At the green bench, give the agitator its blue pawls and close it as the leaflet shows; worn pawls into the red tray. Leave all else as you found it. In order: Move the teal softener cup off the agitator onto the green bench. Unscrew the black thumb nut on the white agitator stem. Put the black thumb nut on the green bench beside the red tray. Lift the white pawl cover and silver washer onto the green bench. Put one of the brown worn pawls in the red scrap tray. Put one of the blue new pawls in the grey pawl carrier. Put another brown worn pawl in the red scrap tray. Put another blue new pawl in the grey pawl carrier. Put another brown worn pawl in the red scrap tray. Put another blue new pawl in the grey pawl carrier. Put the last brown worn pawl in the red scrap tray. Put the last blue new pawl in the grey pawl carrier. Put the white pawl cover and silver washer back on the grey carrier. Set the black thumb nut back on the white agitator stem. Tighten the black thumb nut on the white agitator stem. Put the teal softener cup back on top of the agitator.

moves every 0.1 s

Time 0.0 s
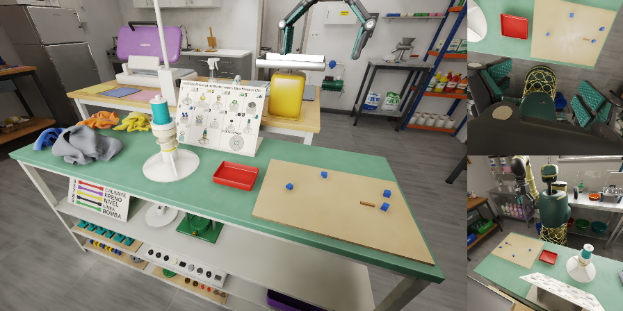C533 R538518358500600500589500454112e558459239 E528534

hold
B500500503
B500500512
B500500523
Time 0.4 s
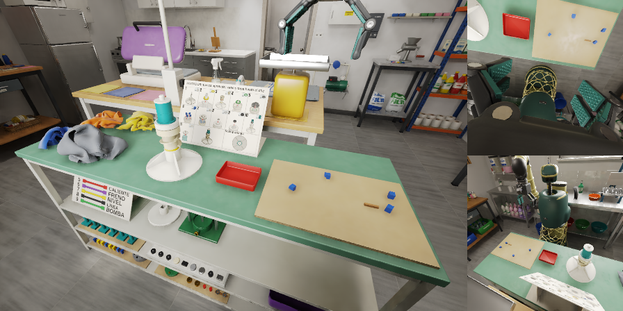C533 R538518358500600500589500454112e558459238 E528534

R498500501 B500500534
B500500545
B500500554
B500500561
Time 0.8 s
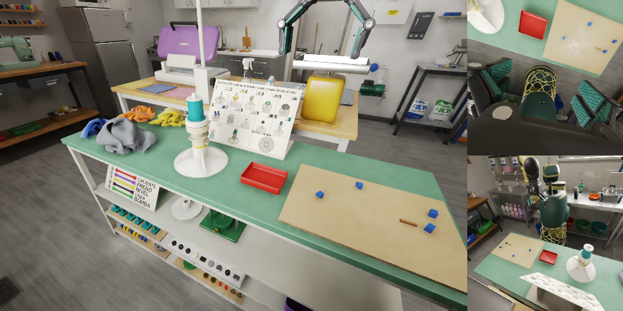C533 R538518358500600500589500454112e558459237 E528534

R499500500 B500500568
B500500573
B500500577
R499500500 B500500577
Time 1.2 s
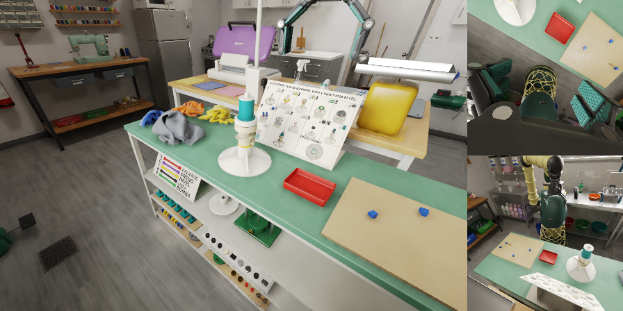C533 R537518358500600499589500454112e558459237 E528534

B500500576
B500500575
B500500571
B500500564
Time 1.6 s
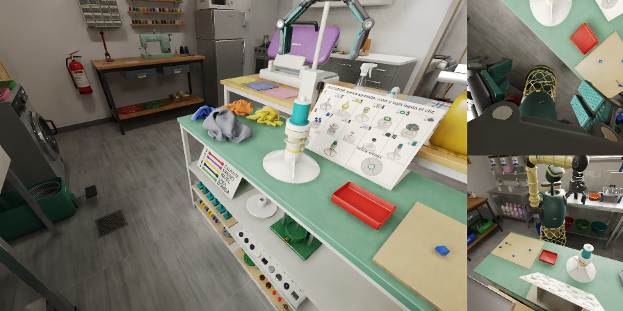C533 R537519358500600499589499454112e558459237 E528534

B500500557
B500500549
R501500500 B500500539
B500500527
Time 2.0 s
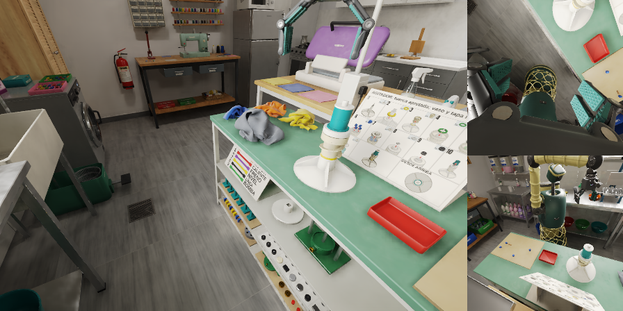C533 R538519358500600499589499454112e558459238 E528534

B500500516
R502500499
R501500499
hold
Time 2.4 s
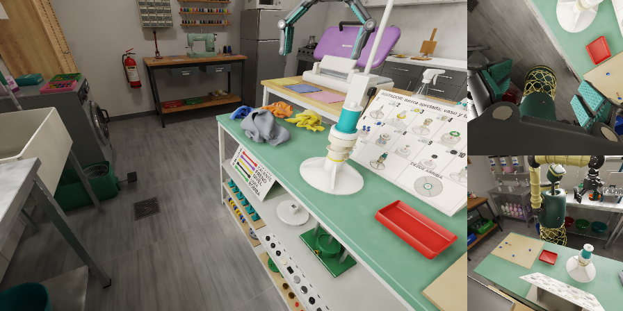C533 R538519358500600500589500454112e558459239 E528534

hold
hold
E496500
E478500
E449500
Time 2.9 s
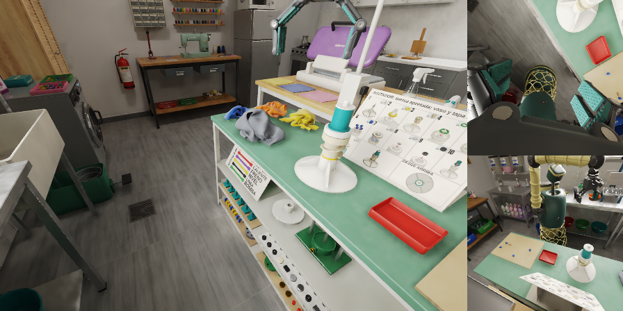C533 R532519359500600500591500458112e557459242 E525534

E414500
E386500
E368500
E364500
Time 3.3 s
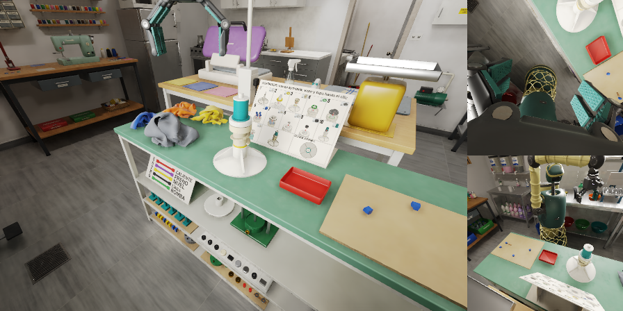C533 R477519362500600500600500498112e548459264 E501534

E375500
E399500
E434500
hold
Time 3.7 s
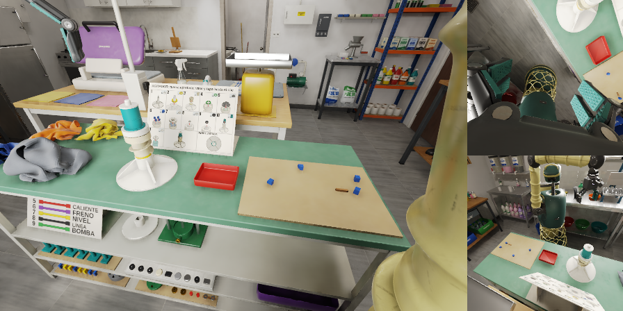C533 R417519336500600500589500545112e525459284 E473534

hold
hold
hold
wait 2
R498503507e502503514
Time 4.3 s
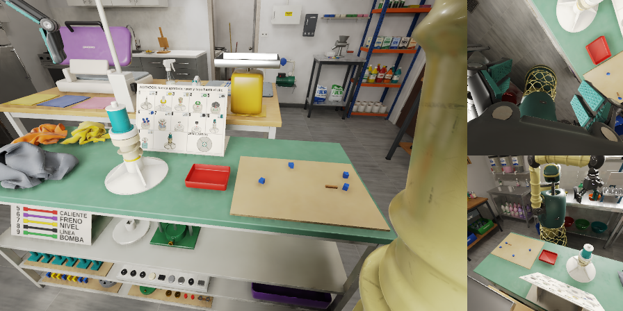C533 R414519334500600500588500548112e524459285 E471534

R497506516e504506531
R495510529e503511546
R494513539e497513545
R493515545e490514535
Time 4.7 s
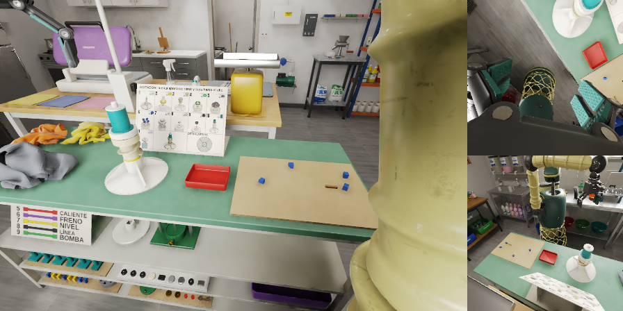C534 R412523345501600500588500548112e524463301 E471534

R492516546500500500468e486514529
R492516547e484514528
R492517548e484515527
R492517548e484516527
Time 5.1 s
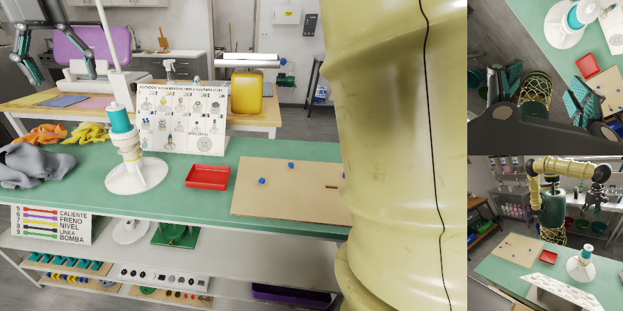C533 R408530366501600499588500548079e517469314 E471534

R492517547e483518527
R492518547e483519526
R491519547e482521526
R491520546e482523526
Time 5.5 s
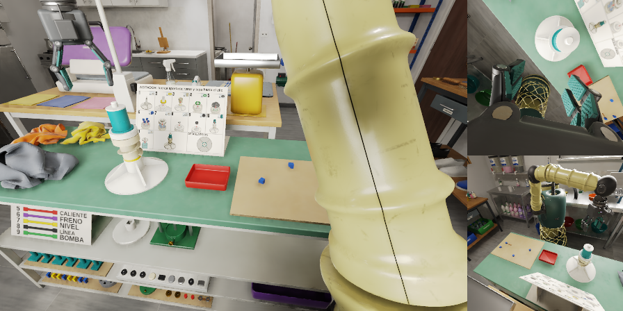C533 R405538387501600499588500548080e509479327 E471534

R492522544
R494524541
R494525536
R495522523
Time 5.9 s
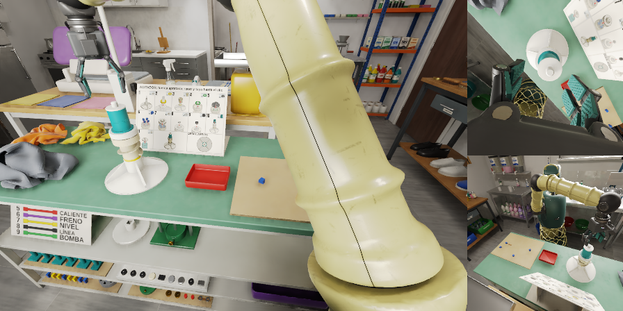C533 R402548405501600499588500548080e501489338 E471534

R498517511
R500508503
hold
hold
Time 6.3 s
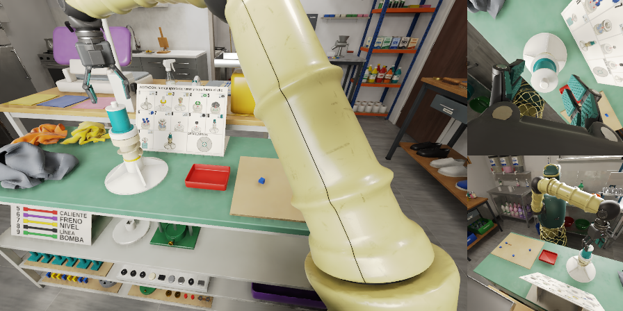C533 R401553408501600500588500548080e500491340 E471534

hold
hold
R500499499
hold
hold
R499500499
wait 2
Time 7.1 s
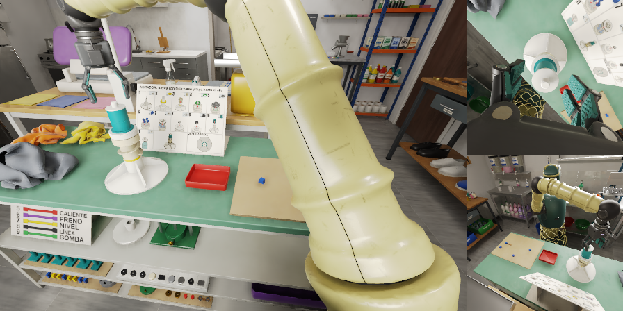C533 R401553408501600500588499548080e500491339 E471534

hold
R503505496
R506511493
R506517493
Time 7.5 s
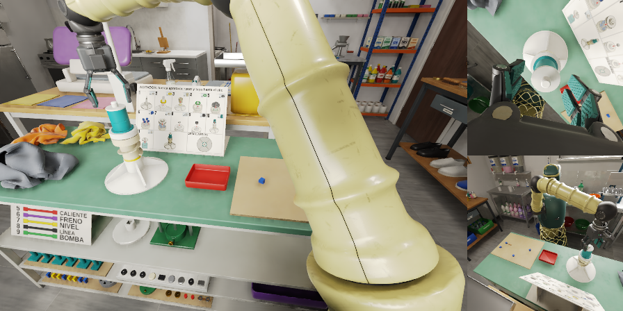C533 R403556406501600500588499548080e501490339 E471534

R504522495e508500503
R501527498e505503506
R501528500e501504506
R501524500e501504504
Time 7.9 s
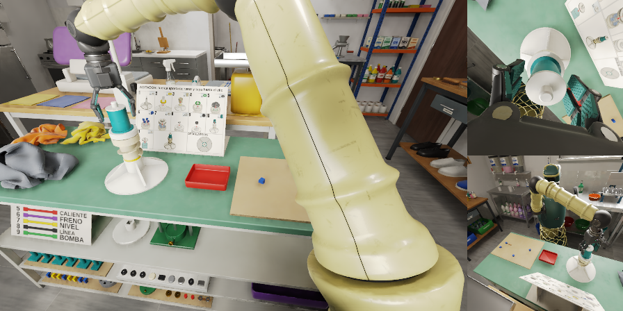C533 R404568405501600500588499548080e503490341 E471534

R500517499e501503503
R500508500
hold
hold
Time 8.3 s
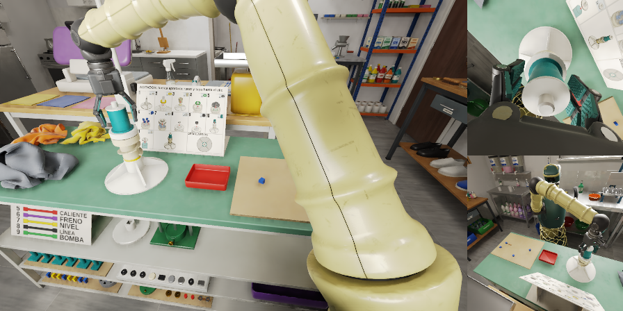C533 R404571406501600500588499548080e503491342 E471534

R500500499500500500460
R499500499500500500460
R499500499500500500460
R499500500500500500460
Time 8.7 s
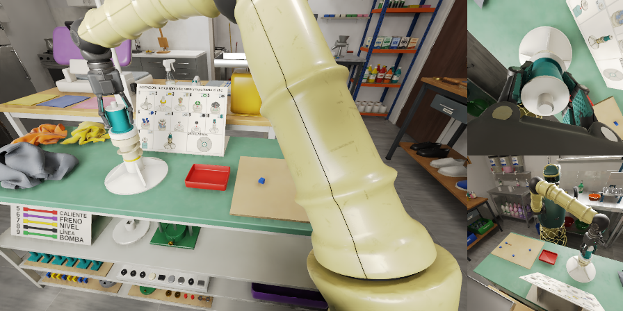C533 R404571405501600500588500548054e503491342 E471534

R499500499500500500490
R499500499500500500490
R499500499500500500490
hold
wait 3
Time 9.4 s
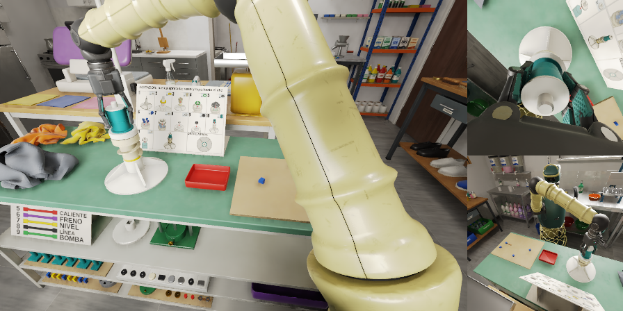C533 R404571405501600500588500548053e503491342 E471534

R499498499
R498497499
R498495499
R498494499
R499494499
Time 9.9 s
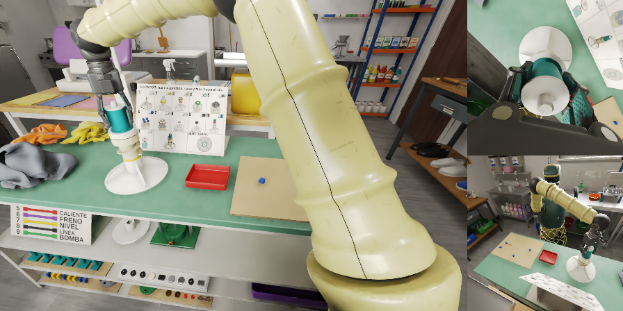C534 R404571405501600500588499548053e503491341 E471534

hold
R501494499
R500497499
R500499500
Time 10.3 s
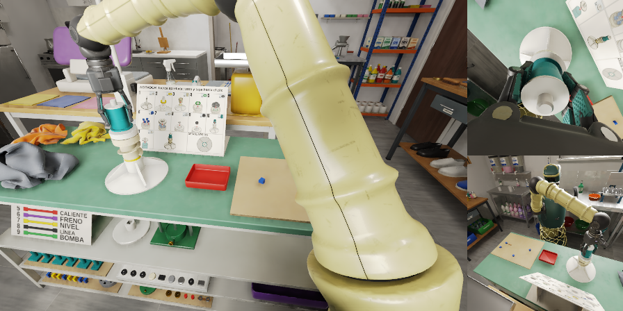C533 R404570405501600500588499548053e503491341 E471534

R500492500
R500483499
R502476497500502500500
R505474495500505500500
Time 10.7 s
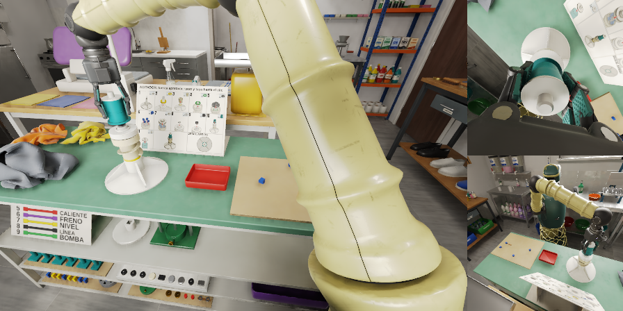C533 R404562405501600500589500546053e504489339 E471534

R514482486500509500500
R523495476500513500500e523478481
R528509470500518500500e526476478
R528521469500520500500e522477476
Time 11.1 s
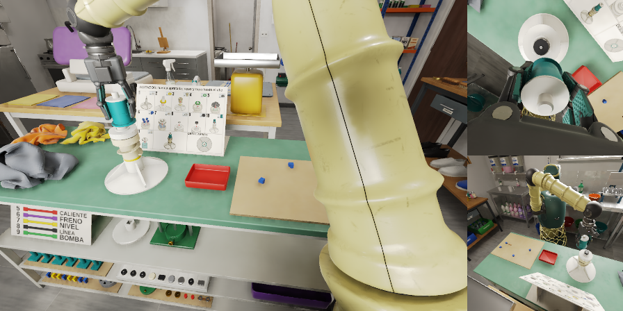C533 R414562394500600500597500525053e512480331 E471534

R526530471499522500500e516481477
R525535473499523499500e509485478
R523539477499524499500e502488480
R520542479500524500500e496491482
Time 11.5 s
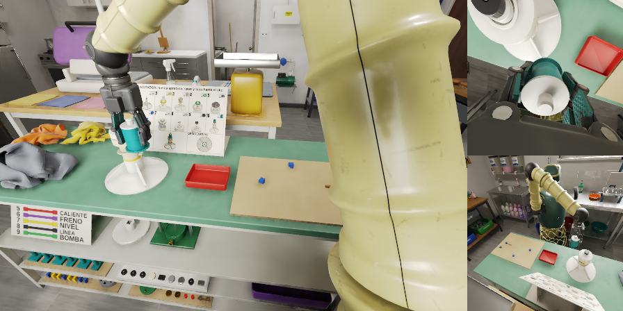C533 R425579383500600500599500489053e516473322 E471534

R516544482500523500500e491495485
R514546485500522500500
R511547489499521500500
R508548491499519500500
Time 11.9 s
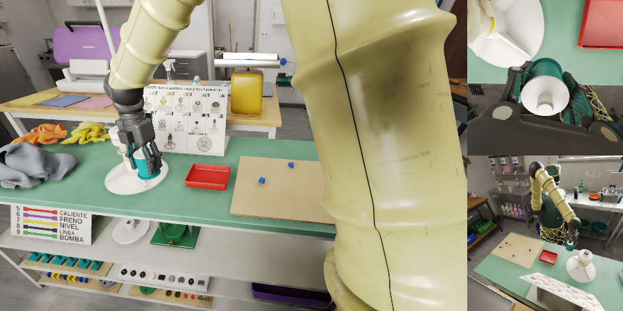C533 R431599377500600499590500457053e510472317 E471534

R505548494500515500500
R503546496500510500500e478512509
R500536498500505500500e484511511
R500525499e489509509
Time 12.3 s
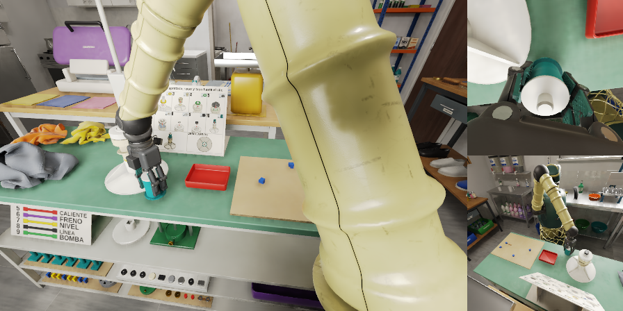C534 R432618376500600499584499445053e501477319 E471534

R500514500e494506505
R500507499e497503503
Re498501501
hold
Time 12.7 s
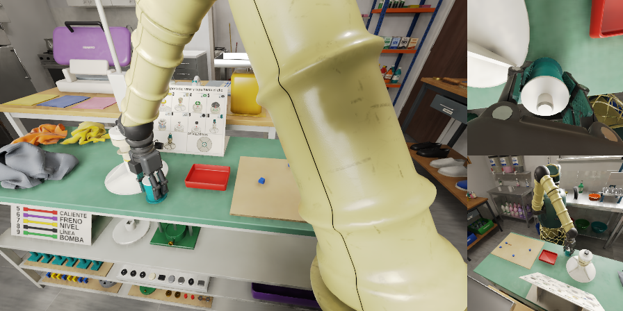C533 R432620376500600500584500446053e499479321 E471534

hold
R500500500500500500500
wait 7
R500500500500500500521
hold
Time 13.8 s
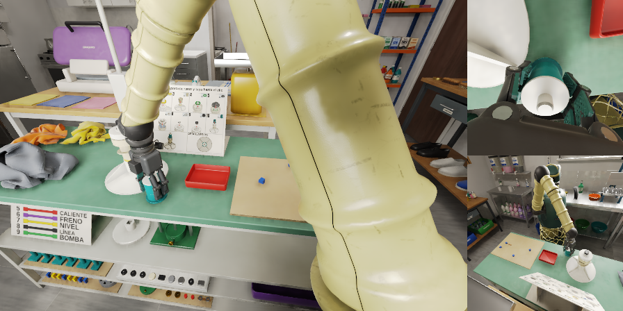C533 R432620376500600500584500446067e499479321 E471534

hold
hold
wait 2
R500492500
R499483500
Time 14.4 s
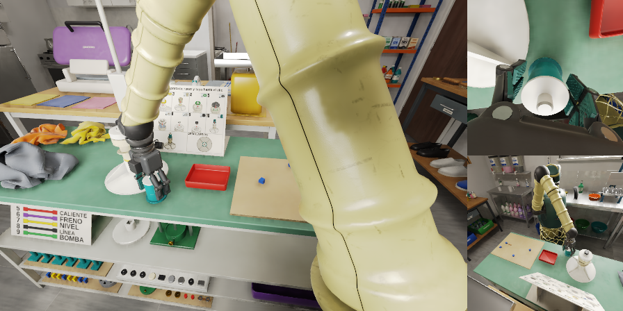C534 R432619376500600500584500446075e499478320 E471534

R499470499
R500459499500501499500
R499452502500508499500e512485479
R496450504500516500500
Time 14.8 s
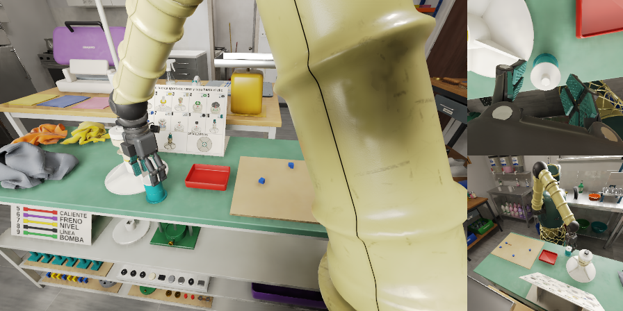C533 R432602376500600500581500441075e504472313 E471534

R491451509499522500500
R488452512499524499471
R484455517500526499500
R480458521500527500500e479504489
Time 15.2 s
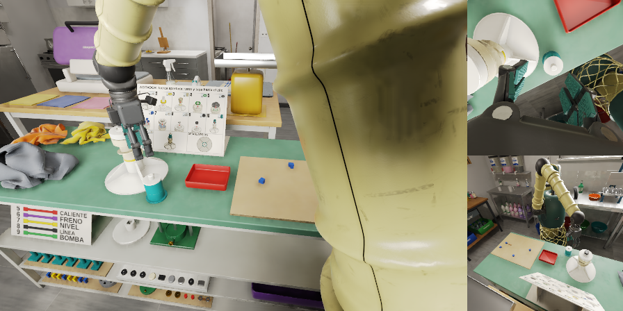C533 R427581382500600500555500417061e500470303 E471534

R477461524500528500500e476509497
R474466528500528500500
R471471530500526500500e475517514
R469476532500524500500e481520525
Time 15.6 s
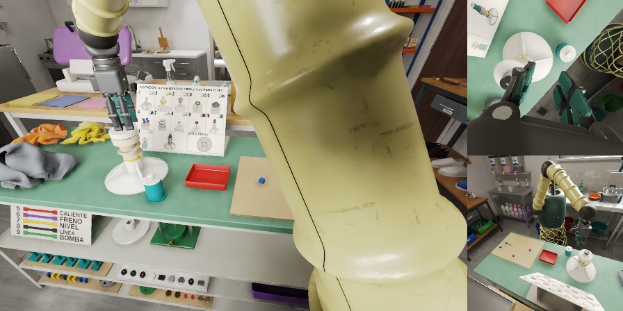C533 R415565393500600500517500402046e490475304 E471534

R471487533500521500500e477524527
R473498530500517500500e475525524
R480508520500510500500
R490514511
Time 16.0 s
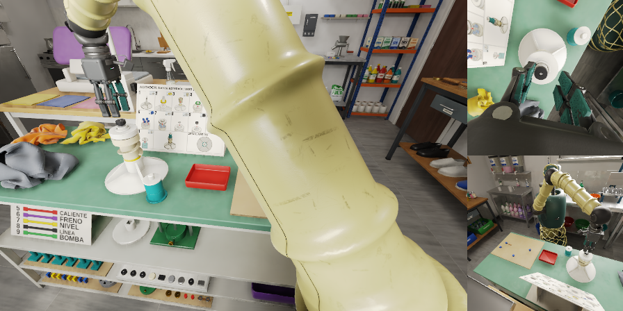C533 R404563405500600499492499400046e481485314 E471534

R498510504
hold
hold
hold
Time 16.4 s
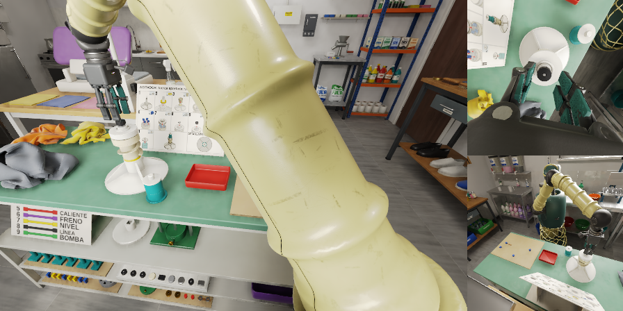C533 R403565406500600499492499400046e480486315 E471534

R500501500
hold
hold
hold
R500506500
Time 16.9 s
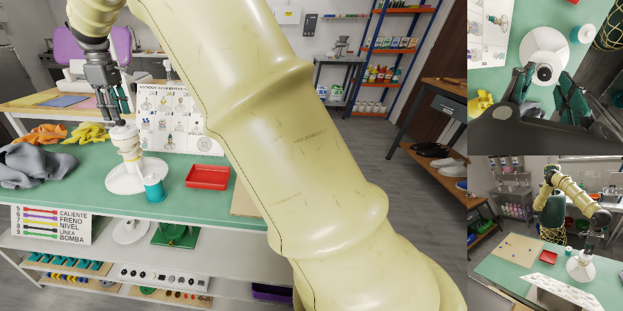C533 R403565406500600499492499400046e480486315 E471534

R501512501
R501515501
R501514500
R500508499
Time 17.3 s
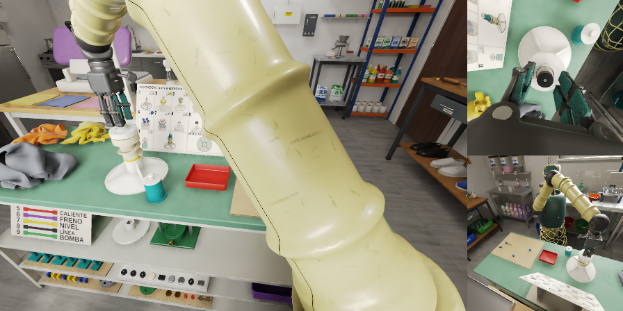C533 R404571406500600499492499400046e479487316 E471534

R500502499
hold
R500499500500500500471
hold
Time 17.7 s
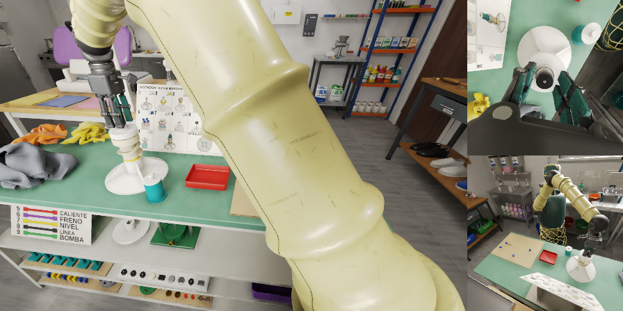C533 R404572406500600499492499400036e479487316 E471534

R500500500
hold
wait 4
R500502499
R500503499500498500500
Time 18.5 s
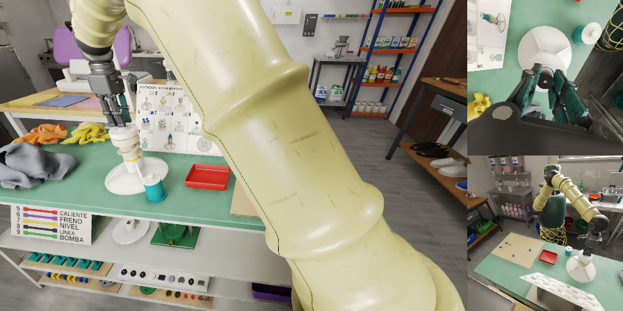C533 R404572406500600499493499400025e479487316 E471534

R500503499500485500500
R500503499500470500500
R500503500500457500500
R500503500500447501500e525499524
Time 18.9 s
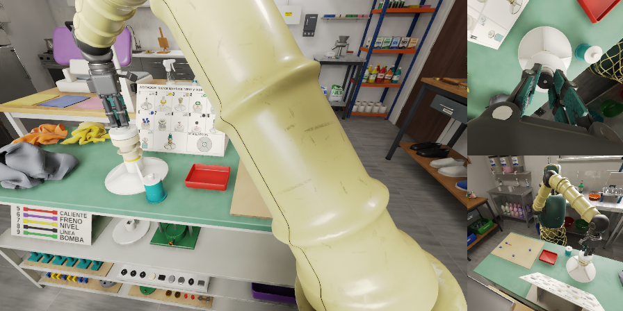C533 R404572406501600500542499409025e483486320 E471534

R500502500500443501500
R500502500500442501500
R500502500500442501500e526506527
R500502500500443501500
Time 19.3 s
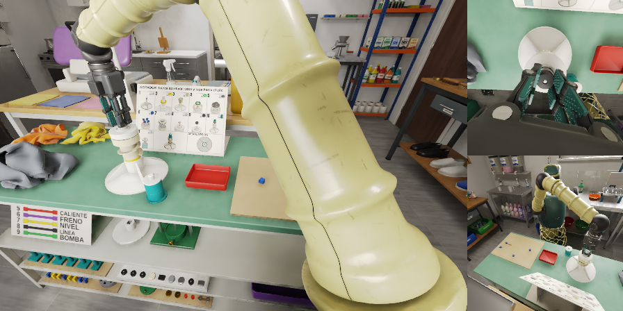C533 R404572406501600500596499473025e494487331 E471534

R500502500500443501500
R500502500500442501500e523510527
R500501500500442500500
R500501500500442500500
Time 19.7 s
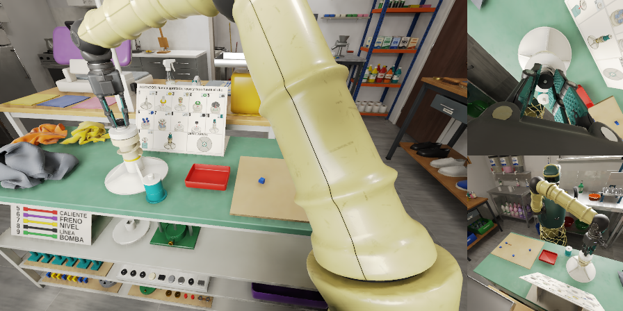C533 R404572406501600501583499556025e502491341 E471534

R500501501500442500500e520515526
R500501501500442500500
R501501501500443500500
R500501501500443500500
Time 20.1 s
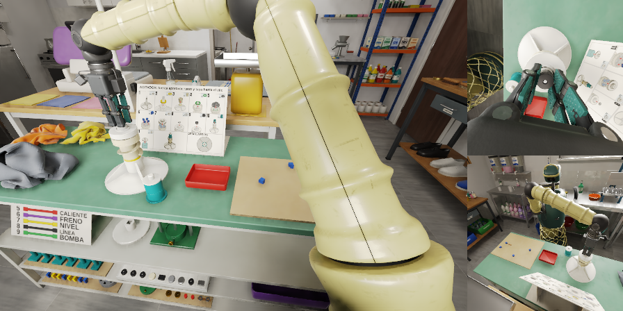C533 R404572406501600501511499599025e510497351 E471534

R500501501500443500500e514518522
R500500501500444500500
R501500501500445500500
R501500501500445500500e510519518
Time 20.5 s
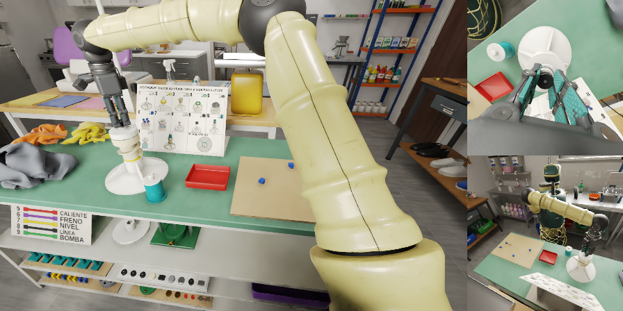C533 R404572406500600501432500574025e515504359 E471534

R501500501500446500500
R501500501500445500500
R501500501500446500500e507518515
R501500501500446500500
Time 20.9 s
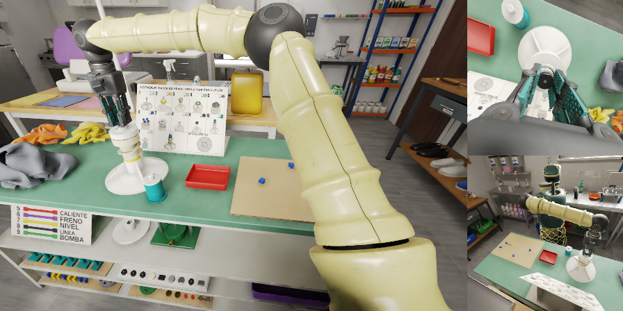C533 R404572406500600500400500500025e518512365 E471534

R501500501500451500500
R501500501500459500500e504513509
R501500501500473500500
R501500501500489500500
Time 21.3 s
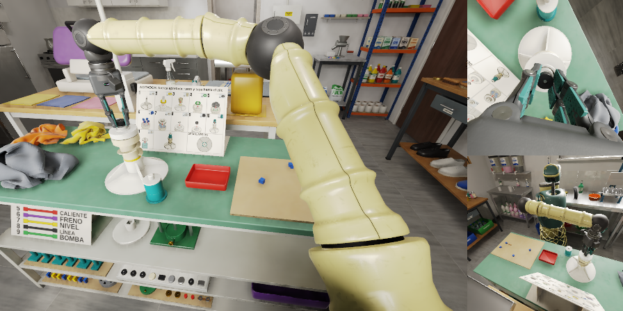C533 R404572406500600500413500451025e519517369 E471534

hold
R501500501500500500500
hold
R500500500500500500500
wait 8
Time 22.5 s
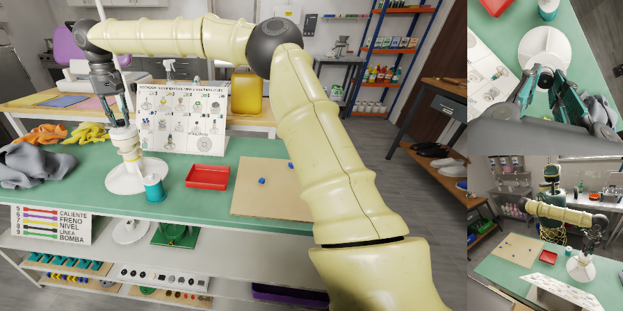C533 R403572406500600500414500450025e519517369 E471534

R500500500500515500515
R500500500500530500510
R500500500500542500500e498488492
R499499499500550500500
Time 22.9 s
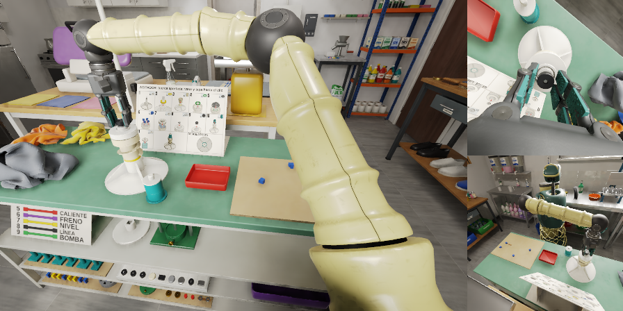C533 R404572406500600500400500497035e518514367 E471534

R499499499500553500500
R500499499500553500500e495485487
R500499500500553500500
R500499500499554500500
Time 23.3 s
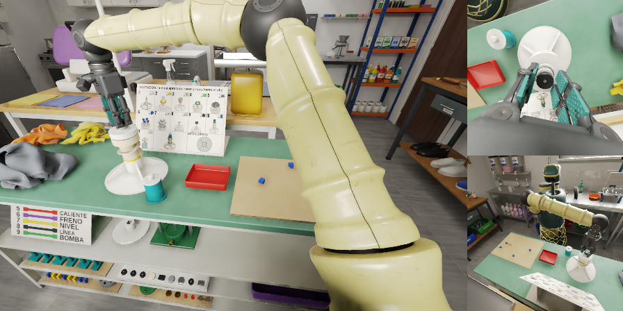C534 R403572406500600500429500571035e515506360 E471534

R499499499500554500500e492484485
R500499499500555500500
R501500500500556500500
R500499500500556500500e489485481
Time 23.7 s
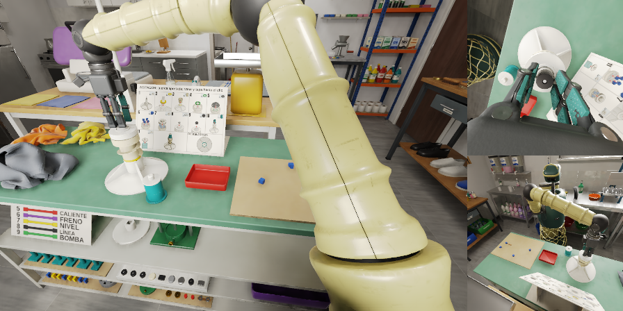C533 R404572406500600500506500600035e511499353 E471534

R499499499500556500500
R500500500500556500500
R500499500500556500500
R500499499499556500500e485488480
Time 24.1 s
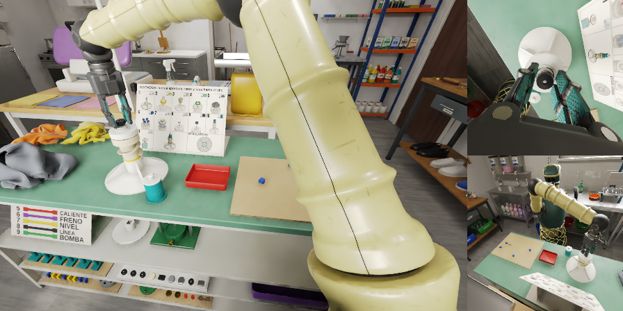C533 R404572406501600500580500560035e505493344 E471534

R500499499500556500500
R500500500500556500500
R499499499500556500500e481491478
R499500499500556500500
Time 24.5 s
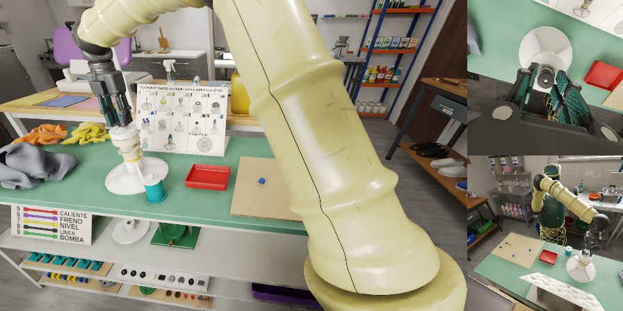C533 R404572406500600500598500479035e497488334 E471534

R501500500499556500500
R500500499499556500500
R500499500500556499500e477498477
R500500500500556499500
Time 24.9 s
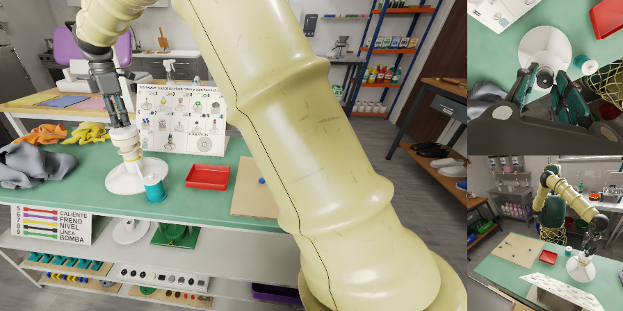C533 R404571406500600499548499412035e488486324 E471534

R500500500500549500500
R500500500500539500488
R500499500500525500500
hold
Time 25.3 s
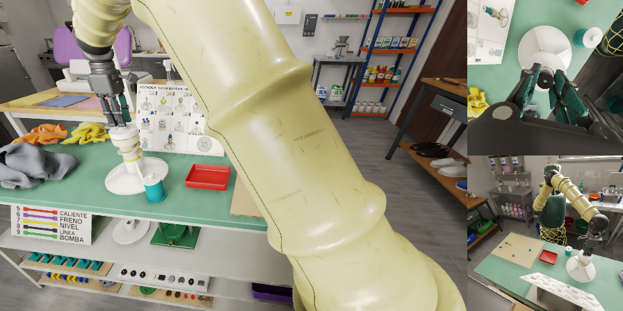C533 R404571406499600499500499400027e480486317 E471534

hold
hold
R500500499500490500495
R500501499501476500500
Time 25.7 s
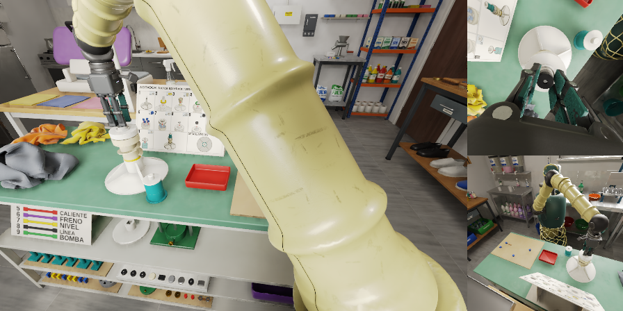C533 R404571406500600499511499401027e480486317 E471534

R500501499501461500500e518499517
R500501500500450500500
R500501500500444500500
R500500500500443500500
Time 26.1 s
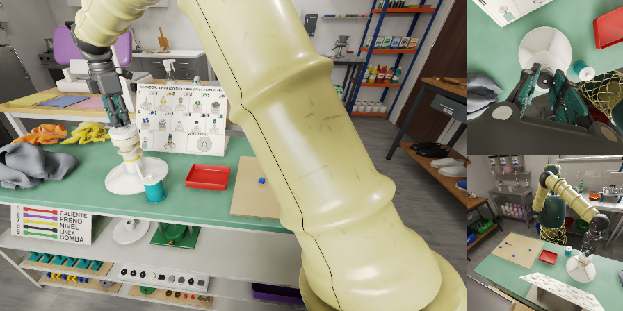C533 R404571406501600500576500435027e489486325 E471534

R500500500499443500500e525505528
R500500500499443500500
R500500500499444500500
R500500500500444500500e522511526
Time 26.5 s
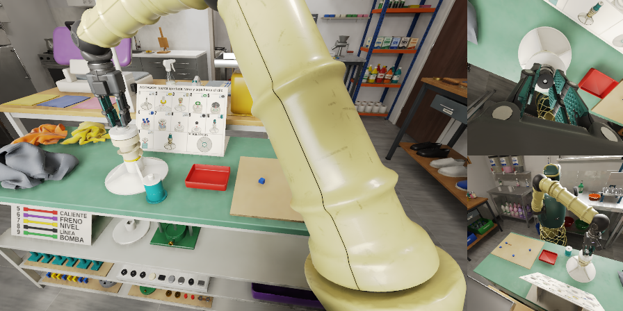C533 R404572406501600500599499515027e498489336 E471534

R499500500500444500500
R499500500499444500500
R499500500500444501500
R499500500500444501500e518515523
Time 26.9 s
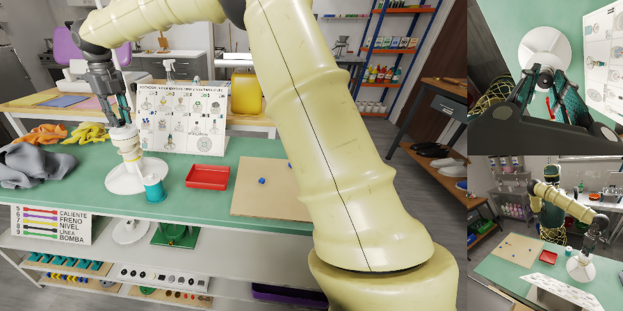C533 R404572406501600501562499579027e506494346 E471534

R499499500500444500500
R499499500500444500500
R499499500500444501500e514517522
R499499500500444501500
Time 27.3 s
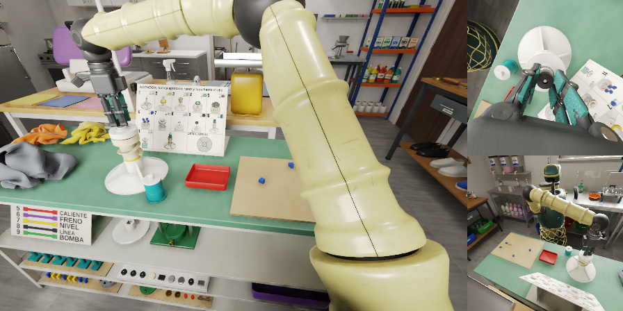C533 R404572406501600501470499596027e512501355 E471534

R499499500500444501500
R499499500500446500500e509518517
R499499500500447500500
R499499500500446500500
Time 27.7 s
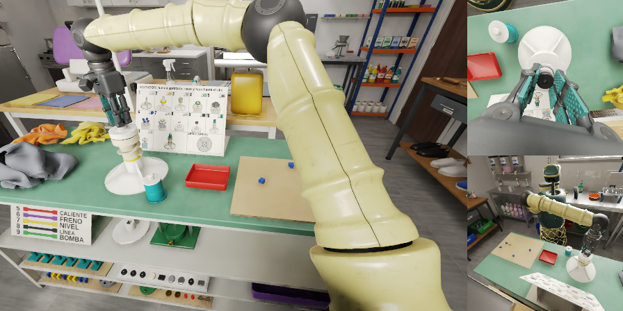C533 R404572406500600501410500543027e516508362 E471534

R500499500500446500500e507517515
R500499500500447500500
R500499500500451500500
R500499500500458500500e503514509
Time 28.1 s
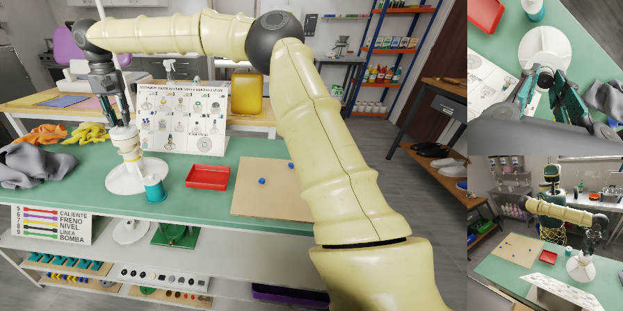C533 R404572406500600501405500468027e518514367 E471534

R500499500500470500500
R500499500500486500500
hold
hold
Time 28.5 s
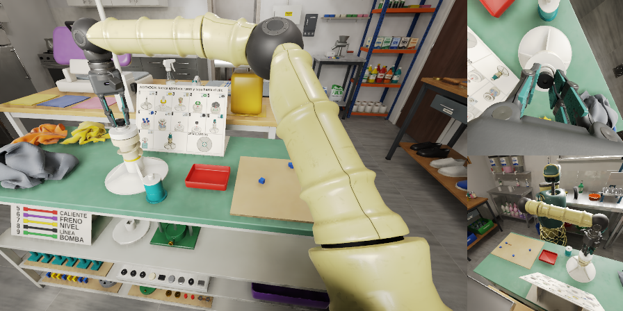C533 R403572406500600500414500450027e519517369 E471534

R500499500500515500515
R500499500499530500507
R500499500499542501500e498489493
R500499499500550500500
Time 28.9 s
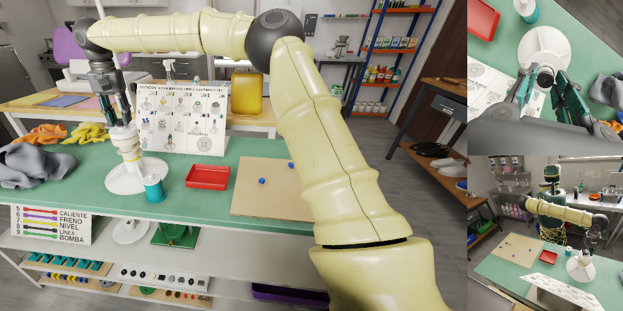C533 R404571406499600500400499497034e518514367 E471534

R500500499500553500500e495484488
R499499499500553500500
R500500500500554500500e494485487
R500499499500554500500
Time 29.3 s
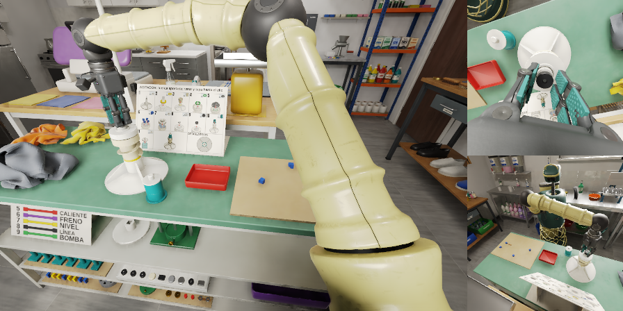C533 R404571406500600501430500571034e516507361 E471534

R500499499500554500500
R500499500500555500500e491484484
R500500500499555500500
R500500500499556500500
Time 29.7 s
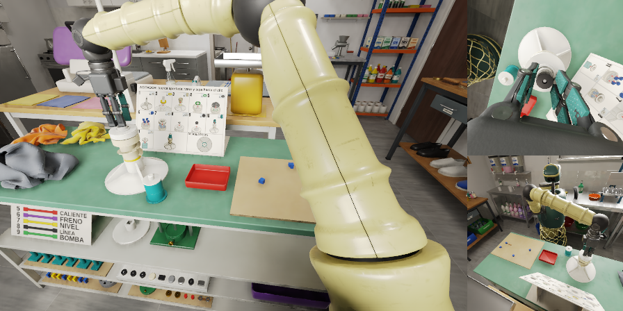C533 R404571406500600500496500600034e512500354 E471534

R499499499500556500500
R499498499500556500500e486486480
R500499499500556500500
R501501500500556500500
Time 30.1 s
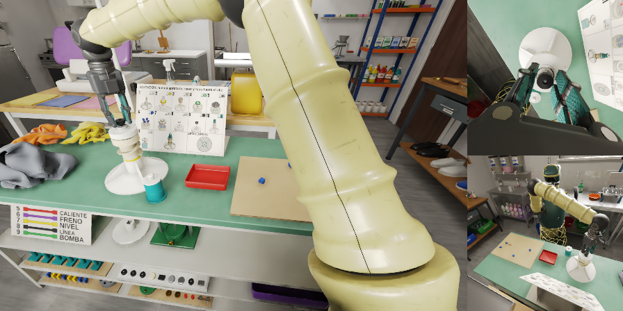C534 R404571406500600500580500560034e505493344 E471534

R500499499500556500500e483488479
R500499499499556500500
R500500500499556500500
R500500500500556499500
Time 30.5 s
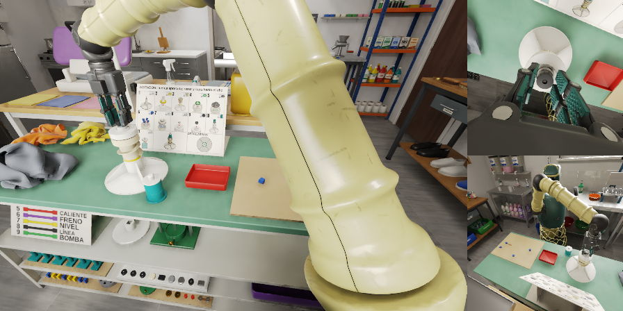C534 R404571406500600499598500479034e498488334 E471534

R499499499500556499500e479494477
R500499499500556500500
R501500501500556500500
R500500500500555500500
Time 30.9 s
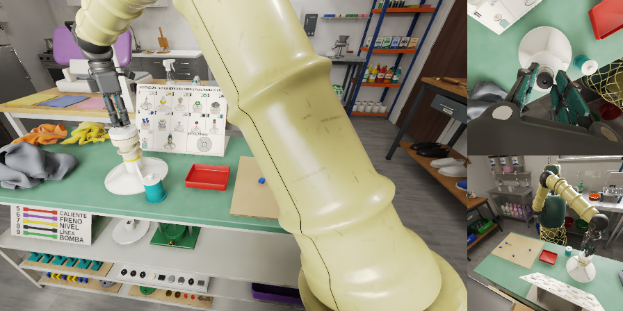C533 R404571406500600499548500412034e488486324 E471534

R499500499500549500500e480500481
R500500500500540500488
R501499501500524500500
R500499500500509499500
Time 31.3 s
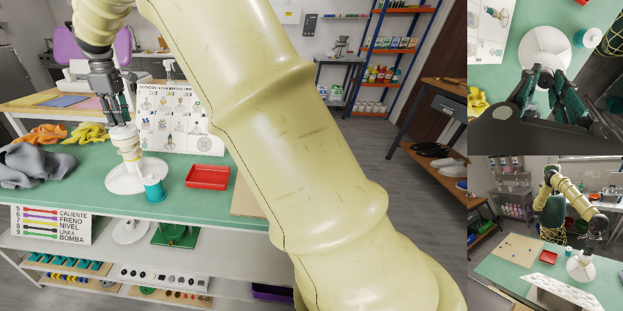C533 R404571406500600500500500400025e481486317 E471534

hold
hold
R500500499500489500500
R500501499500475500500
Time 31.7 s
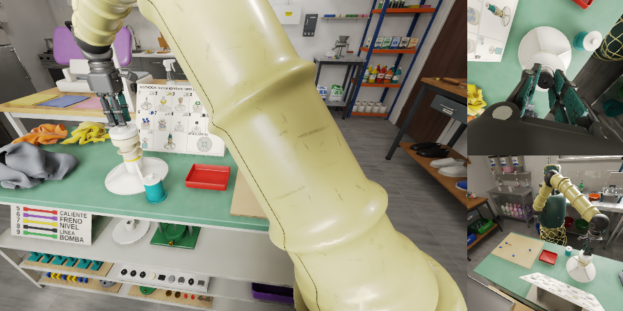C533 R404571406500600500511500401025e481486318 E471534

R500501499500462501500
R500501499500451501500
R500501499500445500500e526502526
R500500499500443500500
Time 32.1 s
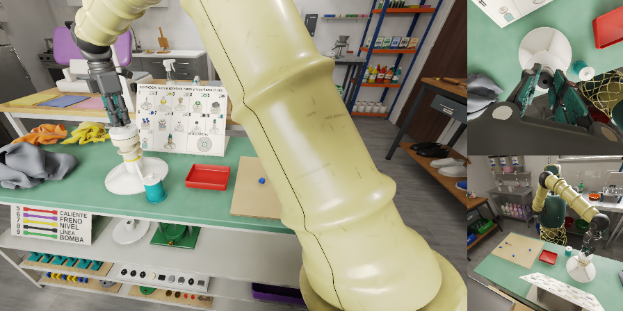C533 R404571406501600500576500435025e489486325 E471534

R500500500499443501500
R500500500499443500500
R500500500500444500500
R499500499500444500500e522510526
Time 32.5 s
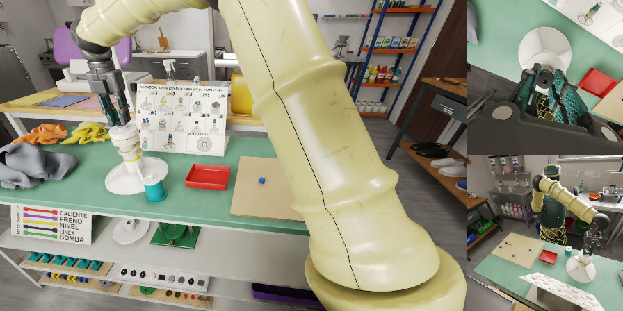C533 R404571406501600501599499515025e499489336 E471534

R500500500500444500500
R500500500499444501500
R500500500499444500500
R500500500500444500500e516515523
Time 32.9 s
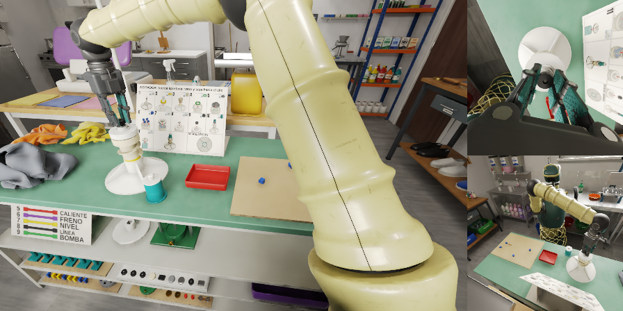C533 R404571406501600501553499585025e506494346 E471534

R500499500500444501500
R500499500500444501500
R500499500500443500500e512517520
R500499500500443500500
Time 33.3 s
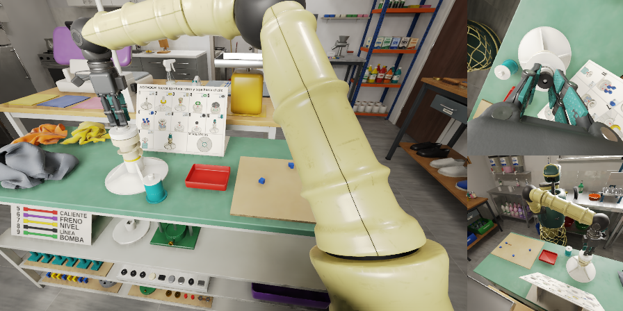C533 R404571406501600501470500595025e513501355 E471534

R500499500500445500500
R500499500500446500500e509518517
R500499500500447500500
R500499500500447501500
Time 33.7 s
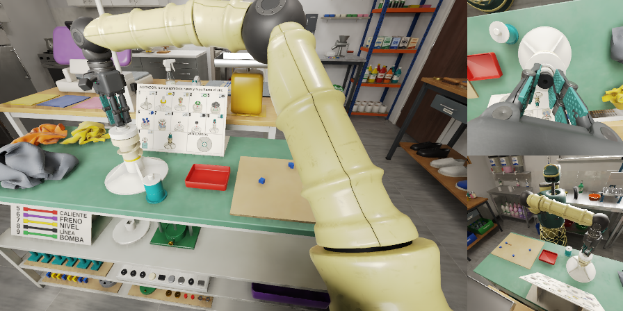C533 R404571406500600500410500543025e516508362 E471534

R500499500500446501500e506517514
R500499500500446500500
R500499500500451500500
R500499500501459500500e503513510
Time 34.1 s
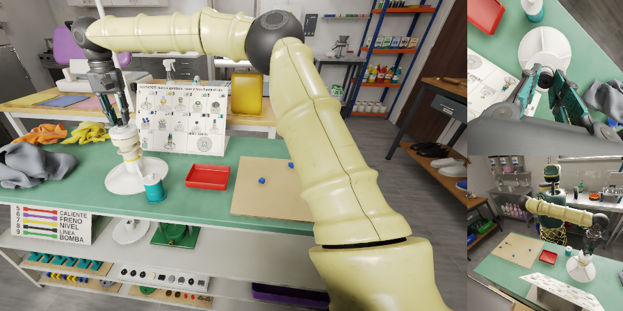C533 R404571406500600500405500468025e518514367 E471534

R500499500501470500500
R500499500500486501500
hold
R500499500500500500500
hold
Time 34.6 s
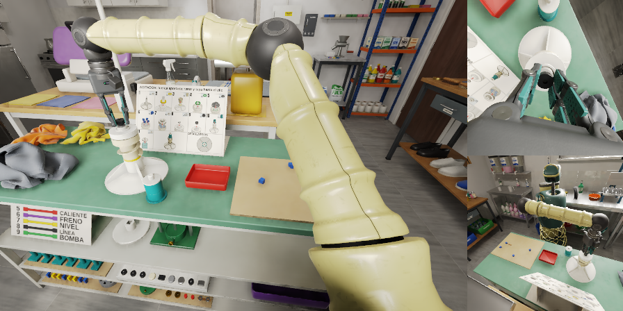C533 R404571406500600500414500450025e519517369 E471534

hold
R500499500500515500514
R500499500500530500509
R500499500500542500500e497489492
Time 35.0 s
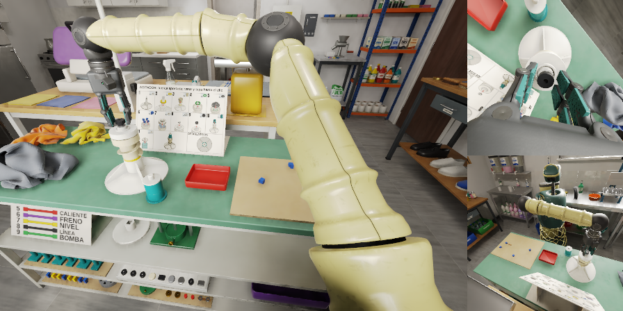C533 R404571406500600500403500478035e519515368 E471534

R499500499499550500500
R500500499499553500500
R500499499500553500500e495484487
R500499499500554500500
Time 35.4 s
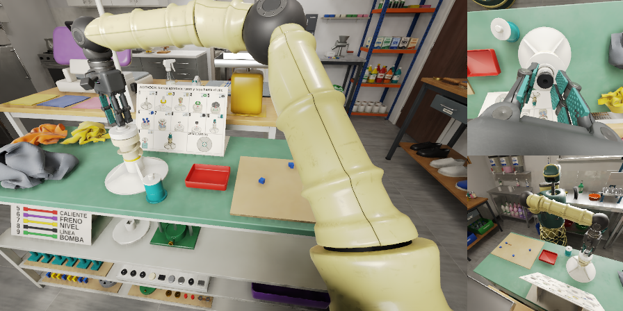C533 R404571406500600500417500555034e517508363 E471534

R500500500500554500500
R500500500500554500500e492484485
R499499499500555500500
R500500499500556500500e490484484
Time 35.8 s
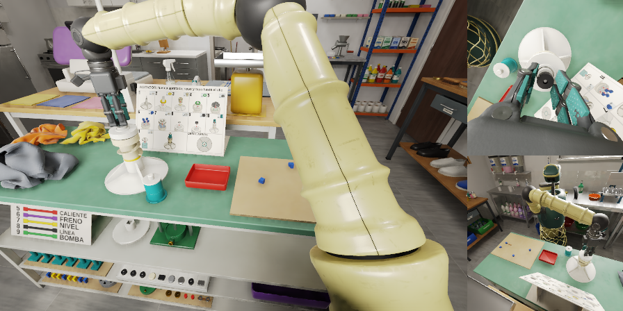C533 R404571406500600500485500599034e513501355 E471534

R500499500500556500500
R500499500499556500500
R500499500499556500500
R500500499500556500500e486487480
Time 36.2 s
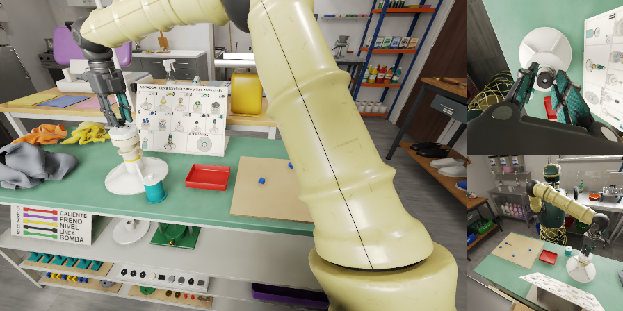C533 R404571406500600500557500582034e508495347 E471534

R500500499500555500500
R500499500500555499500
R499499500500556499500
R499499499500556500500e482490478
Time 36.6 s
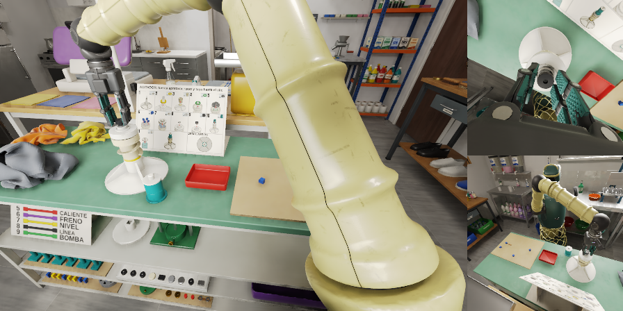C533 R404571406501600500600499500034e500489337 E471534

R501500499500556500500
R501500500500556500500
R499500499500556500500e479495477
R499500499500556500500
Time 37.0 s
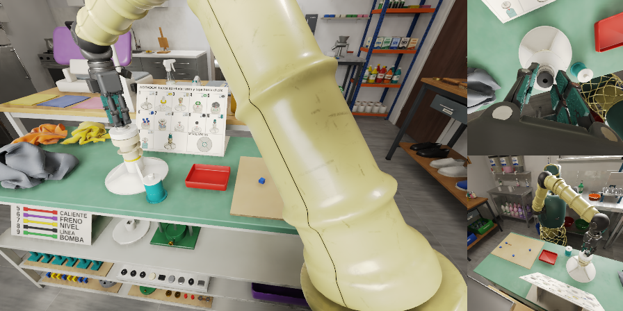C533 R404571406500600500565500424034e491486327 E471534

R501500500500555500500
R500500500500549500500
R499500500500540500488
R500499501500524500500
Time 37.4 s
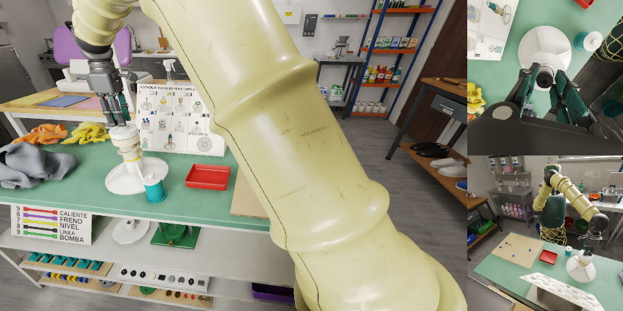C533 R404571406500600500503500400027e482486318 E471534

R501499500500509500500
hold
hold
R501500499500489500500e507499507
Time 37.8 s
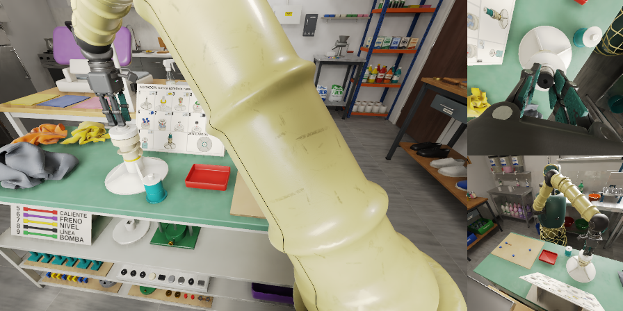C533 R404571406499600500501500400027e481486316 E471534

R501500499500475500500
R501500499500461500500
R500500499500450500500
R500500499500444500500e525502526
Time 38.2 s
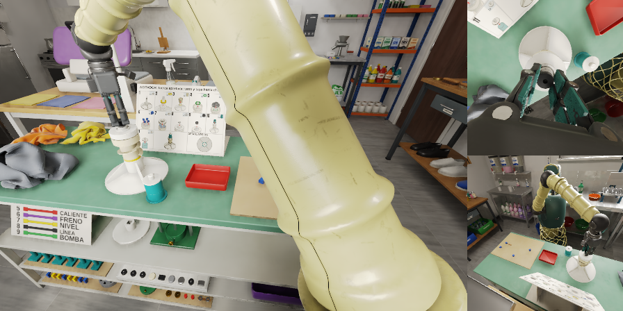C533 R404571406500600500560500420027e487486323 E471534

R500500499500442500500
R500500500500443500500
R500500500500444501500e524507526
R500500500500444501500
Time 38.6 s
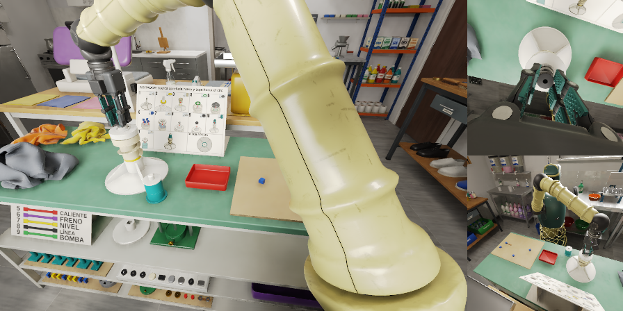C533 R404571406501600500600499494027e497488334 E471534

R500500500500444500500
R500499500500444500500e520512525
R500499500500444500500
R500499500500444500500
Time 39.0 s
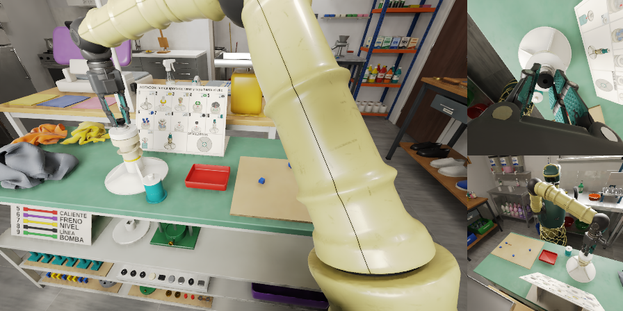C534 R404571406501600500570499572027e505493344 E471534

R499499500500444500500e516515523
R499499500500444500500
R499499500500444501500
R499499500500444501500
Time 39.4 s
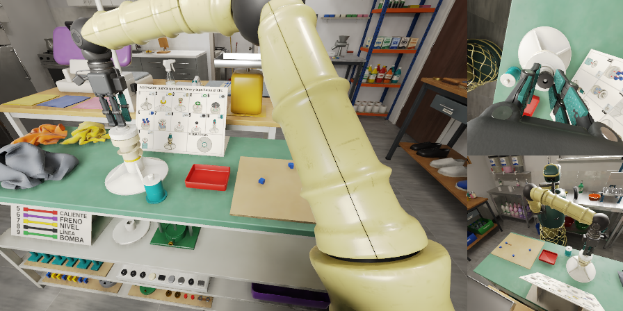C533 R404571406501600501492499600027e512499353 E471534

R499499500500444500500e511518519
R499499500500444500500
R499499499500446501500
R499499499500447501500e509517515
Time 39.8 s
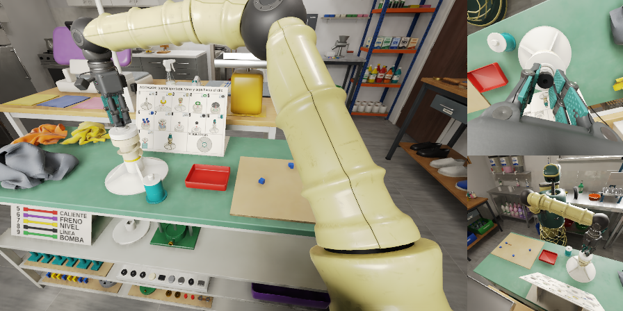C533 R404571406500600501420500560027e516506360 E471534

R499499499500447500500
R500499499500446501500e507518515
R500499499500446501500
R500499499500450500500
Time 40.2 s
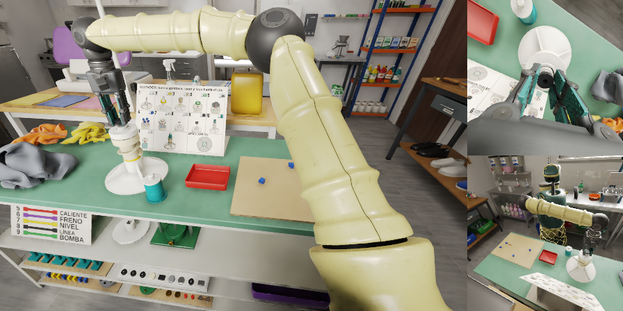C534 R404571406500600500401500483027e518513366 E471534

R500499499500458500500e503513509
R500499499500471500500
R500499499500486500500
hold
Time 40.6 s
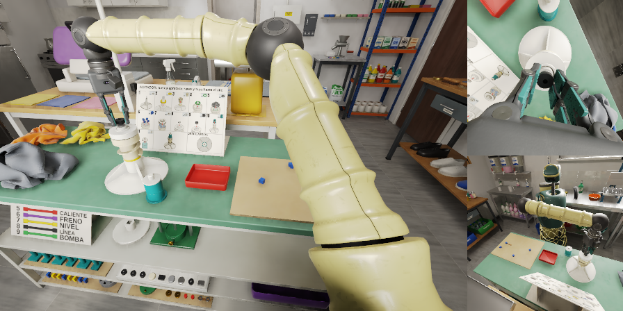C533 R403571406500600500414500450027e519517369 E471534

hold
R500499499499515500515
R500499499499530500507
R500499499500542500500e499489493
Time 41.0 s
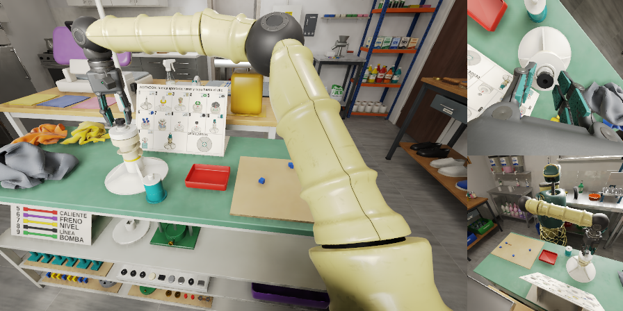C533 R404571406500600500405500470042e518515368 E471534

R500499500500550500500
R500500500500553500500
R499499499500553500500e495485487
R500499499500553500500
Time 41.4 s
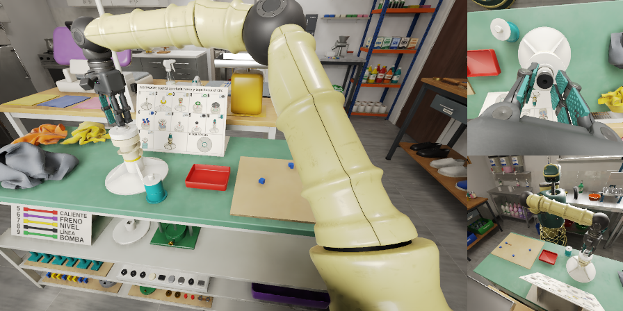C533 R404571406500600500417500555034e517509363 E471534

R500500500500553500500
R500499499500554500500e493485485
R500498499500556500500
R500500500499556500500
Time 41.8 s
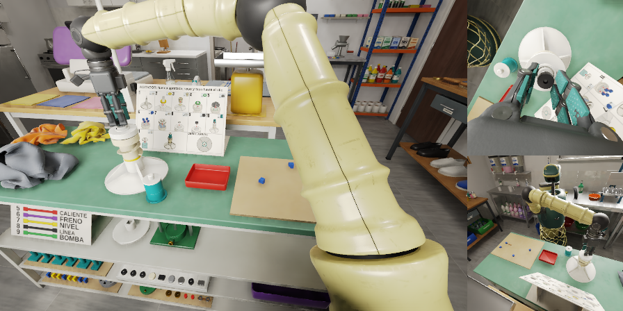C533 R404570406500600500485500599034e513502356 E471534

R500499500500556500500e489484483
R500500499500556500500
R500500500500556500500
R500500500500556500500
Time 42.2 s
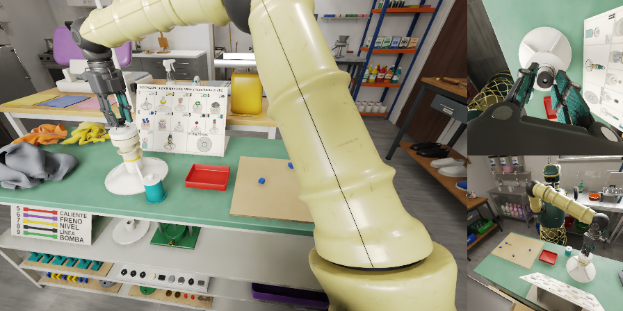C533 R404571406500600500565500576034e508495347 E471534

R499499499500556500500e485488480
R500499499499556500500
R500500500499555500500
R500500500500556500500
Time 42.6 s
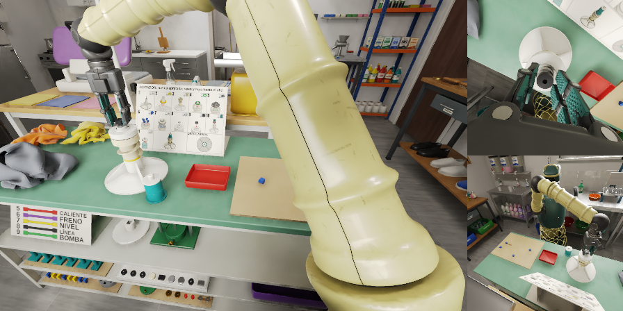C534 R404571406500600499600500500034e501490338 E471534

R500499499500556499500e480491476
R500499499500556499500
R500500500500556500500
R500500500500556500500e479496477
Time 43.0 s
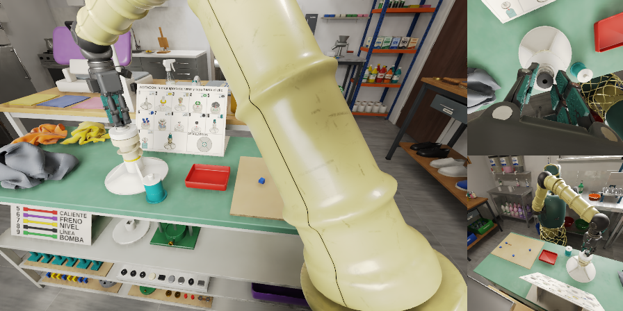C533 R404570406500600499565500424034e491486327 E471534

R500499500500555500500
R500500500500549500500
R500501499500539500488
R500500499500525500500
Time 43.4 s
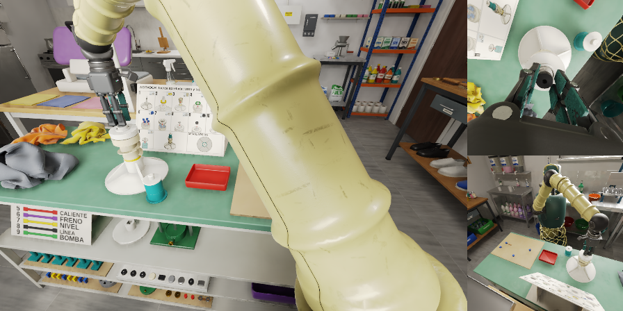C533 R404570406499600500504500400025e483486318 E471534

hold
R500499499
hold
R500499499500489500500e507500507
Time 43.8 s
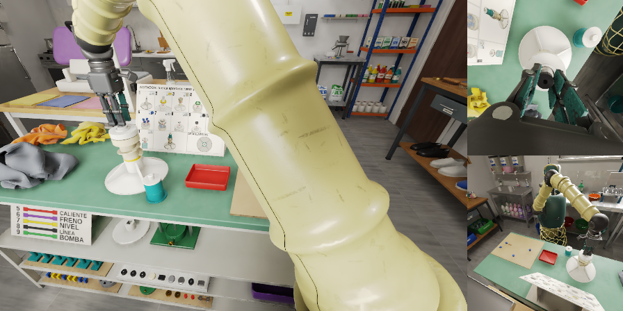C533 R404570406499600500501500400025e481486317 E471534

R500499499500475500500
R500499499500461500500
R500499499500450500500
R500499499500445500500e525502526
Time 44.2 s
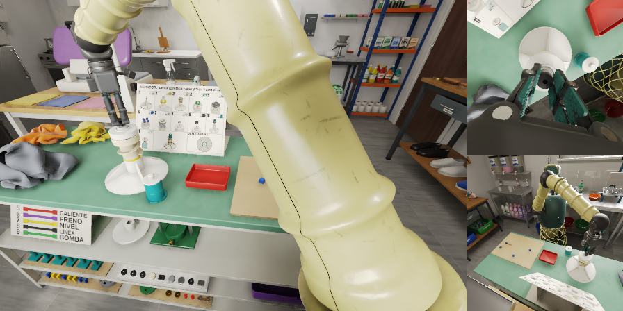C533 R404570406500600500560500420025e488486323 E471534

R500499499500443500500
R500498499500443501500
R500498499499444501500
R500498499500444500500e522510526
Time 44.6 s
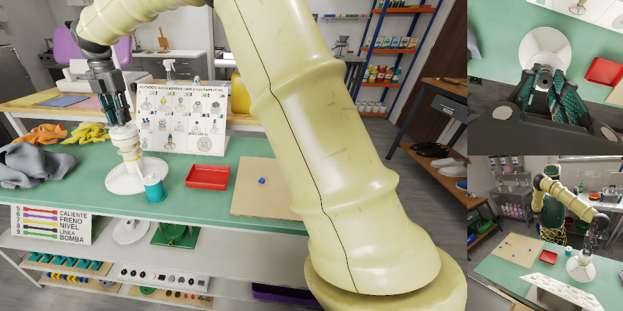C533 R404571406501600500600499494025e497488334 E471534

R500498499500444500500
R500498499499444500500
R500498499499444500500
R500498499500443501500e518513524
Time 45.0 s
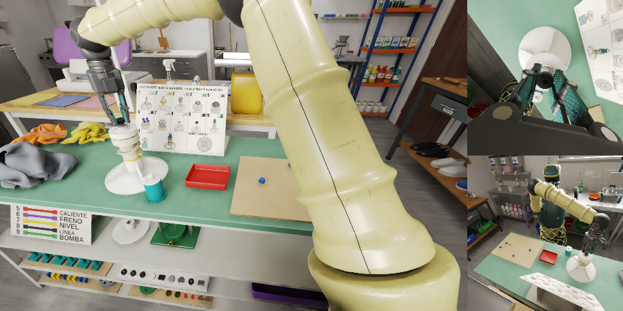C534 R404570406501600500570499572025e505493344 E471534

R500498499500444501500
R500498500500444500500
R500498500500444500500e513517521
R500498500500444500500
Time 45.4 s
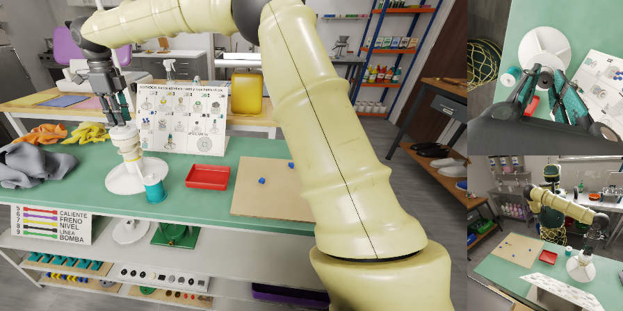C533 R404571406501600501491499600025e512499353 E471534

R500498500500444501500
R500498499500444501500e511517518
R500497500500445500500
R500497500500446500500e507517516
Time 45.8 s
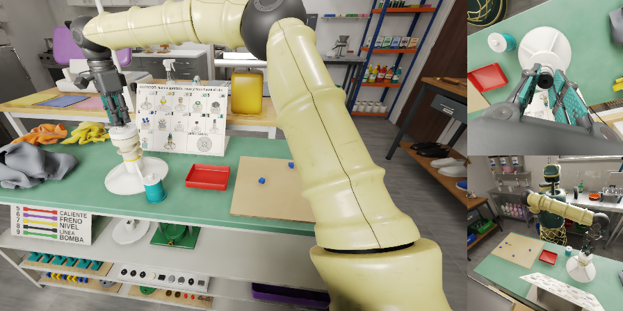C534 R404571406500600500420500560025e516506360 E471534

R500497500500447500500
R500497499500447501500
R500497499500447501500e505516512
R500497499500450500500
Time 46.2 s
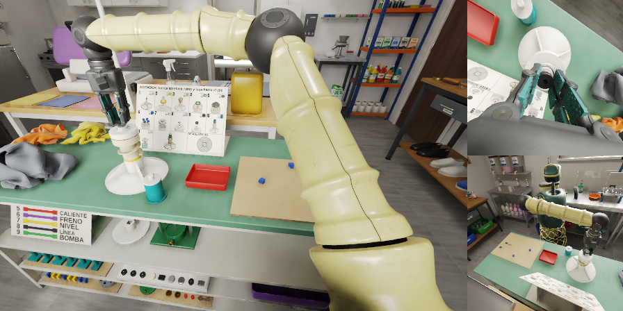C533 R404570406500600500401500483025e518513366 E471534

R500498499500458500500
R499501499500471500500e502510507
R499501500500486500500
R500501500
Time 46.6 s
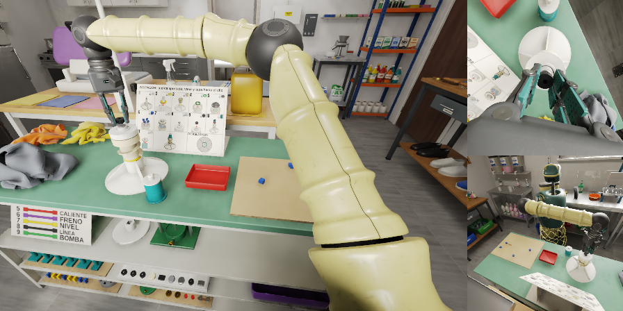C534 R403570406500600500414499450025e519518369 E471534

hold
hold
R500499500500500500490
R500497500
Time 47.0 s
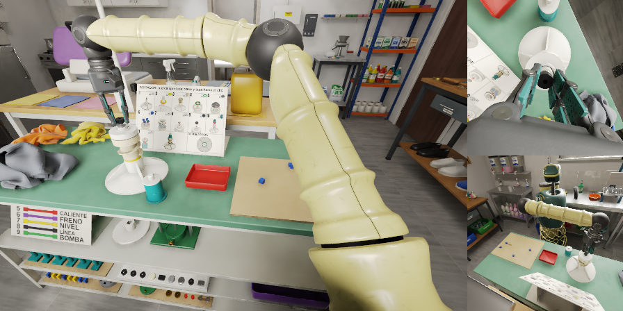C533 R404570406500600500414499450025e519518369 E471534

R500496499
R500497499
hold
hold
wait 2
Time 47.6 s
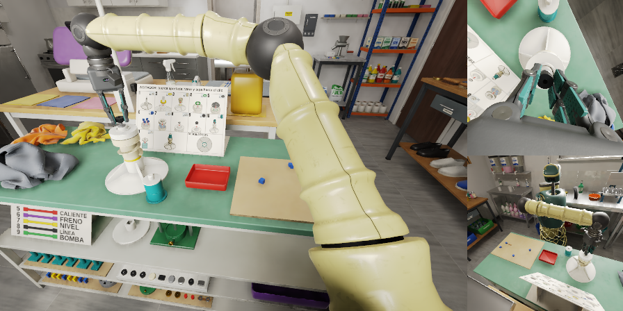C533 R404569406500600500414499450024e519517369 E471534

R501492499500501500500
R504486497500503500500
R516486488500506500500
R529492480500509500500
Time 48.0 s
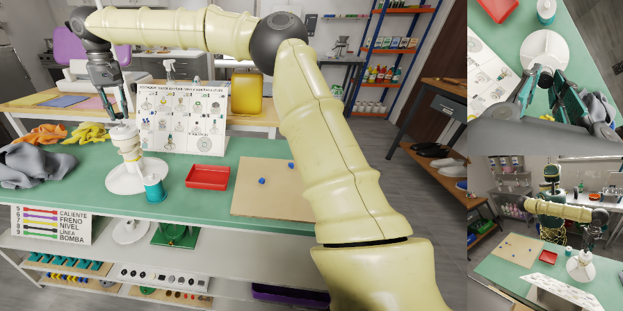C533 R407565403500600500411500454024e523514368 E471534

R538501475500512500500e544489499
R541510473500514500500e548492499
R541519472499516500500e547493498
R541522472499517500500e544494496
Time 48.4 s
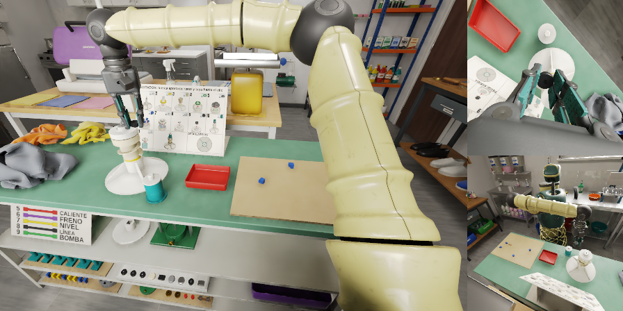C533 R424569392499600501404499474024e543509367 E471534

R539526473499517499500e540497496
R537529474499518499500e537499496
R535532476499518500500
R534535477499518500500
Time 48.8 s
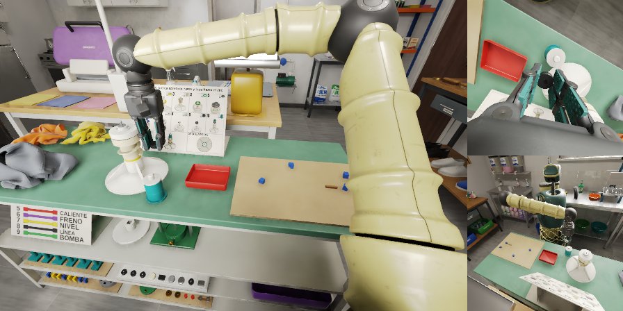C533 R441581381499600501400499500024e560508365 E471534

R531538478499517500500
R528541480499516500500e522506500
R524544483499516499500e516508502
R520547486499514499500e509509504
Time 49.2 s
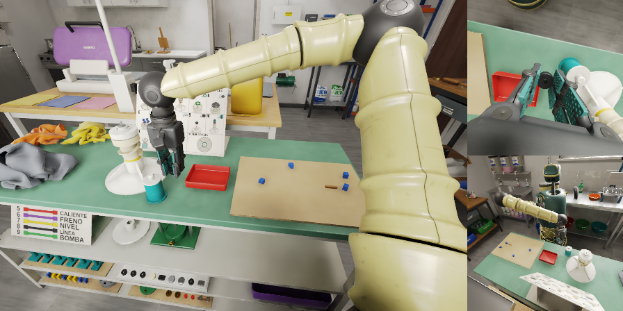C533 R453600372500600501403499526024e570510364 E471534

R514548491500511500500e503510506
R509547494500508500500e498510508
R504539496e494511509
R501529498500501500500
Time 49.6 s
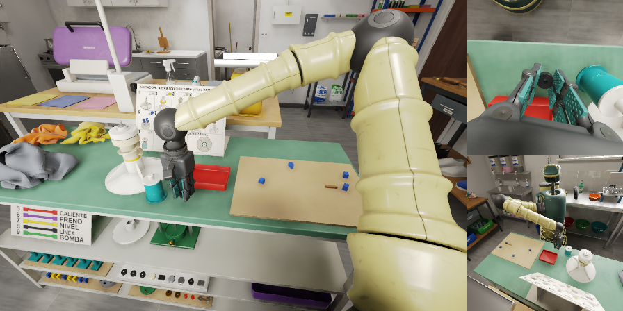C533 R458620369500600500407500537024e569515367 E471534

R499517500
R500508500
R500503500
hold
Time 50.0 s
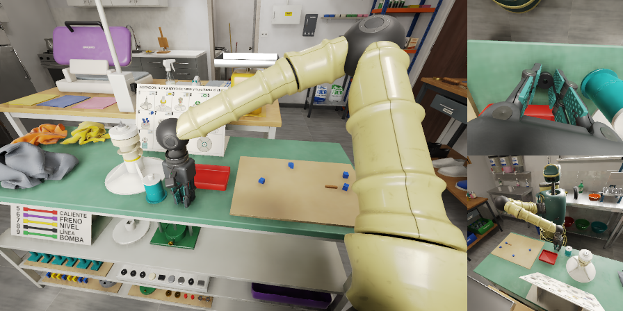C533 R458625369500600500407500537024e568516369 E471534

hold
R500500499500500500516
hold
hold
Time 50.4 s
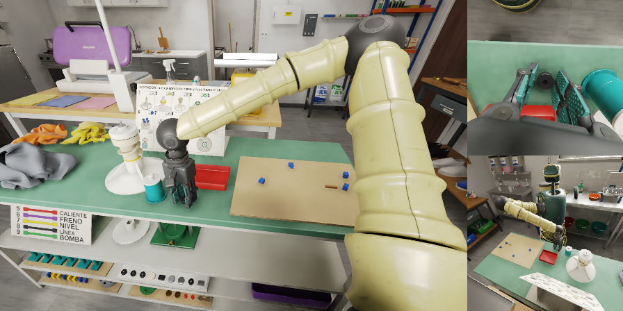C533 R458625369500600500407500537041e568516369 E471534

hold
hold
hold
R499491500
R499480500500501500500
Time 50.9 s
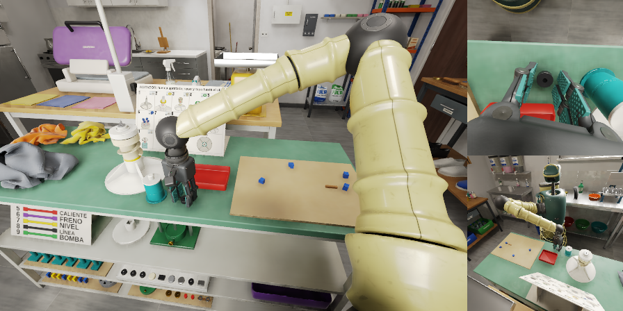C534 R458622369500600500407500538041e568515368 E471534

R498466501500503500500e508489491
R496456503500506500500e507486489
R491450506500508500500e502483487
R487449508500509500540e496482487
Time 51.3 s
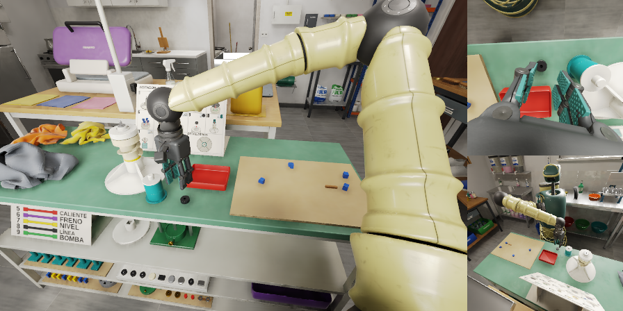C533 R455602371499600501411499546041e570509363 E471534

R482451512500509500540e489482489
R477453515500509500540e482483491
R473458518500510499540e475485493
R469461521500510499524e469487495
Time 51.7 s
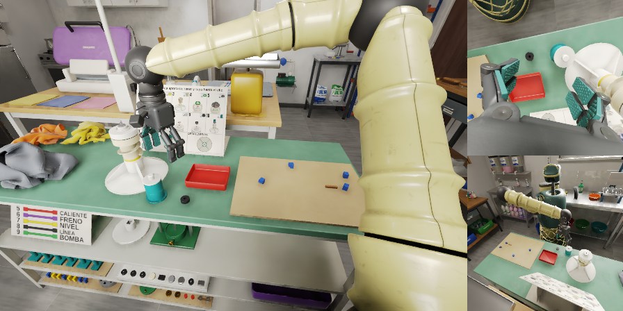C533 R445583378500600500419500559101e564502359 E471534

R465465523500510500500e465489496
R463470525500511500500e461492498
R460475527500510500500e457495499
R458480528500510500500e454499500
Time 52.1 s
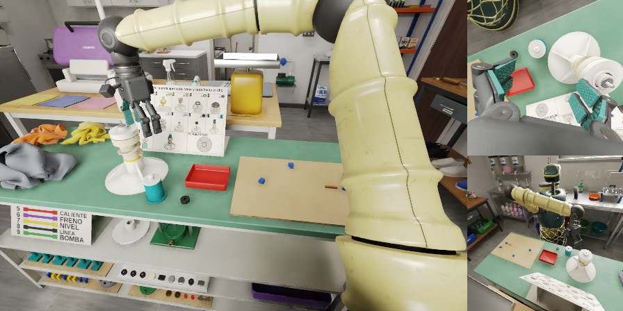C533 R428570390500600500429500571104e546499358 E471534

R456486529501509500500e452504501
R456492530501508501500
R458500529501507500500
R461508526501506500500
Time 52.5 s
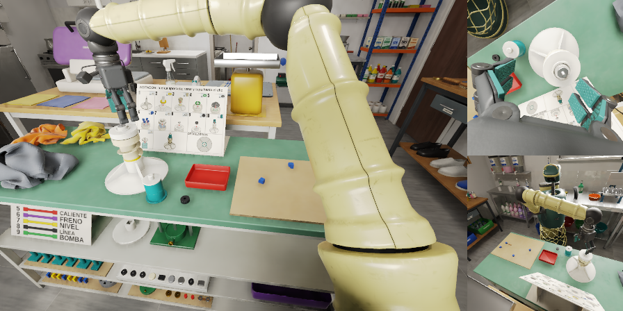C533 R410567402501600499438501579104e525502359 E471534

R472515518
R487517510
R497511504501501501500
hold
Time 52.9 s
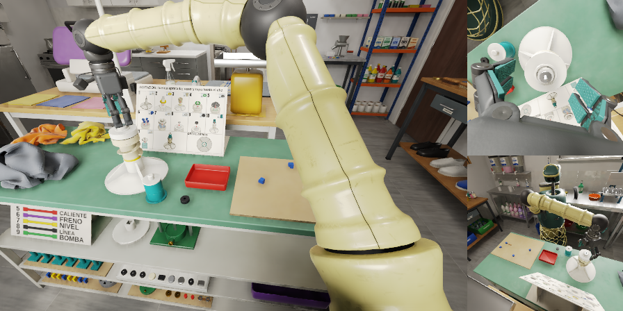C533 R404572406500600500440500580104e515506360 E471534

R499500500
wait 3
R500500500
hold
hold
R500500500
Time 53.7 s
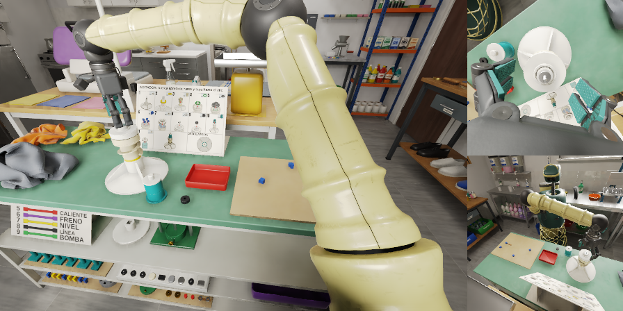C533 R404572406500600500440500580104e516506360 E471534

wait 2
R500504499e502503503
R500509499e502505504
R500516500e501505504
R500519499e500505504
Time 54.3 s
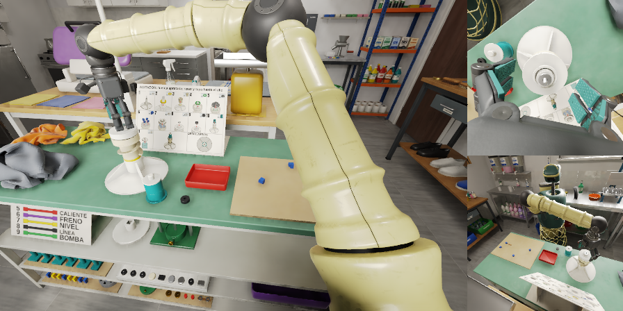C533 R404576406500600500440500580104e516507362 E471534

R499517499e500505504
R499511500
R500505500
R500501499
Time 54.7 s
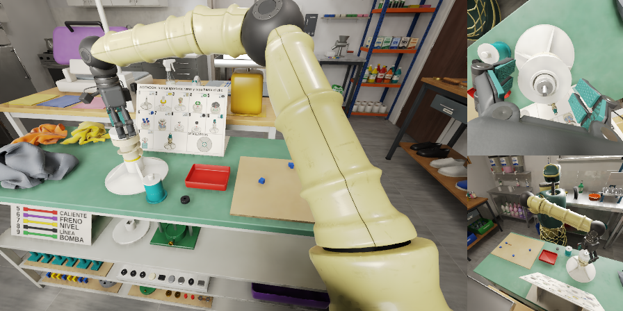C533 R404582406500600500440500580104e516509363 E471534

R500500499
R500500499500500500460
R500500500500500500460
R500499500500500500460
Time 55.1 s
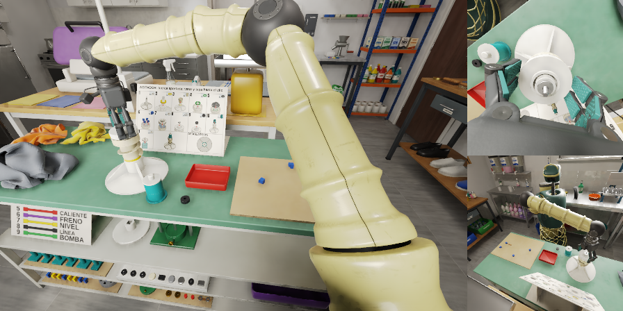C533 R404582406500600500440500580085e516509363 E471534

R499500499500500500460
R499500499500500500490
R500500500500500500490
R500500500500500500490
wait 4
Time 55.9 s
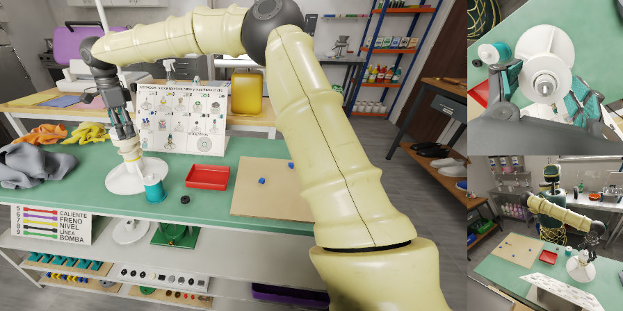C533 R404582406500600500440500580085e516509363 E471534

R500493500
R500485500
R500478499
R499476499
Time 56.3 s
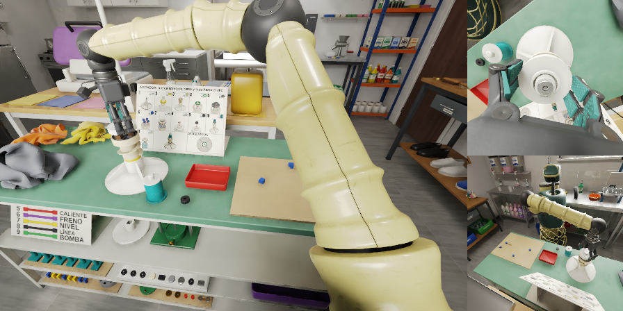C533 R404576406500600500440500580085e516507361 E471534

R496477498
R491479494500501500500
R478488487501503500500e481499493
R466500481500505499500
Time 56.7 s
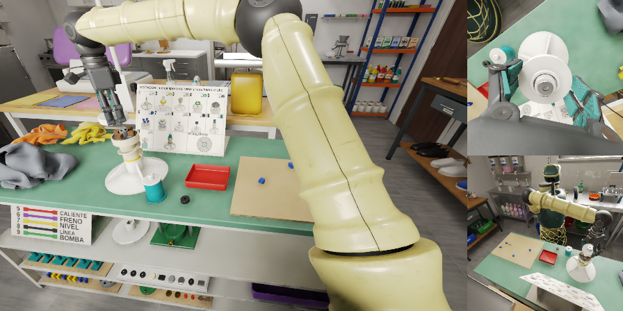C533 R399567403499600500442499581085e511505358 E471534

R459513478500506499500
R458521477500506500500
R461526478500506501500
R463530480500507501500e470514496
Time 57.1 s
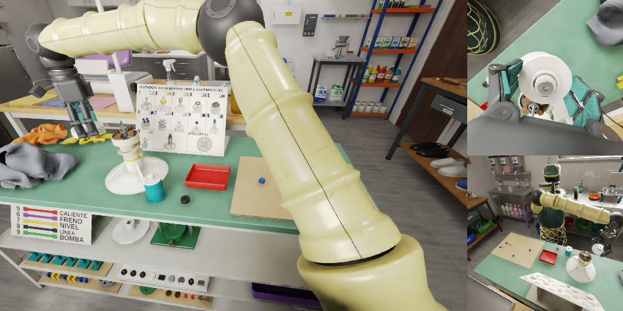C533 R381575393501600500450500586085e495508354 E471534

R466535481500507501500
R468538482500507500500
R471540483501507500500
R474543485501507501500
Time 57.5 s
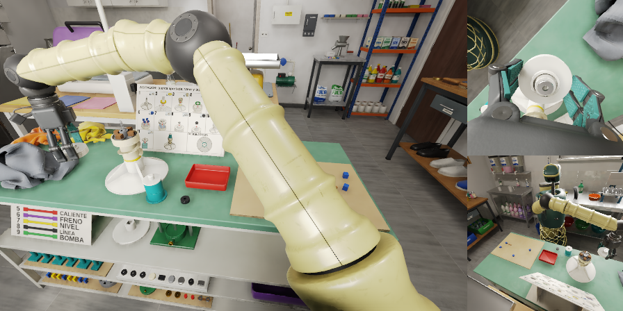C533 R367592385501600500460500591085e481516352 E471534

R479545488500506501500e480521501
R483548491500505501500e482524503
R488549493500504501500e485522504
R493546495500503500500
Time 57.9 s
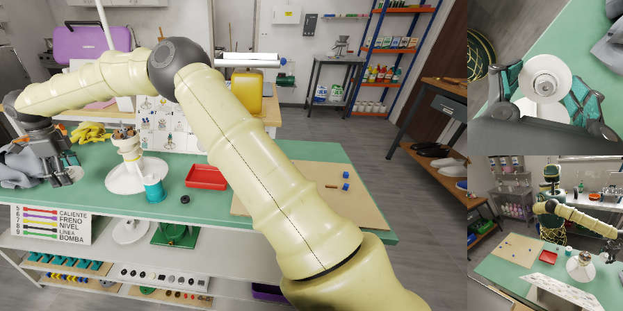C533 R360613381501600500467500594085e473525352 E471534

R497537498
R499527500
R500515500
R501507499
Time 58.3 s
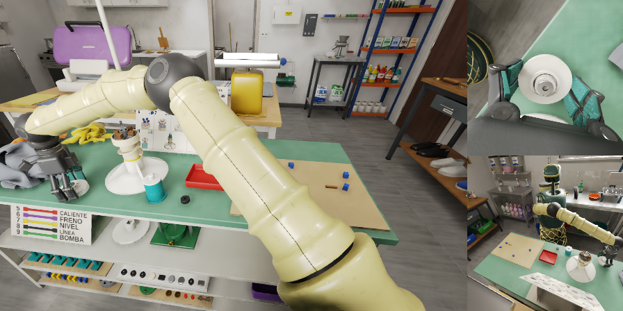C533 R359626380501600500468500595085e470531353 E471534

hold
R500501500
hold
hold
R500501500500501500514
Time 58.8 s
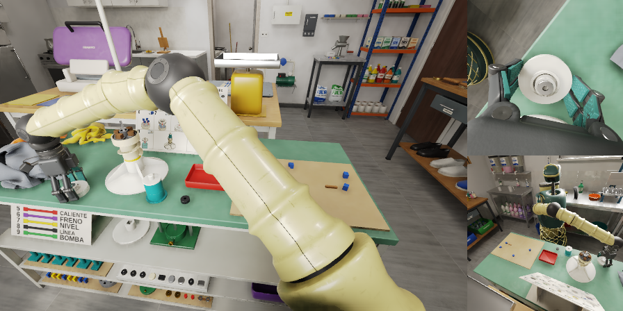C533 R359626380500600500468500595085e470531353 E471534

hold
R500501500500500500500
hold
hold
hold
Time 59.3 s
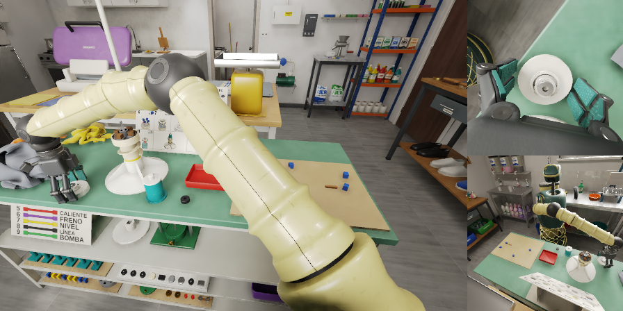C533 R359627380500600500469500595099e470531353 E471534

R500492500
R500482500500499500500
R502469500500493500500
R504459501500487500500e512487501
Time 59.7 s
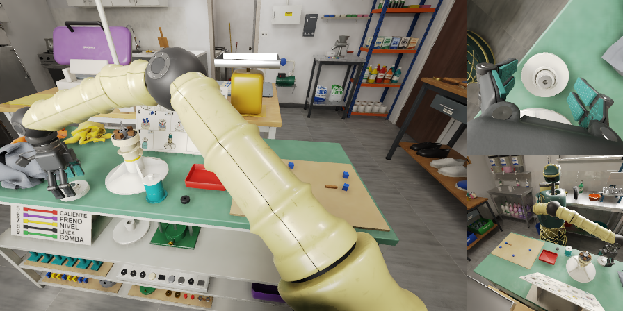C533 R359619380500600500465500594099e472527352 E471534

R509453503500483500500e517485503
R514452505500480500460e520482503
R519453507500477500460e523482505
R523455508500476499460e526484506
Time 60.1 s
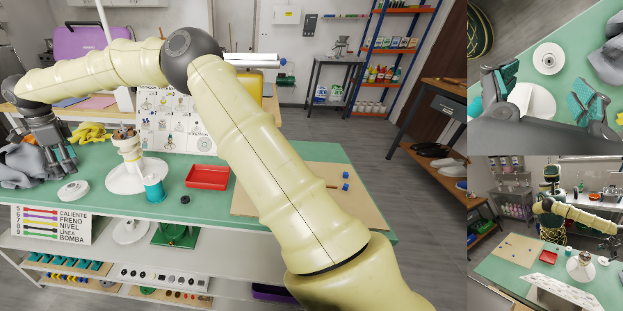C533 R365598383500600501438499579087e481520354 E471534

R527458509500475499460e529485508
R530461510500475500465
R534463512500476500500
R537466513500476499500
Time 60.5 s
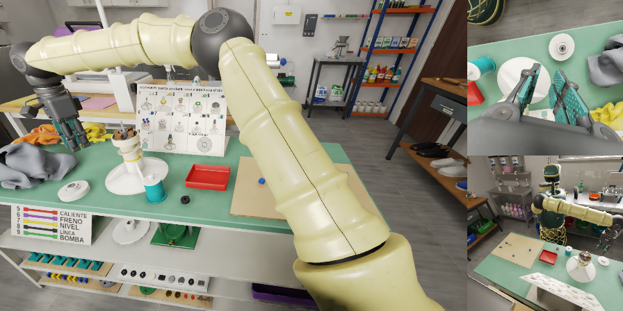C533 R378581387499600501413499550027e495513358 E471534

R539470515500477499500
R541476514500479500500e540496513
R541485514500482500500
R538495514499486499500
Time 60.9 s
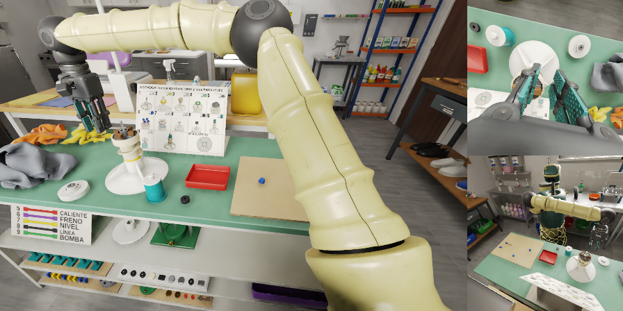C533 R395570394499600501402499520027e513510362 E471534

R524505509499492499500
R511512504
R504510501
hold
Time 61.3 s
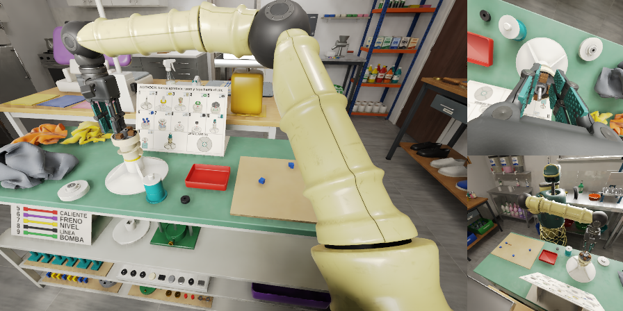C534 R403573396499600500401499513027e520511365 E471534

hold
R499499500
hold
hold
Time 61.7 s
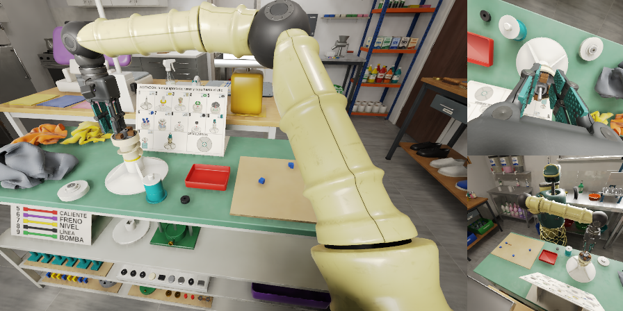C533 R403573396500600500401500513027e519511365 E471534

hold
hold
R499507499
R499515498
R499518499
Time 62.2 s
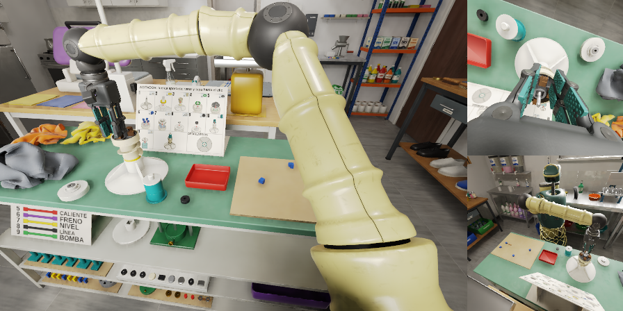C533 R402578396500600500401500513027e519511365 E471534

R500516500e501507505
R500509499e502505504
hold
hold
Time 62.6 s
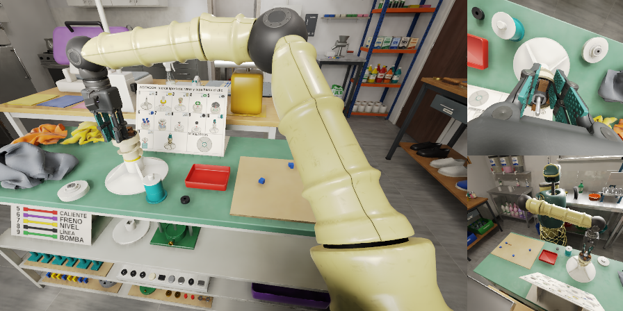C533 R402581396500600500401500513027e519513367 E471534

R500500500500500500473
hold
hold
hold
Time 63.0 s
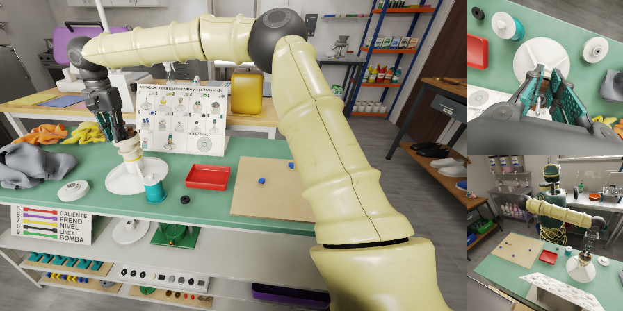C533 R402581396500600500401500513015e519513367 E471534

hold
hold
R500492499
R501483499500501500500
R508478499500505500500
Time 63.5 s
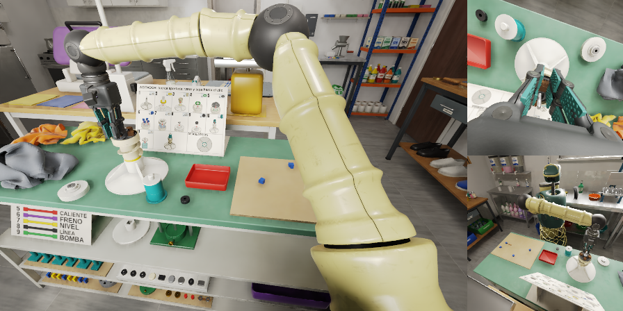C533 R403577396500600500401500515015e520512366 E471534

R518478499500512500500
R534486499500520500500e532485495
R548495498500527500500e545485495
R554505498499531500500e550486494
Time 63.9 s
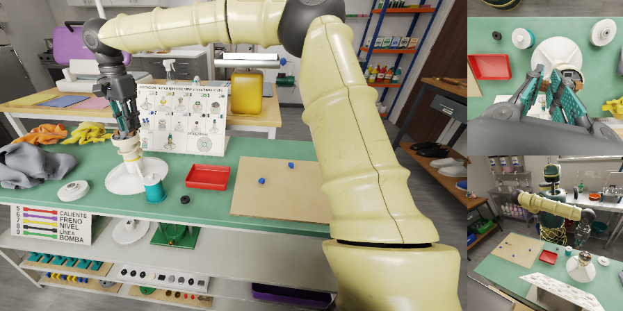C533 R416572395499600501409499541015e533505363 E471534

R554511498499533499500e548487492
R551517498499535499500e544489490
R550521498499536499500e541490489
R549525498500537499500e539492489
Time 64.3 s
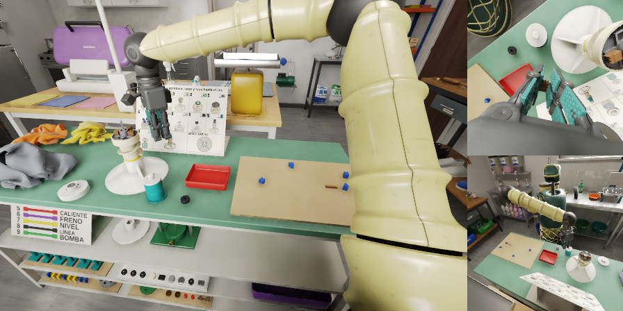C533 R442580395500600501448499586015e553500359 E471534

R546528498500536500500
R542533498499534500500
R538537499499532499500
R531542499500528499500
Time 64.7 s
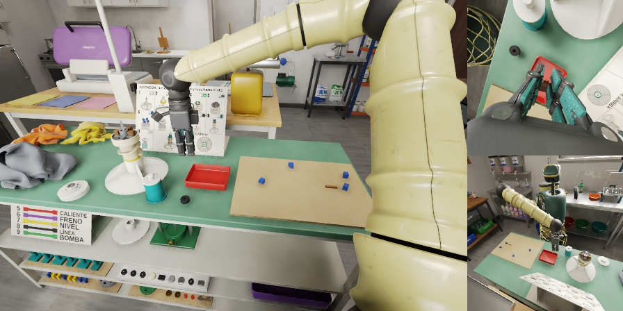C533 R460596394500600500497500600015e567498355 E471534

R522543499500523499500e506503501
R512535499500513500500
R505524500500504500500
R501511499
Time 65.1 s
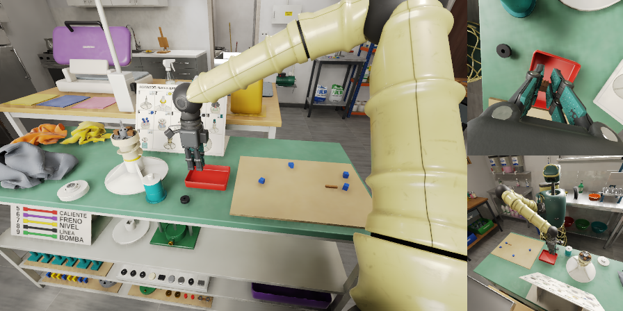C534 R465609394500600500513500599015e568500356 E471534

hold
hold
hold
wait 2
R499499500
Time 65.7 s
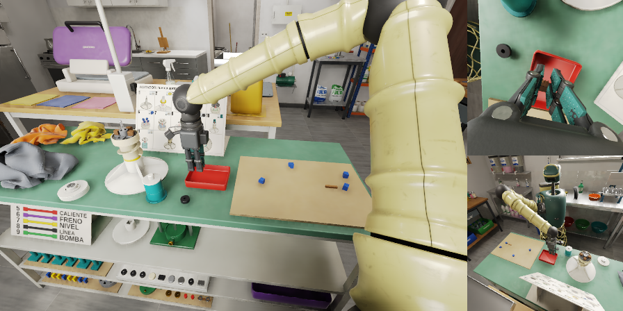C533 R465609394500600500513500599015e568500356 E471534

hold
hold
hold
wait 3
R501508499500499500500
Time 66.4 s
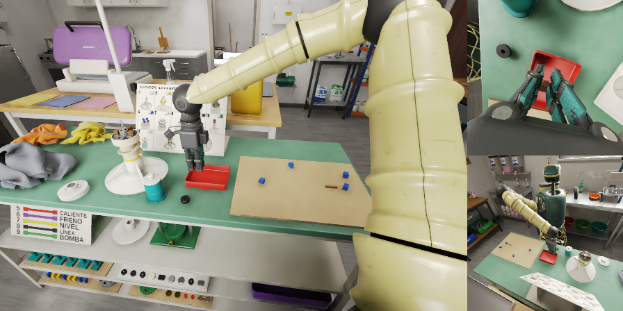C533 R465610394500600500513500599015e567500356 E471534

R503518498
R502525499500499500500
R500527500e495510510
R500521500
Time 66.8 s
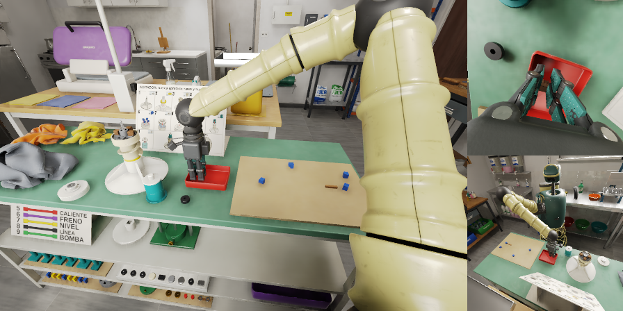C533 R466621393501600500511500599015e566503359 E471534

R500512500
R500504499
hold
hold
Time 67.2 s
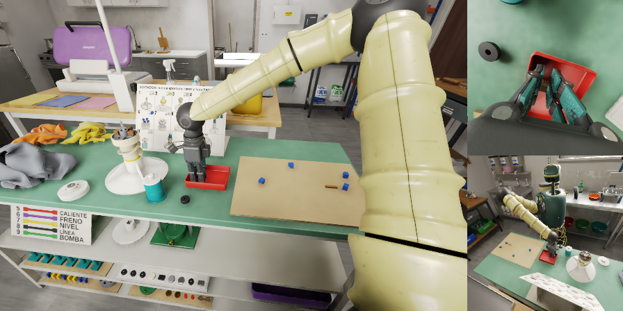C533 R466622393500600501511499599015e565504360 E471534

R500501500500500500514
R500501499500500500509
hold
R500500500
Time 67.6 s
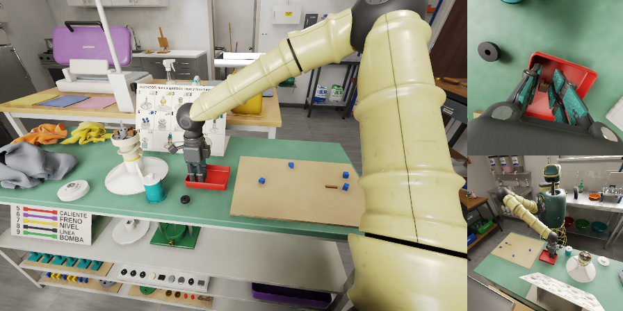C533 R466622393500600500511499599024e565504360 E471534

hold
hold
hold
R500492499
R501483499500499500500
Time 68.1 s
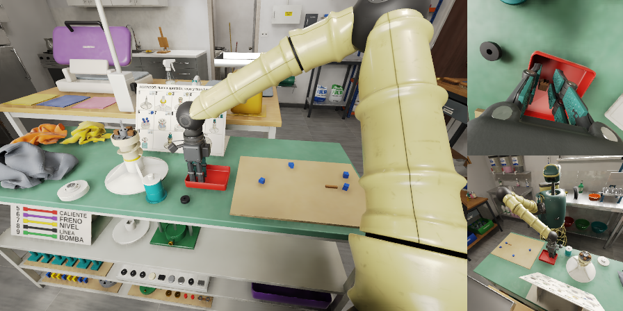C534 R466620393500600500511500599024e565503360 E471534

R506473499500495500500
R513468499500489500500e527498492
R527470497500483500500e541504491
R539477496500478500505e551509489
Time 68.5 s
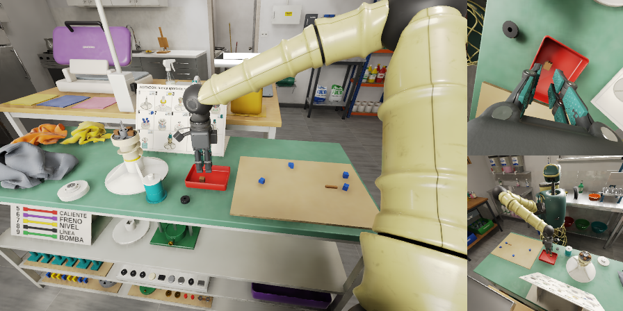C533 R475608392500600501491499600024e577502356 E471534

R546483496500475500500e556515489
R548489495500473499500e556519489
R548494495500473499500e555524489
R549498495500473499500e555529488
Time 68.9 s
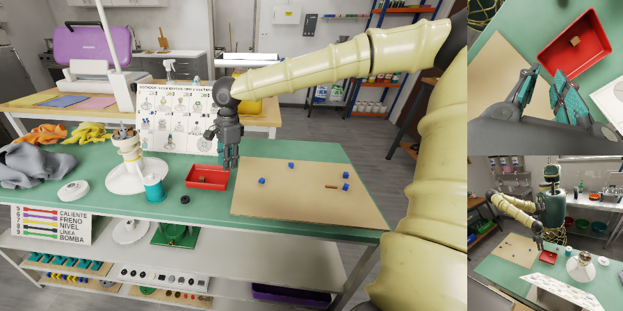C533 R496604390499600500453499588029e602511351 E471534

R550503495500473499500e553533487
R548507495500475499500e550536486
R543513495500478499500e544537488
R537518496500482499500e536536490
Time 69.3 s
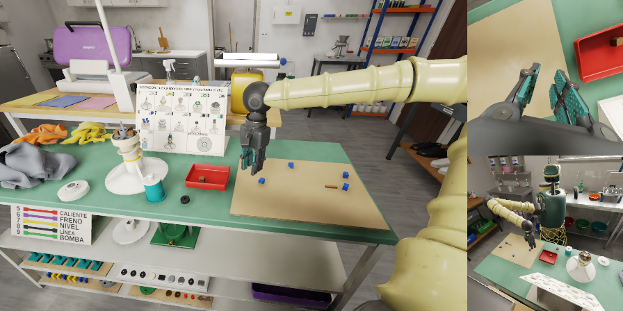C533 R516607388499600500425499566029e625527345 E471534

R524519497500490498500e522525495
R511516499e509513499
R503509499500500499500e502503500
R500503499
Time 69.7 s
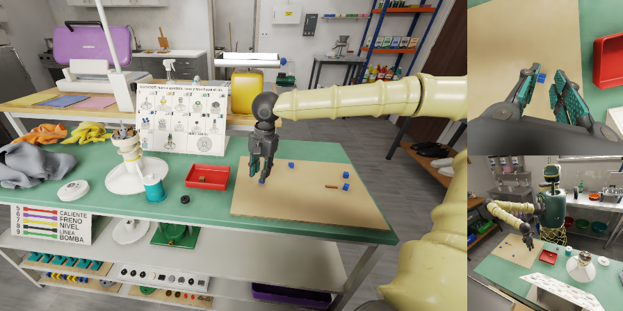C533 R521613388499600500421499562029e631535343 E471534

hold
hold
hold
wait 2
R500507498
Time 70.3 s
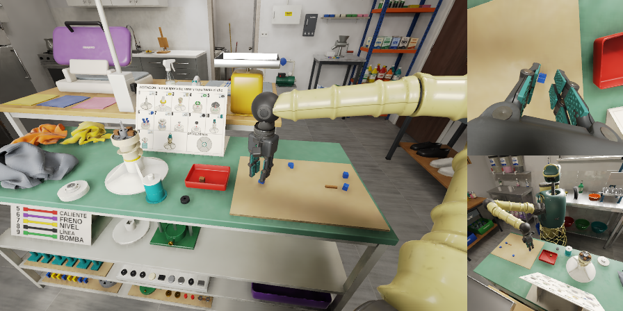C533 R521613388500600500421499562029e631534343 E471534

R501515497500501500500
R501519498
R500517499
R500510499
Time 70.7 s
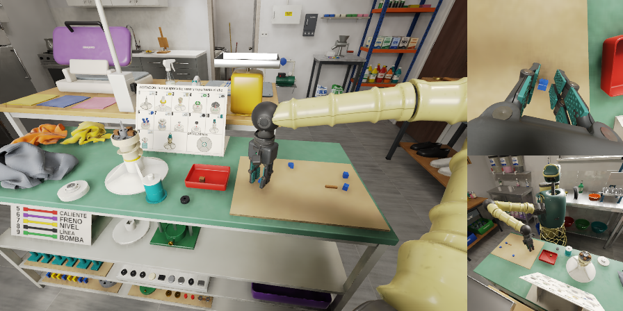C534 R521620387500600500422500562029e631536344 E471534

hold
hold
R499499500500500500471
hold
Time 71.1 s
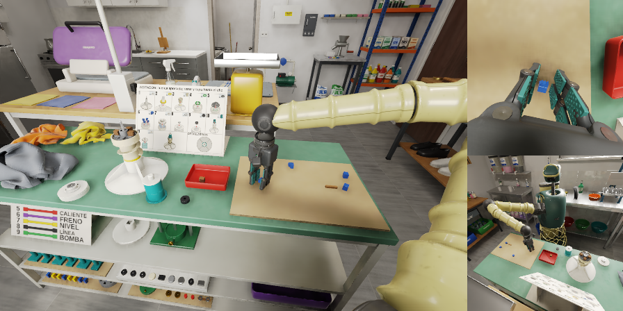C533 R521621387500600500422499562027e631536345 E471534

hold
hold
hold
hold
R500492499
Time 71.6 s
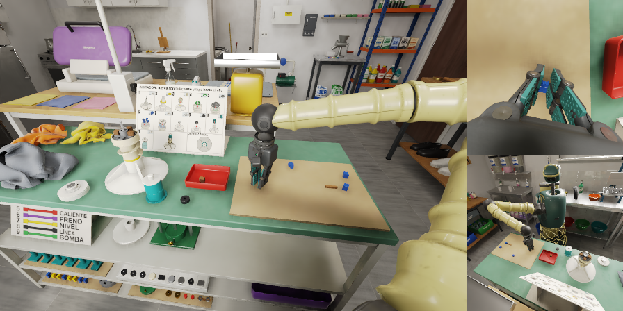C533 R521621387500600500422500562015e631536345 E471534

R498481500500499500500e501497497
R491467500500497500500e494488499
R482458501500496499500e485474500
R469454502500495499500e472465505
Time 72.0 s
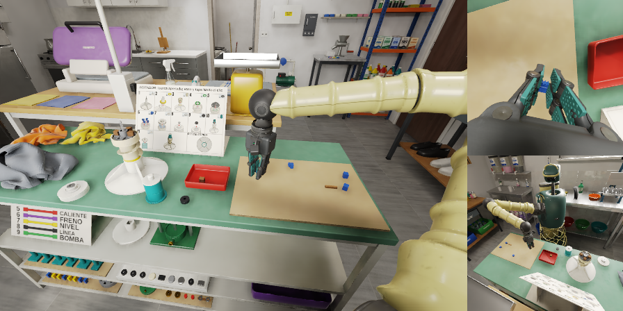C534 R518611387499600500420499560015e628531344 E471534

R459456502500493500500
R452461503500492500500
R448466504500492501500
R445470504500492501500e451471513
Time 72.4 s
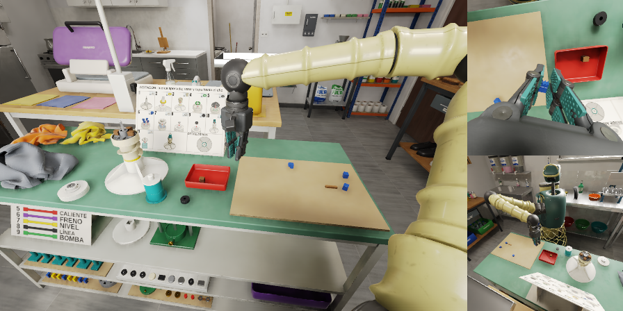C533 R497591389500600500413500550015e609513348 E471534

R444473504500492501500e449476513
R443476504500492501500e448479512
R442478504500492501500e447483512
R440480504500492501500e445486512
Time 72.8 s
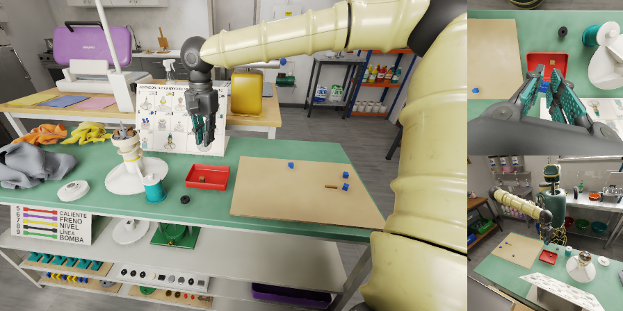C533 R472580391500600500408500539015e585503354 E471534

R440482505500491501500e444489511
R440484505501491501500e444492510
R439486505501492501500e443495509
R439488505501493501500e442498507
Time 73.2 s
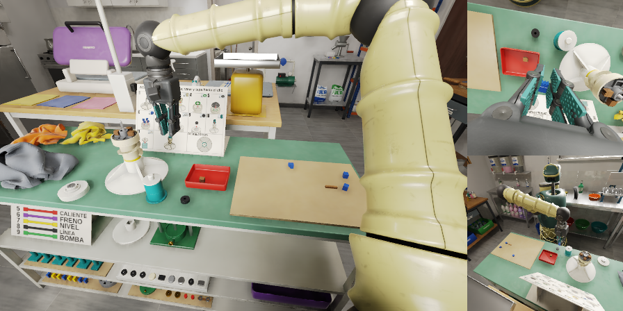C533 R445572392500600500404500527015e560500358 E471534

R439490506500493501500e442501506
R439492506500493501500e441504505
R439495506501493501500e441507504
R443501505501495500500e444510502
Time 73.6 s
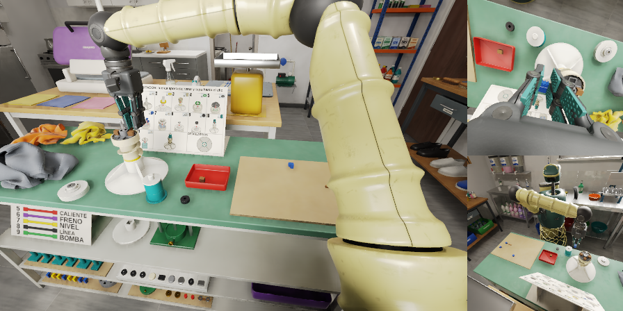C533 R419568395500600499401500516015e534501360 E471534

R450505504501497500500e451511501
R465510503
R481512503
R494508503
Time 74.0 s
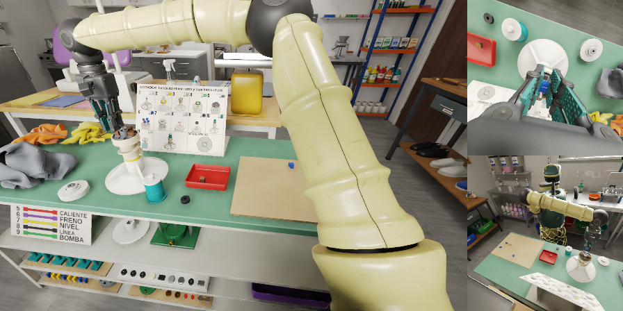C533 R403572396501600500401501513015e518505360 E471534

hold
hold
hold
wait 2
R501500500
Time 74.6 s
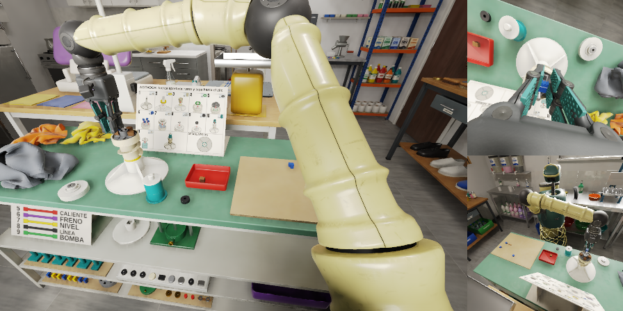C533 R402573396500600500401500513015e517505360 E471534

hold
hold
hold
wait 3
R499507499
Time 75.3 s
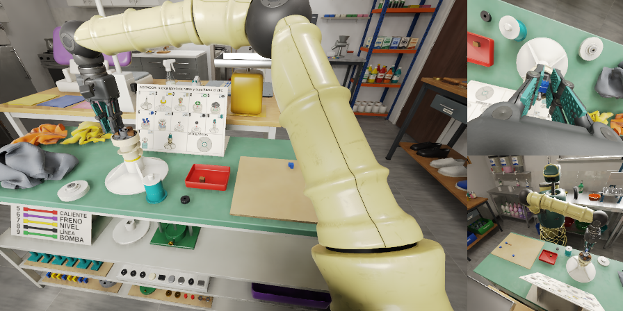C533 R402573396500600500401500513015e518505360 E471534

R499513498
R500515499500501500500
R500513500
R500510499
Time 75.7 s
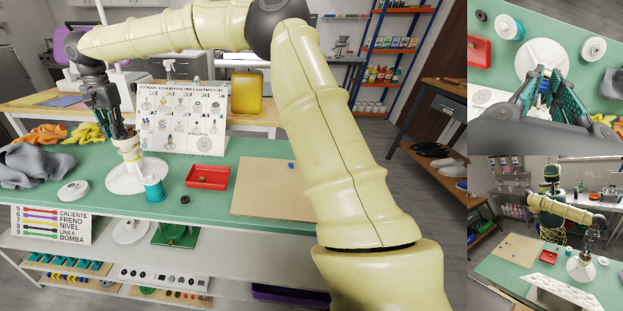C533 R402579396500600500401500514015e517507361 E471534

R500507500
R500505500
R500504500
hold
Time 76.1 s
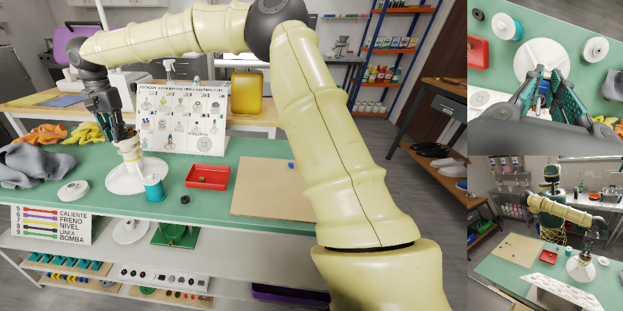C533 R402581396500600500401500514015e517507362 E471534

hold
R500501500500500500514
R500500500500500500511
hold
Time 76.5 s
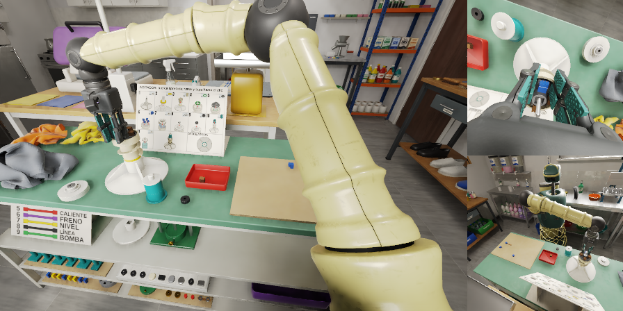C533 R402582396500600500401500514029e517507362 E471534

hold
hold
hold
R500493499
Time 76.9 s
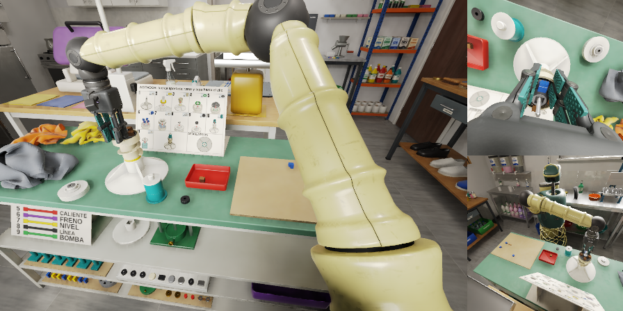C533 R402581396500600500401500514026e517507362 E471534

R500485499500502500500
R499477500500515500500
R499473501500529500500e496485487
R498471502500537500500e494484484
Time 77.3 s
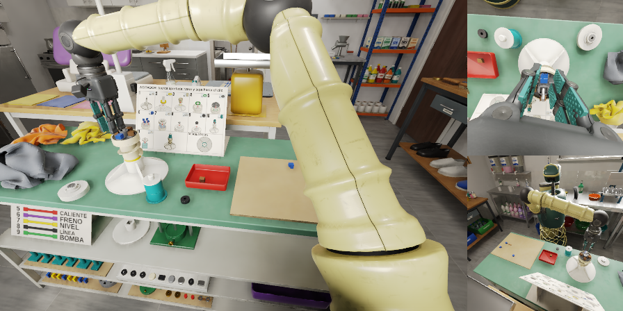C533 R402571396500600500409500542026e517503358 E471534

R497474504500541500500e490484482
R494478507500542500500
R491485511499542500500
R489497515499542500500
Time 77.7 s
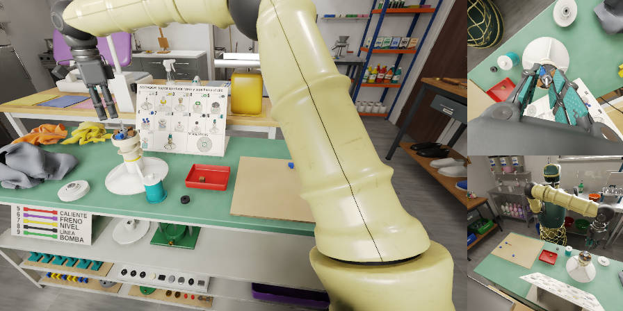C533 R399563400500600500453500588026e510497351 E471534

R488510517500542500500
R489518515501539500500e478505495
R491521512500535500500e482506498
R494519508500524500500e487505499
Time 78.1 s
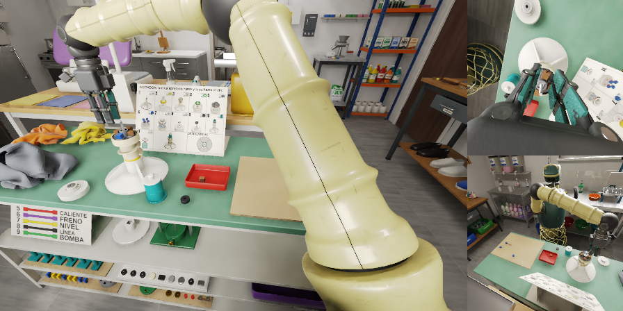C533 R395571406500600500507500600026e500499348 E471534

R497515504501512500500e493503500
R499508501501505500500
hold
hold
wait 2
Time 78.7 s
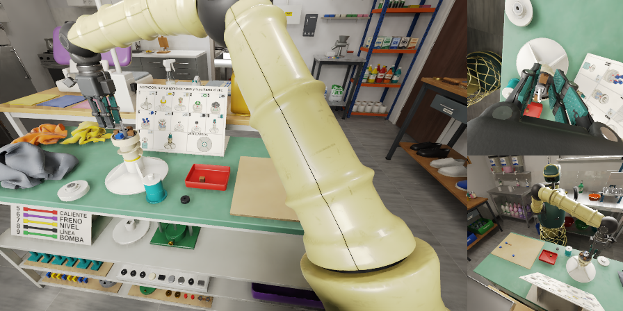C533 R394573407500600501514499599026e498500348 E471534

hold
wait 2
R499507500
R499514500
R499518501
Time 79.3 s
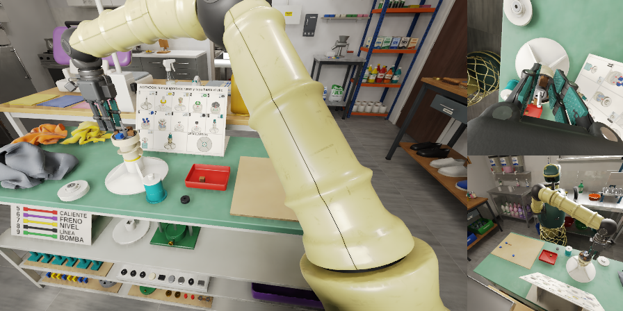C533 R394577407500600501514499599026e498500349 E471534

R499516501
R499510499
hold
R500499499
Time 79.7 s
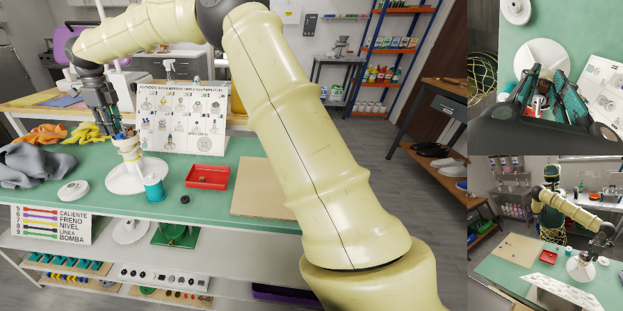C533 R394581407500600501514499599026e498502349 E471534

R500499500500500500474
hold
hold
hold
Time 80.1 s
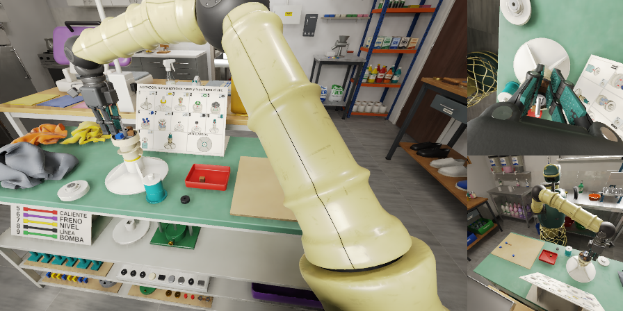C533 R394581407500600500514499599015e497502349 E471534

hold
hold
R500492500
R501484500
R502475499
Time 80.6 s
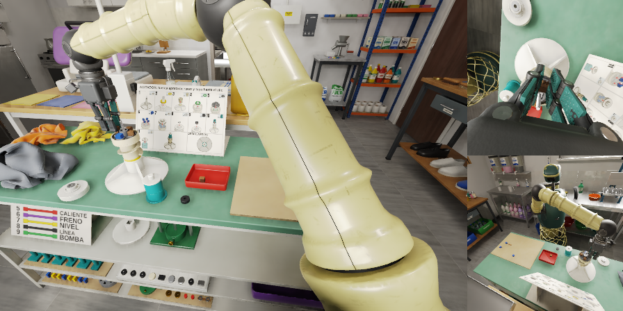C533 R394576407500600500514499599015e498501349 E471534

R504470499
R513463499
R526462498500499500500e526483495
R542473497e541480498
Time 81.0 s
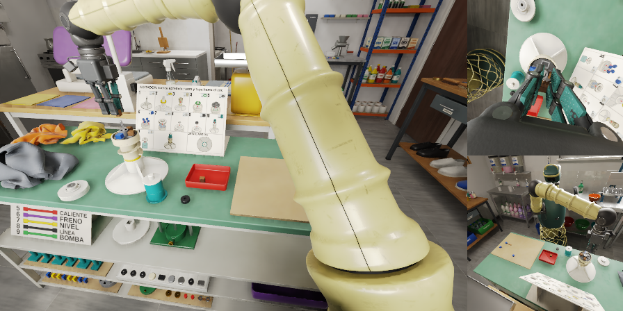C533 R402561407500600501513499599015e504495346 E471534

R553490498
R556506498
R556517497
R554525497499499499500
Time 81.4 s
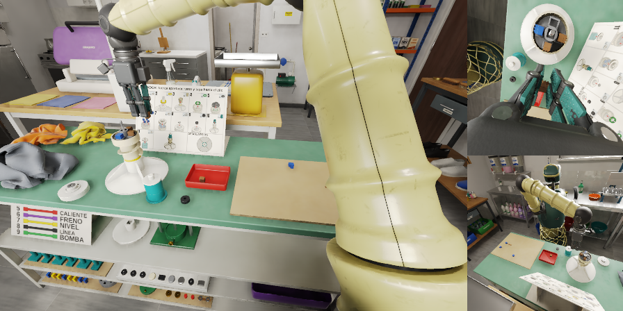C533 R427565406500600501513499599015e527487345 E471534

R552530497e547498504
R549535497e544501505
R547538498e539503504
R543540498e534505504
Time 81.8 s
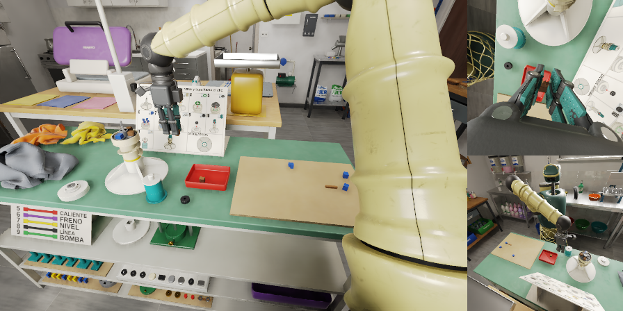C533 R448581405500600500513500599015e546487347 E471534

R540543497500499500500e530507506
R536547498e525509507
R532550498e519511509
R525553499e510513512
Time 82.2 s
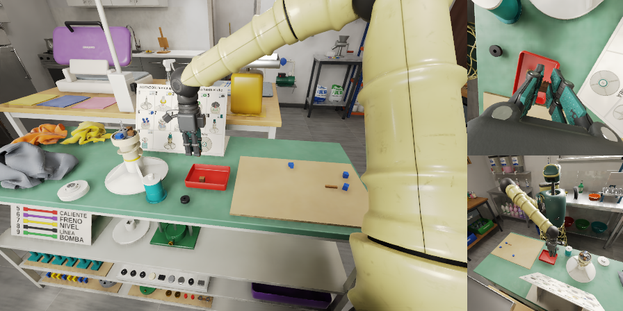C533 R464603404500600500512500599015e557491350 E471534

R517552499e502513514
R509545499e495512513
R503534499e493510511
R501521499
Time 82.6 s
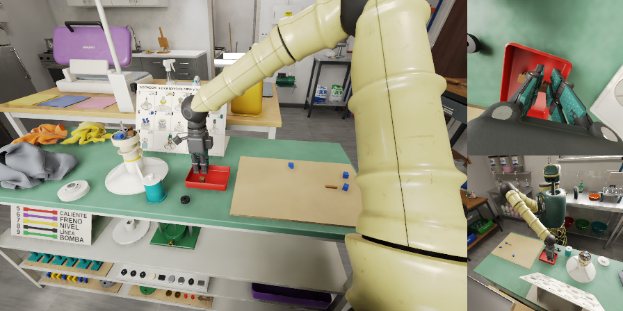C533 R468621403500600500512500599015e557497355 E471534

R500511500
hold
hold
R499501500500500500515
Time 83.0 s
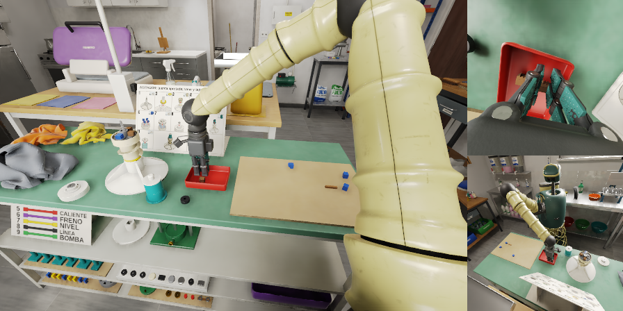C533 R468623404500600500512500599015e556497356 E471534

R499501500500500500509
hold
hold
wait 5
R499499499
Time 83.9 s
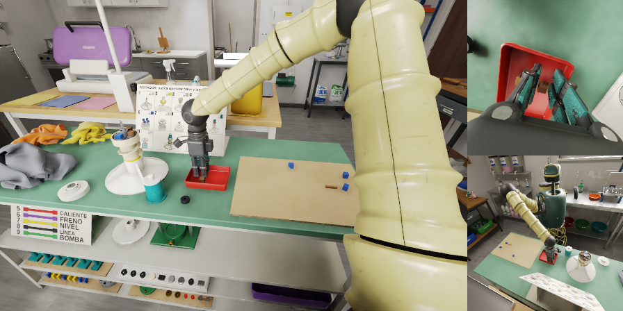C533 R467623404500600500512500599024e555497356 E471534

hold
hold
hold
R500492500
R501481500
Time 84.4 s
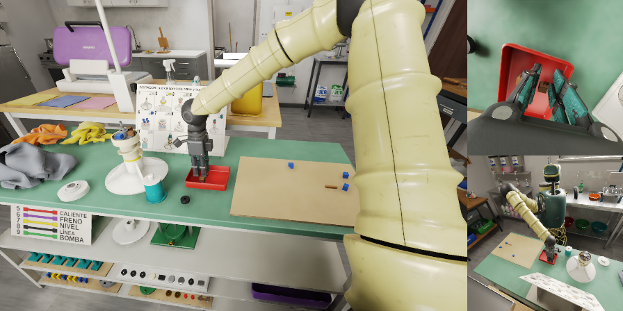C534 R467622403500600500512500599024e556497356 E471534

R503467499
R508456500e520489485
R520452502e532490483
R534455504500499500500
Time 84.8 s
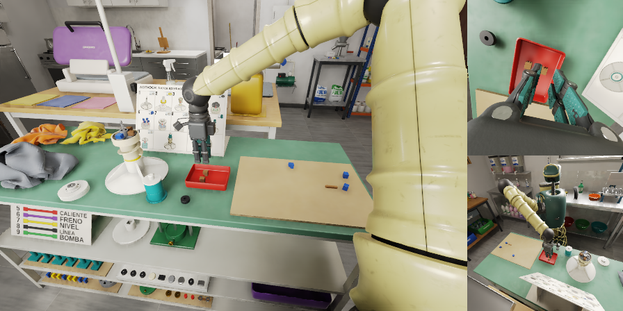C533 R472604404500600501512499599024e565492349 E471534

R546465506
R554477507500499499505
R559488508e550507485
R561496508e551512487
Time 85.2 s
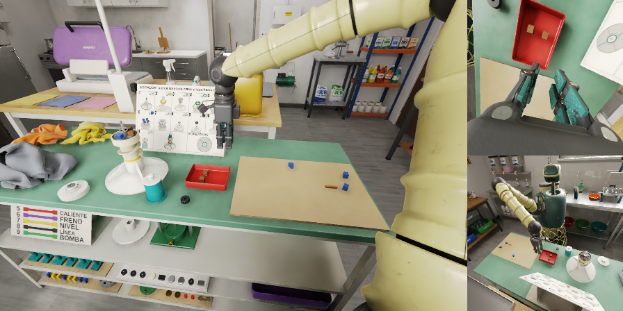C533 R494593407500600501510499599029e586492341 E471534

R562503508e549515487
R561507507499499499500e546517487
R559512508e544519488
R559516508e542520488
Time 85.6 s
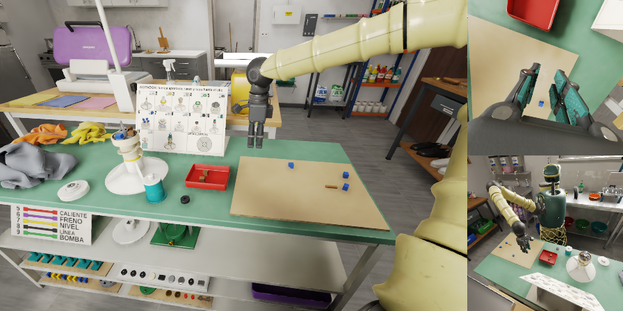C533 R521595410499600500510500600029e608500336 E471534

R558521507e539522488
R554523506500499499500e535522489
R539519505e524517493
R523514503e520521499
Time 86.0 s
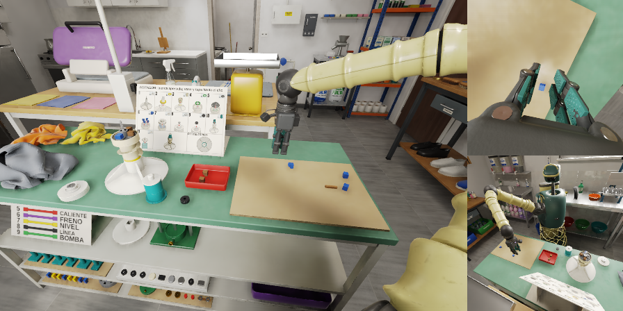C533 R542604413499600500509500600029e623509331 E471534

R515512502e527537505
R515512501e535554509
R516512502e531553507
R513514502e520537504
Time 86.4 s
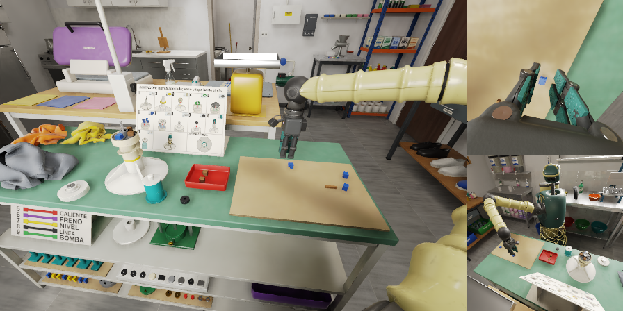C534 R549609414499600500509500600029e636529333 E471534

R508514501e510521502
R503510499e505510501
Re502504500
hold
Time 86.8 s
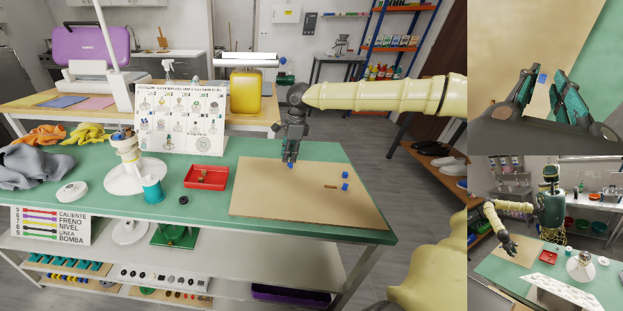C534 R551613414500600500508500600029e637535333 E471534

hold
hold
hold
hold
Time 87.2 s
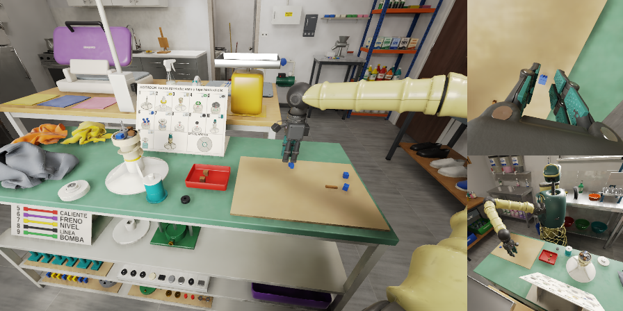C533 R552613414500600500508500600029e639535334 E471534

hold
hold
hold
hold
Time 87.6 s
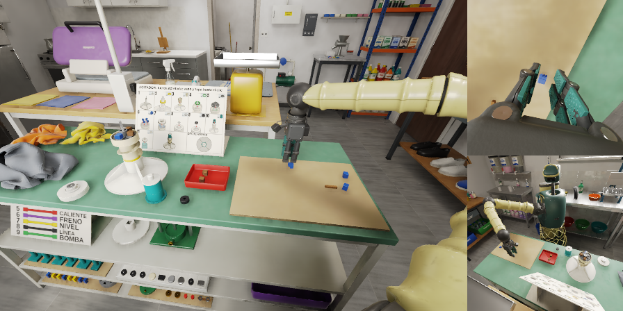C533 R552613414500600500508500600029e639535334 E471534

hold
R500508499
R498515497500501500500
R498518497e501507503
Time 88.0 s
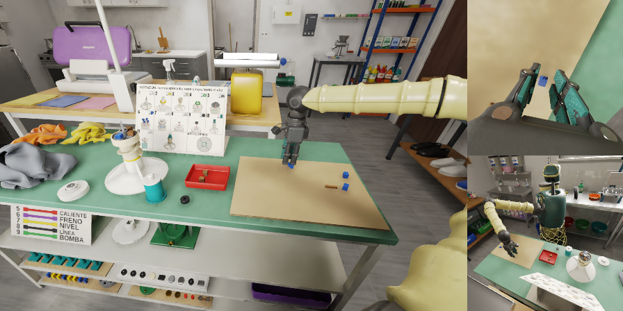C533 R552617414500600500509500600029e639535334 E471534

R499517498e502508503
R500511499e501505502
R499503499e501502500
hold
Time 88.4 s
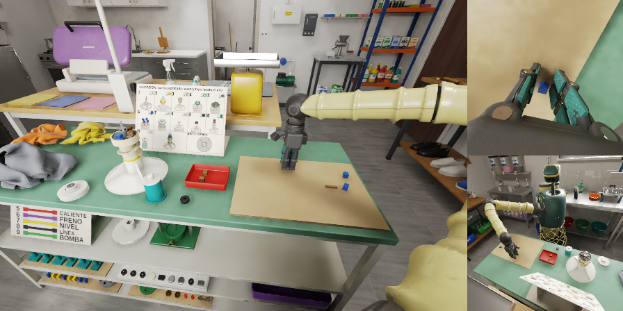C534 R552621414500600500509500600029e640538335 E471534

R499498499501500500471
R500499500
hold
hold
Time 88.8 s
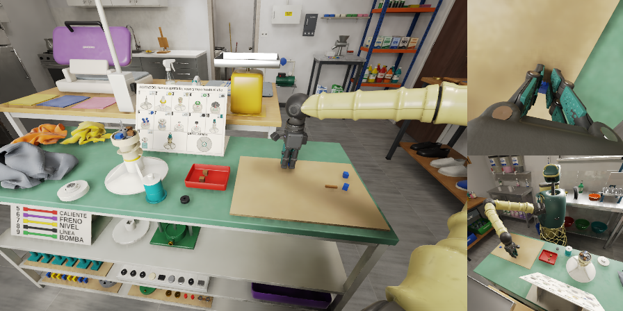C533 R552621414500600501509499600015e640538335 E471534

hold
hold
R499491500
R498481499
R491468499e493484499
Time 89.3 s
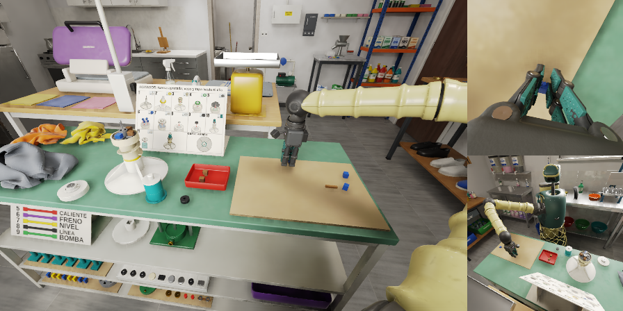C534 R551617413500600501509499600015e640536334 E471534

R482459499e486476501
R470455498e477467504
R461455497e470464507
R454456497499501500500e465462509
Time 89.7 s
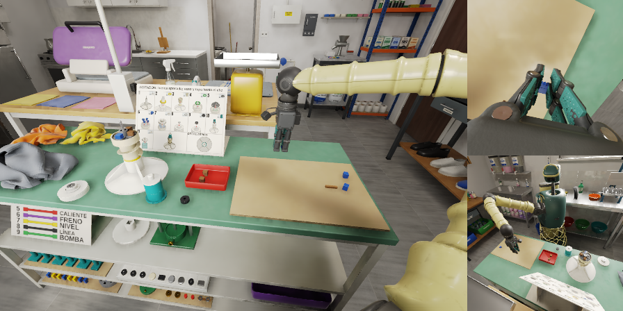C533 R540599413501600501509499600015e630523336 E471534

R452461498e462465510
R450465498e461468509
R448467497e460470509
R446468497e458472509
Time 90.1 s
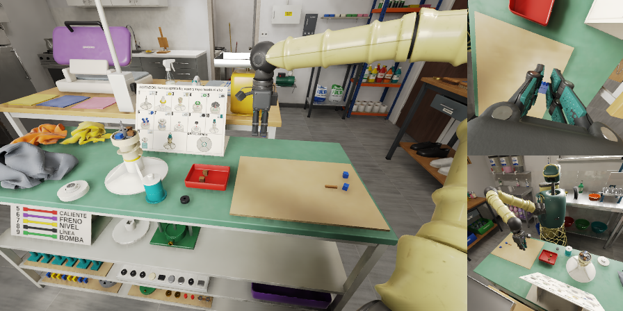C533 R518583412501600500510500599015e612507340 E471534

R445470498501501501500e456474508
R445473498e455477508
R445474498e454479508
R444475498e452482507
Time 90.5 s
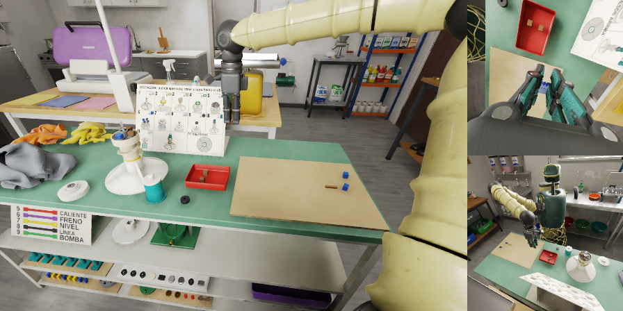C533 R493571411501600500511499599015e592496343 E471534

R443477498500501501500e451484507
R442479497e450486507
R442480497e449489506
R441481498500501500500e448492505
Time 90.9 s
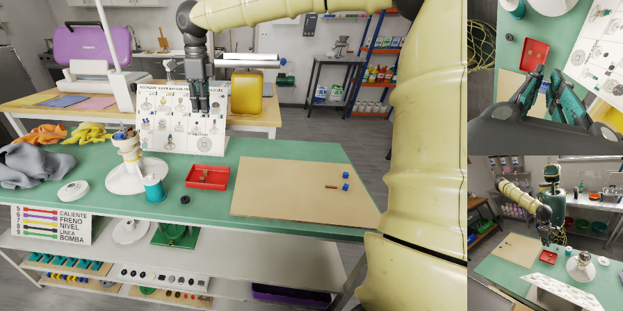C533 R468561410501600500512500599015e569490346 E471534

R441483498e447494505
R440486498e447496504
R440488498e446499503
R439491498e446502502
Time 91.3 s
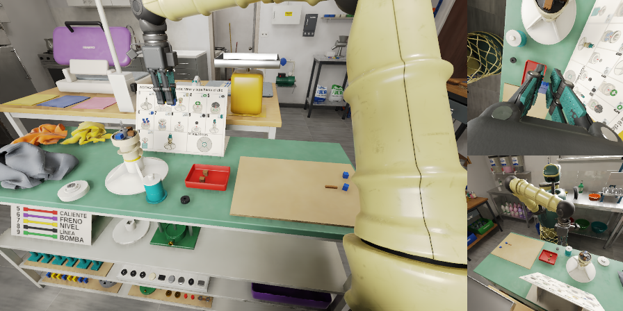C533 R442554409501600500513500599015e545488348 E471534

R439495497501501501500e445505502
R439500498e444509502
R439504498e444513502
R441513498
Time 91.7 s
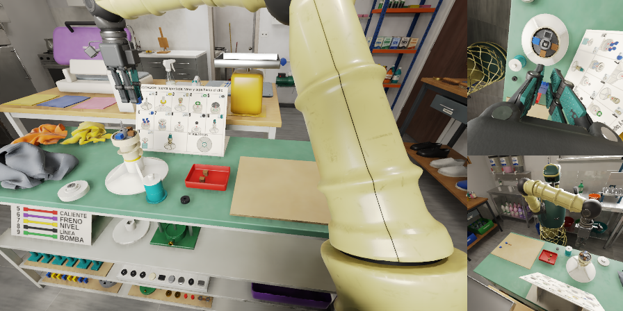C533 R414554408501600500513500599015e519492349 E471534

R446522498500501501500
R458532499
R472538500
R486533501
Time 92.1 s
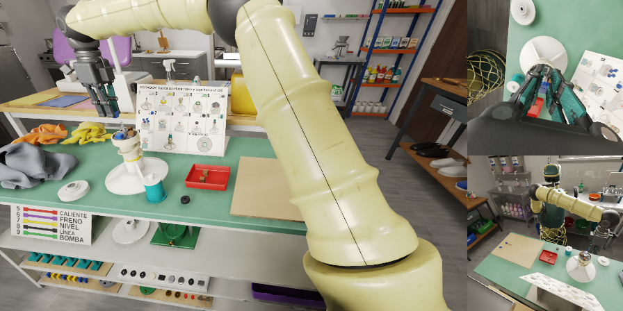C533 R395567407501600500514500599015e501501350 E471534

R496523501e498508506
R500511500e502504504
Re502501502
hold
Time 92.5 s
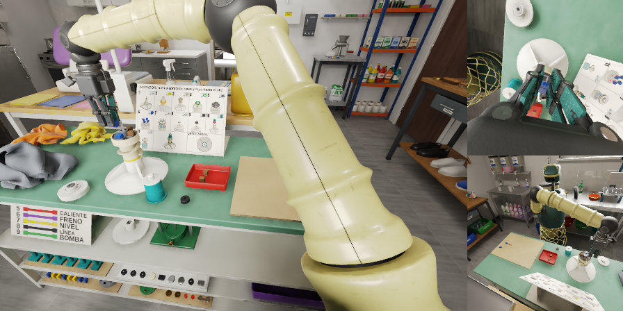C533 R394573407500600500514500599015e501503352 E471534

hold
hold
hold
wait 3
R500506501
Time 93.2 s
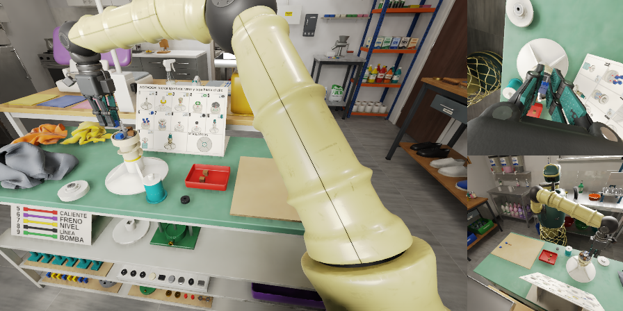C533 R394573407500600500514500599015e501503352 E471534

R499513501
R498516501
R499514500
R500509500
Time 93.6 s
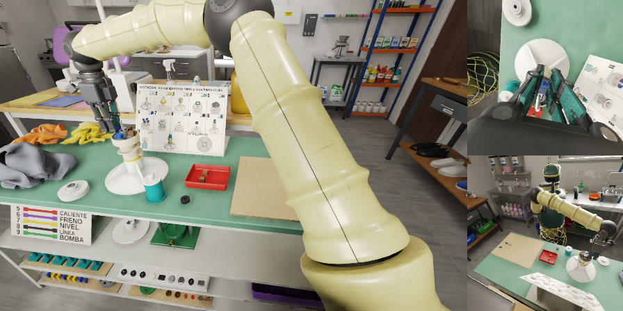C533 R394579407500600500514500599015e500504353 E471534

R500505500
R500505500
R500504500
R500504500
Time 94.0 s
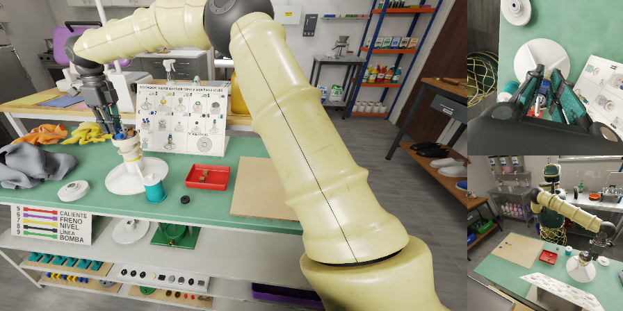C533 R394581408500600500514500599015e500505354 E471534

hold
hold
R500499499
R500499499500500500514
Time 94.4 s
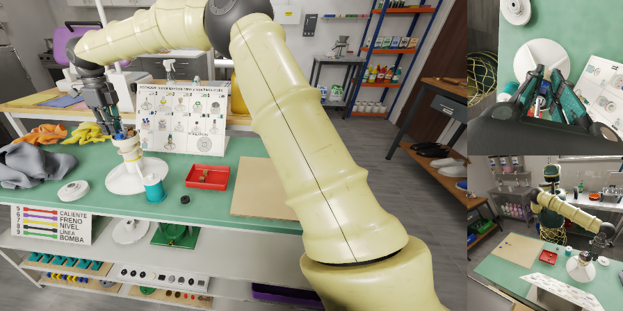C533 R394582407500600500514500599015e500505354 E471534

R500499500500500500511
R500500500
hold
hold
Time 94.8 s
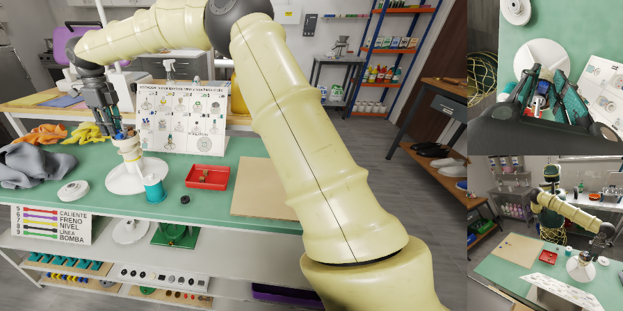C533 R394582407500600500514500599026e500505354 E471534

hold
R500492500
R500484500
R502473499
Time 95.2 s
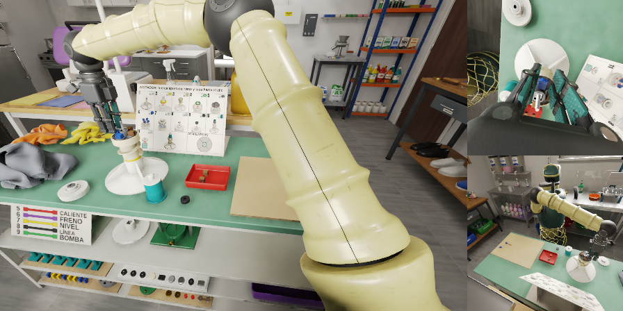C533 R394577407500600500514500599026e500504353 E471534

R505465498e505491494
R513462497e513487494
R522466496e521483494
R530481495e530483496
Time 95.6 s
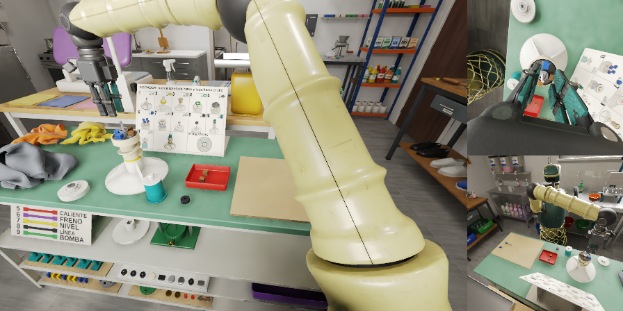C533 R401562406500600500514500599026e506498350 E471534

R534500495e534486499
R530518496e531493503
R522526496e523498505
R512525498e512501505
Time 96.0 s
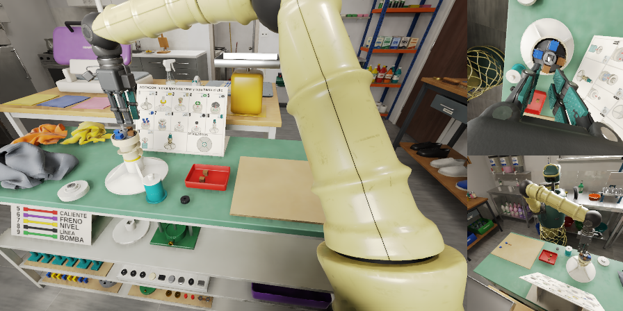C533 R413570404500600500514500599026e519494351 E471534

R505517499e504503504
R501509499
hold
hold
hold
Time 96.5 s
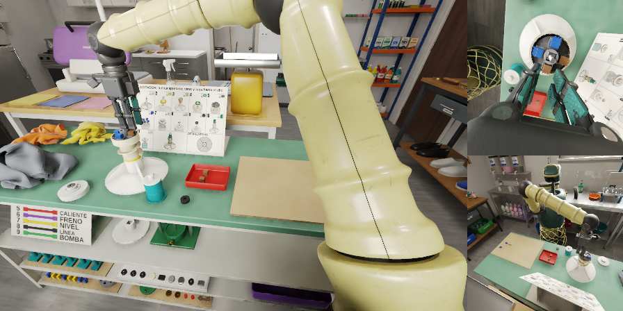C533 R413573404500600500514500599026e520495352 E471534

hold
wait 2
R501507500
R501515500500501500500
R501518500
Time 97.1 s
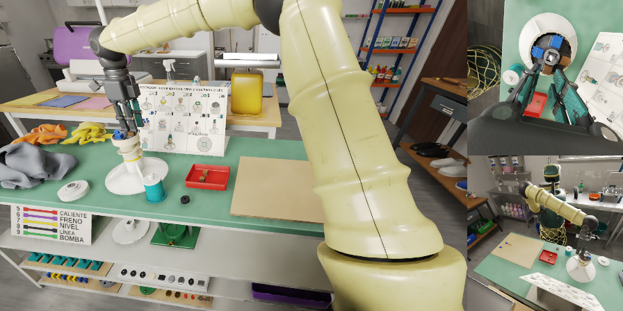C533 R414577404500600500515500599026e520496352 E471534

R500516500
R501509500
R500503500
hold
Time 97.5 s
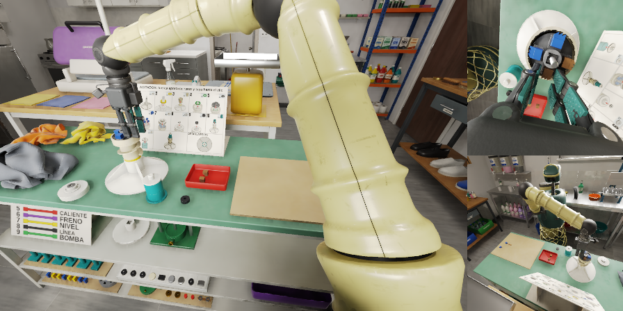C533 R414581404500600500515500599026e520496353 E471534

R500500499501500500474
hold
hold
hold
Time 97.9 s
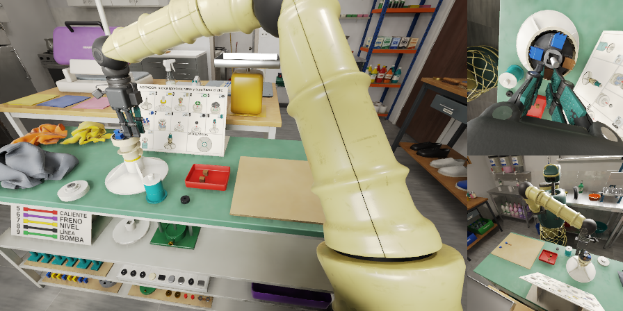C533 R414581404500600501515499599015e520496353 E471534

hold
hold
R500492500
R501484500
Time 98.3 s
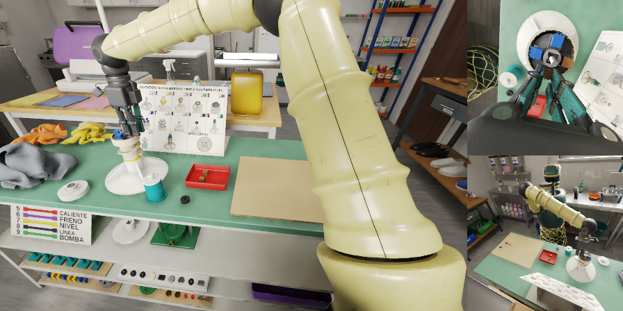C534 R414579404500600501515499599015e520496352 E471534

R507479499
R516479499e517493497
R532486499e532492499
R546496498499499500500
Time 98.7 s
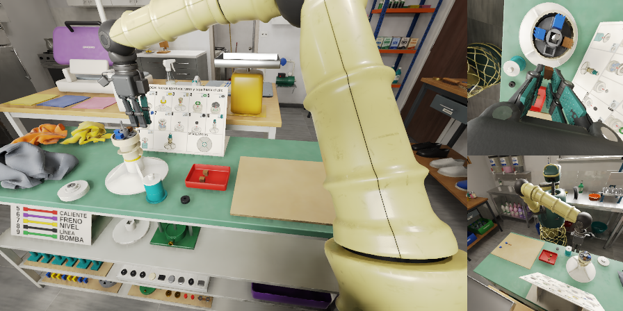C533 R424572404500600501515499599015e528492351 E471534

R552505497
R553511497
R551516498500499499500e546499499
R550519498e545503500
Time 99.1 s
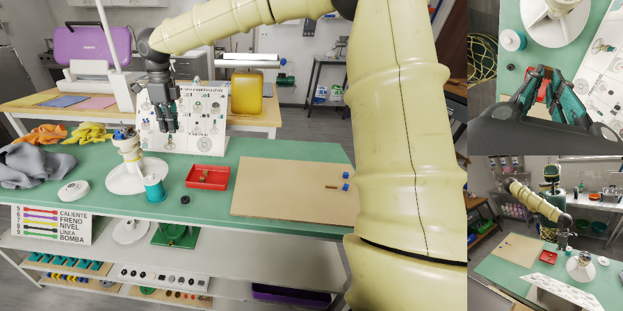C533 R445577403500600501514499599015e550490350 E471534

R549522498
R547525498
R544528498500499499500
R542532498e535511502
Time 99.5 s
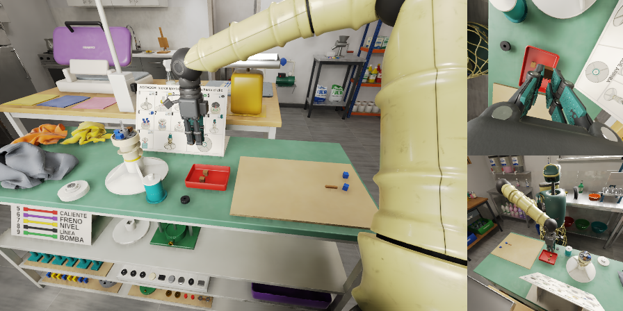C533 R468590402500600501513499599015e567492349 E471534

R538537498
R534541499500499500500
R526544499
R519547499e509515511
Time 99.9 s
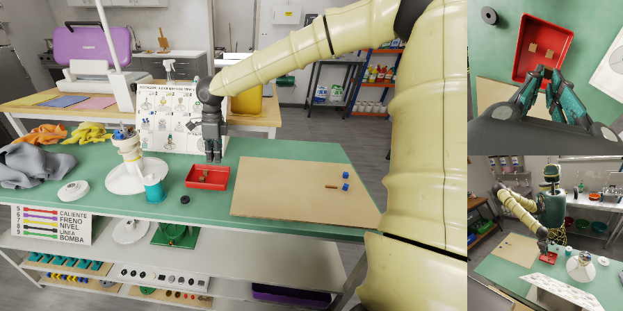C533 R481608402500600501512499599015e578498352 E471534

R510543499e501515513
R504537499
R500523499500500500500
R499512499
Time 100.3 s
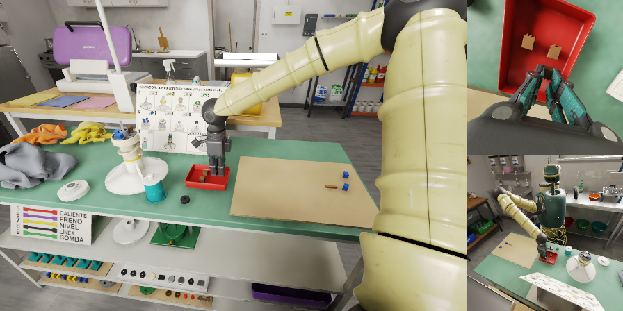C533 R483622402500600500512500599015e577503356 E471534

hold
R500501500
hold
R500501500
R500501500500500500514
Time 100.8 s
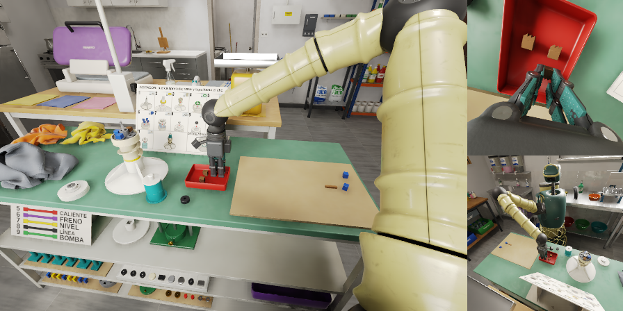C533 R483622402500600500512500599015e577503357 E471534

R500501500500500500509
hold
hold
hold
hold
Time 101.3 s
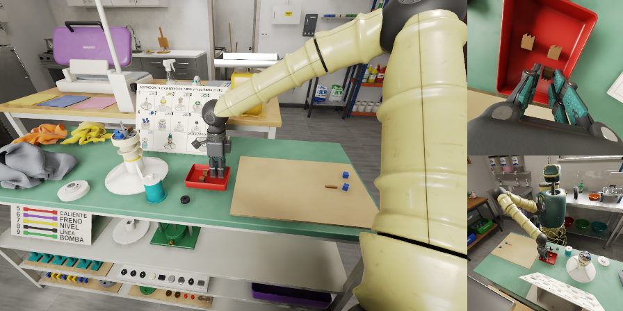C533 R483623402500600500512500599024e577504357 E471534

hold
R500491500
R501482499
R508475498500497500500
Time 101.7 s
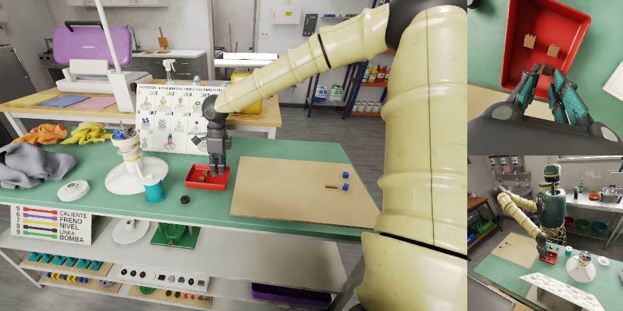C533 R484618402500600500511500599024e578502355 E471534

R518473496500494500500e527498487
R535475493500490499500e544504483
R550480491500487499500e558510479
R558485490500484500500e565517476
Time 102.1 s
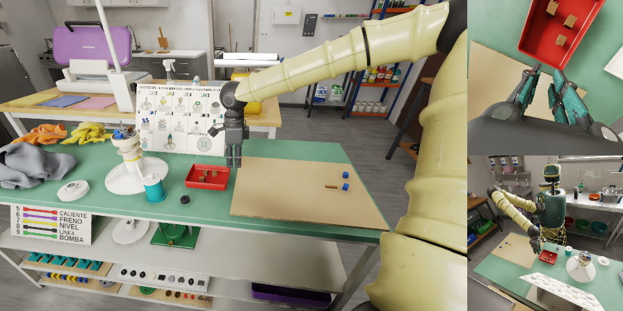C533 R501608399500600501494499600024e597504348 E471534

R560489489500483500508e566524474
R561492489500482499500e565531473
R558494489500482498500e560535474
R544497491500485498500e545531480
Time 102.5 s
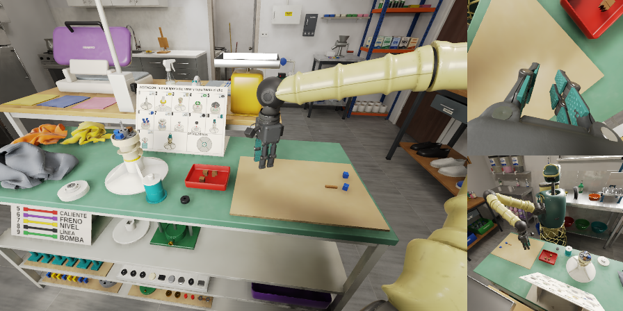C533 R526604394499600501468499595032e626517336 E471534

R530498494500490499500e532533490
R522499496499493498500e532547499
R522499496499493499500e531561504
R524500497500493499500e527564503
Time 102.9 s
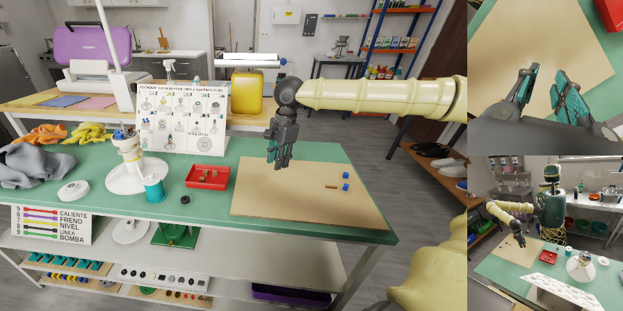C534 R537604392499600500457499590032e641539333 E471534

R525500496500493499500e524565500
R527500494500491499500e522571498
R530500493500490499500e518569495
R532501494500490499500e514565492
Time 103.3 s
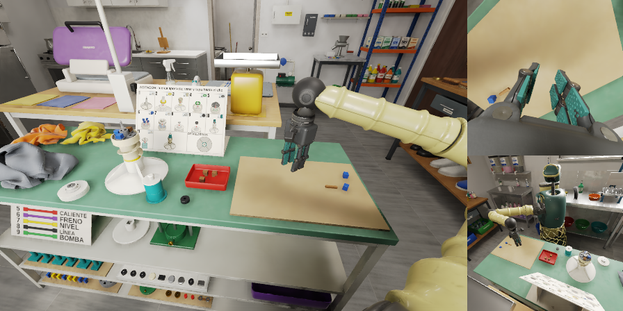C533 R550604390499600501445499583032e652570332 E471534

R536501494500490499500e511565491
R542502492500488498500e511563483
R545503491499487498500e510553479
R535502493499491499500e508530481
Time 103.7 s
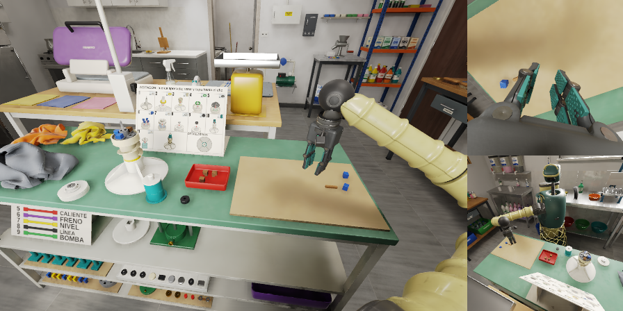C533 R567604387498600501431498572032e656598325 E471534

R522502496500495498500e508508484
R515501497500496498500e507498487
R513501496500496499500e507498486
R514501496500496499500e507502486
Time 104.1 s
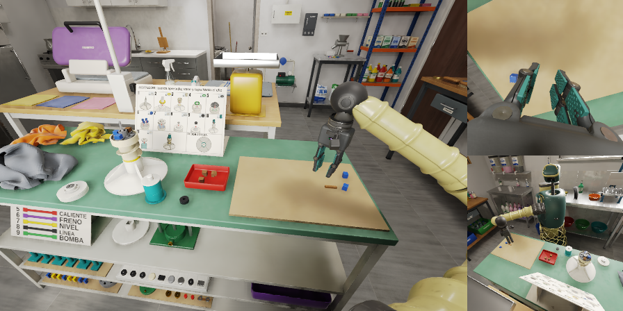C534 R574606385499600501427499568032e659600318 E471534

R514501496500496499500e506503487
R515501497500496499500e507502485
R517502497500496499500e508502483
R528508495500495500500e508507477
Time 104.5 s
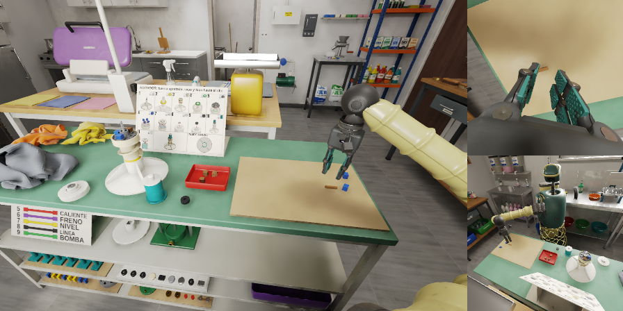C533 R582607384500600501422499563032e663601312 E471534

R538513493500494500500e512511465
R533514493500495500500e511507467
R519513496500498499500e508500477
R506509499e505498488
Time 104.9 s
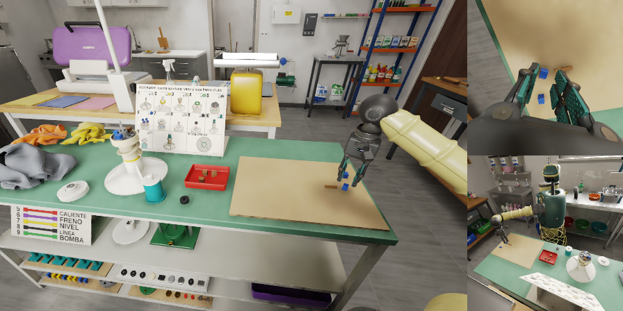C534 R594613382499600500419499559032e666604299 E471534

hold
hold
hold
hold
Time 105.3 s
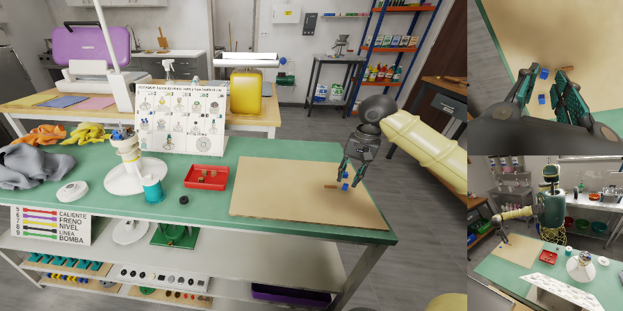C534 R593613381500600501419499559032e666604298 E471534

R499500499
hold
R500501500
R500501500
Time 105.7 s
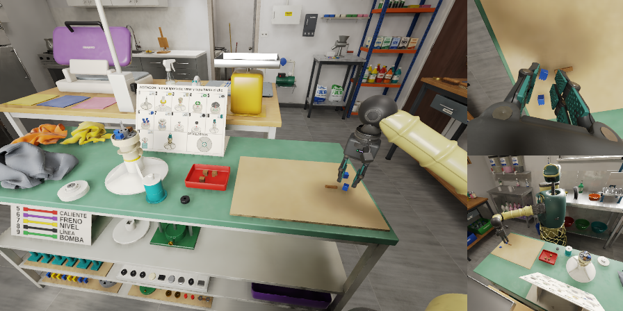C533 R594613382500600500419500559032e667604299 E471534

hold
hold
hold
hold
hold
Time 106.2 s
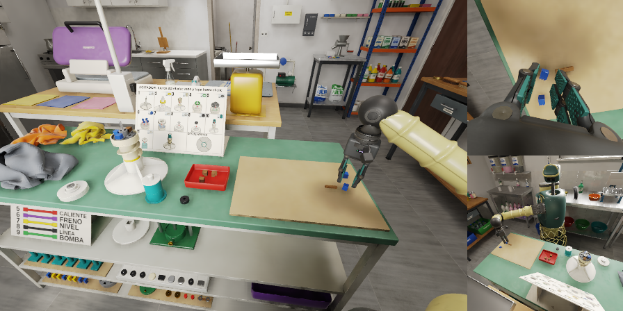C534 R594614382500600500419500559032e667604298 E471534

hold
hold
hold
hold
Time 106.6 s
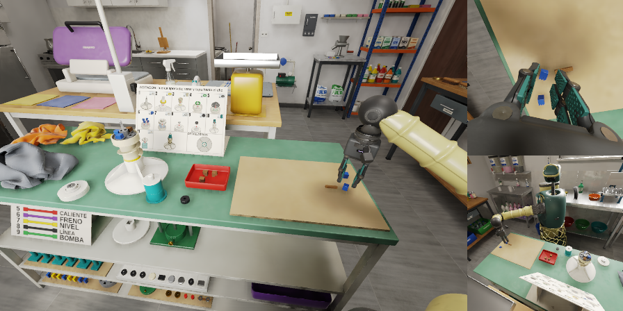C533 R594613382500600500419500559032e667604299 E471534

R500499500
hold
hold
hold
R503502503500500500494
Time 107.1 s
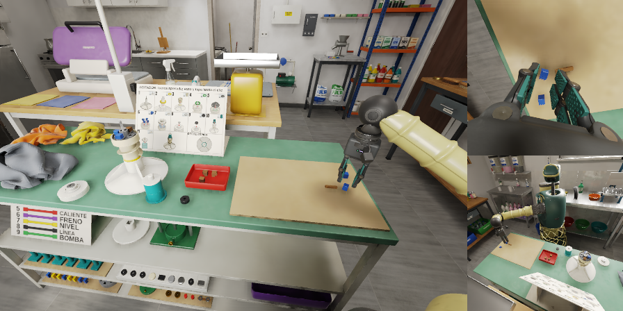C534 R594613382500600500419500559032e667604298 E471534

R506506506e501495497
R506511507500499500500e503492494
R504514505e503495493
R502514502
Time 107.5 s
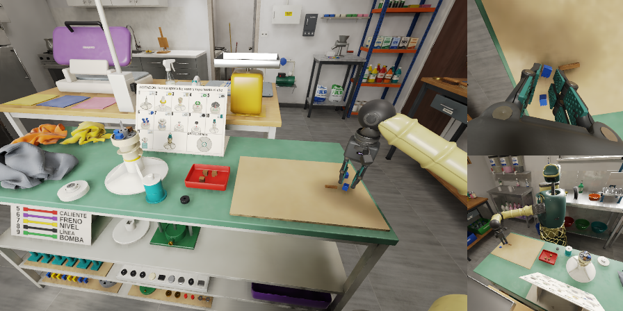C533 R596618385500600500418500558026e668601296 E471534

R500511500
R499506499
hold
hold
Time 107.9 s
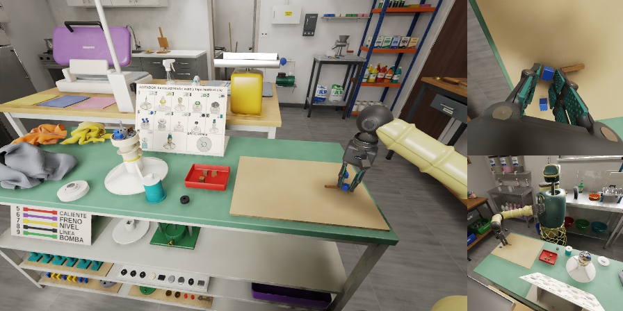C534 R596621385500600500418500558026e668602295 E471534

R499499500500500500474
hold
hold
R500500499
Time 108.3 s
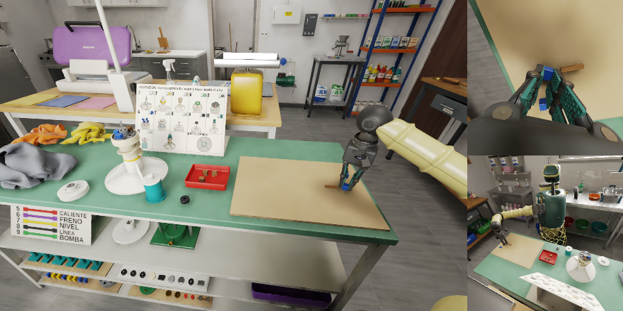C533 R596621385500600500418500558015e668602295 E471534

hold
hold
hold
R499491500
R497480500500501500500
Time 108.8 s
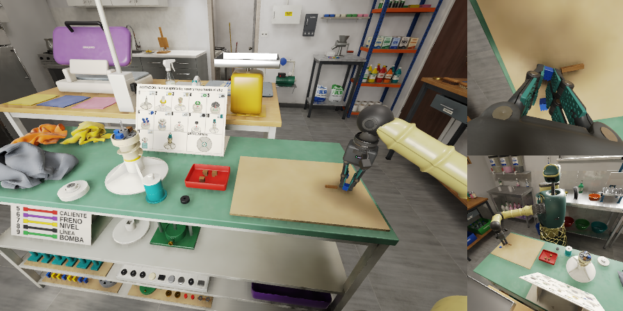C533 R597620385500600500418500558015e668602296 E471534

R486468500500504500500
R474460500500506499500
R459458500500508499500
R448462500500509500500
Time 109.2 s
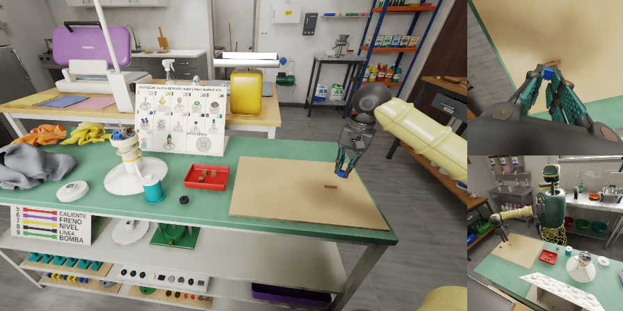C534 R585604385500600501424500565015e664596307 E471534

R441466500500510500500
R439470500500510500500
R438474500500511501500
R437478500499511501500
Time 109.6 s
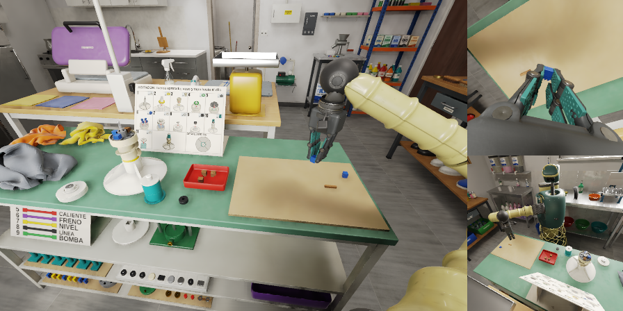C534 R560591385501600501435500576015e653582328 E471534

R438481501499511501500
R439482502500512501500
R439484502500513501500
R439486502500512501500e459471539
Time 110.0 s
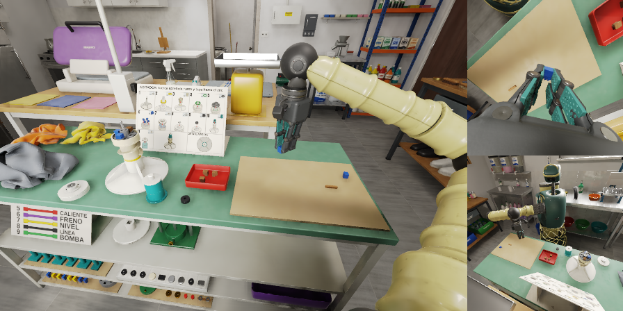C533 R534583386501600500450500587015e640567347 E471534

R437486502500512501500
R436486501500513501500
R436486501500513502500
R436488501500512501500e449473529
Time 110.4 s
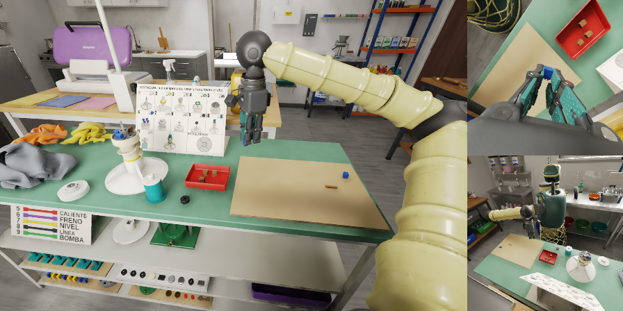C533 R506577386501600500467500594015e619554362 E471534

R435489501500512501500e446475527
R435490501501512501500e445475523
R436491501501512501500e445475519
R435491501500512501500e443477517
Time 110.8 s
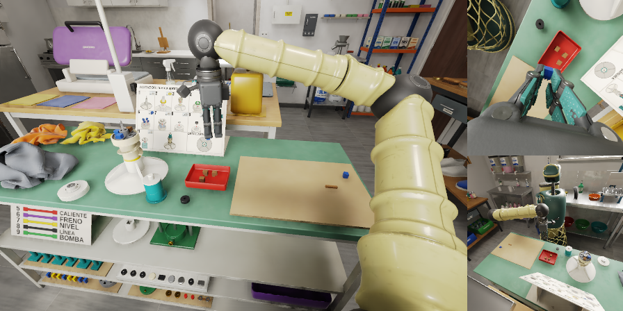C533 R478572386501600500485500599015e595542373 E471534

R435492501500511501500e442480514
R435494502501511501500e441482511
R435495502501511501500e440484509
R435495501500510501500e440485506
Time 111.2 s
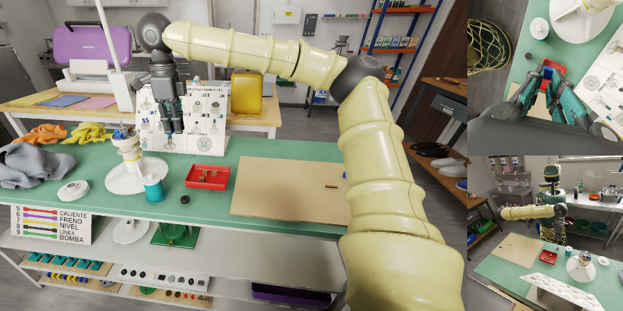C533 R450569387501600500502500600015e568534378 E471534

R435497501500509501500e440488503
R436500502501509501500e439491501
R440504502501506501500e443495499
R447506502501503501500e450498498
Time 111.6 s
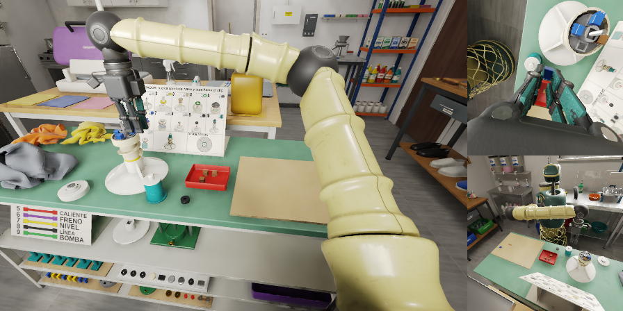C533 R423569387501600500514500599015e541530379 E471534

R462509502e465502499
R478511501
R491508501
hold
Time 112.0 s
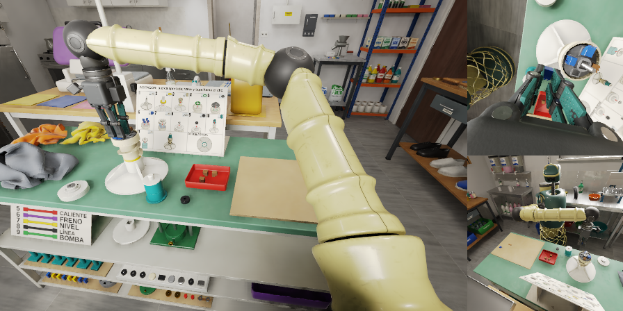C533 R411573387501600500515499599015e530531378 E471534

hold
hold
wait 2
R501500501
hold
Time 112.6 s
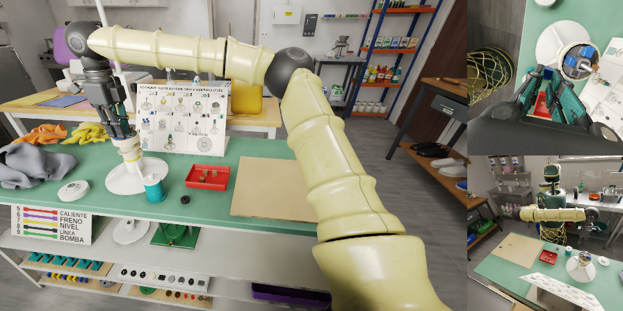C533 R411573387500600501515499599015e531531378 E471534

hold
hold
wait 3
R500494504
R501488511
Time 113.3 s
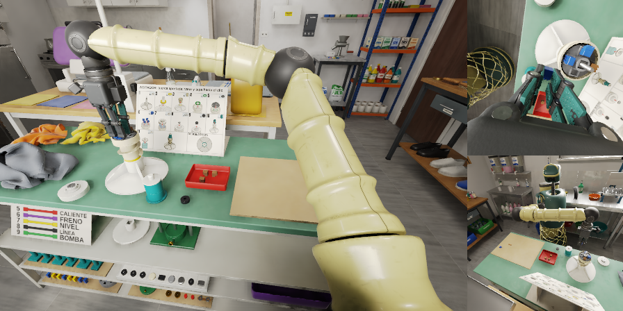C533 R411572388500600500515499599015e531530378 E471534

R503491524e499502501
R505500536e499508503
R504513535500499500500e500512505
R502521525e501513506
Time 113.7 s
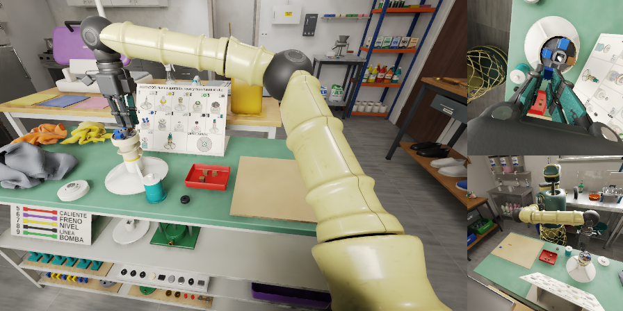C534 R413572401500600499514500599015e530533379 E471534

R501521512
R501517503
R500510500
R499506499
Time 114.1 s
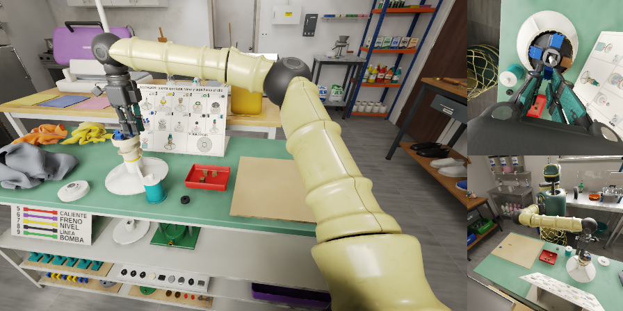C533 R413580404500600500514500599015e531536381 E471534

R499505499
R500506500
R500504500
hold
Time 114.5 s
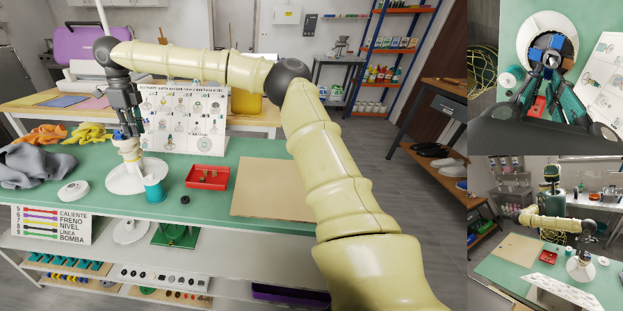C533 R413581404500600500514500599015e531537381 E471534

hold
R500501500500500499514
R500501500500500499511
hold
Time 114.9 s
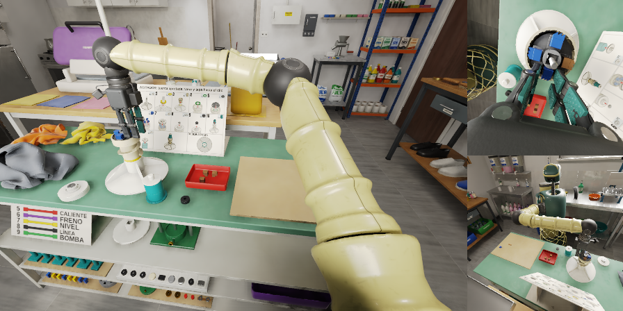C533 R413582404500600500514499599026e531537381 E471534

R500500499
hold
hold
hold
R500492500
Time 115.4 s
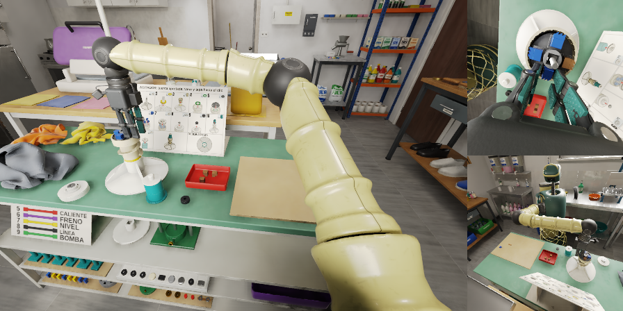C533 R413582404501600501514499599026e531537381 E471534

R500483500500503500500e498494497
R499474499500516500500e496490495
R499468500500531500500e496482491
R498466502500539500500e494478489
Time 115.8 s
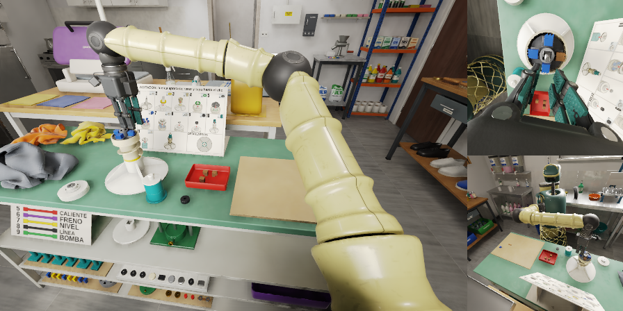C534 R413571404501600500537499593026e530531379 E471534

R497468503500542500500e492478488
R494475507500541500500e488482489
R492482511500539500500e486487491
R489498514500539500500e484493494
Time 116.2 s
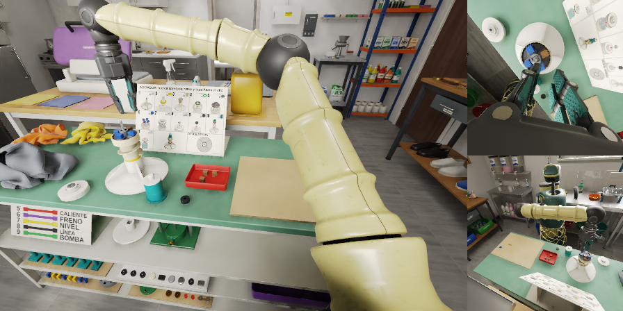C533 R411560408501600500585499553026e524524374 E471534

R488513516500540500500e484500497
R489524515500540500500e488504499
R491527512500536501500e492505501
R494523507500525501500e496505502
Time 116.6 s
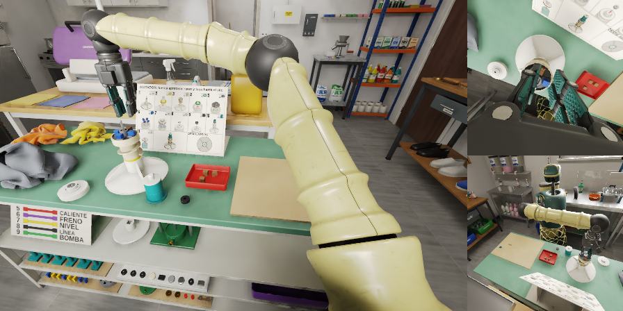C534 R407567413501600499600499504026e519525373 E471534

R496517504501512500500e498505502
R498510502501504500500
hold
hold
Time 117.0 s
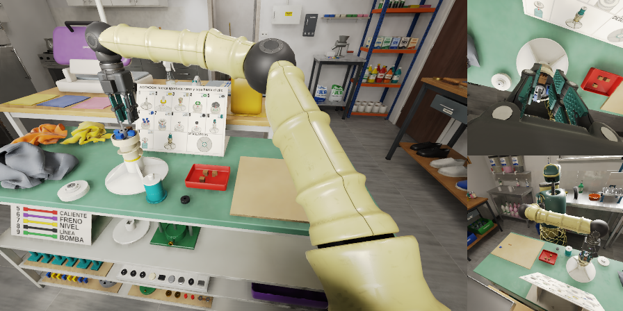C533 R405574415501600500599499486026e518526374 E471534

hold
hold
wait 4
R499507500500499500500
R499514501
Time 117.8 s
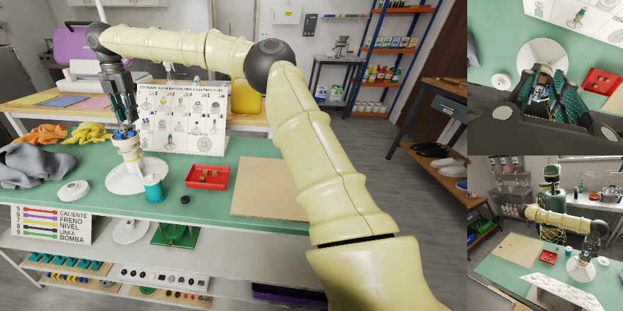C533 R405574415500600500599500487026e518526374 E471534

R499518501500499500500
R499516501
R500509500
hold
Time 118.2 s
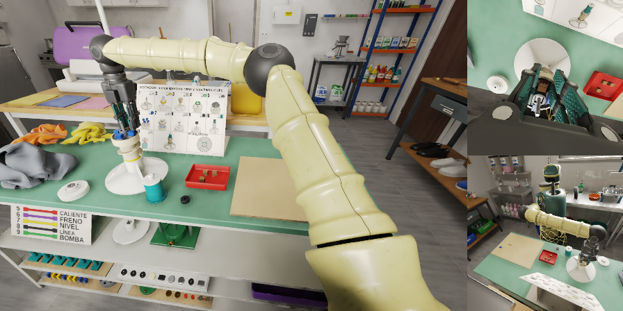C533 R405581416500600500599500488026e519528375 E471534

hold
R500499500500500500474
hold
hold
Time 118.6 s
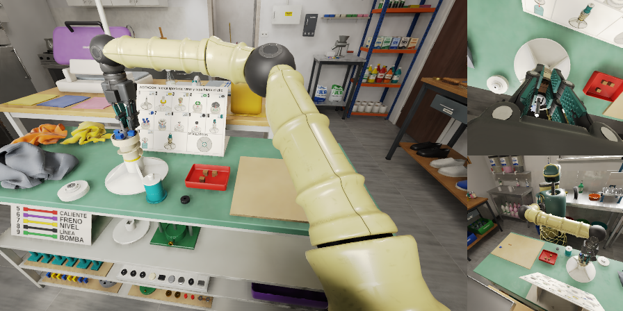C533 R405581416500600500599500488015e519528375 E471534

hold
hold
hold
R500493499e499500500
R501485499500499500500e500497499
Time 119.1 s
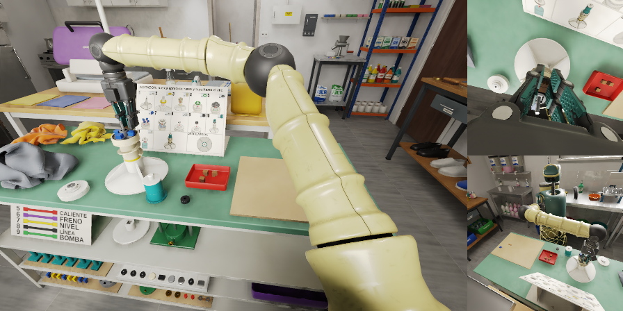C533 R405579416500600500599500488015e519528375 E471534

R506480497500496500500e505493498
R515479495500491500500e515492499
R532486490500485500500e535494503
R547495486500479500500e553498506
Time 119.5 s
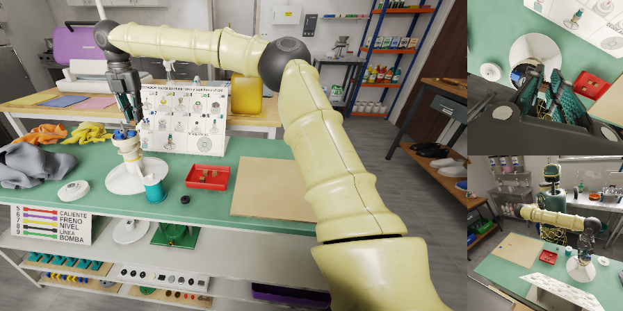C533 R415572412500600501600500505015e527526375 E471534

R556503483500474500500e562503507
R558509481499471499500e563509506
R557515481499469499500e561514504
R556518482499467499500e559518503
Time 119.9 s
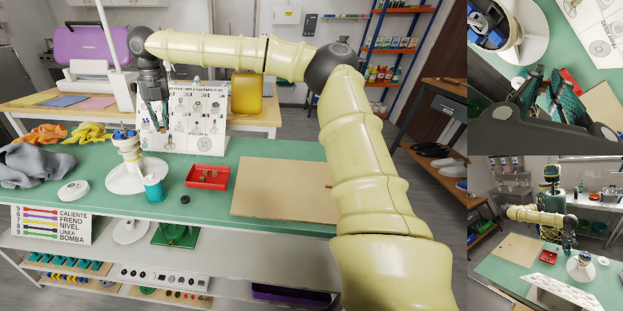C533 R440577405500600501588500548015e554528378 E471534

R556522483499466499500e557521501
R554526483499466499500e556523499
R552530483499467499500e553526497
R550533484500468499500e551528495
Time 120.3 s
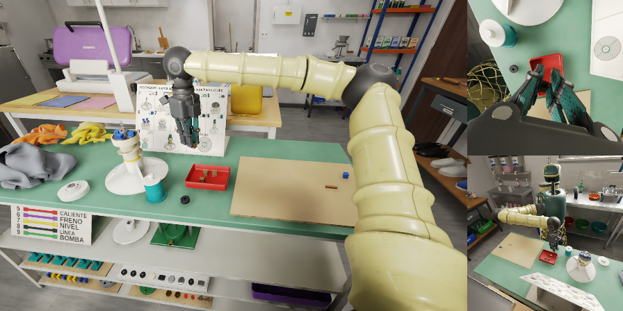C533 R463589397500600501553500585015e580539377 E471534

R547538485500470499500e547530494
R542543487500472499500e542530493
R533549489499477499500e533528494
R523551492499483499500e523527497
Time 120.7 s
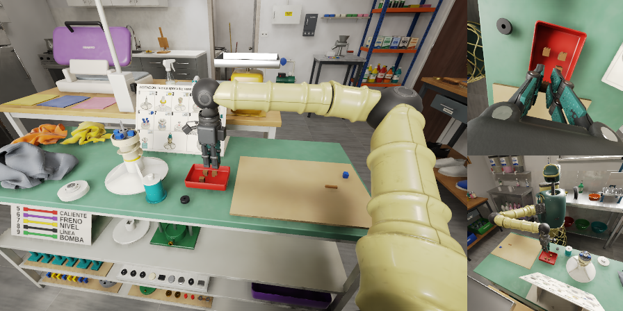C533 R480608392500600500517500599015e598551374 E471534

R512546496500490499500e513522500
R504536498
R500523499
R499511499
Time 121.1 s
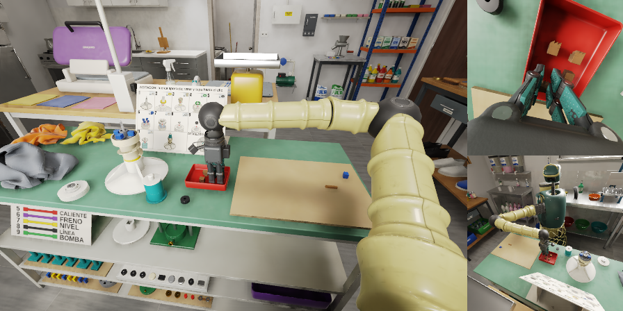C533 R482622392501600500511500599015e601558375 E471534

R500504499
hold
hold
R500500500
hold
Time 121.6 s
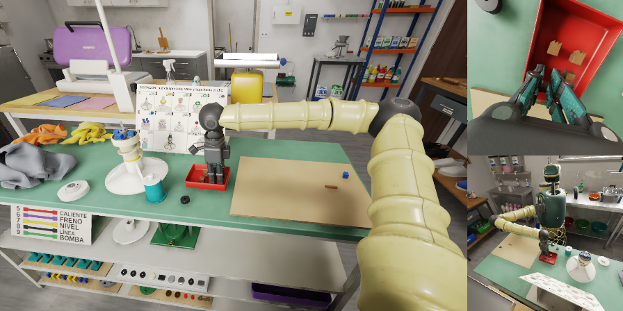C533 R482622392501600500512499599015e601558375 E471534

hold
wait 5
R500500500500500500514
R500500500500500500509
hold
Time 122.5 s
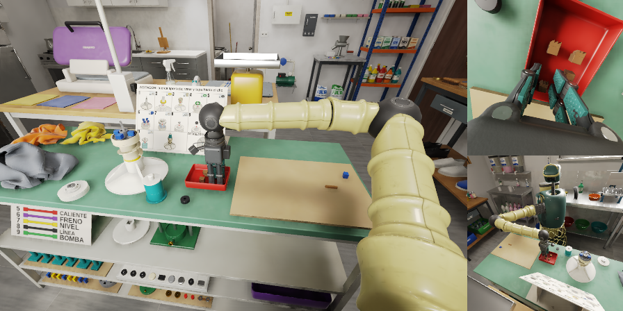C533 R482622392501600500512500599024e602558374 E471534

hold
R499499499
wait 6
R499500499
hold
hold
R500498500
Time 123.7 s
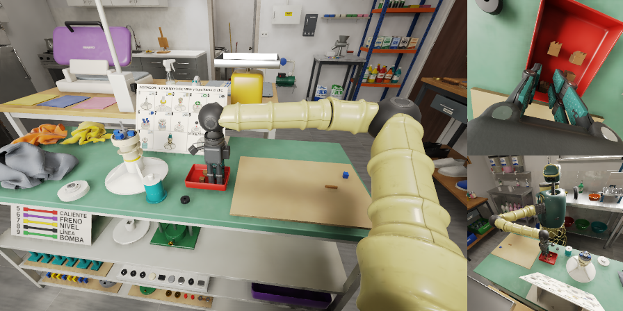C533 R482622391501600500512500599024e601558375 E471534

R500492499
R501485499500501500500
R507479500500504500500
R517475501500508500500
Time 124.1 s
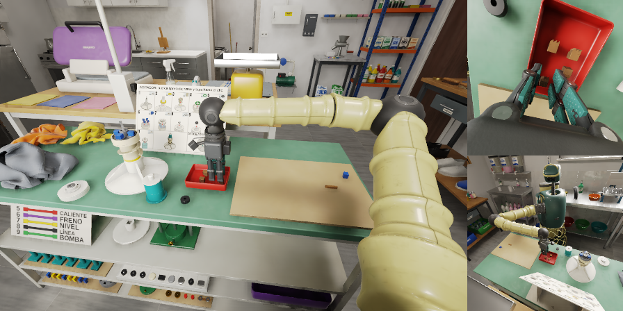C533 R484617392501600500514499599024e603556373 E471534

R534477502500513500500e531502483
R549480504500518500500e542511477
R557485505500522500500
R559489505500524500505
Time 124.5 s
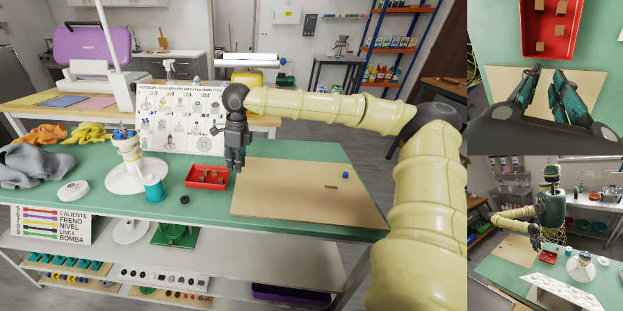C534 R503608393500600501539499592024e619559363 E471534

R560492504499525499500
R560493504499526499500
R560495505500527499500
R561496504500527499500
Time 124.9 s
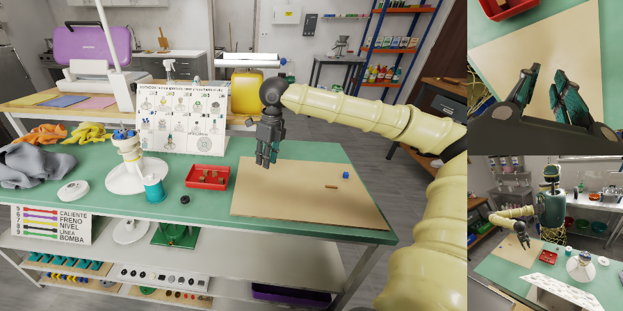C533 R529605395500600500571500570029e639567348 E471534

R561498504499528499500
R561499505499528499500
R560500505500527499500
R561501504500527499500
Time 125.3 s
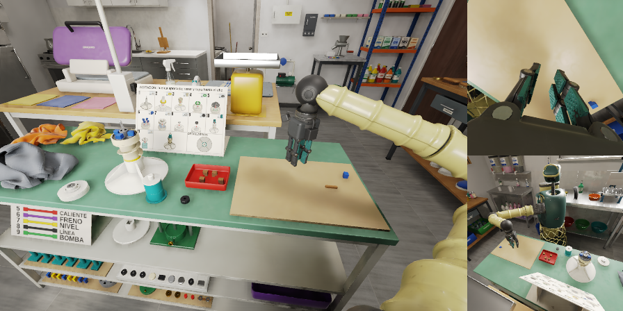C534 R556604397500600500594500535029e652580333 E471534

R561502504500526499500
R560504505500525499500
R560506505500523499500e515522470
R559508504500521499500
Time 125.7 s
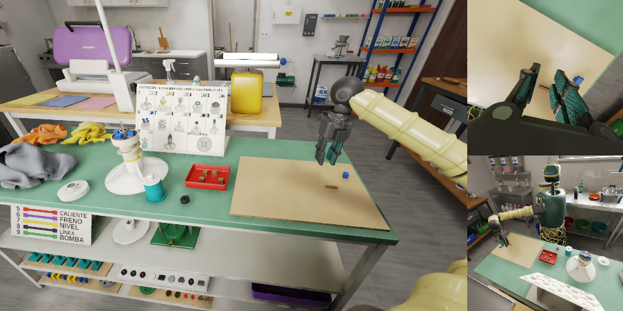C534 R582606400499600500600501499029e660592319 E471534

R555511504500517499500
R547513504500512499500
R531515502
R516513501500502498500
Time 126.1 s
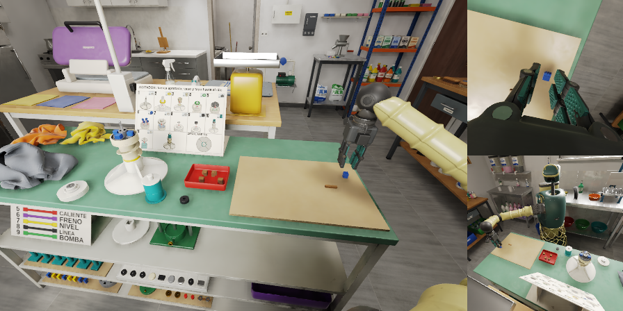C534 R601612401499600499598501480029e663599308 E471534

R504507500
hold
hold
hold
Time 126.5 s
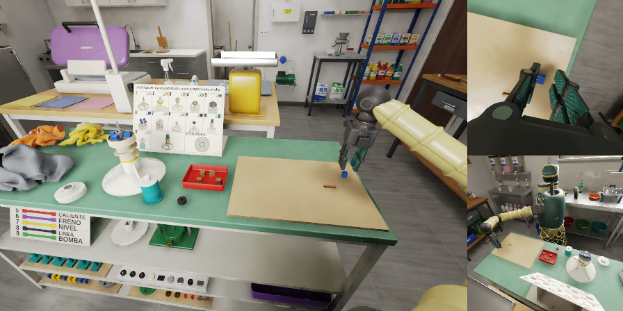C534 R601614400500600499598500480029e661600306 E471534

hold
hold
R498499498
R497499499
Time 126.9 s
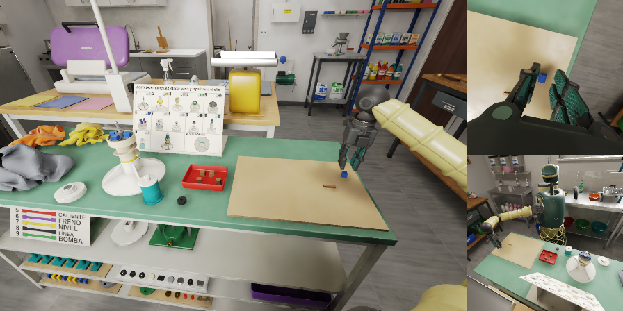C534 R600613399501600500598499480029e661600306 E471534

R498500499
hold
hold
hold
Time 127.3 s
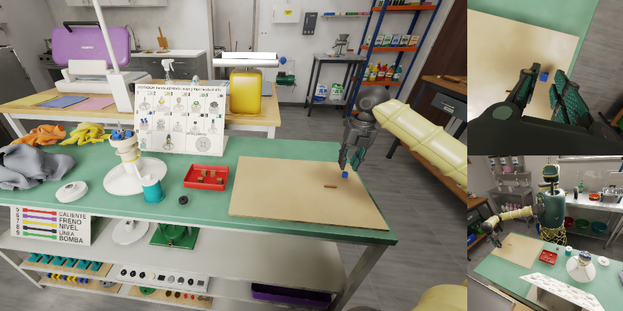C534 R601613400501600500598499480029e663600307 E471534

R501502501
hold
hold
hold
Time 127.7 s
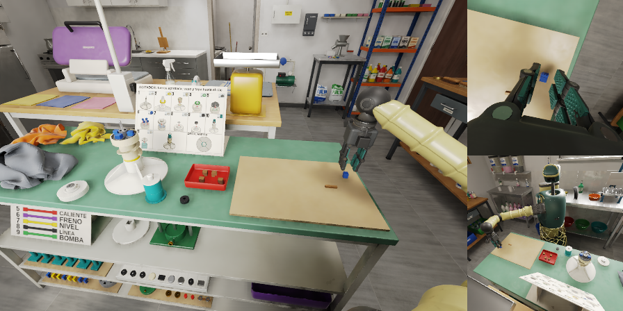C534 R602613401501600500598499480029e664600308 E471534

hold
hold
hold
hold
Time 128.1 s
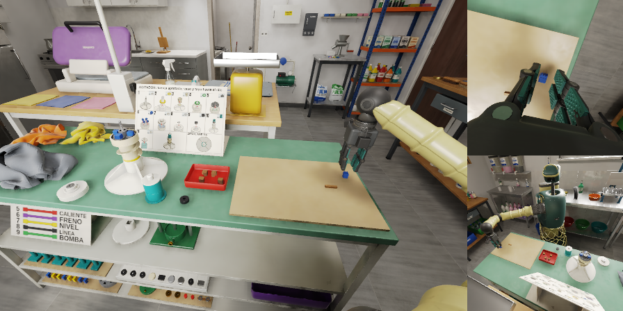C534 R602613401501600499598499480029e664600307 E471534

R499499499
R500499499
hold
R498498499
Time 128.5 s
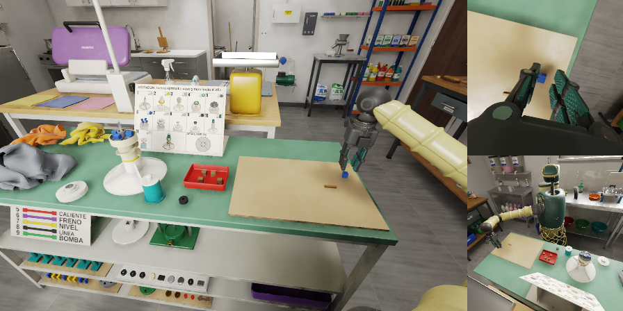C534 R602614400500600500598499480029e663600307 E471534

hold
hold
R497507501
R497515502
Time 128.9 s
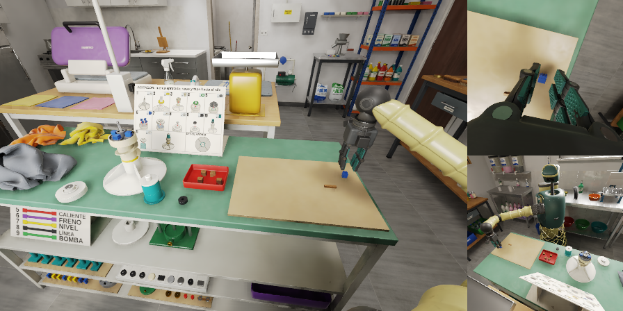C534 R601614400501600500598499480029e662600307 E471534

R497518502
R499517501
R500511500
hold
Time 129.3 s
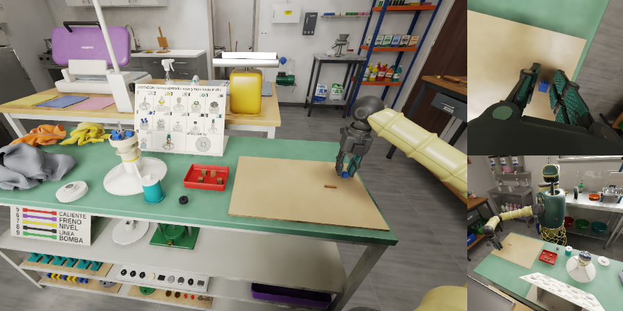C534 R601621401501600499598499480029e663600306 E471534

hold
R499500500500500500471
hold
hold
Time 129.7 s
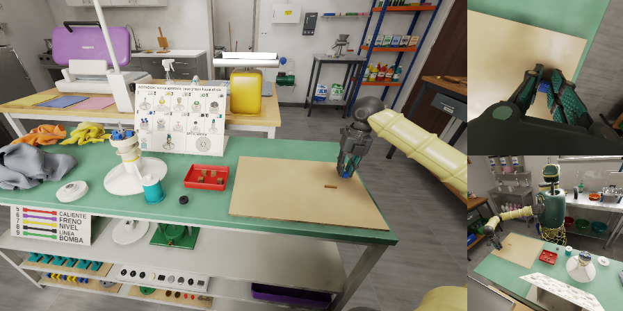C534 R601621401501600499598499480015e663600306 E471534

hold
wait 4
R500501500
hold
hold
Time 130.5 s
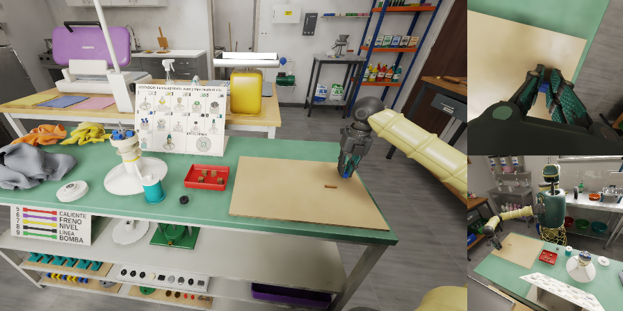C534 R602621402501600499598499480015e664600306 E471534

R500492499
R497481500
R487469501500499500500
R474461501500499500500
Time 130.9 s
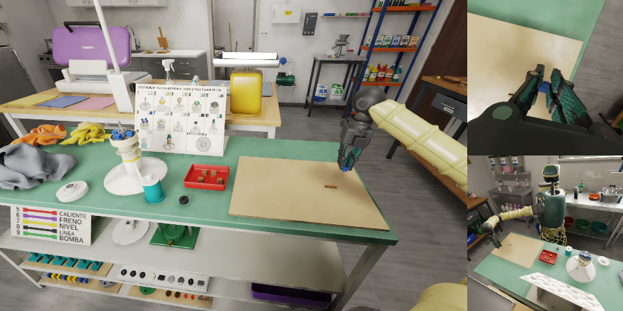C534 R598611402500600500598500481015e662598309 E471534

R459460502
R448462502
R441467502500499500500
R438472502
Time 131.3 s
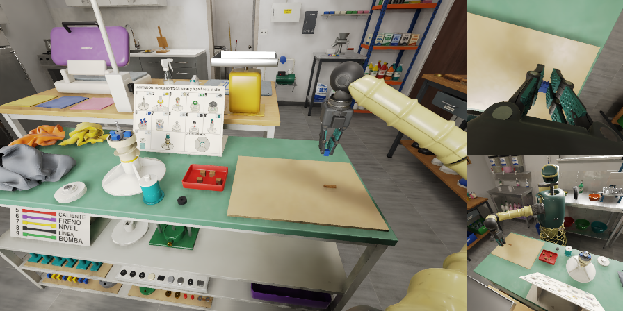C534 R574596402501600500598499481015e654586323 E471534

R437475503
R437478503500499501500
R438481504
R439483505500499501500
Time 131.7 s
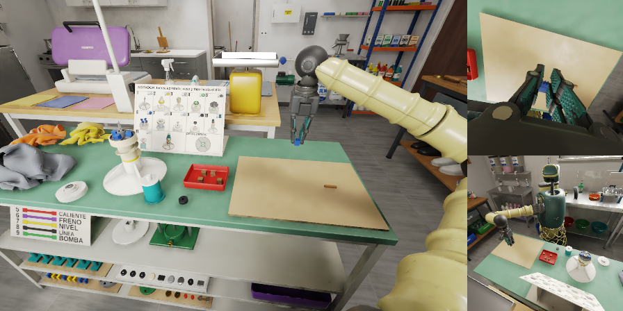C534 R548586404501600500598499482015e644571341 E471534

R439485506
R441487506500499501500
R443488507e462474530
R441489507500499502500e459477530
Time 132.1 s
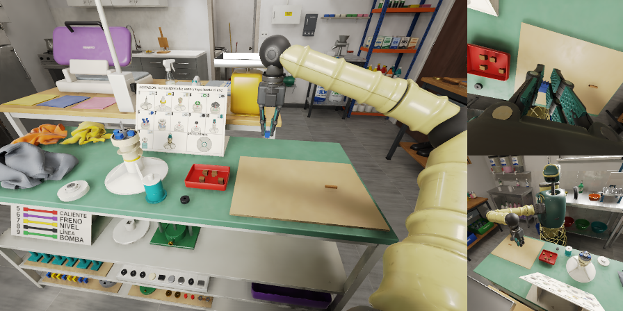C534 R523580407501600500599499484015e629557355 E471534

R437488505500499501500
R436488503
R436489504501499501500
R437490505e449480523
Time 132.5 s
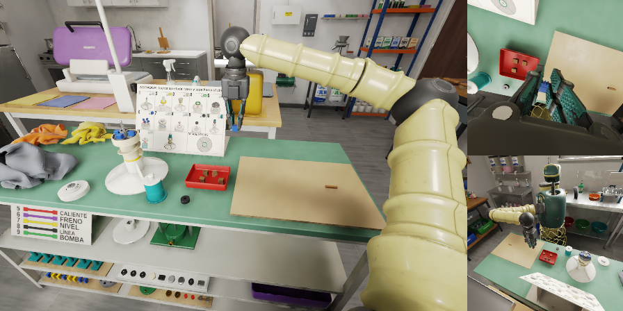C533 R495575409501600500599499485015e608545367 E471534

R437490505500499501500e446483522
R436492505e446482518
R436492504e443483516
R436492505501499501500e443485513
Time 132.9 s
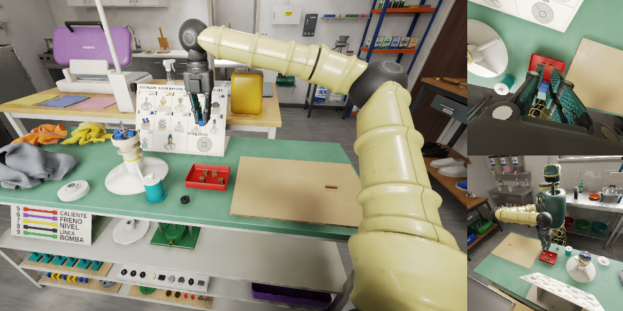C533 R467571411501600499599499486015e584537375 E471534

R436493505e442487511
R436494505e441490509
R436496505e439492506
R436497505501499501500e439494503
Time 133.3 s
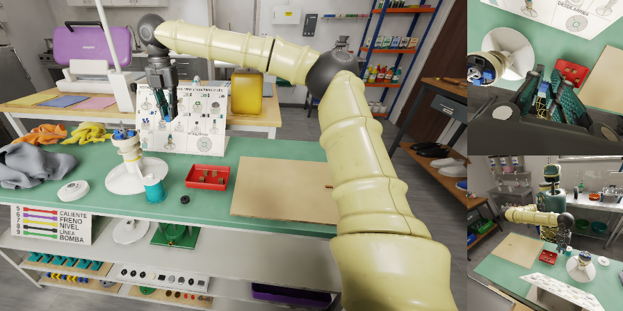C533 R440569413501600499599499487015e557532379 E471534

R436498505e437496501
R437500505e436498499
R441504505e441502497
R448507505e447503495
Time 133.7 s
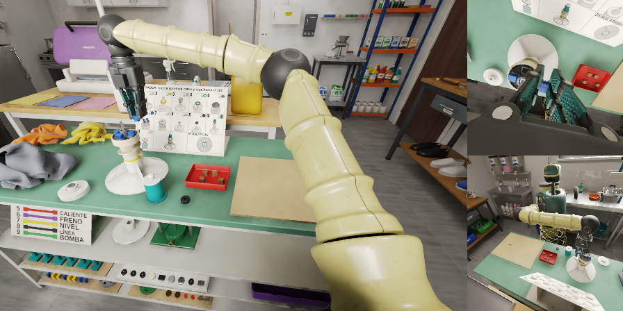C533 R413570414501600499599499488015e529531379 E471534

R463509504e463505496
R479510503
R493507502
hold
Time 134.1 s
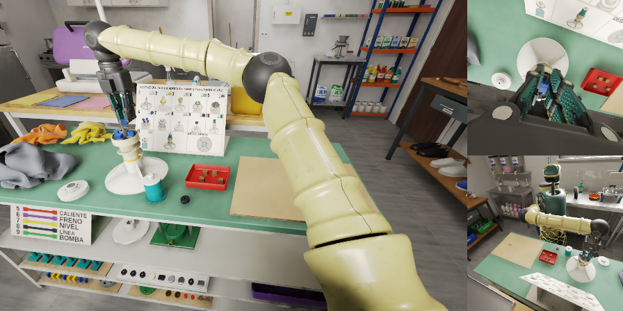C533 R405573415500600500599500488015e518533377 E471534

hold
hold
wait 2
R501500501
hold
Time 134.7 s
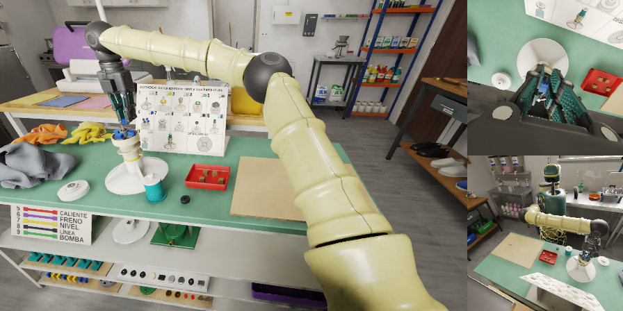C533 R405573415500600500599500487015e518533377 E471534

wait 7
R499499499
hold
hold
hold
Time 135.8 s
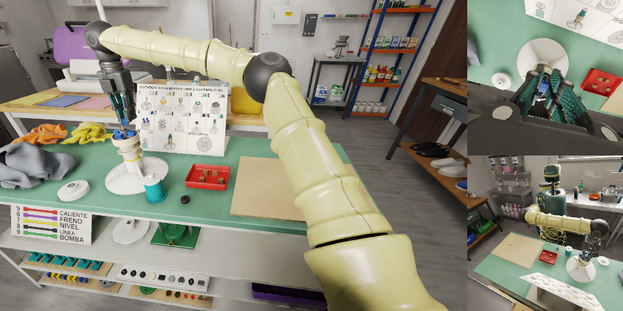C533 R405573415500600500599500487015e518533377 E471534

R500507500
R499513500
R499515500
R500513499
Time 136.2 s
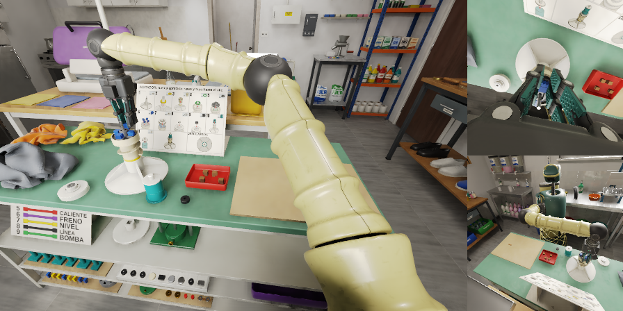C533 R405578415500600500599500487015e518534378 E471534

R500509499
R500505500
R500504500e499505503
R500504499
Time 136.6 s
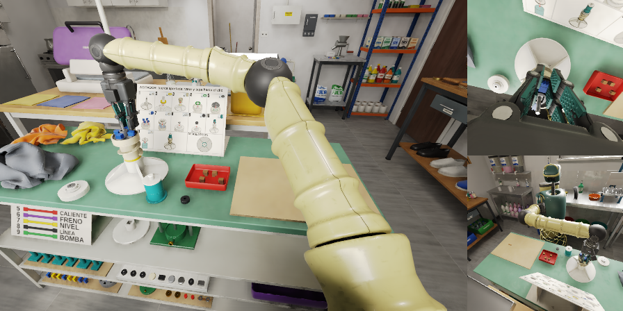C533 R405580415500600500599500487015e519536379 E471534

hold
R499504499
hold
hold
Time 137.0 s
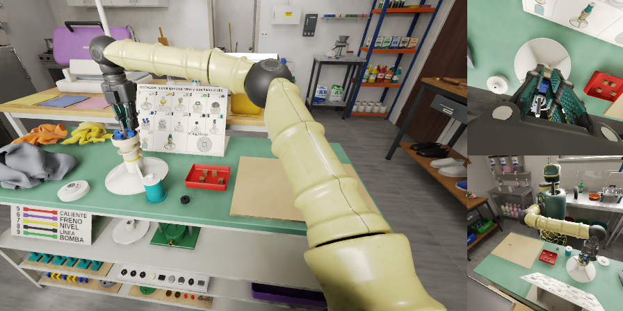C533 R405582415500600500599500487015e519537379 E471534

R500500499500500500514
R500500499500500500511
hold
hold
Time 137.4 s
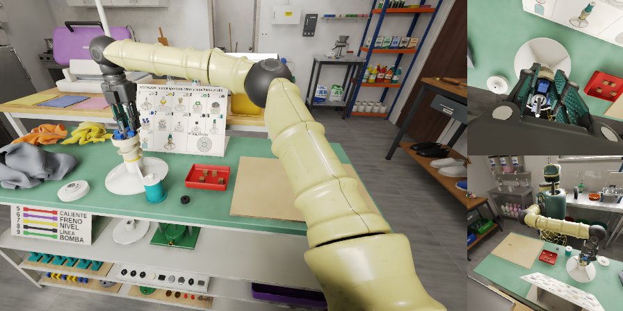C533 R405582415500600500599500488029e519537379 E471534

hold
hold
hold
hold
R500492500
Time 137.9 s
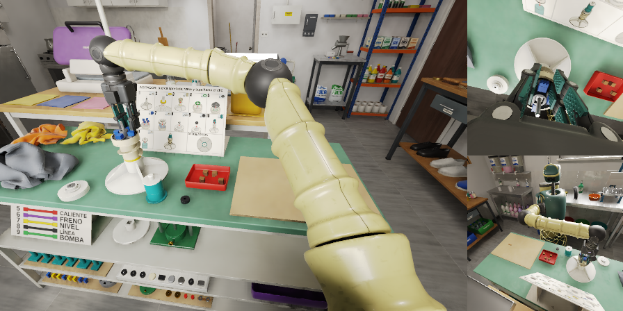C533 R405582415500600500599500488026e519537379 E471534

R499482500
R497468497e492488493
R494459495e487485491
R485461488e481482487
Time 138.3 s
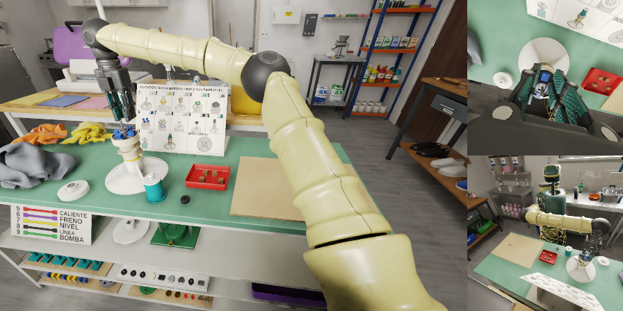C533 R403569414500600500599500487026e516532376 E471534

R475470480500500500540e473486486
R464488473500500499540e469494486
R458507470500500500540e465501489
R458523469500500500540e468508492
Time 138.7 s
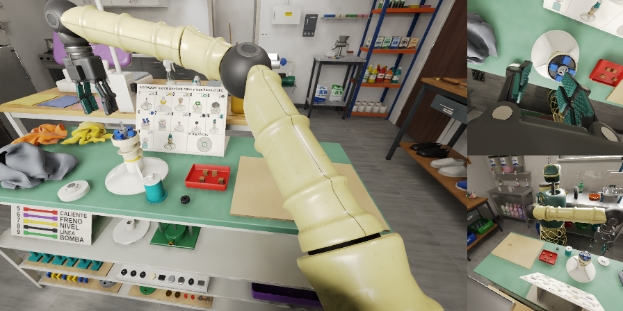C533 R389563404500600500599500487066e503528371 E471534

R460532470500500500538e471512494
R463537472e473515496
R466541474e475517497
R469545477e477519497
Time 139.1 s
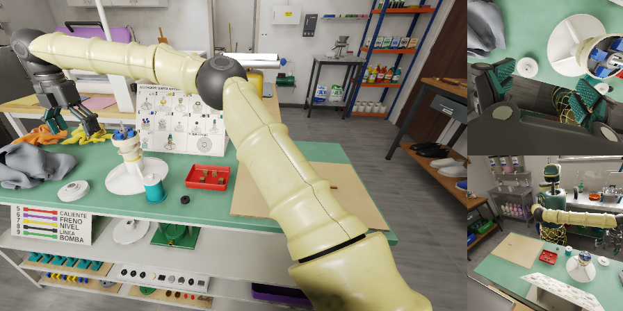C533 R373579391501600500599499487104e490535368 E471534

R472548479e479521498
R475550481e481523499
R479552484e483523500
R484549488e487524502
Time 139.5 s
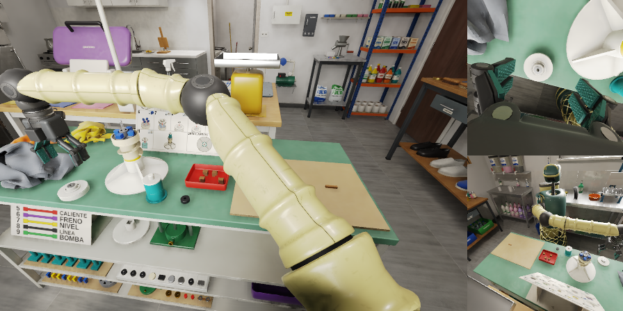C533 R362601383501600500599499487104e481544367 E471534

R489544492e492522503
R495534495e496516503
R498521498e500511503
R500510499e500505502
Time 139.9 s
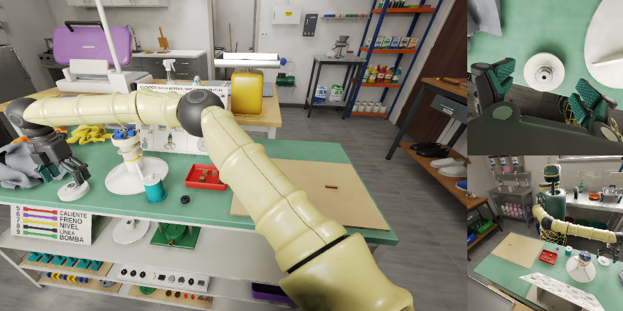C533 R359616380501600500599499487104e478552368 E471534

hold
R500499500
hold
hold
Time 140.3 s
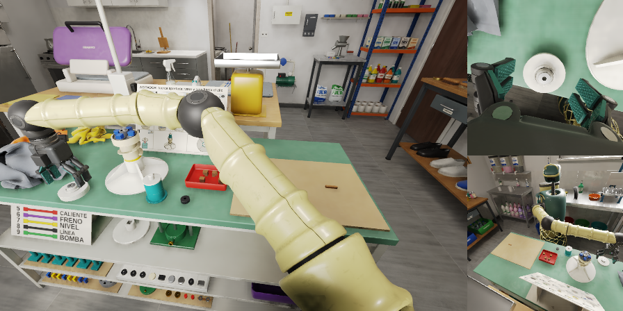C533 R359617380500600500599500487104e478552368 E471534

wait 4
R500504499
R499509499
R499516499
R499519499
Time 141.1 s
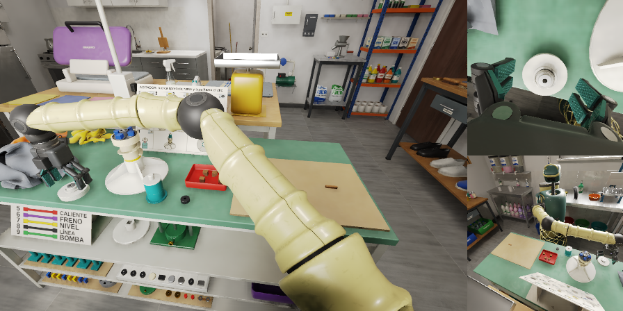C533 R358621380500600500599500488104e478553369 E471534

R500517500
R500511500e500510503
R500505500e501506502
R500502500
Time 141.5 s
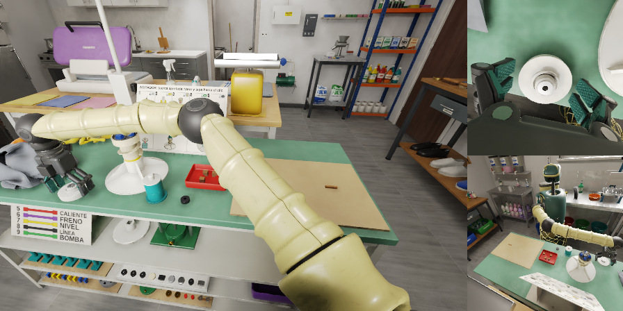C533 R358626380500600500599500488104e478557369 E471534

hold
R500500500500500500460
R500500500500500500460
R500499500500500500460
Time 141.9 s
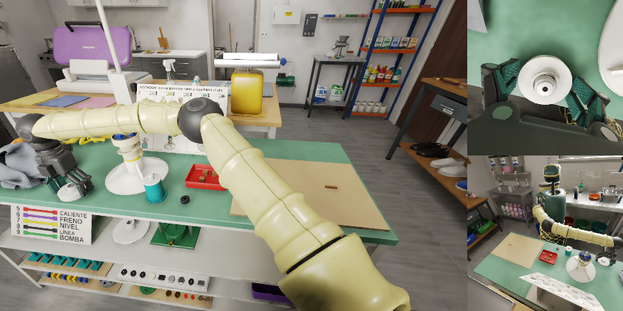C533 R358626380500600500599500488085e478557369 E471534

R500499500500500500460
R500500500500500500490
R500500500500500500490
R500500500500500500490
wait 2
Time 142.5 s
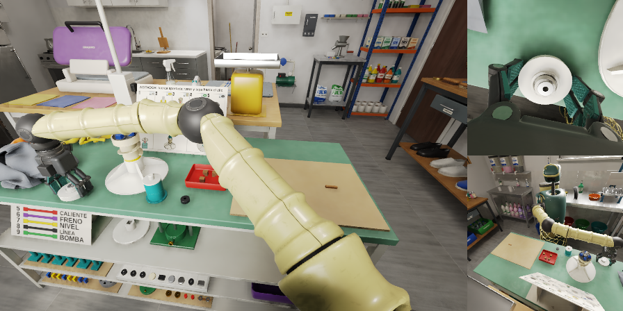C533 R358626380500600500599500488085e478557369 E471534

hold
hold
R500490499500497500500
R501479500500493500500
R503464501500485500500e504488499
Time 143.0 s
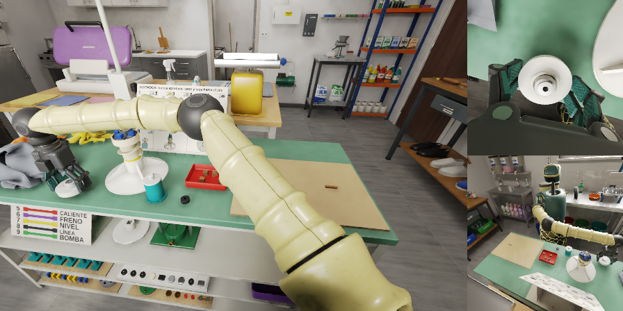C533 R359620380500600500600500496085e478554369 E471534

R506454502500477500500e506484499
R509449504500470500500e509480499
R513447505500466500500e511480500
R517448508500464499500e514481500
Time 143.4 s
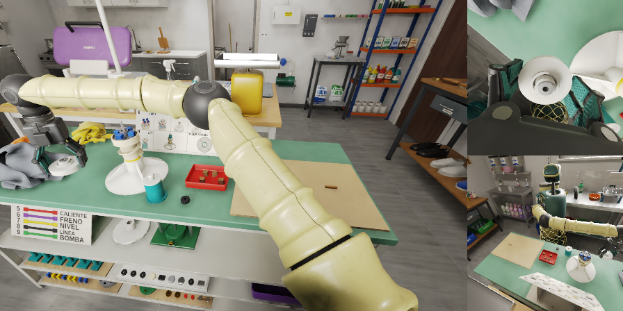C533 R363598382500600500591500542085e482546369 E471534

R520449510500463499500e516483501
R524452511500462500500e519484504
R527454514501462500500e522484505
R531457516500464500500e524486506
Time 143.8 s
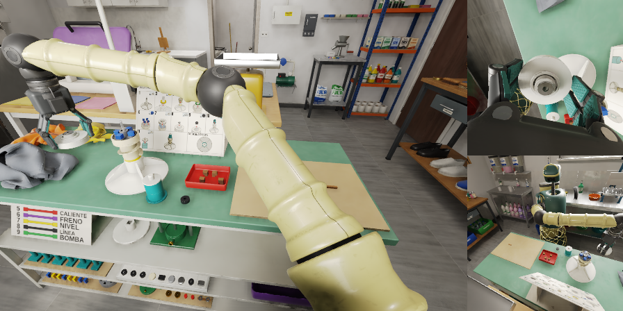C533 R374577388500600500553500585085e491539370 E471534

R534461517500467499500e527487506
R536471517500473499500
R533481516500479499500e530484503
R523496511500488500500e523488503
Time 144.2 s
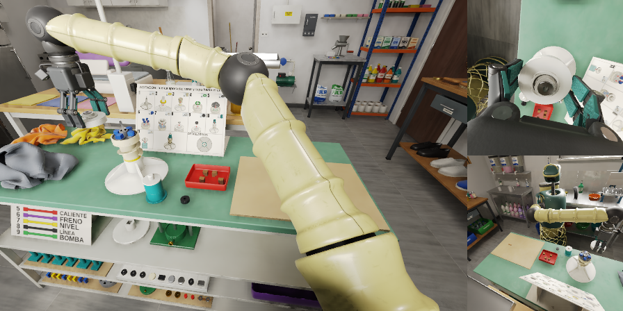C533 R389566395500600500518500598085e504533373 E471534

R512507506
R504509503
R501503501
hold
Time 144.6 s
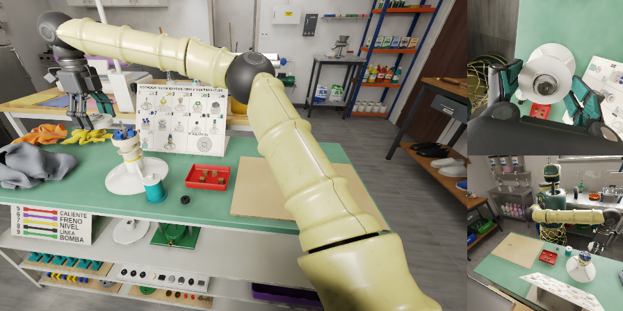C533 R391568396500600500517500599085e508533374 E471534

hold
hold
hold
hold
R505500504
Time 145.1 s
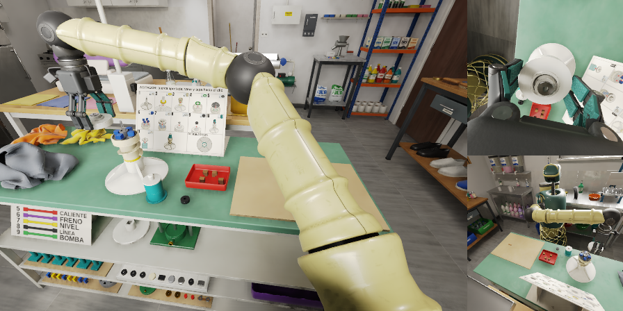C533 R391568396500600500517500599085e508533374 E471534

R512500509
R521500514
R526501517e522504508
R524502516e520506508
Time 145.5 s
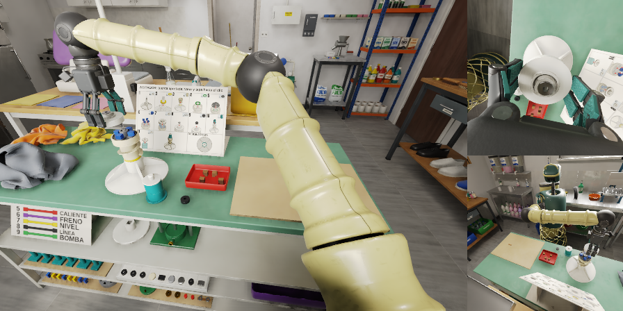C533 R399569402500600500517500599085e515533377 E471534

R517504513e514504505
R508507507e508503503
R503510502e503505503
R500508500
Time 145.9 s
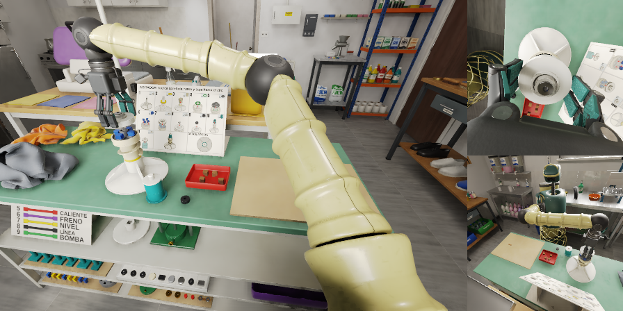C533 R404572406500600500517500599085e520535379 E471534

hold
R500499499
hold
hold
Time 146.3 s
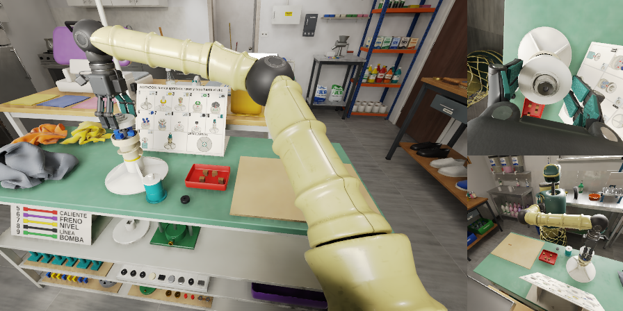C533 R404572406500600500517500599085e520535379 E471534

R500502500
R499504499
R499505499
R500505499
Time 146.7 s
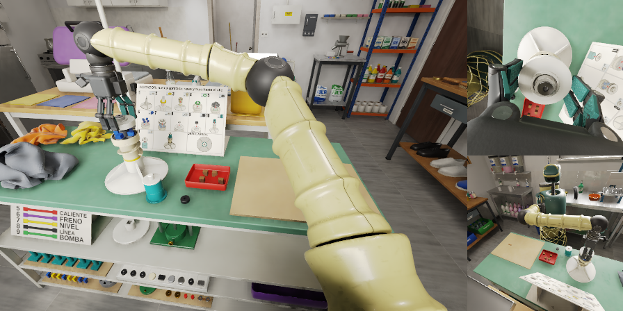C533 R403574405500600500517500599085e520536379 E471534

R500506500
R500506500
R500505499
R500504499
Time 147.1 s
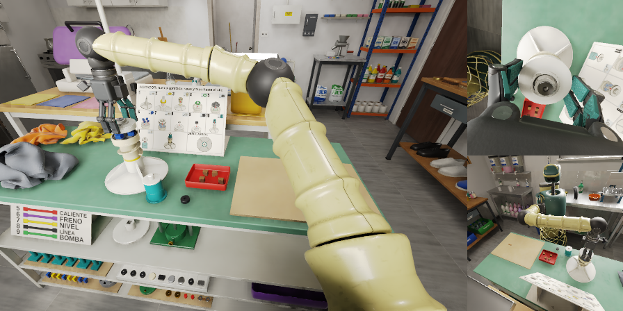C533 R404576405500600500517500599085e520536379 E471534

R500504500
R500505500
R500505500
R500505500
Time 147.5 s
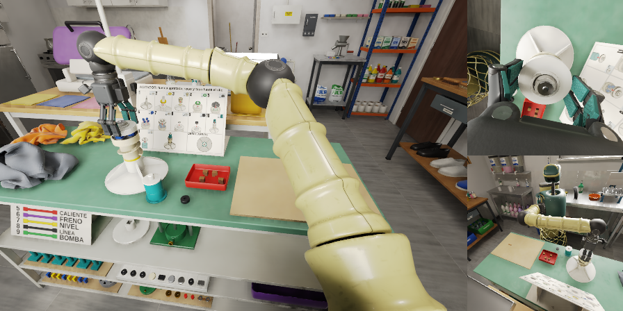C533 R404579405500600500517500599085e521537380 E471534

R500505500e500506503
R500505500
R500505500
R500504499
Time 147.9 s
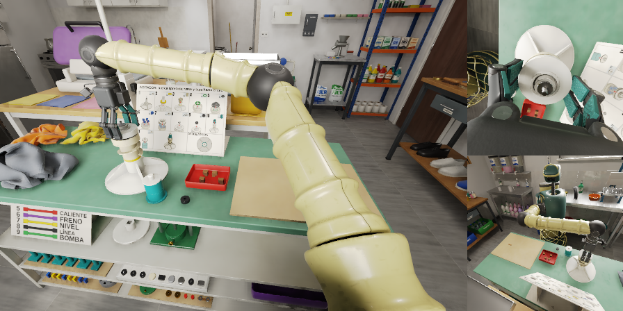C533 R404581406500600500517500599085e521539380 E471534

hold
hold
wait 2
R500501500500500500515
hold
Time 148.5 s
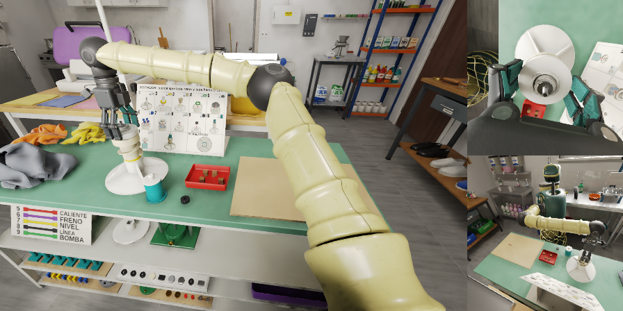C533 R404582405500600500517500599085e521539381 E471534

hold
hold
hold
hold
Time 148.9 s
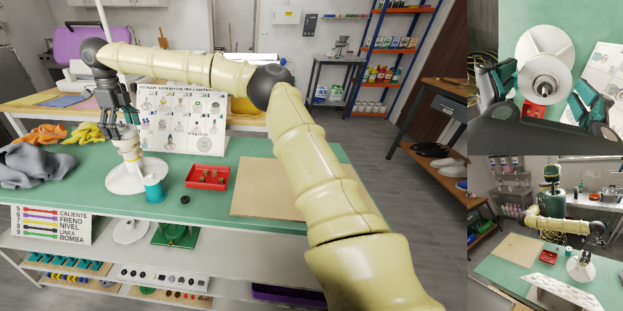C533 R404582406500600500517500599100e521540381 E471534

R500490500
R500480499500499500500
R503472496500497500500e500488495
R509470494501494500500e506489497
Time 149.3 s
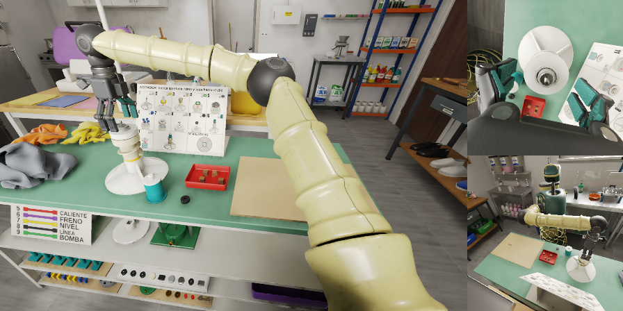C533 R405573405500600500514500599100e521536379 E471534

R522479486501489500500e523492501
R536492476500484499460e539497504
R543504471500480500460e547505507
R543512471500478500460e548510507
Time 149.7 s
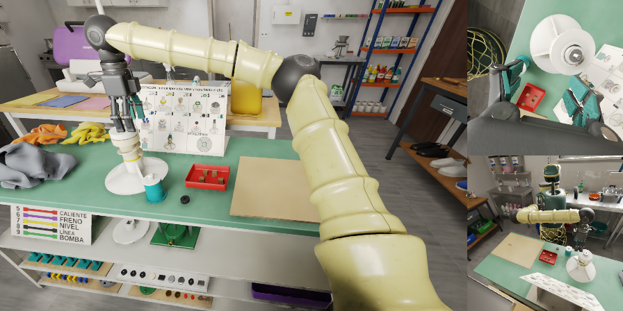C533 R420571394499600502488498599070e536535381 E471534

R542519471499476499462e546513506
R541523472499476499500e543515505
R540527473499475499500e542519505
R539530474499474499500e540522504
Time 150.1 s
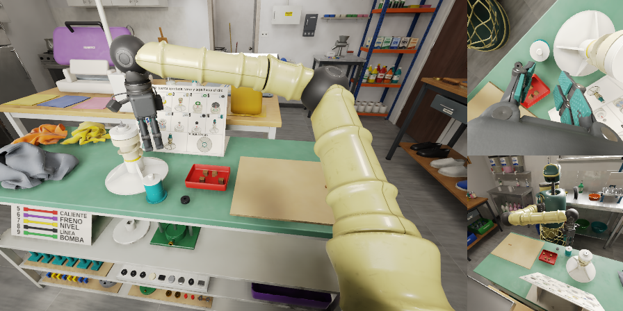C533 R438582383499600501452498588046e556541383 E471534

R536535475499475499500e537524503
R533538477499476499500e534524502
R530541479499477499500e530524501
R526545481499478499500e527525501
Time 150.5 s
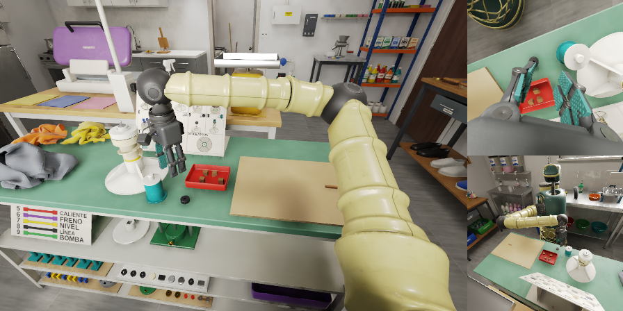C533 R452598373500600501424499565046e571551384 E471534

R520547486500481499500e521527502
R514545490500485500500e515525502
R508536494499492500500e509517501
R503524497e504511501
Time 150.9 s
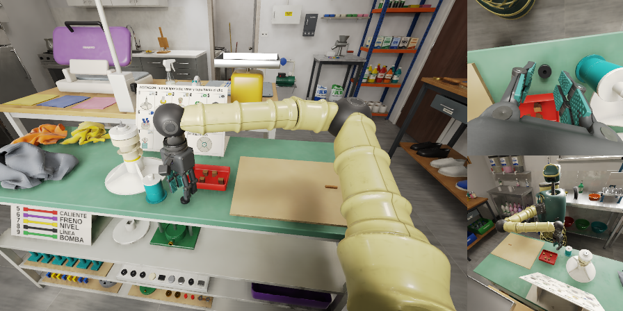C533 R458616369500600500414499551046e578561384 E471534

R501512499
hold
hold
hold
hold
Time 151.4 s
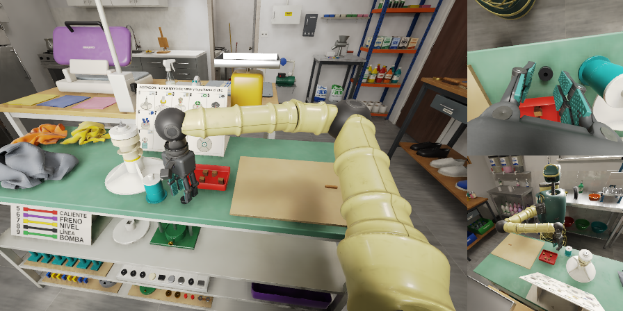C533 R458618369500600500414499551046e578563384 E471534

hold
hold
R498506499
R498512498
R499515498
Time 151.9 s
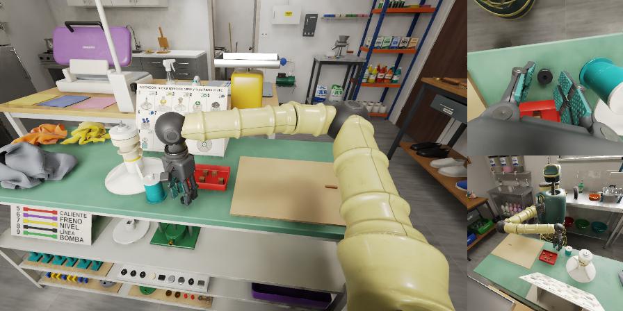C533 R458621369500600500414500551046e578564385 E471534

R499514499
R499508499
hold
R500500500
R500500500500500500460
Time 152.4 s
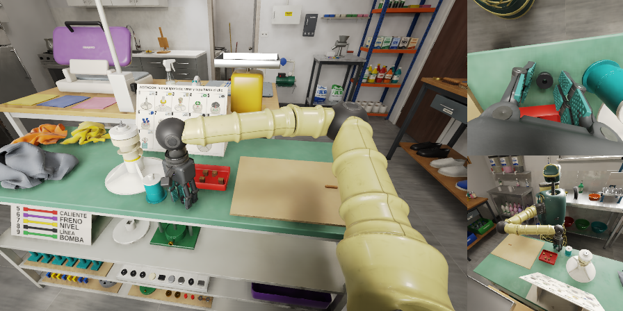C533 R457624369500600500414499551046e577565385 E471534

R500500500500500500460e501505501
R500500499500500500460e501505501
R500500500500500500470e500501500
hold
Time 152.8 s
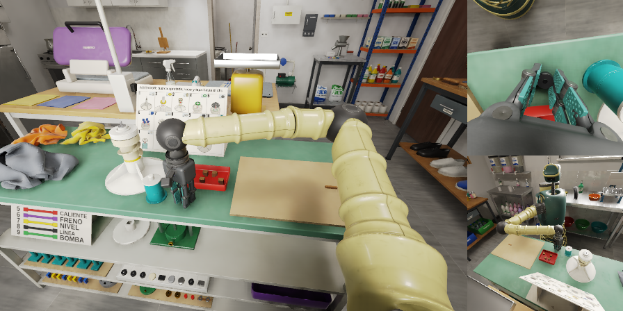C533 R458625369500600500414500551025e577566385 E471534

hold
hold
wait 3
R499492499500498500500
R499482500500496500500
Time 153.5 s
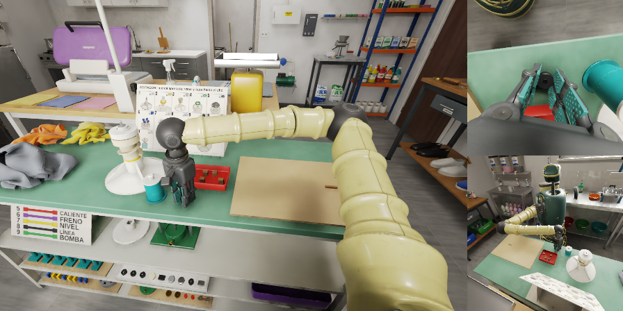C534 R457623369500600500413500550025e577565385 E471534

R497470501500492500500e497486498
R494460503500488500500e494486499
R490454506500485499500e488483500
R486453508500482499500e483481500
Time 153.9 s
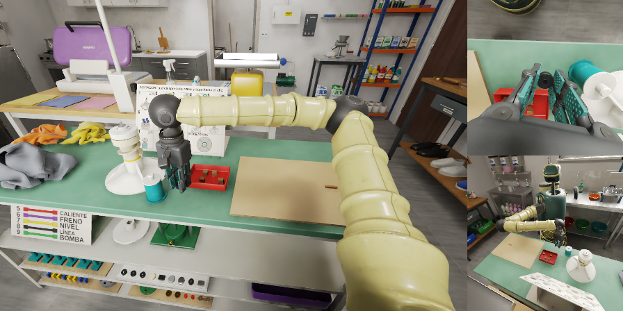C533 R455607370499600500406500534025e575559385 E471534

R481455511501480500500e480481500
R478457513501480500500e476483501
R475458515500479500500e472484501
R472461516500478500500e471477498
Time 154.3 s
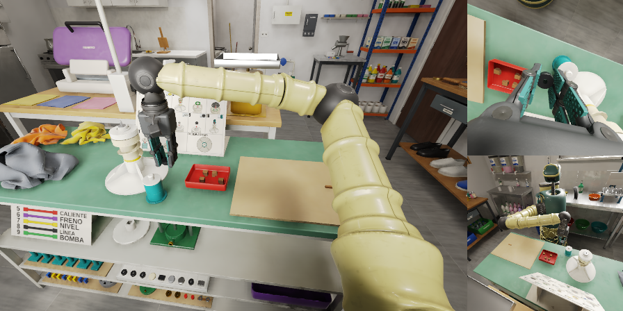C533 R446588376500600500400500504025e564551385 E471534

R469464518501479500500e470471495
R467465519501479500500e468468493
R466469520501479500500e467470492
R464472522501480501500e464477493
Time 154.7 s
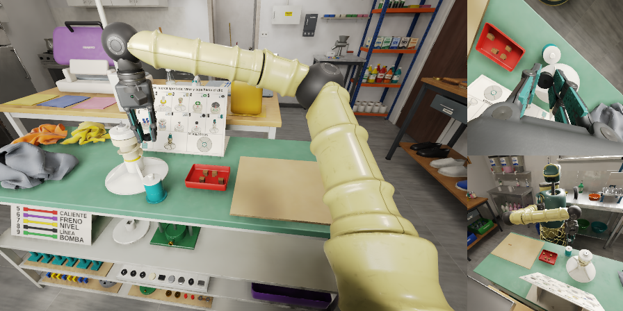C533 R431572385500600499404500471025e550538382 E471534

R462476523501481501500e462476490
R461480524501483500500
R462486523501486500500
R465496522501489501500
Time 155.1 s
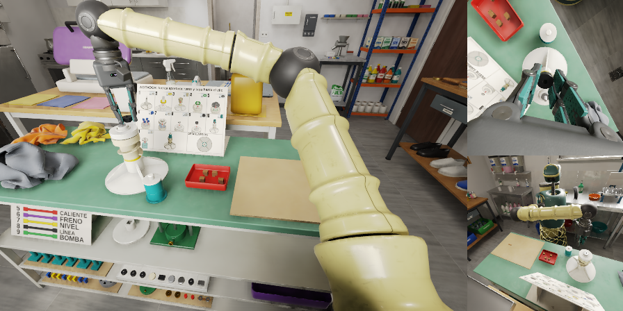C533 R415563395500600499415500448025e532531379 E471534

R476507516501494501500
R488512507
R496508502
R499503501
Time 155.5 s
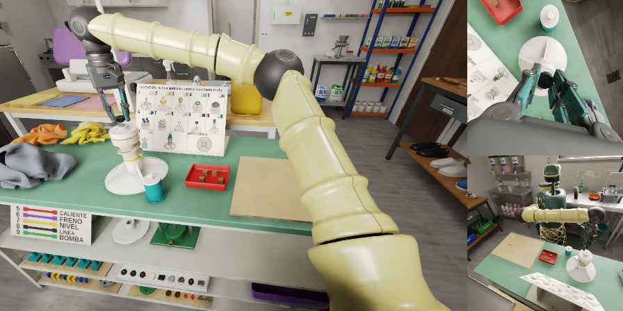C533 R408566399500600500418499443025e525532378 E471534

hold
hold
hold
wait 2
R496500505e494504501
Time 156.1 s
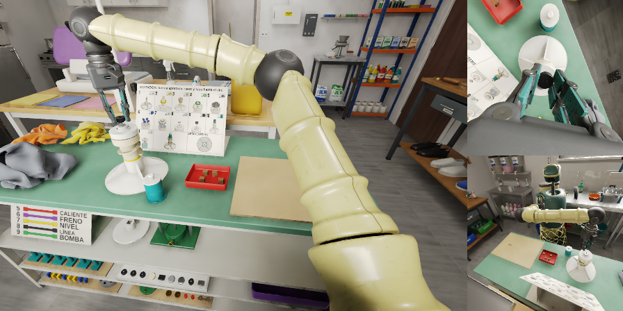C533 R408566399500600500418499443025e525532378 E471534

R491501511e489504500
R489502514e486504499
R491501513
R495500508
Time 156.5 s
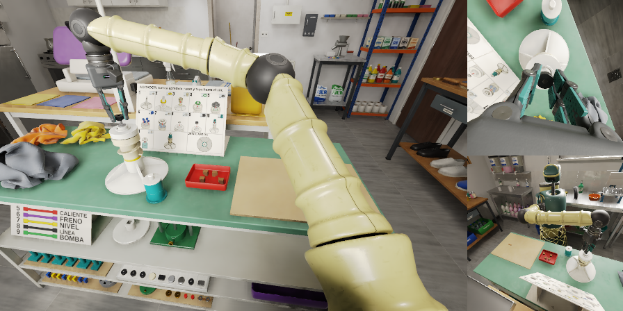C533 R404567405500600499418499443025e519534378 E471534

hold
hold
hold
R500500500
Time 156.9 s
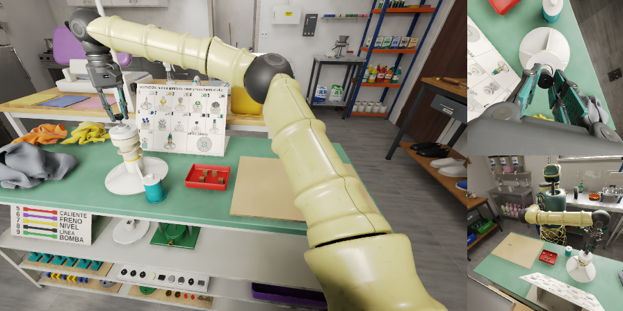C533 R403567405499600500418499443025e519534378 E471534

R500502500
R500504500
R500505500
R500506499
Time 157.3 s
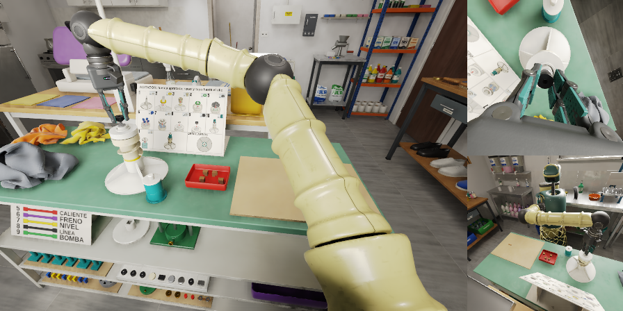C533 R403568406500600500418499443025e519534378 E471534

R499506499
R499505500
R500503500
hold
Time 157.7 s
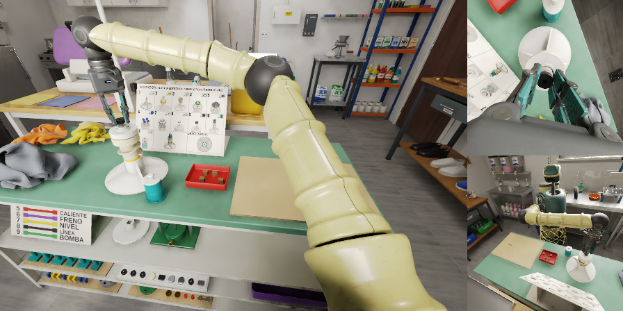C533 R403570405500600500418500443025e519535378 E471534

hold
R500500500500514500500e501499500
R500500500500530500500
R499500500500541500500e502480491
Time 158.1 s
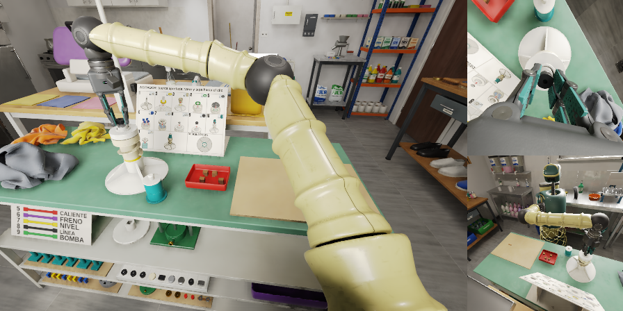C533 R403571405500600500407500463025e519534378 E471534

R499500500500548500500
R500500500500552500500
R500500500500552500500e501486493
R500500500500552500500
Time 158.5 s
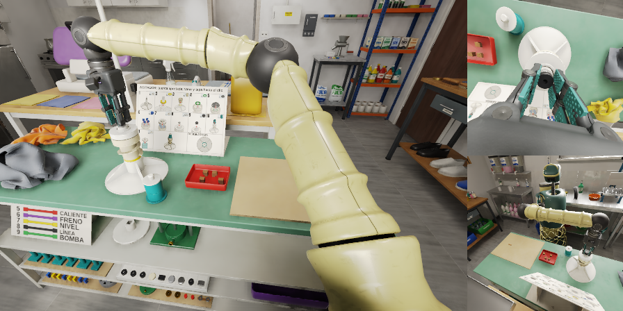C533 R403571406500600500407500537025e520525374 E471534

R500500500500552500500e499488493
R500500500500552500500
R500500500499552500500e499487492
R500501500500552500500
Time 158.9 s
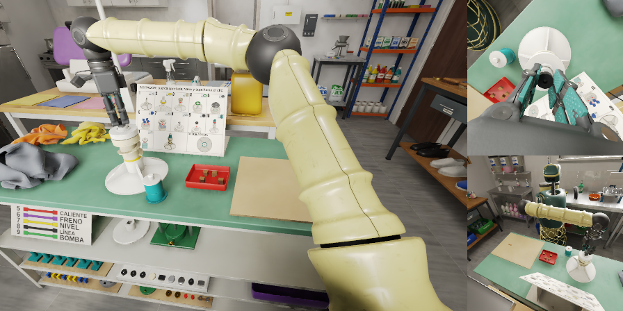C533 R403571406500600500461500592025e519520371 E471534

R500501500500552500500e498487491
R500501500499552500500
R500501500499553500500e497487490
R500501499500554500500
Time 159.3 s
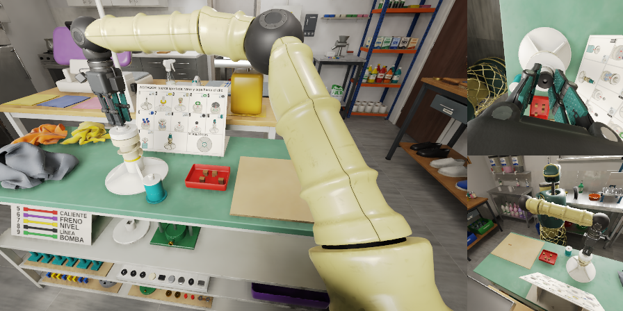C533 R404571406501600500539499592025e517513366 E471534

R500501499500554500500e496486489
R500501499499554500500
R500501499499555500500e494485487
R500501499500555500500
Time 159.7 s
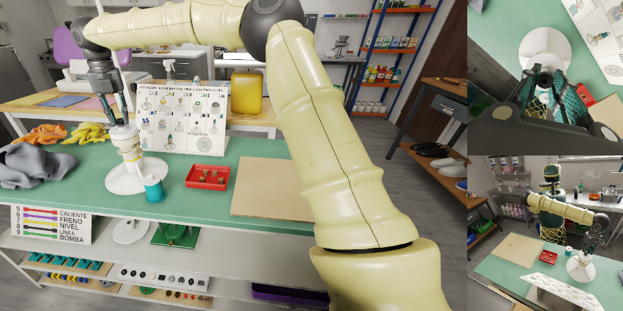C533 R404571406501600500594499533025e515506361 E471534

R500501499499554500500e494485486
R500501499499554500500
R500501499500555500500e492485484
R500501499500556500500
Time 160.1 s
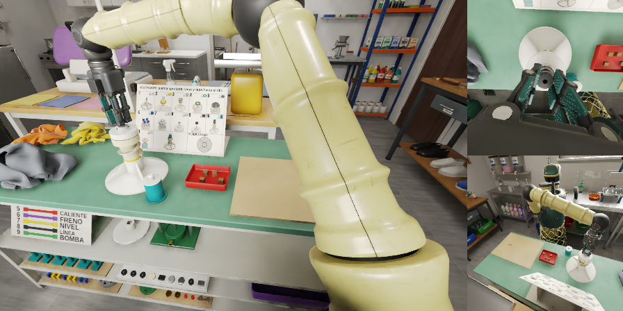C533 R404571406500600500588499452025e511500354 E471534

R500501499500557500500e489485480
R499501499500557500500
R499501499500552500500e487487480
R499501499500542500500
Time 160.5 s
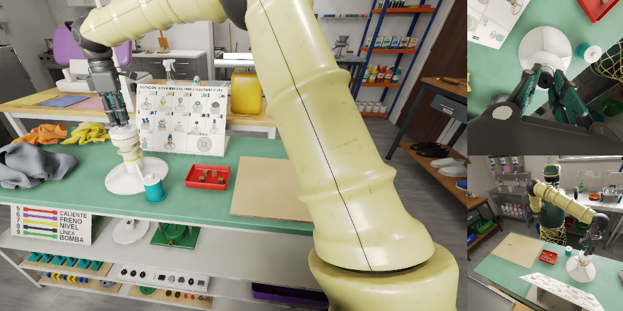C533 R404570406500600500523500403025e506493345 E471534

R499501499500527500500
R499501499500511500500
hold
hold
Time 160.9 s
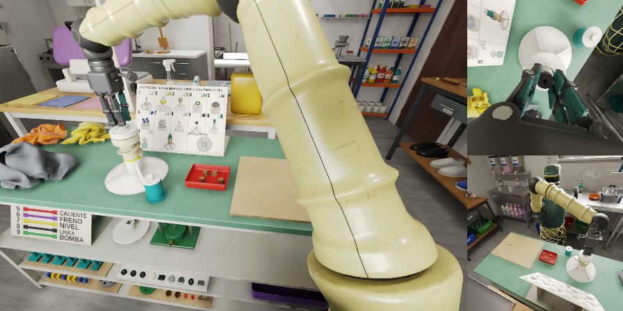C533 R404570406500600500498500400025e504491342 E471534

R500500500500500500500
hold
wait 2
R499500499500484500514
R499501499500468500510
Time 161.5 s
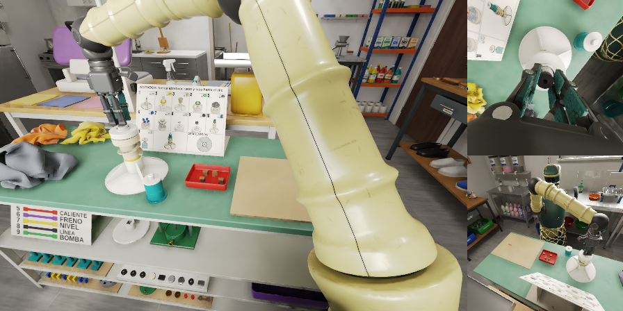C533 R404570406500600500514500401025e505492343 E471534

R499501499500455500500e512512519
R499501499500446500500
R500501499500443500500e514517522
R500501499500444500500
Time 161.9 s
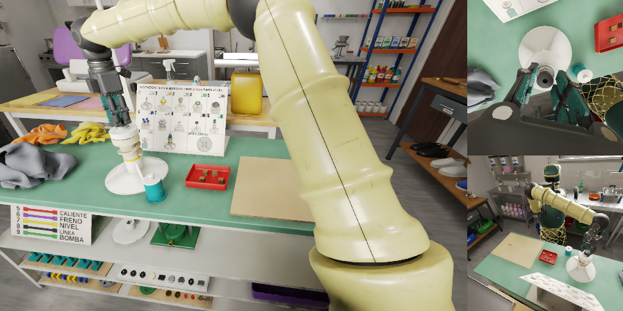C533 R404571406500600500581499441035e510497351 E471534

R500500500500444500500e512517520
R500500500500445500500
R500500500500445500500e509517517
R500499500500445500500
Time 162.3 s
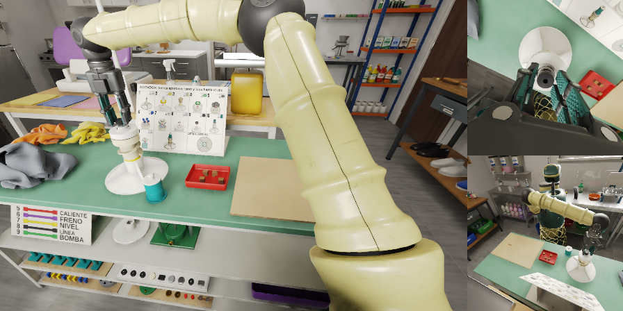C533 R404571406501600500598499521035e514504359 E471534

R500500500500445500500e507517515
R500500500501447500500
R500501500501448500500e506516513
R500500499500447500500
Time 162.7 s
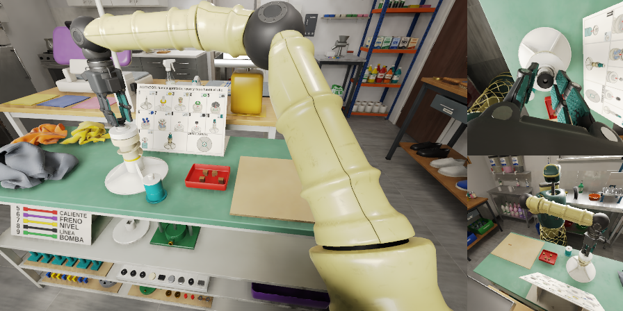C533 R404571406501600500551499586035e517511365 E471534

R500500500500447500500e504516512
R500499500500447500500
R499500500500448500500e502515511
R499500500501448500500
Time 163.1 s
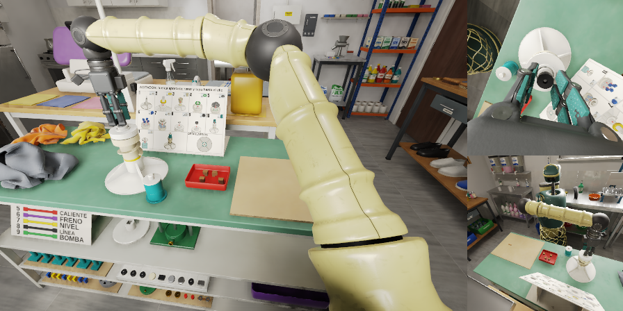C533 R403571406500600500474500597035e519518370 E471534

R500501500501447500500e503514509
R500500499500447500500
R500500500500448500500e501515508
R499500500501447500500
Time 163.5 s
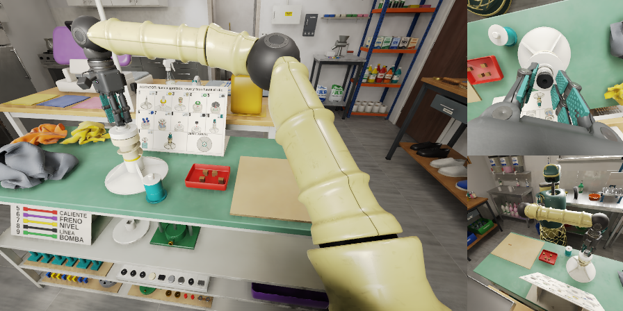C533 R403571406499600500412499548035e520524373 E471534

R500501500501447500500e500514508
R500499499500448500500
R500500500500449500500e500513507
R500500500501452500500
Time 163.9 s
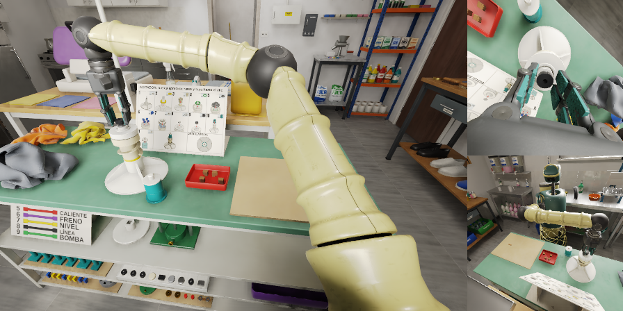C533 R403571406499600500404499471035e520530376 E471534

R500501499501458500500e499510505
R500500499500467500488
R500500500500483499500
R500500500500495500500
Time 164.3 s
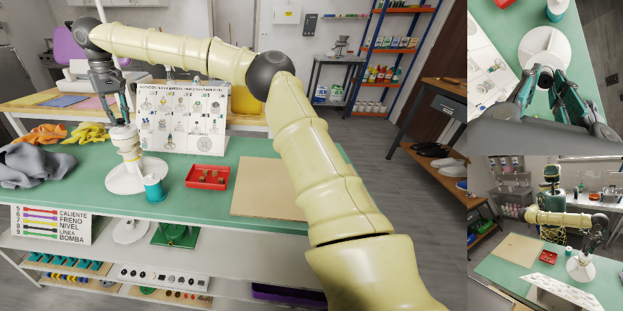C533 R403571405500600500423500437025e520532377 E471534

hold
R500500500500505500500
R499500500500518499497
R499501500500531500500e500495498
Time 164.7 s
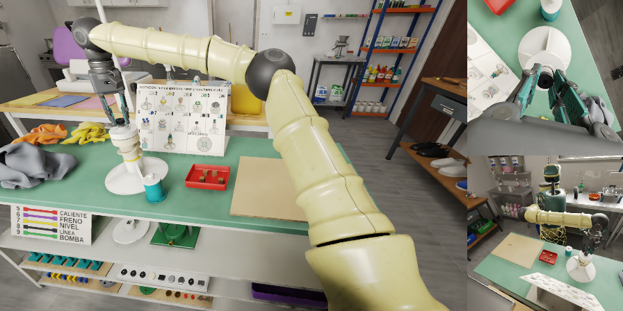C533 R403571406500600500413500452025e519531377 E471534

R500501500500542500500
R500501500500549500500e501490495
R500501500500552500500
R500501500499553500500e499489494
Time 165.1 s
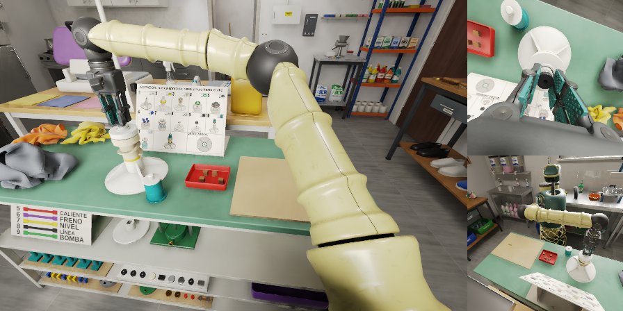C533 R403571406500600500403500523025e520527375 E471534

R500501500500553500500
R499501500500553500500e500488493
R499501500500553500500
R499501500499552500500e498488493
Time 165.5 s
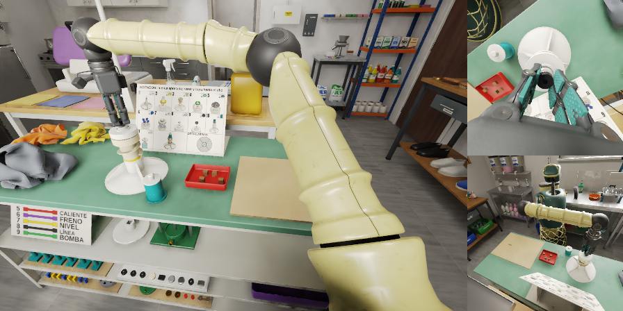C533 R403571406500600501450499586025e519521372 E471534

R500501500499552500500
R500501500500553500500e497487491
R500501499500553499500
R500501499499553500500e496486490
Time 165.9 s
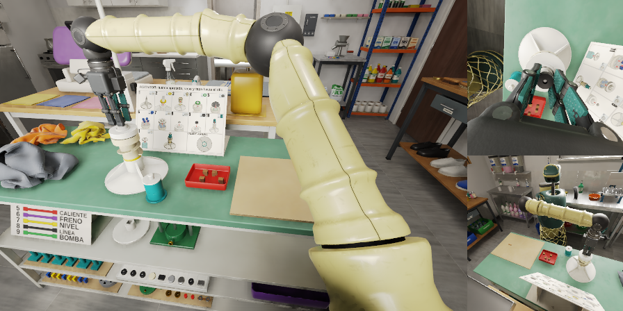C533 R404571406500600500528500596025e518515368 E471534

R499501499500553500500
R500501499500552499500e494486489
R499501499499552499500
R500501499499554500500e494485488
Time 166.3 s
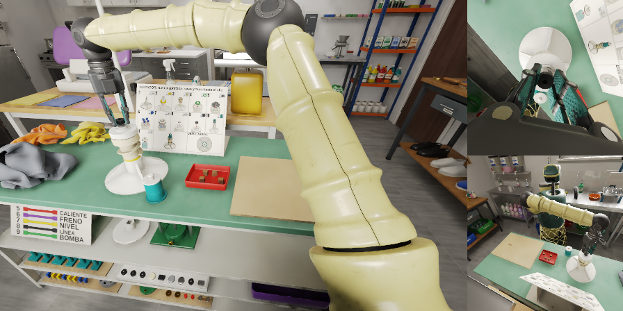C533 R403571406500600500588500547025e516509363 E471534

R500501499500555500500
R500501499500555500500e493484485
R499501499500555500500
R499501499499555500500e490485484
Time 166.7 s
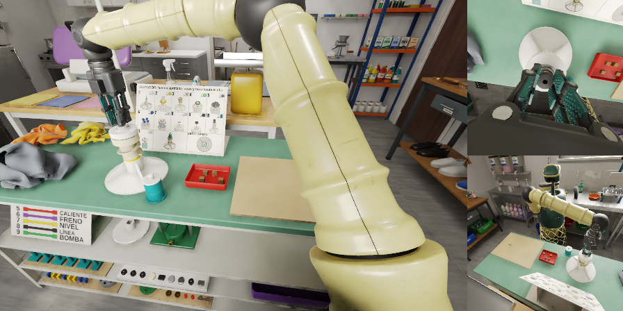C533 R404571406500600500594500465025e513502356 E471534

R499501499499555500500
R500501499499556499500e488485482
R499501499500557499500
R499501499500553499500e487486480
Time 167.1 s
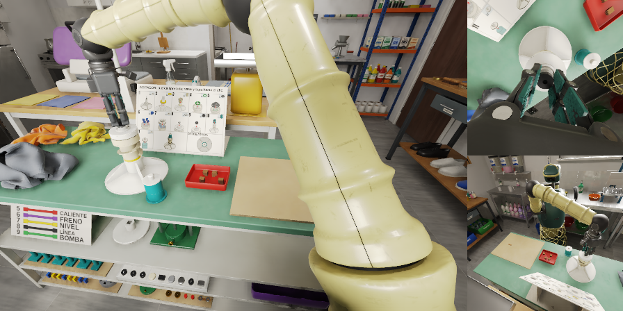C533 R404571406500600500535500406025e508495348 E471534

R499501499500544500500
R500501499500530500500
R499501499500514500500
hold
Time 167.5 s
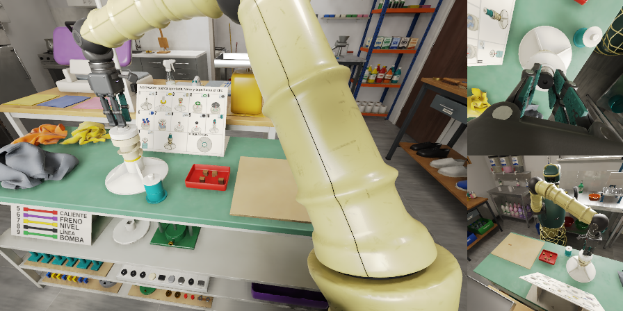C533 R404571406499600500499500400025e504492342 E471534

hold
R500500500500500500500
hold
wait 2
R499500499500484500509
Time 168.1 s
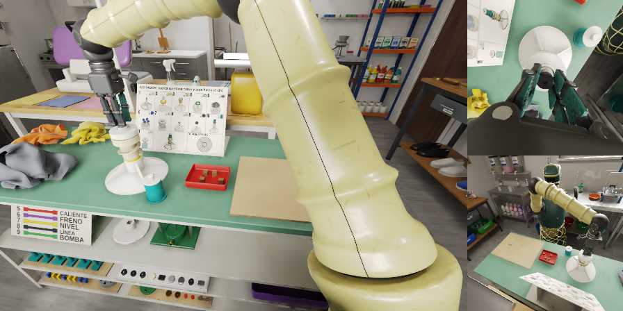C533 R404571406499600500498500400025e504491342 E471534

R499501499500468500500
R500501499500455500500e512512518
R500500499500446500500e515516522
R500499500500444500500
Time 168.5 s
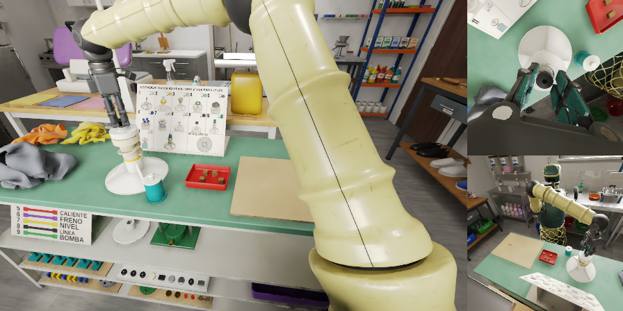C533 R404571406500600499558499419034e509496349 E471534

R500500500501445500500e512516520
R500499500501445500500
R500500500500445500500e510517519
R500500500500445500500
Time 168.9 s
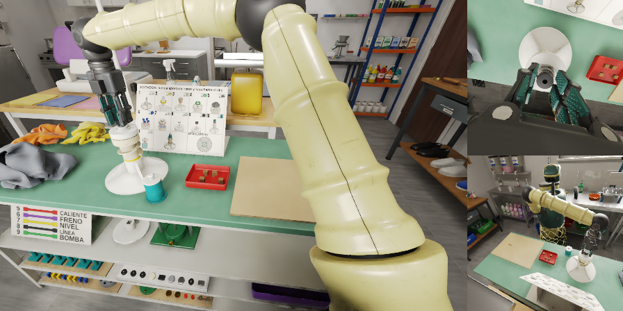C533 R404571406500600500599500490034e514503357 E471534

R500500500500445500500e507517516
R500500499500445500500
R500500500501447500500e506516514
R500500500501447500500
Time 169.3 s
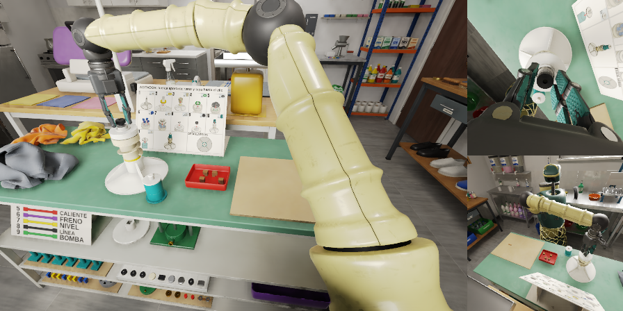C533 R404571406500600500574500567034e517510364 E471534

R500500500500447500500e504515512
R500500500500448500500e503516512
R499500500501448500500
R499500500501447500500e502515510
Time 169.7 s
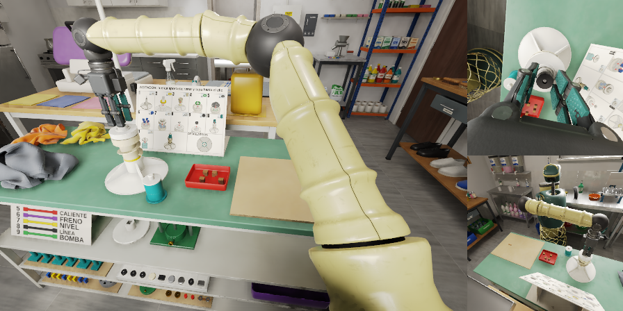C534 R403571406500600500504500600034e519516368 E471534

R500500499500447499500
R501501500500448499500e502515510
R500500500500447500500
R500500500501447500500e502514508
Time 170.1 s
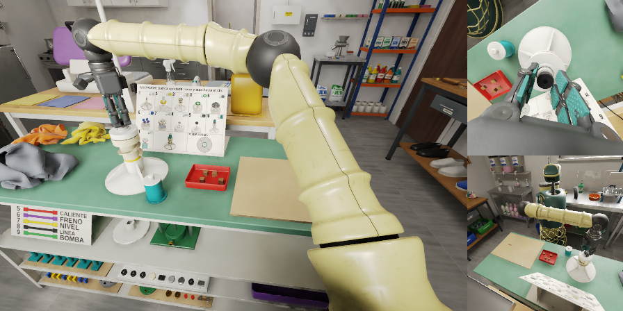C533 R404572406500600500430500572034e520523373 E471534

R499500499501447500500
R499500499500448500500e501514507
R500499500500448500500
R500500500500449500500e500513506
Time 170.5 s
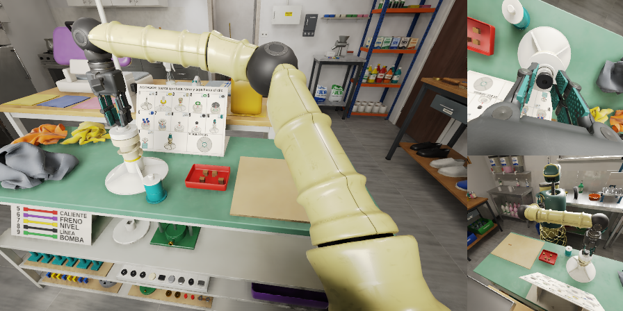C533 R403571405500600500400500499034e520528375 E471534

R500500500500452500500
R500500500500458500500e499510505
R500499500501467500488
R500500499500482500500
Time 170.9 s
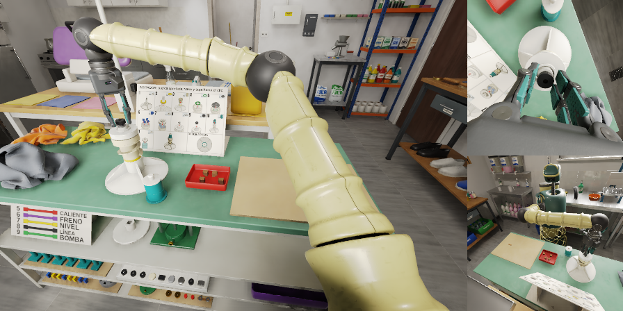C533 R403571406499600500420499440034e520532377 E471534

R499500499500495500500
hold
R500500500500505500500
R500501500500518500500e501498499
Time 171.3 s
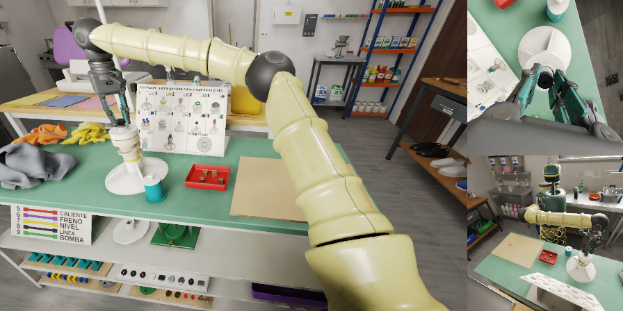C533 R403571406499600500421499438026e520532377 E471534

R500501500500532500500
R500501500500542500500e500493497
R500502500500548500500
R500502500499551500500e500489495
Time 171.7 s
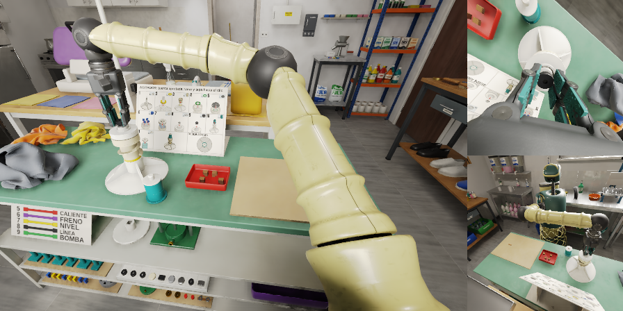C533 R403571406499600500400499493026e520529376 E471534

R500502500499553500500
R500502500500553500500e499488493
R500502500500553500500
R500501500499553500500e498488493
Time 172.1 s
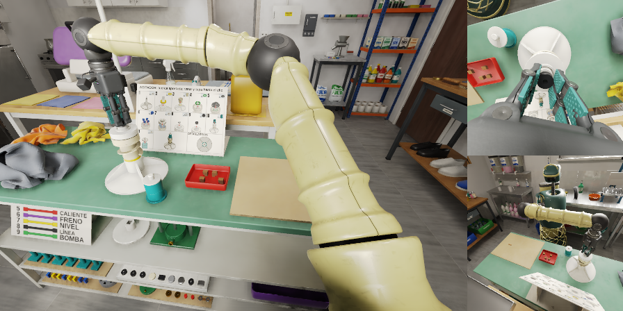C533 R403571406500600500426499567026e520523373 E471534

R500502500500553500500
R500502500500552500500e497487493
R500502500499552499500
R500502500499553500500e496487491
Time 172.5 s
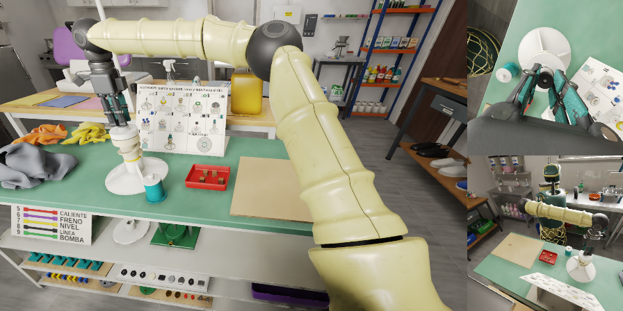C533 R403571406500600500497500600026e519517369 E471534

R500502499500553500500
R500501499500553500500e495486490
R500502499499553499500
R500502499499552500500e494486489
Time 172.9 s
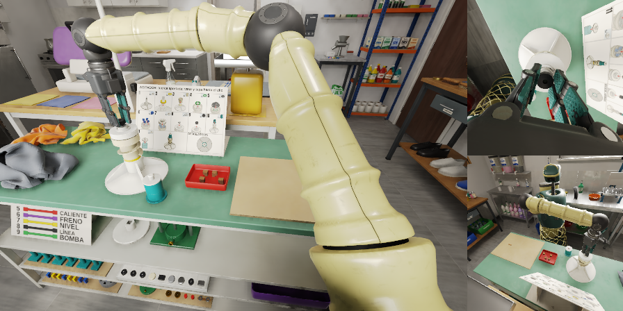C533 R404571406500600500570500571026e517511364 E471534

R500502499499553500500
R500502499499555500500e492484486
R500502499499555499500e492485486
R500502499499555499500
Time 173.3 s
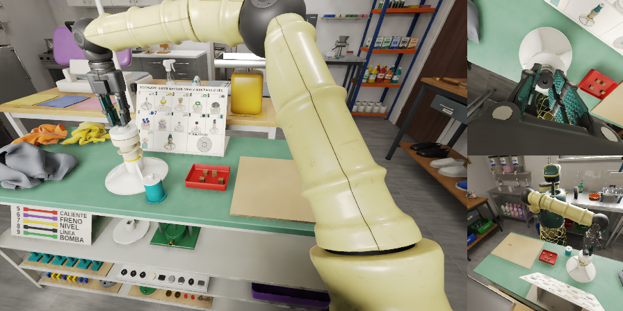C533 R404572406500600500600500496026e514504358 E471534

R499502499499555499500e490485483
R499502499500556499500
R500502499500556499500e488485481
R500502499500557499500
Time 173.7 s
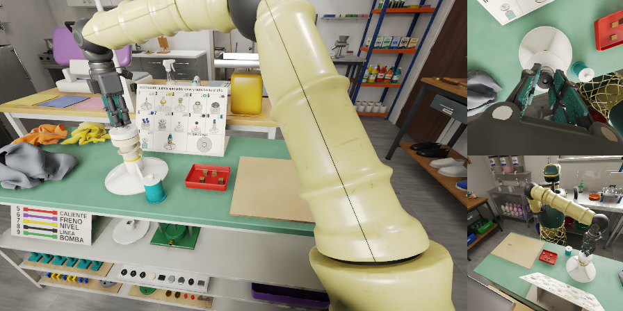C533 R404571406500600500563500422026e510497351 E471534

R500502499499553500500e486486480
R499502499500544500500
R499502499500530499500e491493489
R499502499500514499500
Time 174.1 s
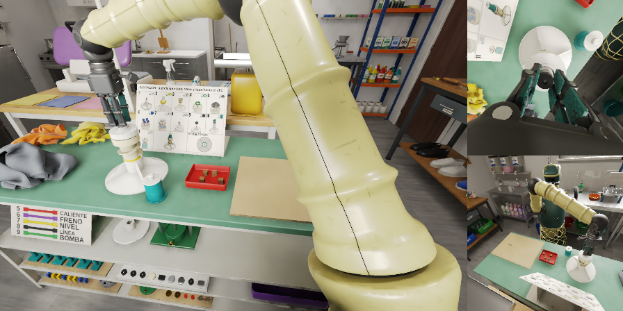C533 R404572406500600500502500400026e505492343 E471534

hold
hold
R500500500500500500500
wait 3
R499501499500485500515
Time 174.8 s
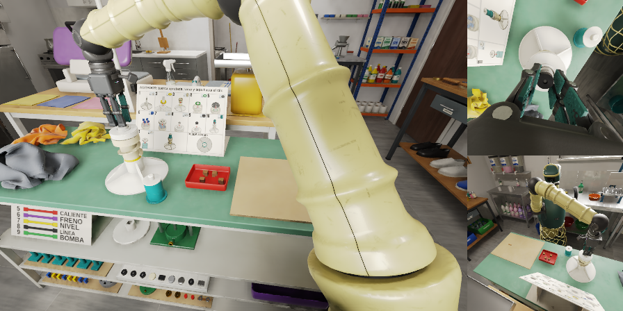C533 R404572406500600500499500400026e505492343 E471534

R499501499500468500509
R499501499500455500500e512513519
R500500499500447500500
R501500500500444500500e514517522
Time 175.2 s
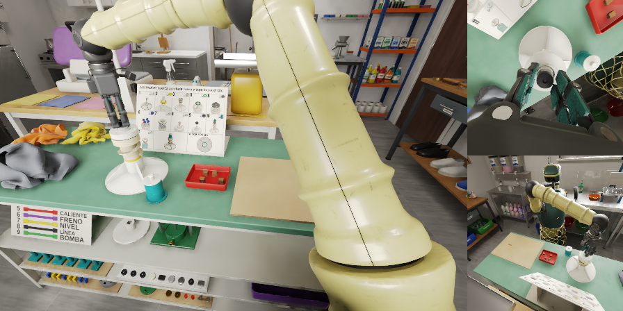C533 R404572406500600500558500419035e509496350 E471534

R500500500500444500500
R500500500500445500500e510517519
R500499500500445500500
R500500500500445500500e508517517
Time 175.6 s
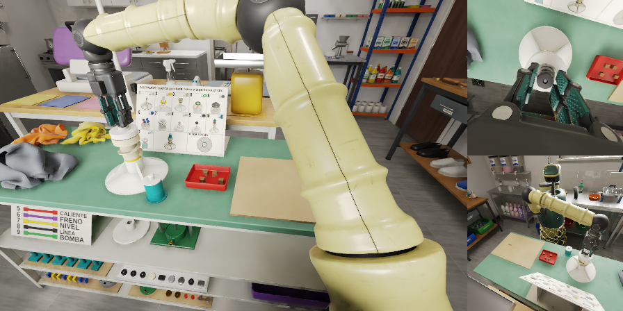C533 R404572406500600500600500490035e514504358 E471534

R500500500501445500500
R499501500501446500500e507517515
R500500499500447500500
R500500500500447500500e505516513
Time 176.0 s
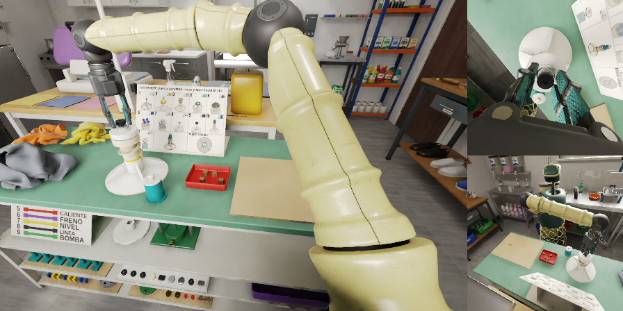C533 R404572406500600500575500567035e517511364 E471534

R500500500500447500500
R500499500501447500500e503515511
R499500499501448500500
R499500499500448500500e502515510
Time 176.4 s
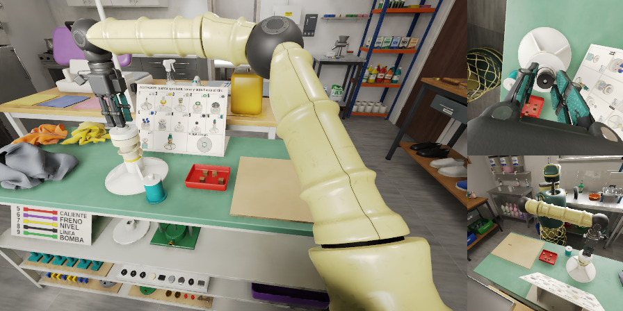C533 R403572406500600501504499600035e519517369 E471534

R500500500500447500500
R500500501501447500500e502515509
R500500499501447500500
R500500499500448499500e501515508
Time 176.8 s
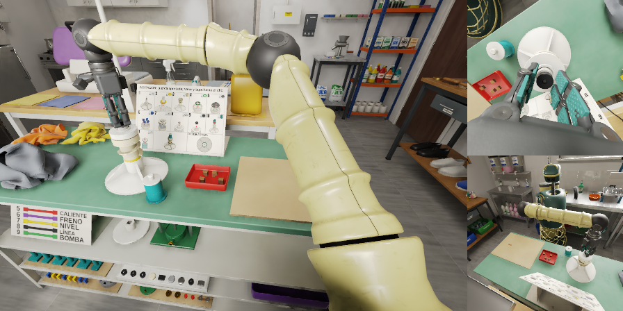C533 R403572405500600501430499571035e520523373 E471534

R500500500500448499500
R500500500500447500500e501513507
R500500499500448500500
R500500500501449500500e500512506
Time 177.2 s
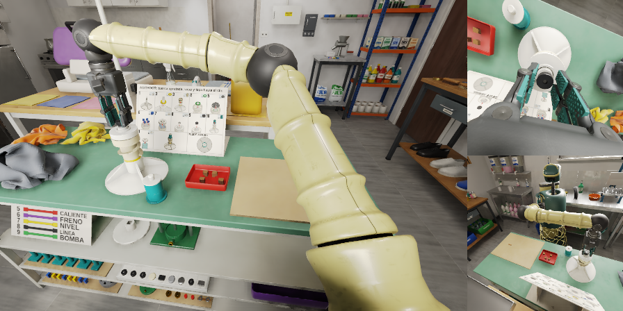C533 R403572405500600500400500500035e520529376 E471534

R499500500501451500500
R500500500500457500500e500510504
R500499499500468500488
R500500499500483500500
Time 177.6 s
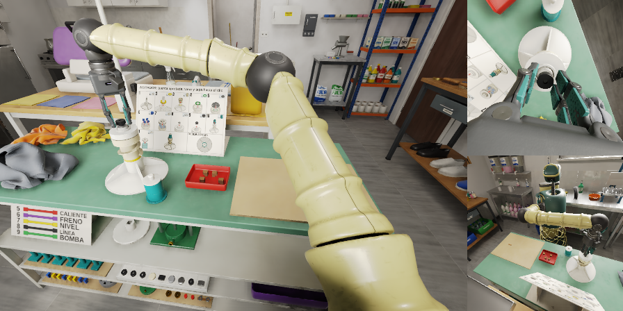C533 R403572406500600500420500440034e520533378 E471534

hold
hold
R500500500500505500500
R500501500500518500495e500499500
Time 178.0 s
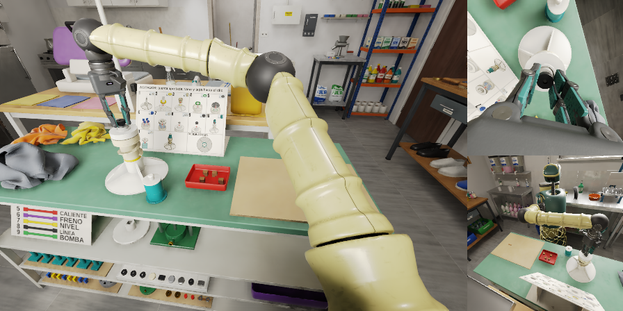C533 R403572405499600500421500439027e520533378 E471534

R499501500500531500500
R499501500500542500500e500492496
R500501500500548500500
R500501500499551500500e501489495
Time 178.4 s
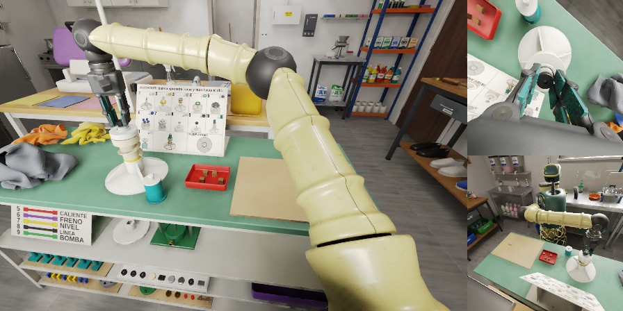C533 R403572406500600501400500493027e520529376 E471534

R500501500499553500500
R500501500500553500500e500488494
R500501500500553500500
R500501500500553500500e499488493
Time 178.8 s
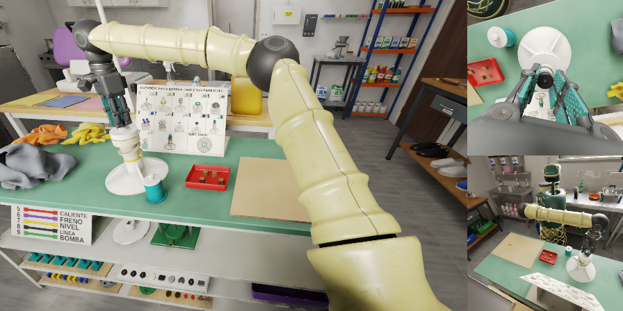C533 R403572406500600500426500567027e520524373 E471534

R500501500500553500500
R499501500500552500500e497487492
R499501500500553500500
R500501500499553500500e497487491
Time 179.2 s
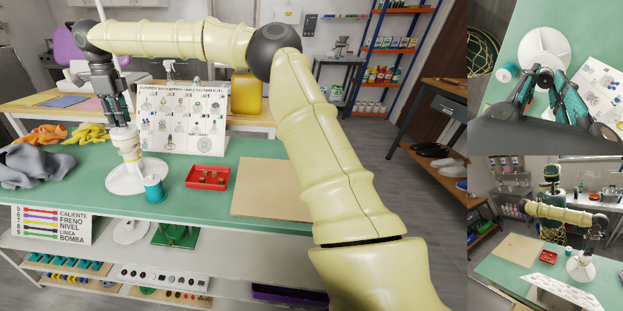C533 R403572406500600501498499600027e519518370 E471534

R500501500499553500500
R500501500499552500500e496487490
R499501499499552500500
R499501499499553500500e494486489
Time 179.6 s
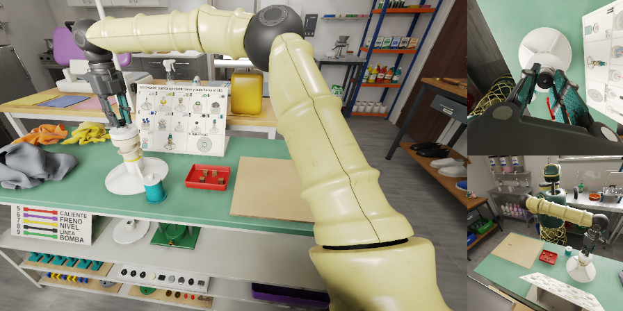C533 R404572406500600500570500571027e517511365 E471534

R499501499500554499500
R500501499499555499500e493485487
R500501499499555500500
R500501499500555500500e492485485
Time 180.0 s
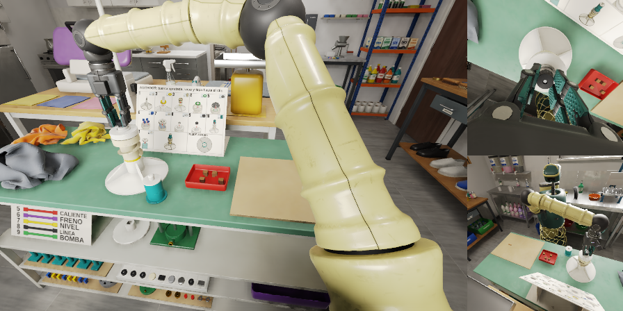C533 R404572406500600499600500496027e515505359 E471534

R499501499500555499500
R499501499499555500500e489484483
R499502499499556500500
R500502499500557499500e487485481
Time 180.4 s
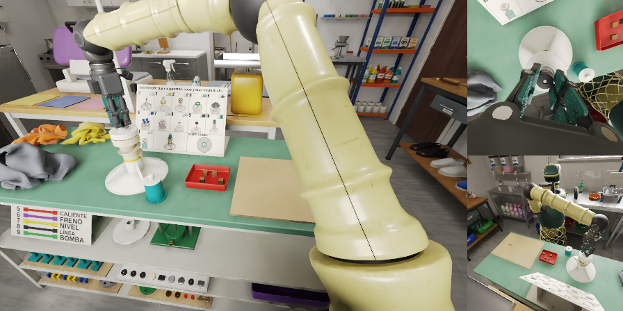C533 R404572406499600499563500422027e510498351 E471534

R499502499500553499500
R499502499499544499500
R499502499500531500500
R499501499500514500500e497497496
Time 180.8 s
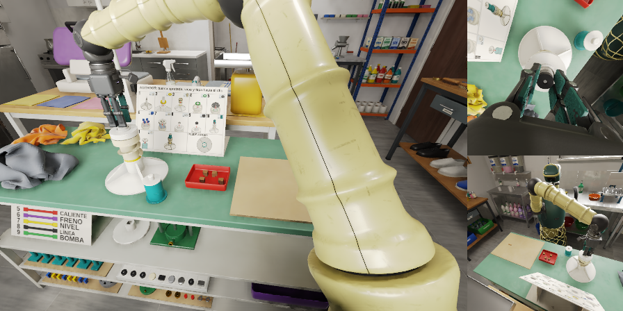C533 R404572406499600500502500400027e505492344 E471534

hold
hold
R499501499500485500514
R499501499500468500507
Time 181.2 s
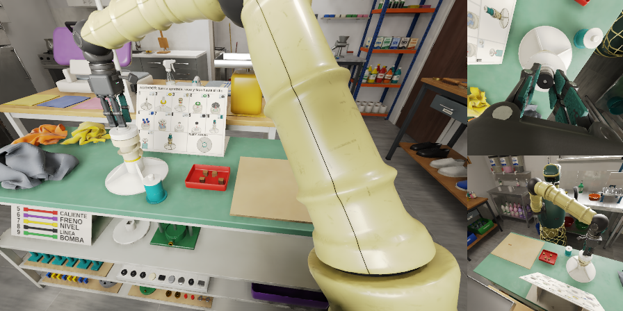C533 R404572406500600500507500400028e506493345 E471534

R499501499500454500500e512513519
R500499500500446500500
R501499500500444500500e513517521
R500499500500444500500
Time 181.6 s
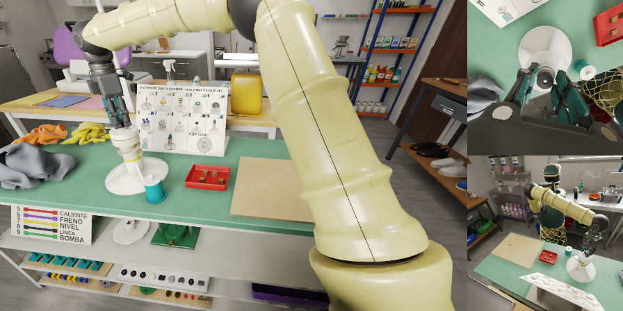C533 R404572406500600499574500433034e511499353 E471534

R500500500501445500500e510517519
R500500500501445500500
R500500500500445500500e508517517
R500500500500445500500
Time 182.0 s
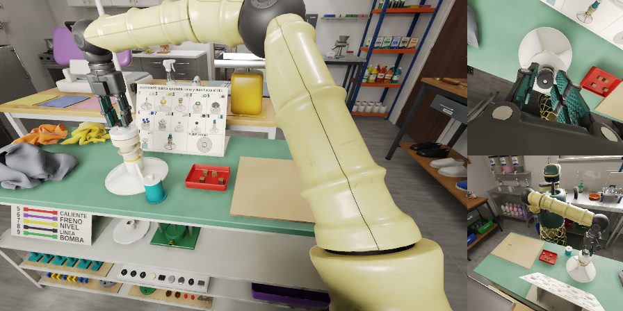C533 R404572406500600500599500511034e515506360 E471534

R500500500500446500500e506517514
R500500499500447500500
R499500500501447500500e504516513
R500500500501447500500
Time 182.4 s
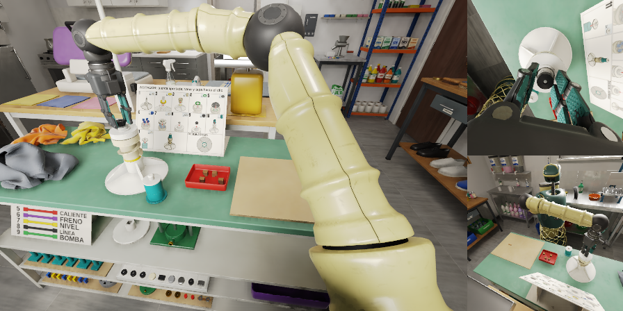C533 R403572406500600500560500580034e518513366 E471534

R500500500500448500500e504516511
R500500499500448500500
R499500500501447500500e502515510
R500500500501447500500
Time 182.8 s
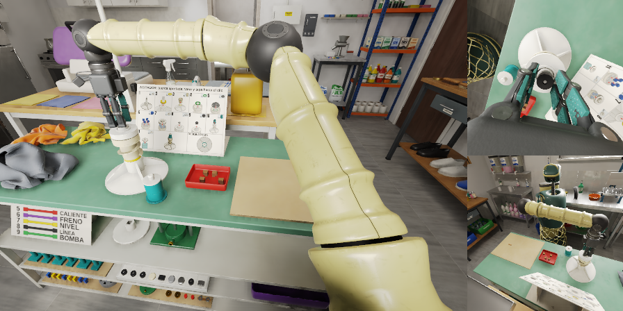C533 R403572406500600500483500599034e519520371 E471534

R500500500500447500500e502514509
R500500499500448500500
R500500499501447500500e501514508
R500500500501447500500
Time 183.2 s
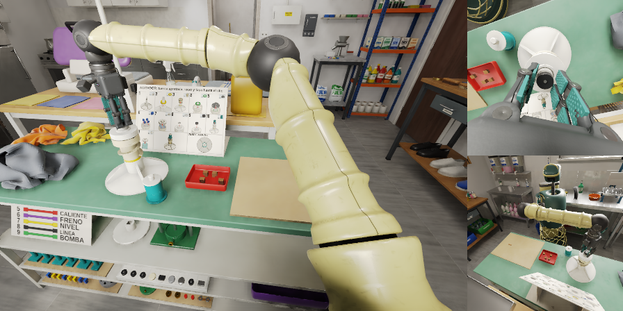C533 R403572405499600500417499556034e520526374 E471534

R500500500501448500500e499514507
R500500500500448500500
R500500500500449500500e499512506
R500500499501451500500
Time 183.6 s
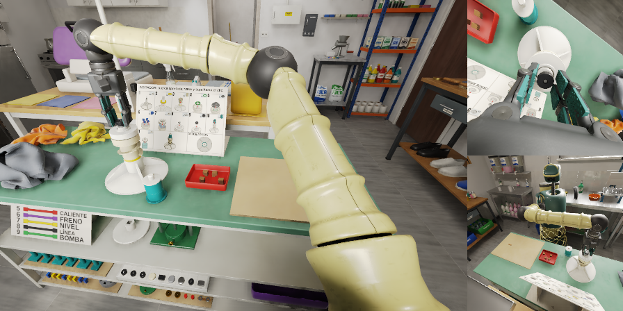C533 R403572406499600500402499480034e520531377 E471534

R499500499501457500500e499511505
R499499499500467499483
R500501500500483499500
hold
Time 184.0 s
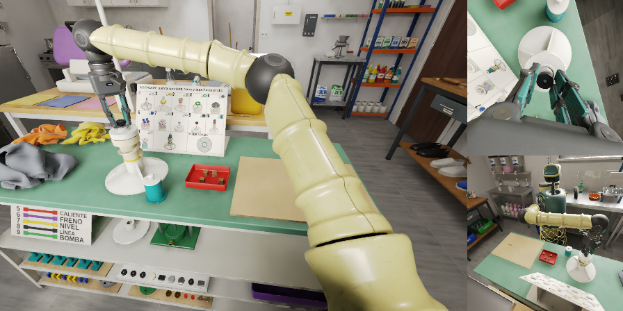C533 R403572405500600500423500437026e520534378 E471534

hold
R500500500500505500500
R500500500500517500500
R500501500500531500500e501495498
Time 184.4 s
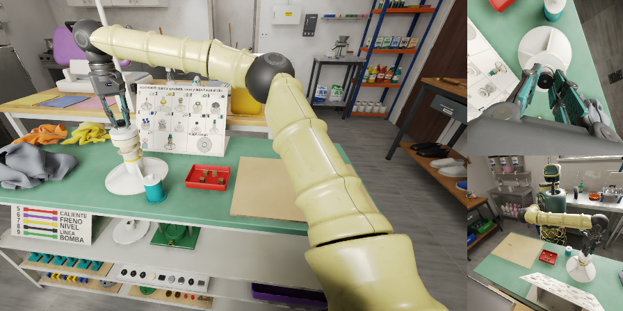C533 R403572406500600500416500446025e520533378 E471534

R500501500500542500500
R500501500500549500500e502490495
R500501500500551501500
R500501500500551501500e501490495
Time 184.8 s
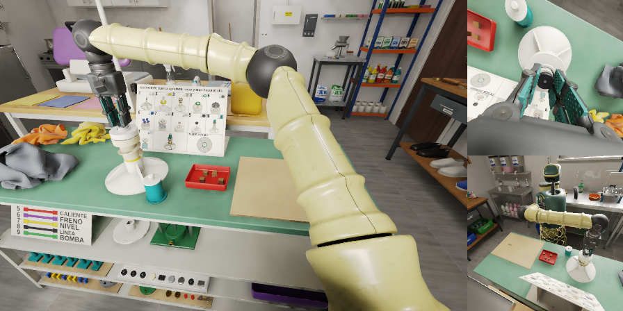C533 R403572406500600501401500513025e520528376 E471534

R500501500499552501500
R500501500499551501500e501489495
R500501500500551500500
R500501500500551500500e499487493
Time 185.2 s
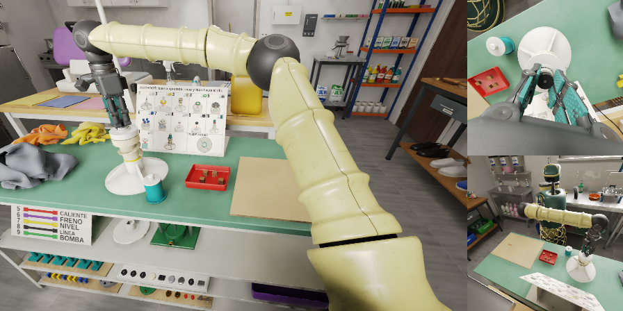C533 R403572406500600500439500579025e520523373 E471534

R500501500500552500500
R500501500499553500500e497488492
R500501500499553500500
R500501500499553500500e496487491
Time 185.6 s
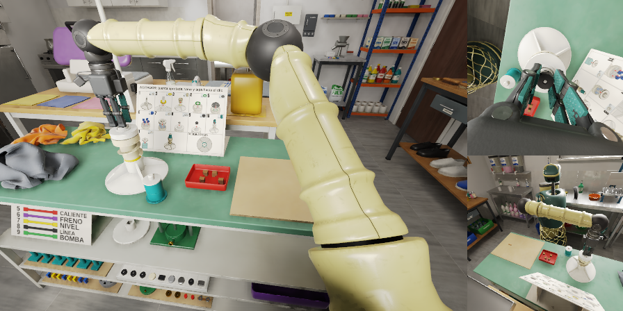C533 R403572406500600501514499599025e519517369 E471534

R500501500499552500500
R500501500499547500500e496488492
R500501500499540500500
R500502500499532500500
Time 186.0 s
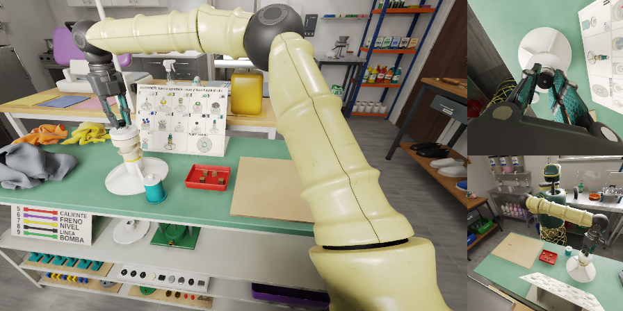C533 R404573406500600501575499566025e517511365 E471534

R500503500499527500500e497495496
R500503500499525500500
R500503500499524500490
R499503500500524500500e498495495
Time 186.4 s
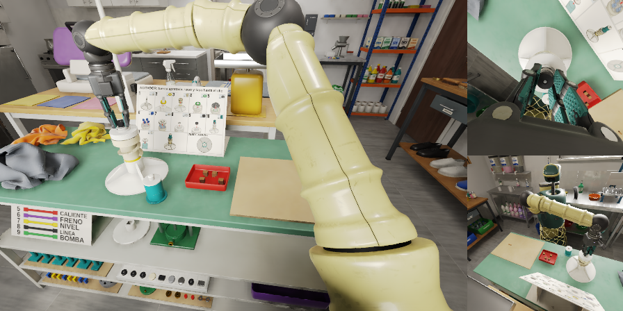C533 R404573406500600500595500532025e516508362 E471534

R499503500500525500500
R500503500499525500500
R500503500499524500500
R500503500500524500500e498495495
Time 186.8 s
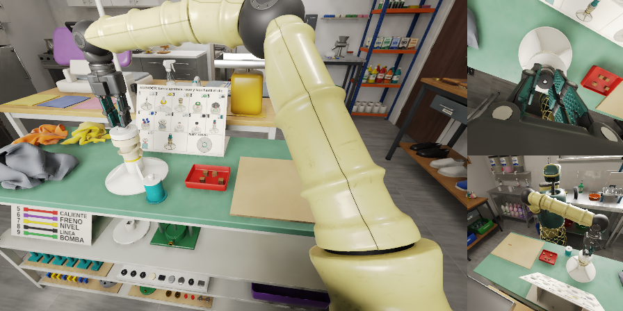C533 R404573406500600500600500494025e514505359 E471534

R500503500500524500500
R499503500500524500500
R499503500500525500500
R499503500500525500500e497495494
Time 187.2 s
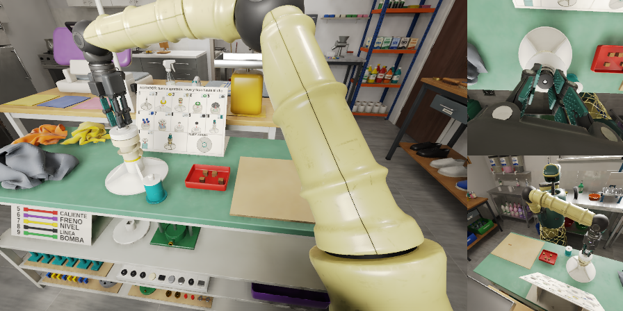C533 R404572406500600500591500458025e512502356 E471534

R499503500500524500500
R500503500500524500500
R499503500499525500500
R499503500499525500500e496495494
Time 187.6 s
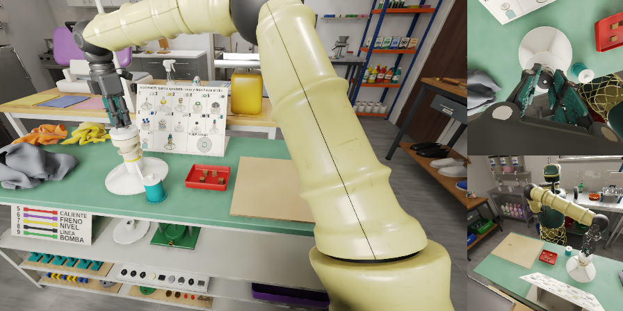C533 R404572406500600500569500427025e511499353 E471534

R499503500500525500500
R499503500500525500500
R499503500500523500500
R499503500500517500500e496497495
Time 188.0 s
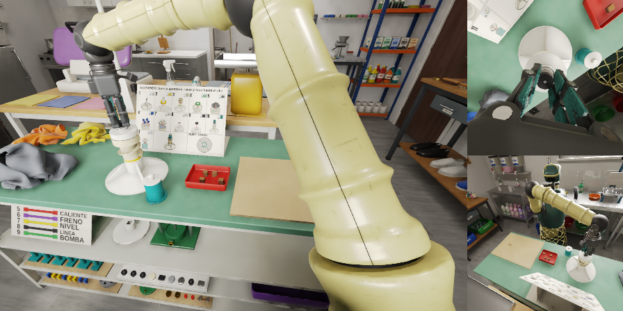C533 R404573406500600499539500408025e508496349 E471534

R499502500500511500500
R499502500500509500500
R500500500500499500500
hold
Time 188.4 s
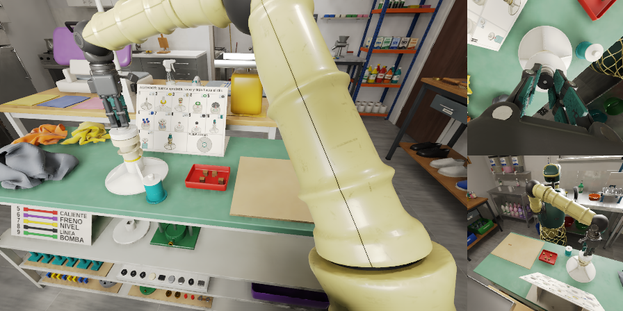C533 R404572406500600499530500405024e508495348 E471534

hold
hold
hold
R499500500500499500517
hold
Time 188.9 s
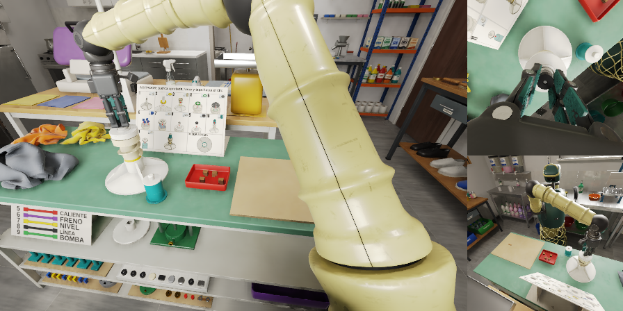C533 R404572406499600499531500405031e508495348 E471534

hold
hold
hold
hold
R500492500
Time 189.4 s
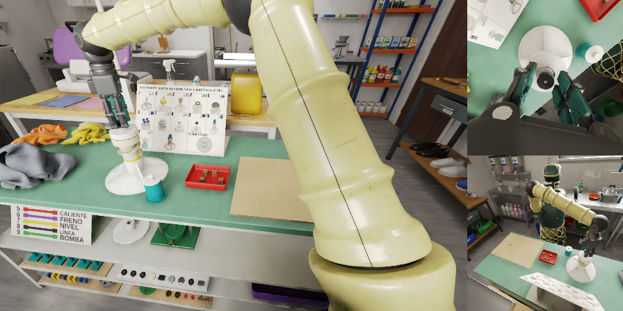C533 R404572406500600499532499405041e508495348 E471534

R502484498500499500500
R507479491500496500500
R514480484500494500500e520487494
R524489475500491500500e532484493
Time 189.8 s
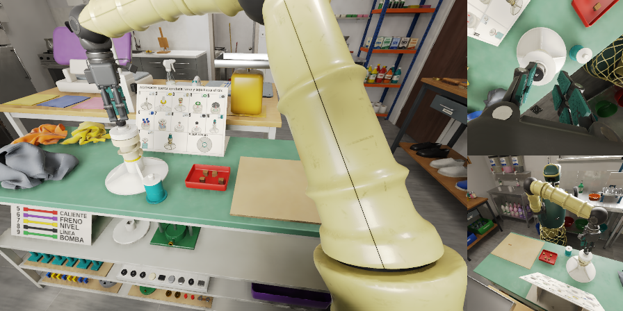C533 R408564401499600500538500407041e513492346 E471534

R531502468500489500538e539483493
R532513465500487500500e539486495
R530521467500487500500e536491498
R527530471499487499500e531497502
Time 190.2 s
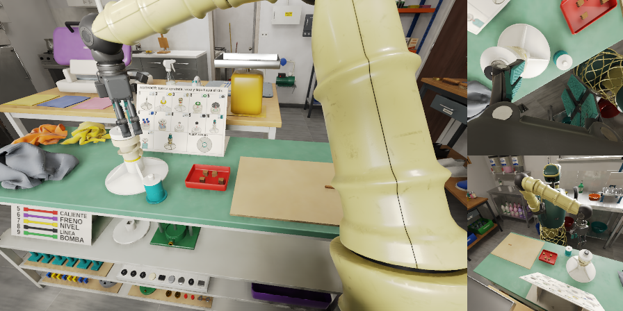C533 R422571387499600500555501416080e529485343 E471534

R524535474499486499500e525502505
R520539478500487500500e519505507
R516542481500488500500e514508510
R512543487499489500500e506510513
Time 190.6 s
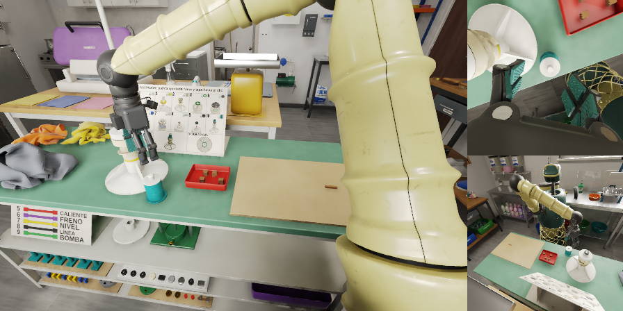C533 R430589378500600500570500429079e538487346 E471534

R508541492499491500500e500511513
R504532495e497509510
R501521498e496506506
R500510499e497503503
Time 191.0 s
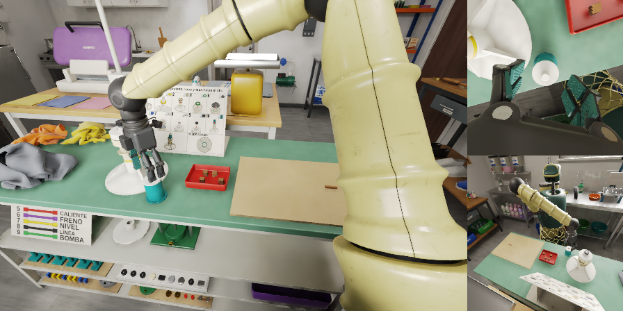C533 R432602376500600499574500433079e538491350 E471534

Re499502501
hold
hold
hold
hold
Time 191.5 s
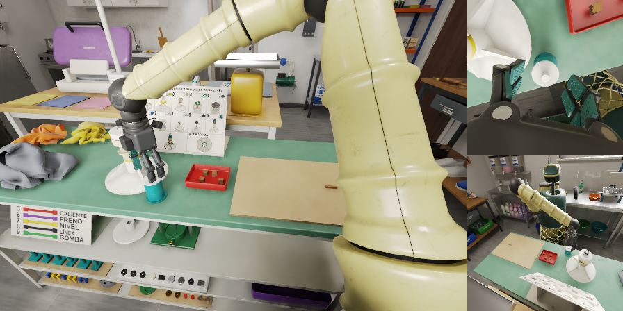C533 R432601376500600499574500433079e538491350 E471534

hold
R500507500
R500514500
R500521500
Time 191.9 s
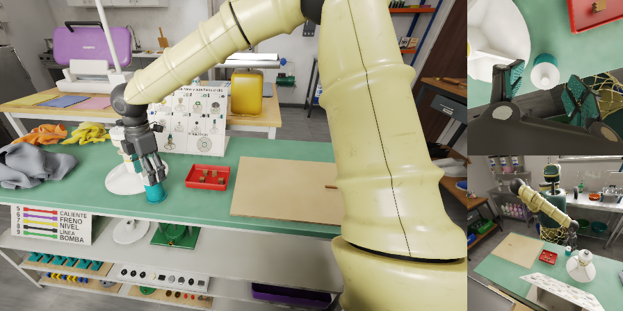C533 R432606376500600499574500433079e536491351 E471534

R500526500e492508508
R500528500e491510509
R500528500e490509508
R500522499e492507506
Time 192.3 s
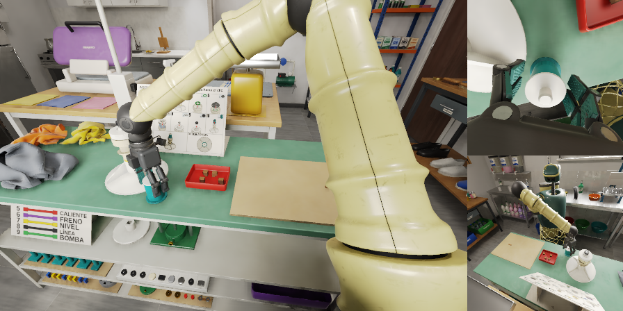C533 R432618376500600499574499433079e532495354 E471534

R500516499e494506504
R500509500e496503502
Re499501501
hold
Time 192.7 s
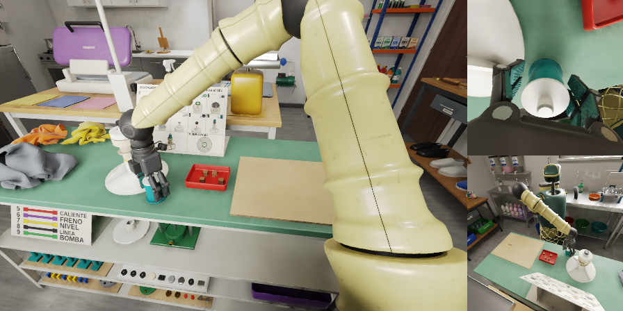C533 R432621376500600499574500433079e531497356 E471534

R500499499500500500460
R500500500500500500460
R500500500500500500460
R500499500500500500460
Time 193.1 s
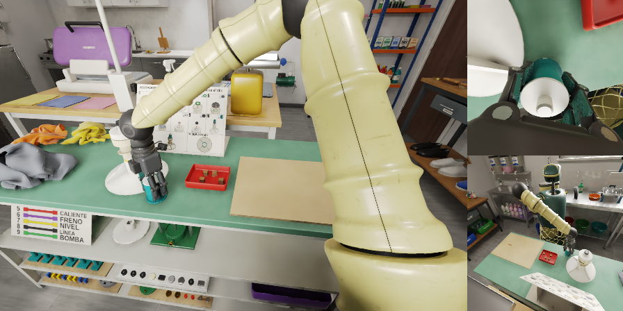C533 R432621376500600499574500433053e531497356 E471534

R499500500500500500490
R499500500500500500490
R500500499500500500490
hold
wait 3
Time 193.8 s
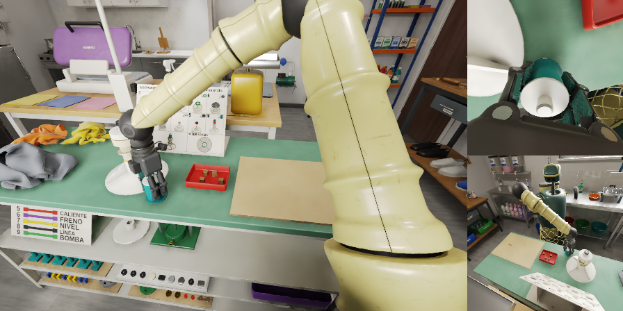C533 R432621376500600499574500433052e531497356 E471534

R500491500
R500481501
R499468502500502500500e510490492
R497458503500504500500e511488490
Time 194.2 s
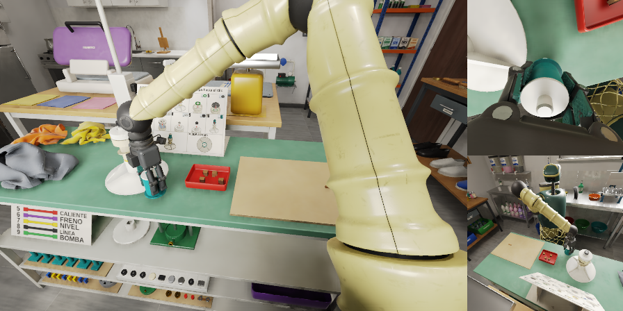C533 R432613377499600499573500432052e533494353 E471534

R496451506500504499500e510487488
R495449509500504499500e508489488
R494450513500505500500e505490489
R492451516500506500500e501492491
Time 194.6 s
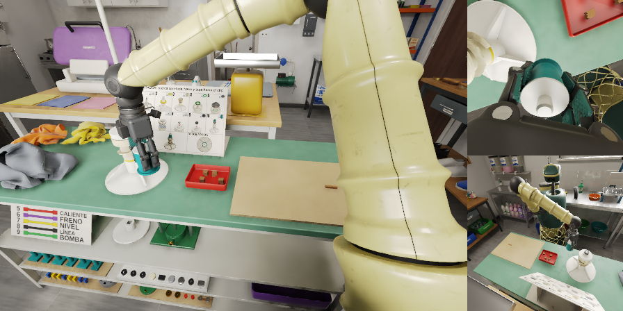C533 R430591381500600499569500427052e537489348 E471534

R490452519500506500500e496494493
R489455522500505500500e492496495
R488457526500505500500e487498497
R486460528501505499500e483501499
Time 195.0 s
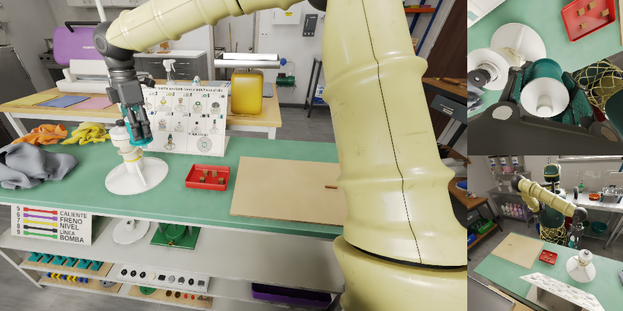C533 R425571390499600499562499422052e534487346 E471534

R485468528501503500500
R486478527500502500500
R491493520
R495505512501501500500
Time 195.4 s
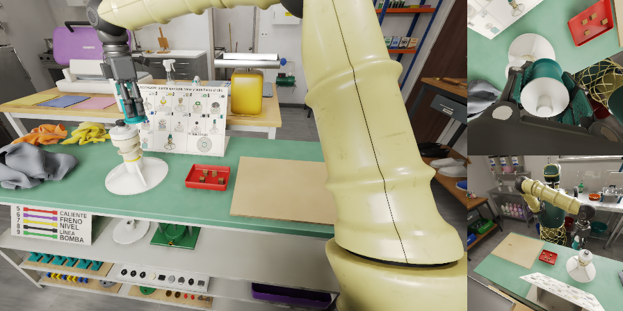C533 R420561401500600498559499419052e527490348 E471534

R498506505
hold
R499500499
hold
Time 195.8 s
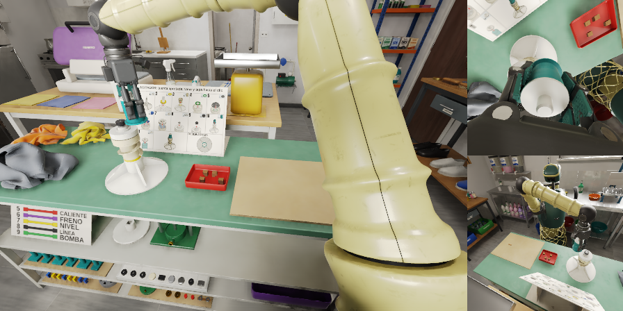C533 R419563403500600500559500419052e526490348 E471534

hold
hold
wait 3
R492500501
R482500503
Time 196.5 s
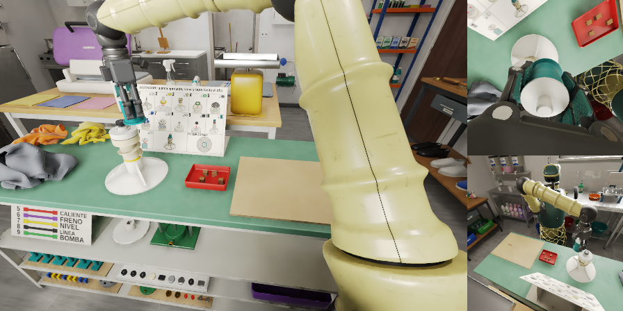C533 R416563403500600499559500419052e524490348 E471534

R471501506e472512505
R466502507e467515506
R474507506
R485511503
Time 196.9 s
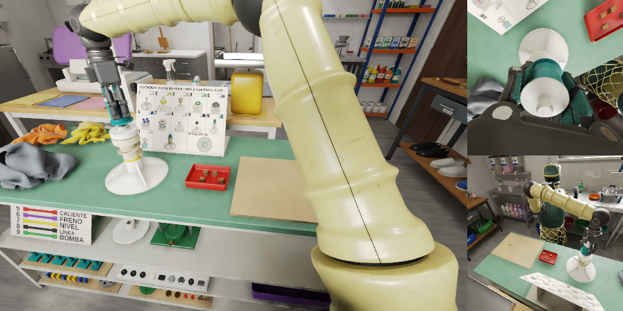C533 R405565406500600499559499419052e512496350 E471534

R495515501
R499516500
R500512500
R500507499
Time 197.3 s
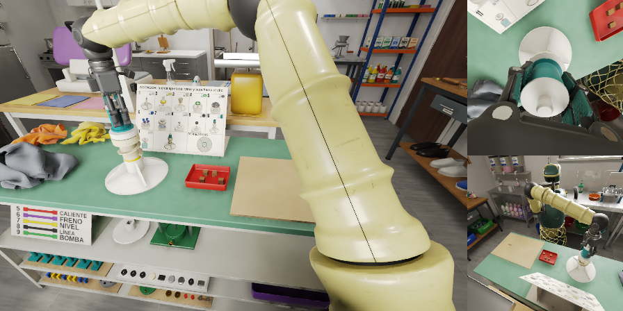C533 R404571406500600500559500419052e510497351 E471534

R500505499
R500505500
hold
R500503499
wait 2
R500500500
hold
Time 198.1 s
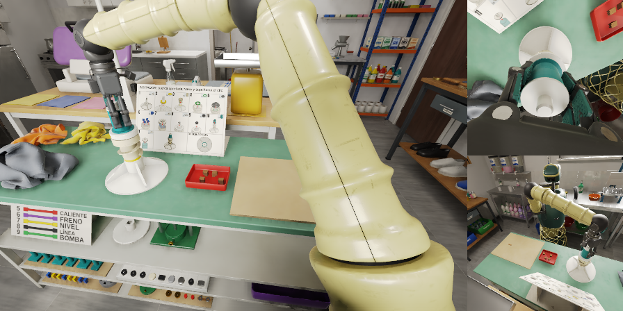C533 R404572406500600500559500419052e510497351 E471534

hold
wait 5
R500500500500500500523
hold
hold
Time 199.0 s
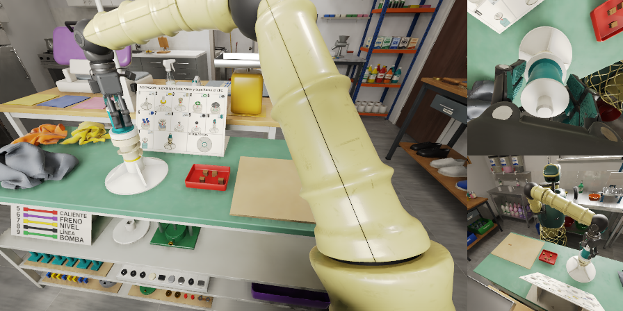C533 R404572406499600499559500419076e510497351 E471534

hold
hold
hold
R500494499
R500487499
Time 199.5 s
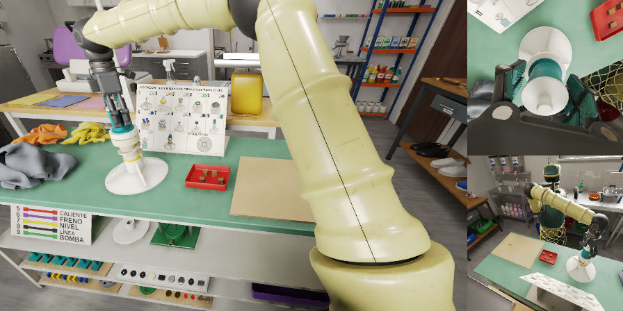C533 R404570406499600499559500419076e510497351 E471534

R500476499
R500466499
R501458497e500492492
R503455494e502492492
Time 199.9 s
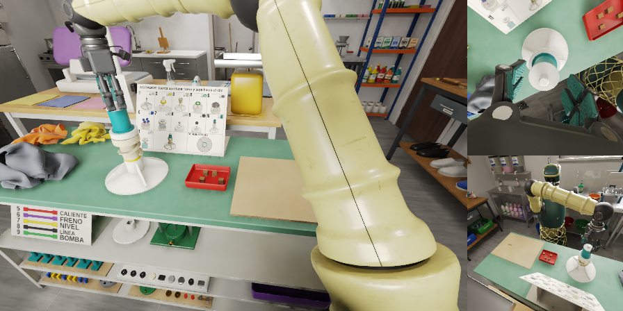C533 R404555405499600500559500419076e510494348 E471534

R507458488e507487488
R511462479500500500524e512482485
R514470473e518480484
R515477472e520482485
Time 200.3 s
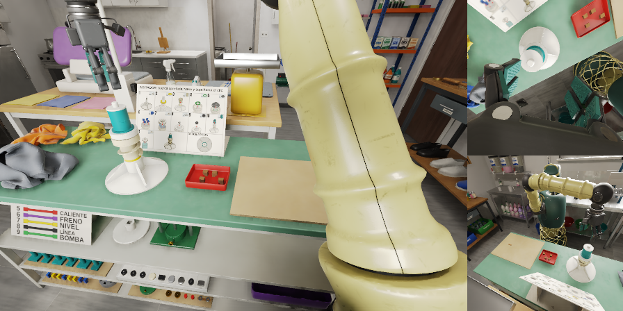C533 R409539396499600500559500419099e516487341 E471534

R512487477e516487489
R508494485
R503498493
R501499498
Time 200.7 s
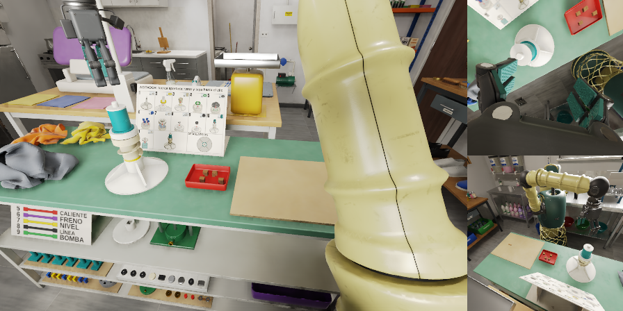C533 R412537390499600500559500419100e521482338 E471534

hold
hold
hold
hold
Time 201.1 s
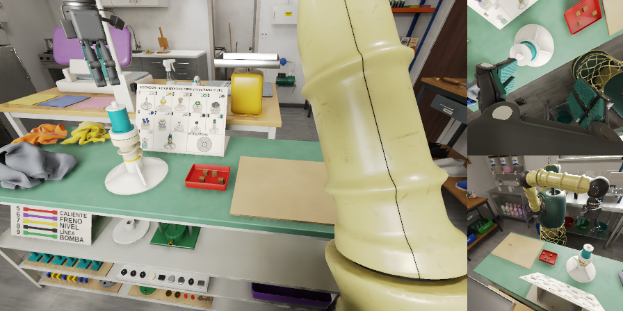C533 R412537390499600499559500419100e521482338 E471534

hold
hold
hold
hold
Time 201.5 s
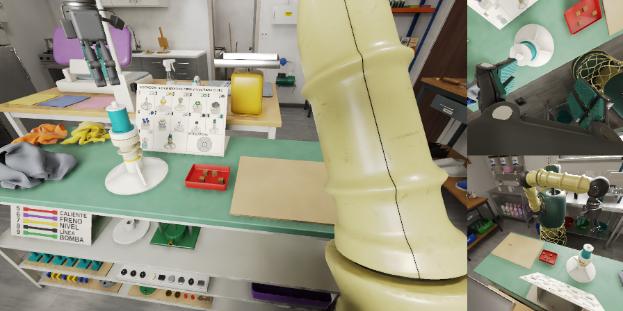C533 R412537390499600499559500419100e521482338 E471534

done
